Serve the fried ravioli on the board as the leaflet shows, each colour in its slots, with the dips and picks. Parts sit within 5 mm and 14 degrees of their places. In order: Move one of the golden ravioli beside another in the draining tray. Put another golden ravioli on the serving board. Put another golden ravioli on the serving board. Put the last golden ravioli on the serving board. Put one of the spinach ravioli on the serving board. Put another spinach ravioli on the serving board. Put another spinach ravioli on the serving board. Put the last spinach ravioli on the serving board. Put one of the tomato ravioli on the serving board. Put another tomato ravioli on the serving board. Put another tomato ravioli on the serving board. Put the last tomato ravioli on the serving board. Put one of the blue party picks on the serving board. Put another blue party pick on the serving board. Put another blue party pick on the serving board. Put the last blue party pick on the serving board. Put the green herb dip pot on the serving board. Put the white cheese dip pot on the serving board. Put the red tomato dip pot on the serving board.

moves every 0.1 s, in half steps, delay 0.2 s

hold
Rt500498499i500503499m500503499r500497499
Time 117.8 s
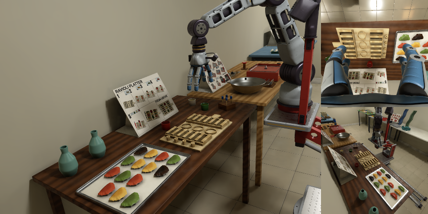C520 R538584544500600500441500419126t518426647i518574647m482574647r482426647e626493567

Rt500490495i500510495m500510495r500490495
Rt500481488i500520489m500520489r500480489
Rt500476482i500524484m500524484r500476484
Rt500482485i500520486m500520486r500480486
hold
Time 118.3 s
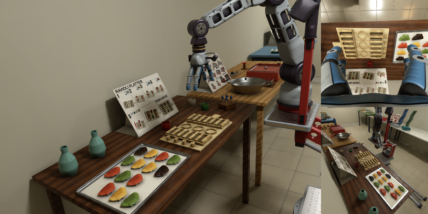C520 R538584544500600500441500419126t518413639i518587640m482587640r482413640e626493567

hold
hold
Rm500500501r500500501
Rm500490508r500510508
Rm500487510r500513510
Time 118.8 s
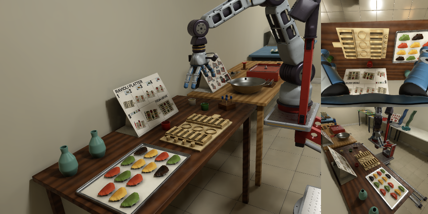C520 R538584544500600500441500419126t518399627i518602629m482602629r482398629e626493567

Rm500487510r500513510
Rm500486509r500514509
Rm500488507r500512507
Rm500493504r500507504
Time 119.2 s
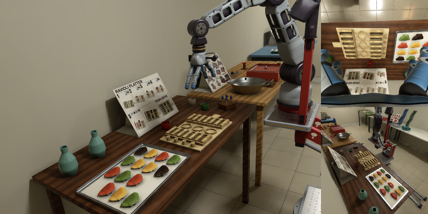C520 R538584544500600500441500419126t518399627i518602629m482592638r482408638e626493567

Rm500495502r500505502
Rm500496501r500504501
hold
Rm500496501r500504501
Rm500495502r500505502
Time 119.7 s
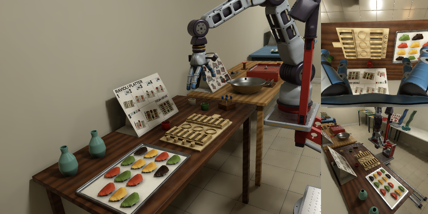C520 R538584544500600500441500419126t518399627i518602629m482578645r482422645e626493567

Rm500495502r500505502
Rm500495501r500505501
hold
R503500503m500497500r500503500 B500501500
R504500505m500496501r500504501 B500503500
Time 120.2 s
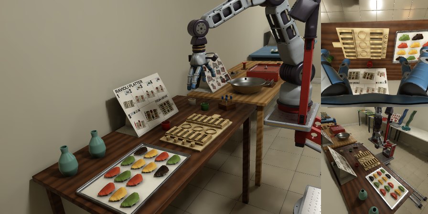C520 R538584544500600500441500419126t518399627i518602629m482571647r482429647e626493567

R507500508m500495501r500505501 B500505500
R507500510 B500507500
R510500514m500496500r500504500 B500508500
R511500516m500497500r500503500 B500510500
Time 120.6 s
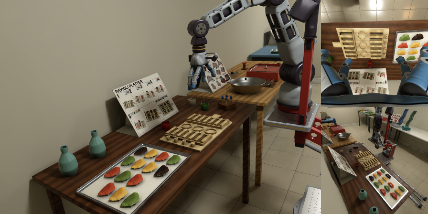C520 R538584544500600500441500419126t518399627i518602629m482567647r482433648e626493567

R513500517m500497500r500503500 B500511500
R514500519m500496500r500504500 B500512500
R515500523 B500513500
R518498524m500496500r500504500 B500515500
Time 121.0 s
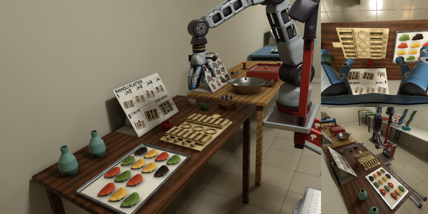C520 R538584544500600500441500419126t518399627i518602629m482563648r482437648e626492565

R518498526m500496500r500504500 B500516499
R520500525 B500516499
R519500528m500496499r500504499 B500517500
R521500527 B500517500
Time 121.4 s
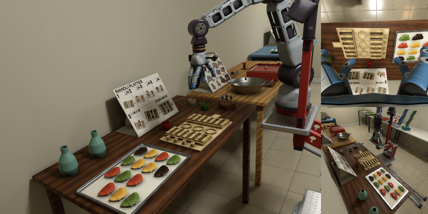C520 R538584544500600500441500419126t518399627i518602629m482558648r482442648e626490562

R521502529m500498499r500502499 B500518500
R522500531 B500518500
R521500529 B500518500
R521500527 B500517500
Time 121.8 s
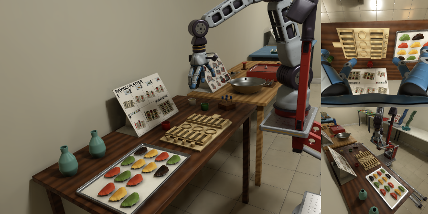C520 R539584545500600500441500419126t518399627i518602629m482554647r482446647e626489559

R521498527 B500517500
R519500528 B500517500
R518500526 B500516499
R518500524 B500515499
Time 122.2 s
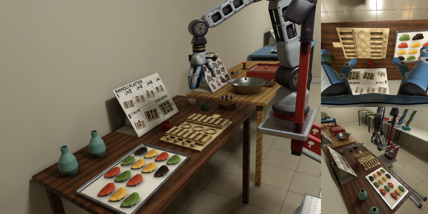C520 R538584544500600500441500419126t518399627i518602629m482554647r482446647e626488555

R517500522 B500514500
R514500521 B500513500
R514500519 B500512500
R513500517 B499511500
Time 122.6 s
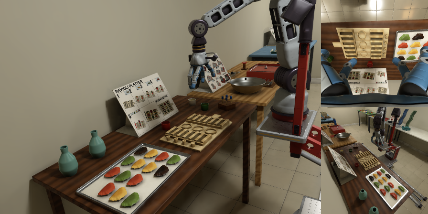C520 R538584544500600500441500419126t518399627i518602629m482554647r482446647e626487552

R510500514 B499509500
R510500512 B500507500
R505502511 B501506500
R506500507 B500504500
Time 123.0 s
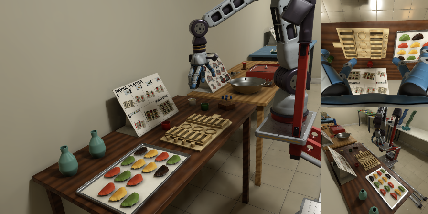C520 R538584544500600500441500419126t518399627i518602629m482554647r482446647e626486549

B500503500
hold
hold
R500498500 B499500501
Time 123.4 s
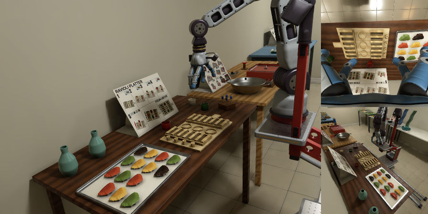C520 R538584545500600500441500419126t518399627i518602629m482554647r482446647e626486548

R499500504 B500500503
R502498506500502500500 B500500504
R501500510 B500500505
R505498511500502500500 B500500505
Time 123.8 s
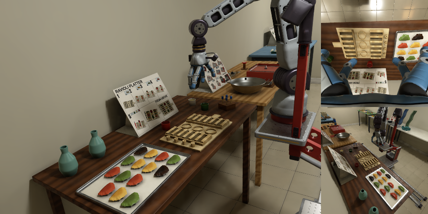C520 R538584544500600500441500419126t518399627i518602629m482554647r482446647e626486547

R503502516500502500500 B500500506
R505500517500504500500 B500500507
R504500520 B500500509
R504500522500504500500 B500500510
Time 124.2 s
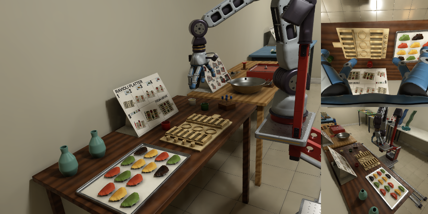C520 R538584544500600500441500419126t518399627i518602629m482554647r482446647e626486547

R506498521500504500500 B500500510
R506502527500504500500 B500500511
R508502527500504500500 B500500512
R507500529500506500500 B500500513
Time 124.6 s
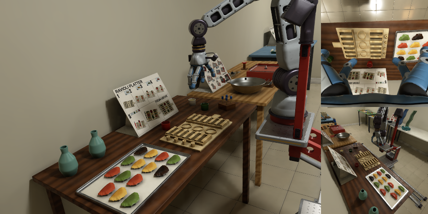C520 R538584544500600500441500419126t518399627i518602629m482554647r482446647e626486545

R508500533502506499500 B500500514
R508500533502506499500 B500500515
R508500535500506500500 B500500515
R509498537500506500500 B500500516
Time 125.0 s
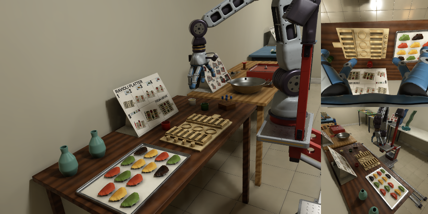C520 R538584544500600500441500419126t518399627i518602629m482554647r482446647e626485544

R510498541500506500500 B500500517
R510502541500508500500 B500500518
R511500543500508500500 B500500519
R511500543502508499500 B500500519
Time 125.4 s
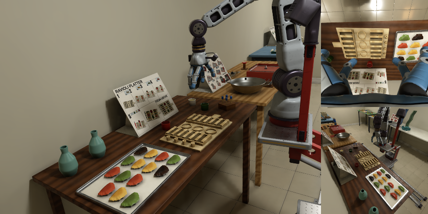C520 R538584544500600500441500419126t518399627i518602629m482554647r482446647e626485541

R511500545502508499500 B500500520
R512500547500508500500 B500500520
R512500549500508500500 B500500521
R513500550500508500500 B500500522
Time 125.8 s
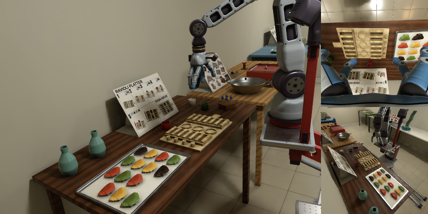C520 R538584544500600500441500419126t518399627i518602629m482554647r482446647e625485538

R513500552500510500500 B500500523
R513500552500510500500 B500500523
R513500552502510499500 B500500524
R514500554502510499500 B500500524
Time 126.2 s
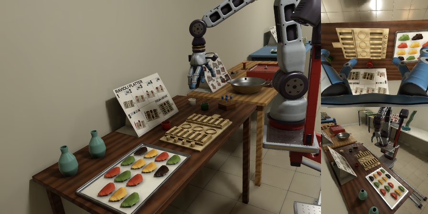C520 R538584544500600499441499419126t518399627i518602629m482554647r482446647e625485535

R515500556502510499500 B500500525
R515500558500510500500 B500500525
R515500556500510500500 B500500525
R515500558500510500500 B500500525
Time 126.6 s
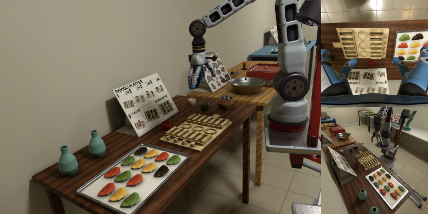C520 R538584544500600500441500419126t518399627i518602629m482554647r482446647e624485531

R513500559502510499500 B500500526
R514500561502510499500 B500500527
R516500560502510499500 B500500527
R516500560500510500500 B500500526
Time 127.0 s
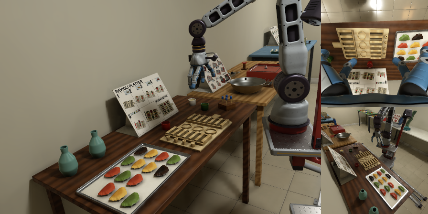C520 R538584544500600500441500419126t518399627i518602629m482554647r482446647e624485526

R516500560500512500500 B500500526
R514500562500512500500 B500500527
R516500562502510499500 B500500528
R516500562502510499500 B500500527
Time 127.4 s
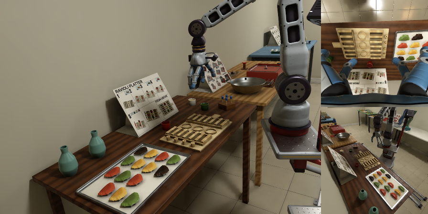C520 R538584544500600499441499419126t518399627i518602629m482554647r482446647e622485522

R516500562502510499500 B500500527
R514500562500512500500 B500500527
R516500560500512500500 B500500528
R516500562500510500500 B500500527
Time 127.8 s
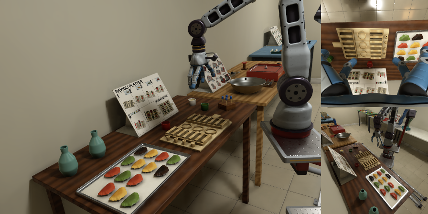C520 R538584544500600500442500419126t518399627i518602629m482554647r482446647e621485517

R516500562502510499500 B500500527
R514500562502510499500 B500500527
R515500558502510499500 B500500527
R516500560500512500500 B500500526
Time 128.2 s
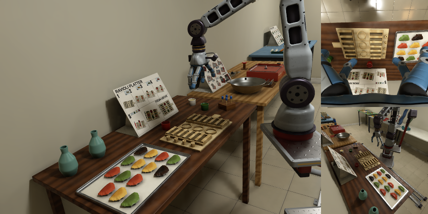C520 R538584544500600500441500419126t518399627i518602629m482554647r482446647e620485513

R515500558500512500500 B500500526
R513500559500510500500 B500500526
R515500558502510499500 B500500526
R515500558502510499500 B500500525
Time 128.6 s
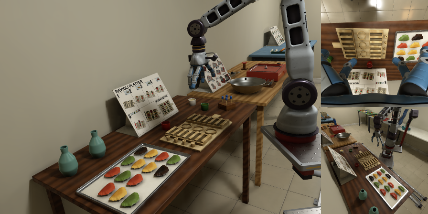C520 R538584543500600499441499419126t518399627i518602629m482554647r482446647e618485509

R515500556502510499500 B500500524
R512500555500510500500 B500500524
R514500554500510500500 B500500524
R513500552500508500500 B500500524
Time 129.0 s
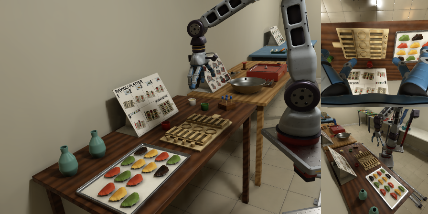C520 R538584544500600500441500419126t518399627i518602629m482554647r482446647e617486505

R513500552502508499500 B500500523
R513500550502508499500 B500500522
R512500549500510500500 B500500521
R512500547500508500500 B500500521
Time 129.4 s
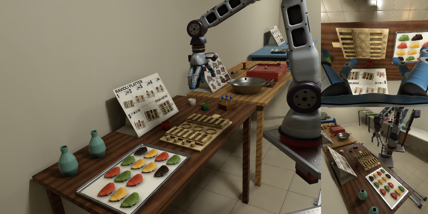C520 R538584543500600500442500419126t518399627i518602629m482554647r482446647e615486502

R512500547500508500500 B500500521
R511500545500508500500 B500500520
R511500543500508500500 B500500519
R510500541502508499500 B500500518
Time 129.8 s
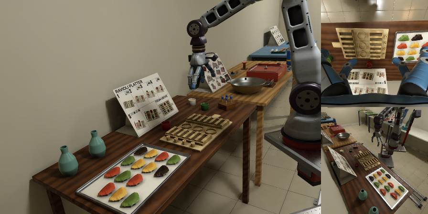C520 R538584543500600499442500419126t518399627i518602629m482554647r482446647e614487500

R510500541502508499500 B500500517
R507502538500506500500 B500500517
R508502535500506500500 B500500516
R508500533501506502500 B500500515
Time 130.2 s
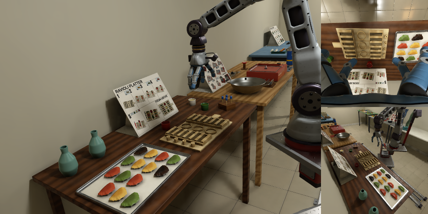C520 R538584543500600500441500419126t518399627i518602629m482554647r482446647e614487498

R508498533501506502500 B500500514
R507500531500504500500 B500500514
R507500529502504499500 B500500513
R506500527502504499500 B500500512
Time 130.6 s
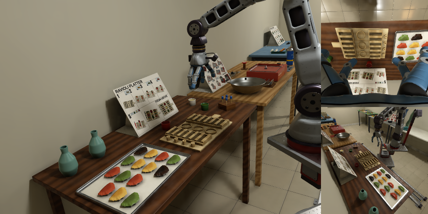C520 R538584543499600500441499419126t518399627i518602629m482554647r482446647e613488497

R507500523500506500500 B500500510
R506502521 B500500510
R504500520500504500500 B500500509
R503500518 B500500508
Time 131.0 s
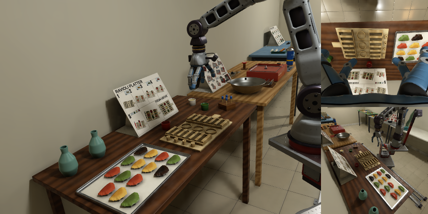C520 R538584543500600500441500419126t518399627i518602629m482554647r482446647e613488495

R503500518500504500500 B500500507
R504500513 B500500506
R503500512 B500500505
R502500508 B500500504
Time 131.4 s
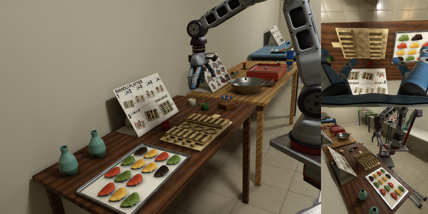C520 R538584543500600500441500419126t518399627i518602629m482554647r482446647e613489495

R500500506 B500500503
R501500504500502500500
R501500504 B500500501
hold
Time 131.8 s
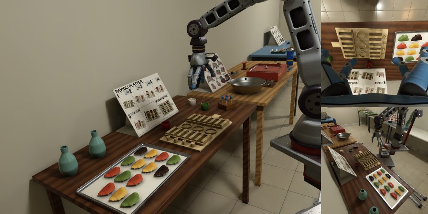C520 R538584543500600500442500418126t518399627i518602629m482554647r482446647e612489494

hold
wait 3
Re499494502
R500502500
Re498486507
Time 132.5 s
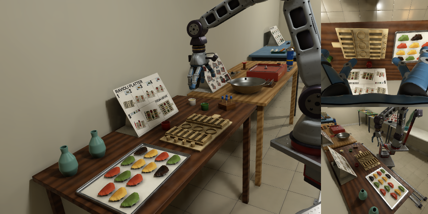C520 R538584543500600500442500419126t518399627i518602629m482554647r482446647e612489494

Re497482509
Re497476511
Re495476512
Re494474514
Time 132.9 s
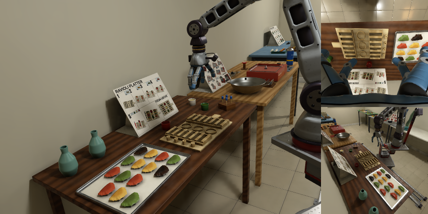C520 R538584543500600500442500419126t518399627i518602629m482554647r482446647e612486496

Re494472516
Re492472517
Re493470519
R498502501e492468521
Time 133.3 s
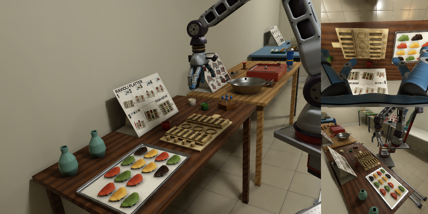C520 R538584543500600500442500419126t518399627i518602629m482554647r482446647e611481498

Re492468521
Re492470521
R499500498e494472521
Re494472521
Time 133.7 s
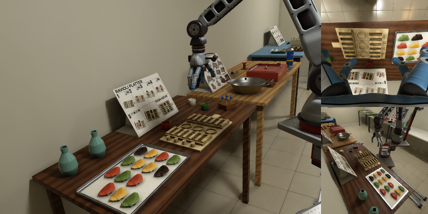C520 R538584543500600500442500419126t518399627i518602629m482554647r482446647e609475503

Re494474521
Re494476521
Re494478521
Re494478521
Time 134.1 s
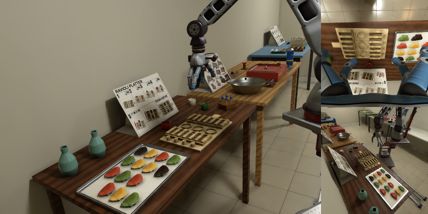C520 R538584543500600500442500419126t518399627i518602629m482554647r482446647e608469507

Re496480522
Re496480522
Re496482522
Re498484521
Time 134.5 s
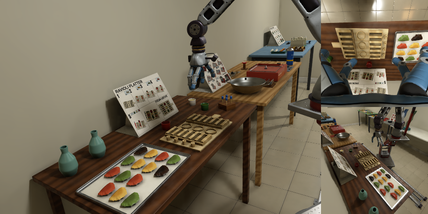C520 R538584543500600500441500419126t518399627i518602629m482554647r482446647e606465511

Re499488517
R500500500e501492512
R500498500e503494510
Re505494509
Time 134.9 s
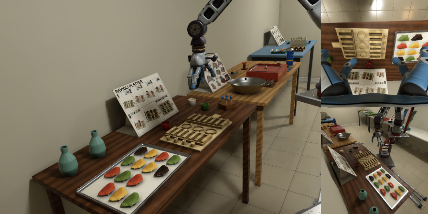C520 R538584543500600500442500419126t518399627i518602629m482554647r482446647e606462515

hold
Re502498506
R500500500
hold
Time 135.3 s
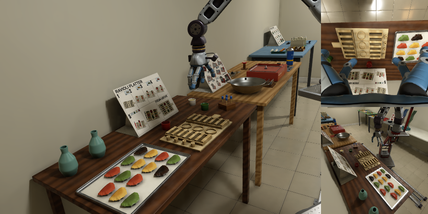C520 R538584543500600500441500419126t518399627i518602629m482554647r482446647e606461517

hold
hold
hold
hold
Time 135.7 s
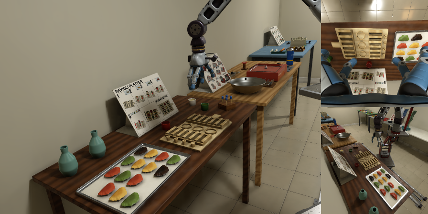C520 R538584543500600500442500419126t518399627i518602629m482554647r482446647e606461517

hold
R501500498
R501500496 B500500499
R500500494 B500500498
R498498494500498500500 B500500496
R498498492 B500500496
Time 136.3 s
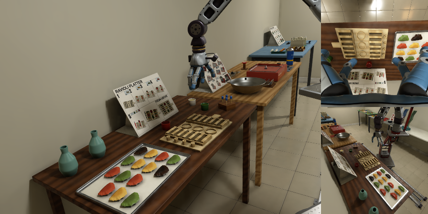C520 R538584542500600500442500419126t518399627i518602629m482554647r482446647e606461517

R497500488500498500500 B500500495
R497500484500498500500 B500500494
R497500484500496500500 B500500493
R497498482 B500500492
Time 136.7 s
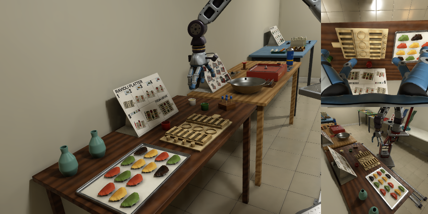C520 R538584543500600500442500419126t518399627i518602629m482554647r482446647e606461518

R496500478500496500500 B500500491
R496500478500496500500 B500500490
R495500476500496500500 B500500489
R495498475500496500500 B500500488
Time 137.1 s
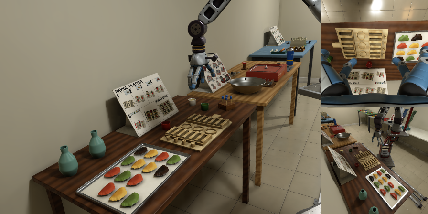C520 R538584543500600500442500419126t518399627i518602629m482554647r482446647e606460518

R493500471500496500500 B500500487
R493500471500494500500 B500500487
R492500467500494500500 B500500486
R494500464500494500500 B500500485
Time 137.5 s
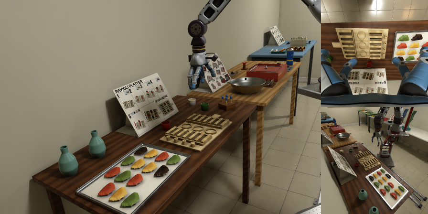C520 R538584543500600500441500419126t518399627i518602629m482554647r482446647e606460518

R494500464500494500500 B500500484
R493500462498494501500 B500500483
R492500461498492501500 B500500483
R492500459500492500500 B500500482
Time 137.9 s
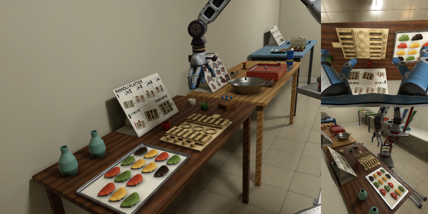C520 R538584543500600500441500419126t518399627i518602629m482554647r482446647e606460519

R491500457500492500500 B500500481
R489500457500494500500 B500500480
R491500455500492500500 B500500480
R490500453500492500500 B500500479
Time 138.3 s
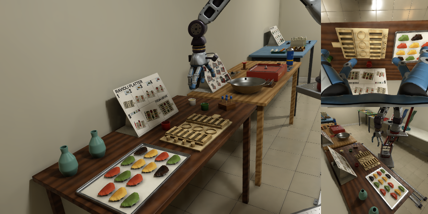C520 R538584543500600500442500419126t518399627i518602629m482554647r482446647e606459520

R490500451500492500500 B500500479
R490500451500492500500 B500500478
R491500448500490500500 B500500477
R490500447500490500500 B500500476
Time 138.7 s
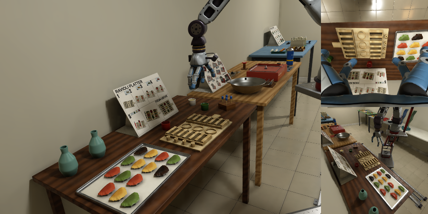C520 R538584543500600500441500419126t518399627i518602629m482554647r482446647e605459521

R488500445498490501500 B500500476
R488498445498490501500 B500500476
R488500445500490500500 B500500476
R487500443500492500500 B500500475
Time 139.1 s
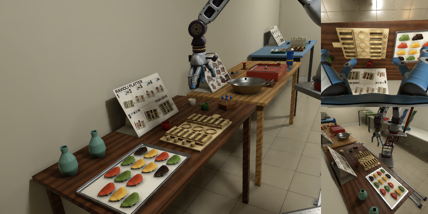C520 R538584543500600500441500419126t518399627i518602629m482554647r482446647e605458522

R487500443500490500500 B500500475
R489500443500490500500 B500500474
R489500441500490500500 B500500474
R489500441500490500500 B500500474
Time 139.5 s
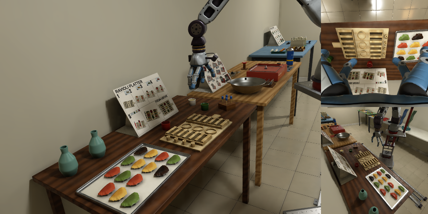C520 R538584544500600500441500419126t518399627i518602629m482554647r482446647e605458523

R489500441500490500500 B500500474
R488500439498490501500 B500500473
R486500439498490501500 B500500473
R486500439500488500500 B500500473
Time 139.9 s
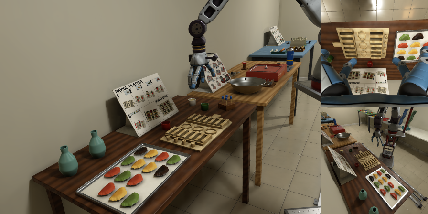C520 R538584544500600500441500419126t518399627i518602629m482554647r482446647e606457525

R488500439500488500500 B500500473
R488500439500490500500 B500500473
R488500439500490500500 B500500473
R486500438500490500500 B500500473
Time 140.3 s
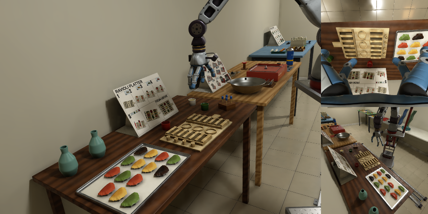C520 R538584544500600500441500419126t518399627i518602629m482554647r482446647e606457526

R486500439498490501500 B500500473
R488500439498490501500 B500500473
R488500439500488500500 B500500473
R488500439500488500500 B500500473
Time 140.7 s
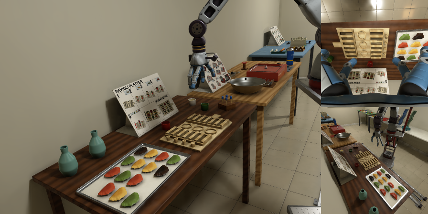C520 R538584544499600500441500420126t518399627i518602629m482554647r482446647e606457528

R486500439500490500500 B500500473
R487500441499490498500 B500500473
R487500441499490498500 B500500474
R487500441498490501500 B500500474
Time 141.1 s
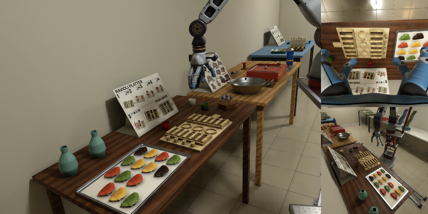C520 R538584545499600500441500420126t518399627i518602629m482554647r482446647e606457529

R489500441498490501500 B500500474
R489500443500490500500 B500500475
R488500445500490500500 B500500475
R488500445500490500500 B500500476
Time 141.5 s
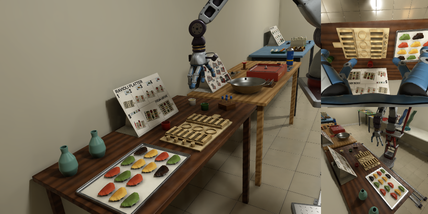C520 R538584545500600499440499420126t518399627i518602629m482554647r482446647e606457531

R488500447500490500500 B500500476
R488500445500492500500 B500500476
R489500449500492500500 B500500477
R489500449500492500500 B500500477
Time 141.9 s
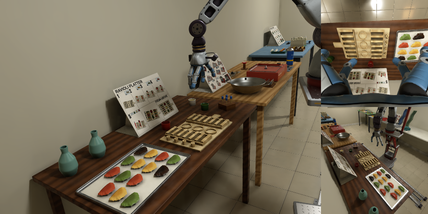C520 R539584545500600500441500420126t518399627i518602629m482554647r482446647e607457532

R490500451500490500500 B500500478
R488500453498492501500 B500500479
R488500453498492501500 B500500480
R491500455500492500500 B500500480
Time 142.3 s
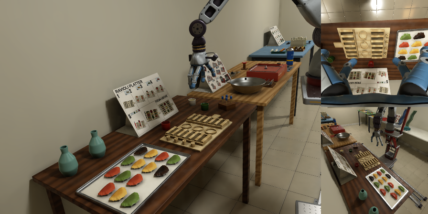C520 R539584546500600500440500420126t518399627i518602629m482554647r482446647e607457533

R491500457500492500500 B500500480
R492500459500492500500 B500500481
R490500459500494500500 B500500482
R490500459500494500500 B500500483
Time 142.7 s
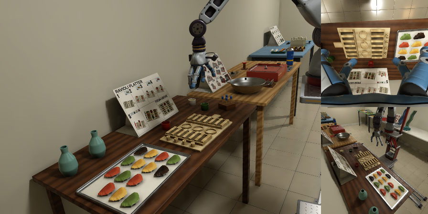C520 R539584546500600500440500420126t518399627i518602629m482554647r482446647e608458534

R491500463500494500500 B500500483
R492500465500494500500 B500500484
R492500467500494500500 B500500485
R493500469498494501500 B500500486
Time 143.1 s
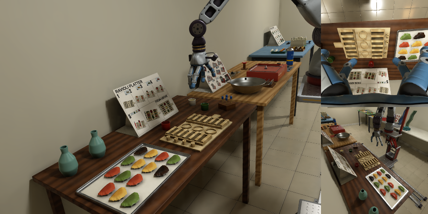C520 R539584546500600500440500420126t518399627i518602629m482554647r482446647e608458535

R493500471498494501500 B500500487
R492500473500496500500 B500500488
R493500475500496500500 B500500489
R495500476500496500500 B500500489
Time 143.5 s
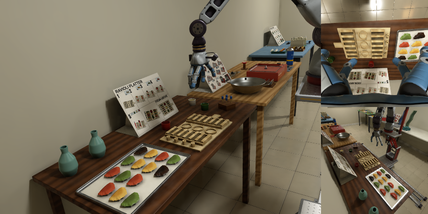C520 R539584546500600499440499420126t518399627i518602629m482554647r482446647e608458536

R496500478500496500500 B500500490
R496500480500496500500 B500500491
R495500483 B500500493
R495500485500498500500 B500500493
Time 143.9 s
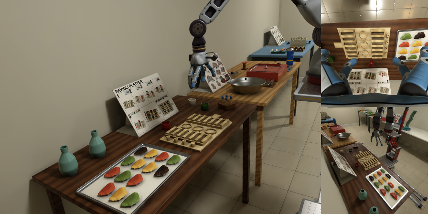C520 R539584546500600500440500420126t518399627i518602629m482554647r482446647e609458536

R496500487500498500500 B500500494
R499500490 B500500495
R500500492500498500500 B500500496
R498500494
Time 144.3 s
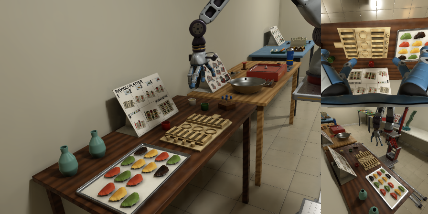C520 R539584547500600500439500420126t518399627i518602629m482554647r482446647e609458536

R499500496 B500500498
R498500494
R496500478500496500500
R495500475500494500500 B500501500
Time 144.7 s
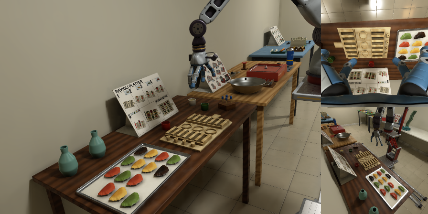C520 R539584547500600500439500420126t518399627i518602629m482554647r482446647e609459537

R499500484 B500502500
R502500501 B500503500
R506500507 B500504500
R507500508 B500506500
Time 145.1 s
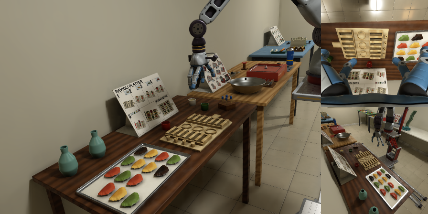C520 R538584543500600500441500419126t518399627i518602629m482554647r482446647e608459535

R507500510 B500507500
R508500512 B500508500
R508500514 B499508500
R511500516 B499509500
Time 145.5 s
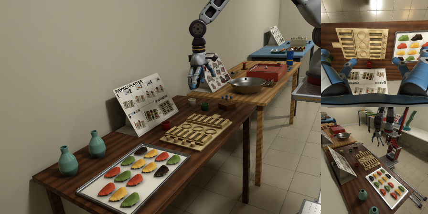C520 R538584543500600500442500419126t518399627i518602629m482554647r482446647e608458534

R513500517 B500510500
R512500519 B500511500
R514500519 B500512500
R516500520 B500513500
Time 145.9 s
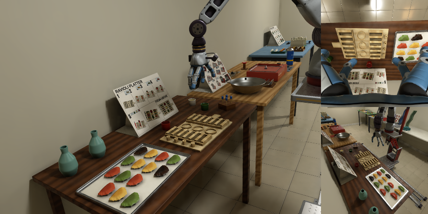C520 R538584543500600500441500419126t518399627i518602629m482554647r482446647e607457532

R515502523 B499514500
R517498522 B499515500
R518500524 B500515500
R518500526 B500516500
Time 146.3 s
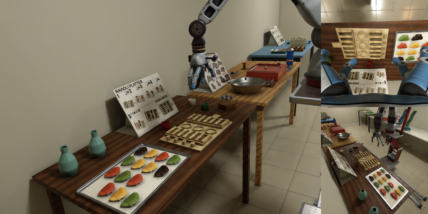C520 R538584543500600500441500419126t518399627i518602629m482554647r482446647e606456530

R520498525 B499516500
R518500526 B499517500
R521500527 B500517500
R519500528 B500518500
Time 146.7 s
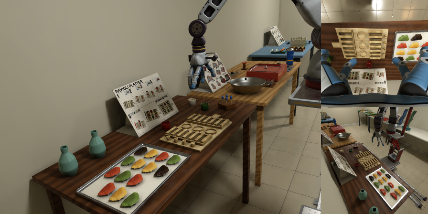C520 R538584543500600500442500419126t518399627i518602629m482554647r482446647e604455527

R521500529 B500518500
R521500529 B499518500
R521500529 B499518500
R523498529 B500518500
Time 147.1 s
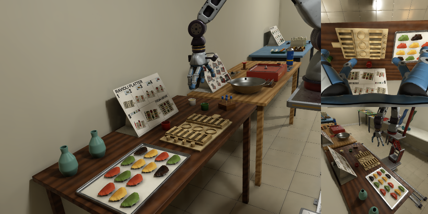C520 R538584543500600500442500419126t518399627i518602629m482554647r482446647e602454524

R520502532 B500519500
R521502529 B499519500
R523500529 B499518500
R521500529 B500518500
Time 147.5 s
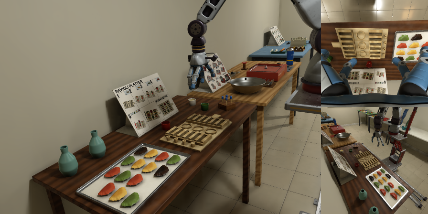C520 R538584543500600500441500419126t518399627i518602629m482554647r482446647e600453521

R521500529 B500518500
R519500528 B499518500
R521500529 B499517500
R521500527 B500517500
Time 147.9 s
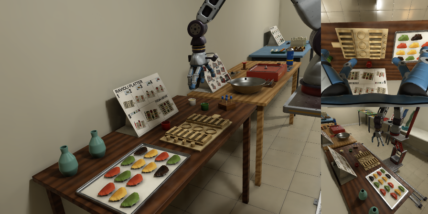C520 R538584543500600500441500419126t518399627i518602629m482554647r482446647e598452518

R518500526 B500517500
R518498526 B499516500
R518498526 B499516500
R518500524 B500515500
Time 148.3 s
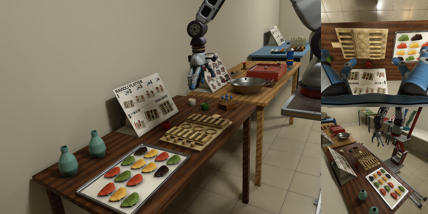C520 R538584543500600500442500419126t518399627i518602629m482554647r482446647e596452515

R516500520 B500514500
R517502522 B500513500
R514500521 B500513500
R512502519 B499512500
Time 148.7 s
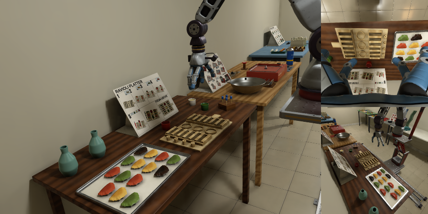C520 R538584542500600500441500419126t518399627i518602629m482554647r482446647e594451512

R513500517 B499511500
R513500515 B500510500
R508500514 B500509500
R510498514 B500508500
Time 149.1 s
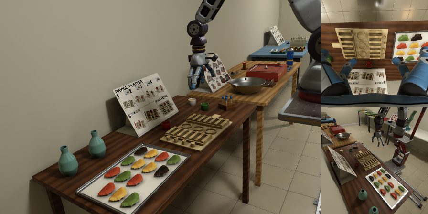C520 R538584542500600500442500419126t518399627i518602629m482554647r482446647e593451510

R508500512 B500507500
R507502510 B500507500
R506500507 B500506500
R504500507 B500504500
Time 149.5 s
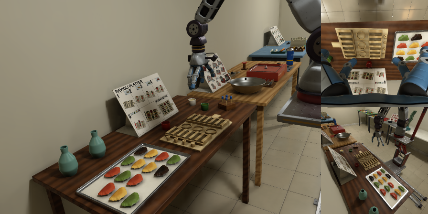C520 R537584543500600500441500419126t518399627i518602629m482554647r482446647e591451509

B499502500
R503500503 B500501500
hold
hold
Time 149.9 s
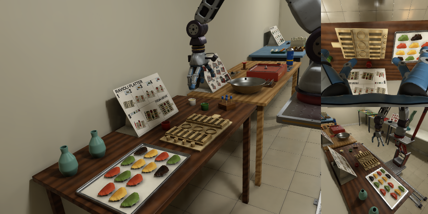C520 R538584542500600500441500419126t518399627i518602629m482554647r482446647e591451508

hold
hold
hold
hold
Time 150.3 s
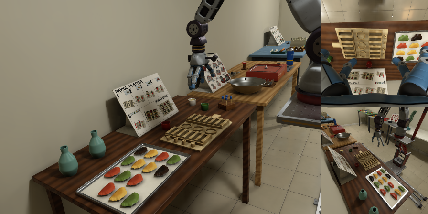C520 R538584542500600500441500419126t518399627i518602629m482554647r482446647e591451508

R498500501
R493502498501502502500
R481506493501508504500
R467512489500514506500
R452516485501518510500
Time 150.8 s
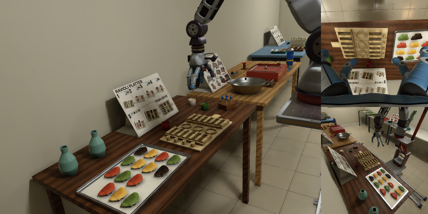C520 R537584542499600500441499420126t518399627i518602629m482554647r482446647e591451508

R440520480500524513500
R427524472498530515500
R415528467497536520500
R405530459498542521500
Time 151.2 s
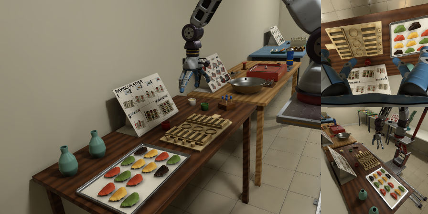C520 R526588539492600501430495429126t518399627i518602629m482554647r482446647e586454507

R397532453495546525500
R392538444493550525500
R388538439490554528500
R385540430486558529500
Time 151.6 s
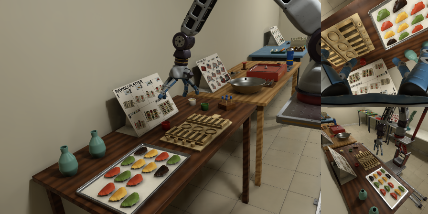C520 R506594530478598502413482453126t518399627i518602629m482554647r482446647e577459505

R384540426482562532500
R386542417481564533500
R393542413479566533500
R397542407474566533500
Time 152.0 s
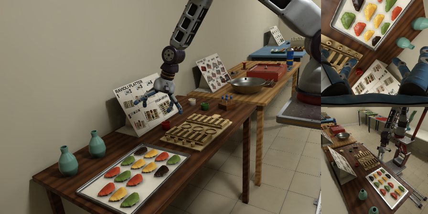C520 R483602516461592505408461494126t518399627i518602629m482554647r482446647e564468498

R405542403470566534500
R412542399468566534500
R424542399467566537500
R437544402467564537500
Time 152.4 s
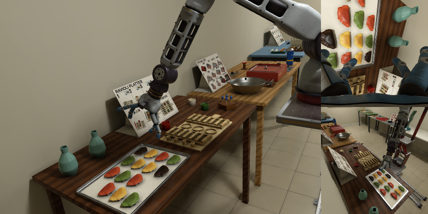C520 R463611498445583511427446543126t518399627i518602629m482554647r482446647e552480487

R451544404467560537500
R462542407465558536500
R474542412465554536500
R486540417467550535500
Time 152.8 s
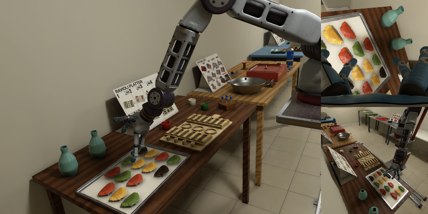C520 R450620479433572520468448579126t518399627i518602629m482554647r482446647e544493471

R494538423468546534500
R500534429470542532500
R506534436473538529500
R512530442475534528500
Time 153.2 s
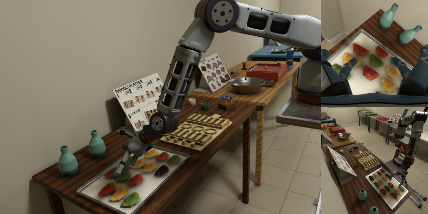C520 R447627463426561529509466594126t518399627i518602629m482554647r482446647e541506456

R514526450478528525500
R515522458482524522500
R515518466485520519500
R513514473488516516500
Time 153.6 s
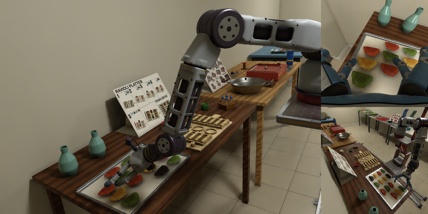C520 R450633452423552537535487593126t518399627i518602629m482554647r482446647e541516444

R511512480491512511500
R506508486494508508500
R504504493
R501502498499502502500
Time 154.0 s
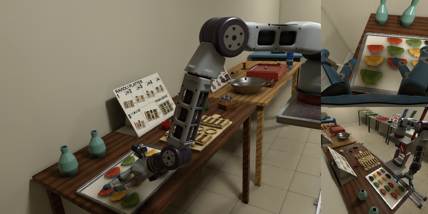C520 R452635447422548541546498589126t518399627i518602629m482554647r482446646e542522438

hold
hold
hold
Rm500496500r500504500
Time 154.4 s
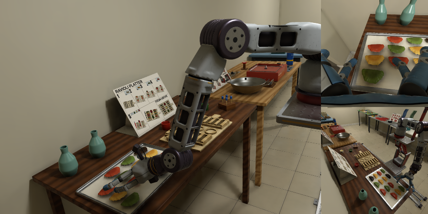C520 R452636446422547542547500588126t518399627i518602629m482554647r482446646e542523436

hold
Rm500497500r500503500
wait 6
R495516504499502498500
R487534506499504498500
R483544507499504498500
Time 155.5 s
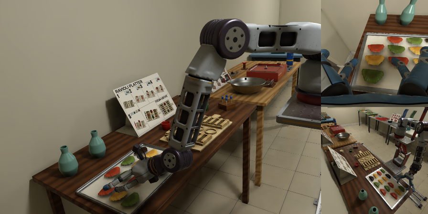C520 R452636446422547542547500588126t518399627i518602629m482551646r482449646e542523436

R483542507499504498500
R485536506498504499500
R487532506
R492524502500502500500
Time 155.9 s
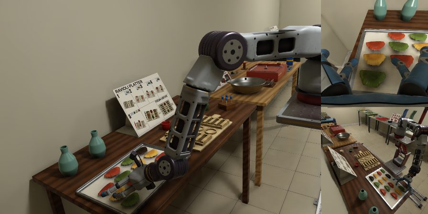C520 R449644448424548544550500587126t518399627i518602629m482551646r482449646e541531437

R492520502
R494518502
R495516504
R497510503
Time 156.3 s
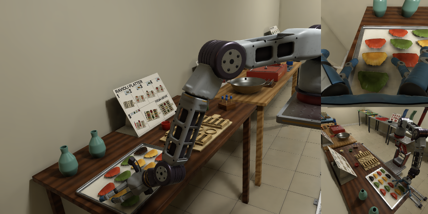C520 R447649448425549545551500586126t518399627i518602629m482551646r482449646e540537438

hold
R500500500
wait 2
R494504502
R490508503
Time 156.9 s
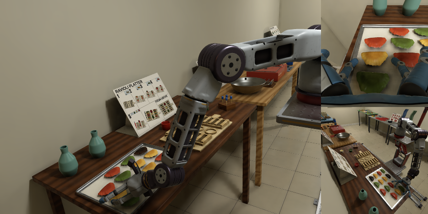C520 R447651449425548545551500586126t518399627i518602629m482551646r482449646e540540438

R488510503
R488506503
R489504505
R489502505
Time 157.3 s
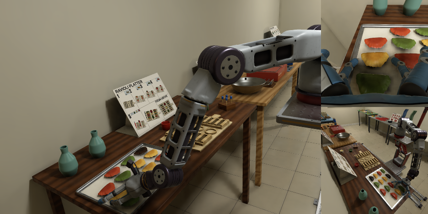C520 R445652449425548545551500586126t518399627i518602629m482551646r482449646e540542439

R491502505
R491500505
R489500505
R489500505
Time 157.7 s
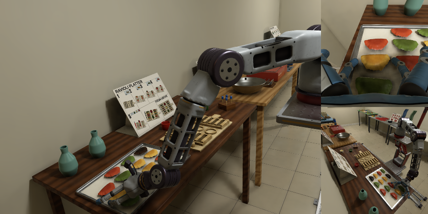C520 R443653450425549545551500586126t518399627i518602629m482551646r482449646e539544440

hold
R499500502
hold
hold
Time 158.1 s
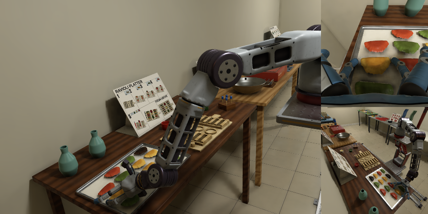C520 R441653451425548545551500586126t518399627i518602629m482551646r482449646e539545441

Rm500492500r500508500
hold
Rm500492500r500508500
Rm500492500r500508500
Rm500492500r500508500
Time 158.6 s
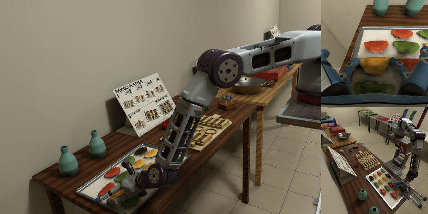C520 R441653451425548545551500586126t518399627i518602629m482546646r482454646e539544441

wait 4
R500494500
R500488500
R498484501
R498482501
R502476499
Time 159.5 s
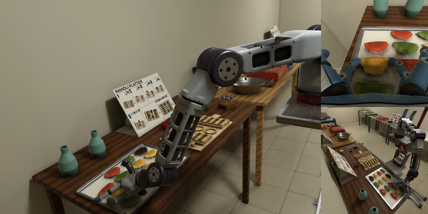C520 R441651451425548545551500586126t518399627i518602629m482545647r482455647e539543441

R506470498
R506464500
R504462501
R505460503
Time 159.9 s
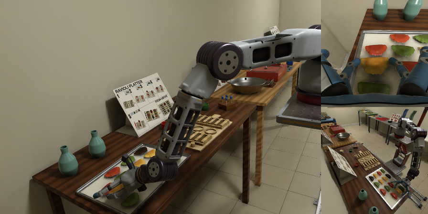C520 R442646451425548545551500586126t518399627i518602629m482545647r482455647e539538441

R504462501
R502474501
hold
R500500500
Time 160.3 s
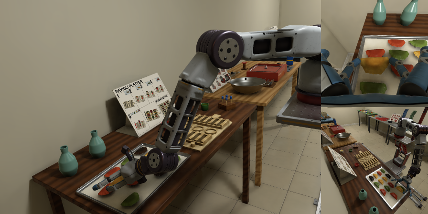C520 R443638451425548545551500586126t518399627i518602629m482545647r482455647e540530441

hold
hold
R507470510505496496500
R513440521512492492500
R520430532521488486500
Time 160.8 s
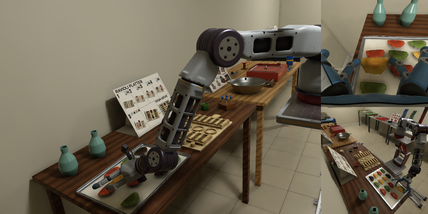C520 R443638451425549545551500586126t518399627i518602629m482545647r482455647e540529441

R523448537526484482500
R528460544530482481500
R528468546530482481500
R528474546529482479500
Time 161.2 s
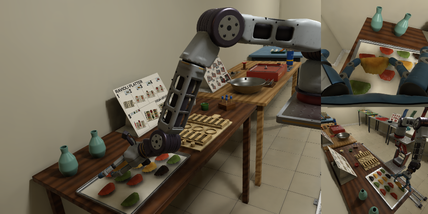C520 R447626458425549544541482589126t518399627i518602629m482545647r482455647e541515444

R526478545527482479500
R526484545528482481500
R526486546528482481500
R530490545527482479500
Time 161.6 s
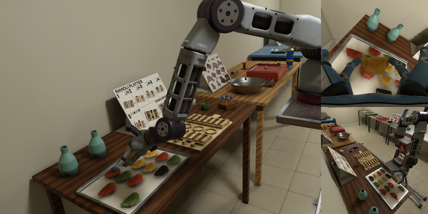C520 R453620467426551545525459588126t518399627i518602629m482545647r482455647e542506450

R530490545527482479500
R530494545527482479500
R528492546527482479500
R529494548527482479500
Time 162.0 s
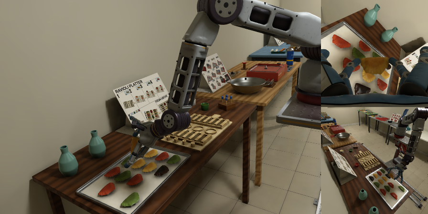C520 R459619476428552545507440580126t518399627i518602629m482545647r482455647e543501455

R526496546527480477500
R526498546527480477500
R528502544527480477500
R532502545525480480500
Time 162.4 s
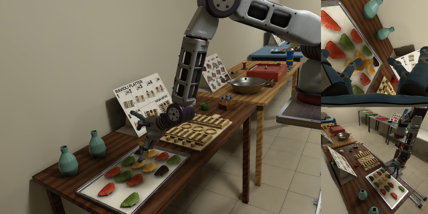C520 R464617486429554546486426566126t518399627i518602629m482540646r482460646e544496461

R532500545525480478500
R533500547525480478500
R532502545525480478500
R533502547523478479500
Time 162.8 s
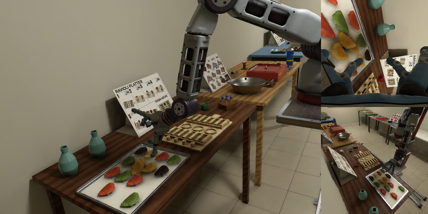C520 R471618495431556545466419549126t518399627i518602629m482538646r482461646e544493468

R533502549522478477500
R531504549522478477500
R531504547522478477500
R531506547522478477500
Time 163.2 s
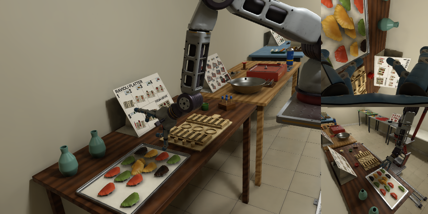C520 R477618505433560545448420529126t518399627i518602629m482538646r482461646e546490475

R533506547522478477500
R533508547522478477500
R531506549520476477500
R531506549520476477500
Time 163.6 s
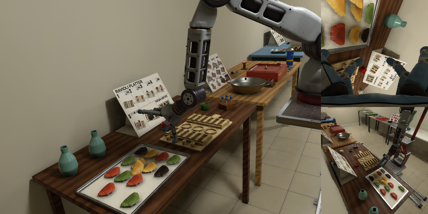C520 R484619514436563544432427506126t518399627i518602629m482538646r482461646e547488483

R534506550520476475500
R536508550518476476500
R536510552518476476500
R536510550518474476500
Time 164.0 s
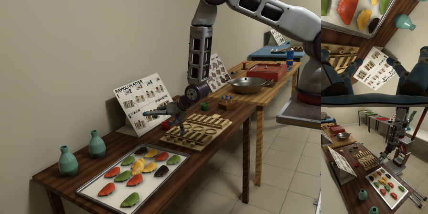C520 R490621524440567543422440484126t518399627i518602629m482538646r482461646e549487492

R534510550518474476500
R534512550517474478500
R534514550517474478500
R534518550516472476500
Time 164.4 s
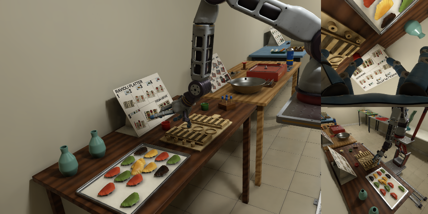C520 R498623535444572541418457463126t518399627i518602629m482538646r482462646e552486502

R532520551516472476500
R531522549514472477500
R531524549514472477500
R532532551514472477500
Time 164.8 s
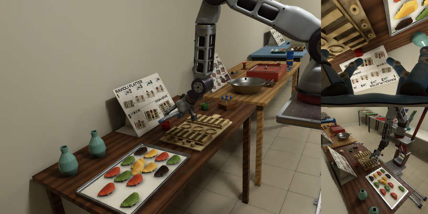C520 R505627545447576538422475443126t518399627i518602629m482538646r482462646e555486512

R532540551512472478500
R528550546511474480500
R524558539510478485500
R516558525505486490500
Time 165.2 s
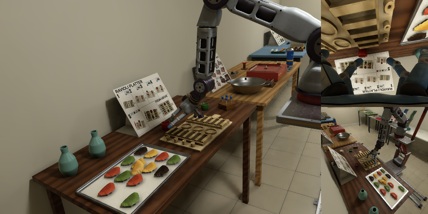C520 R511634555452580535433492427126t518399627i518602629m482538646r482462646e557490522

R510548512
R502528501
hold
hold
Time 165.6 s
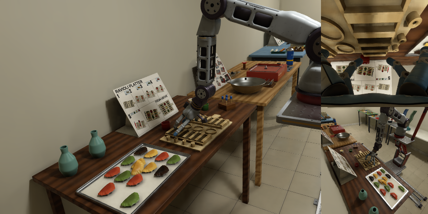C520 R514645559454582534439499421126t518399627i518602629m482538646r482462646e557499529

hold
Rm500508500r500492500
hold
Rm500508500r500492500
Rm500507500r500493500
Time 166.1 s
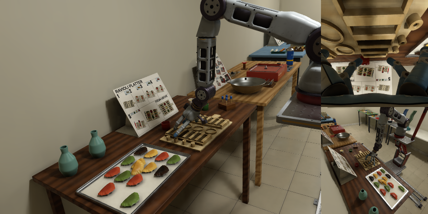C520 R514645559454582534439499421126t518399627i518602629m482542647r482458647e556501529

hold
Rm500504500r500496500
hold
hold
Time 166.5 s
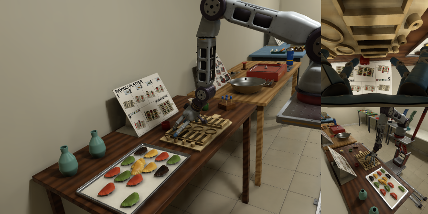C520 R514645559454582534439499421126t518399627i518602629m482550647r482450647e556501529

hold
R500474500500502500500
R497446497499504502500
R491432490497514509500
R485438486492524515500
R484450480489530520500
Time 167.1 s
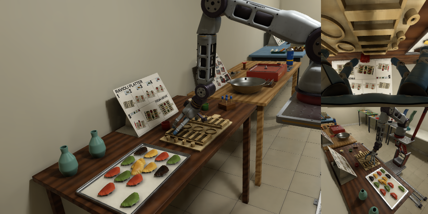C520 R514640559454582535438498422126t518399627i518602629m482551647r482449647e558496527

R481462478488530522500
R481474477487530520500
R481478478487530520500
R481480477488530522500
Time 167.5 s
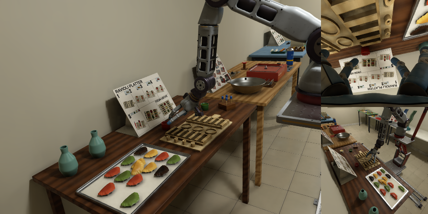C520 R511629555451578538425485435126t518399627i518602629m482551647r482449647e559488521

R479482477486528523500
R479482477486528523500
R482484480486528523500
R481484478486528523500
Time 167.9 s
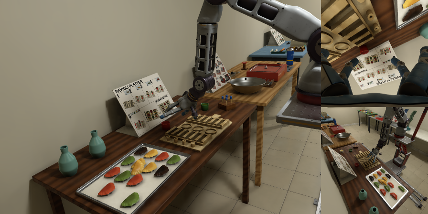C520 R506625551447574542417467454126t518399627i518602629m482551647r482449647e557486516

R481486478486528523500
R481488478486528523500
R482492480483526522500
R482492482484526524500
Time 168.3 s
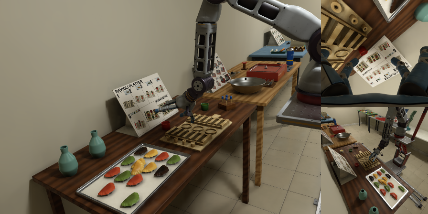C520 R502622547444570545417450475126t518399627i518602629m482551647r482449647e555485511

R482490480484526524500
R482492482484526524500
R480492483484526524500
R480494483482526524500
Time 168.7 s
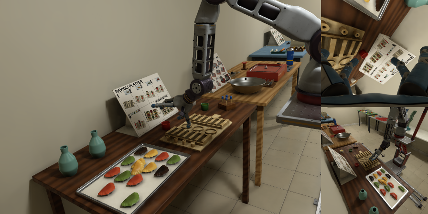C520 R499620543442566548424436497126t518399627i518602629m482551647r482449647e553486506

R482492480482524524500
R482494482482524524500
R483496484482524524500
R483496484482524524500
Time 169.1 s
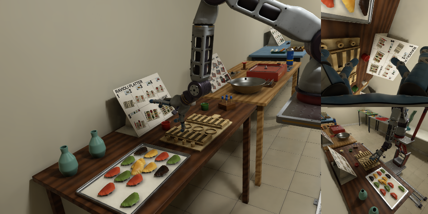C520 R495618539441562551437425518126t518399627i518602629m482551647r482449647e551486502

R485496484482524524500
R484498482482524524500
R483498484482522524500
R483500484480522523500
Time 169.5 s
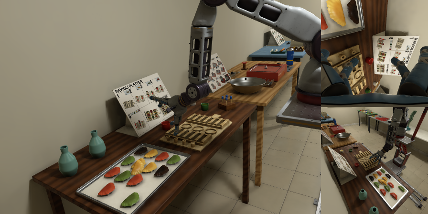C520 R491617536439559553455419538126t518399627i518602629m482551647r482449647e550488498

R485500484480522523500
R485502484480524525500
R485502484480522525500
R485504484480522525500
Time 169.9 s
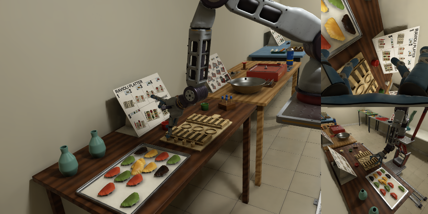C520 R488617533438556555476420555126t518399627i518602629m482551647r482449647e548489494

R485504486480522523500
R485506486480522523500
R485506484478522525500
R485508484478522525500
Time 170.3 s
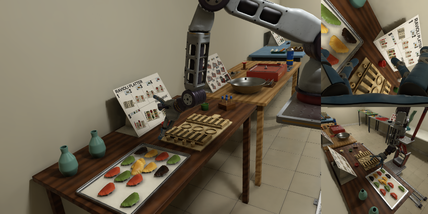C520 R485617530438554557499427568126t518399627i518602629m482551647r482449647e546492490

R485508486478520523500
R487510485480520523500
R488510487478520525500
R487514485478520525500
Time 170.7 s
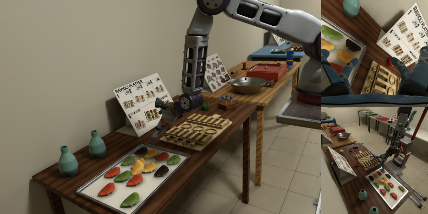C520 R482619526438552558522440577126t518399627i518602629m482551647r482449647e544494487

R490516486478522523500
R487520485478522523500
R488522487478520523500
R490528486478520525500
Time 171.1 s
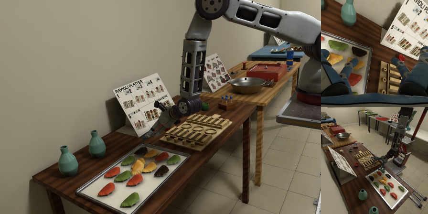C520 R479621524438551560542458580126t518399627i518602629m482551647r482449647e542498484

R489532484478520525500
R489540483478520523500
R489550484480520523500
R492566488483516520500
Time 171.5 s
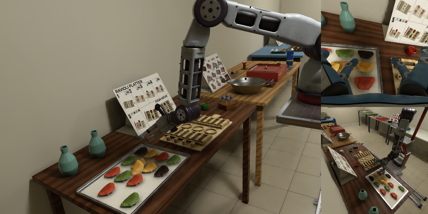C520 R477627521438549561560479578126t518399627i518602629m482551647r482449647e539504481

R495578489486512517500
R496574495492506509500
R499560498497502503500
R500544500
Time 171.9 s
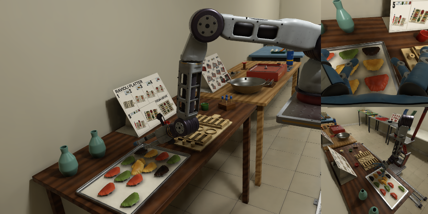C520 R475639518438548562570498571126t518399627i518602629m482551647r482449647e536517479

R500534500
R500520500
R500508500
hold
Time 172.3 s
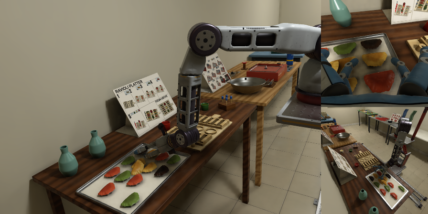C520 R475650518438548562571500570126t518399627i518602629m482551647r482449647e534527478

hold
hold
R497504503
R493508506
R494512508
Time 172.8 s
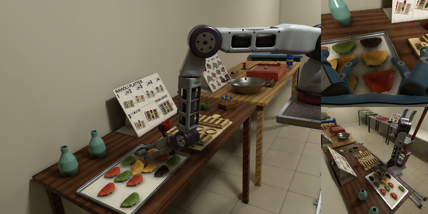C520 R475651518438548562571500571126t518399627i518602629m482551647r482449647e534528478

R494512508500498500500
R492508509
R490502509
R490500509
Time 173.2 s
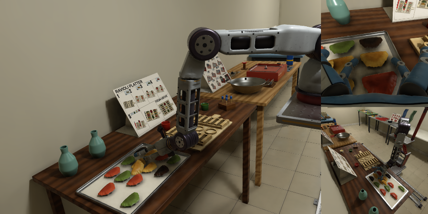C520 R474653519438548562570500571126t518399627i518602629m482551647r482449647e534530480

R490500509
R490500509
R492500507
R495502504
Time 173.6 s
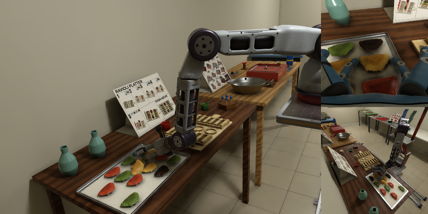C520 R472653521438548561570500571126t518399627i518602629m482551647r482449647e534531481

hold
R500500500
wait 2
Rm500496500r500504500
hold
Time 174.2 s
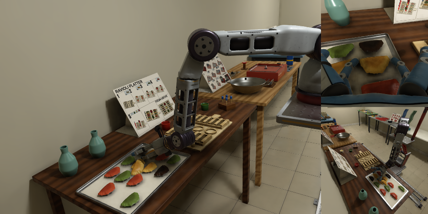C520 R471653522438548561570500571126t518399627i518602629m482551647r482449647e534531482

Rm500496500r500504500
Rm500496500r500504500
Rm500496500r500504500
Rm500496500r500504500
Rm500496500r500504500
Rm500496500
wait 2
R501496502r500504500
R501490502
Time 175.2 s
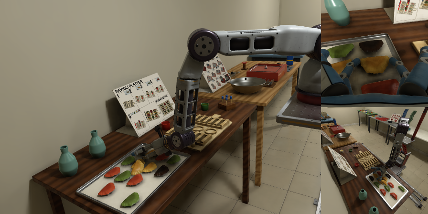C520 R471653522438548561570500571126t518399627i518602629m482546647r482454647e534531482

R501486502
R500486500
R500484500
R499480498
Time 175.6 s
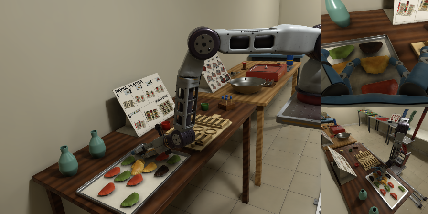C520 R471651522438548561570500571126t518399627i518602629m482546647r482454647e534530482

R499476498
R499478498
R500486500
hold
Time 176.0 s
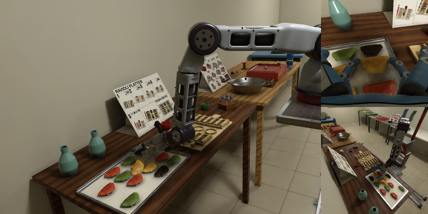C520 R471647522438548561570500571126t518399627i518602629m482546647r482454647e534526482

hold
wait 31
R500472500501500498500
R502444501503496497500
R506428505510490491500
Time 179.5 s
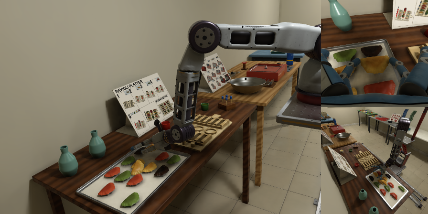C520 R471646522438548561570500571126t518399627i518602629m482546647r482454647e534524482

R510434512516486483500
R510444512519484480500
R512456511519482480500
R512468511519480480500
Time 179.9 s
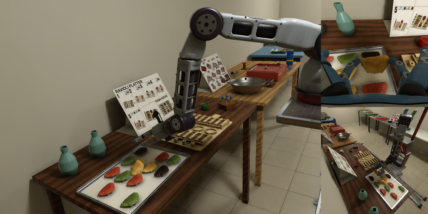C520 R472634523437549561566491575126t518399627i518602629m482546647r482454647e537512483

R512474513519482480500
R512478513521482479500
R512480513521482479500
R512482513519480480500
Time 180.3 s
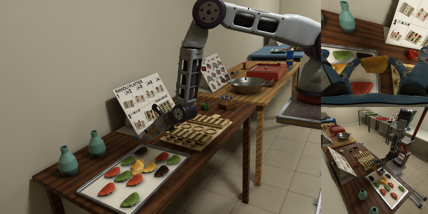C520 R474626525436550559553472580126t518399627i518602629m482546647r482454647e540504486

R512484513518480478500
R512486513519482480500
R514488512519482480500
R514492512519480480500
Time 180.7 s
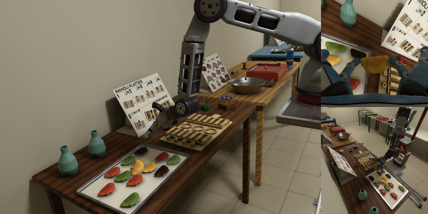C520 R477623528436551558536454581126t518399627i518602629m482546647r482454647e542499488

R514490512519480480500
R514494511519480480500
R512496511519480480500
R514498512519480480500
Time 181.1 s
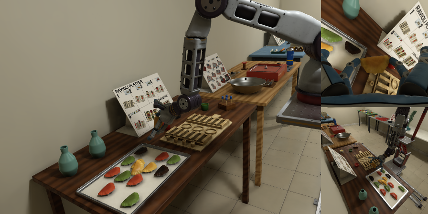C520 R480621530436552556517439577126t518399627i518602629m482546647r482454647e544496491

R514496512518482482500
R509496508511488488500
hold
hold
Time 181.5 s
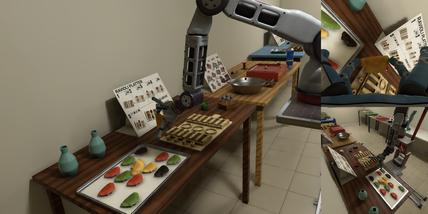C520 R482620533435554554498428569126t518399627i518602629m482546647r482454647e545494494

R506500505505494490500
R511498509511486482500
R514498512514482477500
R514500512513482475500
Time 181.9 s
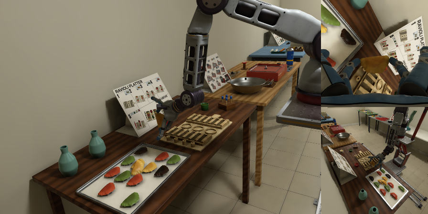C520 R483620533436555553492426567126t518399627i518602629m482545647r482454647e546493495

R512498513514480477500
R512498513514480477500
R514500512514480477500
R514500511514480477500
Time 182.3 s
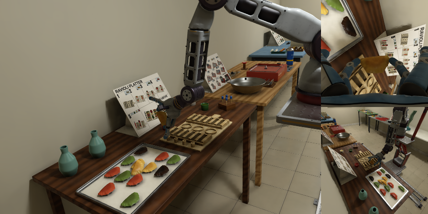C520 R486619536438560551472423557126t518399627i518602629m482545647r482454647e548490498

R514500512514480477500
R513498515512480478500
R515498514512480478500
R514500512512478478500
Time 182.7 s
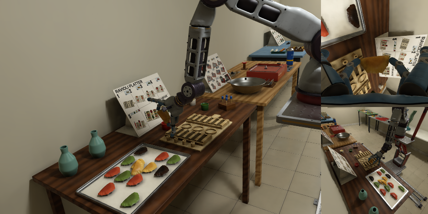C520 R489620538441565549452424543126t518399627i518602629m482545647r482454647e550488501

R514500512512478478500
R515498514512478478500
R517500514510478478500
R519502513511476480500
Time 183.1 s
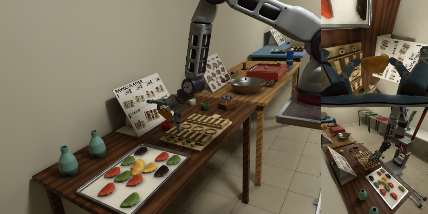C520 R492620541445570546435430528126t518399627i518602629m482545647r482454647e553485504

R519502515511476480500
R517502514511476480500
R515502514511476480500
R515504514511476480500
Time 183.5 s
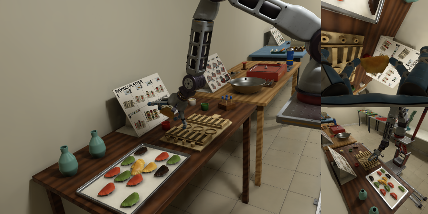C520 R495620543448574543422439511126t518399627i518602629m482545647r482454647e555483507

R515504514511476480500
R515504516509476481500
R517506516509474481500
R517506516509474481500
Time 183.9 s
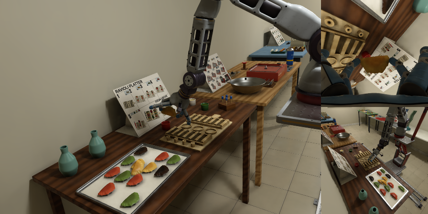C520 R498621546451578540414450492126t518399627i518602629m482545647r482454647e557482510

R517508514509474481500
R517510516509474481500
R515512516507474481500
R515512516507474481500
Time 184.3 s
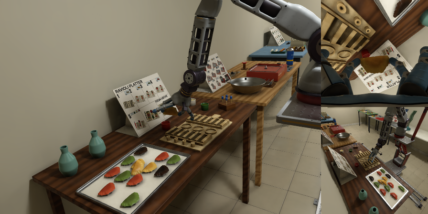C520 R502622549455582536411463473126t518399627i518602629m482545647r482454647e559482513

R516512518508474483500
R518514518508472483500
R516520518508472483500
R516522518508472483500
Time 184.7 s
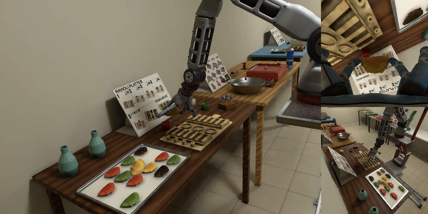C520 R505625553459585533414476455126t518399627i518602629m482545647r482454647e560482517

R515526516506472484500
R518530518506472484500
R516540518506472484500
R515548516506472484500
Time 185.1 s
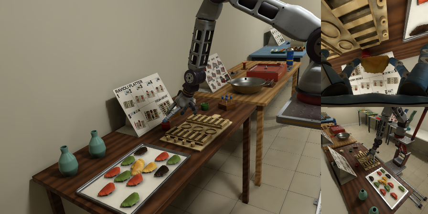C520 R509629556463588529423489438126t518399627i518602629m482545647r482454647e560485521

R512558513503480489500
R509560508502488493500
R503552503501494498500
R502538499
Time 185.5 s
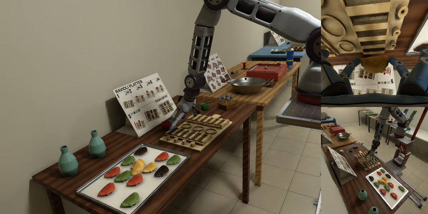C520 R512639559468591526435498424126t518399627i518602629m482545647r482454647e559492526

R500520500
hold
hold
hold
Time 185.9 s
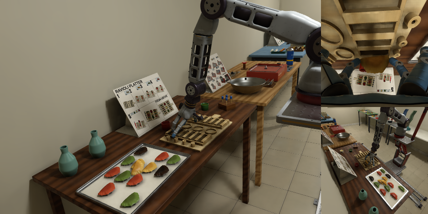C520 R512647560468591526437500423126t518399627i518602629m482545647r482454647e556499528

R504506499509498510500
R508510498516496520500
R511512495519496523500
R509508495518496524500
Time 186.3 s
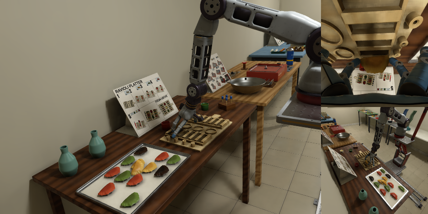C520 R513648560464589529437500422126t518399627i518602629m482545647r482454647e556500528

R505510496511498516500
R502510499
R498510501
R500512500
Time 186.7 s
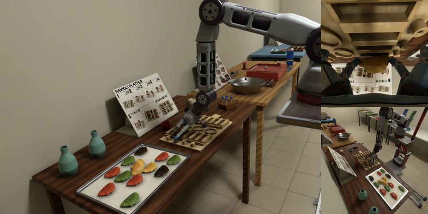C520 R514649559452580536439499421126t518399627i518602629m482545647r482454647e555505529

R500512500
R500510500
R500510500
R499510498
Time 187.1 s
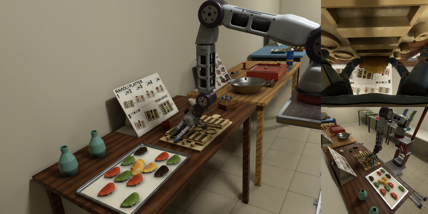C520 R514652559452580536439499421126t518399627i518602629m482545647r482454647e554507530

hold
hold
hold
Rm500504500r500496500
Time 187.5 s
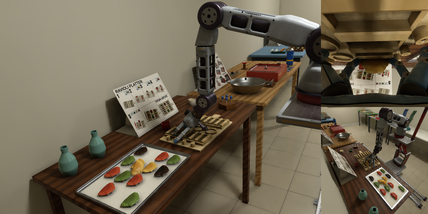C520 R514653559452580536439499421126t518399627i518602629m482545647r482454647e553509530

hold
Rm500504500r500496500
Rm500504500r500496500
Rr500498500
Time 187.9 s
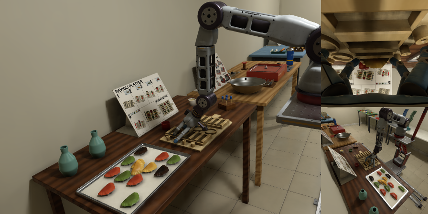C520 R514653559452580536439499421126t518399627i518602629m482548647r482452647e553509530

Rm500501500
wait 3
R500480500
R500458500
R499434498501502502500
R498424494499506504500
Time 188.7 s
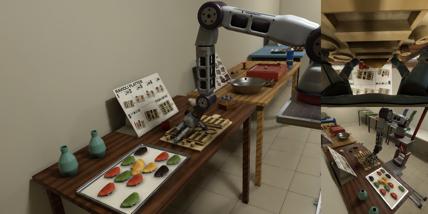C520 R514652559452580536439499421126t518399627i518602629m482551647r482449647e554508530

R490422482493514511500
R484432474489524518500
R480450468487528520500
R482462466487528520500
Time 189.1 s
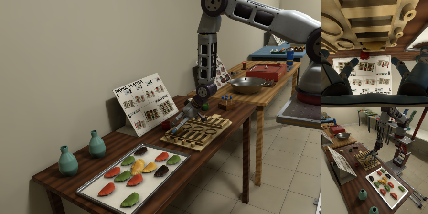C520 R513638557451579537435496424126t518399627i518602629m482551647r482449647e557495526

R482472468488528522500
R482476466486528523500
R480480466486528523500
R482480466486526523500
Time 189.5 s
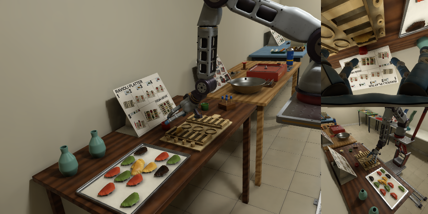C520 R509629551447575540423479439126t518399627i518602629m482551647r482449647e557489518

R482484466486526523500
R482484468486526523500
R482486468484526524500
R483488470484524524500
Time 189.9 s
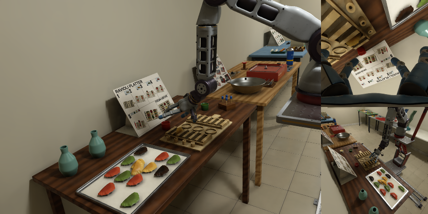C520 R505625544444570543418461458126t518399627i518602629m482551647r482449647e554487511

R480488468484524524500
R480490466484524524500
R480490468482524524500
R483492470482524524500
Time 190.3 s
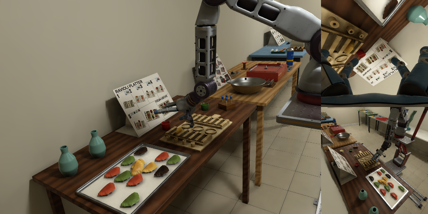C520 R501622538441566546420444477126t518399627i518602629m482551647r482449647e552487504

R481492470482524524500
R481494470482522522500
R479492471482522522500
R481492470480522525500
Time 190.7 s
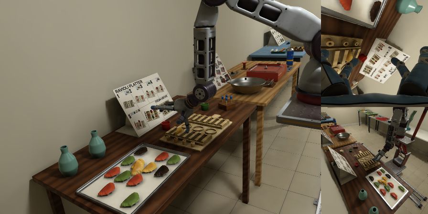C520 R497620532438562549429429499126t518399627i518602629m482551647r482449647e550487498

R480494468480522525500
R481494470480522525500
R481494470480522523500
R483496472480520523500
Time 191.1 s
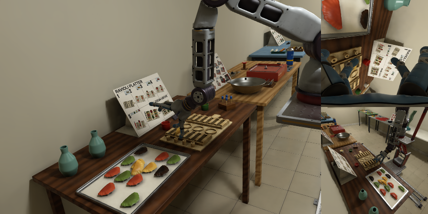C520 R493618526436558550443420519126t518399627i518602629m482551647r482449647e548488492

R483498472480520525500
R485498471480520525500
R485498471478520523500
R485498471478520523500
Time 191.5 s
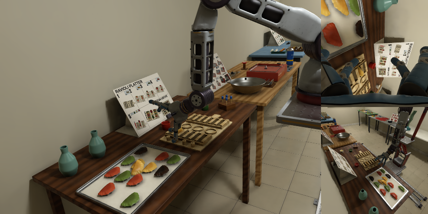C520 R490617520434554552461416539126t518399627i518602629m482551647r482449647e546490486

R484498474478520523500
R486500473478520523500
R486502473478518523500
R486504473478518523500
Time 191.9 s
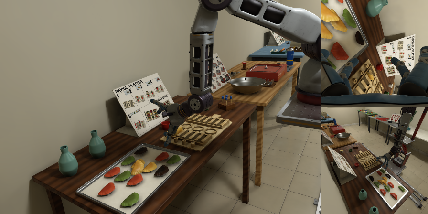C520 R486617514433552553482419556126t518399627i518602629m482551647r482449647e545491480

R486506473476518524500
R486508475476520524500
R486510473477518521500
R486510473477518521500
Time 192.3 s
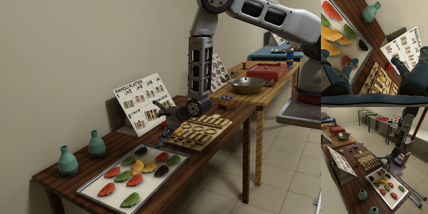C520 R484617509431549554503428569126t518399627i518602629m482551647r482449647e544494475

R488510472475518522500
R488512472476518524500
R488516474476518524500
R488518472475518522500
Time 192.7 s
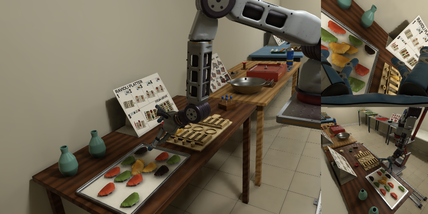C520 R481619503431547555523443579126t518399627i518602629m482551647r482449647e543497470

R486520475475518522500
R488522472475516522500
R488526474475516522500
R488532474475516522500
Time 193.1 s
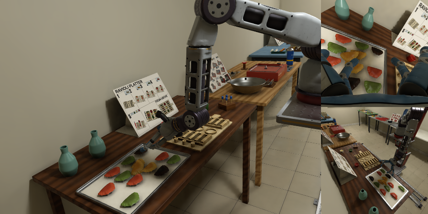C520 R478623498431546555541462583126t518399627i518602629m482551647r482449647e541501465

R488542474476518524500
R491552476475518522500
R492566479478514519500
R494576487485508513500
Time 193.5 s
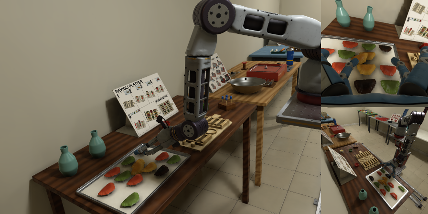C520 R476629492430544556556485582126t518399627i518602629m482551647r482449647e539509460

R496574495492504507500
R499560498
R499544498
R501534498
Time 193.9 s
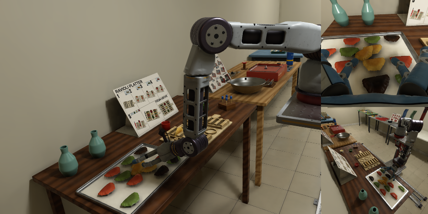C520 R474643490430544556562500578126t518399627i518602629m482551647r482449647e536523457

R499518498
hold
hold
hold
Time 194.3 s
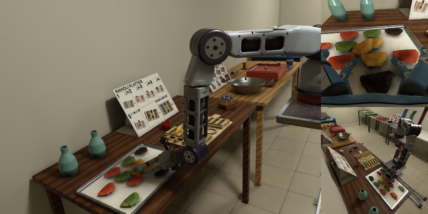C520 R475651489430544556563500578126t518399627i518602629m482551647r482449647e535530457

R499504502500498500500
R495510506500494500500
R493512506500492500500
R493510506500494500500
R493506504
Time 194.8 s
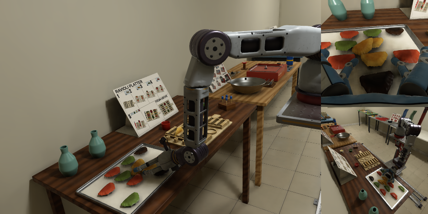C520 R474652489429544555561500579126t518399627i518602629m482551647r482449647e535531458

R491504505
R489500505
R489500505
R489500505
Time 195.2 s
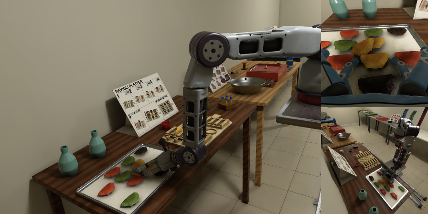C520 R472653491428544553559500581126t518399627i518602629m482551647r482449647e535532460

R491500505
hold
R499500502
hold
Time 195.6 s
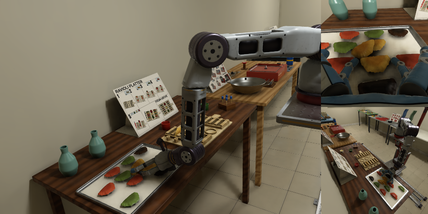C520 R470653492428544553559500581126t518399627i518602629m482551647r482449647e534533461

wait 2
Rm500496500r500504500
hold
Rm500496500r500504500
Rm500496500r500504500
Rm500496500r500504500
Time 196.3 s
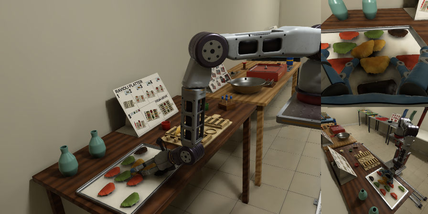C520 R470653492428544553559500581126t518399627i518602629m482548647r482452647e534533461

Rm500496500r500504500
Rm500496500r500504500
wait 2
R500488500
R499476498
R498464501
R498456501
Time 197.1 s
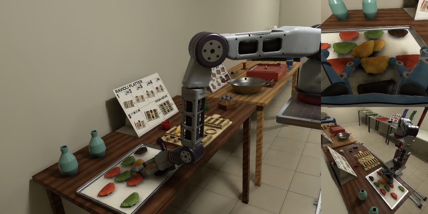C520 R470652492428544553559500581126t518399627i518602629m482546647r482454647e534532461

R502438506502498499500
R504426507505496496500
R514424519514492490500
R521432527520490484500
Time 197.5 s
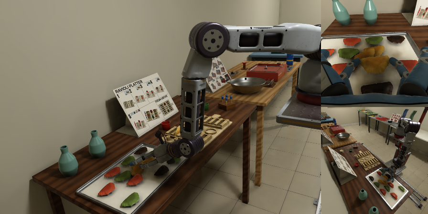C520 R470643492427544553559500581126t518399627i518602629m482546647r482454647e535523462

R525446534523486481500
R525458536523486481500
R528468538523486481500
R528474538523486481500
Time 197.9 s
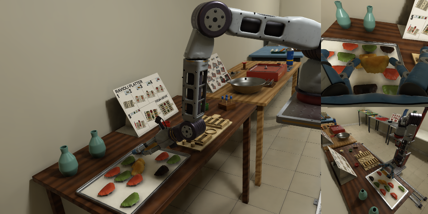C520 R474629497428545553552485584126t518399627i518602629m482546647r482454647e538509466

R528480538523484481500
R530482537523484481500
R530484537523486481500
R527484536523486481500
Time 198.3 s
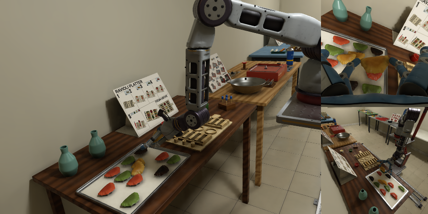C520 R479624504428546552539464585126t518399627i518602629m482546647r482454647e540502472

R527488536523484481500
R527490536523484481500
R527490536522484481500
R528490538522484481500
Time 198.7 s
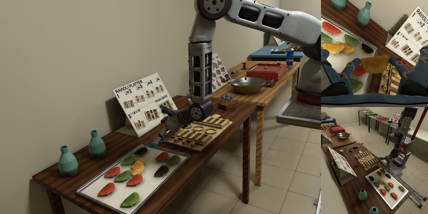C520 R485621512429547552524446581126t518399627i518602629m482546647r482454647e542497479

R530492537521484479500
R530496537523484479500
R530496537523484479500
R528496538521484479500
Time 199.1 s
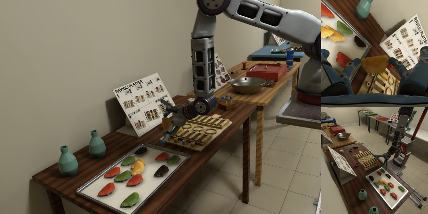C520 R491619519430549552506432573126t518399627i518602629m482546647r482454647e544494486

R527496536521484479500
R527498536522482481500
R530498537521482479500
R530498537521482479500
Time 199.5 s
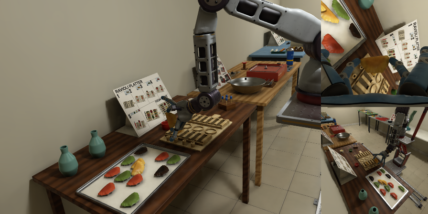C520 R497618527431551551487422561126t518399627i518602629m482546647r482454647e546492493

R530500537519482480500
R532502538519482480500
R533502540519484480500
R532502538521482479500
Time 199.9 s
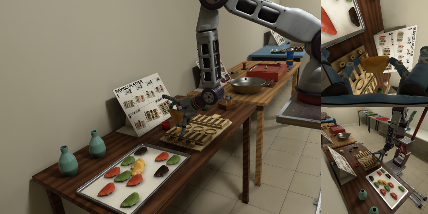C520 R503618534432554550469417546126t518399627i518602629m482546647r482454647e549490502

R532502538518482478500
R532502538518482478500
R533502540519482480500
R535506540519480480500
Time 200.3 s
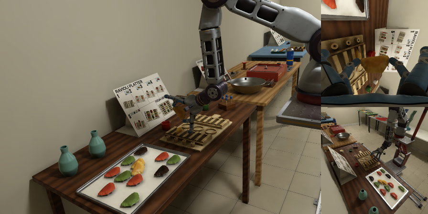C520 R510619542434557549452418530126t518399627i518602629m482546647r482454647e553489510

R535506540517480478500
R533506540517480478500
R533506540517480478500
R534506538517480478500
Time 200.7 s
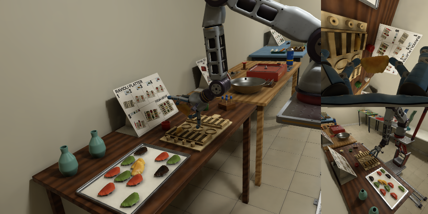C520 R516620550436560548437423511126t518399627i518602629m482546647r482454647e558487519

R532504538517480478500
R533506540517478478500
R533508542517478478500
R535508542515478479500
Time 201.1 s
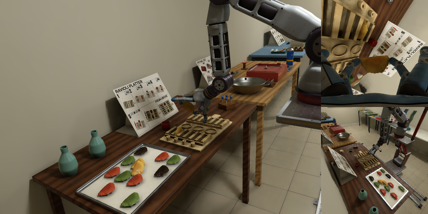C520 R523621558439564546426434493126t518399627i518602629m482546647r482454647e564486527

R533508540515478479500
R533510542515478479500
R533510542515478479500
R533510542515478479500
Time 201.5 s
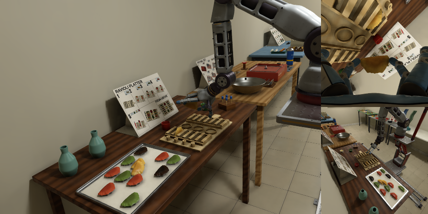C520 R530623566441568544419447474126t518399627i518602629m482546647r482454647e570486536

R533510540515478479500
R533512540513476480500
R533514540513476480500
R533514542513476480500
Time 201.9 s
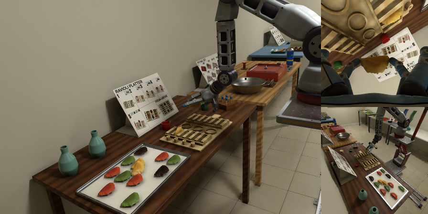C520 R537625575445572542418463456126t518399627i518602629m482546647r482454647e577486542

R533516540513476480500
R531518543511476480500
R531524541511476480500
R531530543511476480500
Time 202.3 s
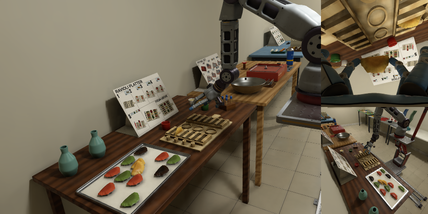C520 R544628583448575540423479439126t518399627i518602629m482546647r482454647e583487549

R531540543511476480500
R529550541509478483500
R520558525505484490500
R510556512503492495500
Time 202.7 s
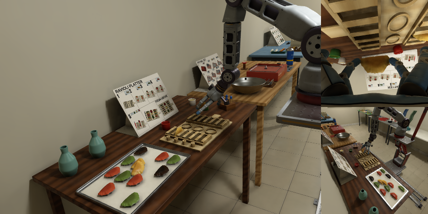C520 R550634592452580537433494426126t518399627i518602629m482546647r482454647e589491555

R502548501
R500534500
R499520498
hold
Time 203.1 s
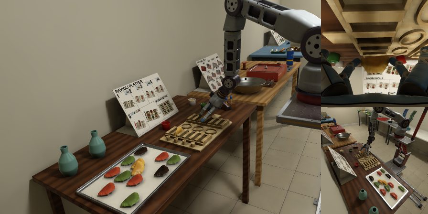C520 R553645595453581535439500421126t518399627i518602629m482546647r482454647e589501561

hold
hold
R502504499498502499500
R502508501496502495500
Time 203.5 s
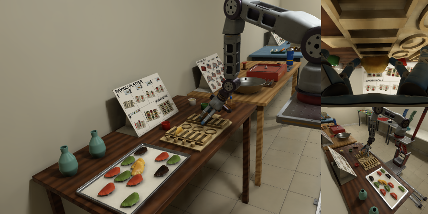C520 R553648595453581536439500421126t518399627i518602629m482546647r482454647e588503562

R502512501
R500512500
R500514500
R498512501
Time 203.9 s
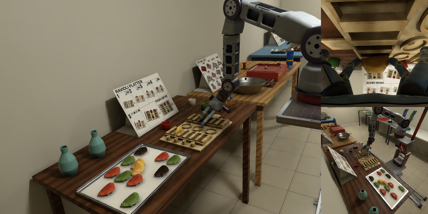C520 R553650595456583535438500421126t518399627i518602629m482546647r482454647e588504562

R500514500
R502512499
hold
hold
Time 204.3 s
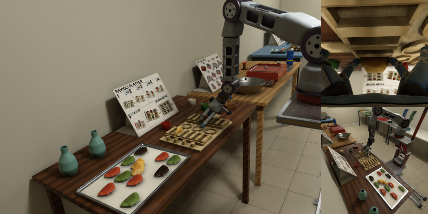C520 R553652595456583535438500421126t518399627i518602629m482546647r482454647e587506562

hold
Rm500504500r500496500
hold
Rm500504500r500496500
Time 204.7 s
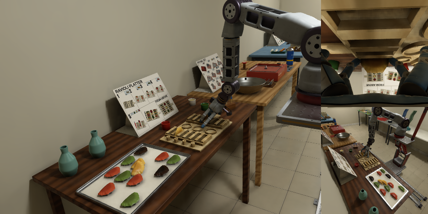C520 R553653595456583535438500421126t518399627i518602629m482546647r482454647e587507563

Rm500504500r500496500
Rm500502500r500498500
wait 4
R500482500
R501464498
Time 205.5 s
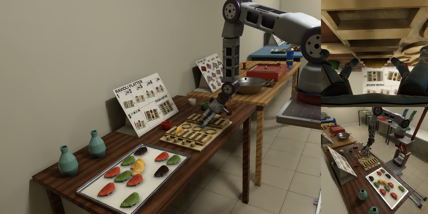C520 R553653595456583535438500421126t518399627i518602629m482551647r482449647e587507563

R499452498
R498450499
R494436493
R490420486
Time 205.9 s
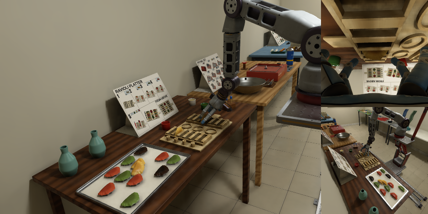C520 R553646595456583535438500421126t518399627i518602629m482551647r482449647e588502561

R487412483
R487412483
R488412481
R487420479
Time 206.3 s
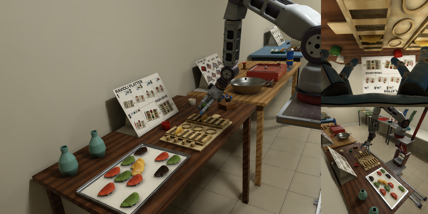C520 R551630592456582535438500421126t518399627i518602629m482551647r482449647e590488554

R492448486
hold
hold
hold
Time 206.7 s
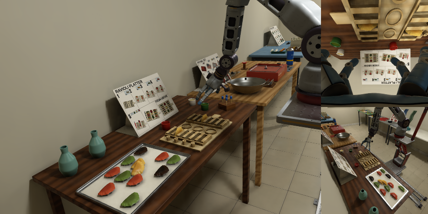C520 R549616589456583535438500421126t518399627i518602629m482551647r482449647e592474545

hold
Rm500496500r500504500
hold
Rm500496500r500504500
Rm500496500r500504500
Rm500496500r500504500
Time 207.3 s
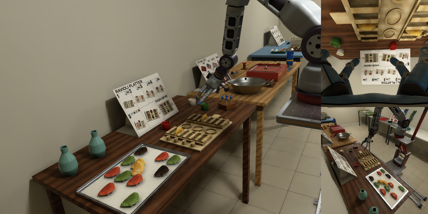C520 R549616589456583535438500421126t518399627i518602629m482547647r482453647e592474545

Rm500496500r500504500
Rm500496500r500504500
Rm500496500r500504500
Rm500496500r500504500
Rm500496500r500504500
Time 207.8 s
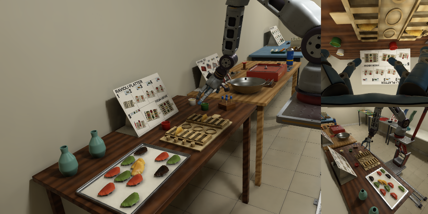C520 R549616589456583535438500421126t518399627i518602629m482542647r482458647e592474545

Rm500496500r500504500
Rm500496500r500504500
hold
hold
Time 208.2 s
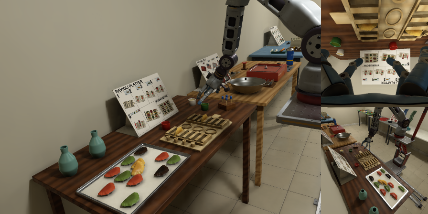C520 R549616589456583535438500421126t518399627i518602629m482538647r482462647e592474545

R494502500498502499500
R484508501496508499500
R471516500491516498500
R458522498489524497500
R443524490484528496500
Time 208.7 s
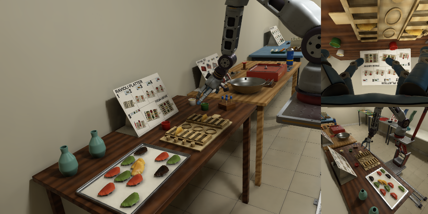C520 R548617589457583535437499423126t518399627i518602629m482536647r482464647e591475544

R427530478480534497500
R414534465475538499500
R400536444471542500500
R387536423465544502500
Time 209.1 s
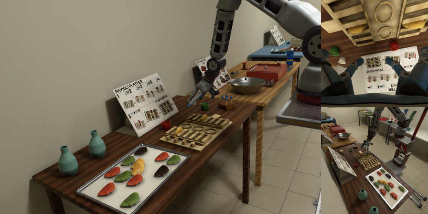C520 R537622587465588533423493437126t518399627i518602629m482536647r482464647e582479541

R375536395461544503500
R369534374456544505500
R359526350453542503500
R356520332449538505500
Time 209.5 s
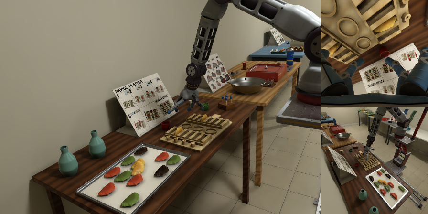C520 R516630572472594521408481466126t518399627i518602629m482536647r482464647e567487532

R364512321447534505500
R375502318447530505500
R386494321449524505500
R402488331453520503500
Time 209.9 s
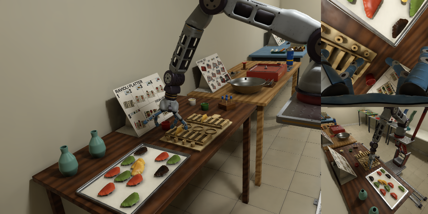C520 R488635538473596496404473501126t518399627i518602629m482536647r482464647e552496518

R418484349457516504500
R433482374463512503500
R453486403471508502500
R469488438480504502500
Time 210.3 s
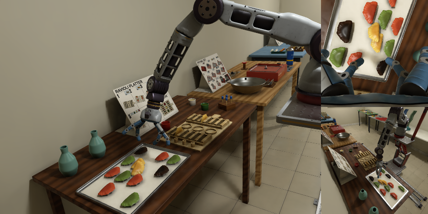C520 R468633503469590471406476525126t518399627i518602629m482536647r482464647e544503504

R485492471
R496498493
hold
hold
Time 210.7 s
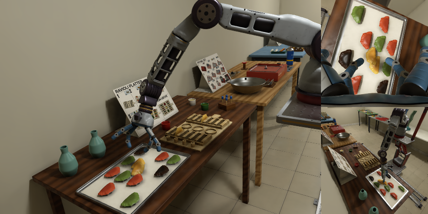C520 R460630488467585459407480532126t518399627i518602629m482536647r482464647e542506499

hold
hold
R501516502
R502534501
R502544499
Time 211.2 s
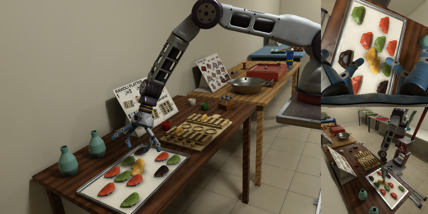C520 R460630488467585459407480532126t518399627i518602629m482536647r482464647e542506499

R499540498
R499542498
R500542500
R500542500
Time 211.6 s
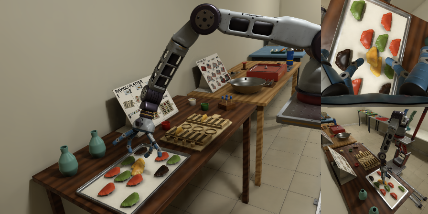C520 R461638488467585459407480532126t518399627i518602629m482536647r482464647e540511500

R501538502
R501526502
hold
hold
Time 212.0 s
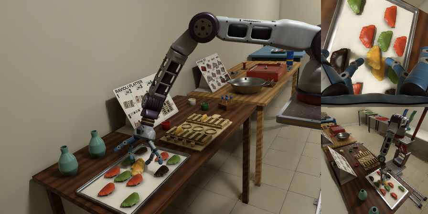C520 R461646488467585459407480532126t518399627i518602629m482536647r482464647e538518500

R500500500
hold
R500504500
R500508500
R500512500
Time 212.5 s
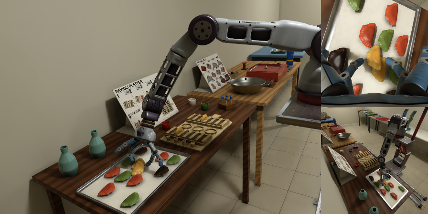C520 R461647488467585459407480532126t518399627i518602629m482536647r482464647e538520500

R500514500
R500514500
R501514502
R501512502
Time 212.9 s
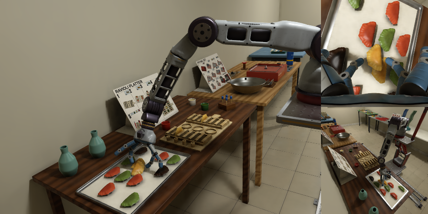C520 R461650488467585459407480532126t518399627i518602629m482536647r482464647e538521500

R501512502
R500510500
hold
hold
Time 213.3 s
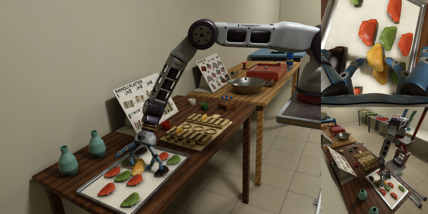C520 R461652488467585459407480532126t518399627i518602629m482536647r482464647e537524500

hold
Rm500497500r500503500
hold
Rm500497500r500503500
Rm500497500r500503500
Rm500497500r500503500
Rm500497500r500503500
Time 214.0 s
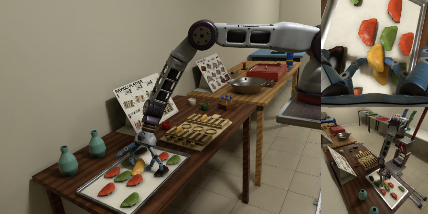C520 R461653488467585459407480532126t518399627i518602629m482533647r482467647e537524500

Rm500497500r500503500
Rm500497500r500503500
Rm500497500r500503500
Rm500497500r500503500
Rm500497500r500503500
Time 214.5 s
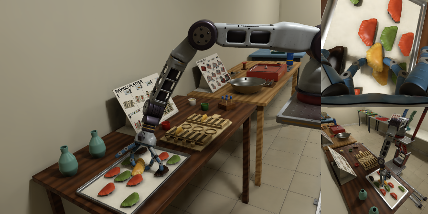C520 R461653488467585459407480532126t518399627i518602629m482530647r482470647e537524500

Rm500497500r500503500
hold
R500498500r500503500
R500494500
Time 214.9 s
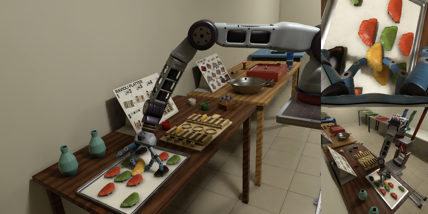C520 R461653488467585459407480532126t518399627i518602629m482528647r482472647e537524500

R502490501
R507492502m500497500
R514494504
R520496504
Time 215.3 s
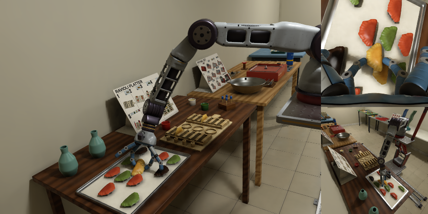C520 R461652488467585459407480532126t518399627i518602629m482527647r482473647e537523500

R523496506
R521498508
R521500508
R522500510
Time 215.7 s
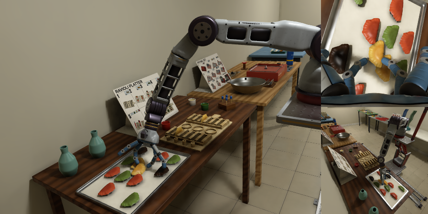C520 R464651489467585459407479532126t518399627i518602629m482525647r482474647e538520502

R521502508
R521502508
R519504507
R515504508
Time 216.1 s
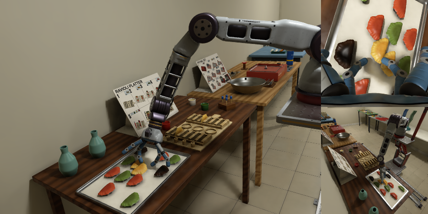C520 R469651491467585459407479532126t518399627i518602629m482525647r482474647e539518503

R510506505
R505508503
R500508500
hold
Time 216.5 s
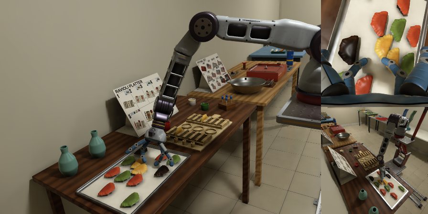C520 R472651492467585459407479532126t518399627i518602629m482525647r482474647e540517505

R500502500
hold
hold
Rm500502499r500498499
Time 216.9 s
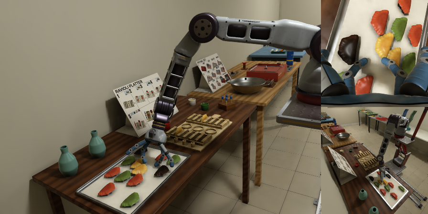C520 R472653492467585459407479532126t518399627i518602629m482525647r482474647e540518505

hold
Rm500503500r500497500
Rm500504500r500496500
Rm500504500r500496500
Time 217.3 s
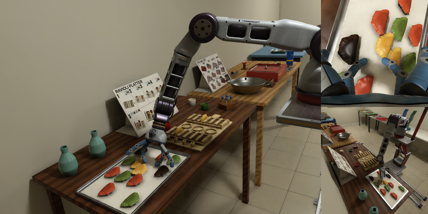C520 R472653492467585459407480532126t518399627i518602629m482526646r482473646e539518505

hold
Rm500502500
hold
hold
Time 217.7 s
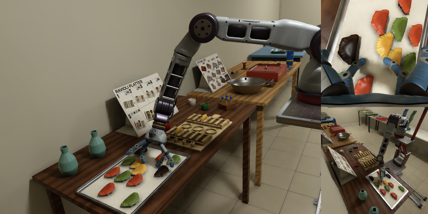C520 R472653492467585459407480532126t518399627i518602629m482530647r482469647e539518505

R499490498
R501482498
R499476498500502500500
R497480497500504500500
R485486490497514497500
R473494481496524495500
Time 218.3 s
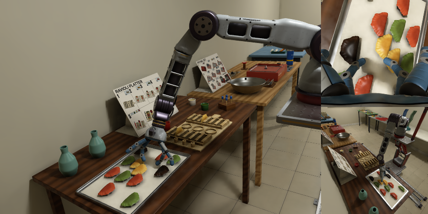C520 R472650492467585459408479532126t518399627i518602629m482531647r482469647e540516504

R466498477496530495500
R467500474496530495500
R468500476496530495500
R466500477496530495500
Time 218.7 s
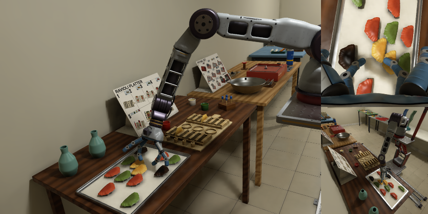C520 R467648489464585462413483545126t518399627i518602629m482531647r482469647e539515501

R465498475496530495500
R468498476496530495500
R479498485499520496500
R490500495
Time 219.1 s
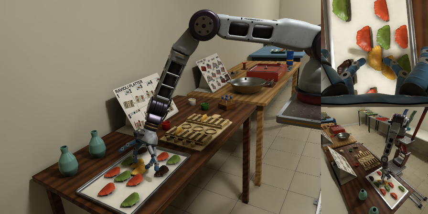C520 R460648484460586468423488563126t518399627i518602629m482531647r482469647e538516495

hold
hold
hold
Rm500504500r500496500
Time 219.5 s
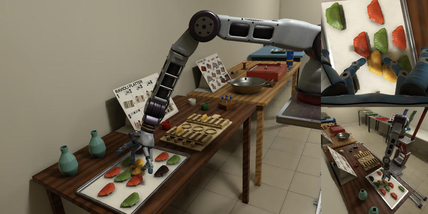C520 R458648482458586471429489570126t518399627i518602629m482531647r482469647e537516492

hold
Rm500504500r500496500
Rm500503500
hold
Rr500499500
hold
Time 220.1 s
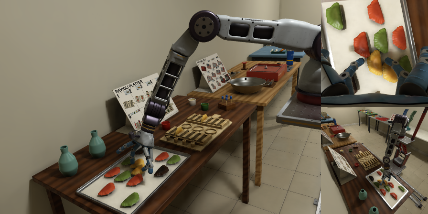C520 R458648482458586471429489570126t518399627i518602629m482535647r482465647e537516492

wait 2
R500506500
R500510500
R500514500
R500514500
R500514500
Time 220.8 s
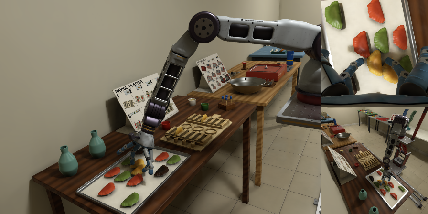C520 R458649482458586471429489570126t518399627i518602629m482536647r482464647e537517492

R500514500
R500514500
R502514499
R500508500
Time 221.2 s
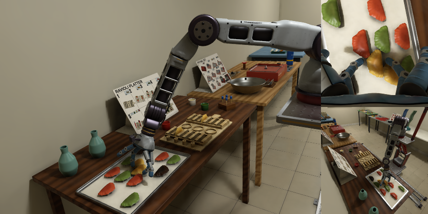C520 R458652482458586471429489570126t518399627i518602629m482536647r482464646e536519492

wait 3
Rm500497500r500503500
hold
hold
Rm500497500r500503500
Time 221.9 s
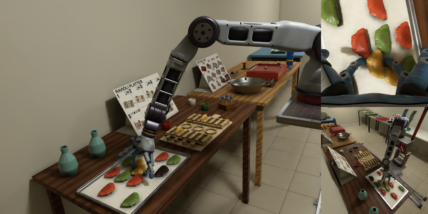C520 R458653482458586471429489570126t518399627i518602629m482535647r482465647e536521492

hold
Rm500497500r500503500
Rm500497500r500503500
hold
Rm500497500r500503500
hold
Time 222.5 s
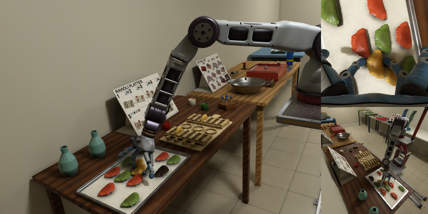C520 R458653482458586471429489570126t518399627i518602629m482530647r482470647e536521492

Rm500497500r500503500
Rm500497500r500503500
hold
Rm500497500r500503500
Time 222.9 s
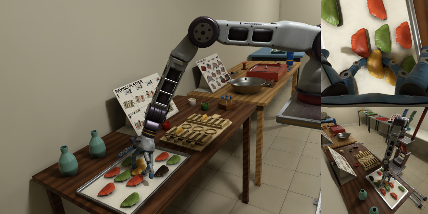C520 R458653482458586471429489570126t518399627i518602629m482528647r482472647e536521492

R502502499m500497500r500503500
R506502500r500502500
R509500502m500497500
R509500503
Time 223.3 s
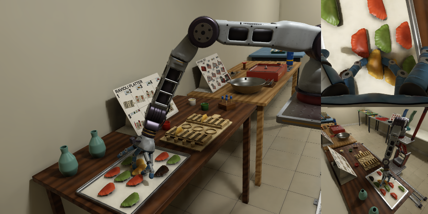C520 R458653482458586471429489570126t518399627i518602629m482526647r482475647e536521492

R509500503m500496499
R509500503
R511500503m500497499
R512502505
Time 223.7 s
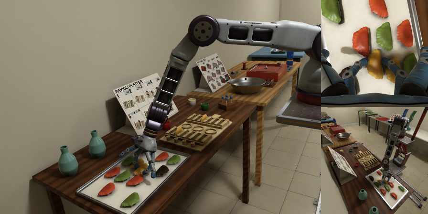C520 R460653483458586471429489570126t518399627i518602629m482525647r482475647e536520493

R511500507
R511500507
R510500505
R510500505
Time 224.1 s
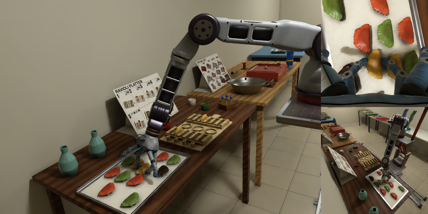C520 R462653484458586471429489570126t518399627i518602629m482524647r482475647e537519494

R508500506
R510500505
R510500505
R510500505
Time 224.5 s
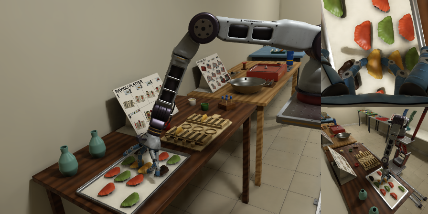C520 R464653485458586471429489570126t518399627i518602629m482524646r482475647e537518495

R507500504
R505500503
hold
hold
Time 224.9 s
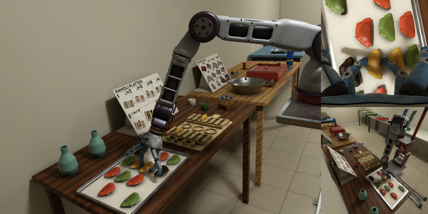C520 R466653486458586471429489570126t518399627i518602629m482524646r482475647e538517495

hold
Rm500503500r500497500
hold
Rr500497500
Rm500503500r500497500
Rm500503500r500497500
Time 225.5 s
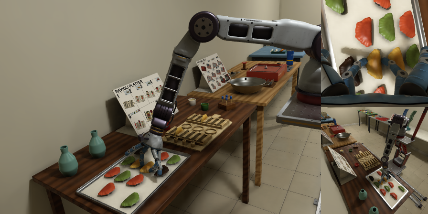C520 R466653486458586471429489570126t518399627i518602629m482526646r482473647e538517496

Rm500503500
Rm500503500r500497500
Rm500503500
Rm500503500r500497500
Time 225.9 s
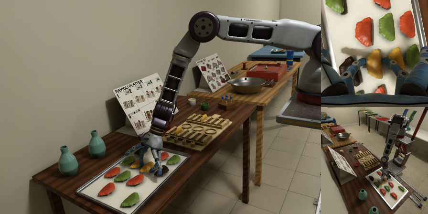C520 R466653486458586471429489570126t518399627i518602629m482529647r482470647e538517496

Rm500503500
Rm500503500r500498500
hold
hold
R500492500
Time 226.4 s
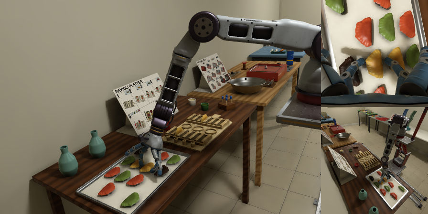C520 R466653486458586471429489570126t518399627i518602629m482534647r482466647e538517496

R499486498
R499480498
R500482500
R502476499
R505468496
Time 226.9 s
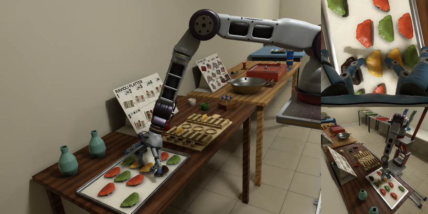C520 R466651486458586471429489570126t518399627i518602629m482534647r482466647e538515495

R513456494
R519450492
R519444492
R517446493
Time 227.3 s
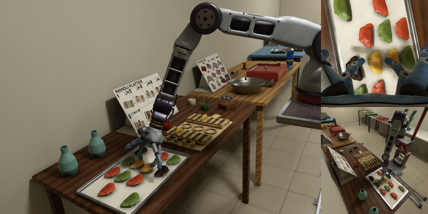C520 R467645486458586471429489570126t518399627i518602629m482534647r482466647e540509495

R510464497
hold
hold
hold
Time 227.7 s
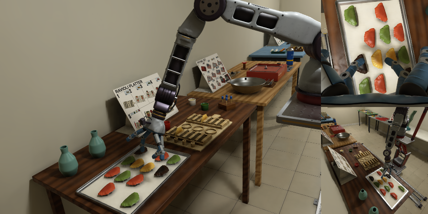C520 R470634484458586471429489570126t518399627i518602629m482534647r482466647e543499494

hold
Rm500504500r500496500
hold
Rm500504500r500496500
Rm500504500r500496500
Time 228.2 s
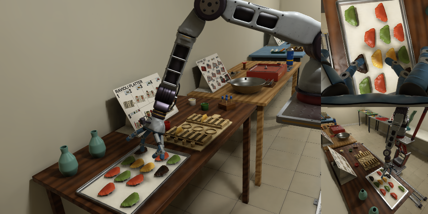C520 R470634484458586471429489570126t518399627i518602629m482536647r482465647e543499494

Rm500504500r500496500
Rm500504500r500496500
Rm500504500r500496500
Rm500504500r500496500
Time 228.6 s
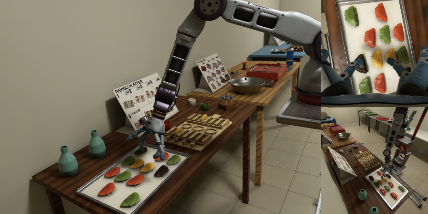C520 R470634484458586471429489570126t518399627i518602629m482540647r482460647e543499494

Rm500504500r500496500
Rm500504500r500496500
Rm500504500r500496500
Rm500504500r500496500
Rm500504500r500496500
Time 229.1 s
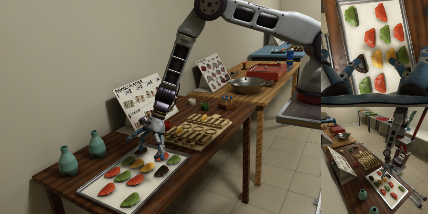C520 R470634484458586471429489570126t518399627i518602629m482546647r482455647e543499494

R503486497r500496500
R507464496m500503500
R508442493
R510438493m500501500
R508450493
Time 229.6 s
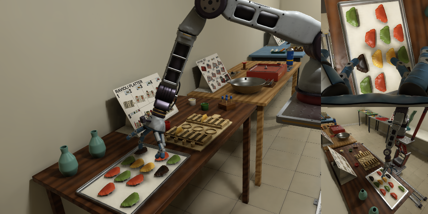C520 R471631484458586471429489570126t518399627i518602629m482550647r482450647e544496493

R505476496
hold
hold
R500500500
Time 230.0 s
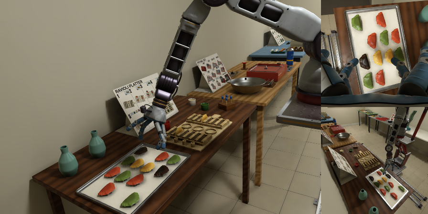C520 R473622483458586471429489570126t518399627i518602629m482551647r482450647e548488492

hold
R502502499
R504506499501504498500
R508512498502508493500
R512516497503512491500
R516522497505518490500
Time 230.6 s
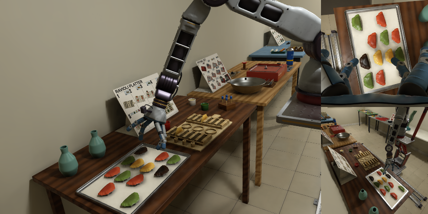C520 R473622483459586472430489570126t518399627i518602629m482551647r482450647e548488492

R520526496505522488500
R522530498507526488500
R525530499509530487500
R527530498511534488500
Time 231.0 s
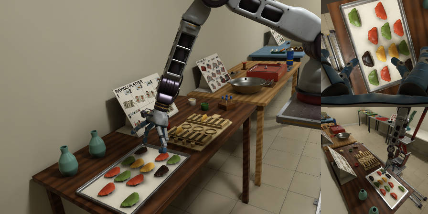C520 R476627482462590479438492578126t518399627i518602629m482551647r482450647e547489489

R525530499514536492500
R523530501515540495500
R522526504516542499500
R519522509518544505500
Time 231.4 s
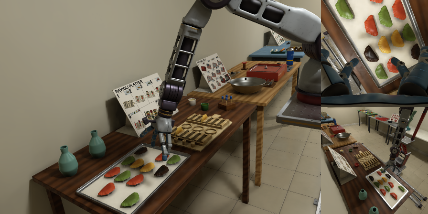C520 R481633483466594493456490589126t518399627i518602629m482551647r482449647e546490483

R514516512518544511500
R506512513516544518500
R503506516516544525500
R497500518515542531500
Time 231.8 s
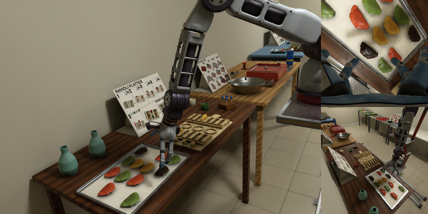C520 R485637485464592515485479597126t518399627i518602629m482551647r482449647e544492476

R492492515515538535500
R487488512512534540500
R485484506507530544500
R484480503503526545500
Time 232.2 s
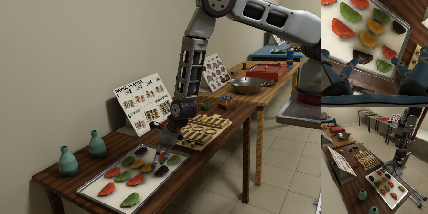C520 R484637489454582535518470594126t518399627i518602629m482551647r482449647e543496469

R484476496500520544500
R487476491498516542500
R488476487497512538500
R489478484496508535500
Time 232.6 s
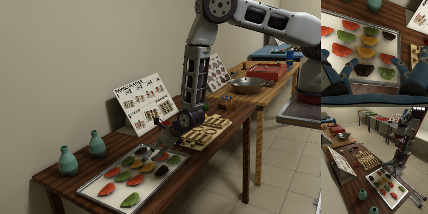C520 R480633490440564547544477587126t518399627i518602629m482551647r482449647e542501463

R492482486495506531500
R494484487495504525500
R495488489495502518500
R496492495497502511500
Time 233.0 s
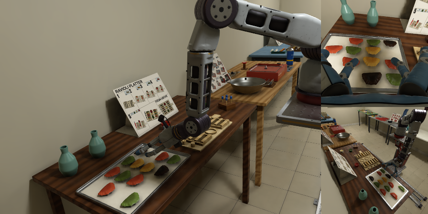C520 R478628487429550550553493584126t518399627i518602629m482551647r482449647e541504459

R498496499498500507500
hold
R500500500
hold
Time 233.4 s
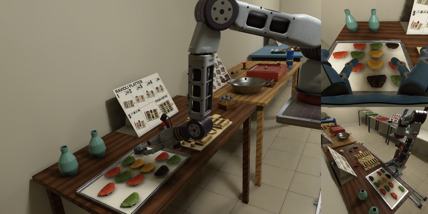C520 R477625486425544549555500584126t518399627i518602629m482551647r482449647e541505458

hold
R497524503
R492548507
R490564509
R488560510
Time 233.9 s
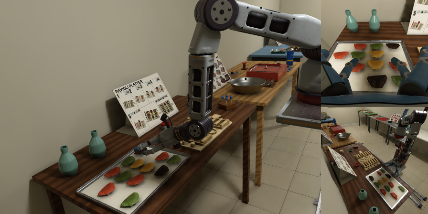C520 R477627486425544549555500584126t518399627i518602629m482551647r482449647e540506458

R488560510500500500500
R490560509
R492554507
R493544504
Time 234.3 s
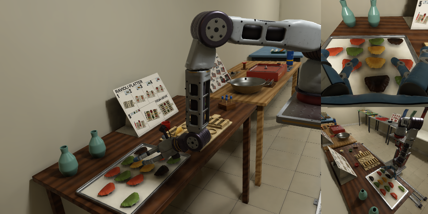C520 R474639488425544549555500584126t518399627i518602629m482551647r482449647e537518459

R493534504
R495526504
R495514504
hold
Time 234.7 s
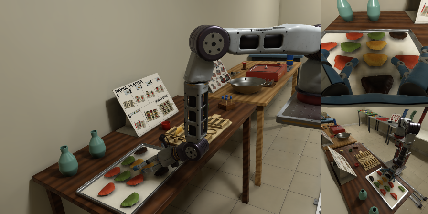C520 R473649489425544549555500584126t518399627i518602629m482551647r482449647e535528460

R500500500
hold
hold
R497504503
R493508506500502500500
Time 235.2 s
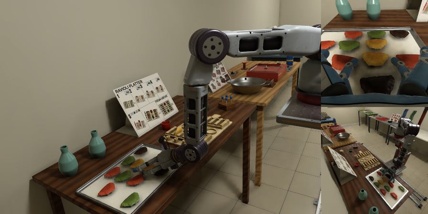C520 R472651489425544549555500584126t518399627i518602629m482551647r482449647e535530461

R492512507
R493510506
R493508506
R492504507
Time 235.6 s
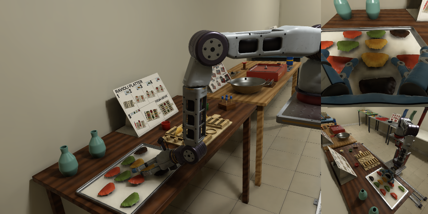C520 R471652490425544550556500583126t518399627i518602629m482551647r482449647e534531461

R492502507r500499499
R492500507
R492500507
R490500507
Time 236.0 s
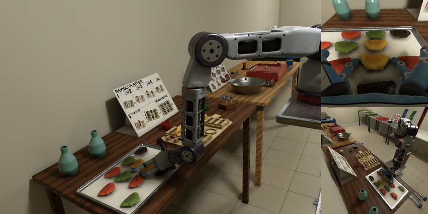C520 R469653492425544550556500583126t518399627i518602629m482551647r482449647e534533463

hold
hold
hold
Rm500496500r500504500
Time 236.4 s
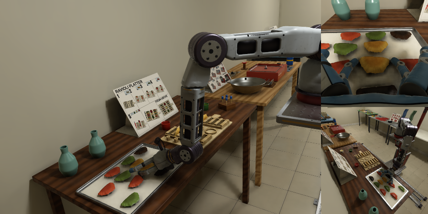C520 R468653493425544550555500583126t518399627i518602629m482551647r482449646e534533464

hold
Rm500496500r500504500
Rm500496500r500504500
Rm500496500r500504500
Rm500496500r500504500
Rm500496500r500504500
Rm500496500r500504500
hold
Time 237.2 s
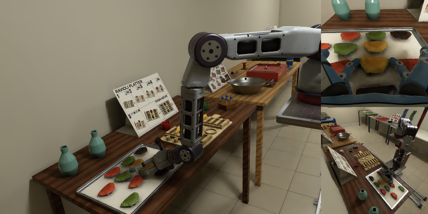C520 R468653493425544550555500583126t518399627i518602629m482545647r482454646e534533464

hold
R500494500
R500488500
R500480500
R501476502
R501464504
R503454503
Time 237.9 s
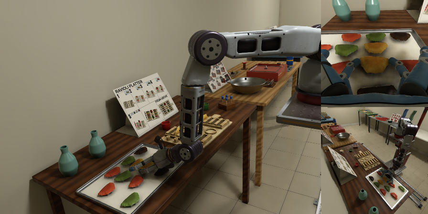C520 R468651493425544550555500583126t518399627i518602629m482545647r482454646e534531464

R503448503
R503448503
R501446504
R501450502
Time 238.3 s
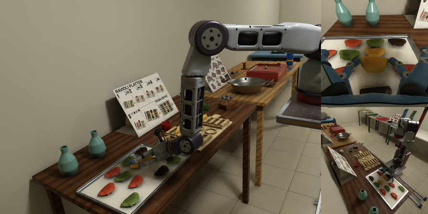C520 R469642493425544550555500583126t518399627i518602629m482545647r482454646e535522464

R501468502
hold
hold
hold
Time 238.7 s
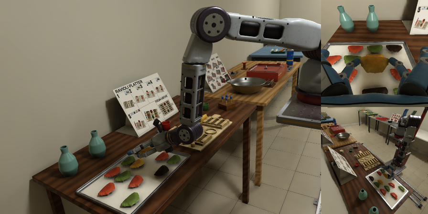C520 R469633494425544550555500583126t518399627i518602629m482545647r482454646e537513465

R493502511492500494500
R484504524484498488500
R482504532479496485500
R486504531478496483500
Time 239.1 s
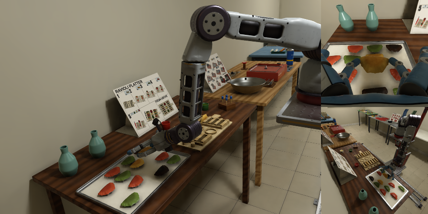C520 R468633495426547548555502583126t518399627i518602629m482545647r482454646e537513466

R491500532478496483500
R494498535478496483500
R501496537480496481500
R505494538480498481500
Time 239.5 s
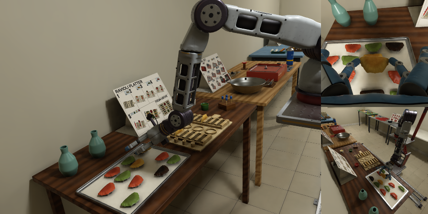C520 R465635501431562538554508584126t518399627i518602629m482545647r482454646e538507476

R510490541480498481500
R514488546482498480500
R519486549483496478500
R525486549483496478500
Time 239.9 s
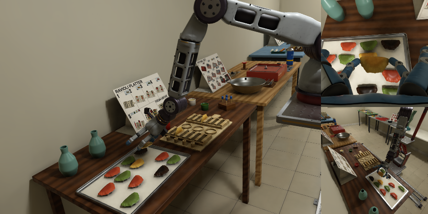C520 R467633509440575528554512584126t518399627i518602629m482545647r482454646e541501486

R530480552483498478500
R537478554485498477500
R539476553487498479500
R541478553489500478500
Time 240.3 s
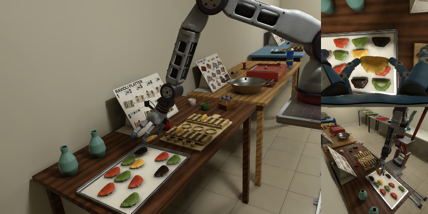C520 R472630519451586518554514583126t518399627i518602629m482545647r482454646e546494497

R542476550490500480500
R548476548492500479500
R549476546492500479500
R551476545492502479500
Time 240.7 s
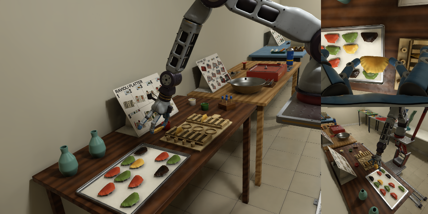C520 R481626529464593510555512583126t518399627i518602629m482545647r482454646e551489505

R549476546492502481500
R550474543494502481500
R548474542494502481500
R547472540497502482500
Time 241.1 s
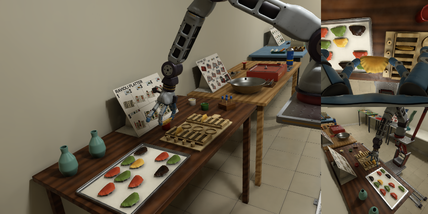C520 R492621538477597506557509582126t518399627i518602629m482545647r482454646e557484512

R549474538497502482500
R551476537495502483500
R551480539493502483500
R552486541493502483500
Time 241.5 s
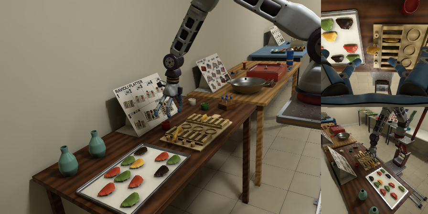C520 R502616546489599503559504581126t518399627i518602629m482542647r482457646e561480516

R555496544490502482500
R555502546489500483500
R556506548489500483500
R553506547489500483500
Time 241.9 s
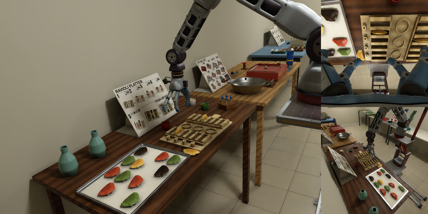C520 R514613555501600497561502580126t518399627i518602629m482542647r482457646e565479522

R553508545489502483500
R553510545489502484500
R552510543489502484500
R554512540489500483500
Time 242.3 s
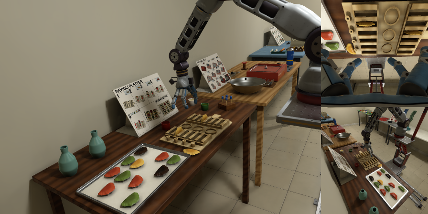C520 R525615564512599489561501579126t518399627i518602629m482542647r482457646e568483530

R552516541489500483500
R552516543489500484500
R553520545487500485500
R553524545489502484500
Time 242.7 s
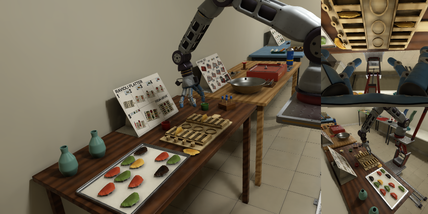C520 R536617572523595481562501579126t518399627i518602629m482542647r482457646e570489538

R550528543489502484500
R549530540489500484500
R547538538490500486500
R543544533492500486500
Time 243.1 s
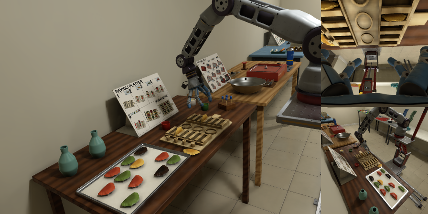C520 R547622581532591473562501578126t518399627i518602629m482542647r482457646e572498547

R542550529492500488500
R537556525493500490500
R529560521495500491500
R519560515496500493500
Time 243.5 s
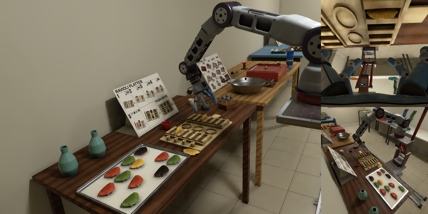C520 R556631587540585467563500578126t518399627i518602629m482542647r482457646e574510554

R511554509
R507548504
R502538499
R502530499
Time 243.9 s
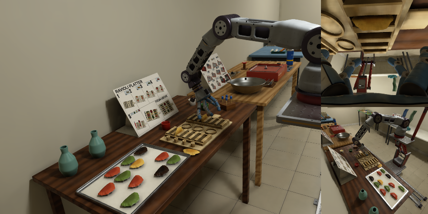C520 R560642590544583465563500578126t518399627i518602629m482542647r482457646e574524558

R500516500
hold
hold
hold
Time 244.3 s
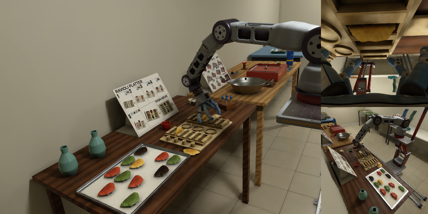C520 R560647590544583465563500578126t518399627i518602629m482542647r482457646e574529559

Rm500504500r500496500
hold
Rm500504500r500496500
Rm500504500r500496500
Rm500504500
Rm500504500r500497500
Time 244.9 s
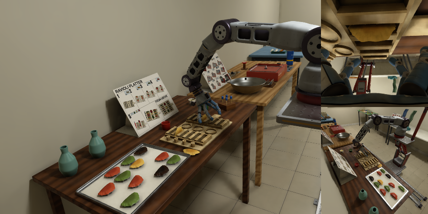C520 R560647590543583465563500578126t518399627i518602629m482546647r482454646e574529559

Rm500504500
Rr500498500
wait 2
R499480498
R498460499
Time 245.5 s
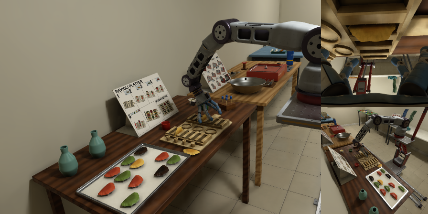C520 R560647590543583465563500578126t518399627i518602629m482551647r482450646e574529559

R494440493502506508500
R492436488505512515500
R490440480506518521500
R489456476507522525500
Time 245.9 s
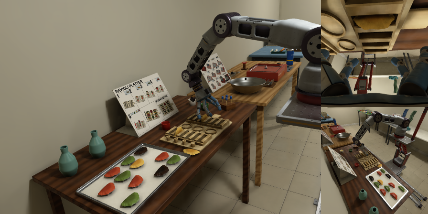C520 R559639589540585465565501576126t518399627i518602629m482551647r482450646e575522558

R488470474509526529500
R489474476510526528500
R488478474514526525500
R488480472515528523500
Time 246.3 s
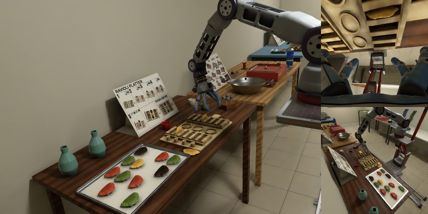C520 R556631584518592466575510566126t518399627i518602629m482551647r482450646e580503556

R489482470517530522500
R489484470516528520500
R488484468520528517500
R485484465521530515500
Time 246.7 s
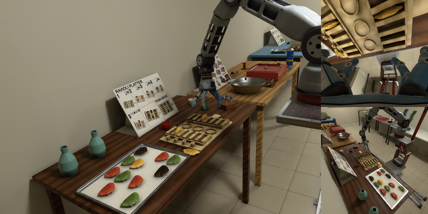C520 R553627579497597475584516551126t518399627i518602629m482551647r482450646e585490552

R482484460522530512500
R479486458524528510500
R476490455527528507500
R475490451528526504500
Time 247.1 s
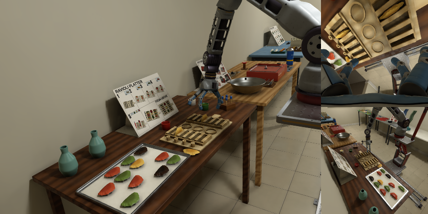C520 R549624572484598491592518536126t518399627i518602629m482551647r482450646e586479545

R471492446528524502500
R469492445529524500500
R468496441530524497500
R467496439532522495500
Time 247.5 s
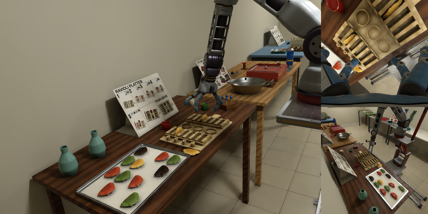C520 R544622562482597514597515522126t518399627i518602629m482551647r482450646e581473533

R465502439533520492500
R463506440533518490500
R465508437533518490500
R465508437533520492500
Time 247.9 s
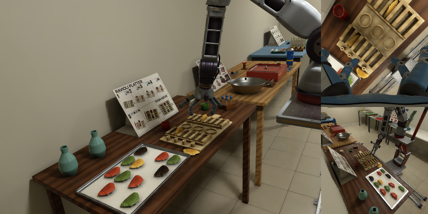C520 R537622551489592537599508509126t518399627i518602629m482551647r482450646e569472517

R465510439533520492500
R466512443533520492500
R469516445533520492500
R471520446533520492500
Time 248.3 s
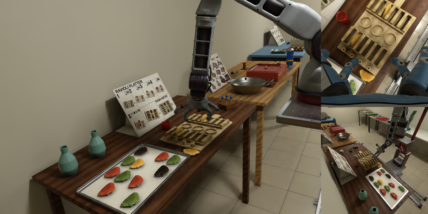C520 R531623539501581558600501496126t518399627i518602629m482551647r482450646e555479499

R474524447533522492500
R475524451531522493500
R476528455529524493500
R477532459529526493500
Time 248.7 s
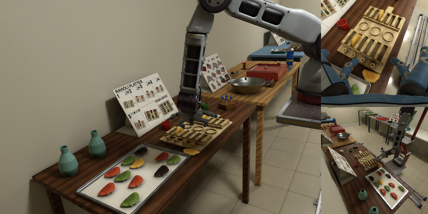C520 R526626529515566574598498481126t518399627i518602629m482551647r482450646e545493483

R478544463527526494500
R480556466525524495500
R487564477517518495500
R493564490
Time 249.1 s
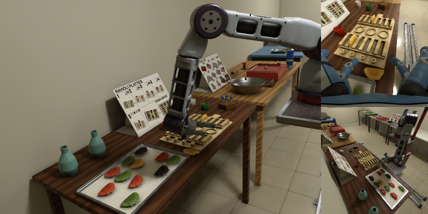C520 R522633521532549581593500464126t518399627i518602629m482551647r482450646e537512472

R498556499502502499500
R498546501
R500528500
hold
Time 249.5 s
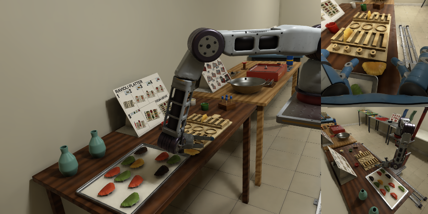C520 R520645519538544582591500458126t518399627i518602629m482551647r482450646e534530470

hold
hold
R499506502
R499512504
R500516506
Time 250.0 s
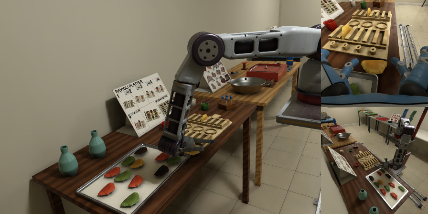C520 R520648519538544582591500458126t518399627i518602629m482551647r482450646e533533470

R502516506
R502516506
R502516506
R499512504
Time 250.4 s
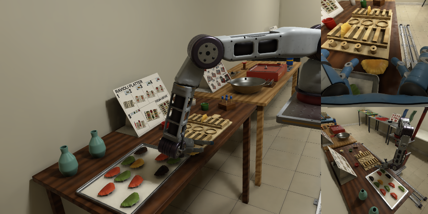C520 R520650520538544582591500458126t518399627i518602629m482551647r482450646e533536470

R500508500
R500508500
R502508499
R501506502
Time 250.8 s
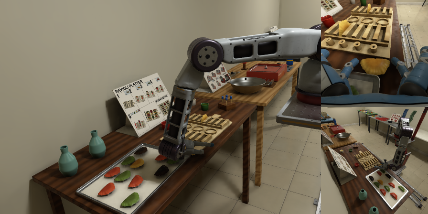C520 R520653521538544582591500458126t518399627i518602629m482551647r482450646e533538471

hold
hold
hold
hold
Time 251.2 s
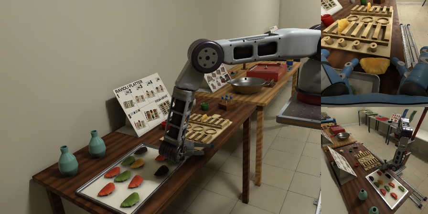C520 R521654521537544582591500458126t518399627i518602629m482551647r482450646e533539471

R500502500
hold
R502502499
Rr500499501
Rr500500501
hold
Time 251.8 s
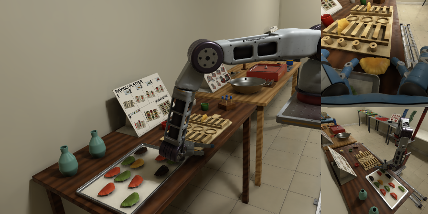C520 R521654521537544582591500458126t518399627i518602629m482551647r482450646e533539471

hold
Rm500494500r500505500
Rr500506500
Rr500505500
Rm500494500
hold
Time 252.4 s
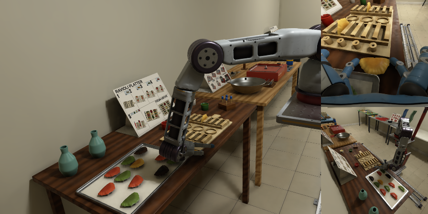C520 R521654521537544582591500458126t518399627i518602629m482547647r482453647e533539471

hold
Rm500496500r500503500
Rm500497500
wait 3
R498498501499502498500
R499496502499506498500
R499496504500510500500
R501496504500510500500
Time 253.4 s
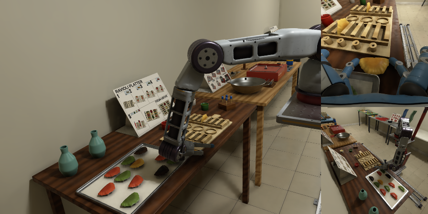C520 R521654521539544581590500457126t518399627i518602629m482545647r482452647e533539471

R501496502500510500500
R501496502500508500500
R501496502
R501494502500502500500
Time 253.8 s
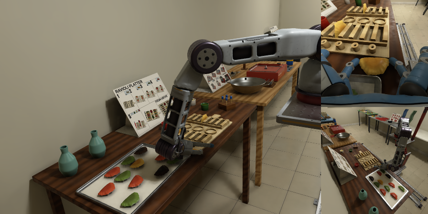C520 R521653521544544578587500451126t518399627i518602629m482545647r482452647e533540473

R501494502500502500500
R501494502
R501492502
R499492502
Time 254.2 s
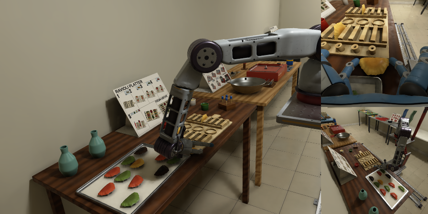C520 R521652522545544577586500449126t518399627i518602629m482545647r482452647e533539474

R497492505
R499492504
R499490502
hold
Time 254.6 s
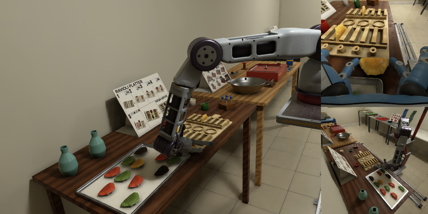C520 R521651522546544577586500449126t518399627i518602629m482545647r482452647e533538474

hold
hold
R500492500
R500486500
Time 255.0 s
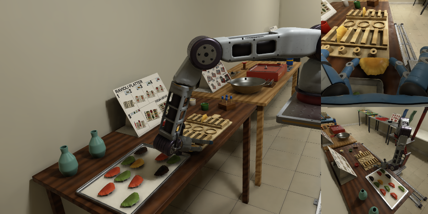C520 R521650522546544577586500449126t518399627i518602629m482545647r482452647e533537474

R500478500
R500476500
R500472500
R500470500
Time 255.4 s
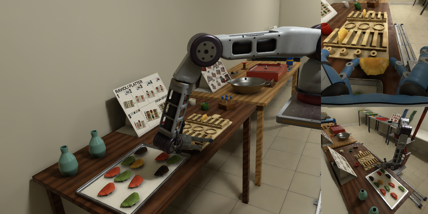C520 R521647522545544577586500449126t518399627i518602629m482545647r482452647e533534474

R501470502
R499472504499496502500
R499478504497494503500
R497484505495492504500
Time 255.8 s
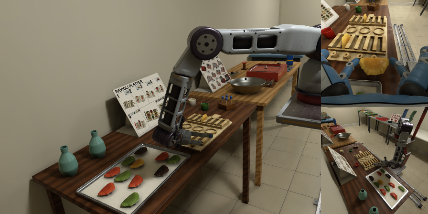C520 R521641523545544577586500450126t518399627i518602629m482545647r482452647e534529474

R498488507495492504500
R500490506495492504500
R500490506495492504500
R500492506494492502500
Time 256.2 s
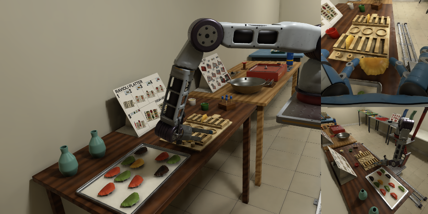C520 R520637524539548578589501455126t518399627i518602629m482545647r482452647e535522475

R498492507494490502500
R498494507495492504500
R500492508495492504500
R498494507493492504500
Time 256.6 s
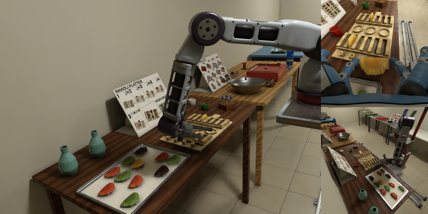C520 R520636525534552579592500460126t518399627i518602629m482545647r482452647e536517476

R498496507492492502500
R498494507493492504500
R498494507495492504500
R499494504495492504500
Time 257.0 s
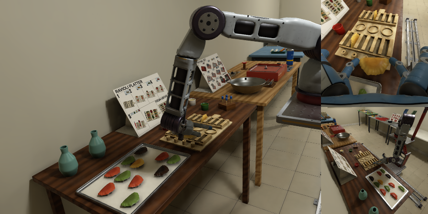C520 R519635527528556578594501465126t518399627i518602629m482545647r482452647e537513477

R498496507494492502500
R498496509492492502500
R498498509492492502500
R498496509493492504500
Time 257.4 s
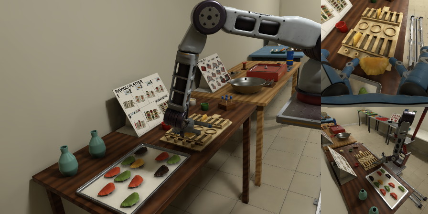C520 R519634528523560577596502471126t518399627i518602629m482545647r482452647e538509478

R498494509493492504500
R498494509493492504500
R498496509492492502500
R497496509492492502500
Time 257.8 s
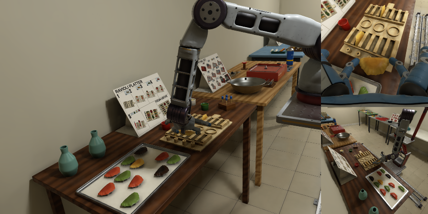C520 R518633530517564575597503476126t518399627i518602629m482545647r482452647e539505481

R498496509492494502500
R498496509493494504500
R498496509493492504500
R498498509492492502500
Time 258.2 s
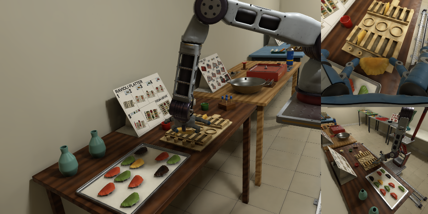C520 R518633531512568572598503481126t518399627i518602629m482545647r482452647e541501483

R498498509492494502500
R498498509492494502500
R499496511493492504500
R499498511493492504500
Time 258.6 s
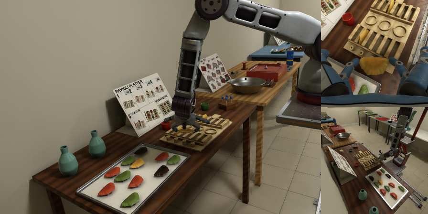C520 R517632533507572569599505485126t518399627i518602629m482545647r482452647e542498486

R498498509492494502500
R498498509492494502500
R498496509492492502500
R498496509492492502500
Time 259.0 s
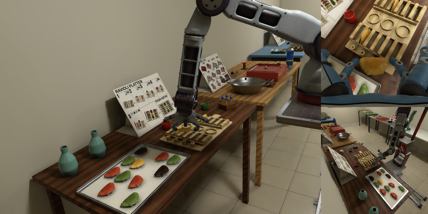C520 R517632535502576565599506490126t518399627i518602629m482545647r482452647e544495489

R498496507490494503500
R500498508492494502500
R500498506494496502500
hold
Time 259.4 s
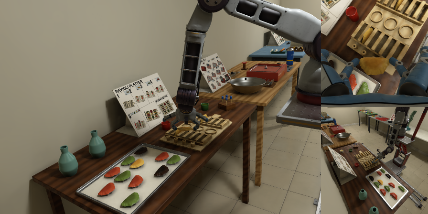C520 R516632537498579561600507494126t518399627i518602629m482545647r482452647e546492493

hold
hold
R501500502498498501500
R500500506494494502500
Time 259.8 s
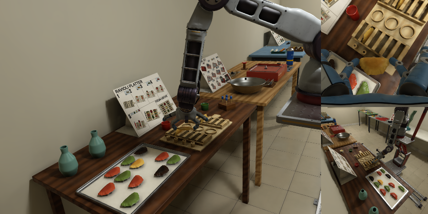C520 R516631537496580559600508496126t518399627i518602629m482545647r482452647e547491494

R500500508492494502500
R500500508490494503500
R500498508490494503500
R501498510492494502500
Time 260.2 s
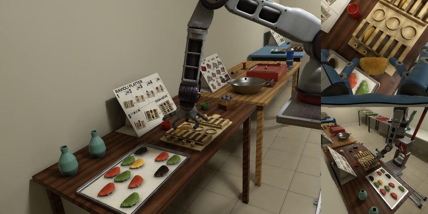C520 R516632538494582556600509499126t518399627i518602629m482545647r482452647e548490496

R500498508492494502500
R500498506492492502500
R500498506490492503500
R502500506490494503500
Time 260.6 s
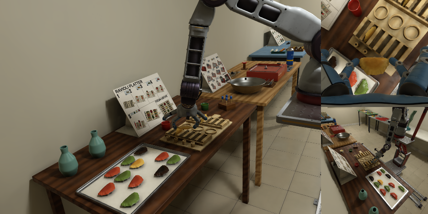C520 R516631540490585551599510503126t518399627i518602629m482545647r482452647e550488500

R502500508492494502500
R502500508492494502500
R500500508490494501500
R502498506490494501500
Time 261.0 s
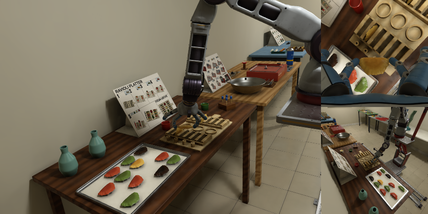C520 R516631541486588545599512507126t518399627i518602629m482545647r482452647e552486503

R500498506492494502500
R502500506492494502500
R502500506492492500500
R502500508490494501500
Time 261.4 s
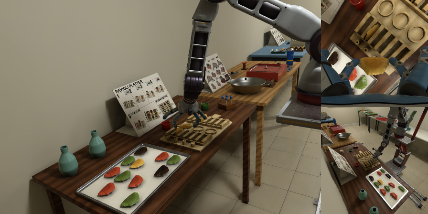C520 R516631542483590539599514510126t518399627i518602629m482545647r482452647e554485507

R502500506490494501500
R502500506492494500500
R502500506492492500500
R502500506492492500500
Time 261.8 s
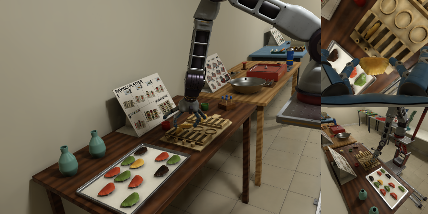C520 R517631543481593532598515514126t518399627i518602629m482545647r482452647e556484510

R504500505492494500500
R504500507492494500500
R502502508490494501500
R502502506490494501500
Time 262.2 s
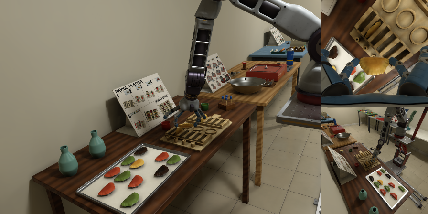C520 R517631544480594526597516517126t518399627i518602629m482545647r482452647e558483514

R504500505492494500500
R505500503492494500500
R505500503492494500500
R505500503492492500500
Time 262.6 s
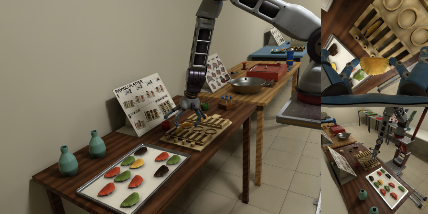C520 R518632545478596520596517521126t518399627i518602629m482545647r482452647e560483517

R505500503491492498500
R505502503491492498500
R503502503491494498500
R503502503491494498500
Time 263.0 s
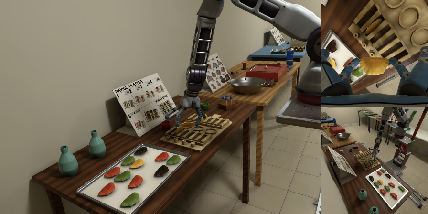C520 R519632545478597513595518525126t518399627i518602629m482545647r482452647e562483520

R505502503491494498500
R505502503493492498500
R505502503493492498500
R507502502491494498500
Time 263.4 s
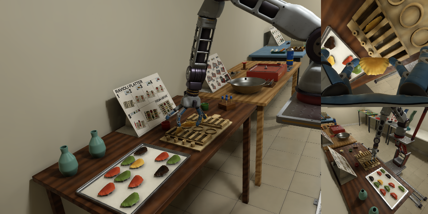C520 R520632545479597506594519528126t518399627i518602629m482545647r482452647e563483523

R505502503491494498500
R503502503493492498500
R505502503493492498500
R507502502493494496500
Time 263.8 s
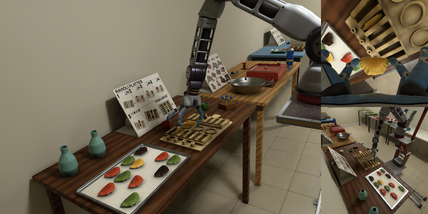C520 R521633546480598500593519532126t518399627i518602629m482545647r482452647e564484525

R506502500493494496500
R504502501493492496500
R505502503493492498500
R505502503493492498500
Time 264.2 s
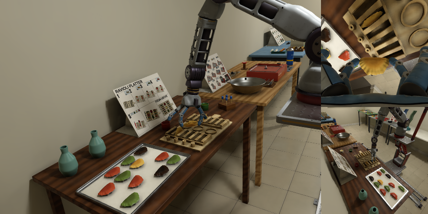C520 R522633546482598494592519535126t518399627i518602629m482545647r482452647e565485527

R506502500493494496500
R504502501493492496500
R504502501493492496500
R506502500493492496500
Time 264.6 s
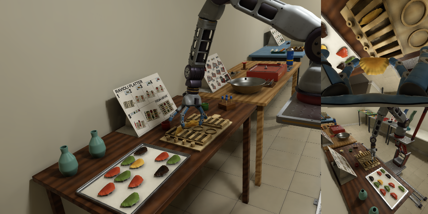C520 R523634546485598488590518539126t518399627i518602629m482545647r482452647e565486530

R504502501493494496500
R504502501495494497500
R504502499497496497500
hold
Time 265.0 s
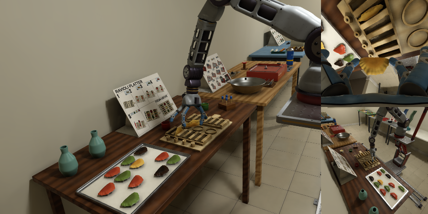C520 R524634546488598483589518543126t518399627i518602629m482545647r482452647e565488531

hold
hold
R501502502498496499500
R502502501495494497500
R504504501494492495500
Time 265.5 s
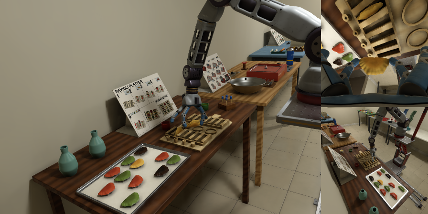C520 R525634546490598482588518544126t518399627i518602629m482545647r482452647e565488532

R506502498494492495500
R506504498494492495500
R506502498494492495500
R506504498494492495500
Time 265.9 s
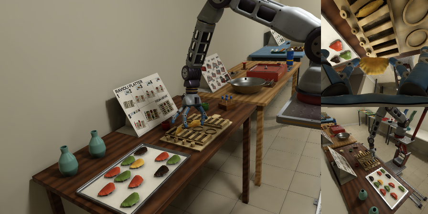C520 R525635546493597478586517548126t518399627i518602629m482545647r482452647e565490533

R504504501494492495500
R504504501494492493500
R504504499496492493500
R506504498496492495500
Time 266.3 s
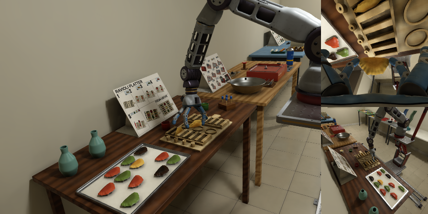C520 R527635545498597474584516552126t518399627i518602629m482545647r482452647e564492534

R506504498496492495500
R506502500494492493500
R504502499494492493500
R504504499496494495500
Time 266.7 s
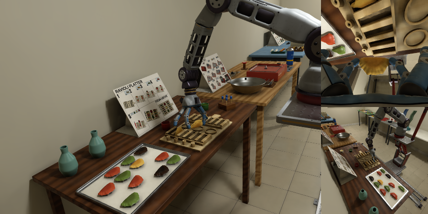C520 R528636545503596471582514556126t518399627i518602629m482545647r482452647e564494534

R504504499496492495500
R504504499496492493500
R504504499496492493500
R505504496498492492500
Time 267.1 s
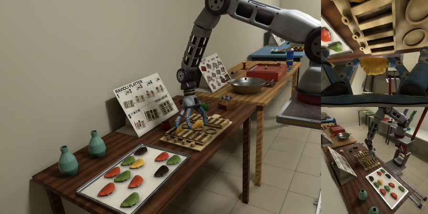C520 R529637545509594468579513560126t518399627i518602629m482545647r482452647e563497535

R503504497498492494500
R503504497498492492500
R506506498496492493500
R504506499496492493500
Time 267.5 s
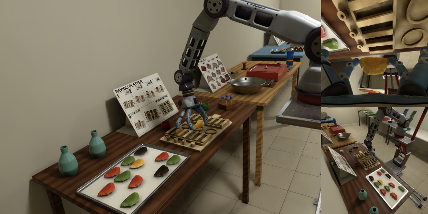C520 R530638544515593467576510564126t518399627i518602629m482545647r482452647e561499535

R504504499496494493500
R504504499498492494500
R506504498498492494500
R506506498498492492500
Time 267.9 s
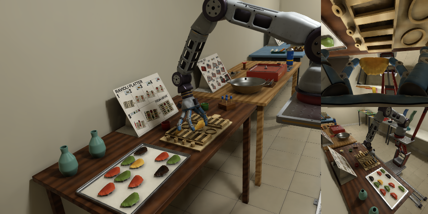C520 R531639544521591465573508568126t518399627i518602629m482545647r482452647e560502535

R504506499498492492500
R503504497498492492500
R505504496498492492500
R504506499500492492500
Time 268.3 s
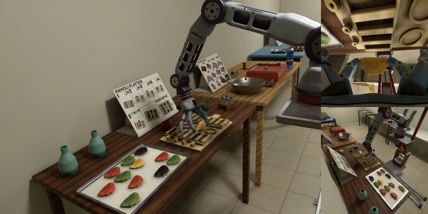C520 R532640544528590466569506572126t518399627i518602629m482545647r482452647e558505534

R504508499500494492500
R506508498500492492500
R506510498498492492500
R504512499498492494500
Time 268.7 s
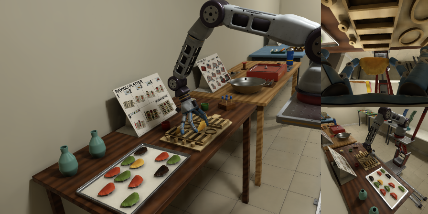C520 R533641543534588467566503575126t518399627i518602629m482545647r482452647e556508534

R503514497498494494500
R501518498501496496500
R501522498
R502522499499498498500
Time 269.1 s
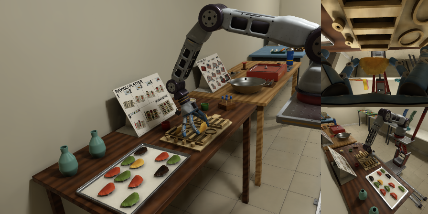C520 R535643543540586467562501579126t518399627i518602629m482545647r482452647e554512533

R500516500
R500510500
hold
hold
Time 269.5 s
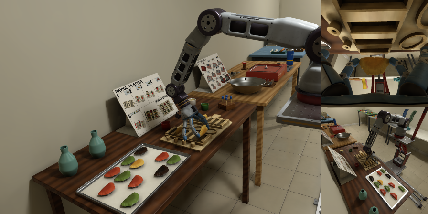C520 R535647543542585468561500579126t518399627i518602629m482545647r482452647e553516533

hold
R497502503501500502500
R495502506503500503500
R495504506503500503500
R495504504503500503500
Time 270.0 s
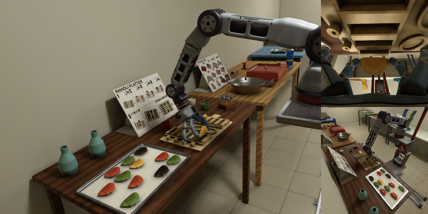C520 R534648543541585468561500579126t518399627i518602629m482545647r482452647e553516533

R494506502
R496508499501500502500
R498510501
R500510500
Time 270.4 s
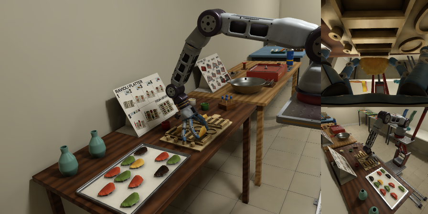C520 R533649544540587470561500579126t518399627i518602629m482545647r482452647e553516533

R500508500
R500508500
R502508499
R502510499
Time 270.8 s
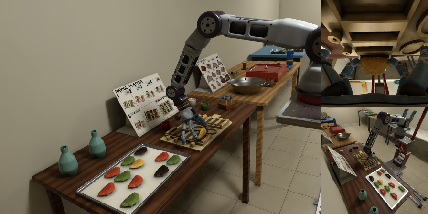C520 R533650544540587470561500579126t518399627i518602629m482545647r482452647e553518533

R502508499
R500508500
hold
hold
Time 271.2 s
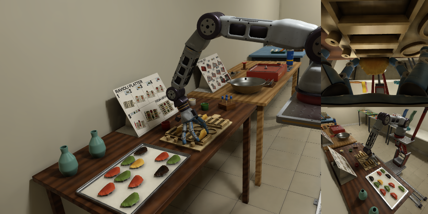C520 R534652544540587470561500579126t518399627i518602629m482545647r482452647e553519534

hold
Rm500505500r500498500
Rr500496500
Rm500506500
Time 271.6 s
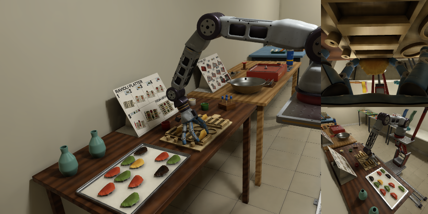C520 R533653544540587470561500579126t518399627i518602629m482545647r482452647e553520534

Rr500498500
Rm500501500
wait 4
R501482502
R501460502
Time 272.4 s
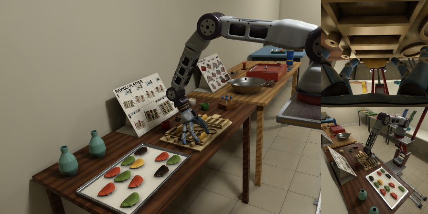C520 R533653544540587470561500579126t518399627i518602629m482551647r482449647e553520534

R499438498501500502500
R494430493502500506500
R477426486507502517500
R458432477510504526500
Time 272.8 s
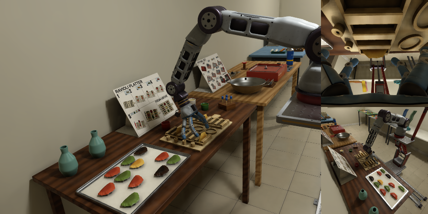C520 R533644544539587470561500579126t518399627i518602629m482551647r482449647e554513533

R447444470513504531500
R443460469514504533500
R444470466516504533500
R447474468516504533500
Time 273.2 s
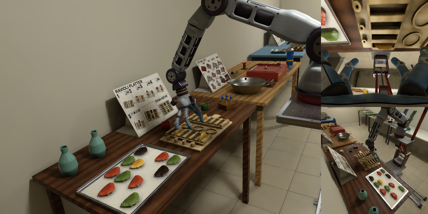C520 R524631539521595477562505578126t518399627i518602629m482551647r482449647e557496527

R446478466518504532500
R445482468518504532500
R444488465520504532500
R447490463520504532500
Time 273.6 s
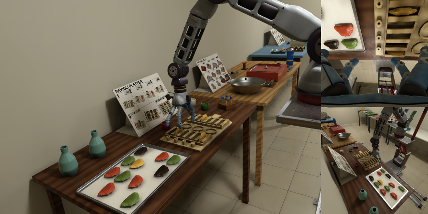C520 R513627533499599488562510578126t518399627i518602629m482551647r482449647e559486518

R445492462522502531500
R445494462524502531500
R441498461524500531500
R441498461526500530500
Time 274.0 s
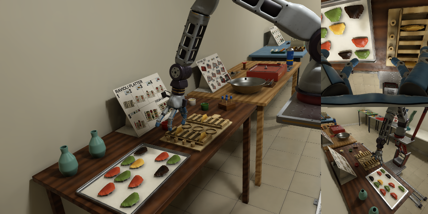C520 R501625526477597502561512578126t518399627i518602629m482551647r482449647e558481509

R441502463525500528500
R442502461525502528500
R442508461527502527500
R444510460527500527500
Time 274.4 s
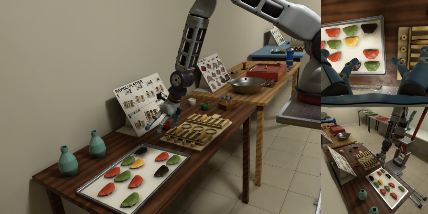C520 R488624519458589519559511580126t518399627i518602629m482551647r482449647e553482499

R447514462527500527500
R447516462527502527500
R444522458529502527500
R444528460528502525500
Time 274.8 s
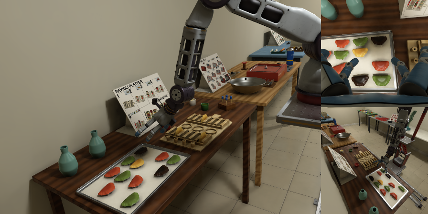C520 R477626511443575534558507581126t518399627i518602629m482551647r482449647e547489488

R444540460526504526500
R447552462524504526500
R457566469521504523500
R471572479518502518500
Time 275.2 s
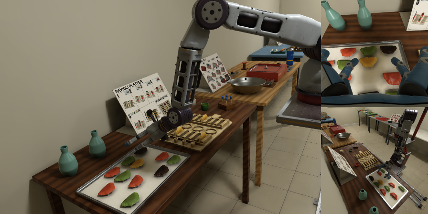C520 R465632504433556548559502580126t518399627i518602629m482551647r482449647e539505475

R485568490
R493558496
R498542499
R500532500500500500500
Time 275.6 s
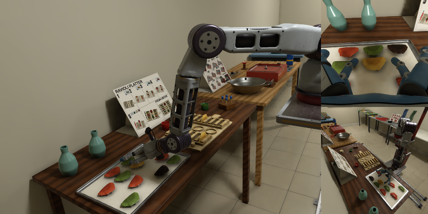C520 R459645500428544554560500580126t518399627i518602629m482551647r482449647e534526468

R500516500
hold
R498500501
hold
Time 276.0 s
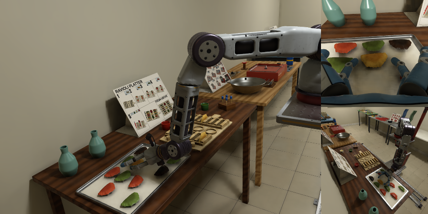C520 R459651500428544554560500580126t518399627i518602629m482551647r482449647e534533468

hold
R499504502
R495508504500498500500
R491512505
R491510505500496500500
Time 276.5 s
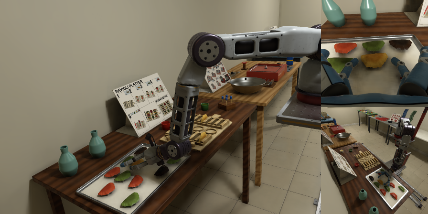C520 R459651500428544554560500580126t518399627i518602629m482551647r482449647e534534468

R492506507
R492502507
R491500505
R491500505
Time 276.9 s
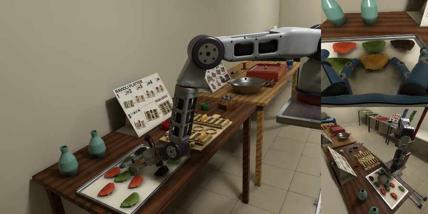C520 R457653501427544553559500581126t518399627i518602629m482551647r482449647e533536470

R492500507
R492500507
R495500504
hold
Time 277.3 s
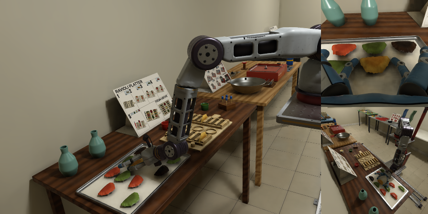C520 R455653502427544553559500581126t518399627i518602629m482551647r482449647e533536471

hold
Rm500494500r500506500
hold
hold
Rm500494500r500506500
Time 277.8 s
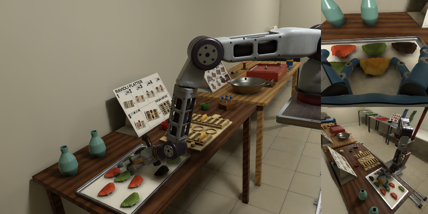C520 R455653503427544553559500581126t518399627i518602629m482550647r482450647e533537471

hold
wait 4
R500492500
R500484500
R500476500
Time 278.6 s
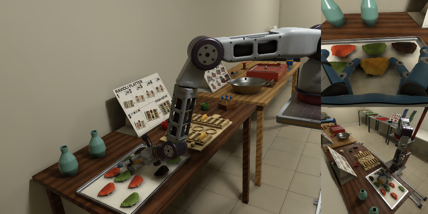C520 R455653503427544553559500581126t518399627i518602629m482546647r482454647e533537471

R502470499
R502460501
R502452501
R505452503503500497500
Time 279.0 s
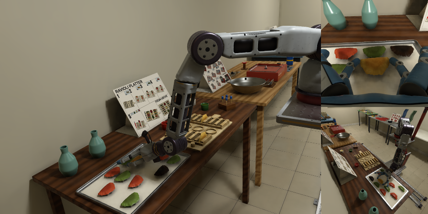C520 R455648503427544553559500581126t518399627i518602629m482546647r482454647e533532471

R506454505505498494500
R511458507508496493500
R514460512510494491500
R517466514511492488500
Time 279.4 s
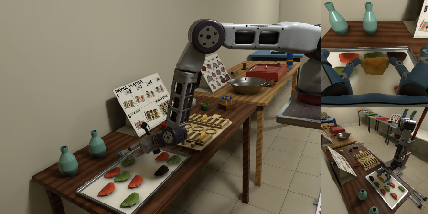C520 R456638503428544553558497582126t518399627i518602629m482546647r482454647e535523471

R517470516511492488500
R519476515511492488500
R519478515511492488500
R519480515512492490500
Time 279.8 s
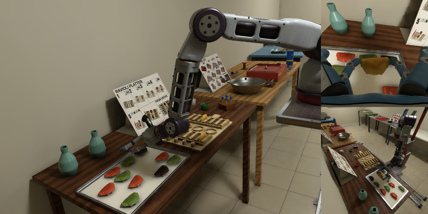C520 R460631506428546552552486584126t518399627i518602629m482546647r482454647e536514474

R520484513512492490500
R519486513511492488500
R519488515511492488500
R520488517511492488500
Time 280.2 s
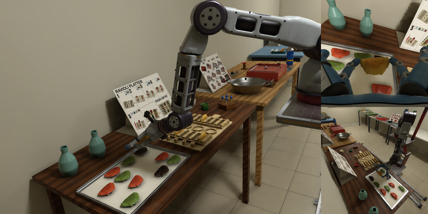C520 R464627509428547552546476585126t518399627i518602629m482546647r482454647e538509476

R520486517511492488500
R519488515511492488500
R519488515511492488500
R521490515512492490500
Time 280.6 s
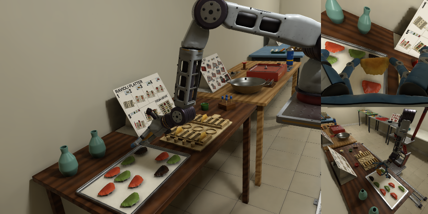C520 R468625512429549552539465586126t518399627i518602629m482546647r482454647e539505479

R521492515512492490500
R521494515511492488500
R521492515511492488500
R521494515511492488500
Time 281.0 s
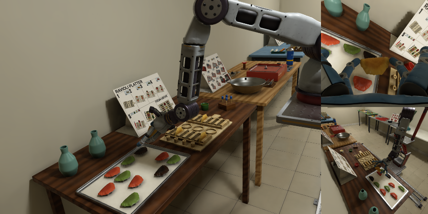C520 R472623515430550551531456584126t518399627i518602629m482546647r482454647e541501481

R521496515511490488500
R519494515509490489500
R519492513509492489500
R519492513511492488500
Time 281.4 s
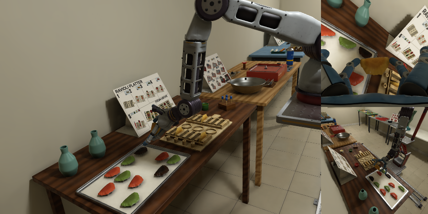C520 R476622518431551551521447582126t518399627i518602629m482546647r482454647e542498484

R520494513511490488500
R520496517512490490500
R520496517512492490500
R521496515511492488500
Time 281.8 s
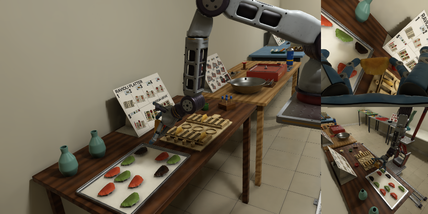C520 R480621521432553550511440579126t518399627i518602629m482546647r482454647e544495487

R521496515509490489500
R521496515509490489500
R521498515509490489500
R520496513511490488500
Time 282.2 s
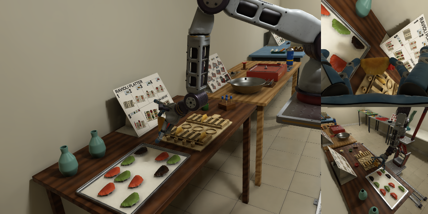C520 R484620524432554550502434575126t518399627i518602629m482546647r482454647e545493490

R523498514511490488500
R523496514511490488500
R521498515509492489500
R522498517509492489500
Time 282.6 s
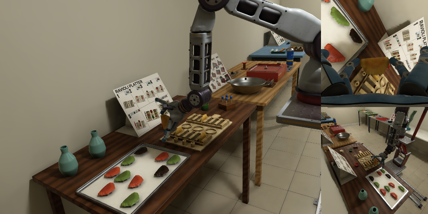C520 R489619527433556549491428569126t518399627i518602629m482546647r482454647e546491493

R524500516509490489500
R524498516509490489500
R521500515509490489500
R519500515512490490500
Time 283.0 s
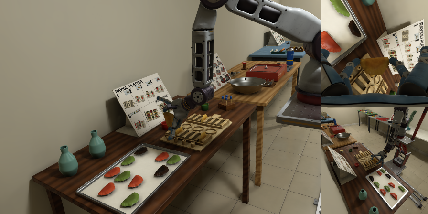C520 R493619530435558549481425563126t518399627i518602629m482546647r482454647e548490496

R522500517512490490500
R522500517509490489500
R522498517509490489500
R522500517509490489500
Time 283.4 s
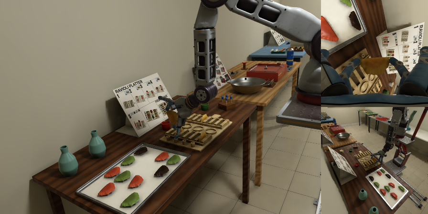C520 R498619533435559548471422556126t518399627i518602629m482546647r482454647e549489499

R523500514509488489500
R524502516509488489500
R524502516509490489500
R521502515509490489500
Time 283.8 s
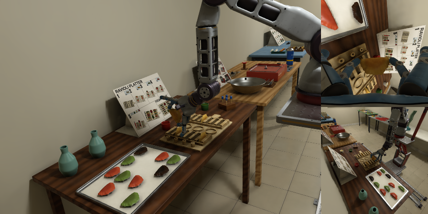C520 R502619536436561547461422548126t518399627i518602629m482546647r482454647e551487503

R521500515509490489500
R514500511
hold
R500500500
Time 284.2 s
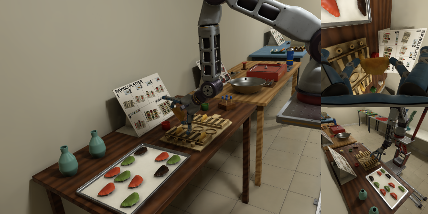C520 R507619540438563547452422540126t518399627i518602629m482546647r482454647e553486507

R500500500500500500500
hold
R505500503501498498500
R513500509507494494500
R521500515508490491500
R522500517509488489500
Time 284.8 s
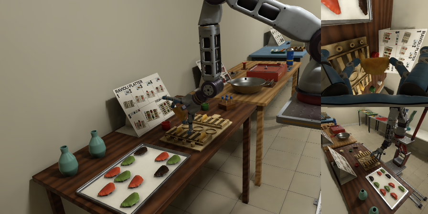C520 R507620540438563547450422538126t518399627i518602629m482546647r482454647e554486508

R523500514509488489500
R521502515509488489500
R522502517509488489500
R524502518509488489500
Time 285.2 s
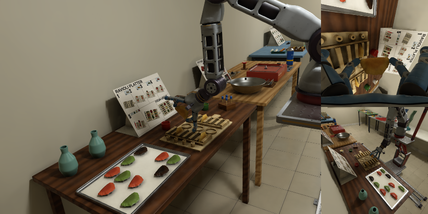C520 R512620543439564546442424529126t518399627i518602629m482546647r482454647e556485511

R526502517507490489500
R524504516507490489500
R522504517509488489500
R522502517509488489500
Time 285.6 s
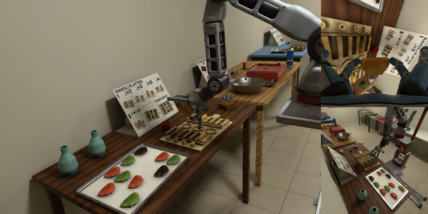C520 R517620547440566545434427520126t518399627i518602629m482546647r482454647e558484516

R522502517507488489500
R524502516507488489500
R524504516507488489500
R524504516509488489500
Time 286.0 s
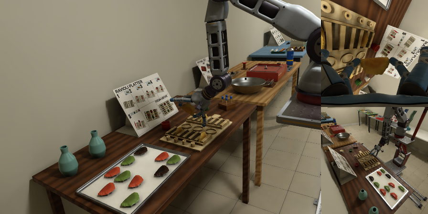C520 R521621550441568544428432509126t518399627i518602629m482546647r482454647e561484520

R524504516509488489500
R524504518507488489500
R522502518507488489500
R522502518507488489500
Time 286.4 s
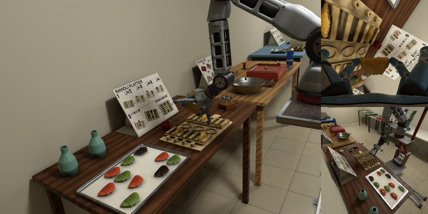C520 R526622553443570543422437499126t518399627i518602629m482546647r482454647e564483524

R524502516507488489500
R524504516507488489500
R522504517507488489500
R524504516507488489500
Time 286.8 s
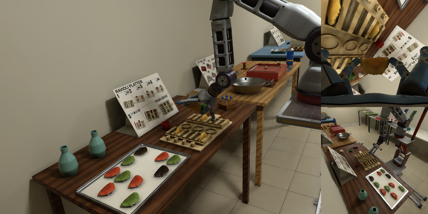C520 R531622557444572542418443489126t518399627i518602629m482546647r482454647e567483529

R524502516507486489500
R524504518507486489500
R525504520507488489500
R526504517507488489500
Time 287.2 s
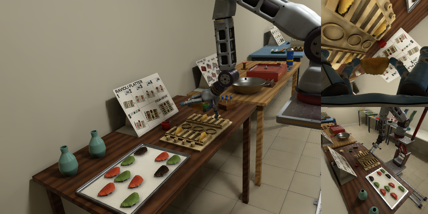C520 R536623560446574541416450478126t518399627i518602629m482546647r482454647e571482532

R524504516507488489500
R524506518507486489500
R524506518505486490500
R524506518505486490500
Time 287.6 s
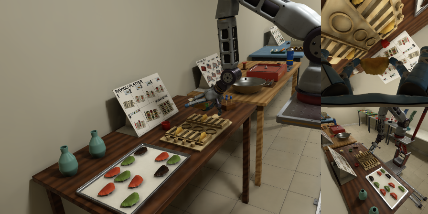C520 R540624563448575540415458468126t518399627i518602629m482546647r482454647e574482537

R522506518508488491500
R522508518508488491500
R524508518505488490500
R524506518505486490500
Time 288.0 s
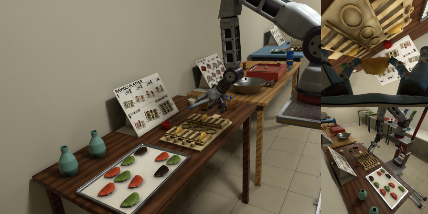C520 R545625567449577539416465458126t518399627i518602629m482546647r482454647e578482541

R524506518507486489500
R524506518507486489500
R522508518505486490500
R522508518505486490500
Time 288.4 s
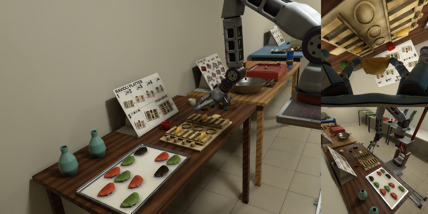C520 R550627571451579537418473449126t518399627i518602629m482546647r482454647e582483545

R522510518505486490500
R522510518505486490500
R522512518505486490500
R524512518506486492500
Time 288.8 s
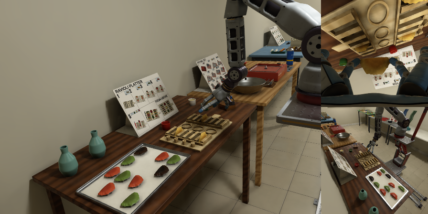C520 R555629574453581535422481440126t518399627i518602629m482546647r482454647e586483548

R524514518506486492500
R525514520505486490500
R522514518505486490500
R522516518505486490500
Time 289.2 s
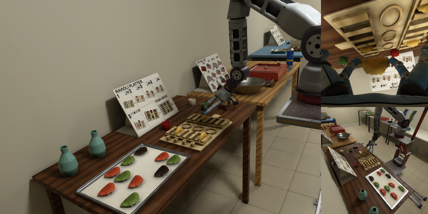C520 R560631578454582534428488432126t518399627i518602629m482546647r482454647e590485552

R522522518505486490500
R522526518505486490500
R522532517504488493500
R517538514505490494500
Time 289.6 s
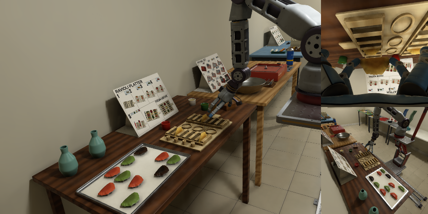C520 R564635582457584533435496424126t518399627i518602629m482546647r482454647e594488556

R511542509
R504538505501498498500
R500532500
R499524498
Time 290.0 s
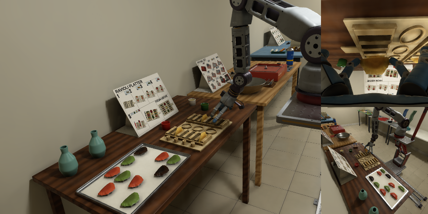C520 R567643584458585532439500421126t518399627i518602629m482546647r482454647e595494561

R500516500
hold
hold
hold
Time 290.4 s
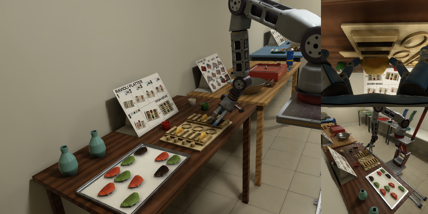C520 R567648584458585532439500421126t518399627i518602629m482546647r482454647e594499563

R501504498503500503500
R501508498504502505500
R501510498
R498508501
R499508498
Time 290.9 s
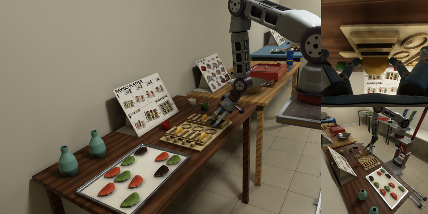C520 R567648584457584533439500421126t518399627i518602629m482546647r482454647e594501564

R499510498
R500510500
R501510502
R500510500
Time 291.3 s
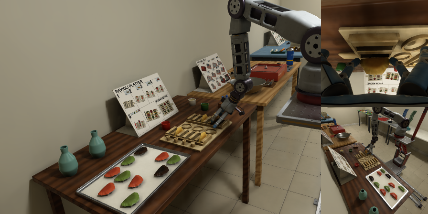C520 R567650584457583534438500421126t518399627i518602629m482546647r482454647e594503564

R500510500
hold
R500502500
hold
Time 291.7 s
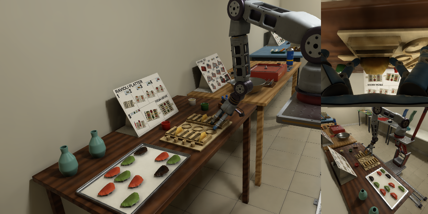C520 R567652584457583534438500421126t518399627i518602629m482546647r482454647e593505565

hold
Rm500503500r500497500
Rm500504500r500496500
Rm500505500r500495500
Rm500502500r500498500
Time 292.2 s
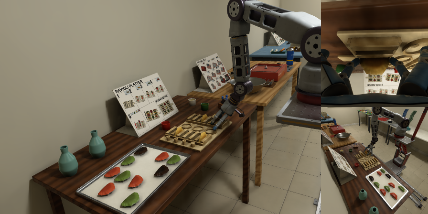C520 R567652584457583534438500421126t518399627i518602629m482547647r482453647e593506565

hold
Rm500499500r500501500
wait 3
R500480500
R499458498
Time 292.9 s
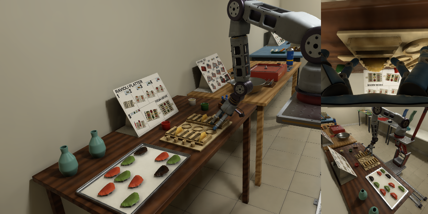C520 R567652584457583534438500421126t518399627i518602629m482550647r482450647e593506565

R498432492499502502500
R492422486497506505500
R476424474495516512500
R458436463492524517500
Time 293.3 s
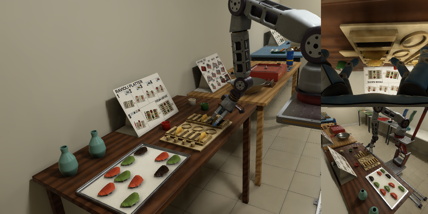C520 R567645583456583534438499421126t518399627i518602629m482550647r482450647e594498562

R447450455489530520500
R446460451489530520500
R448470451488530522500
R448474451488530522500
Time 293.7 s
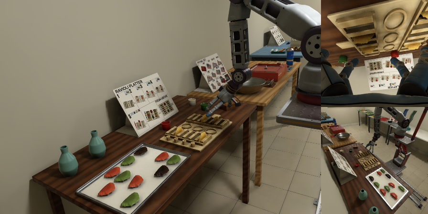C520 R560631577453580537428489432126t518399627i518602629m482550647r482450647e590486553

R448480453488530522500
R447482453488528522500
R449484455488528524500
R449484455488526524500
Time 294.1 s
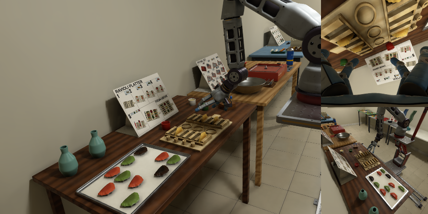C520 R549626567450576541418472450126t518399627i518602629m482550647r482450647e580483543

R447486453486526523500
R447488453486526523500
R447488453486528523500
R449488455487526525500
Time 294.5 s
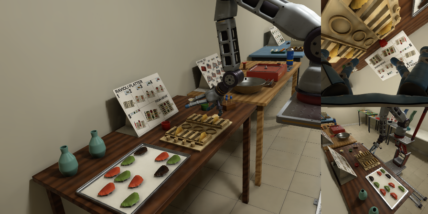C520 R538622558446572544416455470126t518399627i518602629m482550647r482450647e570483532

R447488455485526525500
R447490455484526524500
R445490454484526524500
R447492453484524524500
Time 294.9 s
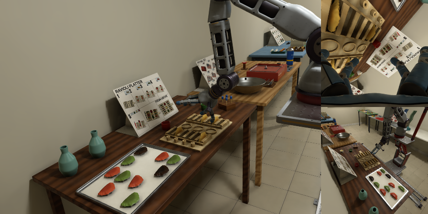C520 R528620548443567547421439491126t518399627i518602629m482550647r482450647e561483520

R445492456483524526500
R448492457483524526500
R448494457482524524500
R449496455482522524500
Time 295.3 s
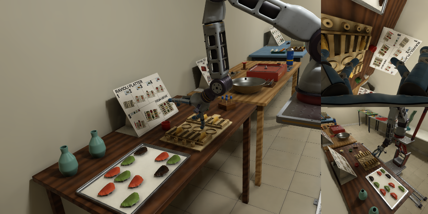C520 R517618539440563550433427513126t518399627i518602629m482550647r482450647e555484508

R451498454482522524500
R451498454482522524500
R451498454480522525500
R451500454480522525500
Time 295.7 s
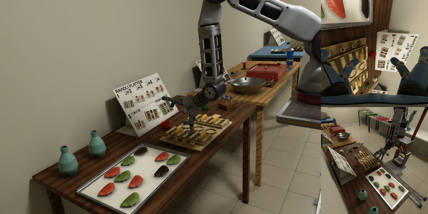C520 R506617530438559552450419532126t518399627i518602629m482550647r482450647e551485496

R450500457480522525500
R450500457480522525500
R450500458480522525500
R450502457480522525500
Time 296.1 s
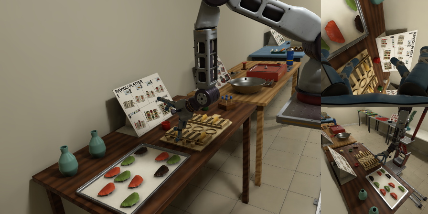C520 R496616521437555554471418550126t518399627i518602629m482550647r482450647e547488486

R448502459480520525500
R450504458478520525500
R452506458478520525500
R451506456478520525500
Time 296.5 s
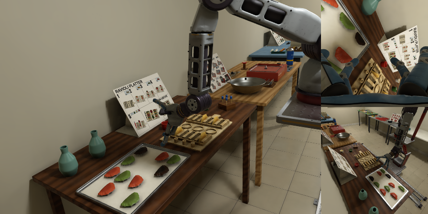C520 R486617513436552556494423564126t518399627i518602629m482550647r482450647e545491477

R452508458478520525500
R453508460478520525500
R454512457478518525500
R453512455478518523500
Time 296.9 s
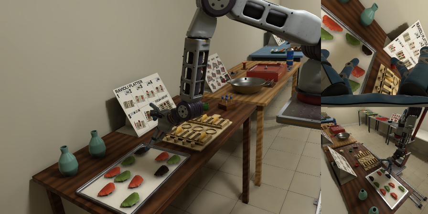C520 R476618504435550558517435574126t518399627i518602629m482550647r482450647e543496470

R453514455478518523500
R451516456478520525500
R451520456476518526500
R454522457476518526500
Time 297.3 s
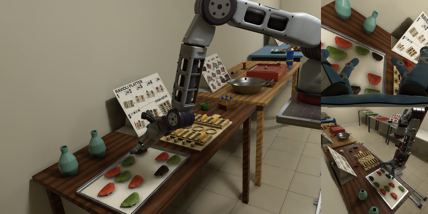C520 R466620495435548559537452579126t518399627i518602629m482550647r482450647e541502463

R455526459476518526500
R454534457478518525500
R456544459478518523500
R458554458478516523500
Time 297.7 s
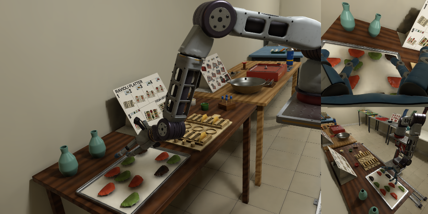C520 R457625487435546560555474579126t518399627i518602629m482550647r482450647e539511457

R465568467481514520500
R474580474486508515500
R485574486492504509500
R494560495
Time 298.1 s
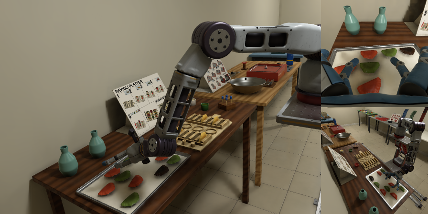C520 R448635479435544562567495574126t518399627i518602629m482550647r482450647e537527451

R500544500
R501534502
R501520502
hold
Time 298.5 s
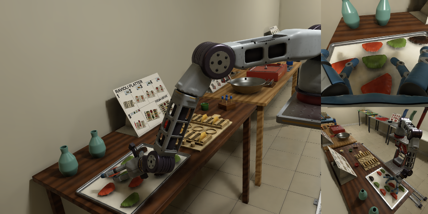C520 R446648477435544562569500573126t518399627i518602629m482550647r482450647e536541450

hold
hold
hold
R495502504500498500500
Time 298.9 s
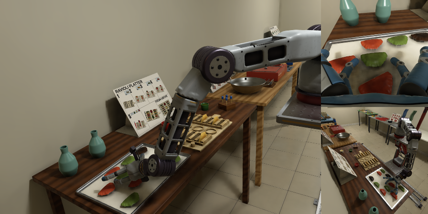C520 R446651477434544561568500573126t518399627i518602629m482550647r482450647e536543451

R490506507500496500500
R488510510500494500500
R492510507
R493508506500496500500
R493504506
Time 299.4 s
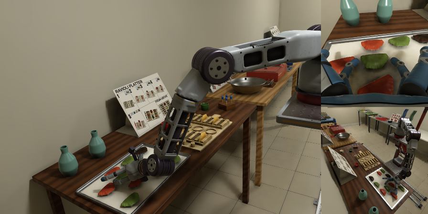C520 R445652478433544560567500575126t518399627i518602629m482550647r482450647e536544452

R492502507
R491500505
R492500507
R493498506
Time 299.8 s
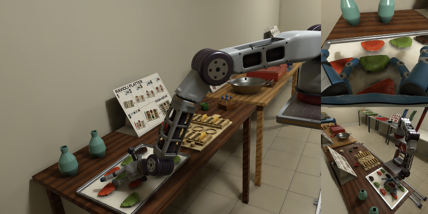C520 R443653480432544559565500576126t518399627i518602629m482550647r482450647e536546453

R495500504
hold
hold
hold
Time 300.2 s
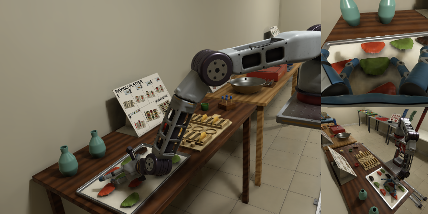C520 R442653481432544559565500576126t518399627i518602629m482550647r482451647e535546454

Rm500494500r500506500
hold
hold
Rm500494500r500506500
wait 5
R501492502
R501484502
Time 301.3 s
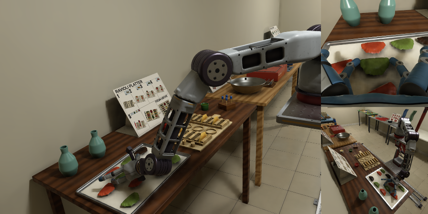C520 R442653481432544559565500576126t518399627i518602629m482546647r482454647e535546454

R501474502
R500468500
R498456501
R501452502
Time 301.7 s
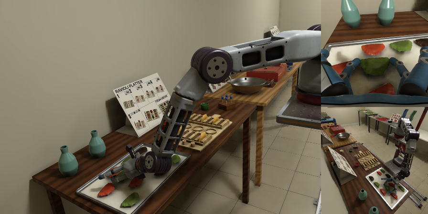C520 R442650481432544559565500576126t518399627i518602629m482546647r482454647e535543454

R501450504503500497500
R504454507505498494500
R509458510508494491500
R510460514509492489500
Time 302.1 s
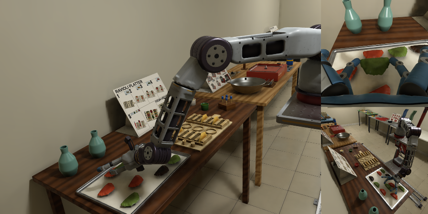C520 R442641481432544559565499576126t518399627i518602629m482546647r482454647e535534455

R510466514511492488500
R510472514511492488500
R510476514511492486500
R509478516511492486500
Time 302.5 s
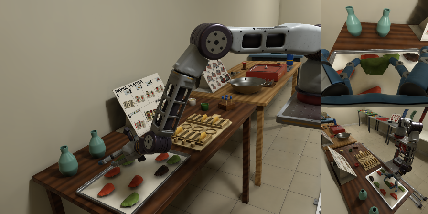C520 R444633484432545558561490579126t518399627i518602629m482546647r482454647e536525456

R510482518511492488500
R510484518509492489500
R509484516509492489500
R509484516511492488500
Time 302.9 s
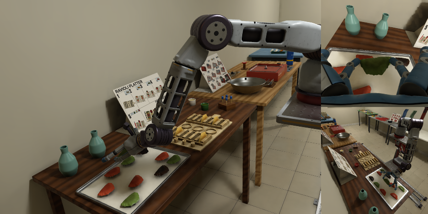C520 R446628487433546558555479581126t518399627i518602629m482546647r482454647e537519459

R509486516511492488500
R511488516511492486500
R511490516511492486500
R509490516509490489500
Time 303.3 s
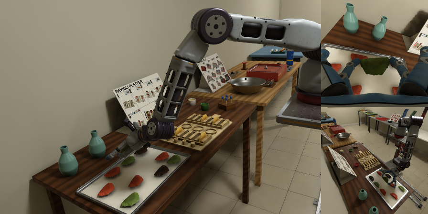C520 R448625490433548557548469582126t518399627i518602629m482546647r482454647e537514461

R509492516509490489500
R511492516511492488500
R512492513511492488500
R513494515509492487500
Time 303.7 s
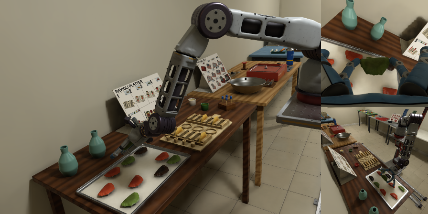C520 R450624493434549556539459582126t518399627i518602629m482546647r482454647e538511464

R513494515509490487500
R511494516511490488500
R510494514511490488500
R510494514509490489500
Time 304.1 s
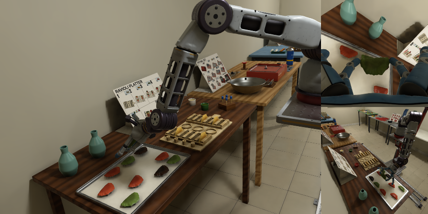C520 R452622496435551556530450581126t518399627i518602629m482546647r482454647e539507466

R511494516509490489500
R513496515511492488500
R511494516511492488500
R510494514509490487500
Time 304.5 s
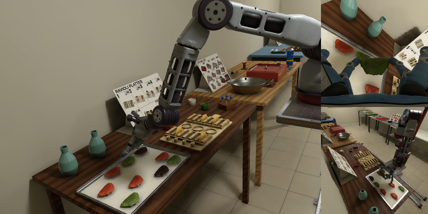C520 R454621499435552555520442579126t518399627i518602629m482546647r482454647e539505468

R511496516509490487500
R511498516509490489500
R511498517509490489500
R511496517509490489500
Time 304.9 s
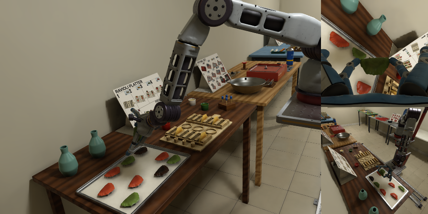C520 R457620502436554554510435576126t518399627i518602629m482546647r482454647e540502470

R511496516509490489500
R510498514511490488500
R513498515511490488500
R513498517509490489500
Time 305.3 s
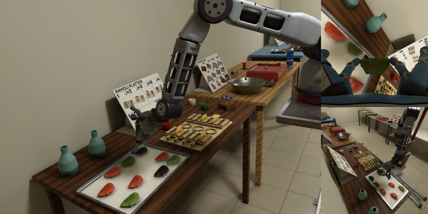C520 R459619505436555553499430572126t518399627i518602629m482546647r482454647e541500473

R513498517509490489500
R513500515509490487500
R512500513509490487500
R513498515509490489500
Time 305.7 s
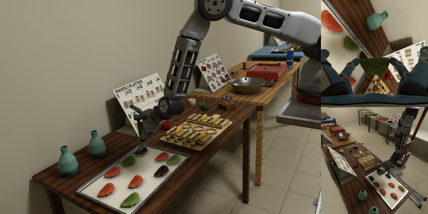C520 R461619509437557553488426566126t518399627i518602629m482546647r482454647e542498476

R513498515509490489500
R515500516509490489500
R513500517509490489500
R511500516509488489500
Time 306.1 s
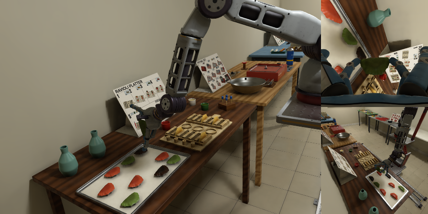C520 R464619511438559552477423560126t518399627i518602629m482546647r482454647e543496478

R511498516509488489500
R513500517509490487500
R513500517509490487500
R511500516509488489500
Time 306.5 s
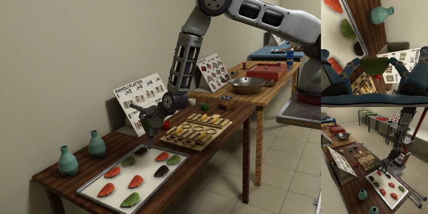C520 R467619515438560551467422552126t518399627i518602629m482546647r482454647e543495481

R513500515509488489500
R513500515507490489500
R509500510505494494500
hold
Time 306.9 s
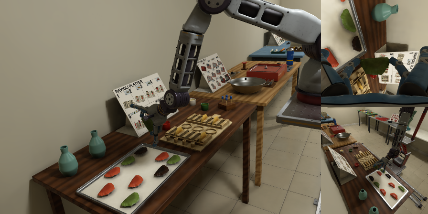C520 R469619518439562550456422544126t518399627i518602629m482546647r482454647e544493484

hold
hold
R504502505503496495500
R508502512507490489500
R511502517509488489500
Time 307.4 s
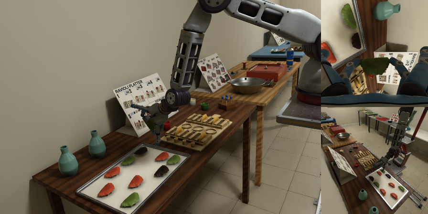C520 R470619519440562550453422541126t518399627i518602629m482546647r482454647e545493485

R513500517509488489500
R513500517509488489500
R513500517507488489500
R513502517507488489500
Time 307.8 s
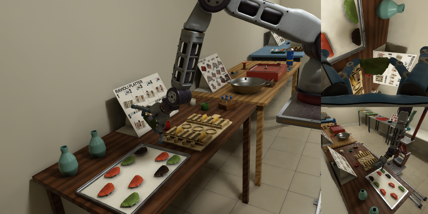C520 R472620522440564549445423533126t518399627i518602629m482546647r482454647e545492487

R513502517507490489500
R513502517509488487500
R513504517509488487500
R513504517507488489500
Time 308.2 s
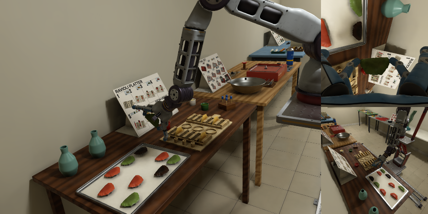C520 R475620525441566547437426524126t518399627i518602629m482546647r482454647e546491490

R515504516507488489500
R515502516507488489500
R513502517507488489500
R511502517507488489500
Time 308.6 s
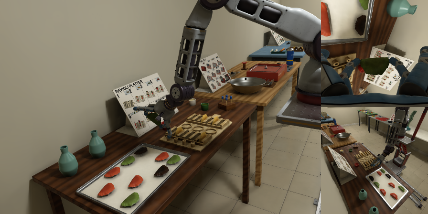C520 R478621529443568546430431514126t518399627i518602629m482546647r482454647e547490493

R514504519509488489500
R516504518509488489500
R516502518507488489500
R514500519507488489500
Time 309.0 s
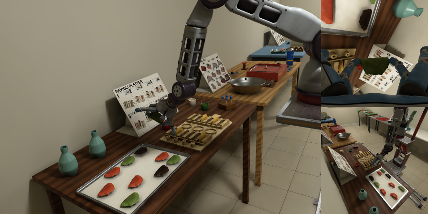C520 R481621532444569545424436504126t518399627i518602629m482546647r482454647e548489496

R513502517507486489500
R515504514507486489500
R515504516507488489500
R513504517507488489500
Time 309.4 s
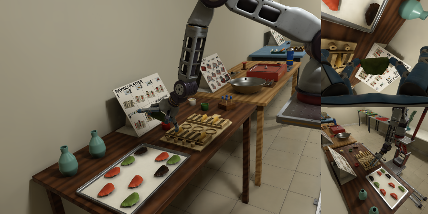C520 R484622536445571544419442494126t518399627i518602629m482546647r482454647e550488500

R512504519507488489500
R514504519507486489500
R513504517505486490500
R513506517505486490500
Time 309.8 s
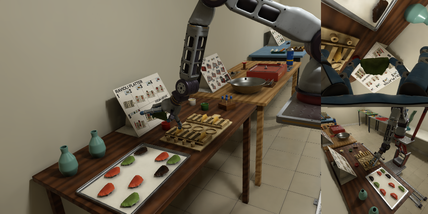C520 R487623539447573543416448483126t518399627i518602629m482546647r482454647e551488503

R513506517507488489500
R516506518507488489500
R516504518507486489500
R516504518505486490500
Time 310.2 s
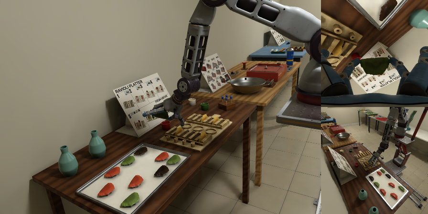C520 R489624543448575541415455473126t518399627i518602629m482546647r482454647e552488506

R514506519505486490500
R514506519505486490500
R513508517507486489500
R515508516507486489500
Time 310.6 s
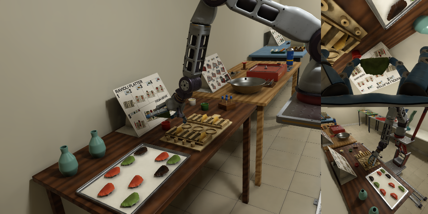C520 R493625546449577540415463463126t518399627i518602629m482546647r482454647e554488510

R515508516505488490500
R514506519505488490500
R514506519505486490500
R514508519505486490500
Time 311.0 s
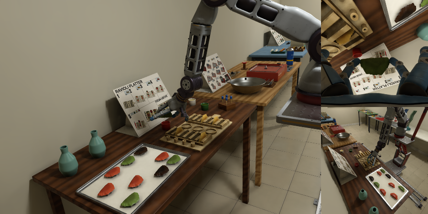C520 R496627550451578538417471453126t518399627i518602629m482546647r482454647e555488513

R514510519505486490500
R511510517507486489500
R514508519505486490500
R514508519506486492500
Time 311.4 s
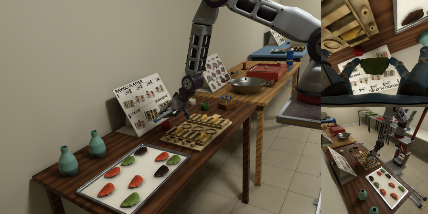C520 R498628553453580537420479444126t518399627i518602629m482546647r482454647e556489517

R514510521506484492500
R514514519505484490500
R514516519505486490500
R514518519505486490500
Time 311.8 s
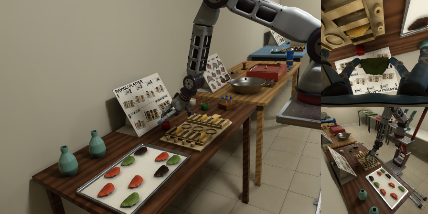C520 R501630557454582535425486435126t518399627i518602629m482546647r482454647e557490520

R516520518505486490500
R514522519506486492500
R513528517504486493500
R511536517504488493500
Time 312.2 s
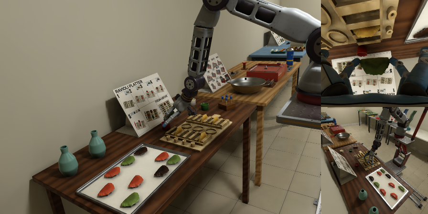C520 R504634561457583534432494427126t518399627i518602629m482546647r482454647e558492524

R508542512503490495500
R504540505
R501536502
R500528500
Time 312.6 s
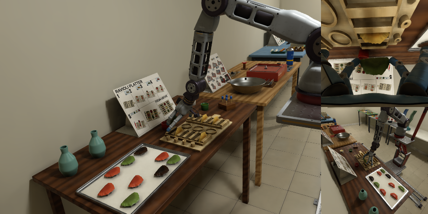C520 R506641564458585533438499421126t518399627i518602629m482546647r482454647e557498528

R500520500
R500510500
hold
hold
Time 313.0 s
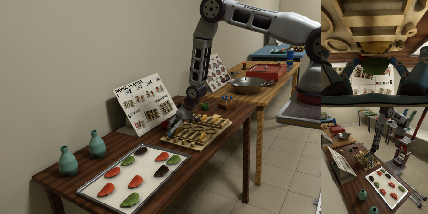C520 R507647565458585532439499421126t518399627i518602629m482546647r482454647e556503530

hold
R500504500502500499500
R502510499502500501500
R502512499
R500510500
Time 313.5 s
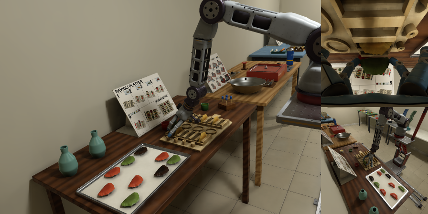C520 R507647565458584533439500421126t518399627i518602629m482546647r482454647e555504530

R498508501
R499510498
R502510499
R502510499
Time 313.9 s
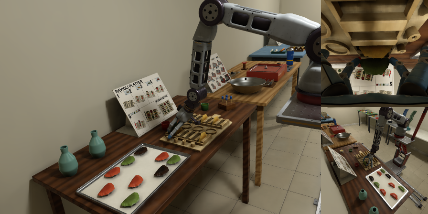C520 R506650565457584533439500421126t518399627i518602629m482546647r482454647e555506530

R500508500
R500508500
hold
R500502500
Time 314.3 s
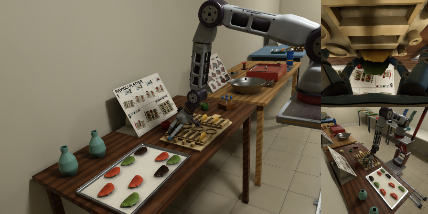C520 R507652565457584533439500421126t518399627i518602629m482546647r482454647e554508530

hold
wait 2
Rm500503500r500497500
Rm500504500r500496500
Rm500505500r500495500
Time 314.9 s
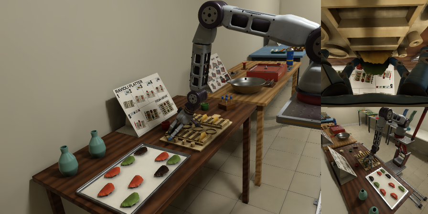C520 R507652564457584533439500421126t518399627i518602629m482546647r482454647e554508531

Rm500502500r500498500
hold
Rm500499500r500501500
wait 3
R500480500
R500456500500502500500
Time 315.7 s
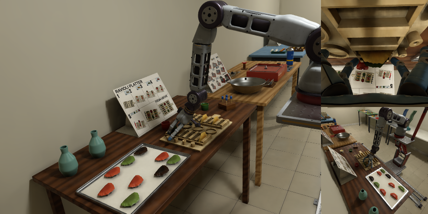C520 R507652564457584533439500421126t518399627i518602629m482550647r482450647e554508531

R499430498499504502500
R494422493497508505500
R485424484495516512500
R476434474492524517500
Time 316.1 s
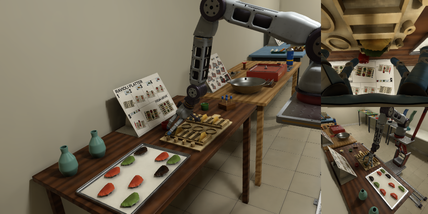C520 R507642564457584534437499422126t518399627i518602629m482550647r482450647e556501529

R473450473489528520500
R474460474488530522500
R473470473488530522500
R473474471488530524500
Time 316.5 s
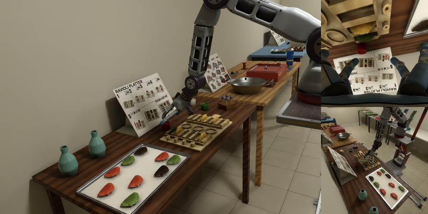C520 R502630560453580536426486434126t518399627i518602629m482550647r482450647e558490522

R471480471486528523500
R473486471486528523500
R471486471486526523500
R472488469487526525500
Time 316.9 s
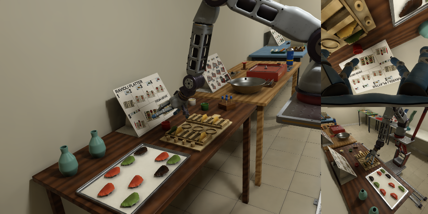C520 R496625554448576539418468453126t518399627i518602629m482550647r482450647e556488517

R471486473485526525500
R473488471484526524500
R473488473484526524500
R473488473484526524500
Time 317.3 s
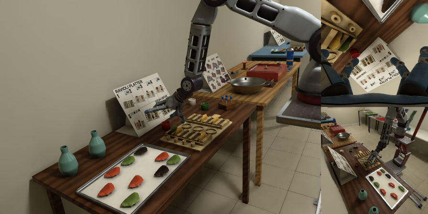C520 R490622548443571542418450473126t518399627i518602629m482550647r482450647e554488511

R474490474482524524500
R473490473482524524500
R473492473482524524500
R472492475482524524500
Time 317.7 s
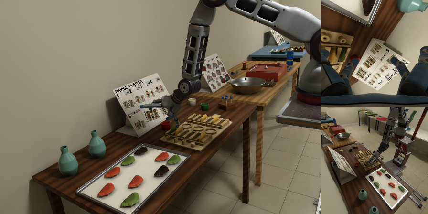C520 R485619543440566544424435494126t518399627i518602629m482550647r482450647e552488506

R472492477480522525500
R472494477480522525500
R474496476480522525500
R476498476478522525500
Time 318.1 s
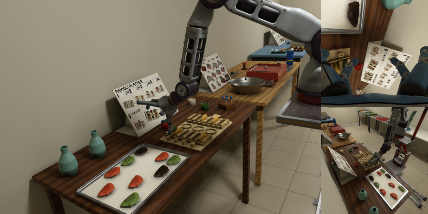C520 R479618538436562546437424516126t518399627i518602629m482550647r482450647e549489501

R476498476478522525500
R474498476478522523500
R474498474478520523500
R474498474478520523500
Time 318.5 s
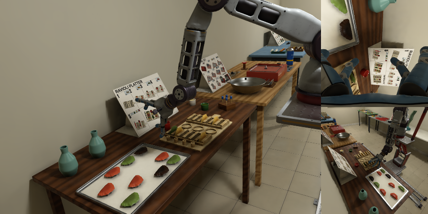C520 R474617533433558547455418536126t518399627i518602629m482550647r482450647e547492497

R474500476478520523500
R474502476478520523500
R477502478476520524500
R477502478476520524500
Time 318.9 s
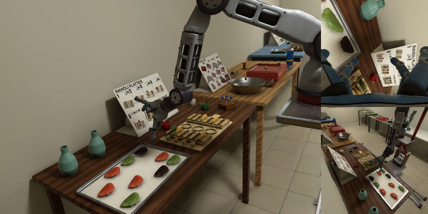C520 R468617528431554548475420555126t518399627i518602629m482550647r482450647e545494492

R477506478476518524500
R477508478475518522500
R477508478475518522500
R476506476473518523500
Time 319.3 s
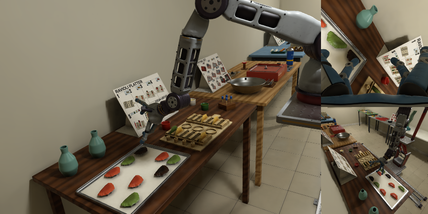C520 R464618523429551549496428570126t518399627i518602629m482550647r482450647e543497489

R477510478473518523500
R477512480473518523500
R479514479475518522500
R479516479475518522500
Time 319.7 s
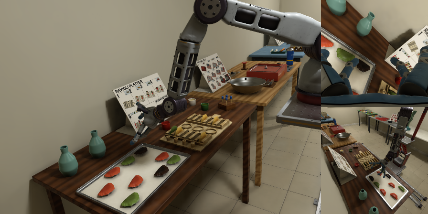C520 R459619519428549549516444581126t518399627i518602629m482550647r482450647e541501485

R479518479473516523500
R479522479473516523500
R479528479473516523500
R479534479473516521500
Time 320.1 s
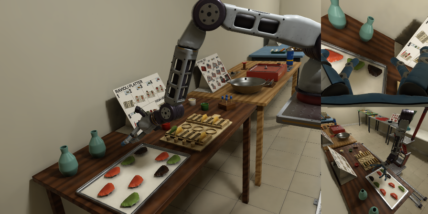C520 R454622515426546549534463587126t518399627i518602629m482550647r482450647e539506482

R480542481471516521500
R480552481473516521500
R482570482478514517500
R487582485483510513500
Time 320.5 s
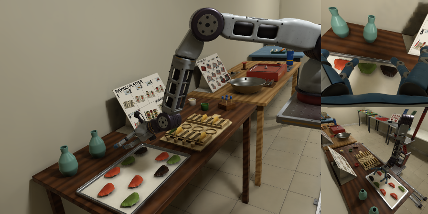C520 R450630511425545549548487587126t518399627i518602629m482550647r482450647e536514479

R493578492
R499562498497502503500
R502544499
R502534499
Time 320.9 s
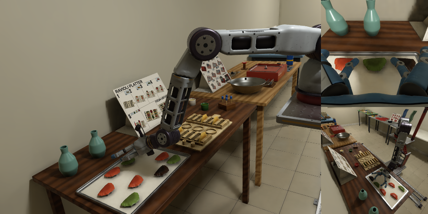C520 R448645508425544549554499584126t518399627i518602629m482550647r482450647e534530477

R500518500
hold
hold
hold
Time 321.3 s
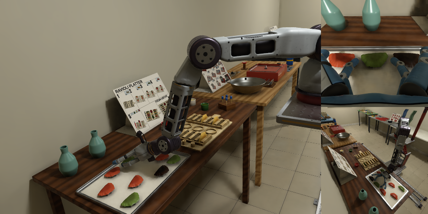C520 R448651508425544549555500584126t518399627i518602629m482550647r482450647e533537477

R497504503500498500500
R493510506
R492512507
R491510505500498500500
R491506505
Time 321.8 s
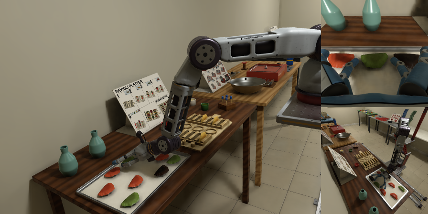C520 R447652509424544548554500584126t518399627i518602629m482550647r482450647e533538478

R492504507
R491500505
R491498505
R493500504
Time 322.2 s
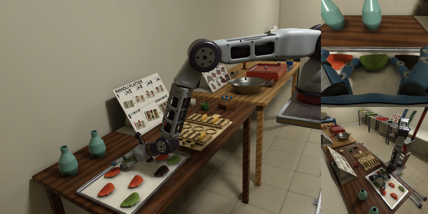C520 R445653510424544548553500585126t518399627i518602629m482550647r482450647e533540479

R493500504
hold
R496500501
hold
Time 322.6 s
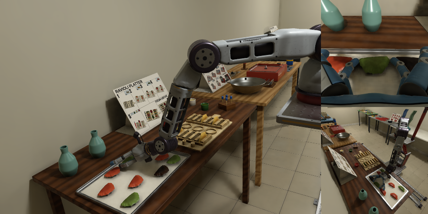C520 R444653511424544548553500585126t518399627i518602629m482550647r482450647e533541479

R500500500
hold
Rm500494500r500506500
hold
hold
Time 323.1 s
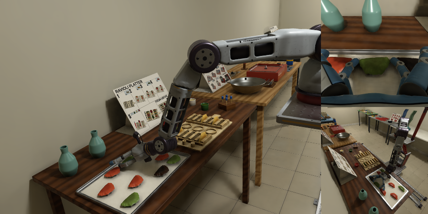C520 R444653511424544548553500585126t518399627i518602629m482549647r482450647e533541479

Rm500494500r500506500
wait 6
R500492500
R500482500
R498472501
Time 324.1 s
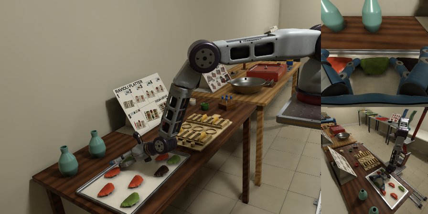C520 R444653511424544548553500585126t518399627i518602629m482546647r482454647e533541479

R498468501
R500462500
R500454500
R503452503501500498500
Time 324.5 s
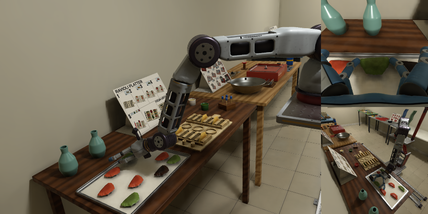C520 R443647511424544548553500585126t518399627i518602629m482546647r482454647e533536479

R504452507505498496500
R510456512508496493500
R517460514512494490500
R519464515512492490500
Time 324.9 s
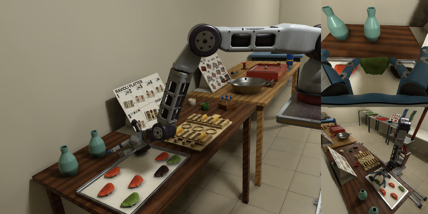C520 R444638512424544548552497585126t518399627i518602629m482546647r482454647e534527480

R518470518512492490500
R518476518511492488500
R520480517513492488500
R520480517514492490500
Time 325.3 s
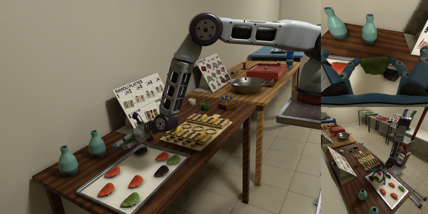C520 R448631515425545548547486587126t518399627i518602629m482546647r482454647e536518482

R520484517512494490500
R520484517512494490500
R520486517511492488500
R518488518513492488500
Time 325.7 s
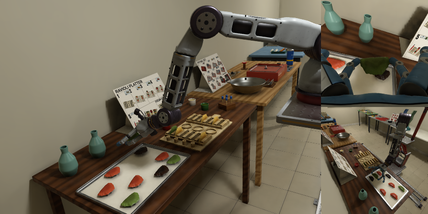C520 R452627518426547548541475588126t518399627i518602629m482546647r482454647e537512485

R518488518514492490500
R517490516512492490500
R520490517511492488500
R519490515511492488500
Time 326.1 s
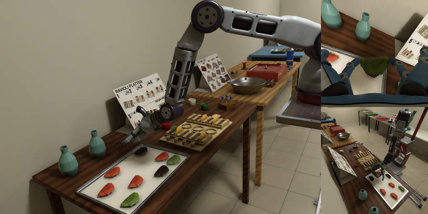C520 R456625522427548548533464587126t518399627i518602629m482546647r482454647e539508487

R517490516512492490500
R517492516512492490500
R517492516512492490500
R519494515511490488500
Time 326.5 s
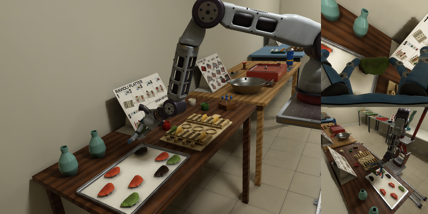C520 R459623525427550547525455586126t518399627i518602629m482546647r482454647e540505490

R519494515511490488500
R520494517511492488500
R520496517512492490500
R518494518512492490500
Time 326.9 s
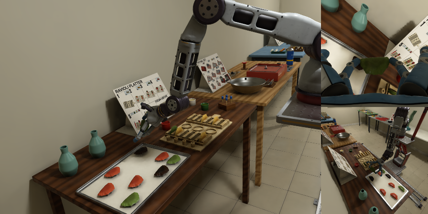C520 R463622528428552547516447583126t518399627i518602629m482546647r482454647e542502493

R520494517511490488500
R520494517511490488500
R518496518512492490500
R518496518512492490500
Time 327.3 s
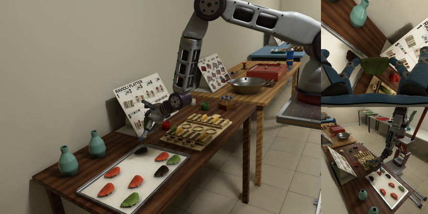C520 R467621532429553547506439579126t518399627i518602629m482546647r482454647e543499495

R520496517511490488500
R520496517511490488500
R520498517511490488500
R519500515512492490500
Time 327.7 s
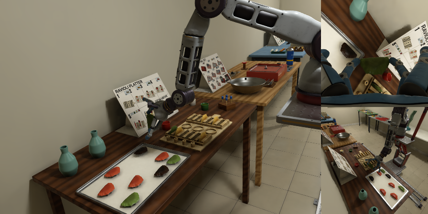C520 R471620535430555546497433574126t518399627i518602629m482546647r482454647e545497498

R519498515512492490500
R519498515511490488500
R520496519509490489500
R520498519509490489500
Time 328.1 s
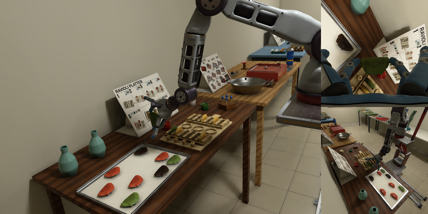C520 R475620538431556547487428568126t518399627i518602629m482546647r482454647e546495501

R520498517512490490500
R522500517511490488500
R522500517509490489500
R520498517509490489500
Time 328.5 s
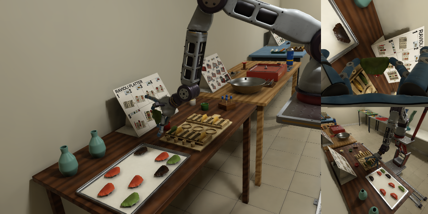C520 R479619542432558546477424561126t518399627i518602629m482546647r482454647e549493504

R520498517512490490500
R520500517512490490500
R522500517509490489500
R520500519509490489500
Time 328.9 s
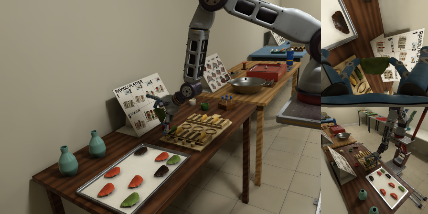C520 R483619545433559546467422553126t518399627i518602629m482546647r482454647e550491507

R520498519509490489500
R520500517509490489500
R519500515510490491500
R512502513507494494500
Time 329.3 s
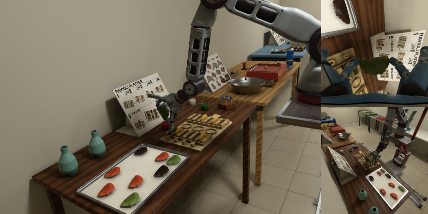C520 R487619549435561545457422545126t518399627i518602629m482546647r482454647e552490511

hold
R500498500
hold
hold
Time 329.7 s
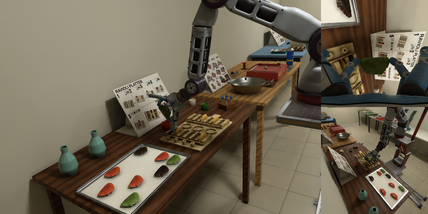C520 R490619551436562545453422540126t518399627i518602629m482546647r482454647e554489513

R508500506505496494500
R517502514508492491500
R522502518509488489500
R522502518509488489500
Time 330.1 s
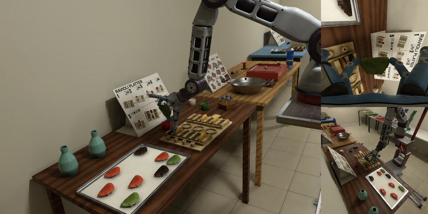C520 R491619552436563545450422538126t518399627i518602629m482546647r482454647e554489513

R522500517509488489500
R520502517510490491500
R520502519510490491500
R520504517509490489500
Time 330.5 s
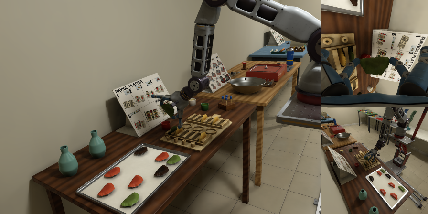C520 R495619555437564544442424528126t518399627i518602629m482546647r482454647e556488516

R520502519509488489500
R520504519509488489500
R522502518509488489500
R522502517509490489500
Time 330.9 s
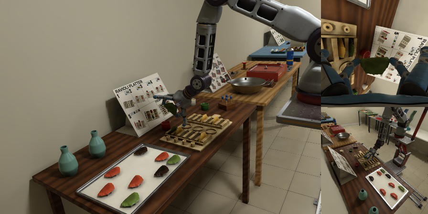C520 R499620559438566543434427518126t518399627i518602629m482546647r482454647e558487520

R522502518509490489500
R522504518507488489500
R524502518507488489500
R522504518509488489500
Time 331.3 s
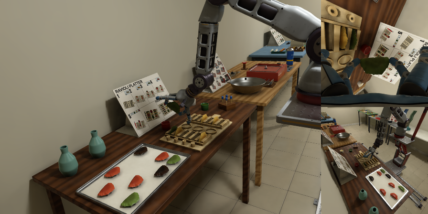C520 R504621563440568543428431508126t518399627i518602629m482546647r482454647e561487523

R520504519509488489500
R519504522507488489500
R521502521507488489500
R520502519509488489500
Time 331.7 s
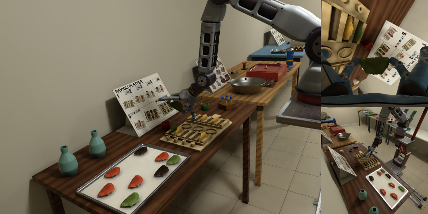C520 R508622567442570542423437498126t518399627i518602629m482546647r482454647e563486527

R523502520509488489500
R522502518507488489500
R523504520507488489500
R522504518507488489500
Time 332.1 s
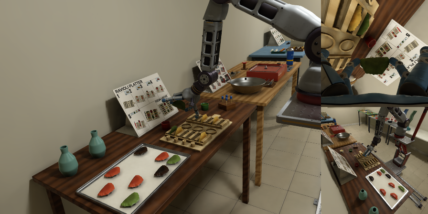C520 R512622570444572541419443487126t518399627i518602629m482546647r482454647e566486530

R520504519507488489500
R522504518507488489500
R521504521508488491500
R523506520508486491500
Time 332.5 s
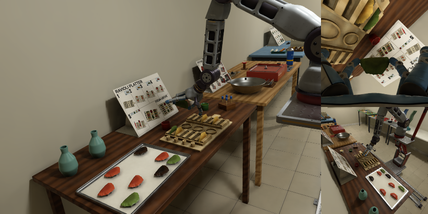C520 R517623574445574540416450478126t518399627i518602629m482546647r482454647e569485534

R523506520507486489500
R522506518507486489500
R521504521507488489500
R523506520507488489500
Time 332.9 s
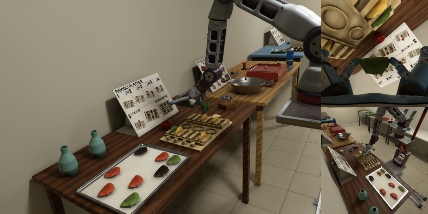C520 R522624578447575539416457467126t518399627i518602629m482546647r482454647e572486537

R522506518507488489500
R522506518507486489500
R522506518507486489500
R523506520505486490500
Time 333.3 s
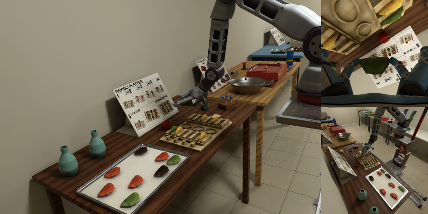C520 R526625582449577538416465457126t518399627i518602629m482546647r482454647e575486541

R523508520505488490500
R521508521505488490500
R521508521507486489500
R520508519507486489500
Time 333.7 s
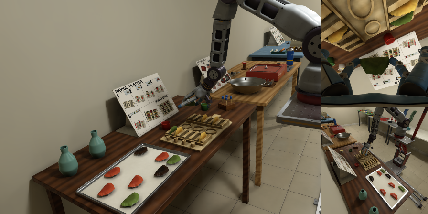C520 R531627586451579537419473448126t518399627i518602629m482546647r482454647e578486544

R522510518505486490500
R522512518505486490500
R523512520505486490500
R521512521505486490500
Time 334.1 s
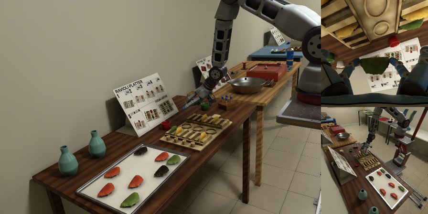C520 R535629590453581535423481439126t518399627i518602629m482546647r482454647e581487547

R521512523505486490500
R521514521506486492500
R523516520506486492500
R521520521505486490500
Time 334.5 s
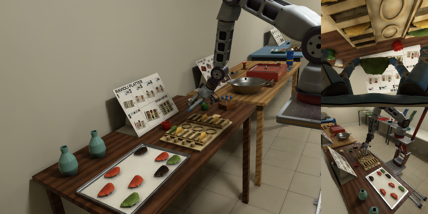C520 R539631595455583534428489431126t518399627i518602629m482546647r482454647e584489551

R521526521505486490500
R520530519505486490500
R517536516504490493500
R514542511503492495500
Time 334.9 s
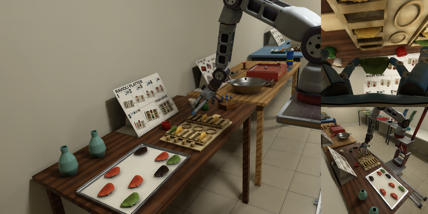C520 R544636599457584533435496424126t518399627i518602629m482546647r482454647e586492554

R508540506
R502534501502498499500
R500526500
R499520498
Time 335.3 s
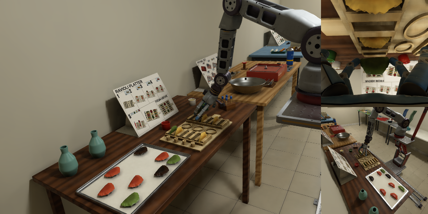C520 R546644601458585532439500421126t518399627i518602629m482546647r482454647e587499558

R500510500
hold
hold
hold
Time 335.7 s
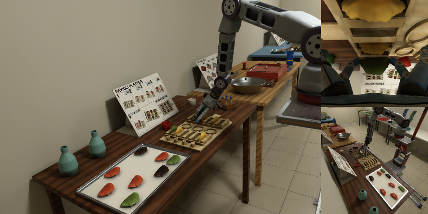C520 R546647601458585532439500421126t518399627i518602629m482546647r482454647e586503560

R500504500
R500508500501500502500
R500510500
R500510500
R498508501
R500508500
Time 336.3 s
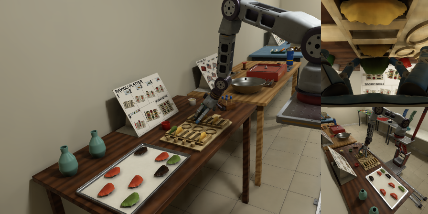C520 R546649601457584532439500421126t518399627i518602629m482546647r482454647e586504560

R500508500
R500510500
R500510500
R500510500
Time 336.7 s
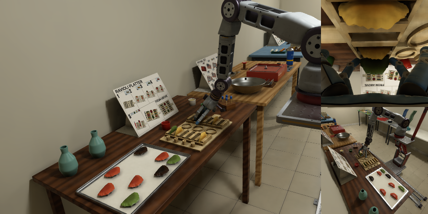C520 R546650601457584533439500421126t518399627i518602629m482546647r482454647e585506561

hold
R500502500
hold
hold
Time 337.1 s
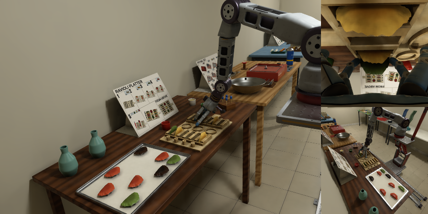C520 R546652601457584533439500421126t518399627i518602629m482546647r482454647e585508561

Rm500502500r500498500
Rm500504500r500496500
Rm500505500r500495500
Rm500503500r500497500
Rm500500499r500500499
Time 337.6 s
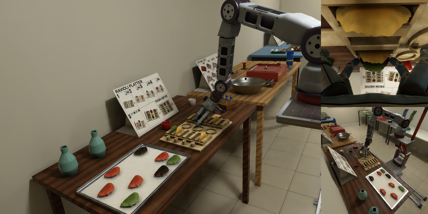C520 R546652601457584533439500421126t518399627i518602629m482548647r482452647e585508561

Rm500499500
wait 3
R498480501
R498458499
R494434495501504502500
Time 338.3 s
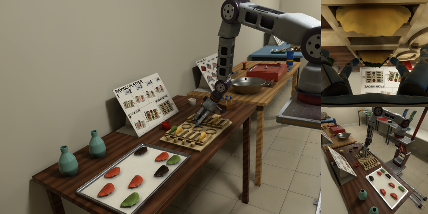C520 R546652601457584533439500421126t518399627i518602629m482549647r482451646e585508561

R495424489497508503500
R489424476495516510500
R487434464492524517500
R483450455489528520500
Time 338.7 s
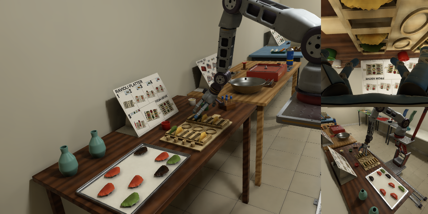C520 R545638599457584533436498423126t518399627i518602629m482549647r482451646e586497557

R480460454489528520500
R478470454488530522500
R478474454488530522500
R479478456488528522500
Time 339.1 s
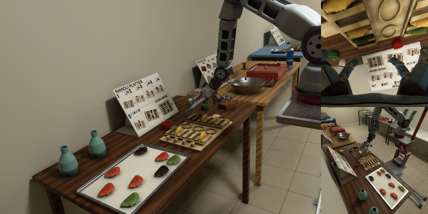C520 R541628590453580537424484437126t518399627i518602629m482549647r482451646e585487550

R476482455488528522500
R478488454488528522500
R478488454488526522500
R479488456486526523500
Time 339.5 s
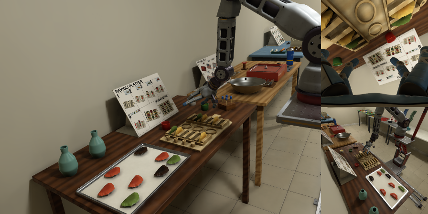C520 R537624581448576540417466457126t518399627i518602629m482549647r482451646e581484544

R477490457486526523500
R477490457486526523500
R479488456485526525500
R481488456485526525500
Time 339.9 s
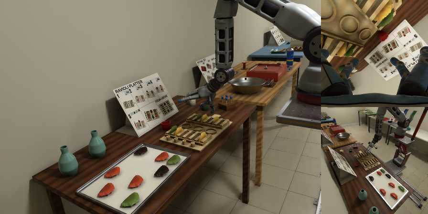C520 R532622572444571543417449476126t518399627i518602629m482549647r482451646e575483539

R479490456484524524500
R479494458484524524500
R482494460482524524500
R479494458482524524500
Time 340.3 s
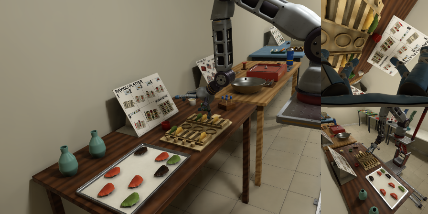C520 R528619564441566546425434497126t518399627i518602629m482549647r482451646e570483532

R479494458482522524500
R479494458482522524500
R482494461482524524500
R482496460482522522500
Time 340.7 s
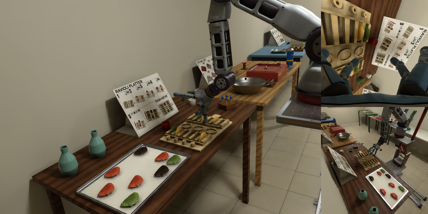C520 R524618555438562548438424518126t518399627i518602629m482549647r482451646e564484526

R482498460480522523500
R481498458480522525500
R479496458480522525500
R480498460480520525500
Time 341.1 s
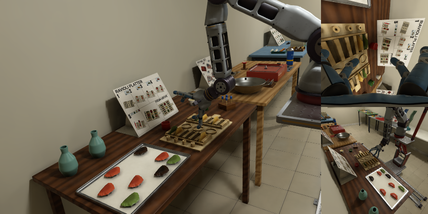C520 R520617547436558550456419538126t518399627i518602629m482549647r482451646e559486518

R482498461480520523500
R482500461480520523500
R482502460478520523500
R482506461478520523500
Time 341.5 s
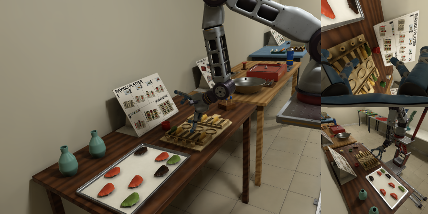C520 R516616539434555551476420555126t518399627i518602629m482549647r482451646e553488510

R482506461478520523500
R482506461478520523500
R484506461478520523500
R485508463478520523500
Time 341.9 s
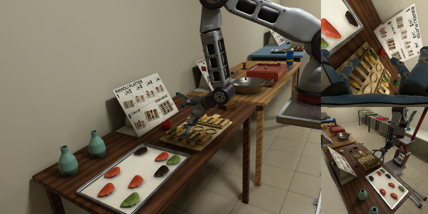C520 R512617531432552552498428569126t518399627i518602629m482549647r482451646e549490501

R485510463478518523500
R484512461476518524500
R486512458476518524500
R486514458476518524500
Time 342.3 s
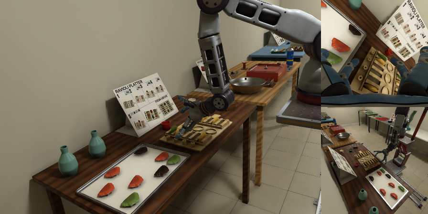C520 R509619523431549554519441578126t518399627i518602629m482549647r482451646e545493492

R484516459476518524500
R484520461475518522500
R487522462475518522500
R487528462475518522500
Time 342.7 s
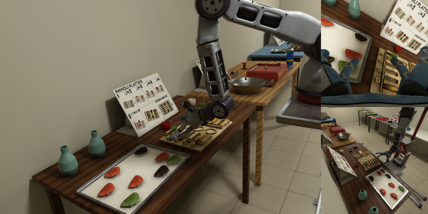C520 R506622515430547554538460583126t518399627i518602629m482549647r482451646e542498483

R487536462476516524500
R487544462476516524500
R489556464477516521500
R490568467480514516500
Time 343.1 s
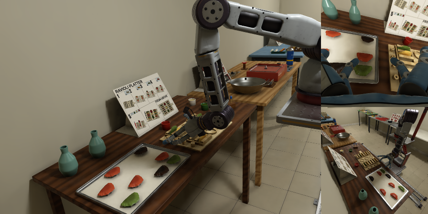C520 R503628507429545555553482583126t518399627i518602629m482549647r482451646e539504474

R493578477485510513500
R497572488
R499558496
R499542498500500500500
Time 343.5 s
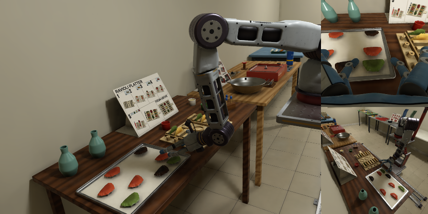C520 R501642502429544555561499579126t518399627i518602629m482549647r482451646e536518466

R499532498
R500518500
hold
hold
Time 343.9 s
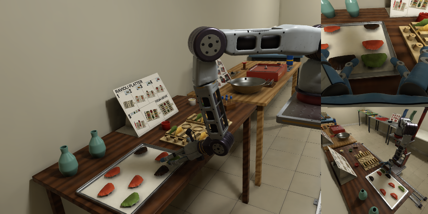C520 R501650501429544555562500579126t518399627i518602629m482549647r482451646e534529465

R500500500
hold
R496502501
R493506504
R489510505
R489510505
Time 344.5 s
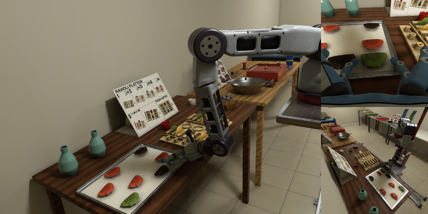C520 R501651502429544555561500579126t518399627i518602629m482549647r482451646e534529466

R489506505
R492504507
R492502507
R492502507
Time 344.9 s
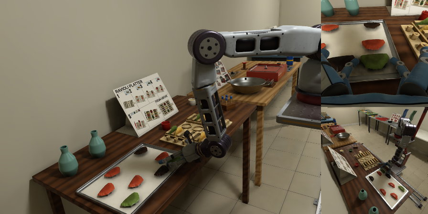C520 R499653503429544555561500579126t518399627i518602629m482549647r482451646e534531467

R491502505
R491502505
R493500504
R497500503
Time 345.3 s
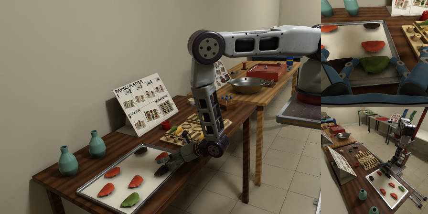C520 R497653504429544555561500579126t518399627i518602629m482549647r482451646e534531469

hold
hold
Rm500494500r500506500
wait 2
Rm500494500r500506500
hold
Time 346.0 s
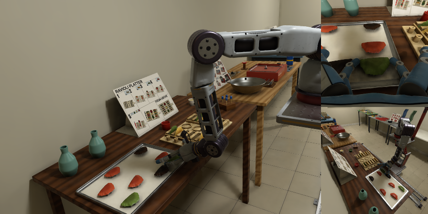C520 R496653504429544555561500579126t518399627i518602629m482546647r482454646e534531469

hold
Rr500505500
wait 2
R500492500
R500484500
R500474500
R500468500
R500460500
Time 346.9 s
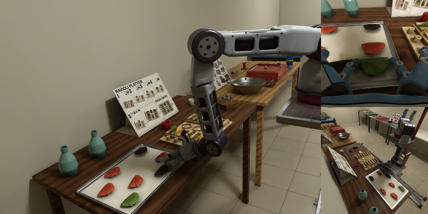C520 R496652504429544555561500579126t518399627i518602629m482546647r482454646e534530469

R501456502
R502452506501500498500
R501452510505498496500
R500454515508494493500
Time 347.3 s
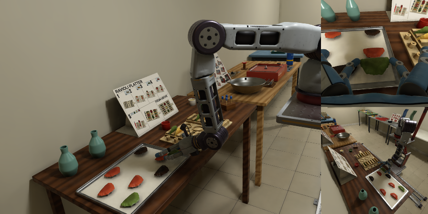C520 R496644505429544555561500579126t518399627i518602629m482546647r482454646e535522470

R501460516510492491500
R501466518511492488500
R503470518511492488500
R504474522511492488500
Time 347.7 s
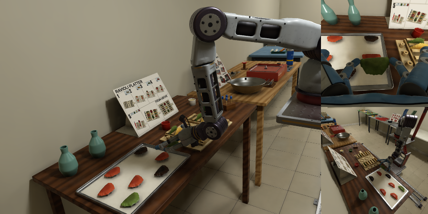C520 R497635507429544555558493581126t518399627i518602629m482546647r482454646e537513473

R504478522511492488500
R504482520511492488500
R502482520511492488500
R502484522511492488500
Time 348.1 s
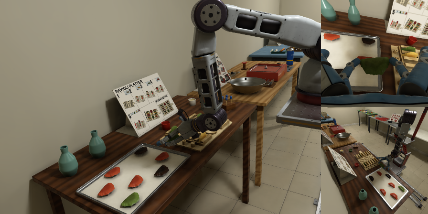C520 R497630511430546554553482583126t518399627i518602629m482546647r482454646e539506477

R502484520511492488500
R504488520511492488500
R504490522511492488500
R504490522509492489500
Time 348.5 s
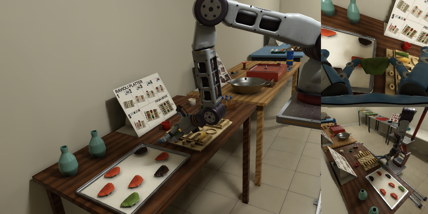C520 R498626515431547554546471584126t518399627i518602629m482546647r482454646e540502481

R502490520509492489500
R503490518511490488500
R504490520511490488500
R504490520511492488500
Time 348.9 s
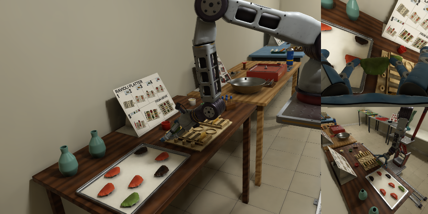C520 R499624519431549554538462584126t518399627i518602629m482546647r482454646e542499486

R504492520511492488500
R506494519511492488500
R506494521509490489500
R504494520509490489500
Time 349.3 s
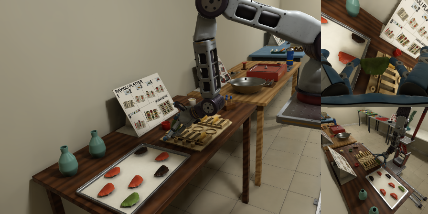C520 R499622523432550553529452583126t518399627i518602629m482546647r482454646e544496490

R504494522509490489500
R504496520511490488500
R504496520511492488500
R506496519511492488500
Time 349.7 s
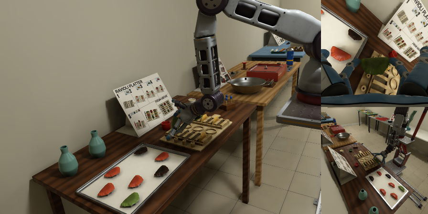C520 R500621527433552552519444581126t518399627i518602629m482546647r482454646e545494494

R508496519509490489500
R508498519509490489500
R506498521510490491500
R506496519512490490500
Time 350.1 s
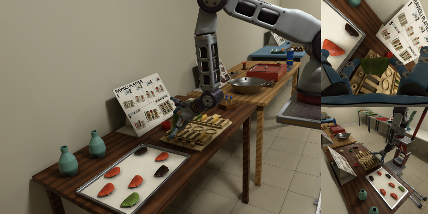C520 R502621531433554552509437577126t518399627i518602629m482546647r482454646e547492498

R508496521511490488500
R508496519509490489500
R508498519509490489500
R510498518509490489500
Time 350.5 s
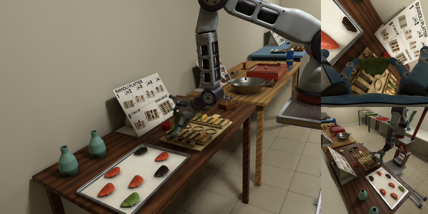C520 R503620535434555551499431572126t518399627i518602629m482546647r482454646e549491502

R510498518511490488500
R510498518511490488500
R510498518509490489500
R510498518509490489500
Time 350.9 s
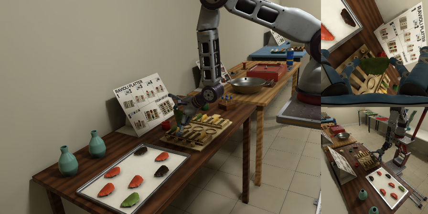C520 R505620539434556550489427567126t518399627i518602629m482546647r482454646e551490506

R509498516509490489500
R510498518509490489500
R510498518509490489500
R510498518509490489500
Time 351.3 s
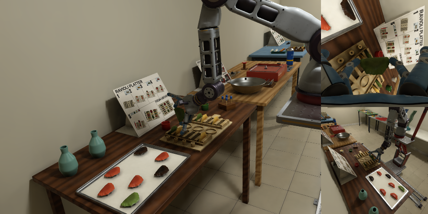C520 R507619543436558550478424561126t518399627i518602629m482546647r482454646e553489509

R510500518509490489500
R511500517509490489500
R511500516509490489500
R511500517509490489500
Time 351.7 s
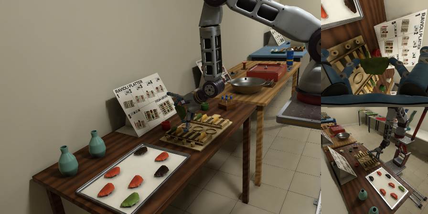C520 R509619546437560549468422554126t518399627i518602629m482546647r482454646e555487513

R511500517509488489500
R511500517509488489500
R513500515509490489500
R507500510
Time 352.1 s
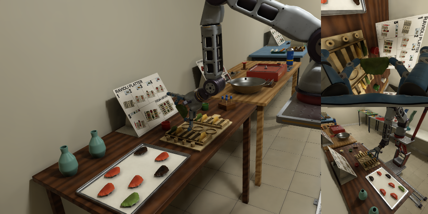C520 R511619550438561548458422545126t518399627i518602629m482546647r482454646e557486516

R503500503501498498500
hold
hold
R504500507503496497500
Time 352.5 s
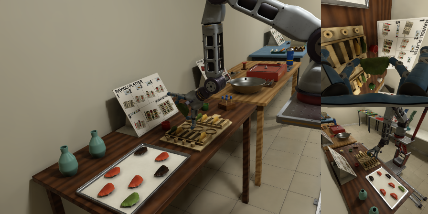C520 R513619552438563548452422540126t518399627i518602629m482546647r482454646e558486518

R510500514508490491500
R513500517509488489500
R515500514509488489500
R515502514509490489500
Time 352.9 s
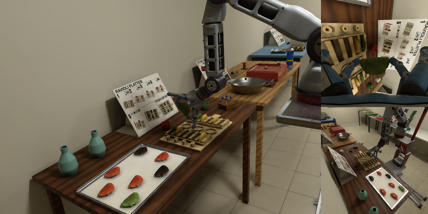C520 R514619554439563547447423535126t518399627i518602629m482546647r482454646e559486519

R515502516509490489500
R513502517507488489500
R515502516507488489500
R515502516509488489500
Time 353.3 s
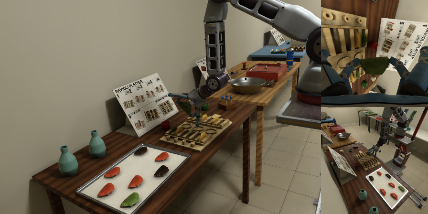C520 R517620557440565547439425526126t518399627i518602629m482546647r482454646e562485522

R515504514509488489500
R515504514507488489500
R515504514507488489500
R515502516507488489500
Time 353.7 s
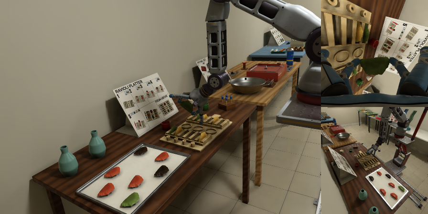C520 R520620560441567545432429516126t518399627i518602629m482546647r482454646e564484526

R515502516509488489500
R517502516509488489500
R517504514507488489500
R517504516507488489500
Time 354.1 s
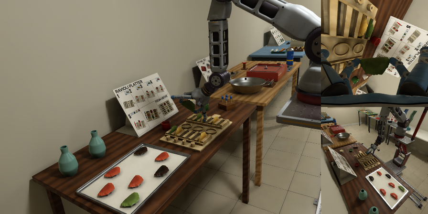C520 R523621563442569544426433506126t518399627i518602629m482546647r482454646e567484529

R517502516507488489500
R517500516507488489500
R519502515507488489500
R517502514507488489500
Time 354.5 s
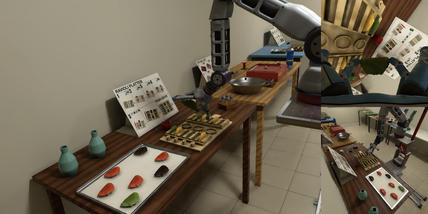C520 R527622566444570543421439496126t518399627i518602629m482546647r482454646e569483532

R519504515507488489500
R519504515507488489500
R519506513507488489500
R519504513507486489500
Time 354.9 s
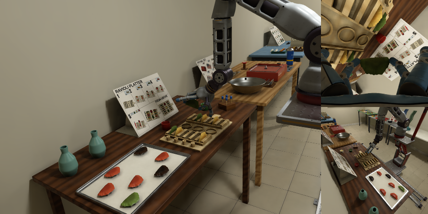C520 R530622569445572542417446486126t518399627i518602629m482546647r482454646e572483535

R519506515507486489500
R519506515507488489500
R519506513507488489500
R519504513507488489500
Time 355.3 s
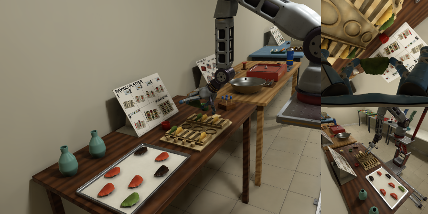C520 R534623572447574541415453475126t518399627i518602629m482546647r482454646e575483538

R519504515507486489500
R519506515505486490500
R519506515505486490500
R519506515505488490500
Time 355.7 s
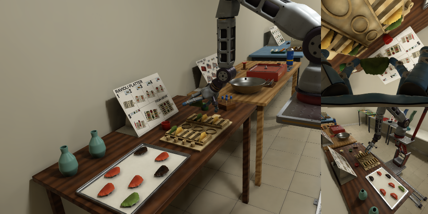C520 R538625575448576540415461465126t518399627i518602629m482546647r482454646e578483541

R521504515507488489500
R521506515507486489500
R521506515505486490500
R521506515505486490500
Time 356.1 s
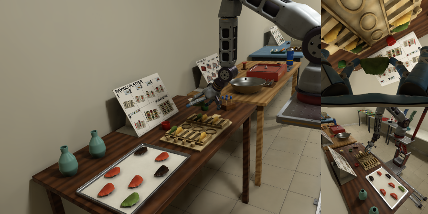C520 R542626578450578538416468456126t518399627i518602629m482546647r482454646e581483544

R520506513505486490500
R521508515505486490500
R521508515505486490500
R521510515506486492500
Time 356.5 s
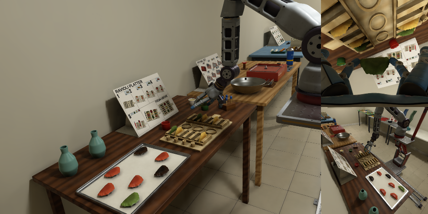C520 R547627580452580537419476446126t518399627i518602629m482546647r482454646e584483547

R520512513506486492500
R519512513505486490500
R519512513507486489500
R519512515505486490500
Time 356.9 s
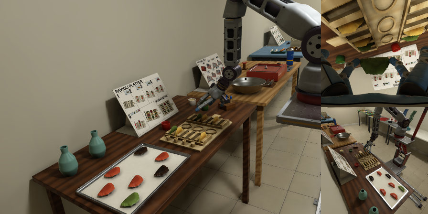C520 R551629583453581535424483437126t518399627i518602629m482546647r482454646e587485550

R521514515505486490500
R522516517505486490500
R519520515506486492500
R519524515506486492500
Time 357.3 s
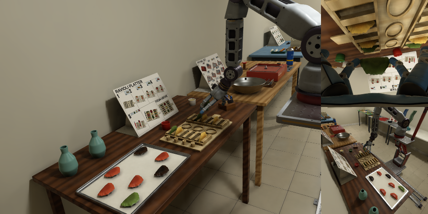C520 R555632586456583534430491429126t518399627i518602629m482546647r482454646e590486553

R520530513505486490500
R516536512504488493500
R511540507503492495500
R507540504501496498500
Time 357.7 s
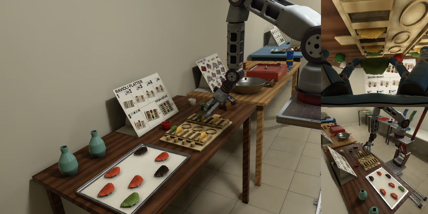C520 R559637589458584533437499422126t518399627i518602629m482546647r482454646e592490557

R502536501
R500528500
R499522498
R500512500
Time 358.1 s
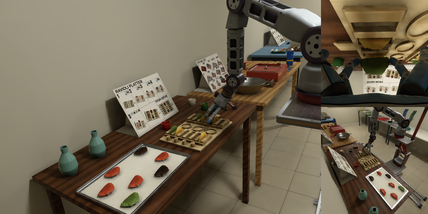C520 R560645590458585532439500421126t518399627i518602629m482546647r482454646e592497561

hold
hold
hold
R499504498501500502500
R501508498
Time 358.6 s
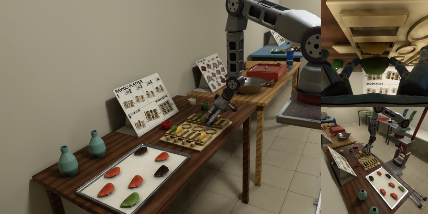C520 R560647590458585532439500421126t518399627i518602629m482546647r482454646e591500562

R501510498502500501500
R499508498
R498510499
R500510500
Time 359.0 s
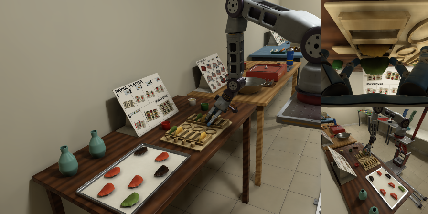C520 R560649590457584533439500421126t518399627i518602629m482546647r482454646e591502562

R501510502
R502510499
R500510500
R502508499
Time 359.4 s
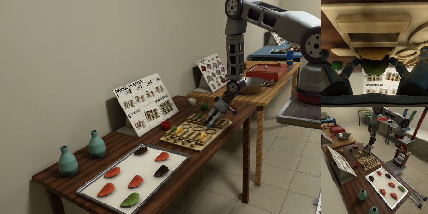C520 R560651590457584533439500421126t518399627i518602629m482546647r482454646e590504563

R500506500
hold
R500500500
hold
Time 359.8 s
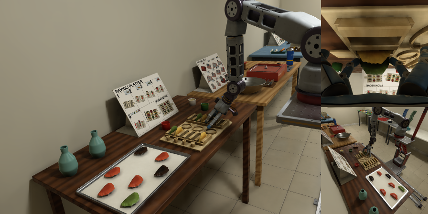C520 R560652589457584533439500421126t518399627i518602629m482546647r482454646e590505563

hold
Rm500503500r500497500
Rm500504500r500496500
Rm500505500r500495500
Rm500502500r500498500
hold
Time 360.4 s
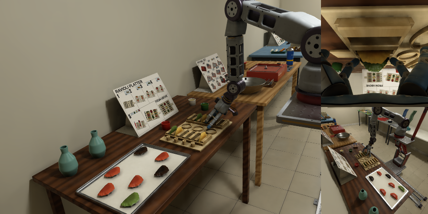C520 R560652589457584533439500421126t518399627i518602629m482549647r482451646e590505563

Rm500499500r500501500
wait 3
R500480500
R499458498
R496434493499502502500
R489424484497506505500
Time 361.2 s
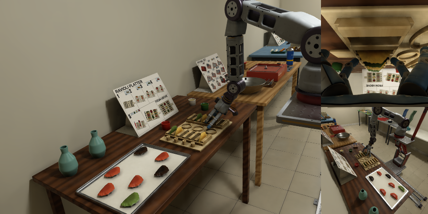C520 R560651589457584533439500421126t518399627i518602629m482550647r482450646e590504563

R477424465495516510500
R466436448492524515500
R458452435489528520500
R456462436490528522500
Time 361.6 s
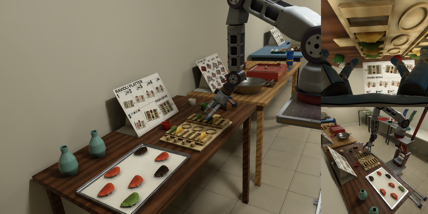C520 R558637586456583534435497424126t518399627i518602629m482550647r482450646e591491556

R455470434488528522500
R455474432488530522500
R455478434488530522500
R455480434488528522500
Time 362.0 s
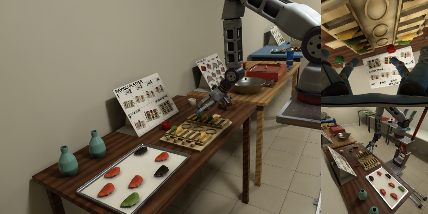C520 R549628573451579537423481439126t518399627i518602629m482550647r482450646e583484546

R456482436488526522500
R455484434486526523500
R453488435486528523500
R455490434486528523500
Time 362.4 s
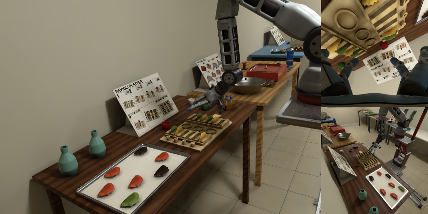C520 R540624560448575541416464458126t518399627i518602629m482550647r482450646e572482535

R456490436487526525500
R457490438485526525500
R456490436484526524500
R455492434484524524500
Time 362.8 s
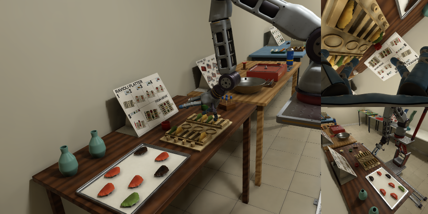C520 R531621547444570544418447479126t518399627i518602629m482550647r482450646e562483521

R455490434484524524500
R455490434482524524500
R456492436482524524500
R457496438482524524500
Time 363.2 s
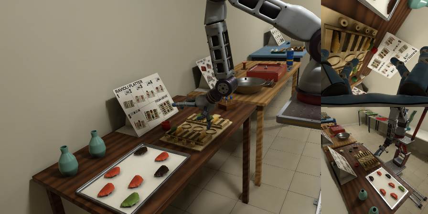C520 R522619534441565547426433500126t518399627i518602629m482550647r482450646e554484506

R457496440482524524500
R457496440482522524500
R457496440482522524500
R457498438482522524500
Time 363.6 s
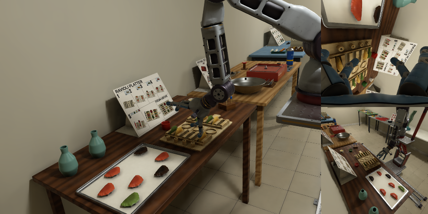C520 R513618521438561549440423521126t518399627i518602629m482550647r482450646e550485490

R456498436480522525500
R456498436480522525500
R458498437480522525500
R458500437478520523500
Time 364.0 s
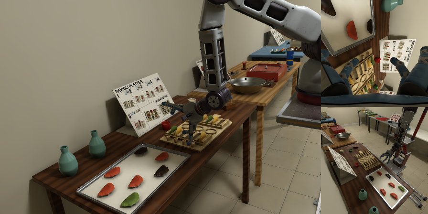C520 R504617508436557551459418540126t518399627i518602629m482550647r482450646e548487476

R459502439478520523500
R457502440478520523500
R458502442478520525500
R458502442478520525500
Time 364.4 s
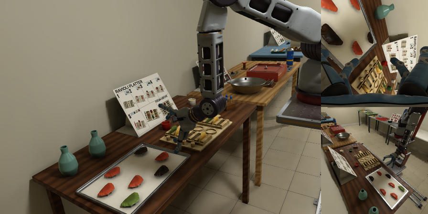C520 R496617496434554552480420557126t518399627i518602629m482550647r482450646e547489464

R460504441478520523500
R459506439478520523500
R459506439478518523500
R461508439478518523500
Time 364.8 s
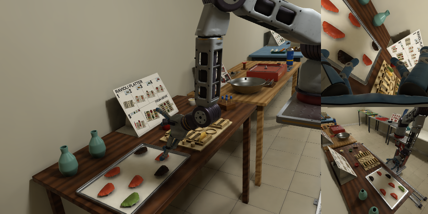C520 R487617484433551554503429570126t518399627i518602629m482550647r482450646e547493454

R460508441476518524500
R459514439476518524500
R460516441476518524500
R461518440476518524500
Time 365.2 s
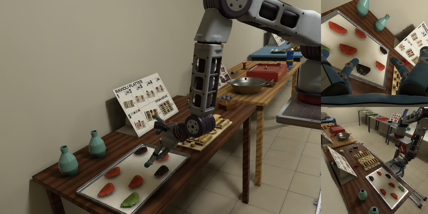C520 R479619471432549555524443579126t518399627i518602629m482550647r482450646e547498445

R461520440476518524500
R461526440476518524500
R463530438476518524500
R463536438476516524500
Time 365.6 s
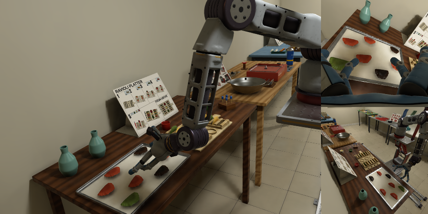C520 R471622459432547556542463583126t518399627i518602629m482550647r482450646e546506438

R467544437476516524500
R470554440477516521500
R475566451480512518500
R480574466485508513500
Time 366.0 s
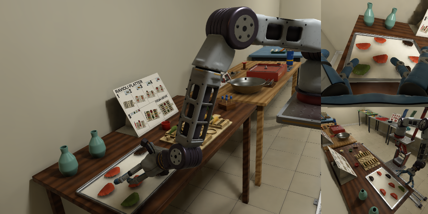C520 R463630447431545557557485581126t518399627i518602629m482550647r482450646e546518430

R489570484492504507500
R496558495
R500546500
R501536502
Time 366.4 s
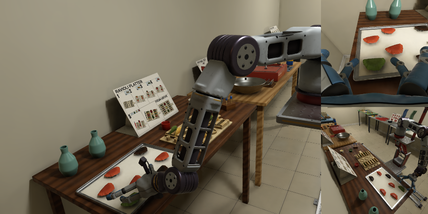C520 R459643439431544557564500577126t518399627i518602629m482550647r482450646e546535426

R500520500
hold
R500500500
hold
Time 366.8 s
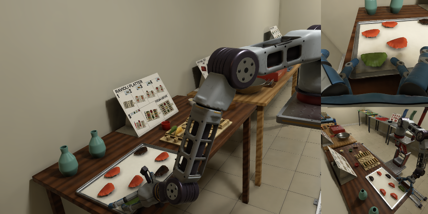C520 R459651439431544557564500577126t518399627i518602629m482550647r482450646e545542426

hold
R495502504
R491506505
R488510508
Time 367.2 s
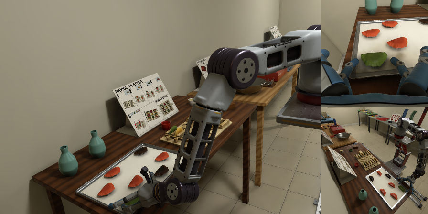C520 R459651439431544557563500577126t518399627i518602629m482550647r482450646e545542426

R490510507
R490508507
R492506507
R492504507
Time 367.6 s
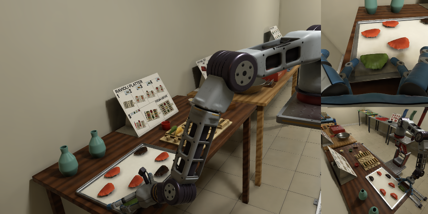C520 R457652441431544557564500577126t518399627i518602629m482550647r482450646e545544427

R492502507
R492500507
R492498507
hold
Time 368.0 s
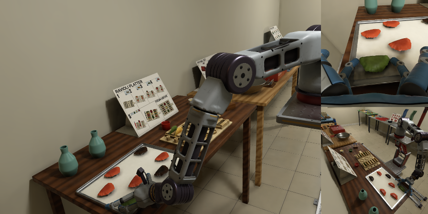C520 R455653442431544557563500577126t518399627i518602629m482550647r482450646e544546429

hold
R500500500
hold
hold
Rm500494500r500506500
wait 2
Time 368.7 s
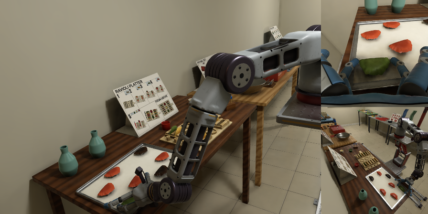C520 R454653443431544557563500577126t518399627i518602629m482549647r482451646e544546429

Rm500494500r500506500
hold
hold
Rr500505500
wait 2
R500492500
R500484500
R500472500
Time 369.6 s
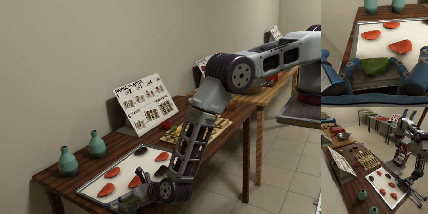C520 R454653443431544557563500577126t518399627i518602629m482546647r482454646e544546429

R500466500
R498458501
R498454501
R500452506504498499500
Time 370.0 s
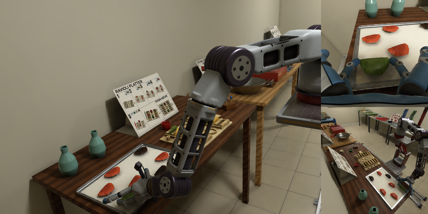C520 R454647443431544557563500577126t518399627i518602629m482546647r482454646e544541429

R503452510505496496500
R505456517508496491500
R506460521509494489500
R505468524511494488500
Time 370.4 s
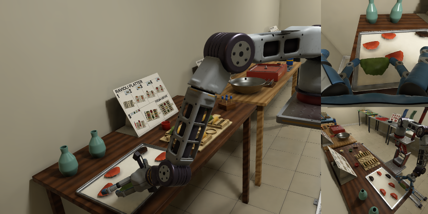C520 R454638444430544556562497579126t518399627i518602629m482546647r482454646e544532430

R505472524511492488500
R505478524511492488500
R505480524511492488500
R505484524511492488500
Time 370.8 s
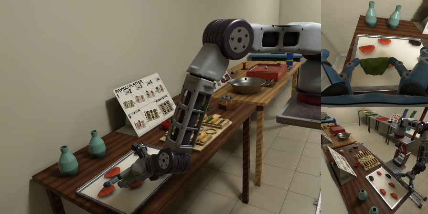C520 R455631449431545556557486581126t518399627i518602629m482546647r482454646e544523433

R505482524511492488500
R507484525511492488500
R507486525511492486500
R507486523511492486500
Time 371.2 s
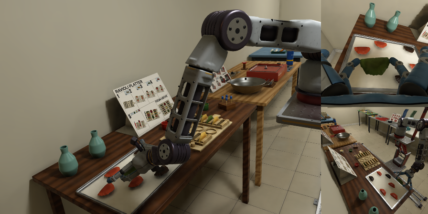C520 R457628454432547556551475583126t518399627i518602629m482546647r482454646e543517436

R506490521509492489500
R507490523509492489500
R507492525511490488500
R507490525511490488500
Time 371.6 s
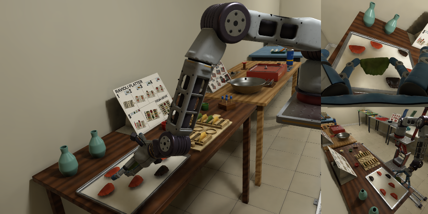C520 R458625458432549555543465583126t518399627i518602629m482546647r482454646e543513439

R507490523511492488500
R507490523511492488500
R509494522511492488500
R509492522509490489500
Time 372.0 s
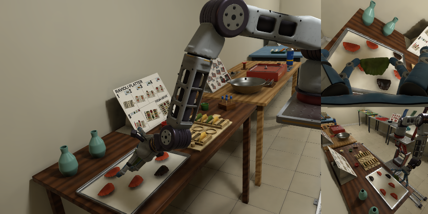C520 R459623463433550555534455583126t518399627i518602629m482546647r482454646e543509443

R508492521509490489500
R509492522509492489500
R509496522511492488500
R509494524511490488500
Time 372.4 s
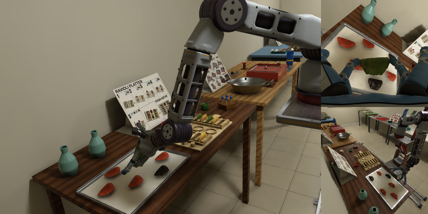C520 R461622468433551554525447581126t518399627i518602629m482546647r482454646e543505446

R509494522511490488500
R509494522509490489500
R509498522509490487500
R511498522511490486500
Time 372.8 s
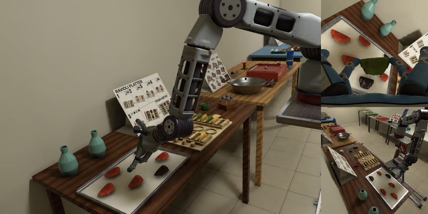C520 R463621472434552553515439578126t518399627i518602629m482546647r482454646e544503449

R508496521511490488500
R508494521509492489500
R509496522509492489500
R511496522509490489500
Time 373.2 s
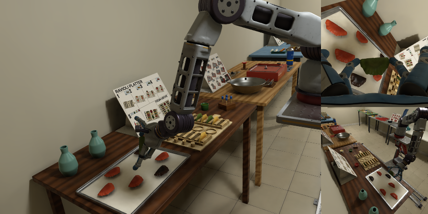C520 R465620477434554553504433574126t518399627i518602629m482546647r482454646e544500452

R511498522509490489500
R511496524509490489500
R511498522511490488500
R513498521511490488500
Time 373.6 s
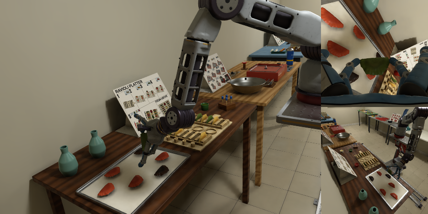C520 R467620481436556552494429570126t518399627i518602629m482546647r482454646e544498456

R514500519509490489500
R512500519509490489500
R512500519509490489500
R514500521509490489500
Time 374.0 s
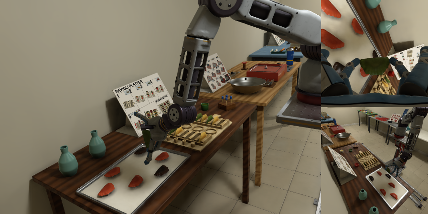C520 R469619485436557551483425564126t518399627i518602629m482546647r482454646e544496459

R517498522509490489500
R515500523509490489500
R514500521509488489500
R513500521509488489500
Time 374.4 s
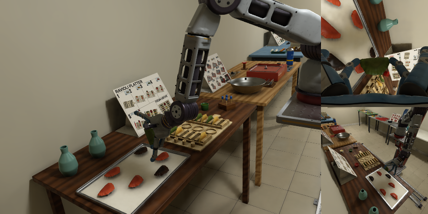C520 R472619490437559551473422557126t518399627i518602629m482546647r482454646e545494462

R512498519509490489500
R514500521509490489500
R514500521509490489500
R516500520509488489500
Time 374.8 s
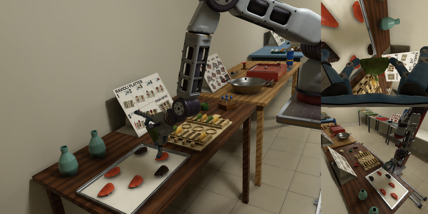C520 R475619494438561550462421549126t518399627i518602629m482546647r482454646e545492466

R515500516509490489500
R512500511506494492500
hold
hold
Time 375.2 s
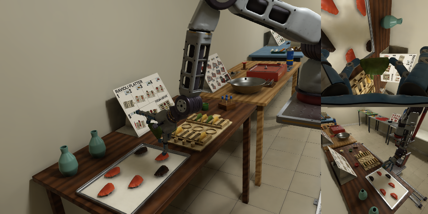C520 R478619497439562549453422541126t518399627i518602629m482546647r482454646e546490469

hold
R506500507503494495500
R511502516506490492500
R516500520507488489500
R516500518509488489500
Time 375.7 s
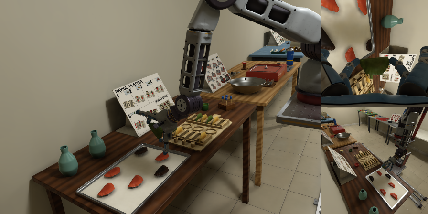C520 R479619498439563549451422539126t518399627i518602629m482546647r482454646e546490469

R516500520509490489500
R516504518509490489500
R518504518507488489500
R518502518507488489500
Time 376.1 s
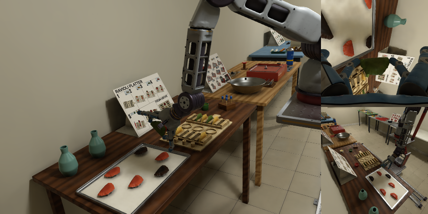C520 R482620502440565547442424530126t518399627i518602629m482546647r482454646e547488473

R518502520509488489500
R520502517509488489500
R520504517507488489500
R520504517507488489500
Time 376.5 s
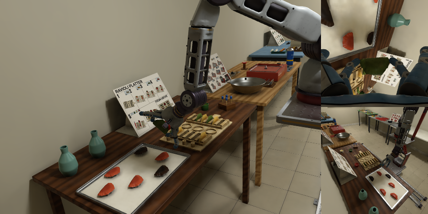C520 R486620506441566546435427521126t518399627i518602629m482546647r482454646e547487476

R520504519509488489500
R520502519509488489500
R520502519507488489500
R520502519507488489500
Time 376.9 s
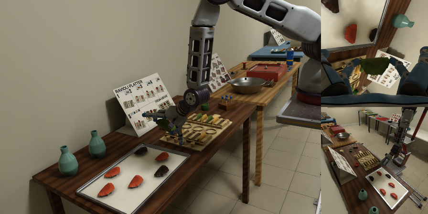C520 R490621509442568545428432510126t518399627i518602629m482546647r482454646e548486480

R520502519507488489500
R520502517507488489500
R520504517507488489500
R522504517507488489500
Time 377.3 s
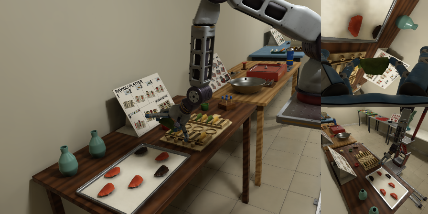C520 R494622513444570544422437500126t518399627i518602629m482546647r482454646e549485484

R522504517507488489500
R522502517507488489500
R522504517507486489500
R522504518507486489500
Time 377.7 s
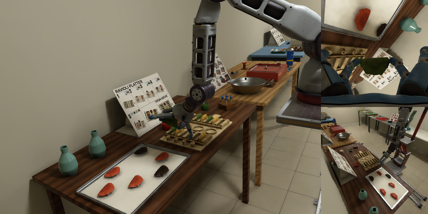C520 R498622516445572543418443490126t518399627i518602629m482546647r482454646e550484487

R522504518507488489500
R522504518507488489500
R524504518507486489500
R522506518507486489500
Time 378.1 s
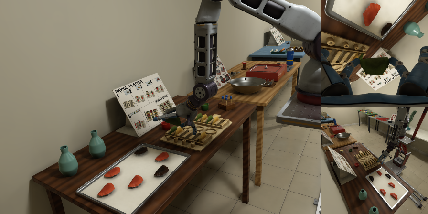C520 R503623520446573542416450480126t518399627i518602629m482546647r482454646e551484491

R522504518507488489500
R522504518505488490500
R524504516505486490500
R524506516507486489500
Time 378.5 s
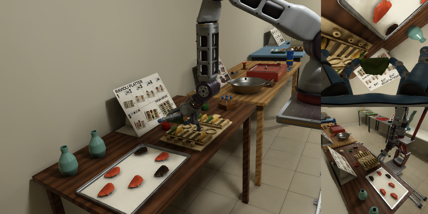C520 R507624524448575541415458469126t518399627i518602629m482546647r482454646e552483495

R524506516507486489500
R524508518505488490500
R524508518505488490500
R524508516507486489500
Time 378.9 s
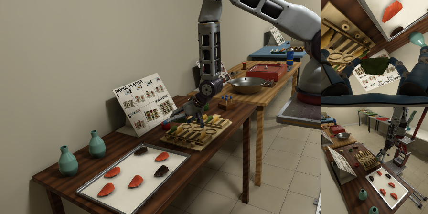C520 R512625527449577539416465459126t518399627i518602629m482546647r482454646e553483500

R524506516507486489500
R524508518505486490500
R522508517505486490500
R524510516505486490500
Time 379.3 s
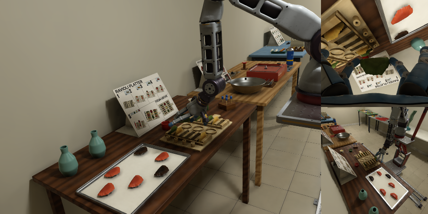C520 R517627530451579538418473450126t518399627i518602629m482546647r482454646e554483504

R524510516505486490500
R524510518505486490500
R524510518505486490500
R526512517505486490500
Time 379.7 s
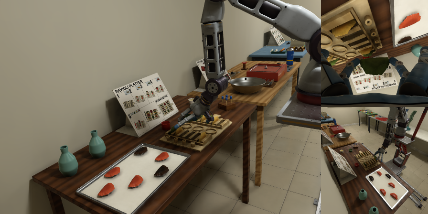C520 R522629534453581536422481441126t518399627i518602629m482546647r482454646e556484509

R526514517506486492500
R526514517506486492500
R526518517505484490500
R524520518505484490500
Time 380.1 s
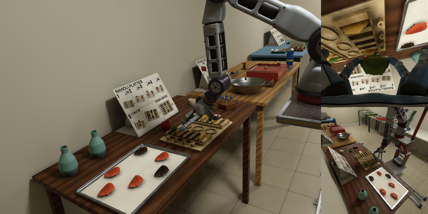C520 R527631537455582535427489433126t518399627i518602629m482546647r482454646e557485514

R524526516505486490500
R523528514504486493500
R518536511504488493500
R514540511503492495500
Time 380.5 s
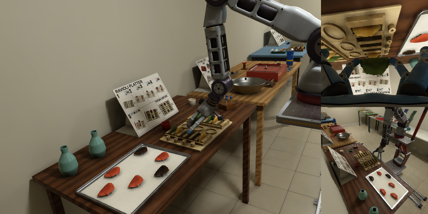C520 R532635541457584533434496425126t518399627i518602629m482546647r482454646e558488520

R507542504
R502534501
R500526500
R500518500
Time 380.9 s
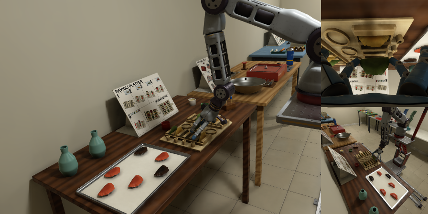C520 R535643543458585532439500421126t518399627i518602629m482546647r482454646e557496525

R500510500
hold
hold
hold
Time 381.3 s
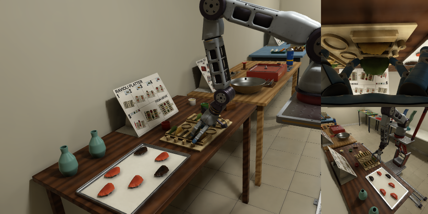C520 R535647542458585532439500421126t518399627i518602629m482546647r482454646e555500526

R500504500503500503500
R502510499506500505500
R502512499
R500510500
R500510500501500502500
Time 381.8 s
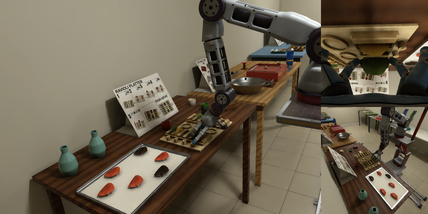C520 R535648543457583534439500421126t518399627i518602629m482546647r482454646e554502526

R499510498
R499510498
R499510498
R500510500
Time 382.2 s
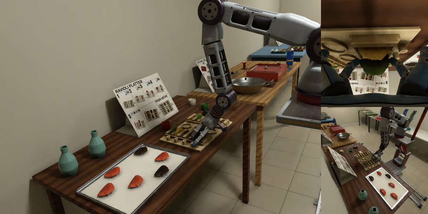C520 R535650542456583534439500421126t518399627i518602629m482546647r482454646e553505527

R500508500
R500506500
hold
hold
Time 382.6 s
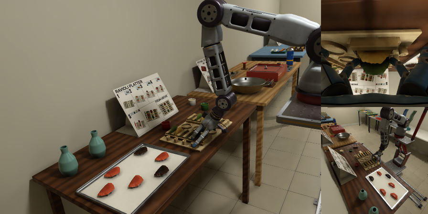C520 R535652542456583534439500421126t518399627i518602629m482546647r482454646e552507527

hold
Rm500503500r500497500
Rm500504500r500496500
Rm500505500r500495500
Rm500502500r500498500
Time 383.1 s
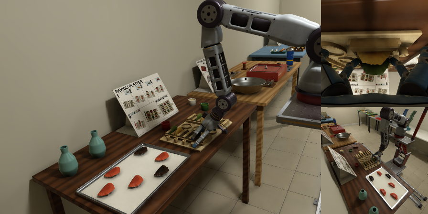C520 R535653542456583534439500421126t518399627i518602629m482547647r482452646e552507527

hold
Rm500499500r500501500
hold
hold
Rr500501500
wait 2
R501480502
R501458502
R500432500499502502500
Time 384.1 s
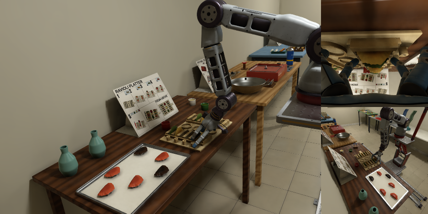C520 R535653542456583534439500421126t518399627i518602629m482550647r482450646e552507527

R495422497497506505500
R489422491495516510500
R482434482490524515500
R477448480489528520500
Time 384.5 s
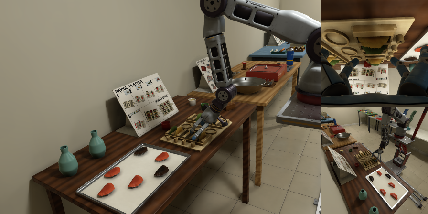C520 R535641542455582535437498422126t518399627i518602629m482550647r482451646e556495525

R475460480490530522500
R475472480488530522500
R478478482488528522500
R478480483488528522500
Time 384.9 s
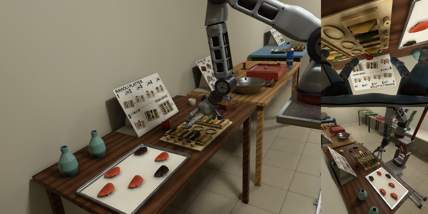C520 R531629539451579538425485435126t518399627i518602629m482550647r482451646e558485517

R478482482488528522500
R478484483486528523500
R478486483486526523500
R479486485486526523500
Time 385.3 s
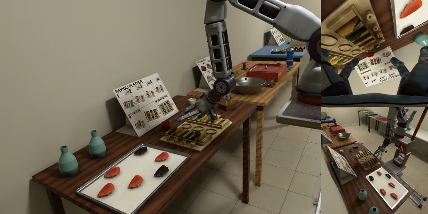C520 R526625535447574541418467454126t518399627i518602629m482550647r482451646e556484510

R478488483486526523500
R477488486484526524500
R476490484484526524500
R477490486484526524500
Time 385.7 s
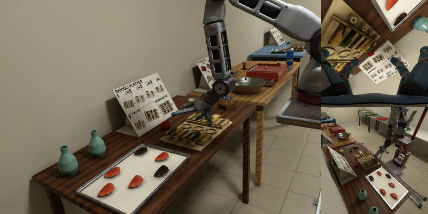C520 R521622532444570544417450474126t518399627i518602629m482550647r482451646e554483505

R476492484484524524500
R479492485484524524500
R478492483484524524500
R479494485482524524500
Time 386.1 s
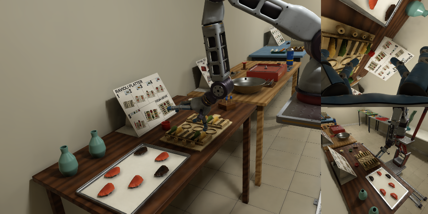C520 R517620529441566547424435495126t518399627i518602629m482550647r482451646e553484500

R479494485482522524500
R480496487482522524500
R481496485482522524500
R479496485480524525500
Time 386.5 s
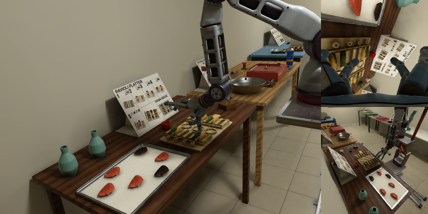C520 R512618526438561549437424516126t518399627i518602629m482550647r482451646e551485495

R480496487480522525500
R480498487480522525500
R481498487480522525500
R479498485480520525500
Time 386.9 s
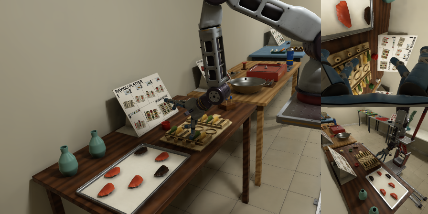C520 R508617523436557551455418535126t518399627i518602629m482550647r482451646e549487491

R480500487480520523500
R482502489478520523500
R481500487478520523500
R482500489478520523500
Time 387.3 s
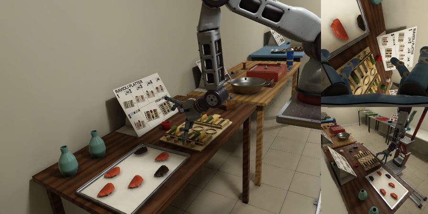C520 R504617521434554553475418552126t518399627i518602629m482550647r482451646e547489487

R482502489478520523500
R484504488478520523500
R484506488478520525500
R484508488478518525500
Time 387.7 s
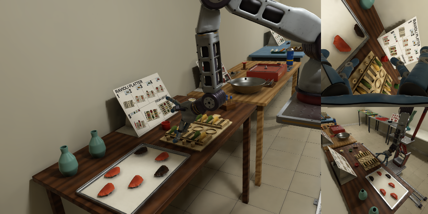C520 R500617518433551554497426567126t518399627i518602629m482550647r482451646e546490484

R484510488478518523500
R484510488475518522500
R484512488476518524500
R485514490476518524500
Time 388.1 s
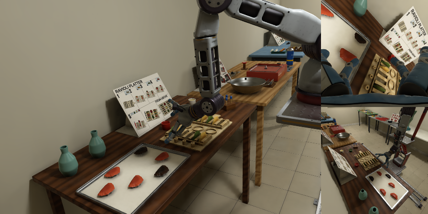C520 R497618516432548555519439577126t518399627i518602629m482550647r482451646e544494481

R482518489478518523500
R485520490476518524500
R484524488476518524500
R486526489475518522500
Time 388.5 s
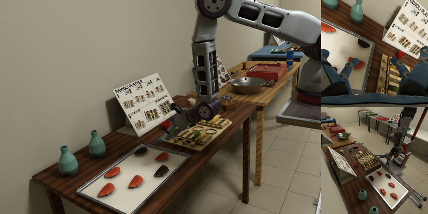C520 R494621514431547556538457582126t518399627i518602629m482550647r482451646e542498479

R486532489475518522500
R487542491476518524500
R485552490478516523500
R489568493480512518500
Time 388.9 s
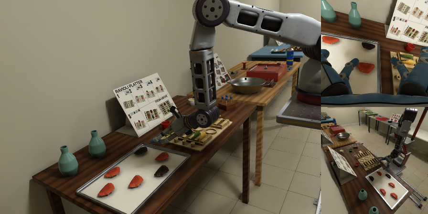C520 R491627512431545557554479582126t518399627i518602629m482550647r482451646e540504476

R494578495485510513500
R497576497492506507500
R499560496
R500544500
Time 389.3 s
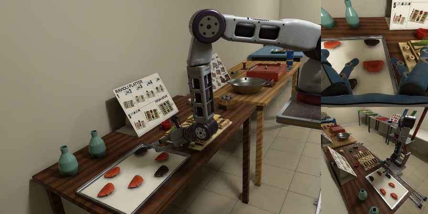C520 R488640510431544557563498578126t518399627i518602629m482550647r482451646e536517474

R500534500
R500520500
R500506500
hold
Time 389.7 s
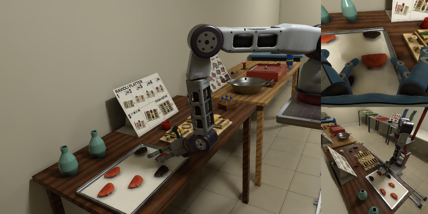C520 R488650510431544557564500577126t518399627i518602629m482550647r482451646e534528474

hold
hold
R497504503
R493508506
R492512509500498500500
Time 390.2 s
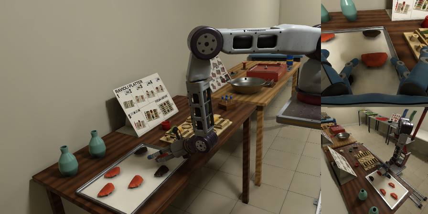C520 R488651510431544557564500577126t518399627i518602629m482550647r482451646e534528474

R492510507
R492508507
R491504505
R492502507
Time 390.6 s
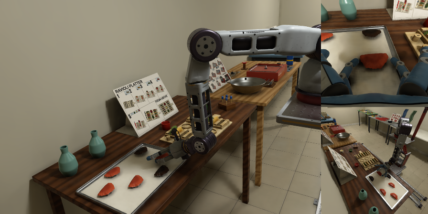C520 R486653511430544557563500578126t518399627i518602629m482550647r482451646e534530476

R492500507
R492500507
R493500506
R495500504
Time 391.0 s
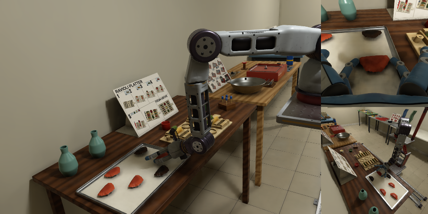C520 R485653513430544557563500578126t518399627i518602629m482550647r482451646e533531477

hold
R500500500
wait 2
Rm500494500r500506500
hold
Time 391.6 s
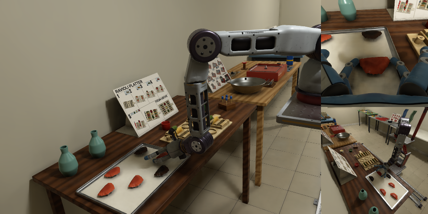C520 R484653513430544557563500578126t518399627i518602629m482550647r482451646e533531478

hold
Rm500494500r500506500
hold
hold
Rr500505500
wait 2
R500492500
R500484500
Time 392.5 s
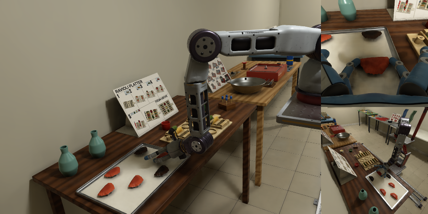C520 R484653513430544557563500578126t518399627i518602629m482546647r482454646e533531478

R499474502
R499468502
R500460500
R499454498
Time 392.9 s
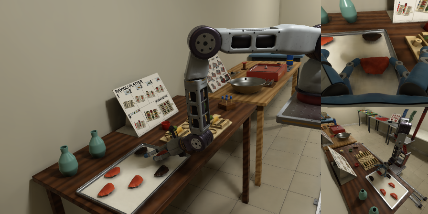C520 R484649514430544557563500578126t518399627i518602629m482546647r482454646e534528478

R500452500503498497500
R501452504505496494500
R504454505508496491500
R504458507510494491500
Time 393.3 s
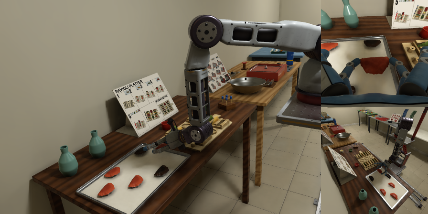C520 R484640514430544557562498578126t518399627i518602629m482546647r482454646e535520478

R506466505511492488500
R504472507511492488500
R504478505511492488500
R502480508511492488500
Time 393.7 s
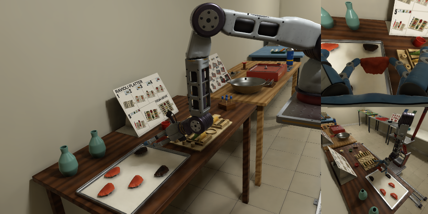C520 R485632515431545556558488581126t518399627i518602629m482546647r482454646e537511479

R504480507511492488500
R504480507511492488500
R504484507509492489500
R502486508509492489500
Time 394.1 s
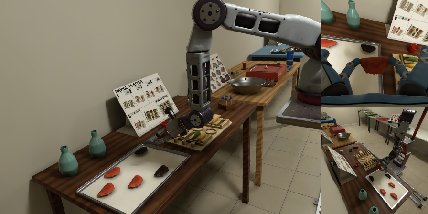C520 R486628516431547556552477582126t518399627i518602629m482546647r482454646e539506480

R502488508511492488500
R504488507511490488500
R504488507511490488500
R504488507511492488500
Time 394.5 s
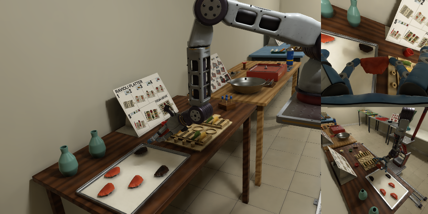C520 R486625518432548555545467583126t518399627i518602629m482546647r482454646e540502482

R502490508511492488500
R503492510509492489500
R505494509509490489500
R506494507511490488500
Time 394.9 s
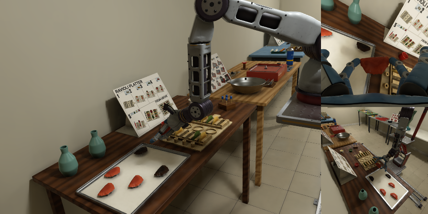C520 R487623519432549555536458583126t518399627i518602629m482546647r482454646e542499483

R506492507511490488500
R504492505511492488500
R504494507509492489500
R506496507509490487500
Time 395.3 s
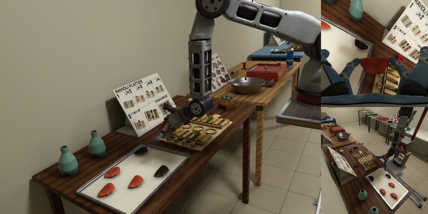C520 R488622521433551554527449582126t518399627i518602629m482546647r482454646e543497485

R507496508511490486500
R506494507511490488500
R504496507509492489500
R504496507509492489500
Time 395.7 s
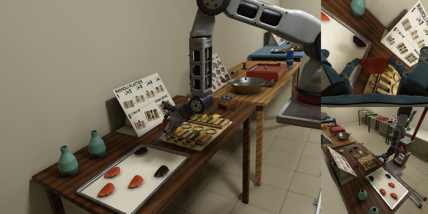C520 R489621522434553553517441579126t518399627i518602629m482546647r482454646e544494487

R504498507509490489500
R506496507511490488500
R507496508511490488500
R506496507509490489500
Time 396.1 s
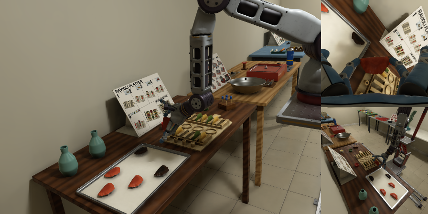C520 R490620523434554552507435576126t518399627i518602629m482546647r482454646e545493488

R507498508509490489500
R506498507509490489500
R506500507509490489500
R506498507509490489500
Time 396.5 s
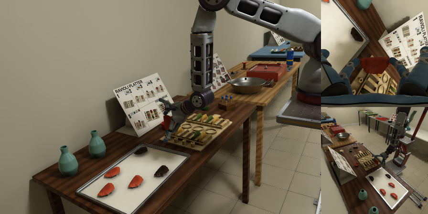C520 R492620525435556552496429571126t518399627i518602629m482546647r482454646e546491490

R506498507509490489500
R506496507509490489500
R506498507509490489500
R506500507511490488500
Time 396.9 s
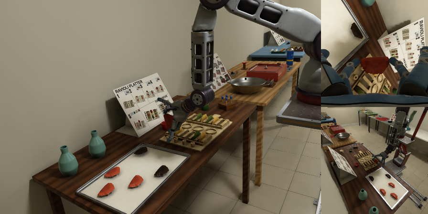C520 R493619526436557551486426565126t518399627i518602629m482546647r482454646e547490492

R506500507511490488500
R507500508509490489500
R509498508509490489500
R506498507509490489500
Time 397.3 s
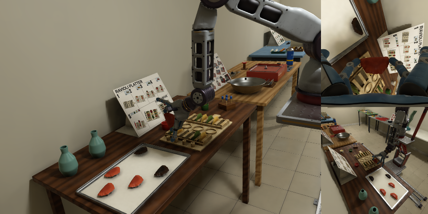C520 R494619527437559551475423558126t518399627i518602629m482546647r482454646e548489493

R506498507509488489500
R507500508509488489500
R509502508509490489500
R508502506509490489500
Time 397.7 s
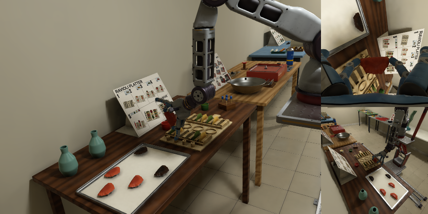C520 R495619529437560550464421551126t518399627i518602629m482546647r482454646e549488494

R508500506509490489500
R508500506507490489500
R506500505504492493500
hold
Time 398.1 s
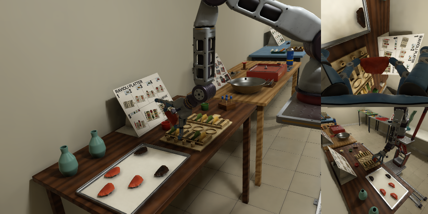C520 R497619530439562549455421542126t518399627i518602629m482546647r482454646e550487496

hold
hold
R503500503503496497500
R504500507508492491500
R507500508509490489500
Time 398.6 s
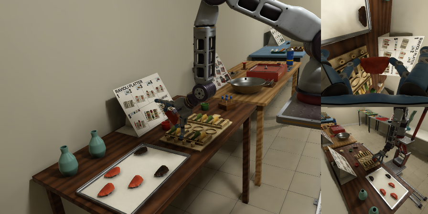C520 R498619531439563548452422540126t518399627i518602629m482546647r482454646e550487497

R509500508509488489500
R511500507509488489500
R509502508507488489500
R508502506507488489500
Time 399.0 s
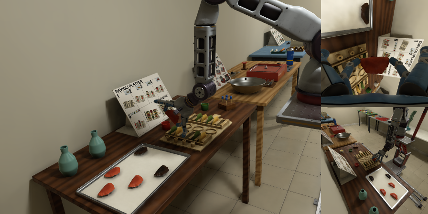C520 R499619532440564548444423533126t518399627i518602629m482546647r482454646e551486499

R509504508509488489500
R509504508509490489500
R507504508507490489500
R507502508507488489500
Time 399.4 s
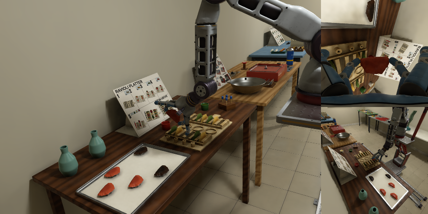C520 R501620534441566546436426523126t518399627i518602629m482546647r482454646e552485501

R509502508507488489500
R509504508509488489500
R509504508509488489500
R509504508507488489500
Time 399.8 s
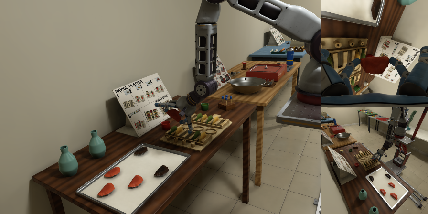C520 R502621535442568545429430513126t518399627i518602629m482546647r482454646e553485502

R509502508507488489500
R509502508507488489500
R509504508507488489500
R509504510507488489500
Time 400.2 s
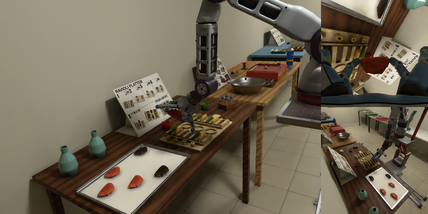C520 R504621537443569545424435503126t518399627i518602629m482546647r482454646e553484504

R507504510507488489500
R507504510507488489500
R509504510507486489500
R509504510507486489500
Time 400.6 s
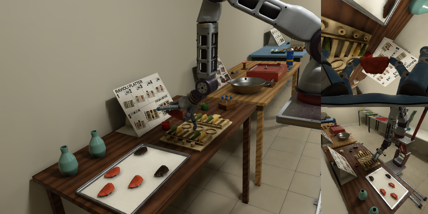C520 R506622539445571543419441493126t518399627i518602629m482546647r482454646e554484506

R509504510507488489500
R509504510507488489500
R511504509507488489500
R511504509507486489500
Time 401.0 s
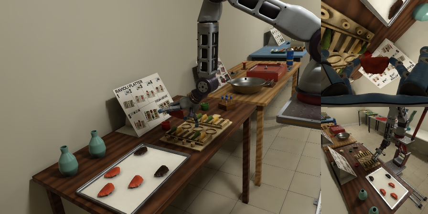C520 R508623541446573542416448482126t518399627i518602629m482546647r482454646e555484509

R509504508505486490500
R509504510505488490500
R509504508507488489500
R509504508507486489500
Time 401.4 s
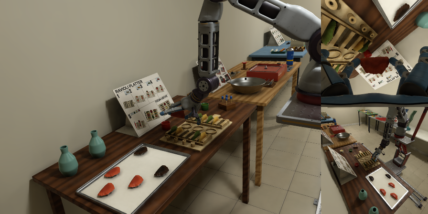C520 R510624542447575541415455472126t518399627i518602629m482546647r482454646e556484511

R509506508507486489500
R509506510505486490500
R509506510505486490500
R509506510505486490500
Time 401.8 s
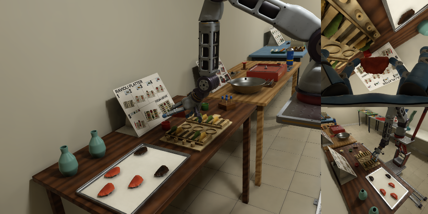C520 R512625544449576540415463462126t518399627i518602629m482546647r482454646e557484513

R509506508507486489500
R509506510507488489500
R509506510505488490500
R507508510505486490500
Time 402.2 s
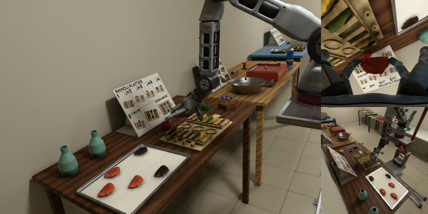C520 R513626546451578538417471452126t518399627i518602629m482546647r482454646e558484515

R509510510505486490500
R509510508505486490500
R511510509505486490500
R509510510506486492500
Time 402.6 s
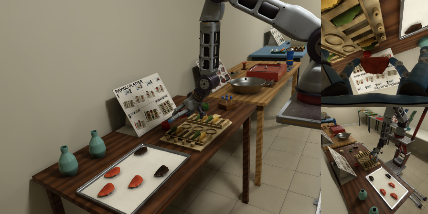C520 R515628548453580537420479443126t518399627i518602629m482546647r482454646e559485518

R510512512506486492500
R509514510505486490500
R509514510505486490500
R509516510505484490500
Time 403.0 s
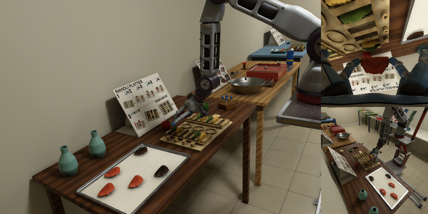C520 R517630550454582535425486435126t518399627i518602629m482546647r482454646e559486520

R509518510505484490500
R507522510505486490500
R505528509504486493500
R505536509505488494500
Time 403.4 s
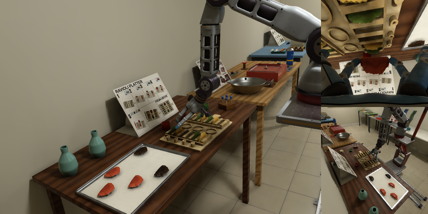C520 R519634552457584534432494427126t518399627i518602629m482546647r482454646e560488523

R506544507503492495500
R503540503501496498500
R502534501
R502526499
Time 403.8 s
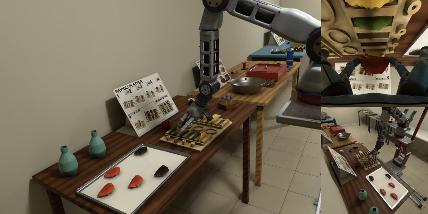C520 R520641553458585533438499421126t518399627i518602629m482546647r482454646e558494526

R502522499
hold
R500504500
hold
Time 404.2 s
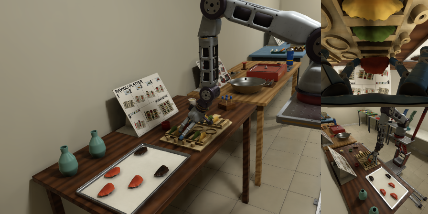C520 R521647554458585532439500421126t518399627i518602629m482546647r482454646e556500528

hold
R500504500499500498500
R500510500
R500512500
R500510500
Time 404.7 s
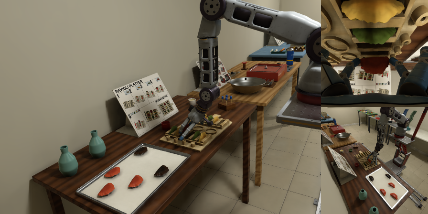C520 R521648554458585532439500421126t518399627i518602629m482546647r482454646e556500528

R500508500
R499510498
R499510498
R499508498
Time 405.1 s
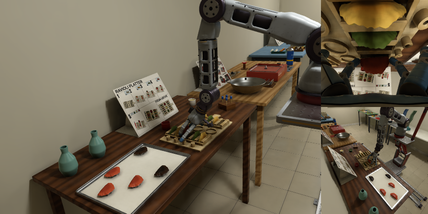C520 R521650554459585532439500421126t518399627i518602629m482546647r482454646e555502528

R500508500
R500508500
hold
hold
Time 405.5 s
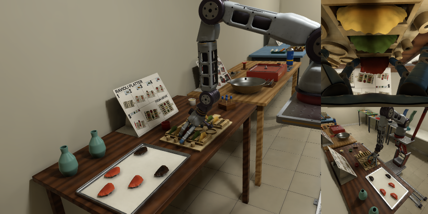C520 R521652553458585532439500421126t518399627i518602629m482546647r482454646e554504528

hold
Rm500503500r500495500
Rm500504500
Rm500505500r500494500
Rm500503500r500498500
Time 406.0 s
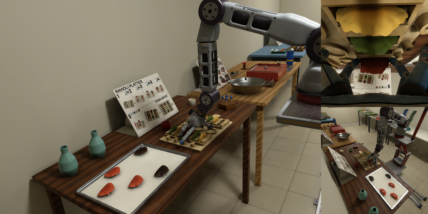C520 R521652553458585532439500421126t518399627i518602629m482547647r482452647e554505528

Rm500500499r500501500
hold
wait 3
R500480500
R500458500
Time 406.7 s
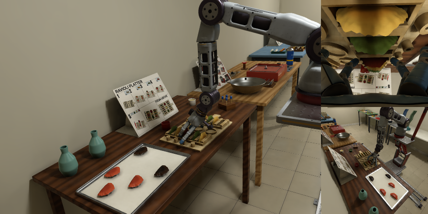C520 R521652553458585532439500421126t518399627i518602629m482549646r482450647e554505528

R498434499498502501500
R493426496497506503500
R486424481495516510500
R481432464492524517500
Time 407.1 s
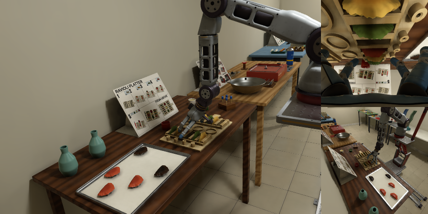C520 R520643553458585532438499422126t518399627i518602629m482549646r482450647e557497527

R476448455490528522500
R472460456490528522500
R470470457488528522500
R470474457488528522500
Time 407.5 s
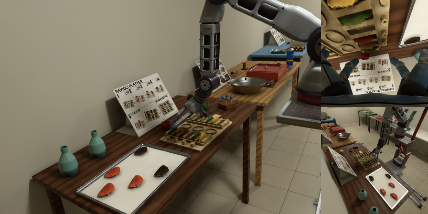C520 R516630546454582534427487433126t518399627i518602629m482549646r482450647e559486519

R471480459486526523500
R471482459486526523500
R469484459487526525500
R469486459487526525500
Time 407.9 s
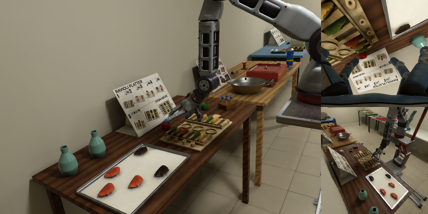C520 R510625538448577536419469450126t518399627i518602629m482549646r482450647e557483510

R471488459484526524500
R471488459484524524500
R471488459482524524500
R472490460482524524500
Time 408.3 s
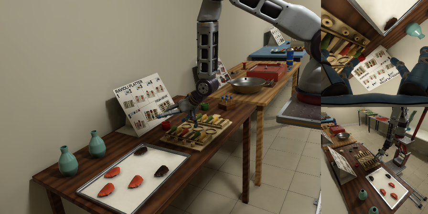C520 R504622529443572539418451470126t518399627i518602629m482549646r482450647e554483502

R472490460482524522500
R474492460482522522500
R474492460480522523500
R474494460480522523500
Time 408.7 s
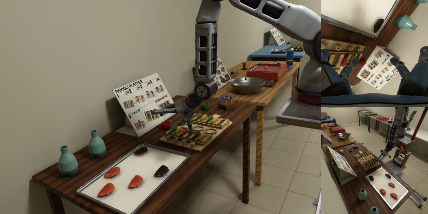C520 R498620521438568540424436491126t518399627i518602629m482549646r482450647e551484494

R472496460480522523500
R474496460480520523500
R474496462478520523500
R475494464478520523500
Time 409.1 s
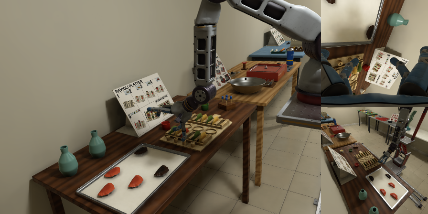C520 R492618513434563541435425512126t518399627i518602629m482549646r482450647e549485487

R473494464478520523500
R473494464477520521500
R475498464475520522500
R477500463475518522500
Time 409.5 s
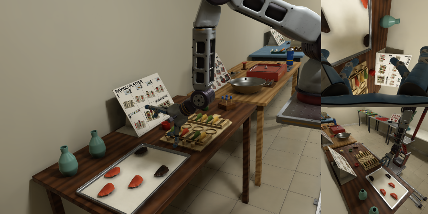C520 R487617506430558541452419533126t518399627i518602629m482549646r482450647e548487480

R477502463475518522500
R477500463475518522500
R477502463473518521500
R475504466473516521500
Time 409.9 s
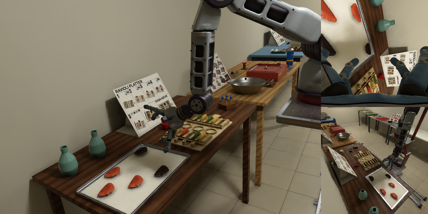C520 R482617498427555540470421553126t518399627i518602629m482549646r482450647e546489474

R475506466473516521500
R475506466472516519500
R477506463472516519500
R477508465472518519500
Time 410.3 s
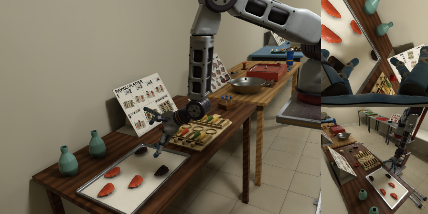C520 R477618491424552539488429570126t518399627i518602629m482549646r482450647e545492469

R477510463472516519500
R475512466472516519500
R478516467472516519500
R478518467470516519500
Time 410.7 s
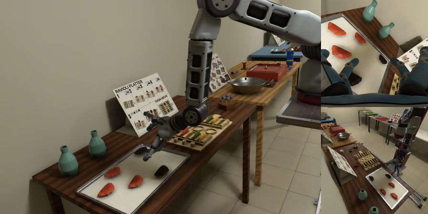C520 R472619484422549538506444583126t518399627i518602629m482549646r482450647e544496463

R478518467470514519500
R478522467470514517500
R478528467470514517500
R476536468470514517500
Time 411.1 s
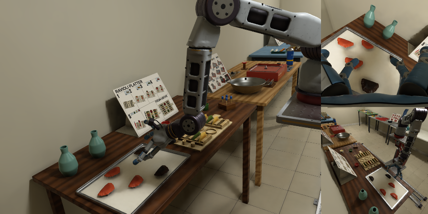C520 R467623477420547537521464591126t518399627i518602629m482549646r482450647e542501458

R478546467470514517500
R481556470471514515500
R484570475477510513500
R490578480482506510500
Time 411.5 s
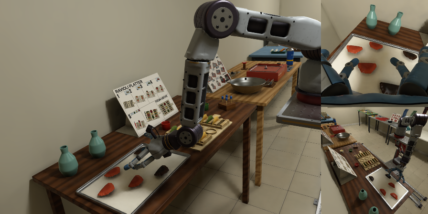C520 R463631470418545536534488593126t518399627i518602629m482549646r482450647e540510454

R495574491489504505500
R499558498
R501544502
R502532499
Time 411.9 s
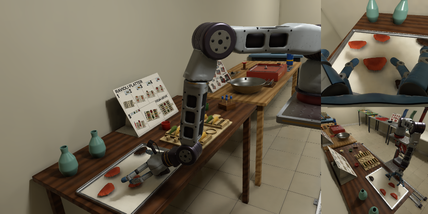C520 R461645467417544535539500592126t518399627i518602629m482549646r482450647e537525451

R502518499
hold
hold
R495504504
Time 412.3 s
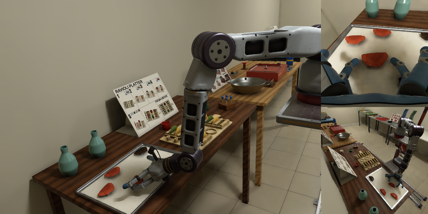C520 R461651467417544535539500592126t518399627i518602629m482549646r482450647e536532451

R491508505
R490512507
R491510505500498500500
R489506505
R488502503
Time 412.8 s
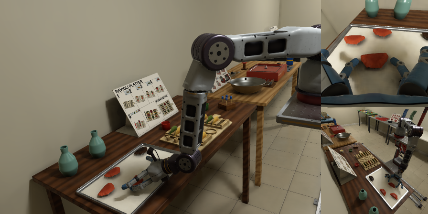C520 R460652468417544535539500592126t518399627i518602629m482549646r482450647e536533452

R490502503
R492502502
R490500503
R490500503
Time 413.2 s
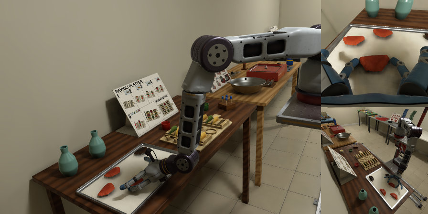C520 R457653469417544534538500592126t518399627i518602629m482549646r482450647e536535453

R494500502
hold
hold
Rm500494500r500506500
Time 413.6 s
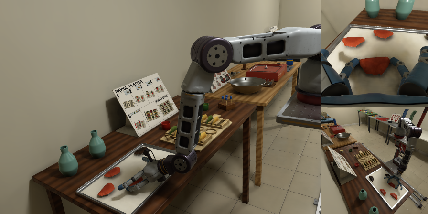C520 R456653469417544534538500593126t518399627i518602629m482549646r482450647e536535454

hold
hold
Rm500494500r500506500
hold
hold
Rm500495500
Rr500505500
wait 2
R500492500
R498484501
R498472501
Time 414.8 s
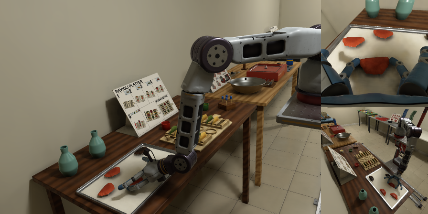C520 R456653469417544534538500593126t518399627i518602629m482546646r482454647e536535454

R498466501
R498460501
R500458500502500499500
R501452502504500499500
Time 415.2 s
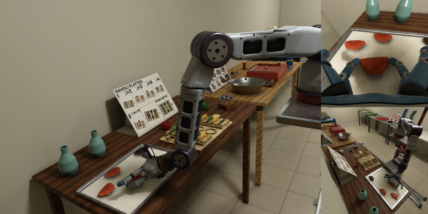C520 R456648469417544534538500593126t518399627i518602629m482546646r482454647e536531454

R504452505505498496500
R505454511508496493500
R507458517512494492500
R510464518514494492500
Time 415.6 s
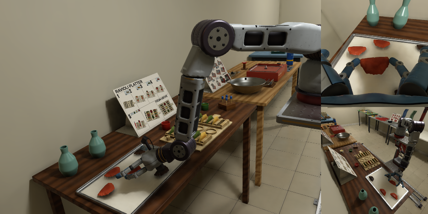C520 R456639470417544534537498593126t518399627i518602629m482546646r482454647e537522454

R510470518514494492500
R509476516514494492500
R509480516514494492500
R509482516514494492500
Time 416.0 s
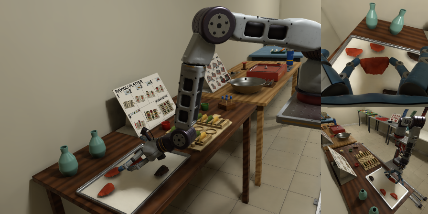C520 R458632473418546535533487594126t518399627i518602629m482546646r482454647e538513457

R509482516514492492500
R509484516514492492500
R510488518514494492500
R509490516514494490500
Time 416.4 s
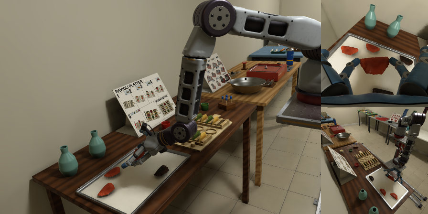C520 R460628476419547536527476593126t518399627i518602629m482546646r482454647e539508459

R507490517512492490500
R509488516512492492500
R511490517514494492500
R509488516514494492500
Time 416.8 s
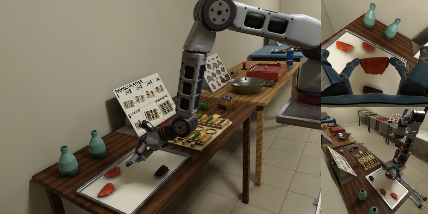C520 R461625480420549536521466592126t518399627i518602629m482546646r482454647e540505461

R507490517514492490500
R509492516514492490500
R511494516514492492500
R509492516512492492500
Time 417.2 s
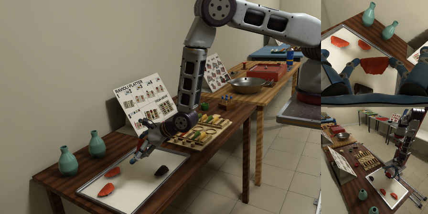C520 R463623483422550537514456589126t518399627i518602629m482546646r482454647e541502464

R510492518512492490500
R511494517512492490500
R513494517514492492500
R511494516514492492500
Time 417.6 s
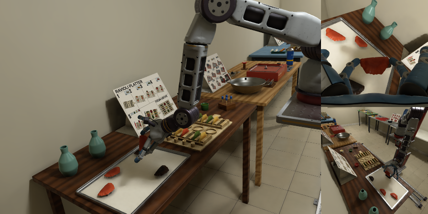C520 R465622487423552537505447585126t518399627i518602629m482546646r482454647e542499466

R510494518514492490500
R510496518512492490500
R511496517512492490500
R510496514512492490500
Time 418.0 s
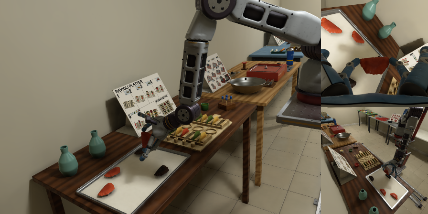C520 R468621490424553537497439579126t518399627i518602629m482546646r482454647e543497468

R509496516514492490500
R510498518514492492500
R511498517512492492500
R511496517512492490500
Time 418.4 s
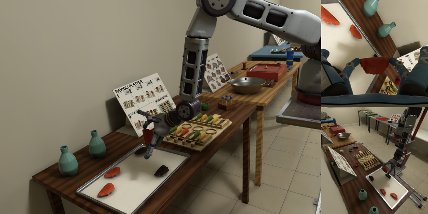C520 R470620493425555538488433573126t518399627i518602629m482546646r482454647e543495471

R511494516512492490500
R511498516512492490500
R513500515512492490500
R513498517512490490500
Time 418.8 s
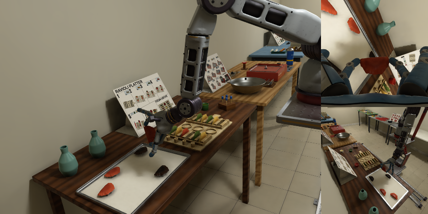C520 R472619497427556538480428566126t518399627i518602629m482546646r482454647e544493473

R513498517512490490500
R511498517512490490500
R513500515514492490500
R513500517512492490500
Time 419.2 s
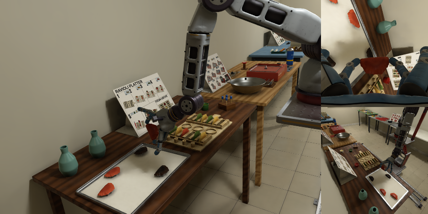C520 R475619500428558538470424559126t518399627i518602629m482546646r482454647e545492476

R513500517512490490500
R513500517512490490500
R515500514512490490500
R513500515512492490500
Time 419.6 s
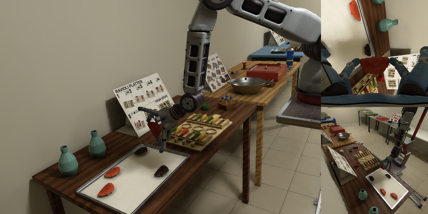C520 R477619504429559539462422550126t518399627i518602629m482546646r482454647e546490479

R513500517512492490500
R513502515511490488500
R515502514509490489500
R509500510507494494500
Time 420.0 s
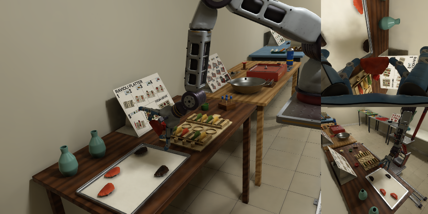C520 R480619507431561539453421540126t518399627i518602629m482546646r482454647e546489481

hold
hold
hold
R506500507503496497500
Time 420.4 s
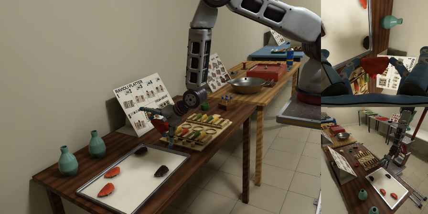C520 R482619509432562539448422534126t518399627i518602629m482546646r482454647e547488483

R510502514508492491500
R515502516512490490500
R515502514512490490500
R517502516511490488500
R516500518509490489500
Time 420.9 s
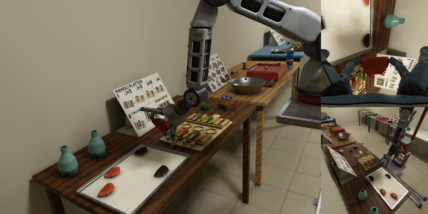C520 R484620511433563539443423528126t518399627i518602629m482546646r482454647e547488484

R517500516509490489500
R519502515510490491500
R519502513510488491500
R517502516510488491500
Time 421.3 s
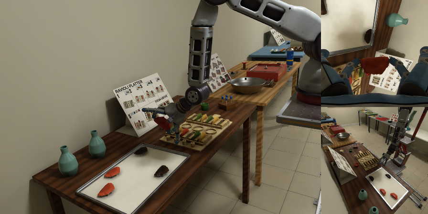C520 R487620514435566539436426518126t518399627i518602629m482546646r482454647e548486487

R515502516509490489500
R515504516509490489500
R515504516509490489500
R517502516509488489500
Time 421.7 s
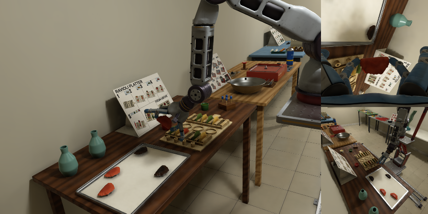C520 R491621517437567539430429508126t518399627i518602629m482546646r482454647e549486490

R517502514510488491500
R517502514510490491500
R515504516509490489500
R518502518509488489500
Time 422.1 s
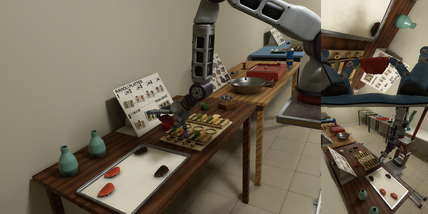C520 R494621520439569538425434497126t518399627i518602629m482546646r482454647e550485493

R517504516509488489500
R519504513509488489500
R517504516509488489500
R520504517510488491500
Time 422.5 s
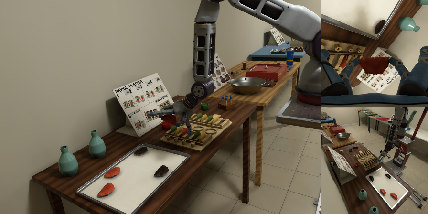C520 R498622524441571538421441487126t518399627i518602629m482546646r482454647e551484496

R517504516508490491500
R519506513507490489500
R519506515507488489500
R519506515509488489500
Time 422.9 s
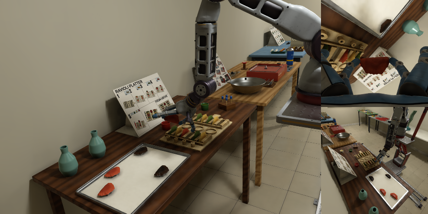C520 R501623527443573538418447477126t518399627i518602629m482546646r482454647e552484499

R519504515509488489500
R517504516507488489500
R518504520507488489500
R518506518507488489500
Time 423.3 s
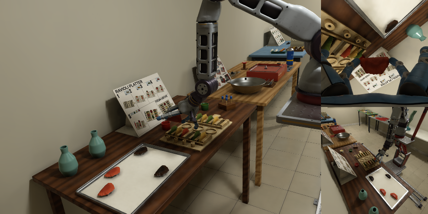C520 R505624529445575537417456467126t518399627i518602629m482546646r482454647e553484502

R519506515507486489500
R520508517507488489500
R520508517507488489500
R519508515507488489500
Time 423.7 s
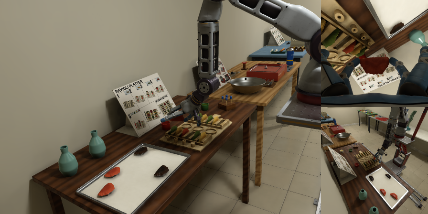C520 R509625533447577536417464457126t518399627i518602629m482546646r482454647e555483506

R519506515508486491500
R519508513508486491500
R519508515505488490500
R519508515505488490500
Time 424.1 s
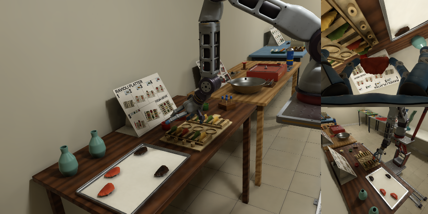C520 R513627536450578536419472448126t518399627i518602629m482546646r482454647e556484509

R520508517507486489500
R520510517507486489500
R520510517505488490500
R519512515505488490500
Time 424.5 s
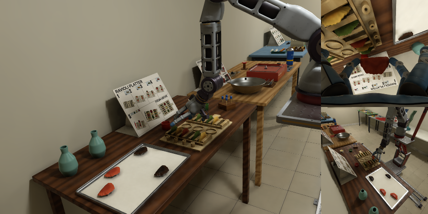C520 R517628539452580535423480440126t518399627i518602629m482546646r482454647e557484513

R519514515505486490500
R520516517505486490500
R520518517505486490500
R520520517507486489500
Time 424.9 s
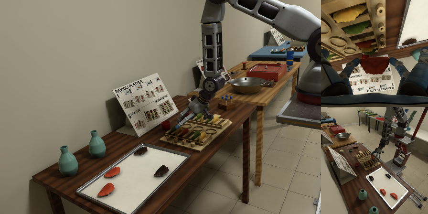C520 R521631543454582534428488432126t518399627i518602629m482546646r482454647e558485517

R519526515507486489500
R519532513505486490500
R516538512504490493500
R511540509503494495500
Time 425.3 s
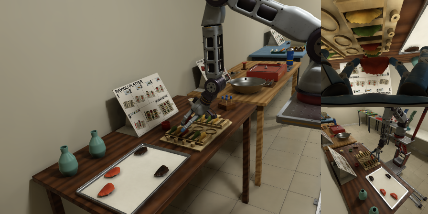C520 R525635546457584533435496425126t518399627i518602629m482546646r482454647e559488522

R506540505
R503534503500498500500
R502526499
R502518499
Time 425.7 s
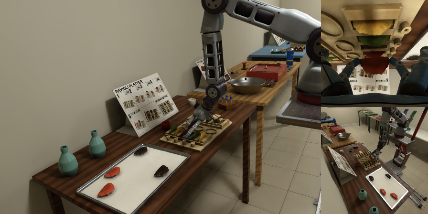C520 R528643548458585533438500421126t518399627i518602629m482546646r482454647e557495526

R500510500
hold
hold
hold
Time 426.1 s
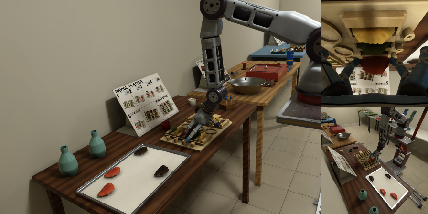C520 R528647548458585532439500421126t518399627i518602629m482546646r482454647e556499527

R500504500
R500508500500502500500
R500510500
R500508500
R500510500
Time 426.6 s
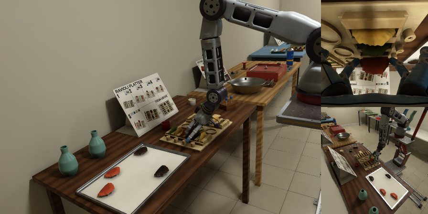C520 R528648548458585532439500421126t518399627i518602629m482546646r482454647e555500527

R500510500
R500510500
R500510500
R500510500
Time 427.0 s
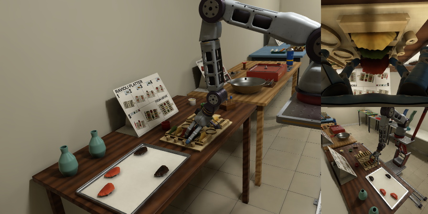C520 R528650548458585533438500421126t518399627i518602629m482546646r482454647e554502527

R500510500
hold
hold
hold
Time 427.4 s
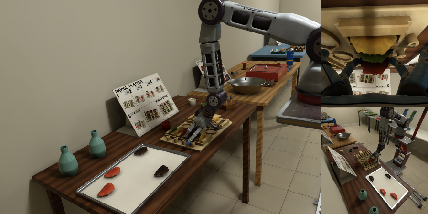C520 R528652548458585533438500421126t518399627i518602629m482546646r482454647e554504528

Rm500504500r500498500
Rm500506500r500496500
Rr500495500
Rm500503500r500498500
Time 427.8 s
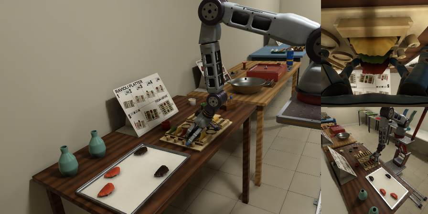C520 R528652548458585533438500421126t518399627i518602629m482547646r482453647e554505528

Rm500499500
Rr500501500
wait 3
R502480499
R502458499
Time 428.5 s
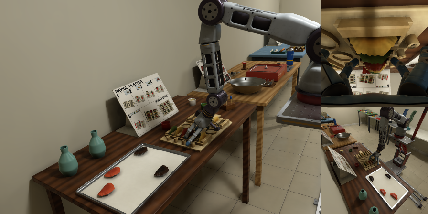C520 R528652548458585533438500421126t518399627i518602629m482550646r482450647e554505528

R498434499501502502500
R490424495499506504500
R477424486495516512500
R466434477492526517500
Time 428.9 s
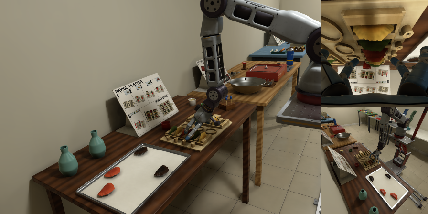C520 R528643548458584533438499422126t518399627i518602629m482550646r482450647e556497526

R460452470489530520500
R459462468489530520500
R459470468490530522500
R457474467490530522500
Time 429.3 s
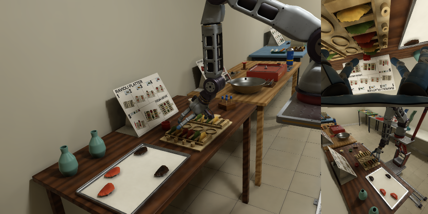C520 R521631543454581536426487434126t518399627i518602629m482550646r482450647e558486517

R457480469488528522500
R456482471488528522500
R458484471488528522500
R457484469488528522500
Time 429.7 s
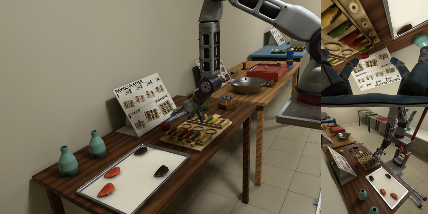C520 R512626537450577540417471452126t518399627i518602629m482550646r482450647e556484508

R458486471487526525500
R458488471487526525500
R460488472486526523500
R460488470486526523500
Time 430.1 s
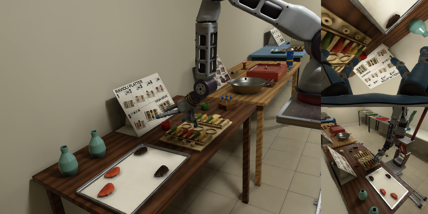C520 R504622531446572543416453473126t518399627i518602629m482550646r482450647e553484501

R460490472484526524500
R460492470484526524500
R459492473484526524500
R460492472484524524500
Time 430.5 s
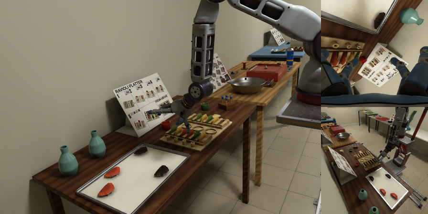C520 R495620525443568546422438494126t518399627i518602629m482550646r482450647e550485493

R461492474485524525500
R461492474485524525500
R459494475482524524500
R460496476482522524500
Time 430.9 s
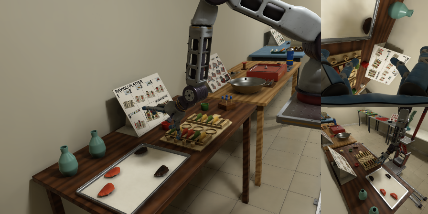C520 R487618520440563549434426515126t518399627i518602629m482550646r482450647e548487487

R459498475482522524500
R459498475480522525500
R460496476480522525500
R462496476480522525500
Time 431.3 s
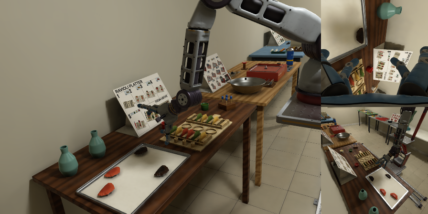C520 R479617515438559551451420534126t518399627i518602629m482550646r482450647e546489482

R461498474480522525500
R461498474480522525500
R462500476480520525500
R462502476480520525500
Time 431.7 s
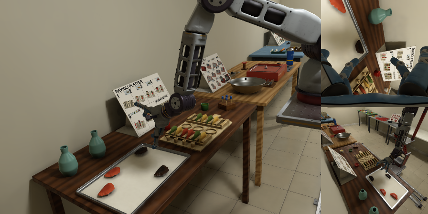C520 R471617510436556553472419552126t518399627i518602629m482550646r482450647e544493477

R462504478480520525500
R462504478478520523500
R462506478478520523500
R463506475478520525500
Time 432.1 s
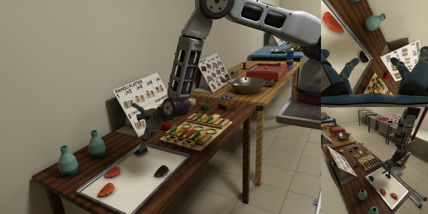C520 R463617505435552555495425566126t518399627i518602629m482550646r482450647e542497473

R464510477478520525500
R463508475478518525500
R463510475478518523500
R465512475478518523500
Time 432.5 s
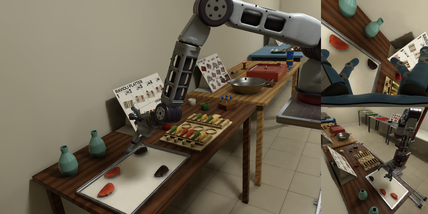C520 R455618500434550556517437576126t518399627i518602629m482550646r482450647e540502469

R466516477476518524500
R466518477476518524500
R464520477476518524500
R463524475478518525500
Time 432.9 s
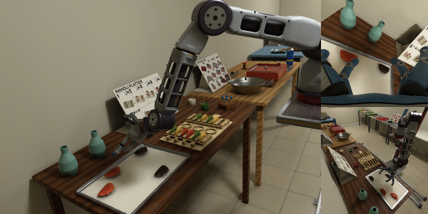C520 R448621495433548557536455581126t518399627i518602629m482550646r482450647e538509465

R463530475478518525500
R465534475476518524500
R467542479476516524500
R469552480478516523500
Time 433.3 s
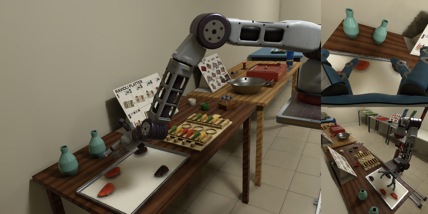C520 R441626491432545558553476581126t518399627i518602629m482550646r482450647e536518462

R474568483481514520500
R479576485486510515500
R489574491492504509500
R495560497
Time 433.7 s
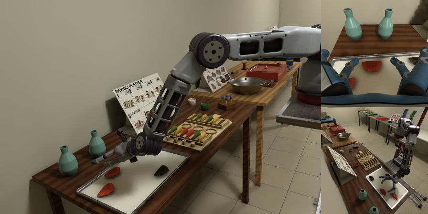C520 R435638487432544559564497576126t518399627i518602629m482550646r482450647e535533459

R499544498
R500532500
R501518498
hold
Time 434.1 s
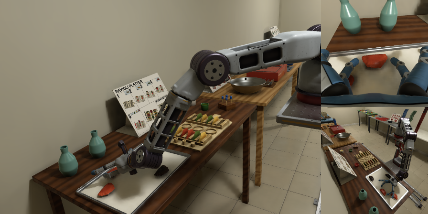C520 R434649486432544559565500576126t518399627i518602629m482550646r482450647e535547459

hold
hold
R495504506
R491506511
R489510514
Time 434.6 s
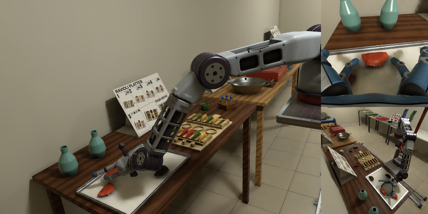C520 R434651486432544558565500576126t518399627i518602629m482550646r482450647e535549459

R488508510
R492508509
R492504509
R492500509
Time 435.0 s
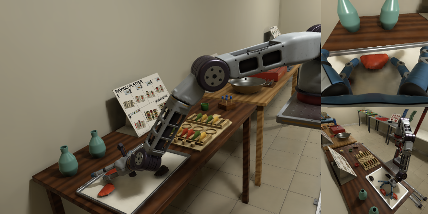C520 R432652488432544558565500576126t518399627i518602629m482550646r482450647e535553460

R490500507
R492500507
R493502504
R495500504
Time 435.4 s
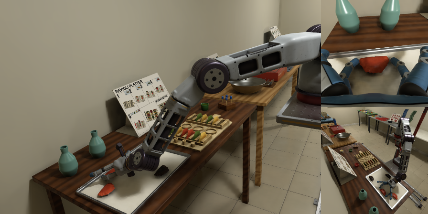C520 R430653490432544559565500576126t518399627i518602629m482550646r482450647e535555461

hold
hold
hold
Rm500494500r500506500
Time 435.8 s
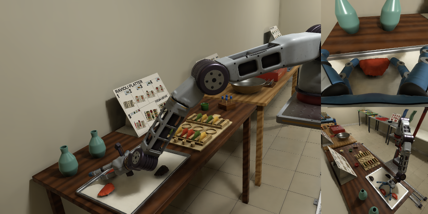C520 R429653490432544558565500576126t518399627i518602629m482550646r482450647e535556462

hold
hold
Rm500494500r500506500
hold
hold
Rr500505500
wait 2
R500494500
R500486500
R500474500
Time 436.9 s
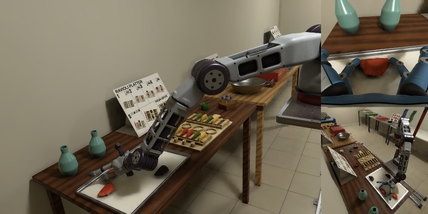C520 R429653490432544558565500576126t518399627i518602629m482546647r482454647e535556462

R500468500
R500458500
R501456502
R504452505501498498500
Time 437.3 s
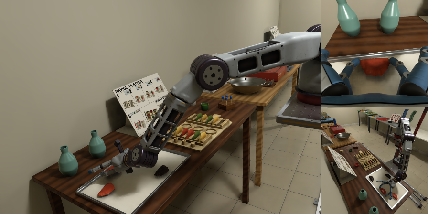C520 R429648490432544558565500576126t518399627i518602629m482546647r482454647e535551462

R507454508505498494500
R512454513506496492500
R515458516509494489500
R519464522509492489500
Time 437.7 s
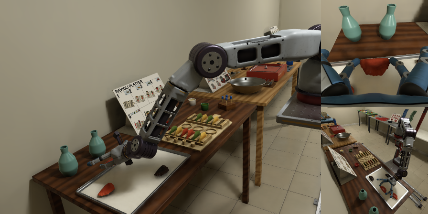C520 R430639491432544558564498577126t518399627i518602629m482546647r482454647e534540462

R519470522511492488500
R519476523511492488500
R517480522511492488500
R519484522511492486500
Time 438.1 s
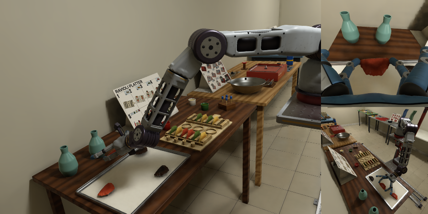C520 R433632495432545558559488580126t518399627i518602629m482546647r482454647e534529465

R519482522511492486500
R521484521509492489500
R521484521509492489500
R521488521511492488500
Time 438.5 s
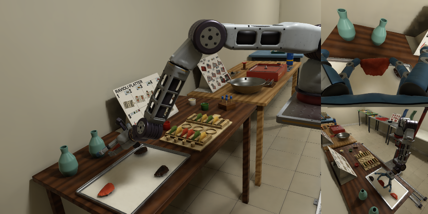C520 R437628499433547557553477582126t518399627i518602629m482546647r482454647e535522468

R518488520511492488500
R521492521509492489500
R519490522509492489500
R519492522511492486500
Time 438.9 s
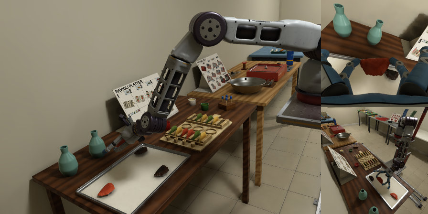C520 R441625503433548557546467582126t518399627i518602629m482546647r482454647e536517471

R516492520511492486500
R519490522509492489500
R519492522509490489500
R519494522511490488500
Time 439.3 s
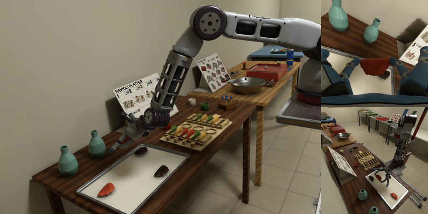C520 R445624508434550556538457582126t518399627i518602629m482546647r482454647e537512474

R519494522511490488500
R519494522509492489500
R519492522509492489500
R518492520509492489500
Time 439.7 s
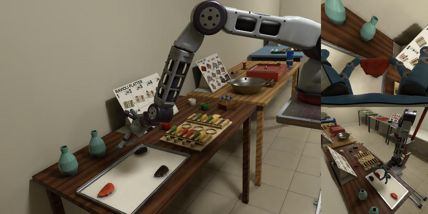C520 R449622512434551555528449581126t518399627i518602629m482546647r482454647e538509477

R520494519511490488500
R520496519511490488500
R519496522509490489500
R519494522509490489500
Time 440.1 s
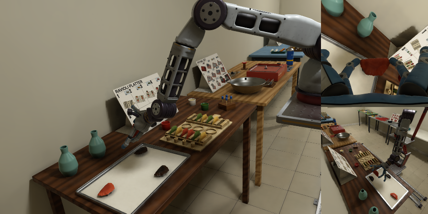C520 R453621516434552555519441579126t518399627i518602629m482546647r482454647e539505480

R519494522509490487500
R521496521509490487500
R519498523509492489500
R519498523511492488500
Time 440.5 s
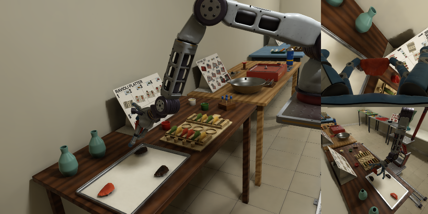C520 R457620520435554553508435575126t518399627i518602629m482546647r482454647e541502483

R519498522509490489500
R521498523509490489500
R521500523509490489500
R521498521509490489500
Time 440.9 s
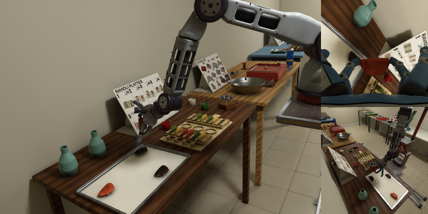C520 R461619525436556553498430571126t518399627i518602629m482546647r482454647e542499487

R521498521509490489500
R521498523509490489500
R521502523509490489500
R521500523509490489500
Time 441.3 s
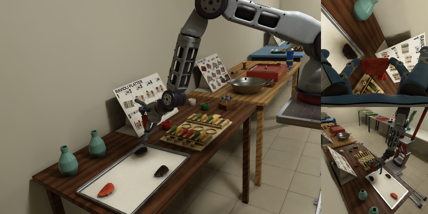C520 R465619529436557552487426566126t518399627i518602629m482546647r482454647e543497491

R521500521509490489500
R523498520509490489500
R521498523509490489500
R522500525509490489500
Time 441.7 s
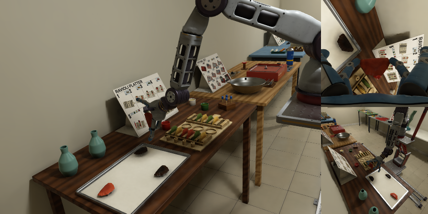C520 R470619534437559551477423559126t518399627i518602629m482546647r482454647e545495494

R521502523509488487500
R523500520509488487500
R521498523509490489500
R521500521509490489500
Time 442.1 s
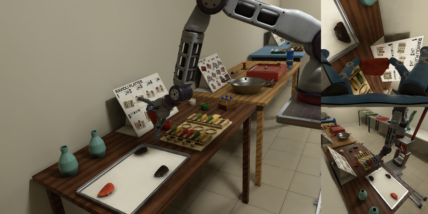C520 R474619538438560550466422552126t518399627i518602629m482546647r482453647e547494498

R521502521507490489500
R514500512505494494500
R506500505
hold
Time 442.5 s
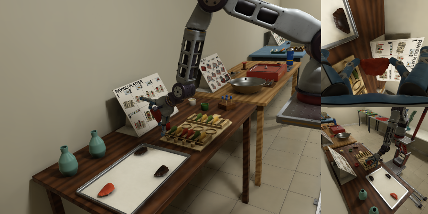C520 R478619543439562550456422544126t518399627i518602629m482546647r482454647e548492502

R500500500500500500500
hold
R504500505501498498500
R512500513504492493500
R521502521507490489500
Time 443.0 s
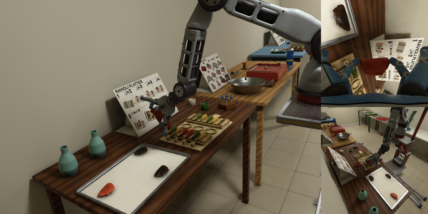C520 R479619543439562549455422543126t518399627i518602629m482546647r482453647e549492503

R523502522509488489500
R521502521509488489500
R519500523509488489500
R519502523507490489500
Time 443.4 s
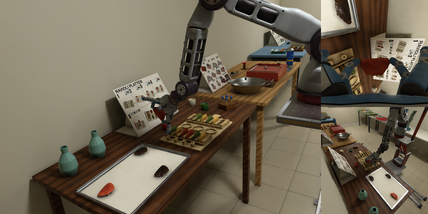C520 R482620547440564549448423537126t518399627i518602629m482546647r482453647e550491506

R521502521507490489500
R523502522509488489500
R521500523509488489500
R522500525507488489500
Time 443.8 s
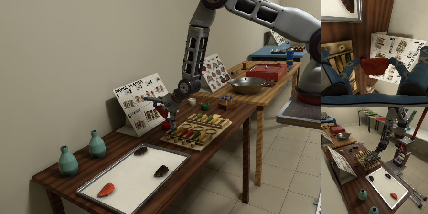C520 R487620551441565548440425528126t518399627i518602629m482546647r482454647e552490510

R521500523507488489500
R523502522507488489500
R523504522507488489500
R521504523507488489500
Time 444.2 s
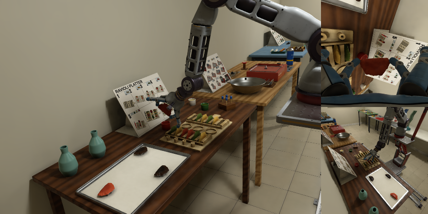C520 R491620556442567546432429518126t518399627i518602629m482546647r482454647e555488514

R521502523507488489500
R521502521509488489500
R521504523509488489500
R521506523507488489500
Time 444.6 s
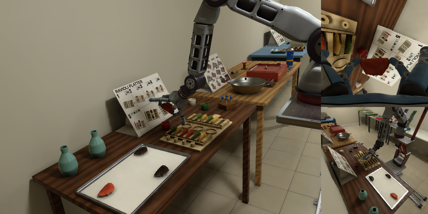C520 R496621560443569545426433508126t518399627i518602629m482546647r482454647e557488519

R523504522507488489500
R523502522507488489500
R524502524507488489500
R524504524507488489500
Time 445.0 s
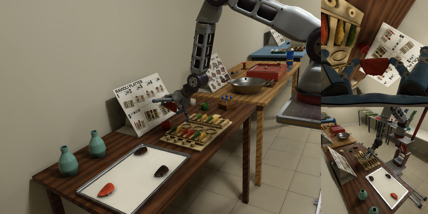C520 R500622565444570544421439498126t518399627i518602629m482546647r482454647e560487523

R524504524507488489500
R521504523507488489500
R524504524505488490500
R523504522505486490500
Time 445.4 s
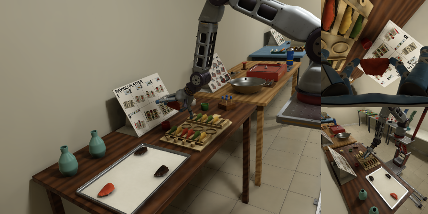C520 R505622570446572543417445487126t518399627i518602629m482546647r482454647e563487527

R524504524507486489500
R523504522507486489500
R523502522507488489500
R521502523505488490500
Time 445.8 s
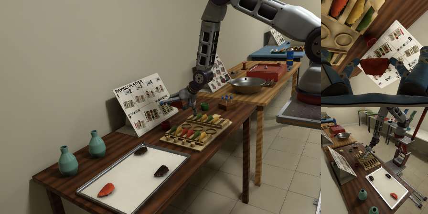C520 R510623574447574542415452477126t518399627i518602629m482546647r482454647e566487531

R521504523505488490500
R522506525507486489500
R522506525507486489500
R522506525505486490500
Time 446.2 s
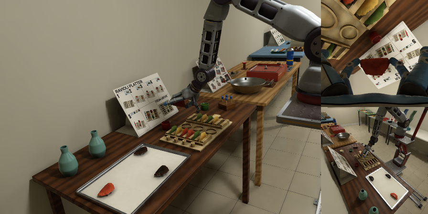C520 R514624579449576540415459468126t518399627i518602629m482546647r482454647e569487535

R522506525505486490500
R522506525505486490500
R521506523507488489500
R521508523507488489500
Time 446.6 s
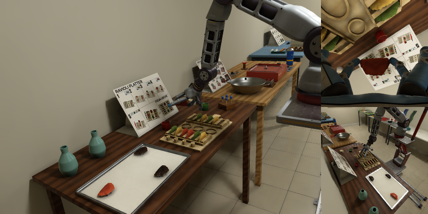C520 R519625584450578539416467457126t518399627i518602629m482546647r482454647e572487539

R521508523505486490500
R523508527506486492500
R523508527506486492500
R522510525505486490500
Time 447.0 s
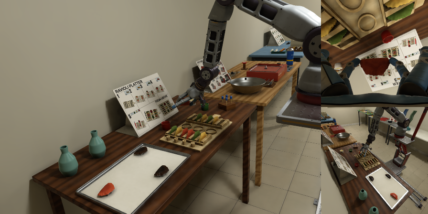C520 R523627589452579537418475448126t518399627i518602629m482546647r482454647e575488542

R522510525505486490500
R522512525505486490500
R523514527505486490500
R523514527505486490500
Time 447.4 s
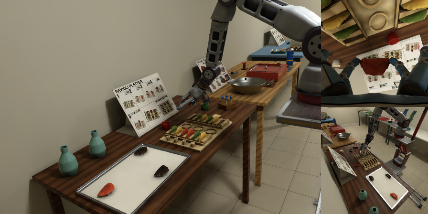C520 R528629594454581536423483439126t518399627i518602629m482546647r482454647e578489546

R522512525506486492500
R521514523506486492500
R522516525506486492500
R520522525505486490500
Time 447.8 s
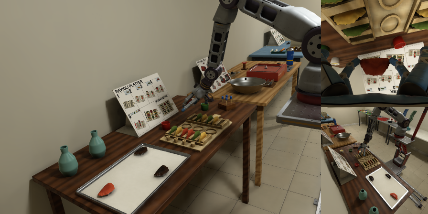C520 R532632599455583535428490431126t518399627i518602629m482546647r482454647e581492550

R522528525503486491500
R519534522504486493500
R517538516503490495500
R509540508503494497500
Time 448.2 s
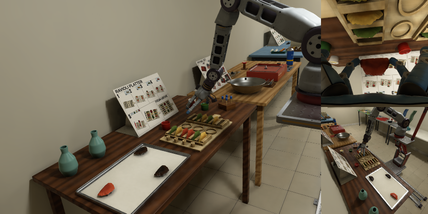C520 R536636604457584533435497424126t518399627i518602629m482546647r482454647e584496555

R503538503501498498500
R502532499
R500524500
R502514499
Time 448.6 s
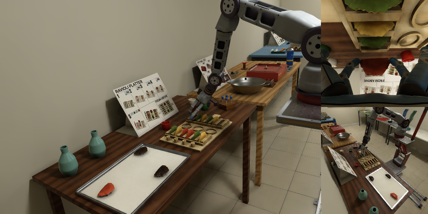C520 R539644606458585532439500421126t518399627i518602629m482546647r482454647e584502558

R500506500
hold
hold
hold
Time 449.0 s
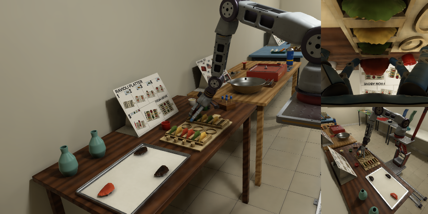C520 R539647606458585532439500421126t518399627i518602629m482546647r482454647e583505559

R500504500501500502500
R502508499504500505500
R502512499
R501510498
R498510501
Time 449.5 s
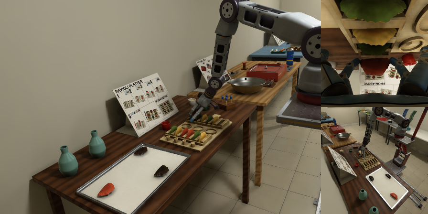C520 R539648606457584533439500421126t518399627i518602629m482546647r482454647e583506559

R498510501
R500510500
R502508499
R502508499
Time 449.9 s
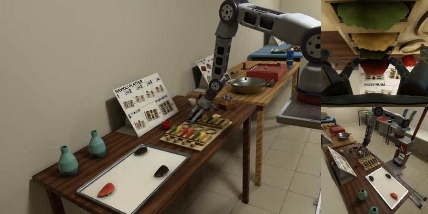C520 R539650606456583534439500421126t518399627i518602629m482546647r482454647e583508560

R500508500
hold
hold
hold
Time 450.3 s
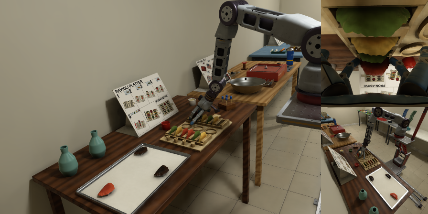C520 R539652606456583534439500421126t518399627i518602629m482546647r482454647e583510560

Rm500503500r500497500
Rm500504500r500496500
Rm500505500r500495500
Rm500502500r500498500
Rr500501500
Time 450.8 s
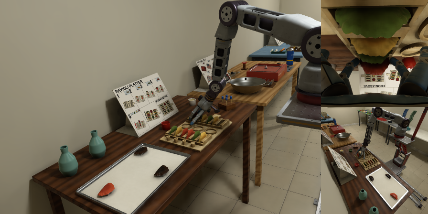C520 R539652606456583534439500421126t518399627i518602629m482548647r482452647e583510561

Rm500499500r500501500
Rr500501500
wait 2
R501480502
R501458502
R497434497499502502500
R493426483497506505500
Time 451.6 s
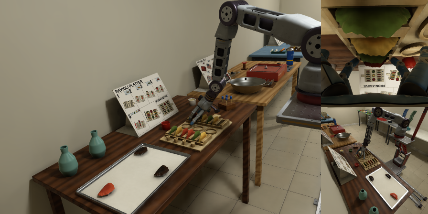C520 R539651606456583534439500421126t518399627i518602629m482550647r482450647e583509560

R478424463495514510500
R466434443492522515500
R455450432489528520500
R452460431488528522500
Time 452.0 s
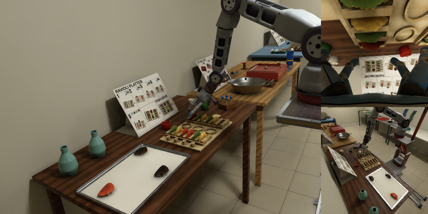C520 R537637603455582534435496424126t518399627i518602629m482550647r482450647e584496555

R450468431486528523500
R453472433486528523500
R451478433486528523500
R449482434486526523500
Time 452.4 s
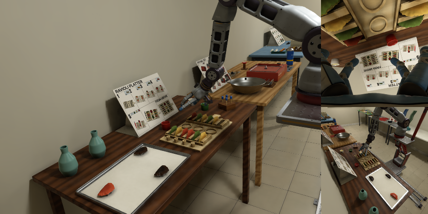C520 R528628589450578537423480439126t518399627i518602629m482550647r482450647e578488545

R449484434485526525500
R449484434485526525500
R450486431484524524500
R450488431484524524500
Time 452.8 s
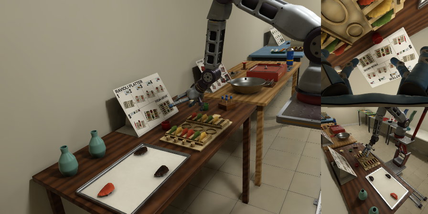C520 R518623576445574540418462457126t518399627i518602629m482550647r482450647e570486535

R451490433482524524500
R451492433482524524500
R451492433482524524500
R451494433480524525500
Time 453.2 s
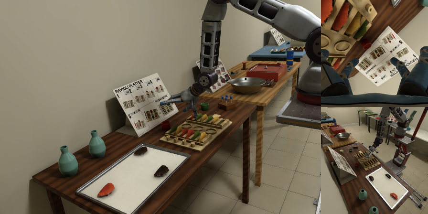C520 R508621562440569541420444478126t518399627i518602629m482550647r482450647e563485525

R450494436480522525500
R450492436480522523500
R452492435480522523500
R453492435478522523500
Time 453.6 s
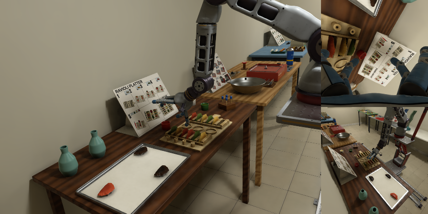C520 R497619548436564543429430499126t518399627i518602629m482550647r482450647e556487513

R456494436478520523500
R453494435478520523500
R453498435478520523500
R452498435478520523500
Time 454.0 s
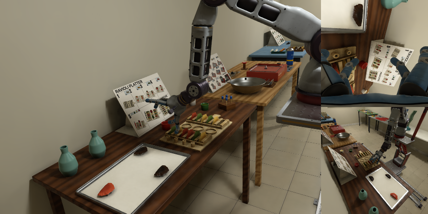C520 R488617535433560543443421521126t518399627i518602629m482550647r482450647e551488502

R452498437476520524500
R454498436475520522500
R455500438475518522500
R455500438475518522500
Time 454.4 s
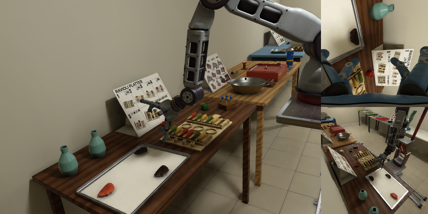C520 R478617522430556544461418541126t518399627i518602629m482550647r482450647e547490491

R454502436475518522500
R453504435473518523500
R456506436473518521500
R459506439473518521500
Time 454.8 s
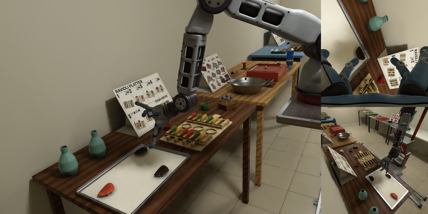C520 R469617509427553544480422559126t518399627i518602629m482550647r482450647e544494480

R459508439473518521500
R459510439473516521500
R458510437473516521500
R458514437473516521500
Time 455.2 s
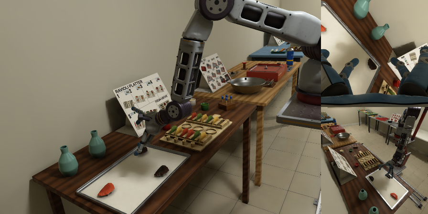C520 R460618497425550544499434575126t518399627i518602629m482550647r482450647e542499471

R458516437471516521500
R458518437470516519500
R457520438470516519500
R455524438470516519500
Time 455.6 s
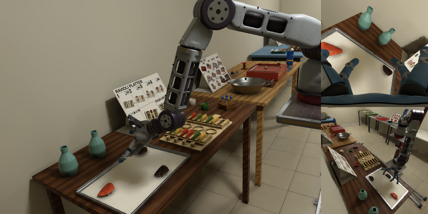C520 R451621484423547543517451585126t518399627i518602629m482550647r482450647e540505462

R457530438472514519500
R457532438472514519500
R457544438470514519500
R459556439470514519500
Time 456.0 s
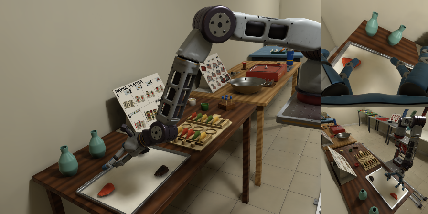C520 R442625471422546542533473591126t518399627i518602629m482550647r482450647e538515455

R469570453477512515500
R482576466484508511500
R491570484491504505500
R496560493
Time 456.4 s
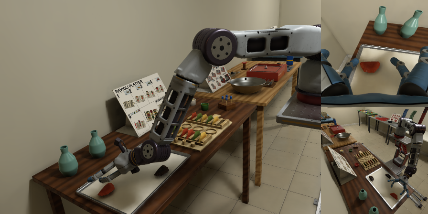C520 R434636459420544541544495590126t518399627i518602629m482550647r482450647e537531448

R500544500
R502534499
R501516502
hold
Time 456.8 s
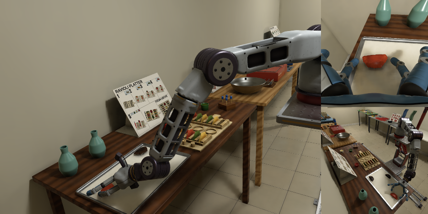C520 R433649457420544541546500589126t518399627i518602629m482550647r482450647e537545447

hold
hold
R494504502
R489508505
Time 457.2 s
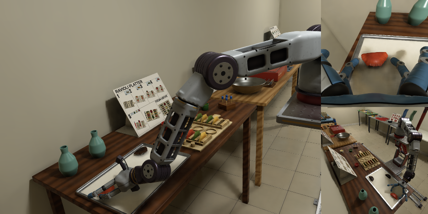C520 R433651457420544541546500589126t518399627i518602629m482550647r482450647e537547447

R488510508500498500500
R490510507
R489506505
R489504505
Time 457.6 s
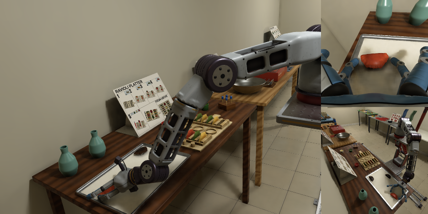C520 R431652458420544541545499589126t518399627i518602629m482550647r482450647e537550448

R489502505
R489502505
R490500503
R490500503
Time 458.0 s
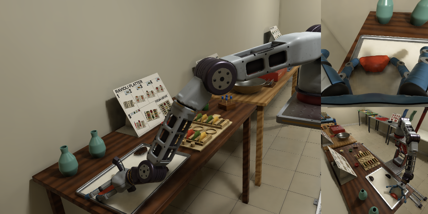C520 R429653459420544540545500589126t518399627i518602629m482550647r482450647e537552449

hold
hold
hold
Rm500494500r500506500
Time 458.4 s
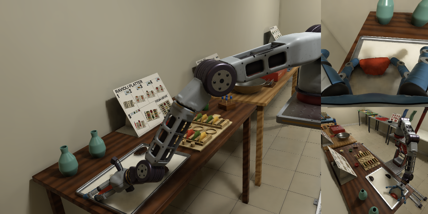C520 R427653460420544540545500589126t518399627i518602629m482550647r482450647e537554450

hold
hold
Rm500494500r500506500
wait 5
R498492501
R499482502
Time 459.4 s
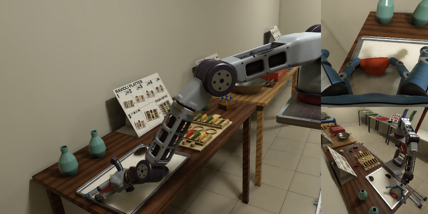C520 R427653460420544540545500589126t518399627i518602629m482546647r482454647e537554450

R501472502
R502468499
R499458498
R500452500
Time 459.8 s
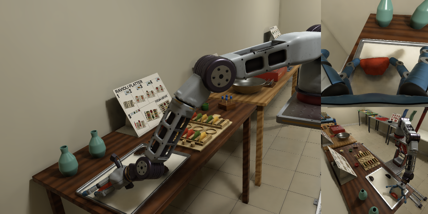C520 R427649460420544540545500589126t518399627i518602629m482546647r482454647e537550450

R506450505502500499500
R510454512505498496500
R513458517508496493500
R517460522512494492500
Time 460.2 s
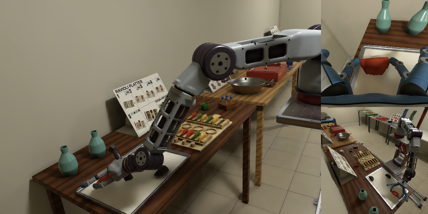C520 R428640461420544540544499590126t518399627i518602629m482546647r482454647e536540450

R522466525514494490500
R524470526514494490500
R524476526514492490500
R524480526514492490500
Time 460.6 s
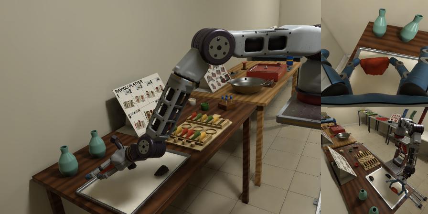C520 R432632465421545541540489591126t518399627i518602629m482546647r482454647e536529452

R523482527514494490500
R522482525512494492500
R524484524512492490500
R524486526514492490500
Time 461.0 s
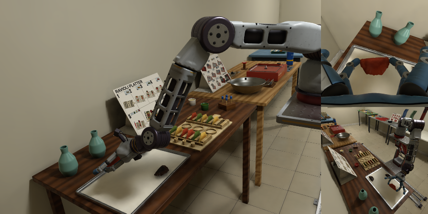C520 R437628470422547541534477591126t518399627i518602629m482546647r482454647e537521455

R524488524514492490500
R523490527514494490500
R523488527514494490500
R523488527514492490500
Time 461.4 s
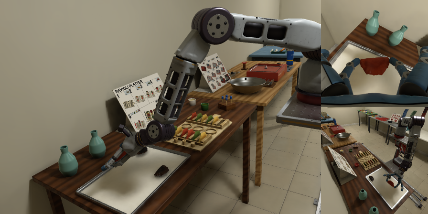C520 R442625475423548541527467590126t518399627i518602629m482546647r482454647e538515458

R524490524512492490500
R524492524512492490500
R524492524514492490500
R526494526514492490500
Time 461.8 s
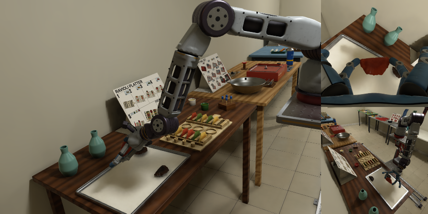C520 R446623481424550541520457588126t518399627i518602629m482546647r482454647e539509461

R524492526514492490500
R524492526512492490500
R525494528512492490500
R525494528512492490500
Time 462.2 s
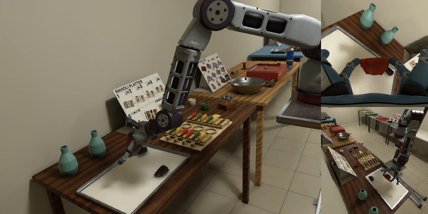C520 R451622486425551541511448585126t518399627i518602629m482546647r482454647e540505464

R524494526514492490500
R526496524514492490500
R526496524512492490500
R526496526512492490500
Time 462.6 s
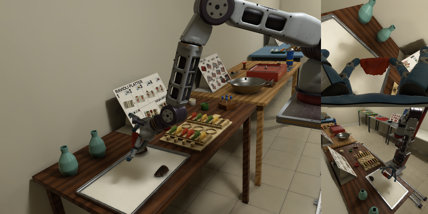C520 R457621491426553542502440580126t518399627i518602629m482546647r482454647e541501468

R526496526512492490500
R528496525512490490500
R526496526512490490500
R526498526514492490500
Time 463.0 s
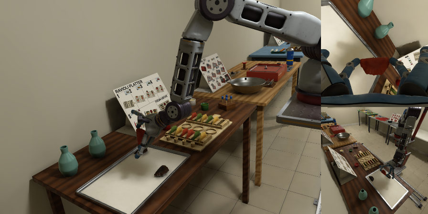C520 R462620496427554542493434575126t518399627i518602629m482546647r482454647e542498471

R526500524514492490500
R528498525512492490500
R528498525511490488500
R528498523511490488500
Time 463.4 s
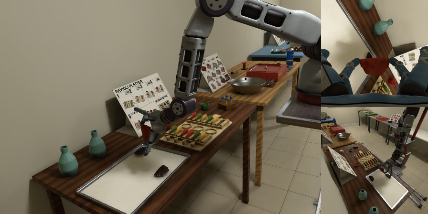C520 R468620501428556542484428567126t518399627i518602629m482546647r482454647e543495475

R528500523512490490500
R528500525512492490500
R526500526512490490500
R526498526511490488500
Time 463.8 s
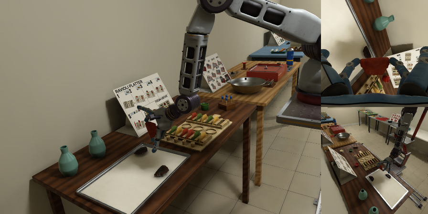C520 R473619506430558542474424560126t518399627i518602629m482546647r482454647e544493479

R526498526511490488500
R528498523512490490500
R530500524512492490500
R530500524512490490500
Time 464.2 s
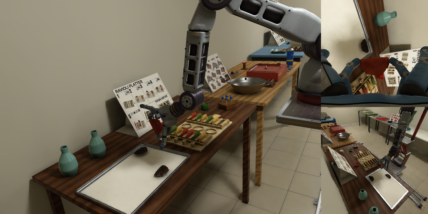C520 R479619511431560541464422552126t518399627i518602629m482546647r482454647e546490483

R530500524509490489500
R530500524509490489500
R530500524512490490500
R528500523512490490500
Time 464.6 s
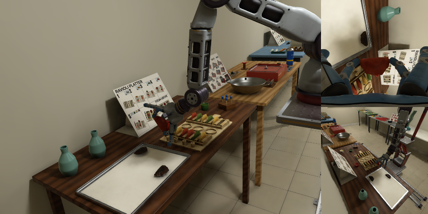C520 R485619516433561541455422543126t518399627i518602629m482546647r482454647e547489487

R520502517
hold
hold
hold
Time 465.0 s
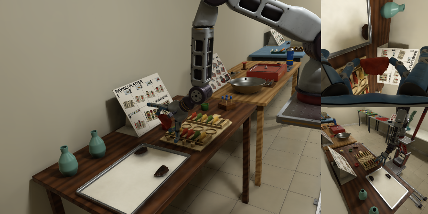C520 R490619520434562541449422536126t518399627i518602629m482546647r482454647e549487491

R511500509505496494500
R525502520508492491500
R533502526509490489500
R532502524510488491500
R532502524512488490500
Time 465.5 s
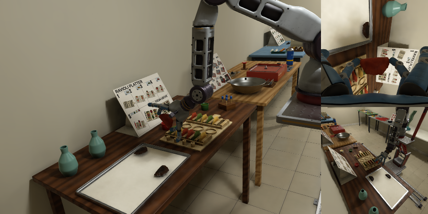C520 R492619522435563541446423532126t518399627i518602629m482546647r482454647e549487493

R532502524511488488500
R530500523509490489500
R532500524509490489500
R532502524509490489500
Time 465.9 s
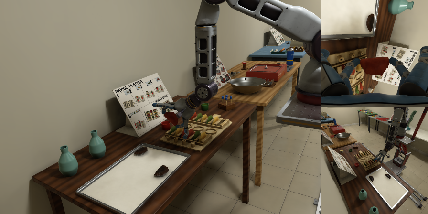C520 R499620527436565541438425522126t518399627i518602629m482546647r482454647e551486498

R532504524509488489500
R532504524510488491500
R530502524510488491500
R532502524509490489500
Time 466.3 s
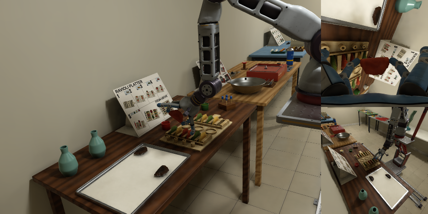C520 R505620531438567540431429512126t518399627i518602629m482546647r482454647e553484503

R532502522509490489500
R532504522509488489500
R532504522509488489500
R535504525509488489500
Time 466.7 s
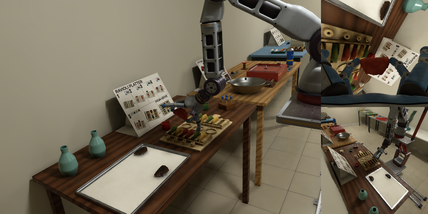C520 R512621536440569540425434501126t518399627i518602629m482546647r482454647e556483509

R535502525509488489500
R535504525509488489500
R534504523507488489500
R534504523507488489500
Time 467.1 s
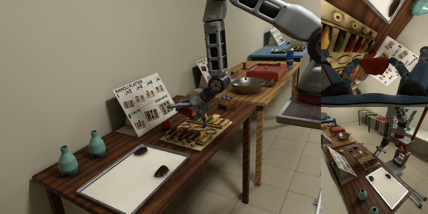C520 R518622541441571539421440490126t518399627i518602629m482546647r482454647e559483515

R534502523510488491500
R534504523510488491500
R535506525507488489500
R532504524507488489500
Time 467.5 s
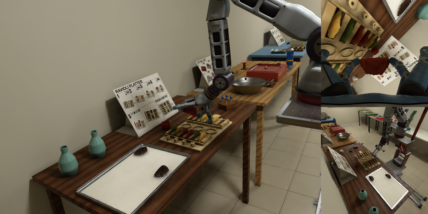C520 R525622546443573539418446480126t518399627i518602629m482546647r482454647e562482521

R532504524507488489500
R532504524507488489500
R535504525507488489500
R534506523507486489500
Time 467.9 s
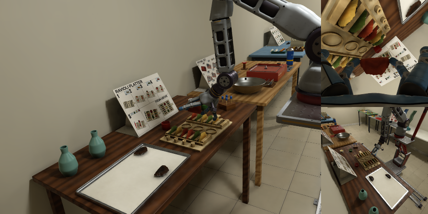C520 R532624551445574538417454470126t518399627i518602629m482546647r482454647e566482527

R537506525507486489500
R537508525507488489500
R536506523507488489500
R536508523507488489500
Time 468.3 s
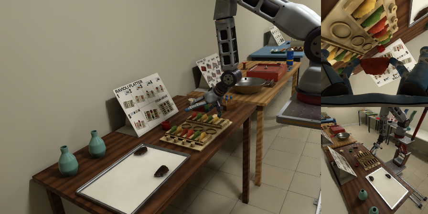C520 R539625556447576537417462460126t518399627i518602629m482546647r482454647e571482533

R536506523507486489500
R536508523507486489500
R536508523507486489500
R537510525507488489500
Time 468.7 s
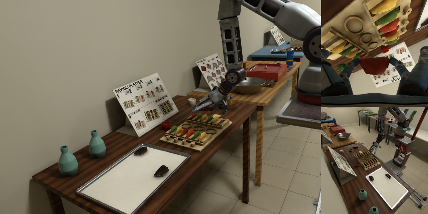C520 R547626560449578536418470451126t518399627i518602629m482546647r482454647e577483539

R537510525507488489500
R535510525505486490500
R534510523505486490500
R534512523505486490500
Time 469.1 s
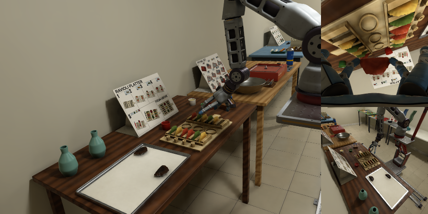C520 R554628565452580536422479442126t518399627i518602629m482546647r482454647e582483545

R536514523507486489500
R537514525507486489500
R536514523505486490500
R536518523505486490500
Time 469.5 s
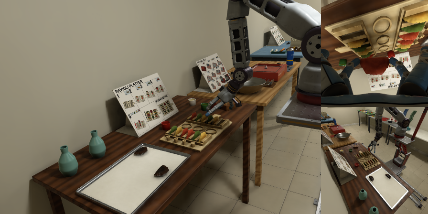C520 R561631570454582534427487433126t518399627i518602629m482546647r482454647e589485551

R537522525505486490500
R534526523505488490500
R531528520504488493500
R525534515504490493500
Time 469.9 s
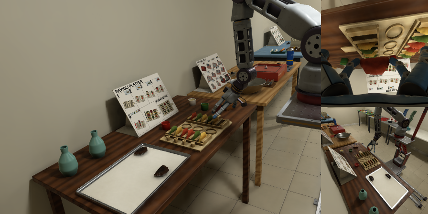C520 R569634575456584533434494425126t518399627i518602629m482546647r482454647e595487557

R520538511503492495500
R510538505
R502534501
R498526499
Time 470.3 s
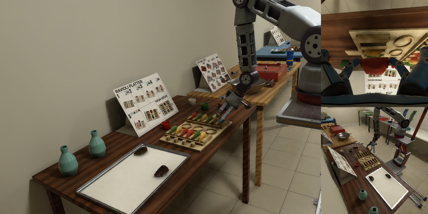C520 R574641578458585532439500421126t518399627i518602629m482546647r482454647e598493562

R498520501
R499510502
hold
hold
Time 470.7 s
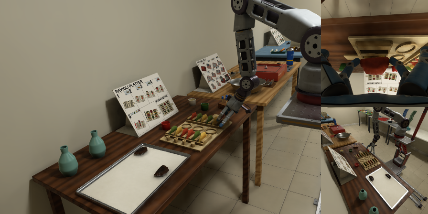C520 R574647578458585532439500420126t518399627i518602629m482546647r482454647e598499565

R501504498502500501500
R502508499504502505500
R502510499
R500510500
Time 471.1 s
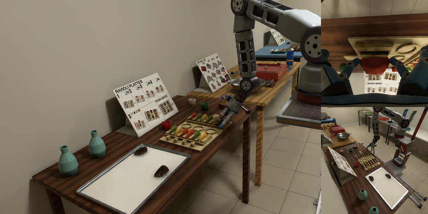C520 R574648578457584533439500420126t518399627i518602629m482546647r482454647e597500565

R500510500
R501510502
R501510502
R500510500
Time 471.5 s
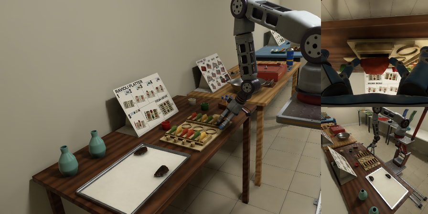C520 R574650578456583534439500421126t518399627i518602629m482546647r482454647e597503566

R500510500
R500508500
R500506500
hold
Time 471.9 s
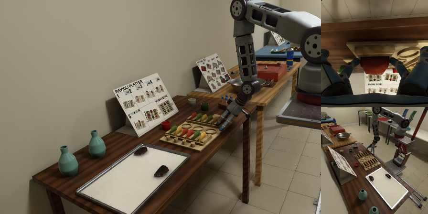C520 R574652579456583534439500421126t518399627i518602629m482546647r482454647e597505567

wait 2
Rm500503500r500497500
Rm500504500r500496500
Rm500505500r500495500
Rm500502500r500498500
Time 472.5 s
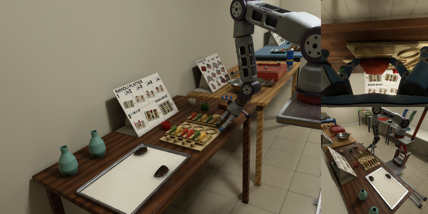C520 R574652579456583534439500421126t518399627i518602629m482546647r482453647e597506567

hold
Rm500499500r500501500
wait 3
R500486500502498499500
R500472500
R500456500
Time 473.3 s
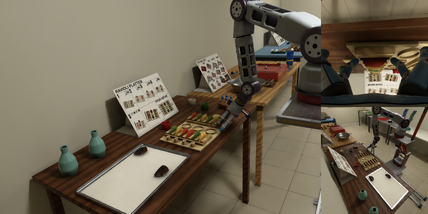C520 R574652578456583534439500421126t518399627i518602629m482550647r482450647e597506567

R499448498501500498500
R498438501503498495500
R497434503502496493500
R497434509501492489500
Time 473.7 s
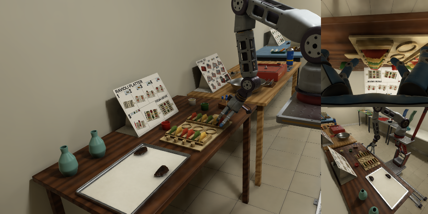C520 R574645578457583534439501421126t518399627i518602629m482550647r482450647e598498564

R497438511502492485500
R496444516501490481500
R496450516501490481500
R494456516500490479500
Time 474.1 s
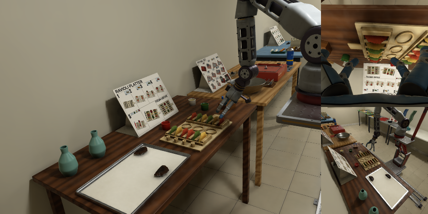C520 R574632580461586534443507418126t518399627i518602629m482550647r482450647e599483556

R494460516498490480500
R495464518496490480500
R496466520496492480500
R492470521494492481500
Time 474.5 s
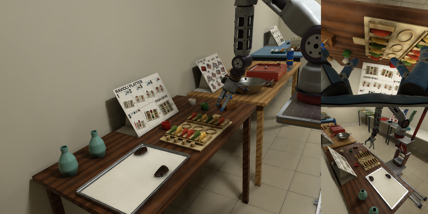C520 R573622583471590531451514414126t518399627i518602629m482550647r482450647e600473548

R490470524492492481500
R491470526492492481500
R491470526490492482500
R491472526487492483500
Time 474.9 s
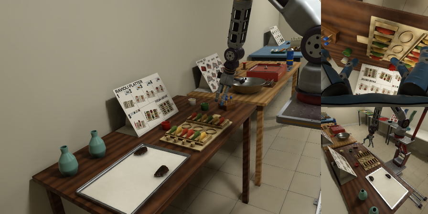C520 R572616587482595526458517411126t518399627i518602629m482550647r482450647e600468543

R491472526485492484500
R493472525485492486500
R493472527484492488500
R493472527481492491500
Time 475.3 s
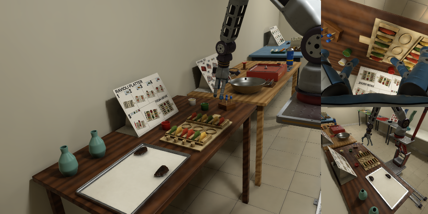C520 R571610592492598517465514407126t518399627i518602629m482550647r482450647e600466541

R491468526481492491500
R492462521486494494500
R494462514489496497500
R498474507
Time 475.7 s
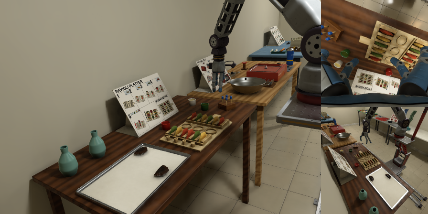C520 R570604597499600505471504404126t518399627i518602629m482550647r482450647e600467543

hold
hold
hold
Rm500494500r500506500
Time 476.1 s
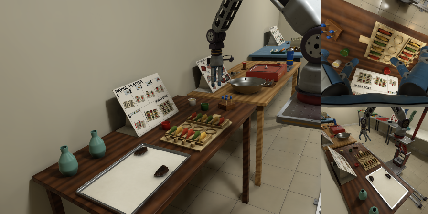C520 R569599598500600500473500404126t518399627i518602629m482550647r482450647e601467543

hold
hold
Rm500494500r500506500
Rm500494500r500506500
hold
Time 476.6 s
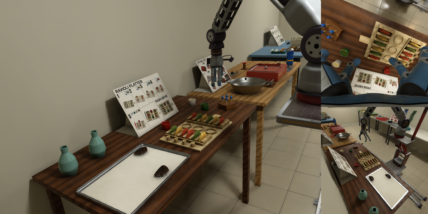C520 R569599598500600500473500404126t518399627i518602629m482544647r482455647e601467543

Rm500495500r500505500
Rm500496500r500505500
Rm500496500
Rm500496500r500504500
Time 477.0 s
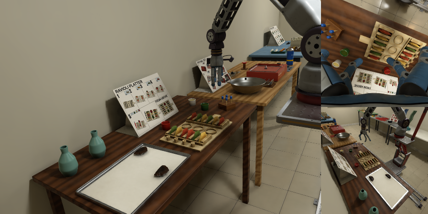C520 R569599598500600500473500404126t518399627i518602629m482539647r482461647e601467543

Rm500496500r500504500
Rm500496500r500504500
Rm500496500r500504500
Rm500496500r500504500 B500497500
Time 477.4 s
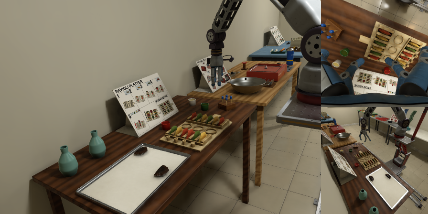C520 R569599598500600500473500404126t518399627i518602629m482534647r482466647e601467543

Rm500496500r500504500 B500488500
Rm500496500r500504500 B500475500
Rm500496500r500504500 B501461500
Rm500496500r500504500 B502449500
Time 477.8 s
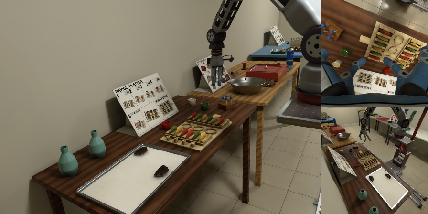C520 R570599599500600500473500404126t518399627i518602629m482530647r482470647e602467544

Rm500496500r500504500 B502440500
Rm500496500r500503500 B501435500
B502433500
B502434500
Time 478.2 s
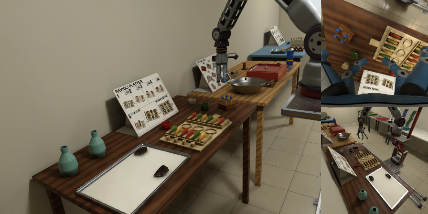C520 R581599615500600500473500404126t518399627i518602629m482525647r482475647e613467559

Rr500501500 B502437500
B501443499
B501453499
B501465500
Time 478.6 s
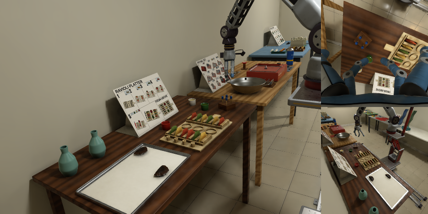C520 R597599637500600500473500404126t518399627i518602629m482523647r482477647e629467581

B501478500
hold
hold
hold
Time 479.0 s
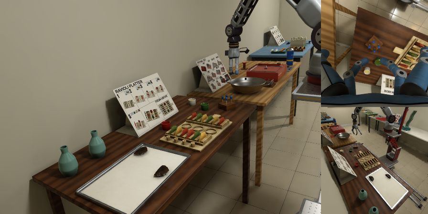C520 R606599650500600500473500404126t518399627i518602629m482523647r482477647e638467594

hold
hold
hold
R497508503e493506506
R493522506e487514512
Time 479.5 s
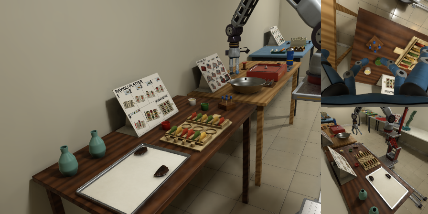C520 R606599650500600500473500404126t518399627i518602629m482523647r482477647e638467594

R492540507e478524519
R496550501e477528521
R496554501e479530521
R500542500e484526515
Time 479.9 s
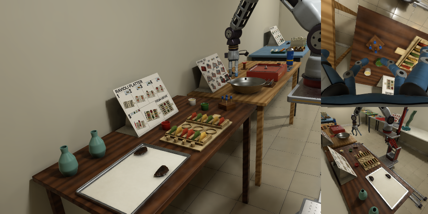C520 R605604651500600500473500404126t518399627i518602629m482523647r482477647e636470596

R502536499e485524513
R500544500e483528513
R503548497e486530515
R502542499e487528512
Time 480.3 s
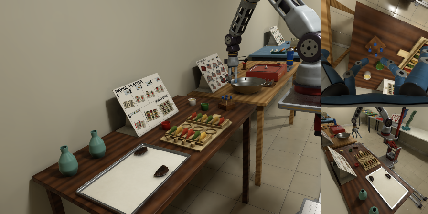C520 R604614651500600500473500404126t518399627i518602629m482523647r482477647e632475600

R503538497e488528510
R503540497e490530509
R503544497e490532509
R505536496e493528504
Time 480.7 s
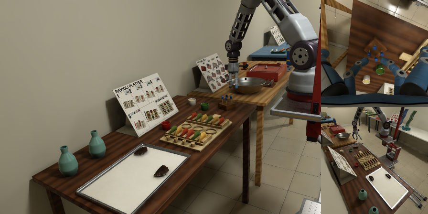C520 R605623651500600500473500404126t518399627i518602629m482523647r482477647e629481602

R505524496e496520499
R505508496
hold
hold
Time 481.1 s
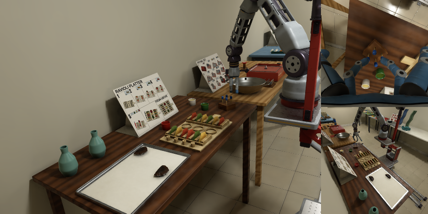C520 R606629650500600500473500404126t518399627i518602629m482523647r482477647e628487603

hold
hold
R500510500
R498522501
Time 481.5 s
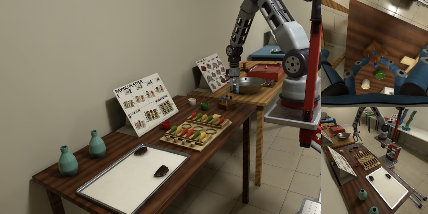C520 R606629650500600500473500404126t518399627i518602629m482523647r482477647e628487603

R498528501
R498528501
R500524500
R499522498
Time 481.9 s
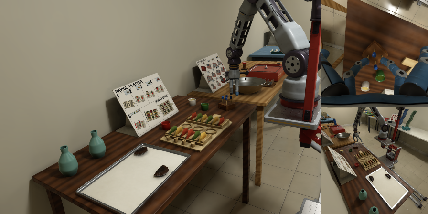C520 R606633650500600500473500404126t518399627i518602629m482523647r482477647e627489605

R500520500
R500518500
R498518501
R498516501
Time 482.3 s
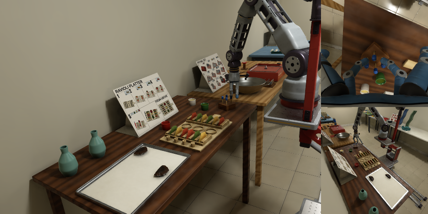C520 R606637650500600500473500404126t518399627i518602629m482523647r482477647e625491608

R498514501
R500512500
hold
R500504500
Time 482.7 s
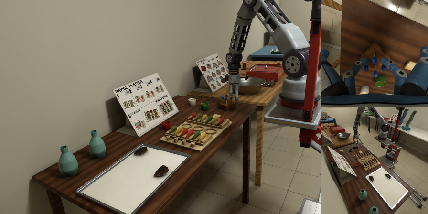C520 R606640650500600500473500404126t518399627i518602629m482523647r482477647e624494610

hold
hold
Rm500498501r500502501
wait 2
Rm500498501r500502501
Rm500498501r500502501
hold
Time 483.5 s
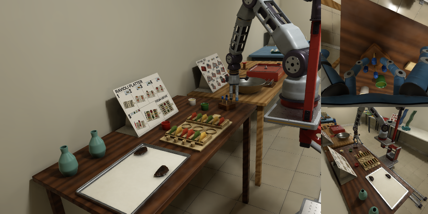C520 R606641650500600500473500404126t518399627i518602629m482520648r482479648e624494611

Rm500497500r500503500
Rm500496500r500504500
Rr500504499
Rm500496499r500504499
Rm500496499r500504499
Rm500496499
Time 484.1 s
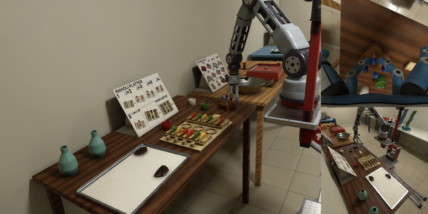C520 R606641650500600500473500404126t518399627i518602629m482516649r482484648e624494611

Rm500496500r500503500
R500498500m500496499r500503500
R502490499m500496499r500504499
R502484499m500495498
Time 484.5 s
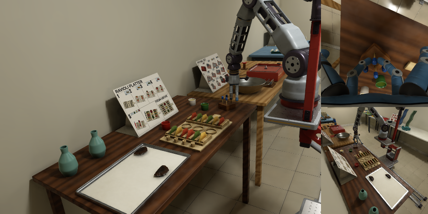C520 R606641650500600500473500404126t518399627i518602629m482513648r482486648e624494611

R500480500m500495498
R498478501
R498476501m500495498
R500474500
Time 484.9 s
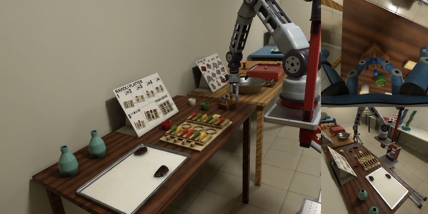C520 R606638650500600500473500404126t518399627i518602629m482512648r482486648e625492609

R498472501
R498466501
R498462501
R498458499
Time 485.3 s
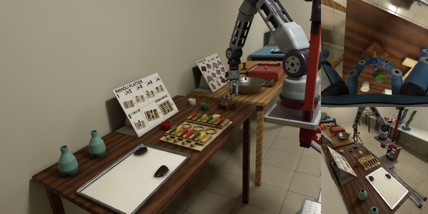C520 R606632650500600500473500404126t518399627i518602629m482512647r482486648e626489606

R495456497
R489456491
R482458482
R473464473
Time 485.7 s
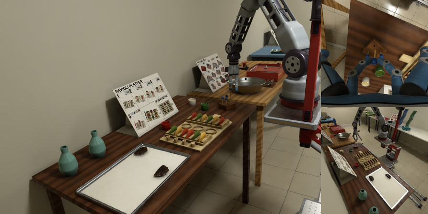C520 R605624649500600500473500404126t518399627i518602629m482512647r482486648e628485600

R468472468
R463480465
R460486464
R460490462
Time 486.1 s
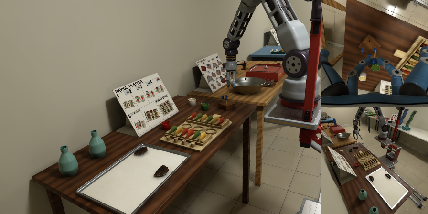C520 R599617644500600500473500404126t518399627i518602629m482512647r482486648e628480593

R459494460
R460496462
R460498462
R460502464
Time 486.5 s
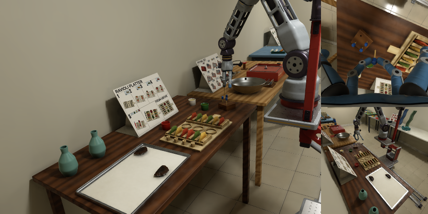C520 R591615636500600500473500404126t518399627i518602629m482512647r482486648e625479588

R460502462
R460502462
R459500460
R460502462
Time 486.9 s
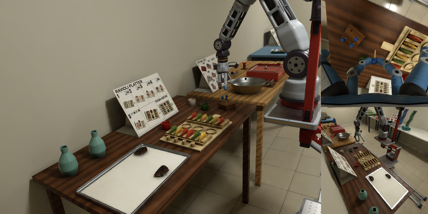C520 R583615628500600500473500404126t518399627i518602629m482512647r482486648e621478584

R460502462
R460502462
R460502462
R460502462
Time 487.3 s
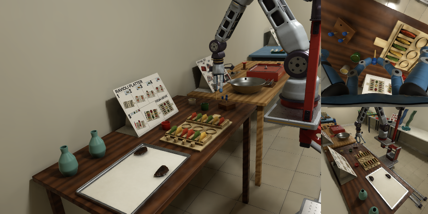C520 R575615620500600500473500404126t518399627i518602629m482512647r482486648e617478581

R460502462
R460502462
R460502462
R460502462
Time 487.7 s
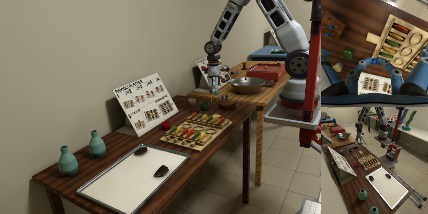C520 R566616613500600500473500404126t518399627i518602629m482512647r482486648e613479577

R459502460
R459502460
R460502462
R460502464
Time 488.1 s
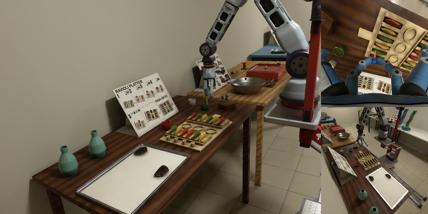C520 R558616605500600500473500404126t518399627i518602629m482512647r482486648e609480574

R458502464
R458502463
R460502462
R460500462
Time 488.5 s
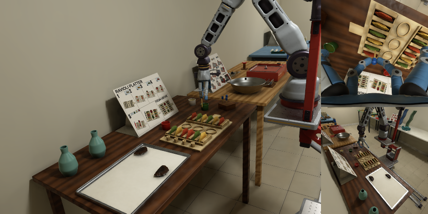C520 R550617597500600500473500404126t518399627i518602629m482512647r482486648e604481570

R458502463
R466502470
R483502484
hold
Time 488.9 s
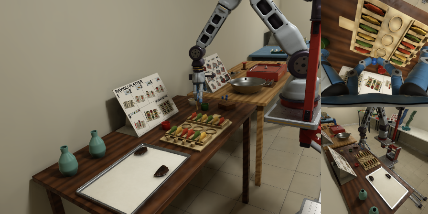C520 R541617589500600500473500404126t518399627i518602629m482512647r482486648e600483566

hold
R500500500
R497500497
R483500484
R469500472
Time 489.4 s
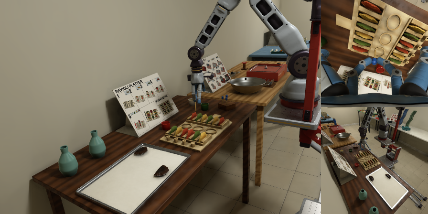C520 R540617588500600500473500404126t518399627i518602629m482512647r482486648e598483566

R460502464
R460504462
R458504463
R458502463502500499500
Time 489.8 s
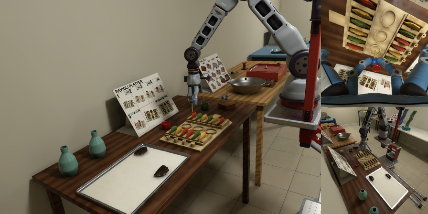C520 R534617583500600500473500404126t518399627i518602629m482512647r482486648e596485563

R458500463
R460502462502500501500
R460504462
R458504463
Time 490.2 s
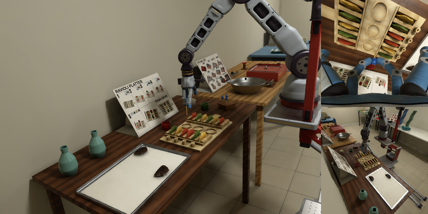C520 R525618575500600501473501404126t518399627i518602629m482512647r482486648e591488559

R458504464502500499500
R460506462
R460504462
R460506462502500501500
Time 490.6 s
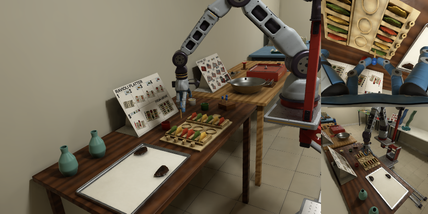C520 R517619567500600503473503404126t518399627i518602629m482512647r482486648e586491555

R460510462
R461514459
R464514465502500499500
R468512468
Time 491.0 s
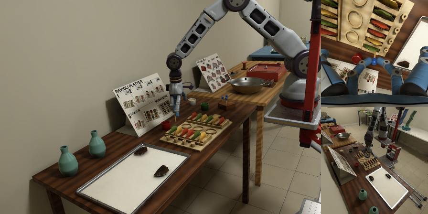C520 R509620559500600504472504404126t518399627i518602629m482512647r482486648e581495551

R471514473
R474518476
R477520480
R481522485502500499500
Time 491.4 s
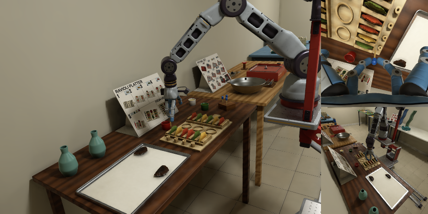C520 R502623553500600505472505404126t518399627i518602629m482512647r482486648e576500547

R486522488
R491522492
R494520495
R498518499
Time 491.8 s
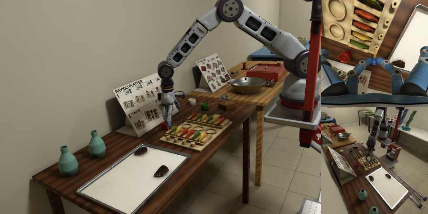C520 R499628550501600506472506404126t518399627i518602629m482512647r482486648e572505545

R498518501
R500516500
R500510500
hold
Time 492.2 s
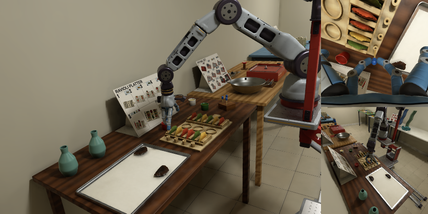C520 R498631550501600506473506404126t518399627i518602629m482512647r482486648e570507545

hold
R500504500
R500508500
R500512500
R501510502
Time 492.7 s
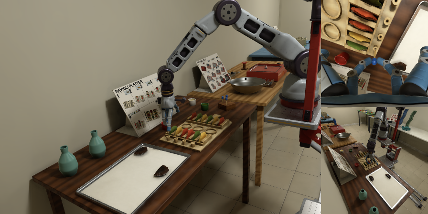C520 R498633550501600506473506404126t518399627i518602629m482512647r482486648e569508545

R500512500
R502512499
R501514498
R502512499
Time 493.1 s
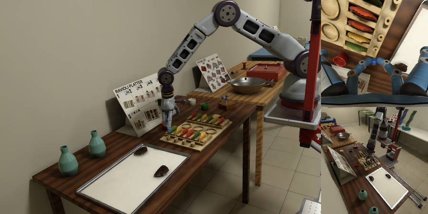C520 R498635550501600506473506404126t518399627i518602629m482512647r482486648e569509545

R500512500
R498512501
R498512501
R498512501
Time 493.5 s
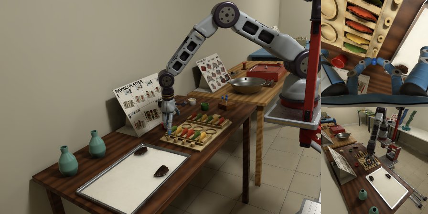C520 R499637550501600506473506404126t518399627i518602629m482512647r482486648e568510545

R500510500
R500512500
hold
hold
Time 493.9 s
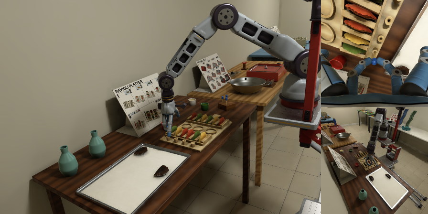C520 R498640550501600506473506404126t518399627i518602629m482512647r482486648e567512545

hold
Rm500502500r500498500
hold
Rr500498500
Rm500502500r500498500
Rm500502500
Rr500498500
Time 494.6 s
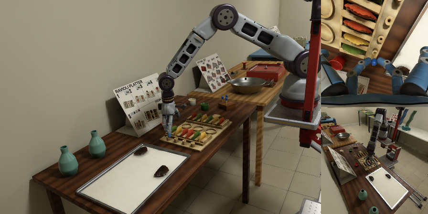C520 R498640550501600506473506404126t518399627i518602629m482514647r482484648e566512545

Rm500502500r500498500
Rm500502500
Rr500498500
Rm500502500r500498500
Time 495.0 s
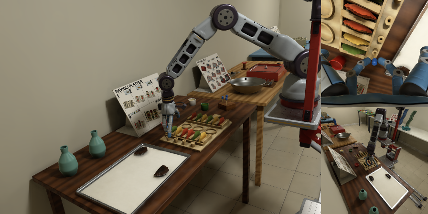C520 R498640550501600506473506404126t518399627i518602629m482515647r482482648e566512545

Rm500502500
Rr500498500
Rm500502500r500498500
R500494500m500502499r500498499
R500482500m500502499r500498499
R500470500m500502499r500498499
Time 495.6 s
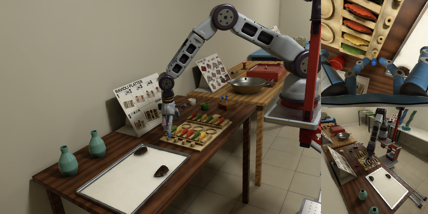C520 R498640550501600506473506404126t518399627i518602629m482519647r482479648e566512545

R501462502m500503500
R506454507r500500499
R513448517
R530448531
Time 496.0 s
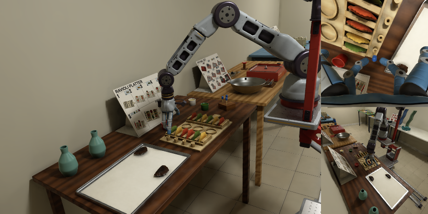C520 R498635550501600506473506404126t518399627i518602629m482521646r482477647e568509545

R547454547
R563464558
R570474569
R573486570
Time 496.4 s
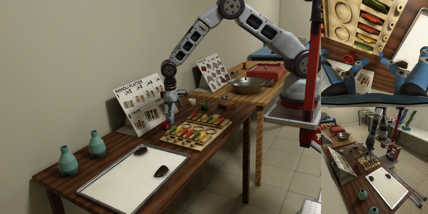C520 R504625556500600506472506404126t518399627i518602629m482522647r482477646e575501548

R572496568
R572502568
R572500568498500501500
R575500570
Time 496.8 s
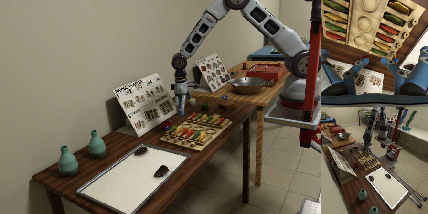C520 R518622569500600506472506404126t518399627i518602629m482522647r482477646e584492555

R577498571
R577498571499500498500
R575498572498500499500
R574498572
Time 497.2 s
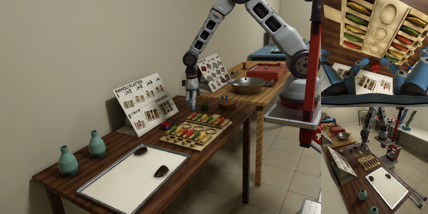C520 R534622584500600505473504404126t518399627i518602629m482522647r482477646e592487563

R575500570498500499500
R572500568
R571500571
R574500572498500501500
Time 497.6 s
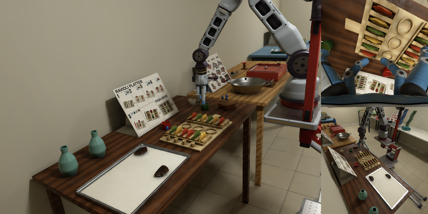C520 R549621598500600503473502404126t518399627i518602629m482522647r482477646e600484571

R574500572
R574502574
R574502572499500498500
R576502573
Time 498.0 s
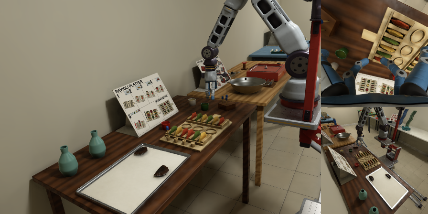C520 R564622613499600501473501404126t518399627i518602629m482522647r482477646e608482579

R574502572
R574506572500500500500
R574512572
R570520569
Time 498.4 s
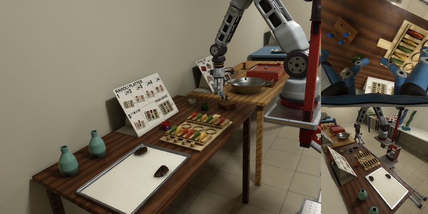C520 R579622627500600500473500404126t518399627i518602629m482522647r482477646e616482587

R561530559
R547540545
R530546531
R515546516
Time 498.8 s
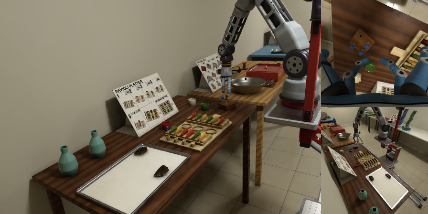C520 R593626641499600500473500404126t518399627i518602629m482522647r482477646e622485597

R507542504
R501536498
R501530496
R499524498
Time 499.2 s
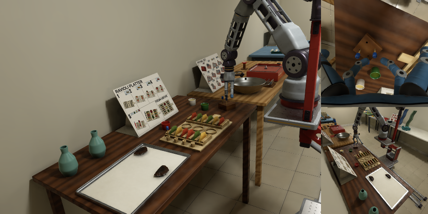C520 R597635645500600500473500404126t518399627i518602629m482522647r482477646e621490604

R500520500
R498514501
hold
hold
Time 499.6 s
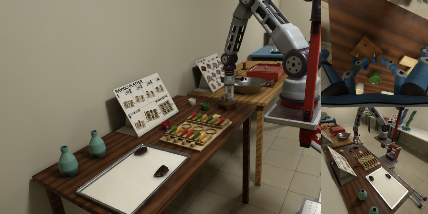C520 R597640645500600500473500404126t518399627i518602629m482522647r482477646e619493607

hold
Rm500498501r500502501
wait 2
Rm500498501r500502501
Rm500498501r500502501
hold
Rm500497500r500503500
Rm500496500r500503500
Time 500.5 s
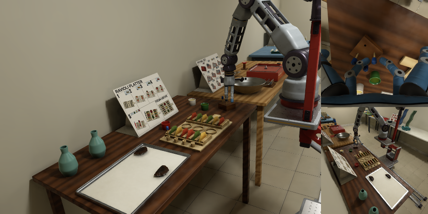C520 R597641645500600500473500404126t518399627i518602629m482519648r482480648e619494607

Rr500503500
Rm500496500r500503500
Rm500496499r500504500
Rm500496499r500504499
Rm500495499r500504499
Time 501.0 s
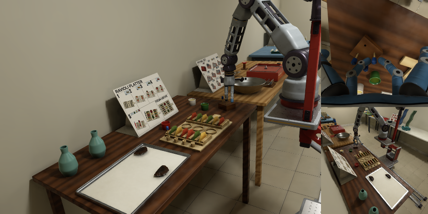C520 R597641645500600500473500404126t518399627i518602629m482516648r482484648e619494607

Rr500505499
R500496500m500495499r500505499
R500490500m500495498
R500484500
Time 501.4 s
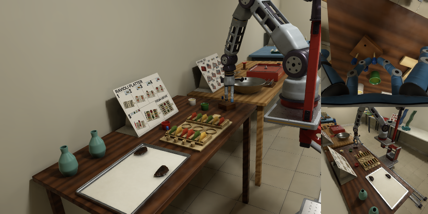C520 R597641645500600500473500404126t518399627i518602629m482513648r482486648e619494607

R500480500
R500478500m500495498
R500478500
R501476502
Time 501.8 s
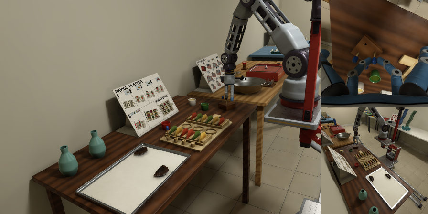C520 R597638645500600500473500404126t518399627i518602629m482512648r482486648e619492606

R501470502
R498466501
R498462501
R497458497
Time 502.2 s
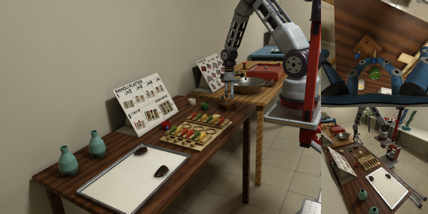C520 R597633645500600500473500404126t518399627i518602629m482512648r482486648e621489603

R496454495
R490454486
R483458478
R474466468
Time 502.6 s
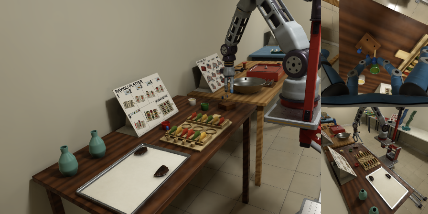C520 R596625644500600500473500404126t518399627i518602629m482512648r482486648e624484597

R470474463
R467482460
R467488460
R467492458
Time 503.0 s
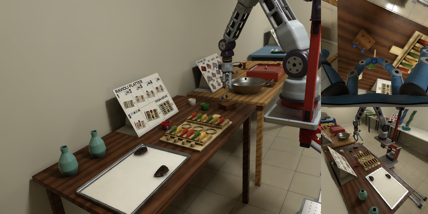C520 R592617639500600500473500404126t518399627i518602629m482512648r482486648e624480590

R467494458
R465496458
R461500459
R461500459
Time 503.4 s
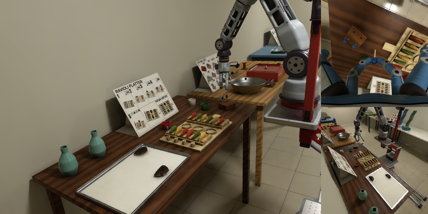C520 R585615630500600501473500404126t518399627i518602629m482512648r482486648e622478585

R463502459
R462502457
R462502457
R463500459
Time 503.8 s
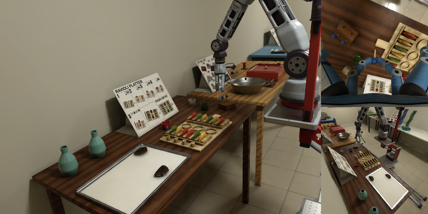C520 R578615622500600501473500404126t518399627i518602629m482512648r482486648e618478580

R465502458
R462504457
R462504457
R460504458
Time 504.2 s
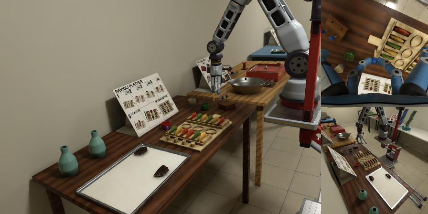C520 R570615613500600501473500404126t518399627i518602629m482512648r482486648e615478577

R460504458
R460502458
R463500459500500500500
R465500458
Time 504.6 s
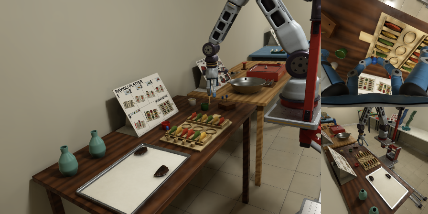C520 R562616604500600500473500404126t518399627i518602629m482512648r482486648e610479573

R465500458
R462500457500500500500
R460502458
R463502459
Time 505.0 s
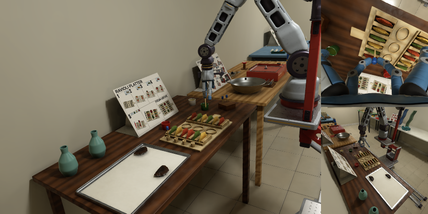C520 R555616596500600501473501404126t518399627i518602629m482512648r482486648e606479569

R465502458500500500500
R463502459
R462504457
R465504458502500499500
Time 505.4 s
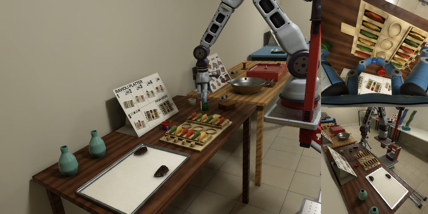C520 R547617587501600501473501404126t518399627i518602629m482512648r482486648e602481565

R465504458
R465502460
R465502458
R462502457501500502500
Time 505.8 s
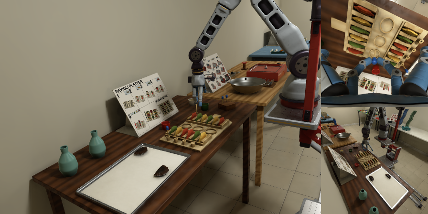C520 R540618579501600502473503404126t518399627i518602629m482512648r482486648e598483560

R462504457
R463502459
R465504458500500500500
R464504456502500499500
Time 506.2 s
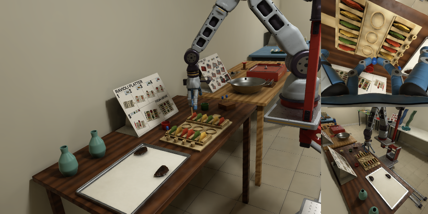C520 R532618570500600503473503404126t518399627i518602629m482512648r482486648e594485556

R464506456
R464506454
R464508456
R463508459
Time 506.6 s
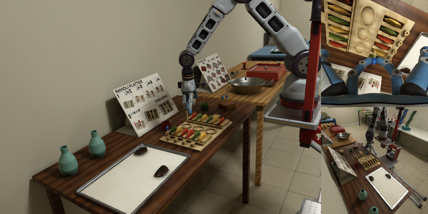C520 R525619562501600504473504404126t518399627i518602629m482512648r482486648e589488551

R463512459500500500500
R463512461
R468512464
R472514469
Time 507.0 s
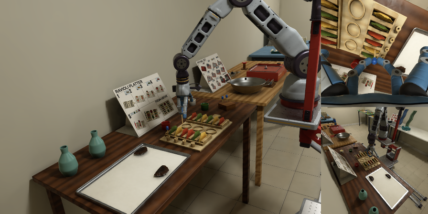C520 R517621553501600504473504404126t518399627i518602629m482512648r482486648e584492547

R475516472
R479518477
R483518478
R487520483
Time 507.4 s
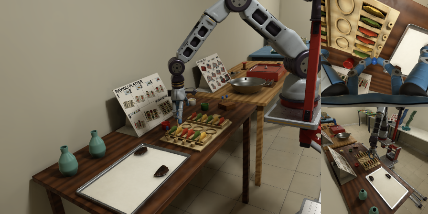C520 R511624546501600504473504404126t518399627i518602629m482512648r482486648e579496544

R490520488
R494522493502500499500
R496520495
R498516499
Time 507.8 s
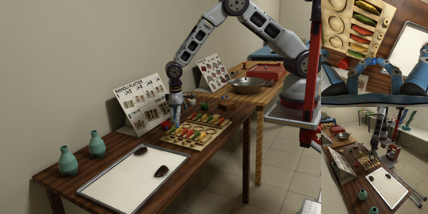C520 R508627543501600504473504404126t518399627i518602629m482512648r482486648e576499542

R500516500
R500512500
R500506500
hold
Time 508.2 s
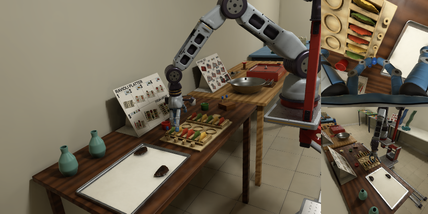C520 R508631542501600505473505404126t518399627i518602629m482512648r482486648e574502541

hold
R500504500
R500508500
R498510501
R498508501
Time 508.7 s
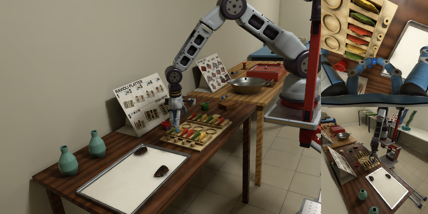C520 R508632542501600505473505404126t518399627i518602629m482512648r482486648e574502541

R498510501
R500512500
R500512500
R502512499
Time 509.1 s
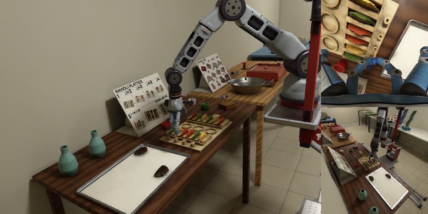C520 R508634542501600505473505404126t518399627i518602629m482512648r482486648e573504541

R500512500
R500512500
R500510500
R502512499
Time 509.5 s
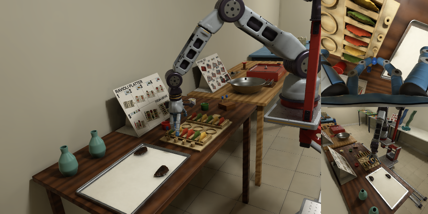C520 R508637542501600505473505404126t518399627i518602629m482512648r482486648e572505541

R500512500
R500512500
hold
hold
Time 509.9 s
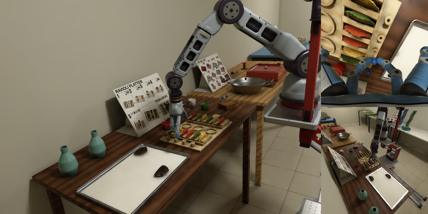C520 R508639542501600505473505404126t518399627i518602629m482512648r482486648e570506541

hold
Rm500502500r500498500
hold
hold
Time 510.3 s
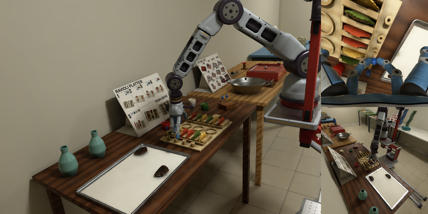C520 R508640542501600505473505404126t518399627i518602629m482512647r482486648e570507541

Rm500502500r500498500
Rm500502500r500498500
Rm500502500r500498500
Rm500502500r500498500
Rm500502500r500498500
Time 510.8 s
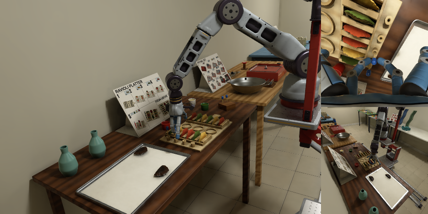C520 R508640542501600505473505404126t518399627i518602629m482514647r482484648e570507541

Rm500502500r500498500
Rm500502500r500498500
Rm500502500r500498500
Rm500502500r500498500
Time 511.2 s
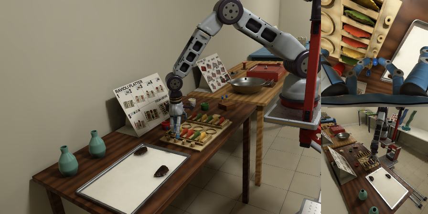C520 R508640542501600505473505404126t518399627i518602629m482517647r482481648e570507541

Rm500502500r500498500
R500494500m500502499r500498499
R501484502m500502499r500498499
R500470500m500502499r500498499
R500462500m500503500
R503456503r500499499
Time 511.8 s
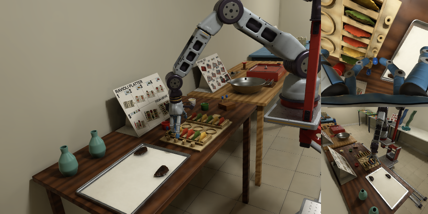C520 R508638542501600505473505404126t518399627i518602629m482520647r482478648e571506541

R511452516r500500499
R522452533
R536456550
R548466565
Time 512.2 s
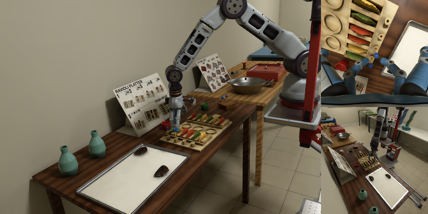C520 R509630543501600505473505404126t518399627i518602629m482522647r482477647e575501542

R557474573
R559486579
R559492580
R559498579500500500500
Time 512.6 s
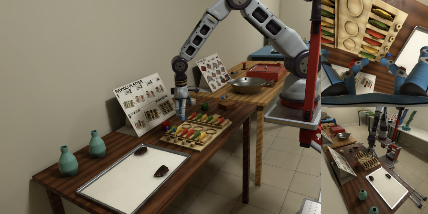C520 R518622555501600505473505404126t518399627i518602629m482522647r482477646e583492548

R560498576
R560500576
R561500578498500501500
R559500579
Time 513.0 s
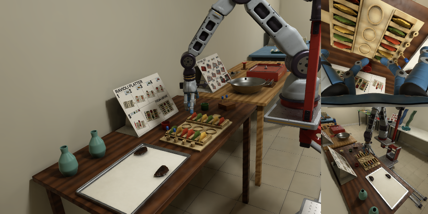C520 R530622571501600504473504404126t518399627i518602629m482522647r482477646e590487556

R559500579
R559500579499500498500
R559500579
R559500579498500501500
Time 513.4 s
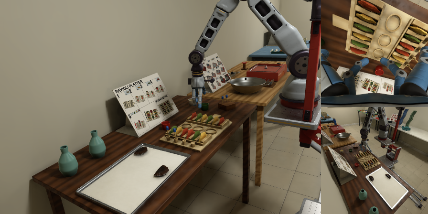C520 R542622587500600503473503404126t518399627i518602629m482522647r482477646e596485565

R561500578
R561500578
R560498576
R562498575500500500500
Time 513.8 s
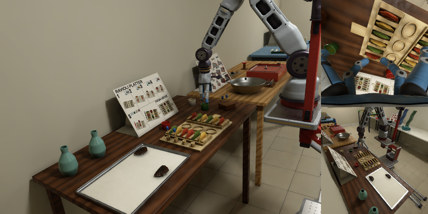C520 R554622603500600501473501404126t518399627i518602629m482522647r482477646e603483574

R562500575
R559502579498500499500
R557502579
R559502580
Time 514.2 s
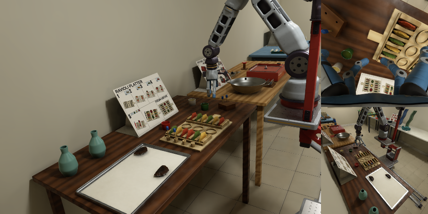C520 R566621619499600501473501404126t518399627i518602629m482522647r482477646e610482582

R559504579
R558510577
R558516575
R554526570
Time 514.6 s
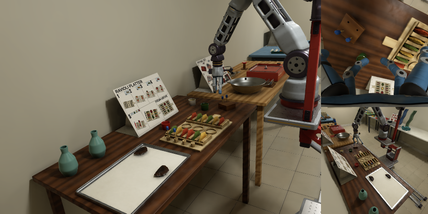C520 R578622635500600500473500404126t518399627i518602629m482522647r482477646e615484591

R545536562
R535540546
R523544529
R512542513
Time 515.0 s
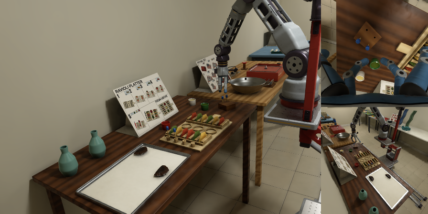C520 R589627649500600500473500404126t518399627i518602629m482522647r482477646e619489601

R504540505
R501534502
R500528500
R499522498
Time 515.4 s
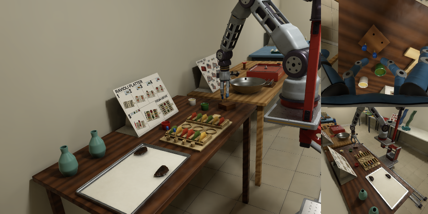C520 R592635653500600500473500404126t518399627i518602629m482522647r482477646e618494608

R499518498
R499514498
R500506500
hold
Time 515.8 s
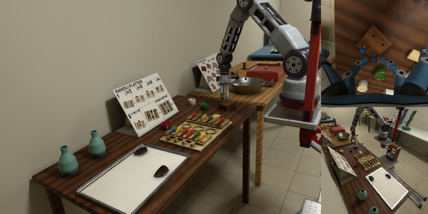C520 R592640653500600500473500404126t518399627i518602629m482522647r482477646e617497610

hold
Rm500498501r500502501
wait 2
Rm500498501r500502501
Rm500498501r500502501
hold
Rm500497500r500503500
Rm500496500r500503500
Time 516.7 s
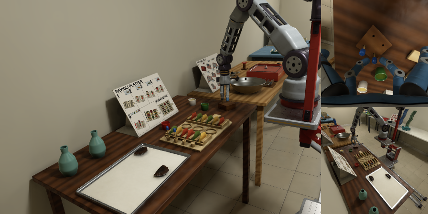C520 R592641653500600500473500404126t518399627i518602629m482519648r482480648e617497610

Rr500503500
Rm500496499r500503500
Rm500496499r500504500
Rm500496499r500504499
Rm500496499r500504499
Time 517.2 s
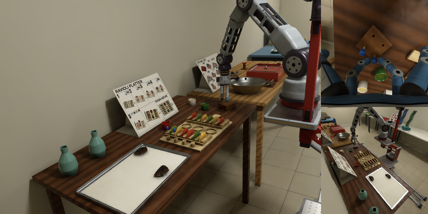C520 R592641653500600500473500404126t518399627i518602629m482516648r482483648e617497610

Rm500496499r500505499
R500496500r500505499
R500490500m500496499
R500484500
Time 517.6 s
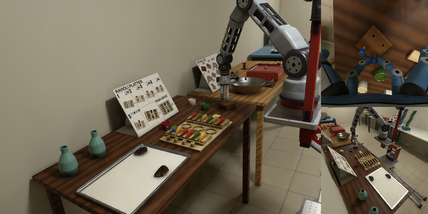C520 R592641653500600500473500404126t518399627i518602629m482513648r482486648e617497610

R500482500
R502480499m500495499
R500476500m500495498
R500472500
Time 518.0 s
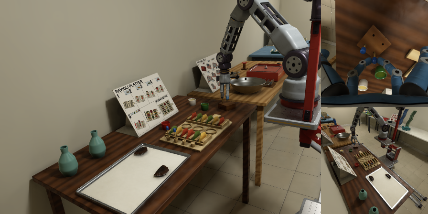C520 R592638653500600500473500404126t518399627i518602629m482513648r482487648e617496609

R499470498
R499468498
R499464498
R499460498
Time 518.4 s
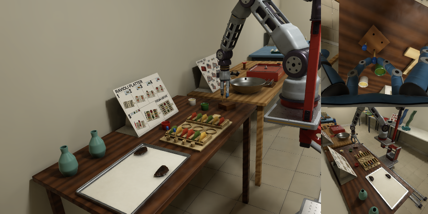C520 R592633653500600500473500404126t518399627i518602629m482512648r482486648e619493606

R499454496
R493454490
R486458479
R480466468
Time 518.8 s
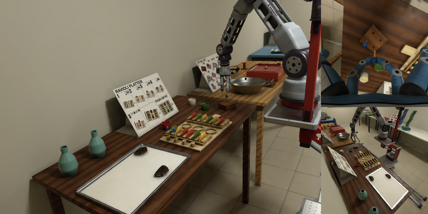C520 R592625652500600500473500404126t518399627i518602629m482512647r482486648e621488601

R476474461
R473480458
R472486454
R472490454
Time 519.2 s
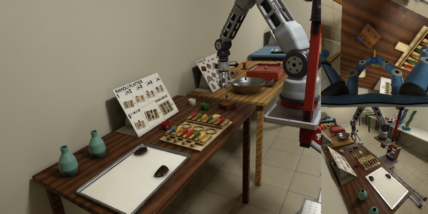C520 R588618647500600500473500404126t518399627i518602629m482512647r482486648e622483595

R472496454
R469498453
R469498451
R471498450
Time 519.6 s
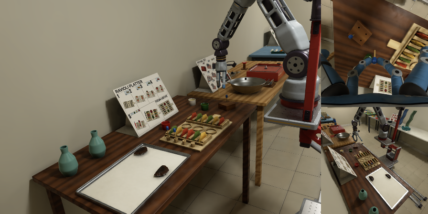C520 R583615637500600500473500404126t518399627i518602629m482512647r482486648e620481589

R471502452
R472504454
R471504452
R474502454
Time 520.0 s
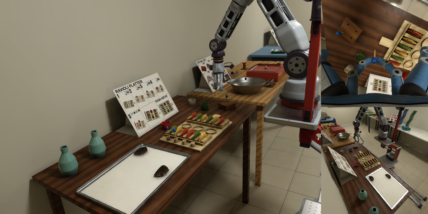C520 R577615627500600500473501404126t518399627i518602629m482512647r482486648e618479584

R472502454
R472502454
R471502452
R471500452
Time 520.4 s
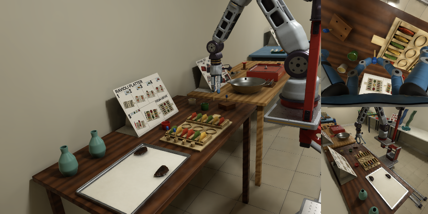C520 R571616618500600500473501404126t518399627i518602629m482512647r482486648e615479579

R469500453
R469500453
R469502453
R469502453
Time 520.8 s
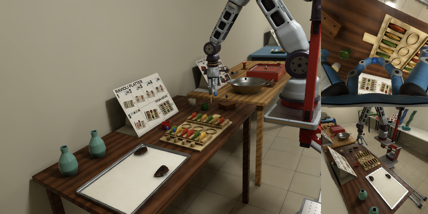C520 R565616608500600500473501404126t518399627i518602629m482512647r482486648e612478574

R469502453
R469502453
R469504453
R470504455501500502500
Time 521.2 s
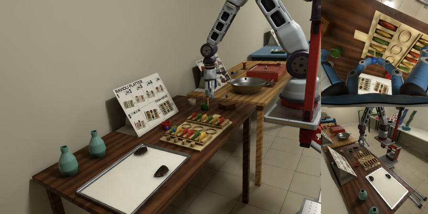C520 R559616599500600500473501404126t518399627i518602629m482512647r482486648e609479570

R470502455
R470500455500500500500
R469500453
R471502452502500499500
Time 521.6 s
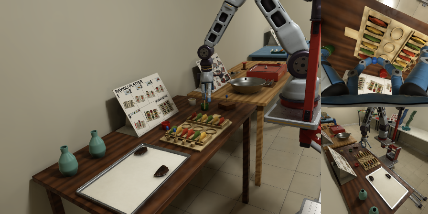C520 R553617589500600501473501404126t518399627i518602629m482512647r482486648e605479565

R471504452
R471504452
R471502452
R471500452500500500500
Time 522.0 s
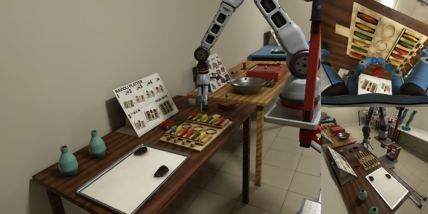C520 R547617580500600502473502404126t518399627i518602629m482512647r482486648e602480561

R469500453
R469502453
R469504453500500500500
R470504455502500499500
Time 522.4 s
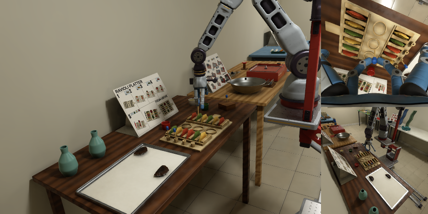C520 R541618570501600502473502404126t518399627i518602629m482512647r482486648e598481556

R470504455
R472506454
R470506455
R470506455
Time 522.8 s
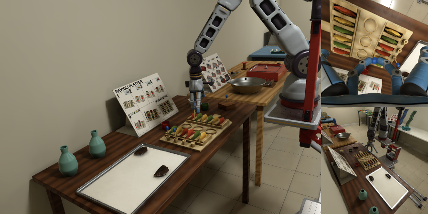C520 R535618561501600504473504404126t518399627i518602629m482512647r482486648e595483551

R469506453
R471508452502500499500
R472508454
R472510456
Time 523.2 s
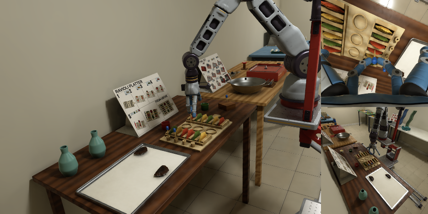C520 R528620551501600503473504404126t518399627i518602629m482512647r482486648e590486546

R476514461
R477516465
R482516468
R483516472
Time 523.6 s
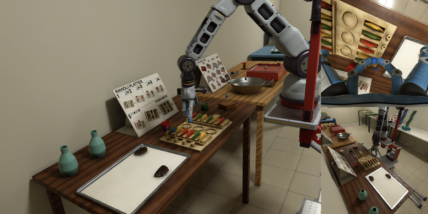C520 R523622542501600505473505404126t518399627i518602629m482512647r482486648e586490541

R487518477
R489522483
R490520486
R493520492
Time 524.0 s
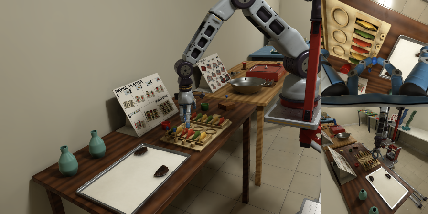C520 R520625536501600505473505404126t518399627i518602629m482512647r482486648e583493538

R497520497
R498520501
R498518501
R500512500
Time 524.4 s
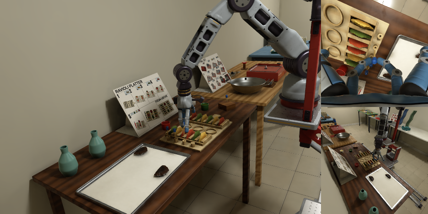C520 R518629534501600504473505404126t518399627i518602629m482512647r482486648e580496537

hold
R500502500
hold
R500500500
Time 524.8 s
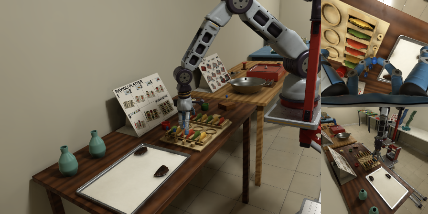C520 R518632534501600504473505404126t518399627i518602629m482512647r482486648e578497537

hold
R498502501499500498500
R498506501499500496500
R496510501496500495500
R496510501
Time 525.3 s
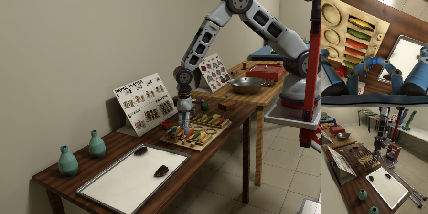C520 R518632534501600504473505404126t518399627i518602629m482512647r482486648e578498537

R496510501
R500510500
R500512500
R502512501
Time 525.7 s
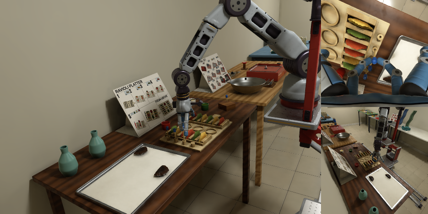C520 R517634535504600503473504404126t518399627i518602629m482512647r482486648e576500537

R502512499
R502510499
R500512500
R500512500
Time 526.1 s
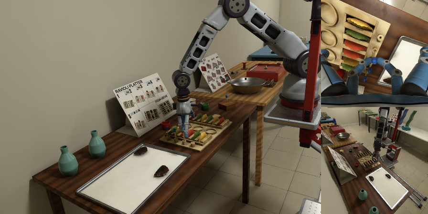C520 R517636535504600503473504404126t518399627i518602629m482512647r482486648e575501537

R500512500
R500510500
R498506501
hold
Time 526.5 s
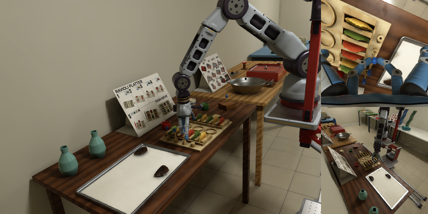C520 R517639535504600503473504404126t518399627i518602629m482512647r482486648e574502537

hold
R500502500
hold
hold
Rm500502500r500498500
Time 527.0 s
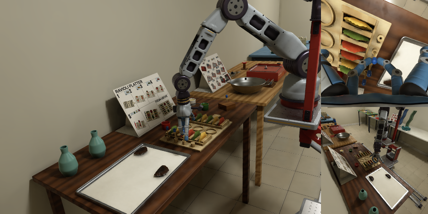C520 R517640535504600503473504404126t518399627i518602629m482512647r482486648e573503537

hold
Rm500502500r500498500
Rm500502500r500498500
Rm500502500r500498500
Rm500502500r500498500
Rm500502500r500498500
Rm500502500r500498500
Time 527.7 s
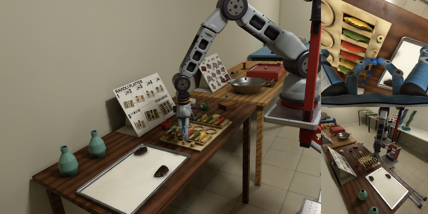C520 R517640535504600503473504404126t518399627i518602629m482515647r482483648e573503537

Rm500502500r500498500
Rm500502500r500498500
Rm500502500r500498500
Rm500502500r500498500
Rm500502499r500498499
R500492500m500502499r500498499
R502480499m500502499r500498499
R502468499m500503500r500498499
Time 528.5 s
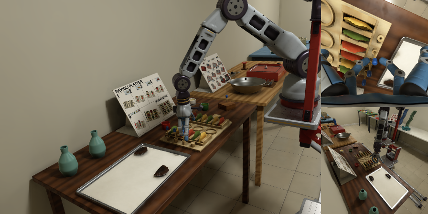C520 R517640535504600503473504404126t518399627i518602629m482520647r482479648e573503537

R501462502
R505456509499500498500
R513450521
R528450540
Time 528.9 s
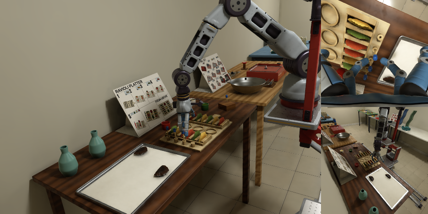C520 R517633535504600503473504404126t518399627i518602629m482522647r482477647e576500537

R540456559
R551468574
R553480580
R554490584
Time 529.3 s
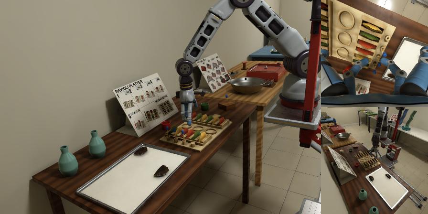C520 R524624544504600502473503404126t518399627i518602629m482522647r482477647e584492542

R557498585
R559500585500500500500
R560500584
R561500586
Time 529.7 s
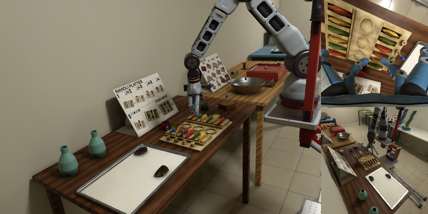C520 R535622561504600502473503404126t518399627i518602629m482522647r482477647e591486551

R559500587501500502500
R559500585
R559500585
R559500585500500500500
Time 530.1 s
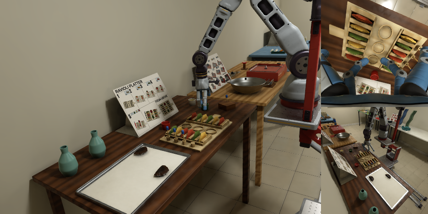C520 R547622579503600501473502404126t518399627i518602629m482522647r482477647e597483560

R560498584
R559498585501502502500
R558498583
R557498581500500500500
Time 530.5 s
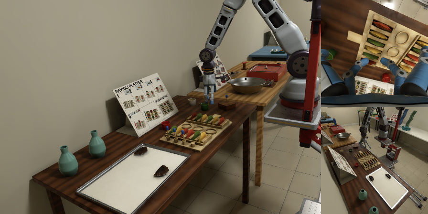C520 R559622596502600501473501404126t518399627i518602629m482523647r482477647e604481569

R557500581500500500500
R557500585
R555498588501500502500
R555498588
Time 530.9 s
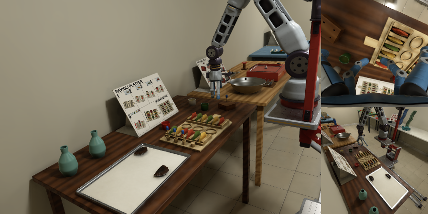C520 R571622612501600500472501404126t518399627i518602629m482523647r482477647e611480578

R557500585
R557502585
R557502587500500500500
R557506587
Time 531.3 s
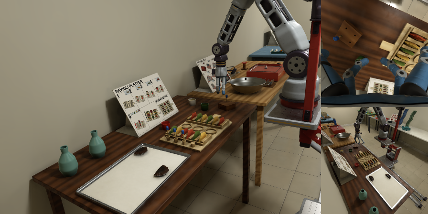C520 R582621630500600500473500404126t518399627i518602629m482523647r482477647e617481587

R559510585
R554520578
R548530569
R537540554
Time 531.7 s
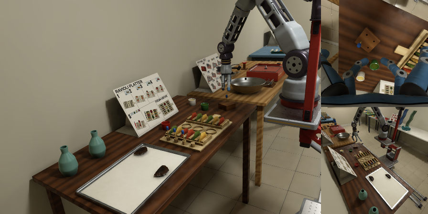C520 R594623648500600499473499404126t518399627i518602629m482523647r482477647e623485597

R525546536
R514546519
R506544507
R500538500
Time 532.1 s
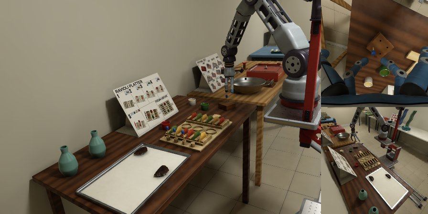C520 R601631658500600500473500404126t518399627i518602629m482523647r482477647e625491607

R498532499
R498524499
R498520501
R498514501
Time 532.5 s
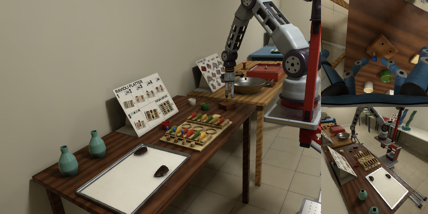C520 R601639658500600500473500404126t518399627i518602629m482523647r482477647e623496612

R500508500
hold
hold
hold
Rm500498501r500502501
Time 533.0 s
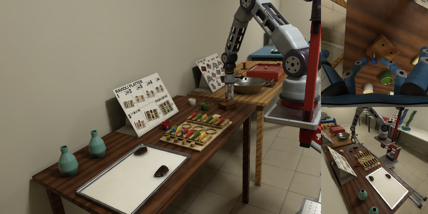C520 R601641658500600500473500404126t518399627i518602629m482522647r482477647e622498613

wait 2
Rm500498501r500502501
Rm500498501r500502501
hold
Rm500497500r500503500
Rm500496500r500504500
hold
Rm500496499r500504499
Rm500496499r500504499
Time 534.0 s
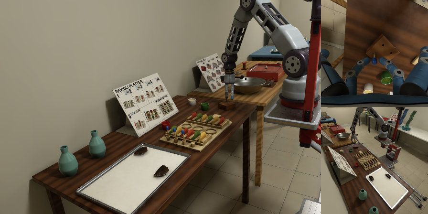C520 R601641658500600500473500404126t518399627i518602629m482518648r482482649e622497613

Rm500496499r500504499
Rm500496500r500504500
R500496500
R499490498m500496499r500504499
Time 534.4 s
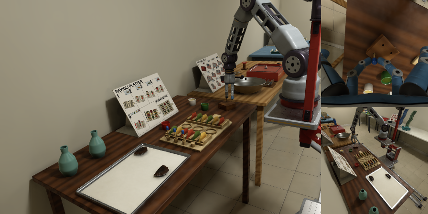C520 R601641658500600500473500404126t518399627i518602629m482514648r482486648e622498613

R499484498m500495498
R500482500
R500480500m500495498
R500478500m500495498
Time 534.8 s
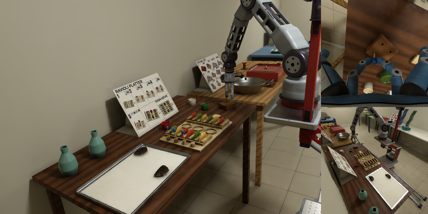C520 R601639658500600500473500404126t518399627i518602629m482513648r482486648e622496612

R500474500
R501470502
R501466502
R500464500
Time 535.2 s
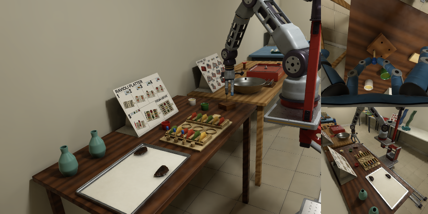C520 R601634658500600500473500404126t518399627i518602629m482512648r482486648e624494610

R498460499
R496456495
R491456490
R486460479
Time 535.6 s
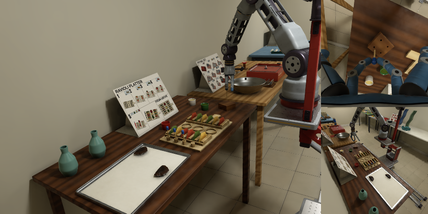C520 R600626658500600500473500404126t518399627i518602629m482512648r482486648e626490606

R480466468
R477474459
R474482455
R476484453
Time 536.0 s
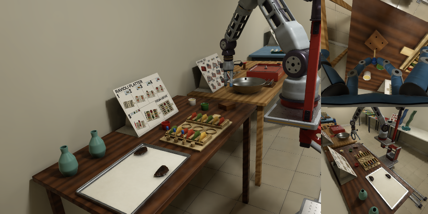C520 R597618653500600500473500404126t518399627i518602629m482512648r482486648e626485599

R475488451
R475492451
R473498452
R475498451
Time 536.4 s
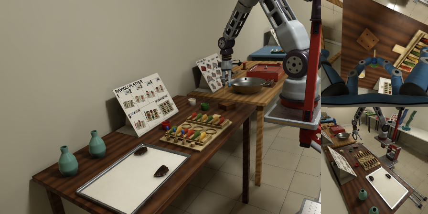C520 R592616643500600500473500404126t518399627i518602629m482512648r482486648e625481592

R477500451
R478500452
R473502452
R473502450
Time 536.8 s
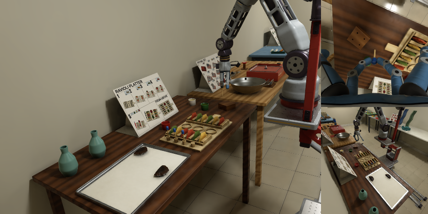C520 R587615633500600500473500404126t518399627i518602629m482512648r482486648e623479587

R473502450
R473502452
R472502454
R474502454
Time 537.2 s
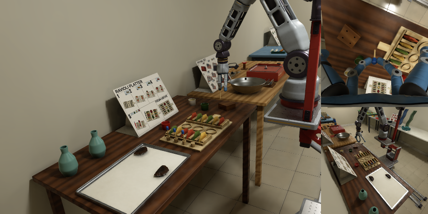C520 R582616623500600500473500404126t518399627i518602629m482512648r482486648e621477582

R474502454
R472500454
R472500454
R473504452
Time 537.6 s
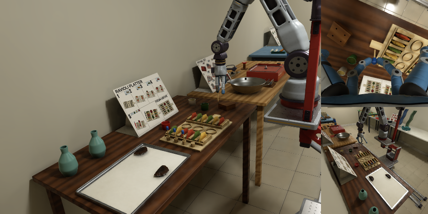C520 R576616614500600500473500404126t518399627i518602629m482512648r482486648e618477577

R473504452
R473504452
R473502452
R473502452500500500500
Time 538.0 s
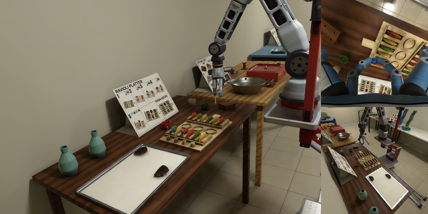C520 R571616604500600500473500404126t518399627i518602629m482512648r482486648e615476573

R473500452
R473500452
R473500452500500500500
R471500452
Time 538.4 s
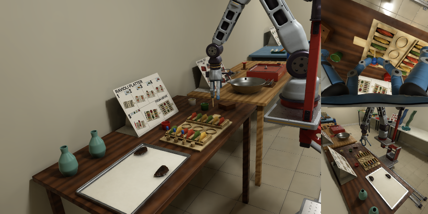C520 R565617594500600501473501404126t518399627i518602629m482512648r482486648e613476568

R471500450
R473502450500500500500
R474502449
R473502452502500499500
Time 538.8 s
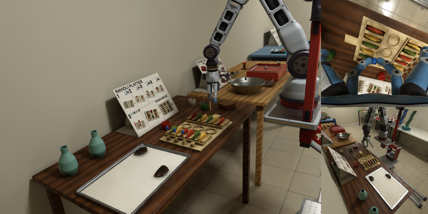C520 R560617584500600501473501404126t518399627i518602629m482512648r482486648e610476563

R473502452
R471502452
R472502454
R472502454
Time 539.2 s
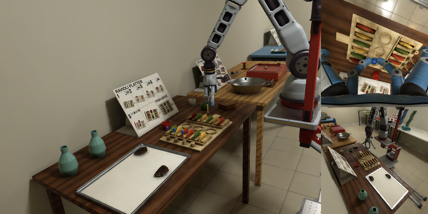C520 R554617574501600502473503404126t518399627i518602629m482512648r482486648e606477558

R476504453500500500500
R475504451
R473502452
R473502452501500502500
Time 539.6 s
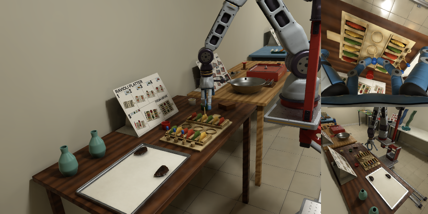C520 R549618565501600503473503404126t518399627i518602629m482512647r482486648e603478554

R473502452
R473504452502500499500
R474504454
R473504452
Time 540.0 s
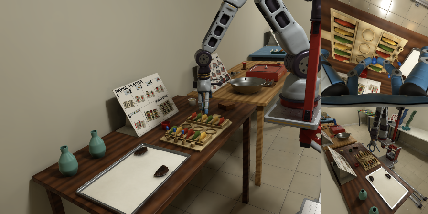C520 R543618555500600503473503404126t518399627i518602629m482512647r482486648e600480549

R471504452
R471508452
R472510454
R473510452
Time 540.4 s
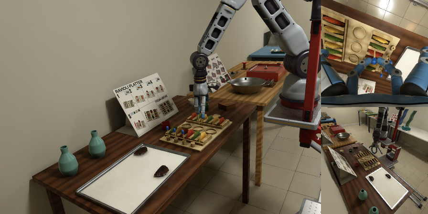C520 R538619545501600504473504404126t518399627i518602629m482512647r482486648e596482544

R476512453
R477512459
R482514466500500500500
R483516470
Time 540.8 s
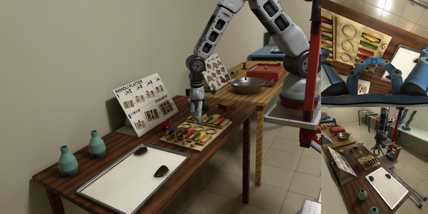C520 R533621536501600504473504404126t518399627i518602629m482512647r482486648e592485539

R483518472
R486520475
R490520480
R494520487
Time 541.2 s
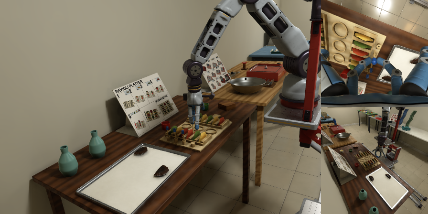C520 R529625529501600504472505404126t518399627i518602629m482512647r482486648e588489535

R494520493
R497520497
R499520498
R502518499
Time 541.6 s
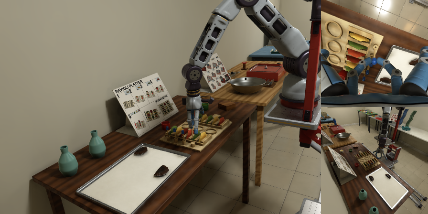C520 R528629527501600504473504404126t518399627i518602629m482512647r482486648e585491533

R500512500
hold
hold
R500500500502500499500
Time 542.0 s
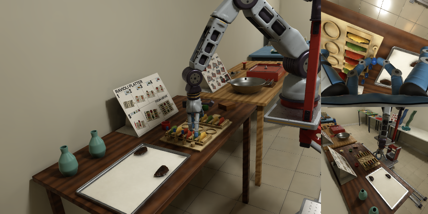C520 R528632527501600504473504404126t518399627i518602629m482512647r482486648e583493533

hold
hold
R500504500
R499506498499500502500
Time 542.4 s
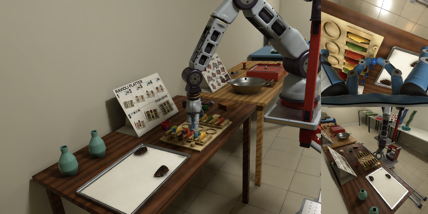C520 R528632527501600505473505404126t518399627i518602629m482512647r482486648e583494532

R499508498
R502508499
R500512500
R500512500
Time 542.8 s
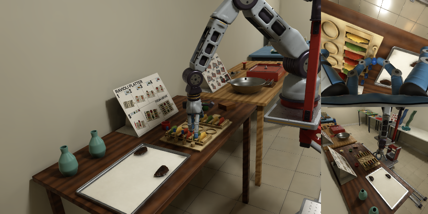C520 R528633527500600504472504404126t518399627i518602629m482512647r482486648e582494532

R500512500
R500510500
R500512500
R498512501
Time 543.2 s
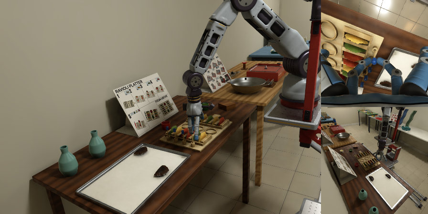C520 R528636527500600504472504404126t518399627i518602629m482512647r482486648e581495532

R498512501
R500510500
R500510500
R500510500
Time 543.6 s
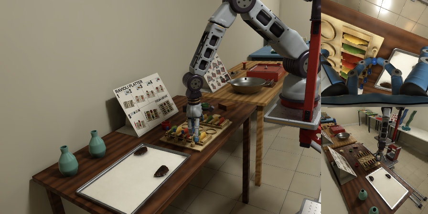C520 R527638527500600504473504404126t518399627i518602629m482512647r482486648e579497532

hold
R500502500
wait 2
Rm500502500r500498500
hold
Rr500498500
Rm500502500r500498500
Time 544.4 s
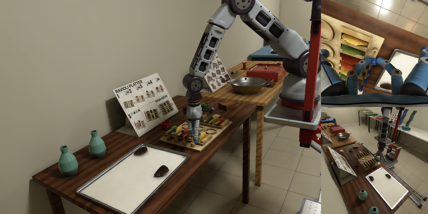C520 R527640527500600504472504404126t518399627i518602629m482513647r482485648e578498532

Rm500502500
Rr500498500
Rm500502500r500498500
Rm500502500r500498500
Rr500498500
Rm500502500r500498500
Rm500502500r500498500
Rr500498500
Rm500502500r500498500
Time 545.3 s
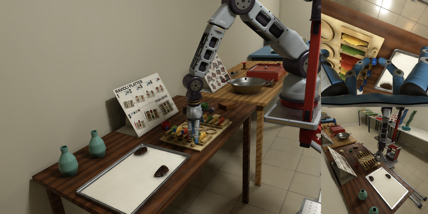C520 R527640527500600504472504404126t518399627i518602629m482518647r482480648e578498532

R500494500t500504503i500496502m500521499r500482498
R500484500t500507506i500492505
R502472499t500510508i500489506
R502464499t500510508i500489507
R502456508t500511508i500488508
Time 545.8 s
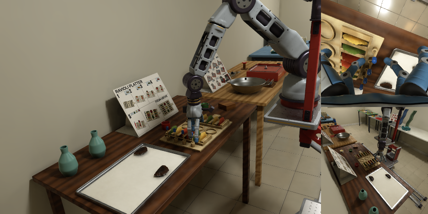C520 R527638527500600504472504404126t518404631i518597632m482535647r482465647e579497532

R506452519t500511508i500489508
R512456540t500511508i500488508
R515464564t500511507i500488507
R518474582t500511504i500488504
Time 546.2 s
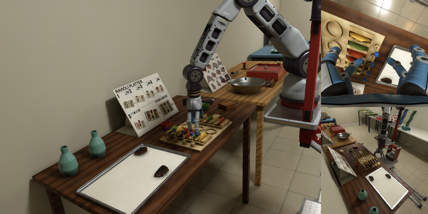C520 R528629529500600504473504404126t518417641i518584641m482539647r482461647e584492533

R523484591500502500500t500511502i500488502
R525492593500504500500t500511500i500489501
R526496595500506500500t500511500i500490500
R526500595500506500500t500511500i500490500
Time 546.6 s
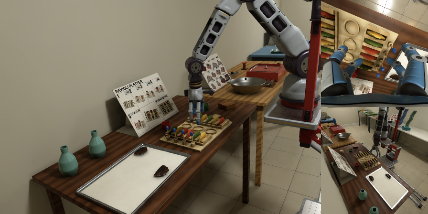C520 R532624546500600504472504404121t518431647i518568647m482539647r482461647e590487542

R525502597500508500500t500511500i500489500
R523504598500512500500t500511500i500489500
R520504596500514500500t500511500i500489500
R522504596500514500500t500511500i500489500
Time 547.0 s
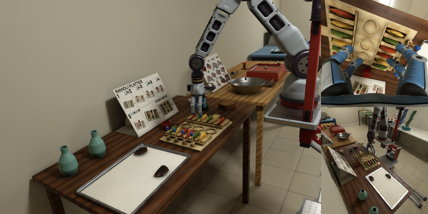C520 R537624565500600503467503406094t518445647i518556647m482539647r482461647e592485553

R522502596500514500500t500510500i500488500
R522502596500514500500t500501500i500497500m500495500r500505500
R522502596500514500500t500499500m500501500r500499500
R522504596498516501500t500502500i500498500m500501500r500499500
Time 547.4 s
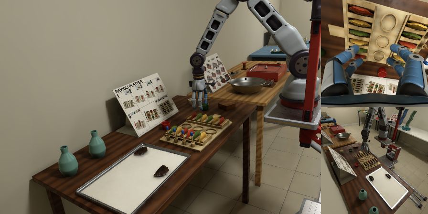C520 R542625585500600502458502409068t518459647i518543647m482539647r482461647e594486563

R522506596498516501500t500502500m500499500r500501500
R522506594500514500500t500506499i500491499m500493499r500507499
R523504593500512500500t500502500i500498500m500501500r500499500
R522502596500512500500
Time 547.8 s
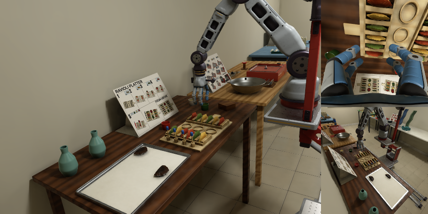C520 R546626604500600501448501414066t518459647i518541647m482538647r482462647e596487574

R523502598500512500500
R520504596500510500500i500501500
R520506594500508500500
R520510594
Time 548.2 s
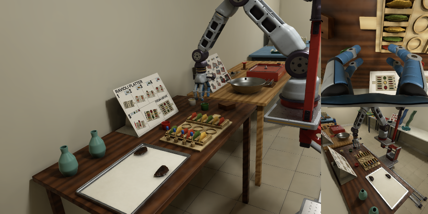C520 R551626624500600500441500419062t518461647i518539647m482539647r482461647e599490585

R522516594
R522524587500502500500
R521530577
R516536562
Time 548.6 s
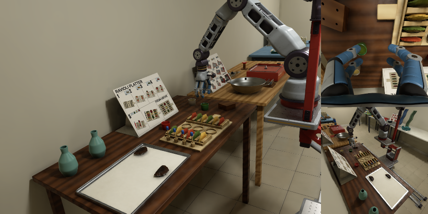C520 R555629643500600500439500421062t518461647i518539647m482539647r482461647e601496596

R512540547
R505540530
R503538516
R500532508
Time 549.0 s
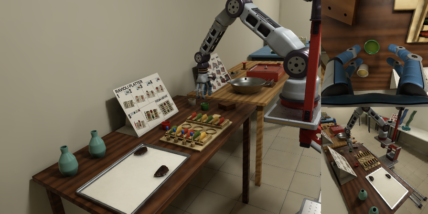C520 R558636654500600499439499421062t518461647i518539647m482539647r482461647e601503605

R499528504
R499520502
R500510500
hold
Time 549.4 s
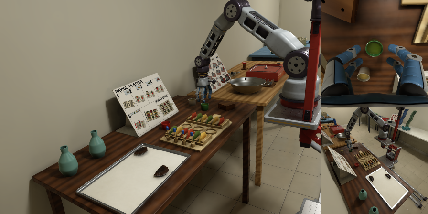C520 R558642656500600499439500421062t518461647i518539647m482539647r482461647e599508609

hold
hold
R500508500
R500516500
R502520499
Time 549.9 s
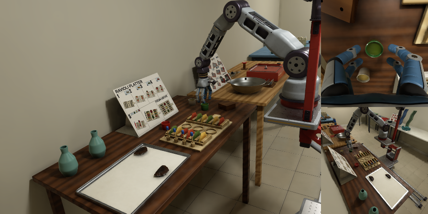C520 R558643656500600500439500421062t518461647i518539647m482539647r482461647e599509609

R502518499
R502516499
R500516500
R500516500
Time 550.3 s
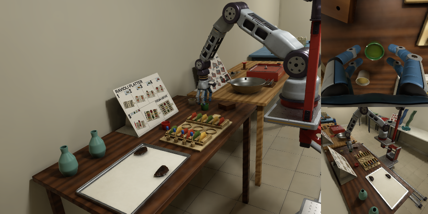C520 R558647656500600500439500421062t518461647i518539647m482539647r482461647e598511610

R500516500
R500514500
R500512500
R501514498
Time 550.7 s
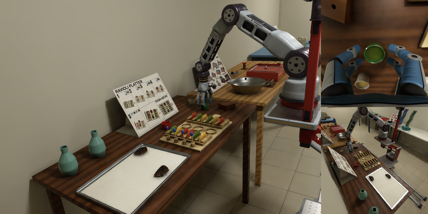C520 R558650656500600500438500421062t518461647i518539647m482539647r482461647e597513611

R501512498
R501508498
R500504500
hold
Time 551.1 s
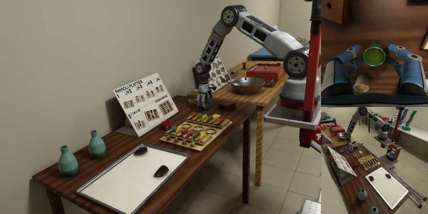C520 R559653656500600500439500421062t518461647i518539647m482539647r482461647e596515612

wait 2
Rt500504500i500497500m500497500r500503500
Rt500505500i500495500m500495500r500505500
Rt500505500
Rt500505500i500495500m500495500r500505500
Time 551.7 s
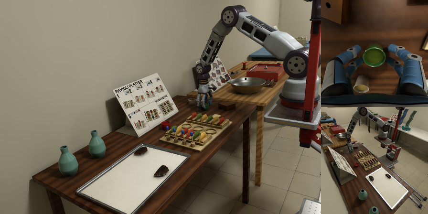C520 R559653656500600500439500421060t518463647i518538647m482538647r482462647e596515612

Rt500505500i500495500m500495500r500505500
Rt500506500i500495500m500495500r500505500
Rt500506500i500495500m500495500r500505500
Rt500506500i500495500m500495500r500505500
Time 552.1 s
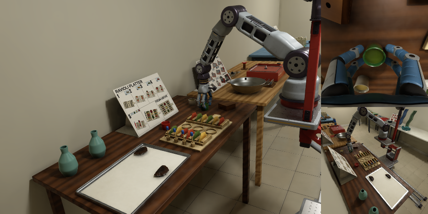C520 R559653656500600500439500421047t518469647i518532647m482532647r482468647e596515612

Rt500506500i500495500m500495500r500505500
Rt500506500i500495500m500499500r500501500
Rt500500499i500495500
Rt500504499i500497499m500496499r500504499
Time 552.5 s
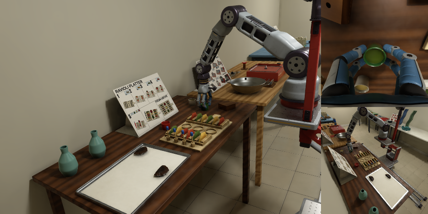C520 R559653656500600500438500421036t518475647i518527647m482529647r482472647e596515612

Rt500509497i500490497m500488497r500512497
Rt500513496i500486495m500483495r500517495
Ri500486496m500484496r500515496
R500498500i500486496m500484496
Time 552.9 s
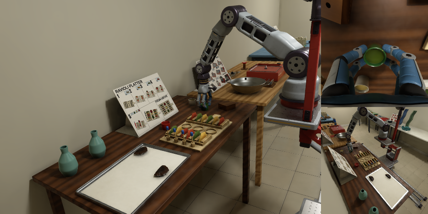C520 R559653656500600500439500421032t519477647i518525646m482528646r482474646e596515612

R500494500i500485496m500483496r500515496
R500490500
R500486500t500511496m500483495
R500484500t500512496i500484495r500516495
R500482500m500482495
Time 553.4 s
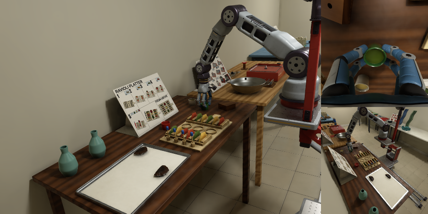C520 R559652656500600500439500421031t519477646i518525646m482527646r482474646e596514612

R500482500t499513496i500482494m500480494r500518494
R500480500t499514495i500481493m500479493r500520493
R499480502r500520494
R499476502i500481494r500519494
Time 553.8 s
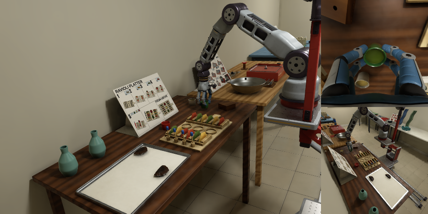C520 R559648656500600500439500421031t519478646i518525646m482527646r482474646e597512611

R500474500
R501470498
R499470496
R498466492
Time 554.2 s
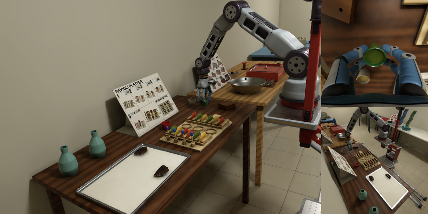C520 R559643656500600500438500421031t519478646i518524646m482527646r482474646e599509610

R498464486
R499466477
R499470469
R499476461
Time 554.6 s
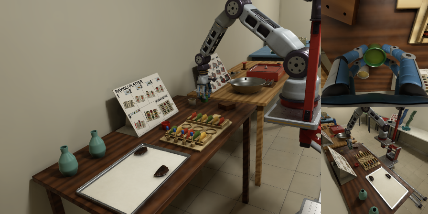C520 R558637654500600500438500421031t519478646i518524646m482527646r482474646e600505607

R496480459
R495486456
R497490453
R498492451
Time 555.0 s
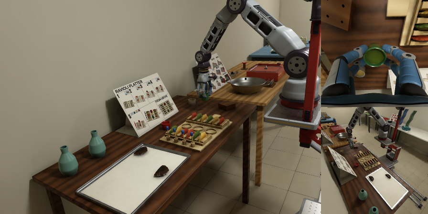C520 R558632646500600500438500421031t519478646i518524646m482527646r482474646e601499601

R497494453
R496496451
R498498452
R496496451
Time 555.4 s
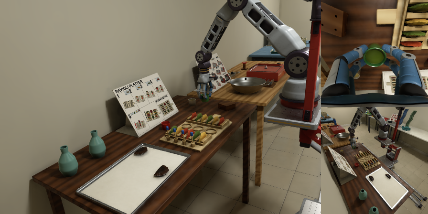C520 R557631636500600500439500421031t519478646i518524646m482527646r482475646e601495596

R497498453
R496498451
R497498453
R496500451
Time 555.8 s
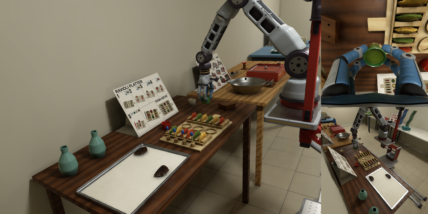C520 R557630626500600500439500421031t519478646i518524646m482527646r482475646e600493590

R497502453
R496502451
R497500453
R498498452
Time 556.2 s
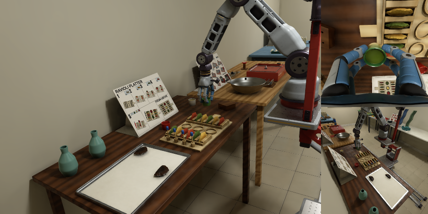C520 R556631617500600500439500421031t519478646i518524646m482527646r482475646e599490585

R498500452
R496500451
R496500451
R496498451
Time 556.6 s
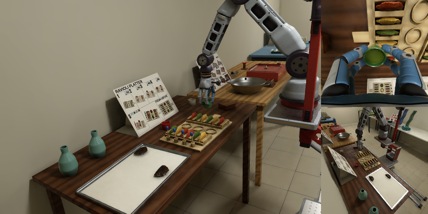C520 R555631607500600500438500421031t519478646i518524646m482527646r482475646e598488580

R496498451
R497500453
R497500453
R497500453
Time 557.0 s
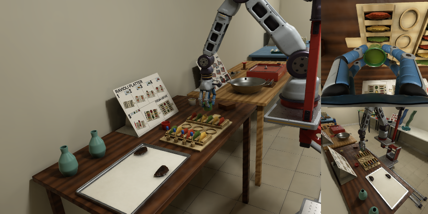C520 R554631597500600500438500421031t519478646i518524646m482527646r482475646e598487575

R497500453
R497500453
R497500453
R497500453
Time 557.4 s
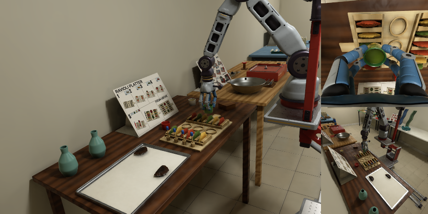C520 R554631588500600500438500421031t519478646i518524646m482527646r482475646e596486570

R497504455
R499506454
R499508454
R499510454
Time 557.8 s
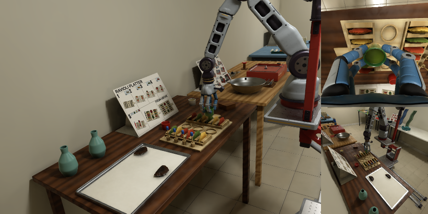C520 R553631578500600500439500421031t519478646i518524646m482527646r482475646e595485564

R498512457
R497516461
R497518468
R498520471
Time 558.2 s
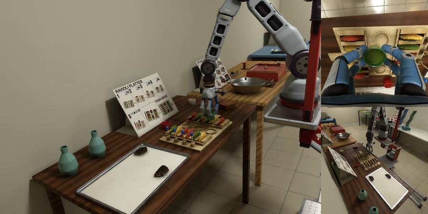C520 R553634569500600500438500421031t519478646i518524646m482527646r482475646e593486560

R499520477
R499522484
R499522490
R498520494
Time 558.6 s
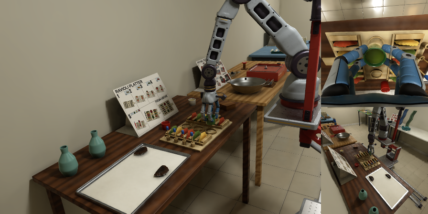C520 R552638564500600500439500421031t519478646i518524646m482527646r482475646e590488557

R499518498
R501516498
R499516498
R499514498
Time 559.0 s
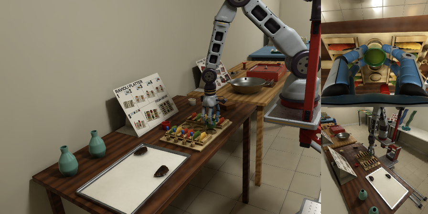C520 R552642563500600500438500421031t519478646i518524646m482527646r482475646e586491557

R500514500
R500512500
R500512500
hold
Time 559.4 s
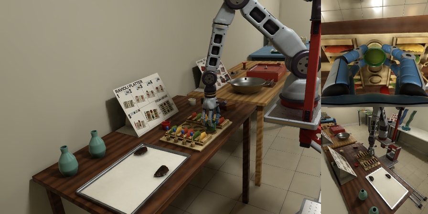C520 R552645562500600500439500421031t519478646i518524646m482527646r482475646e584493557

hold
hold
R499502502
R499504502
R497506503
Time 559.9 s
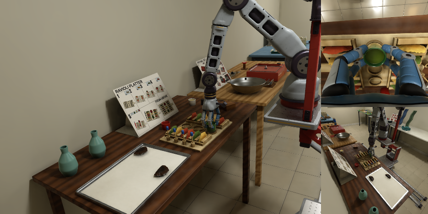C520 R552646562500600500438500421031t519478646i518524646m482527646r482475646e582494557

R497506503i501481493m501479493r501519494
R497508503
R501506502t499513496i501481494m501479493r501519494
R500506500
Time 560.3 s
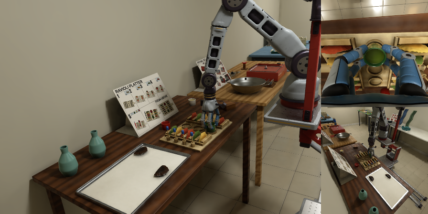C520 R552648563500600500439500421031t519478646i518524646m482527646r482475646e581495557

R499506498
R499506498
R500506500
R501506502
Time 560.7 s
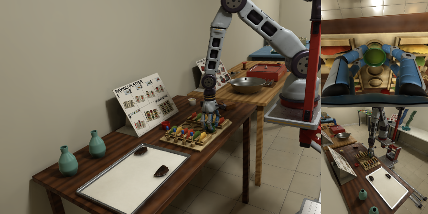C520 R552649563500600500438500421031t519477646i518524646m482527646r482474646e580496558

R500506500
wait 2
Rt500510497i501486496m501484496r501515496
Rt500504499i500495499m500495499r500505499
Rt500499500i500501500m500501500r500499500
hold
Rt500499500
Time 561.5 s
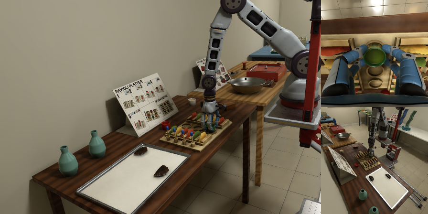C520 R552650563500600500439500421032t519477646i518525646m482527646r482474646e580497558

R500504500t500499500i500501500m500501500r500499500
Rt500497500i500503500m500502500r500497500
Rt500491500i500507500m500507500r500493500
Rt500489500i500510500m500510500r500490500
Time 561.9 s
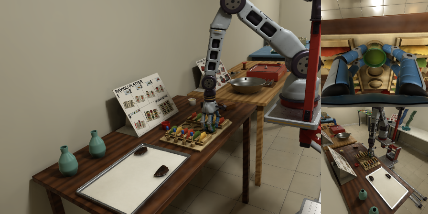C520 R552650563500600500438500421035t519475647i518527646m482529646r482472646e579497558

Rt500489500i500511500m500511500r500490500
Ri500507500m500506500r500494500
Rm500502500
Rm500499500
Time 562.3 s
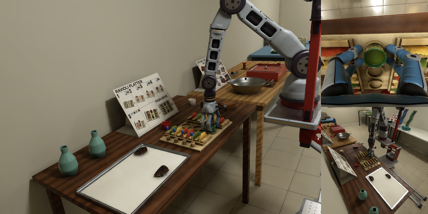C520 R552650563500600500438500421058t519463647i518537646m482539646r482462646e579497558

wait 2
R500490500
R500478500
R500468500
R501462502
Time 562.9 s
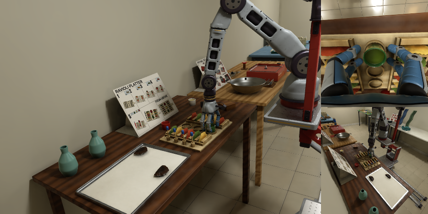C520 R552649563500600500438500421061t519461647i518539646m482539646r482461646e580497558

R499452504
R500446513
R498448536
R498454563
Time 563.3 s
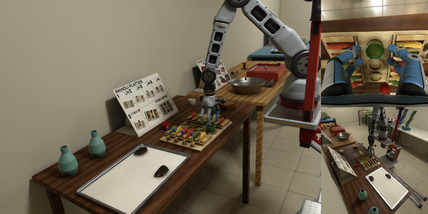C520 R551641564500600500439500421061t519461647i518539646m482539646r482461646e586491557

R493470583
R491484590
R490494595502500499500
R490496595
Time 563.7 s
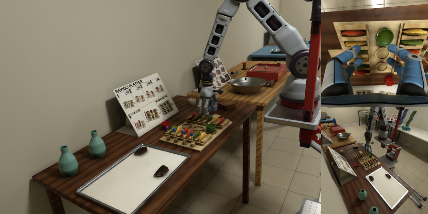C520 R551633577500600499438499421061t519461647i518539646m482539646r482461646e593486562

R492500598
R492502600
R494500600
R494498598
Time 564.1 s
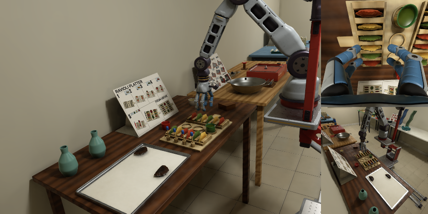C520 R549632596500600500439500421061t519461647i518539646m482539646r482461646e594489573

R492498598
R492498598
R491500597
R491500597
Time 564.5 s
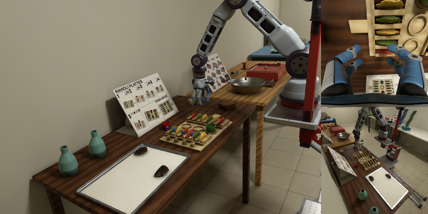C520 R547632616500600500439500421061t519461647i518539646m482539646r482461646e594493583

R489500597
R492496598
R491496597
R490498595
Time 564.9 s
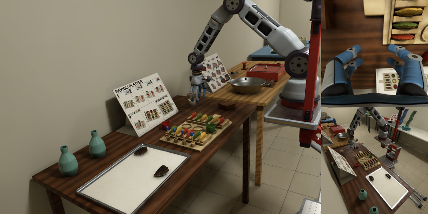C520 R545631636500600500439500421061t519461647i518539646m482539646r482461646e595499593

R490502595
R492502594
R492504594
R492506592
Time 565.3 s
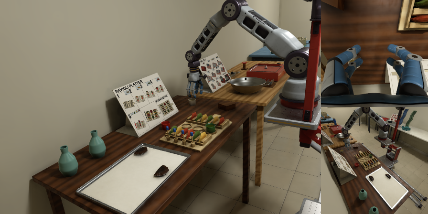C520 R544631656500600500439500421061t519461647i518539646m482539646r482461646e595507603

R491512590
R491516584
R491522569
R495526554
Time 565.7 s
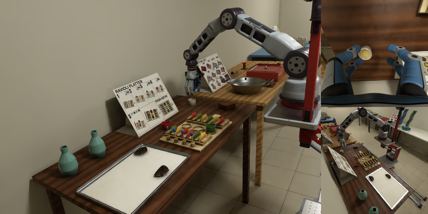C520 R542633674500600500439500421061t519461647i518539646m482539646r482461646e594518613

R496530537
R499532523
R499532511
R499528504
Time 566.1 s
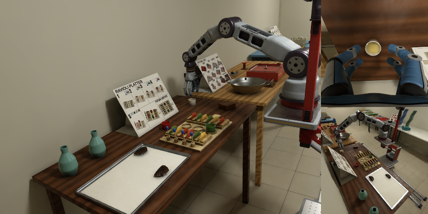C520 R541638684500600500439500421061t519461647i518539646m482539646r482461646e593529620

R498516501
R498506501
hold
hold
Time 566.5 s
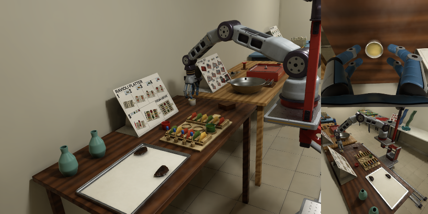C520 R541643685500600500439500421061t519461647i518539646m482539646r482461646e592534621

hold
R501508502
R501514502
R501520502
R501518502
R500520500
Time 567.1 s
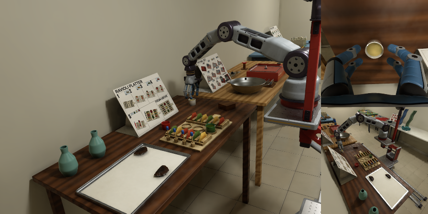C520 R541644686500600500439500421061t519461647i518539646m482539646r482461646e592535621

R499518498
R499516498
R500514500
R500514500
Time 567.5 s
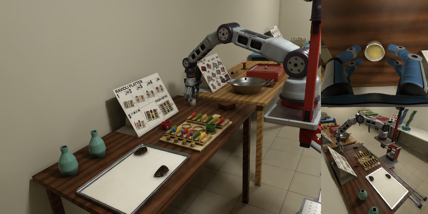C520 R541648686500600500439500421061t519461647i518539646m482539646r482461646e592537622

R500514500
R500516500
R500516500
hold
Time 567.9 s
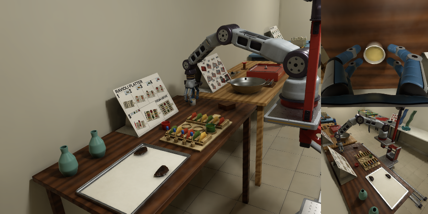C520 R541651686500600500439500421061t519461647i518539646m482539646r482461646e591539623

hold
hold
hold
Rt500502500i500498500m500498500r500502500
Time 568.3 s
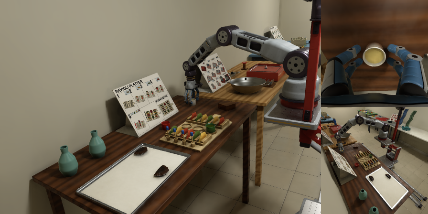C520 R541653686500600500439500421061t519461647i518539646m482539646r482461646e591541623

Rt500505500i500495500m500495500r500505500
hold
Rt500505500i500495500m500495500r500505500
Rt500505500i500496500m500495500r500505500
Rt500505500i500496500m500495500r500505500
Rt500505500i500496500m500495500r500504500
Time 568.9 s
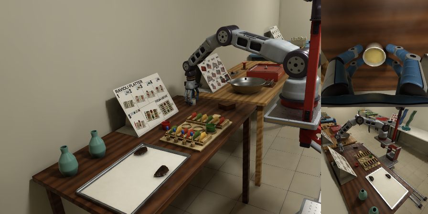C520 R541653686500600500439500421052t519466647i518534646m482535646r482465646e591541623

Rt500505500i500496500m500495500r500504500
Rt500505500i500496500m500495500r500504500
Rt500505500i500496500m500495500r500504500
Rt499500500i500496500m500501500r500504500
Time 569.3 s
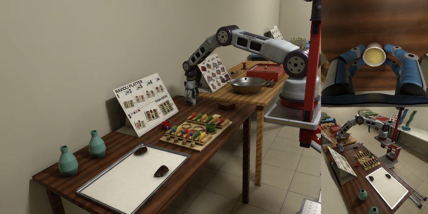C520 R541653686500600500439500421041t519472647i518530646m482529646r482470646e591541623

Ri500496500r500499500
Rt500504499i500497500m500496499r500503500
Rt500510497i500490497m500487497r500511497
Rt500515496i500484495m500481495r500518495
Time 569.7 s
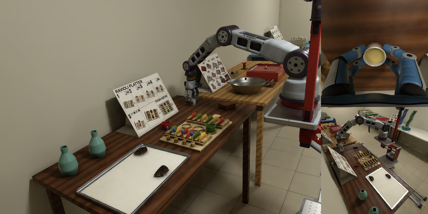C520 R541653686500600500439500421037t518473647i518527646m482529647r482473647e591540623

Rt500511497i500487496m500485496r500514496
hold
Rt500510497i500487496m500485496
R500498500i500486496m500484496r500514496
R501492502t500511497
R501488502i500485496r500515496
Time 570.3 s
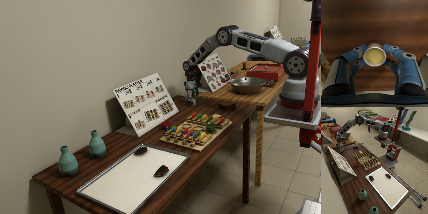C520 R541653686500600500439500421033t519476646i518525646m482527646r482474646e591541623

R501484502m500483495
R500484500i500484495
R500480500t499512496i500483495m500481494r500517495
R500480500t499514495i500481494m500480493r500519494
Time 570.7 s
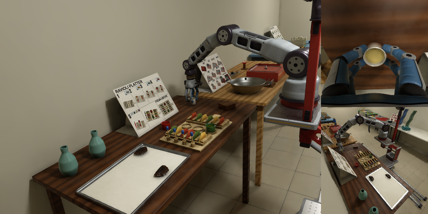C520 R541651686500600500439500421033t519476646i518525646m482526646r482475646e591539623

R500478500
R500476500m500480494
R498474501
R498472499
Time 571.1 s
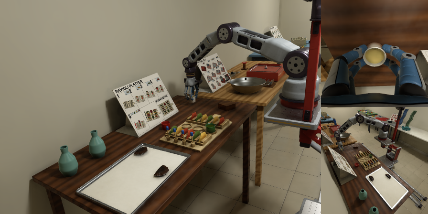C520 R541647686500600500439500421032t519477646i518525646m482526646r482475646e592537622

R499470496
R502466491
R502466485
R501468477
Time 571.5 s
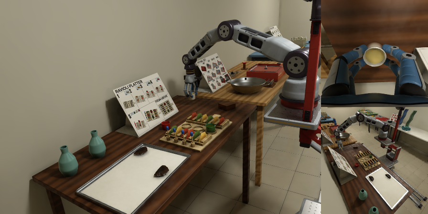C520 R540641685500600500438500421032t519477646i518525646m482526646r482475646e593533621

R500468471
R498472465
R499476461
R500482456
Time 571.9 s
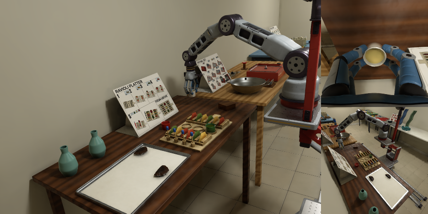C520 R541634681500600501438500421032t519477646i518525646m482526646r482475646e594526618

R501486454
R498492452
R498494452
R498498452
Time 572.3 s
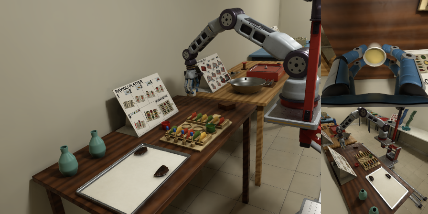C520 R541631672500600501438500421032t519477646i518525646m482526646r482475646e594518613

R498496452
R496498451
R498498451
R496502451
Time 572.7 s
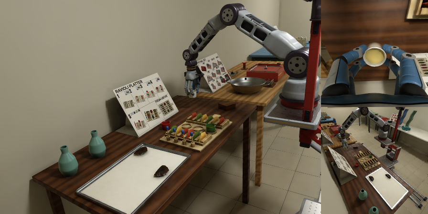C520 R540631662500600501439500421032t519477646i518525646m482526646r482475646e593512608

R496500451
R497500453
R498498452
R498500451
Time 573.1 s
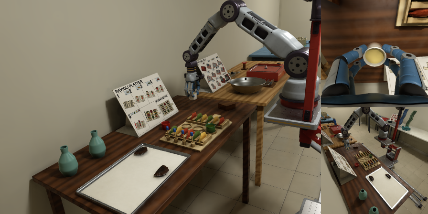C520 R539631652500600500438500421032t519477646i518525646m482526646r482475646e593508603

R500500450
R498500451
R498500452
R498500451
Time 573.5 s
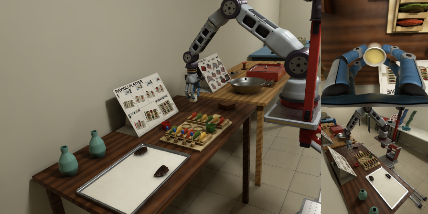C520 R539631642500600501439500421032t519477646i518525646m482526646r482475646e592504598

R498498451
R498498451
R496500451
R496498451
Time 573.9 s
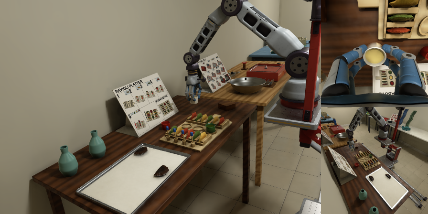C520 R539631632500600501439500421032t519477646i518525646m482526646r482475646e592501592

R498498452
R498498452
R498498452
R498498451
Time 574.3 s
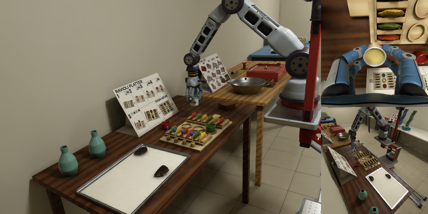C520 R538631622500600501438500421032t519477646i518525646m482526646r482475646e591498587

R498498452
R500500452
R500498452
R498500452
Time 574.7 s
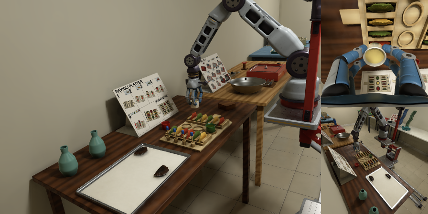C520 R538630612500600501438500421032t519477646i518525646m482526646r482475646e590496582

R497500453
R497502453
R497500453
R498502452
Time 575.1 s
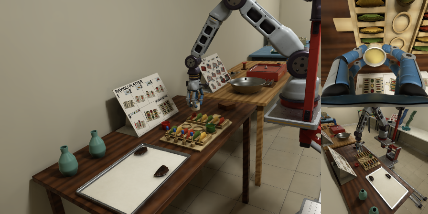C520 R537631603500600501438500421032t519477646i518525646m482526646r482475646e590494577

R498502451
R498504451
R498506452
R499506454
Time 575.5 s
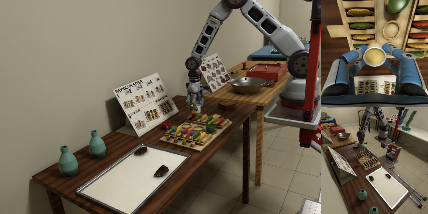C520 R537631593500600501439500421032t519477646i518525646m482526646r482475646e589492572

R497508455t500513496
R498512457
R499516463
R501518468
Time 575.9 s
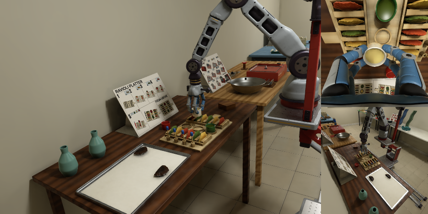C520 R537633584500600501438500421032t519477646i518525646m482526646r482475646e588492567

R500518473
R500520479
R499520484
R501522489
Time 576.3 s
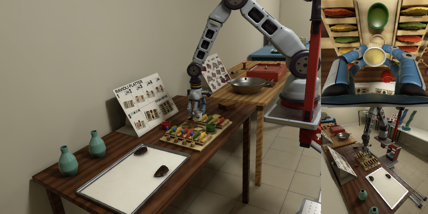C520 R537636577500600500439500421032t519477646i518525646m482526646r482475646e585493564

R502522491
R499520496
R498518499
R500516500
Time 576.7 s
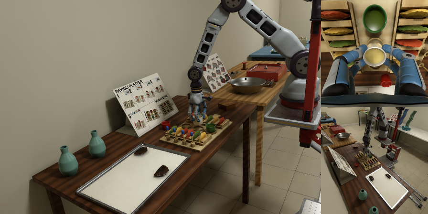C520 R537641575500600500438500421032t519477646i518525646m482526646r482475646e582496563

R500514500
R500512500
R498512501
R500508500
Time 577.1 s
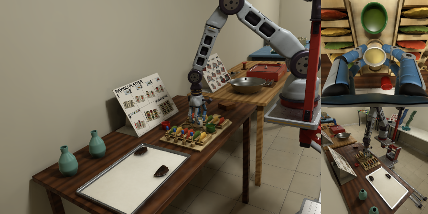C520 R536644575500600500439500421032t519477646i518525646m482526646r482475646e580498563

R500504500
hold
hold
R499502498
R498504499
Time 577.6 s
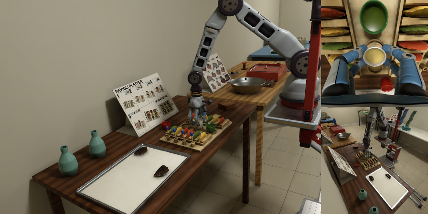C520 R536646575500600500439500421032t519477646i518525646m482526646r482475646e579499564

R498506501
R499506502
R501506502
R500506500
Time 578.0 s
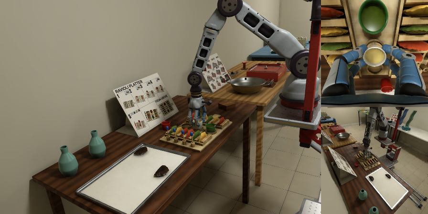C520 R536647575500600500439500421032t519477646i518525646m482526646r482475646e578500564

R500506500
R500506500
R500506500
R500508500
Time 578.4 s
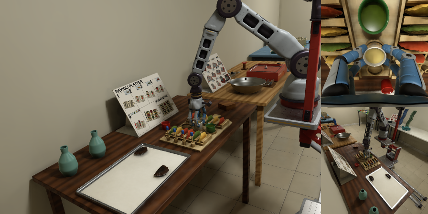C520 R536648575500600500439500421032t519477646i518525646m482526646r482475646e577501564

R500508500
R500506500
hold
hold
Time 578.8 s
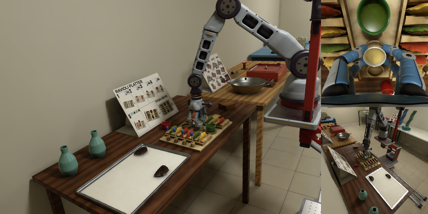C520 R536650575500600500439500421032t519477646i518525646m482526646r482475646e577502564

Rt499506498i500490497m500490497r500510497
Rt499500500i500500501m500499500r500501500
Rt500499500i500501500m500501500r500499500
R500504500
Rt500499500i500501500m500501500r500499500
Rt500499500i500501500
Rt500495500i500505500m500504500r500495500
Rt500489500i500509500m500509500r500491500
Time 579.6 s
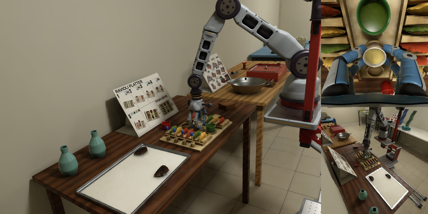C520 R536650575500600500438500421037t519474647i518527646m482528646r482472646e576502564

Rt499488500i500511500m500512500r500488500
Rm500509500r500492500
Rm500504500
hold
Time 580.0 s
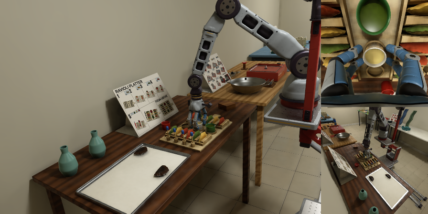C520 R536650575500600500439500421056t519463647i518536646m482537646r482463646e576502564

Rt500499500
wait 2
R500490500
R500478500
R500468500
R498466501
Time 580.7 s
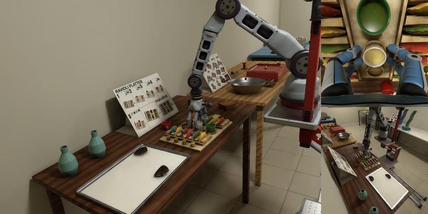C520 R536650575500600500439500421062t518461647i518539646m482540646r482461646e577502564

R494458502
R487454504
R470452511
R452458521
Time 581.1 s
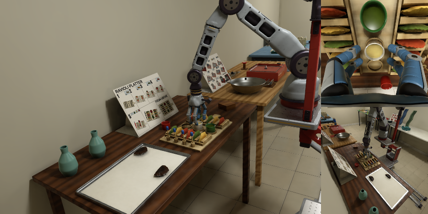C520 R536642575500600500439500421062t518461647i518539646m482540646r482461646e581497563

R433470528
R424484533
R417496535
R417500535
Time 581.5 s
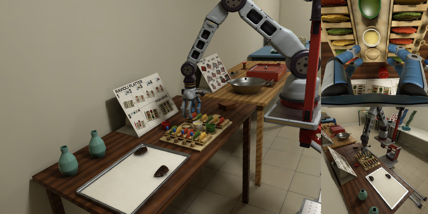C520 R527634579500600500439500421062t518461647i518539646m482540646r482461646e582496563

R417502535
R420502534
R424508533
R433514528
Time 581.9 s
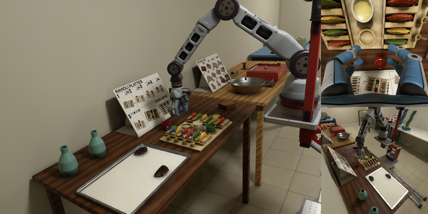C520 R510633586500600500438500421062t518461647i518539646m482540646r482461646e575505567

R444522523
R455524517
R469528513
R479530508
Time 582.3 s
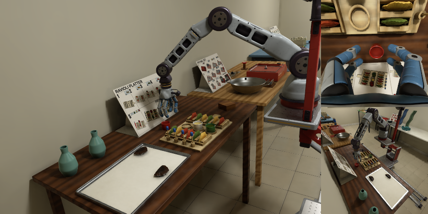C520 R496636592500600500439500421062t518461647i518539646m482540646r482461646e568516570

R491528505
R498522501
R502512499
hold
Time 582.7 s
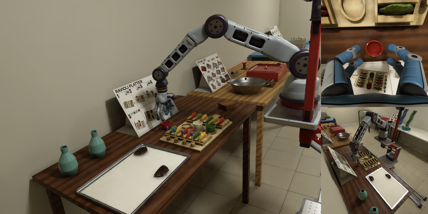C520 R491642594500600500439500421062t518461647i518539646m482540646r482461646e564523571

hold
hold
R500508500
R501514502
R501518502
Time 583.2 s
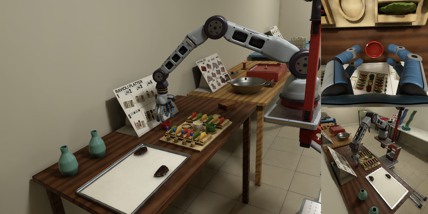C520 R491643594500600500439500421062t518461647i518539646m482540646r482461646e564524571

R498516501
R498518501
R498518501
R500516500
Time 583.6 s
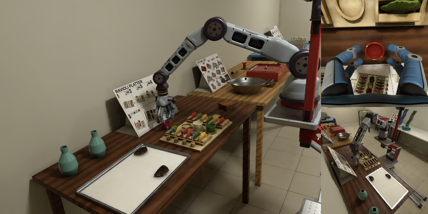C520 R491646594500600500439500421062t518461647i518539646m482540646r482461646e563526572

R500516500
R500514500
R500514500
R500514500
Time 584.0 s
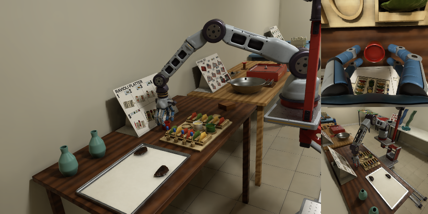C520 R491650594500600500439500421062t518461647i518539646m482540646r482461646e562528572

R500514500
hold
hold
R500500500
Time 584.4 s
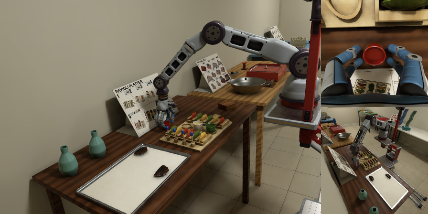C520 R491653594500600500439500421062t518461647i518539646m482540646r482461646e561530572

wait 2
Rt500504500i500497500m500497500r500503500
Rt500505500i500495500m500495500r500505500
Rt500505500
Rt500505500i500495500m500495500r500505500
Rt500505500i500495500m500495500r500505500
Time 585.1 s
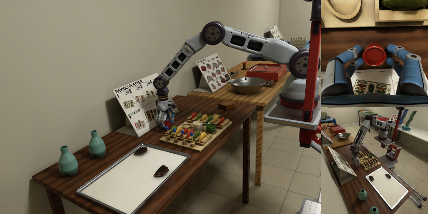C520 R491653594500600500439500421055t518465647i518536646m482537646r482464646e561530572

Rt500505500i500495500m500495500r500505500
Rt500505500i500495500m500495500r500505500
Rt500505500i500495500m500495500r500505500
Rt500505500i500495500m500495500r500505500
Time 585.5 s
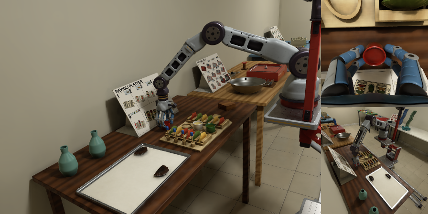C520 R491653594500600500439500421044t518470647i518531646m482531646r482469646e561530572

Rt501500500i500495500m500495500r500505500
Rt500499500i500501500m500495500r500501500
Rt500505499i500495499m500495499r500505499
Rt500511497i500487496m500488496r500512496
Rt500512497i500484496m500486496r500515496
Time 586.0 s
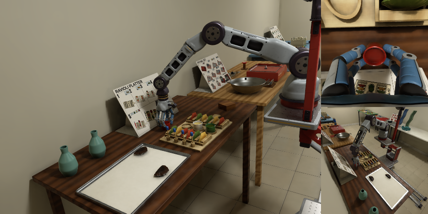C520 R491653594500600500439500421039t519472647i518528647m482527647r482473647e561530572

Rm500486496r500514496
Ri500486496
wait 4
R499500498
hold
hold
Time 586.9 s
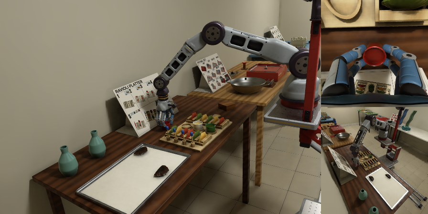C520 R491653594500600500439500421035t519475647i518526646m482525646r482475646e561530572

hold
R500494500
R500488500
R500484500
R500486500
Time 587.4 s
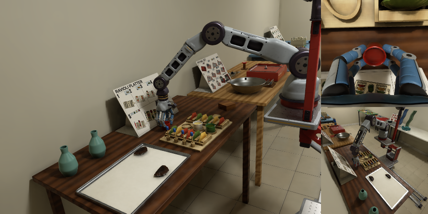C520 R491653594500600500439500421035t519475647i518526646m482525646r482475646e561530572

R500484500
R500482500t499511497i500484496m500485496r500515496
R500480500t499513496i500482495m500483495r500517495
R500478500t500514495i500480493m500481493r500519494
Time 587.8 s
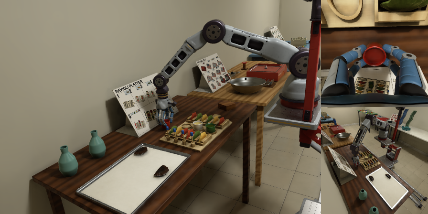C520 R491650594500600500439500421035t519475647i518526646m482525646r482475646e562528572

R502478499
R506476498
R510474497i500481494m500481494
R514472498
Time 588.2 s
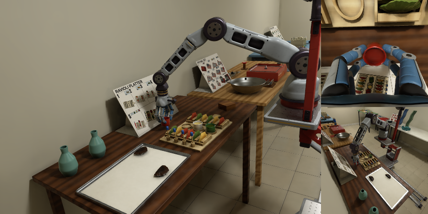C520 R491646593500600500439500421034t519475646i518526646m482525646r482475646e563525571

R522476496
R529478493
R535482490
R541486490
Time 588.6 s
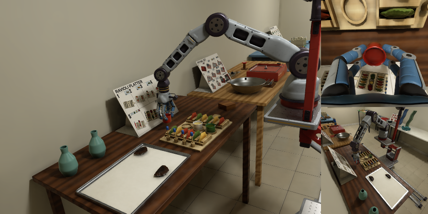C520 R494641593500600500439500421034t519475646i518526646m482525646r482475646e566520571

R545494489
R545498491
R543500491
R543498489
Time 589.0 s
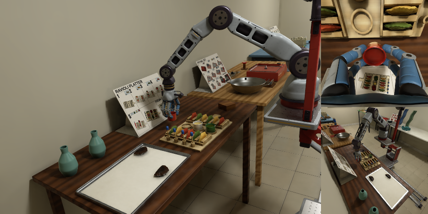C520 R502638591500600500439500421034t519475646i518526646m482525646r482475646e570513570

R539500491
R536502494
R530504495
R527506494
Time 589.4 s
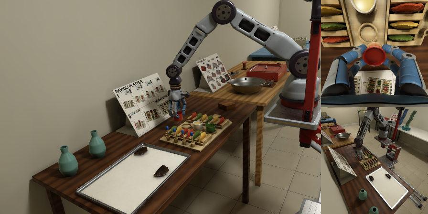C520 R511638589500600500439500421034t519475646i518526646m482525646r482475646e574507569

R525508495
R524510495
R518512497
R513514496
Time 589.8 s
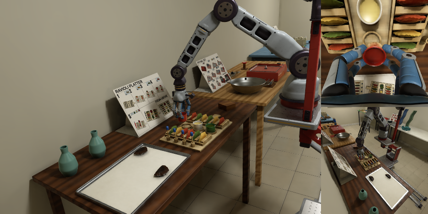C520 R517639588500600500438500421034t519475646i518526646m482525646r482475646e575505569

R510514497
R508514498
R506514498
R502512501
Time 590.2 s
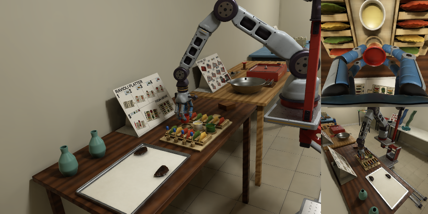C520 R520642587500600500438500421034t519475646i518526646m482525646r482475646e575505569

R500512500
R500510500
R500508500
R500502500t499514496i501481494m501482495r501519494
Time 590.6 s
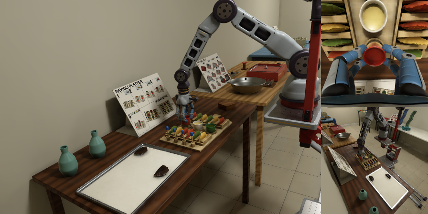C520 R520645587500600500438500421034t519475646i518526646m482525646r482475646e574506570

hold
hold
R500502500i501481494m501481494r501518494
R500504500
R500506500
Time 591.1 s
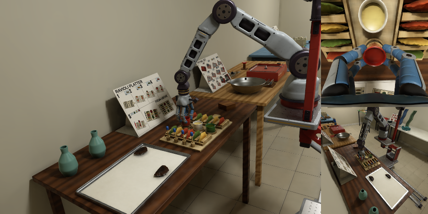C520 R520646587500600500439500421034t519475646i518526646m482525646r482475646e574507570

R500506500
R500506500t499514495i501481494m501482494r501518494
R500506500i501481494m501482494r501518494
R500506500i501481494m501482494r501518494
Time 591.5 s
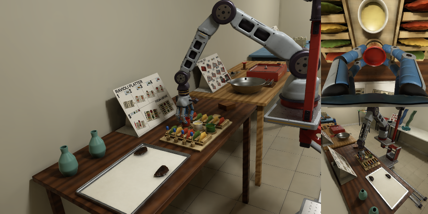C520 R520647587500600500439500421034t519475646i518526646m482525646r482475646e573508570

R500506500i501481494m501481494r501518494
R500506500i501481494m501481494r501518494
R500506500i501481494m501481494r501518494
R500506500i501481494m501481494r501518494
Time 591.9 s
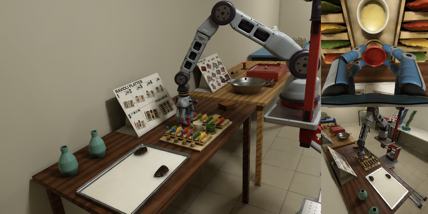C520 R520648587500600500439500421034t519475646i518526646m482525646r482475646e573509570

R500506500i501481494m501481494r501518494
Ri501481494m501481494r501518494
Ri501481494m501481494r501518494
Ri501481494m501481494r501518494
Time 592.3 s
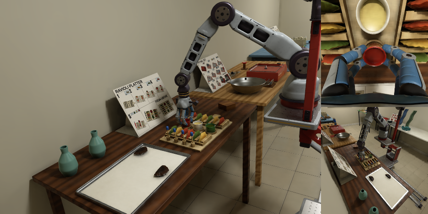C520 R520650587500600500439500421034t519475646i518526646m482525646r482475646e572510570

Ri501481494m501481494r501518494
Ri501481494m501481494r501518494
Rt500507498i501490498m501490498r501509498
Rt500499500i500499500m500499500r500501500
Ri500501500m500501500r500499500
hold
Rt500499500i500501500m500501500r500499500
Rm500501500
R500502500t500495500i500505500m500505500r500495500
Rt499490500i500509500m500510500r500490500
Rt499489500i500512500m500512500r500487500
Ri500508500m500508500r500491500
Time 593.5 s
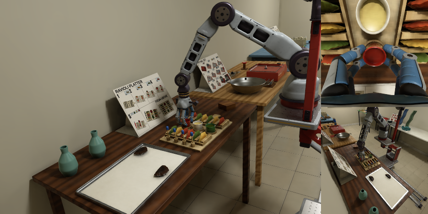C520 R520650587500600500439500421041t519472646i518529646m482528646r482472646e572510570

Rr500496500
Ri500501500
hold
hold
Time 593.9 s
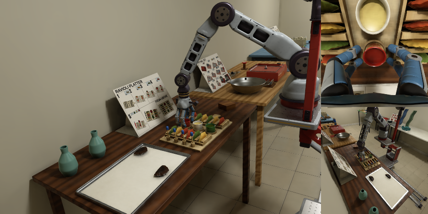C520 R520650587500600500439500421062t518461646i518539646m482539646r482461646e572510570

R500490500
R500478500
R500468500
R499464498
R501454498
R502446499
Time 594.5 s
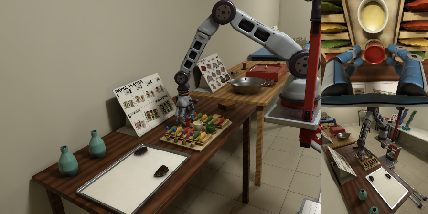C520 R520646587500600500439500421062t518461646i518539646m482539646r482461646e574507570

R506434505
R511430507
R508450506
R503480503
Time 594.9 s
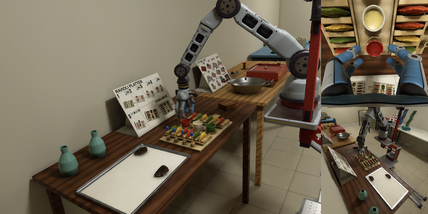C520 R521636587500600500439500421062t518461646i518539646m482539646r482461646e579501568

hold
hold
hold
hold
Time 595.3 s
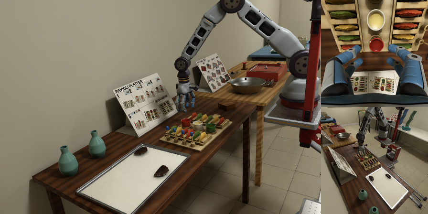C520 R522629588500600500439500421062t518461646i518539646m482539646r482461646e583497568

R516470512t500498500i500502500m500502500r500498500
R533442526t500495500i500505500m500506500r500495500
R549430538t500492500i500509500m500509500r500491500
R554446540t500490500i500511500m500511500r500489500
R560456547t500489500i500512500m500511500r500488500
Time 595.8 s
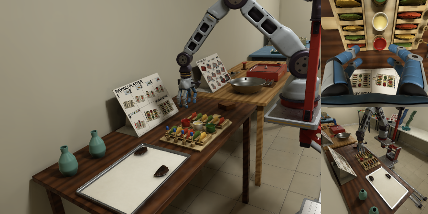C520 R526622591500600500438500421068t518458646i518542647m482542647r482458646e587493568

R563466552t500488500i500511500m500512500r500488500
R565474556t500488500i500511500m500512500r500488500
R566478555t500487500i500511500m500512500r500489500
R568482555t500490500i500512500m500511500r500489500
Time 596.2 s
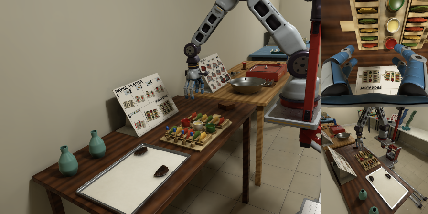C520 R538613601499600500439500421095t518444647i518555647m482556647r482444647e598485571

R570484554t500491500i500512500m500511500r500489500
R570486552t500491499i500511499m500511499r500489499
R568488553t500491498i500509498m500509498r500491498
R568488553r500494498
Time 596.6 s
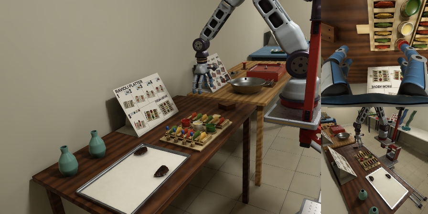C520 R552610612499600500439500421124t518430647i518571647m482570647r482430647e607481574

R568490553t501496499
R565488550
R558490548
R551490539t500501500
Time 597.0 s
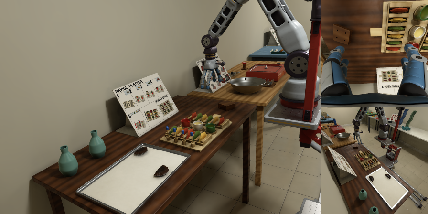C520 R566607623499600500439500421126t518422645i518577645m482577645r482423645e615478578

R545492533
R537494527
R528496523
R515498514
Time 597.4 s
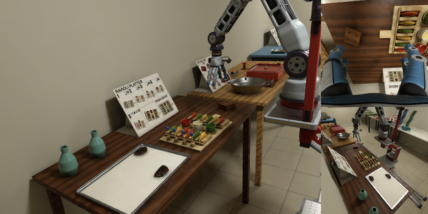C520 R576605631500600500439500421126t519423645i518577645m482577645r482422645e621477580

R506498507
hold
R500500500
hold
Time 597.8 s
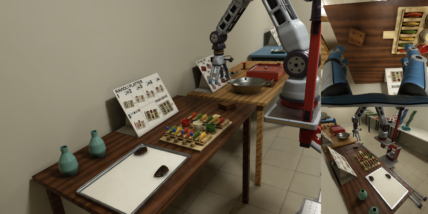C520 R579605633500600500439500421126t519423645i518577645m482577645r482422645e623476581

hold
hold
hold
hold
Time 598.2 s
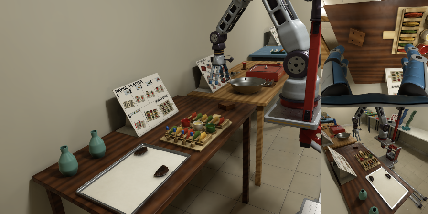C520 R579605633500600500439500421126t519423645i518577645m482577645r482422645e623476581

hold
hold
hold
hold
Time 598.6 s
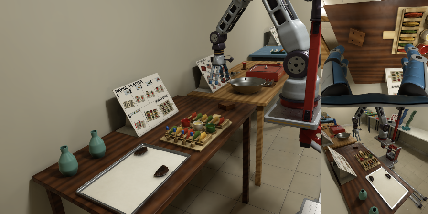C520 R579605633500600500439500421126t519423645i518577645m482577645r482422645e623476581

done
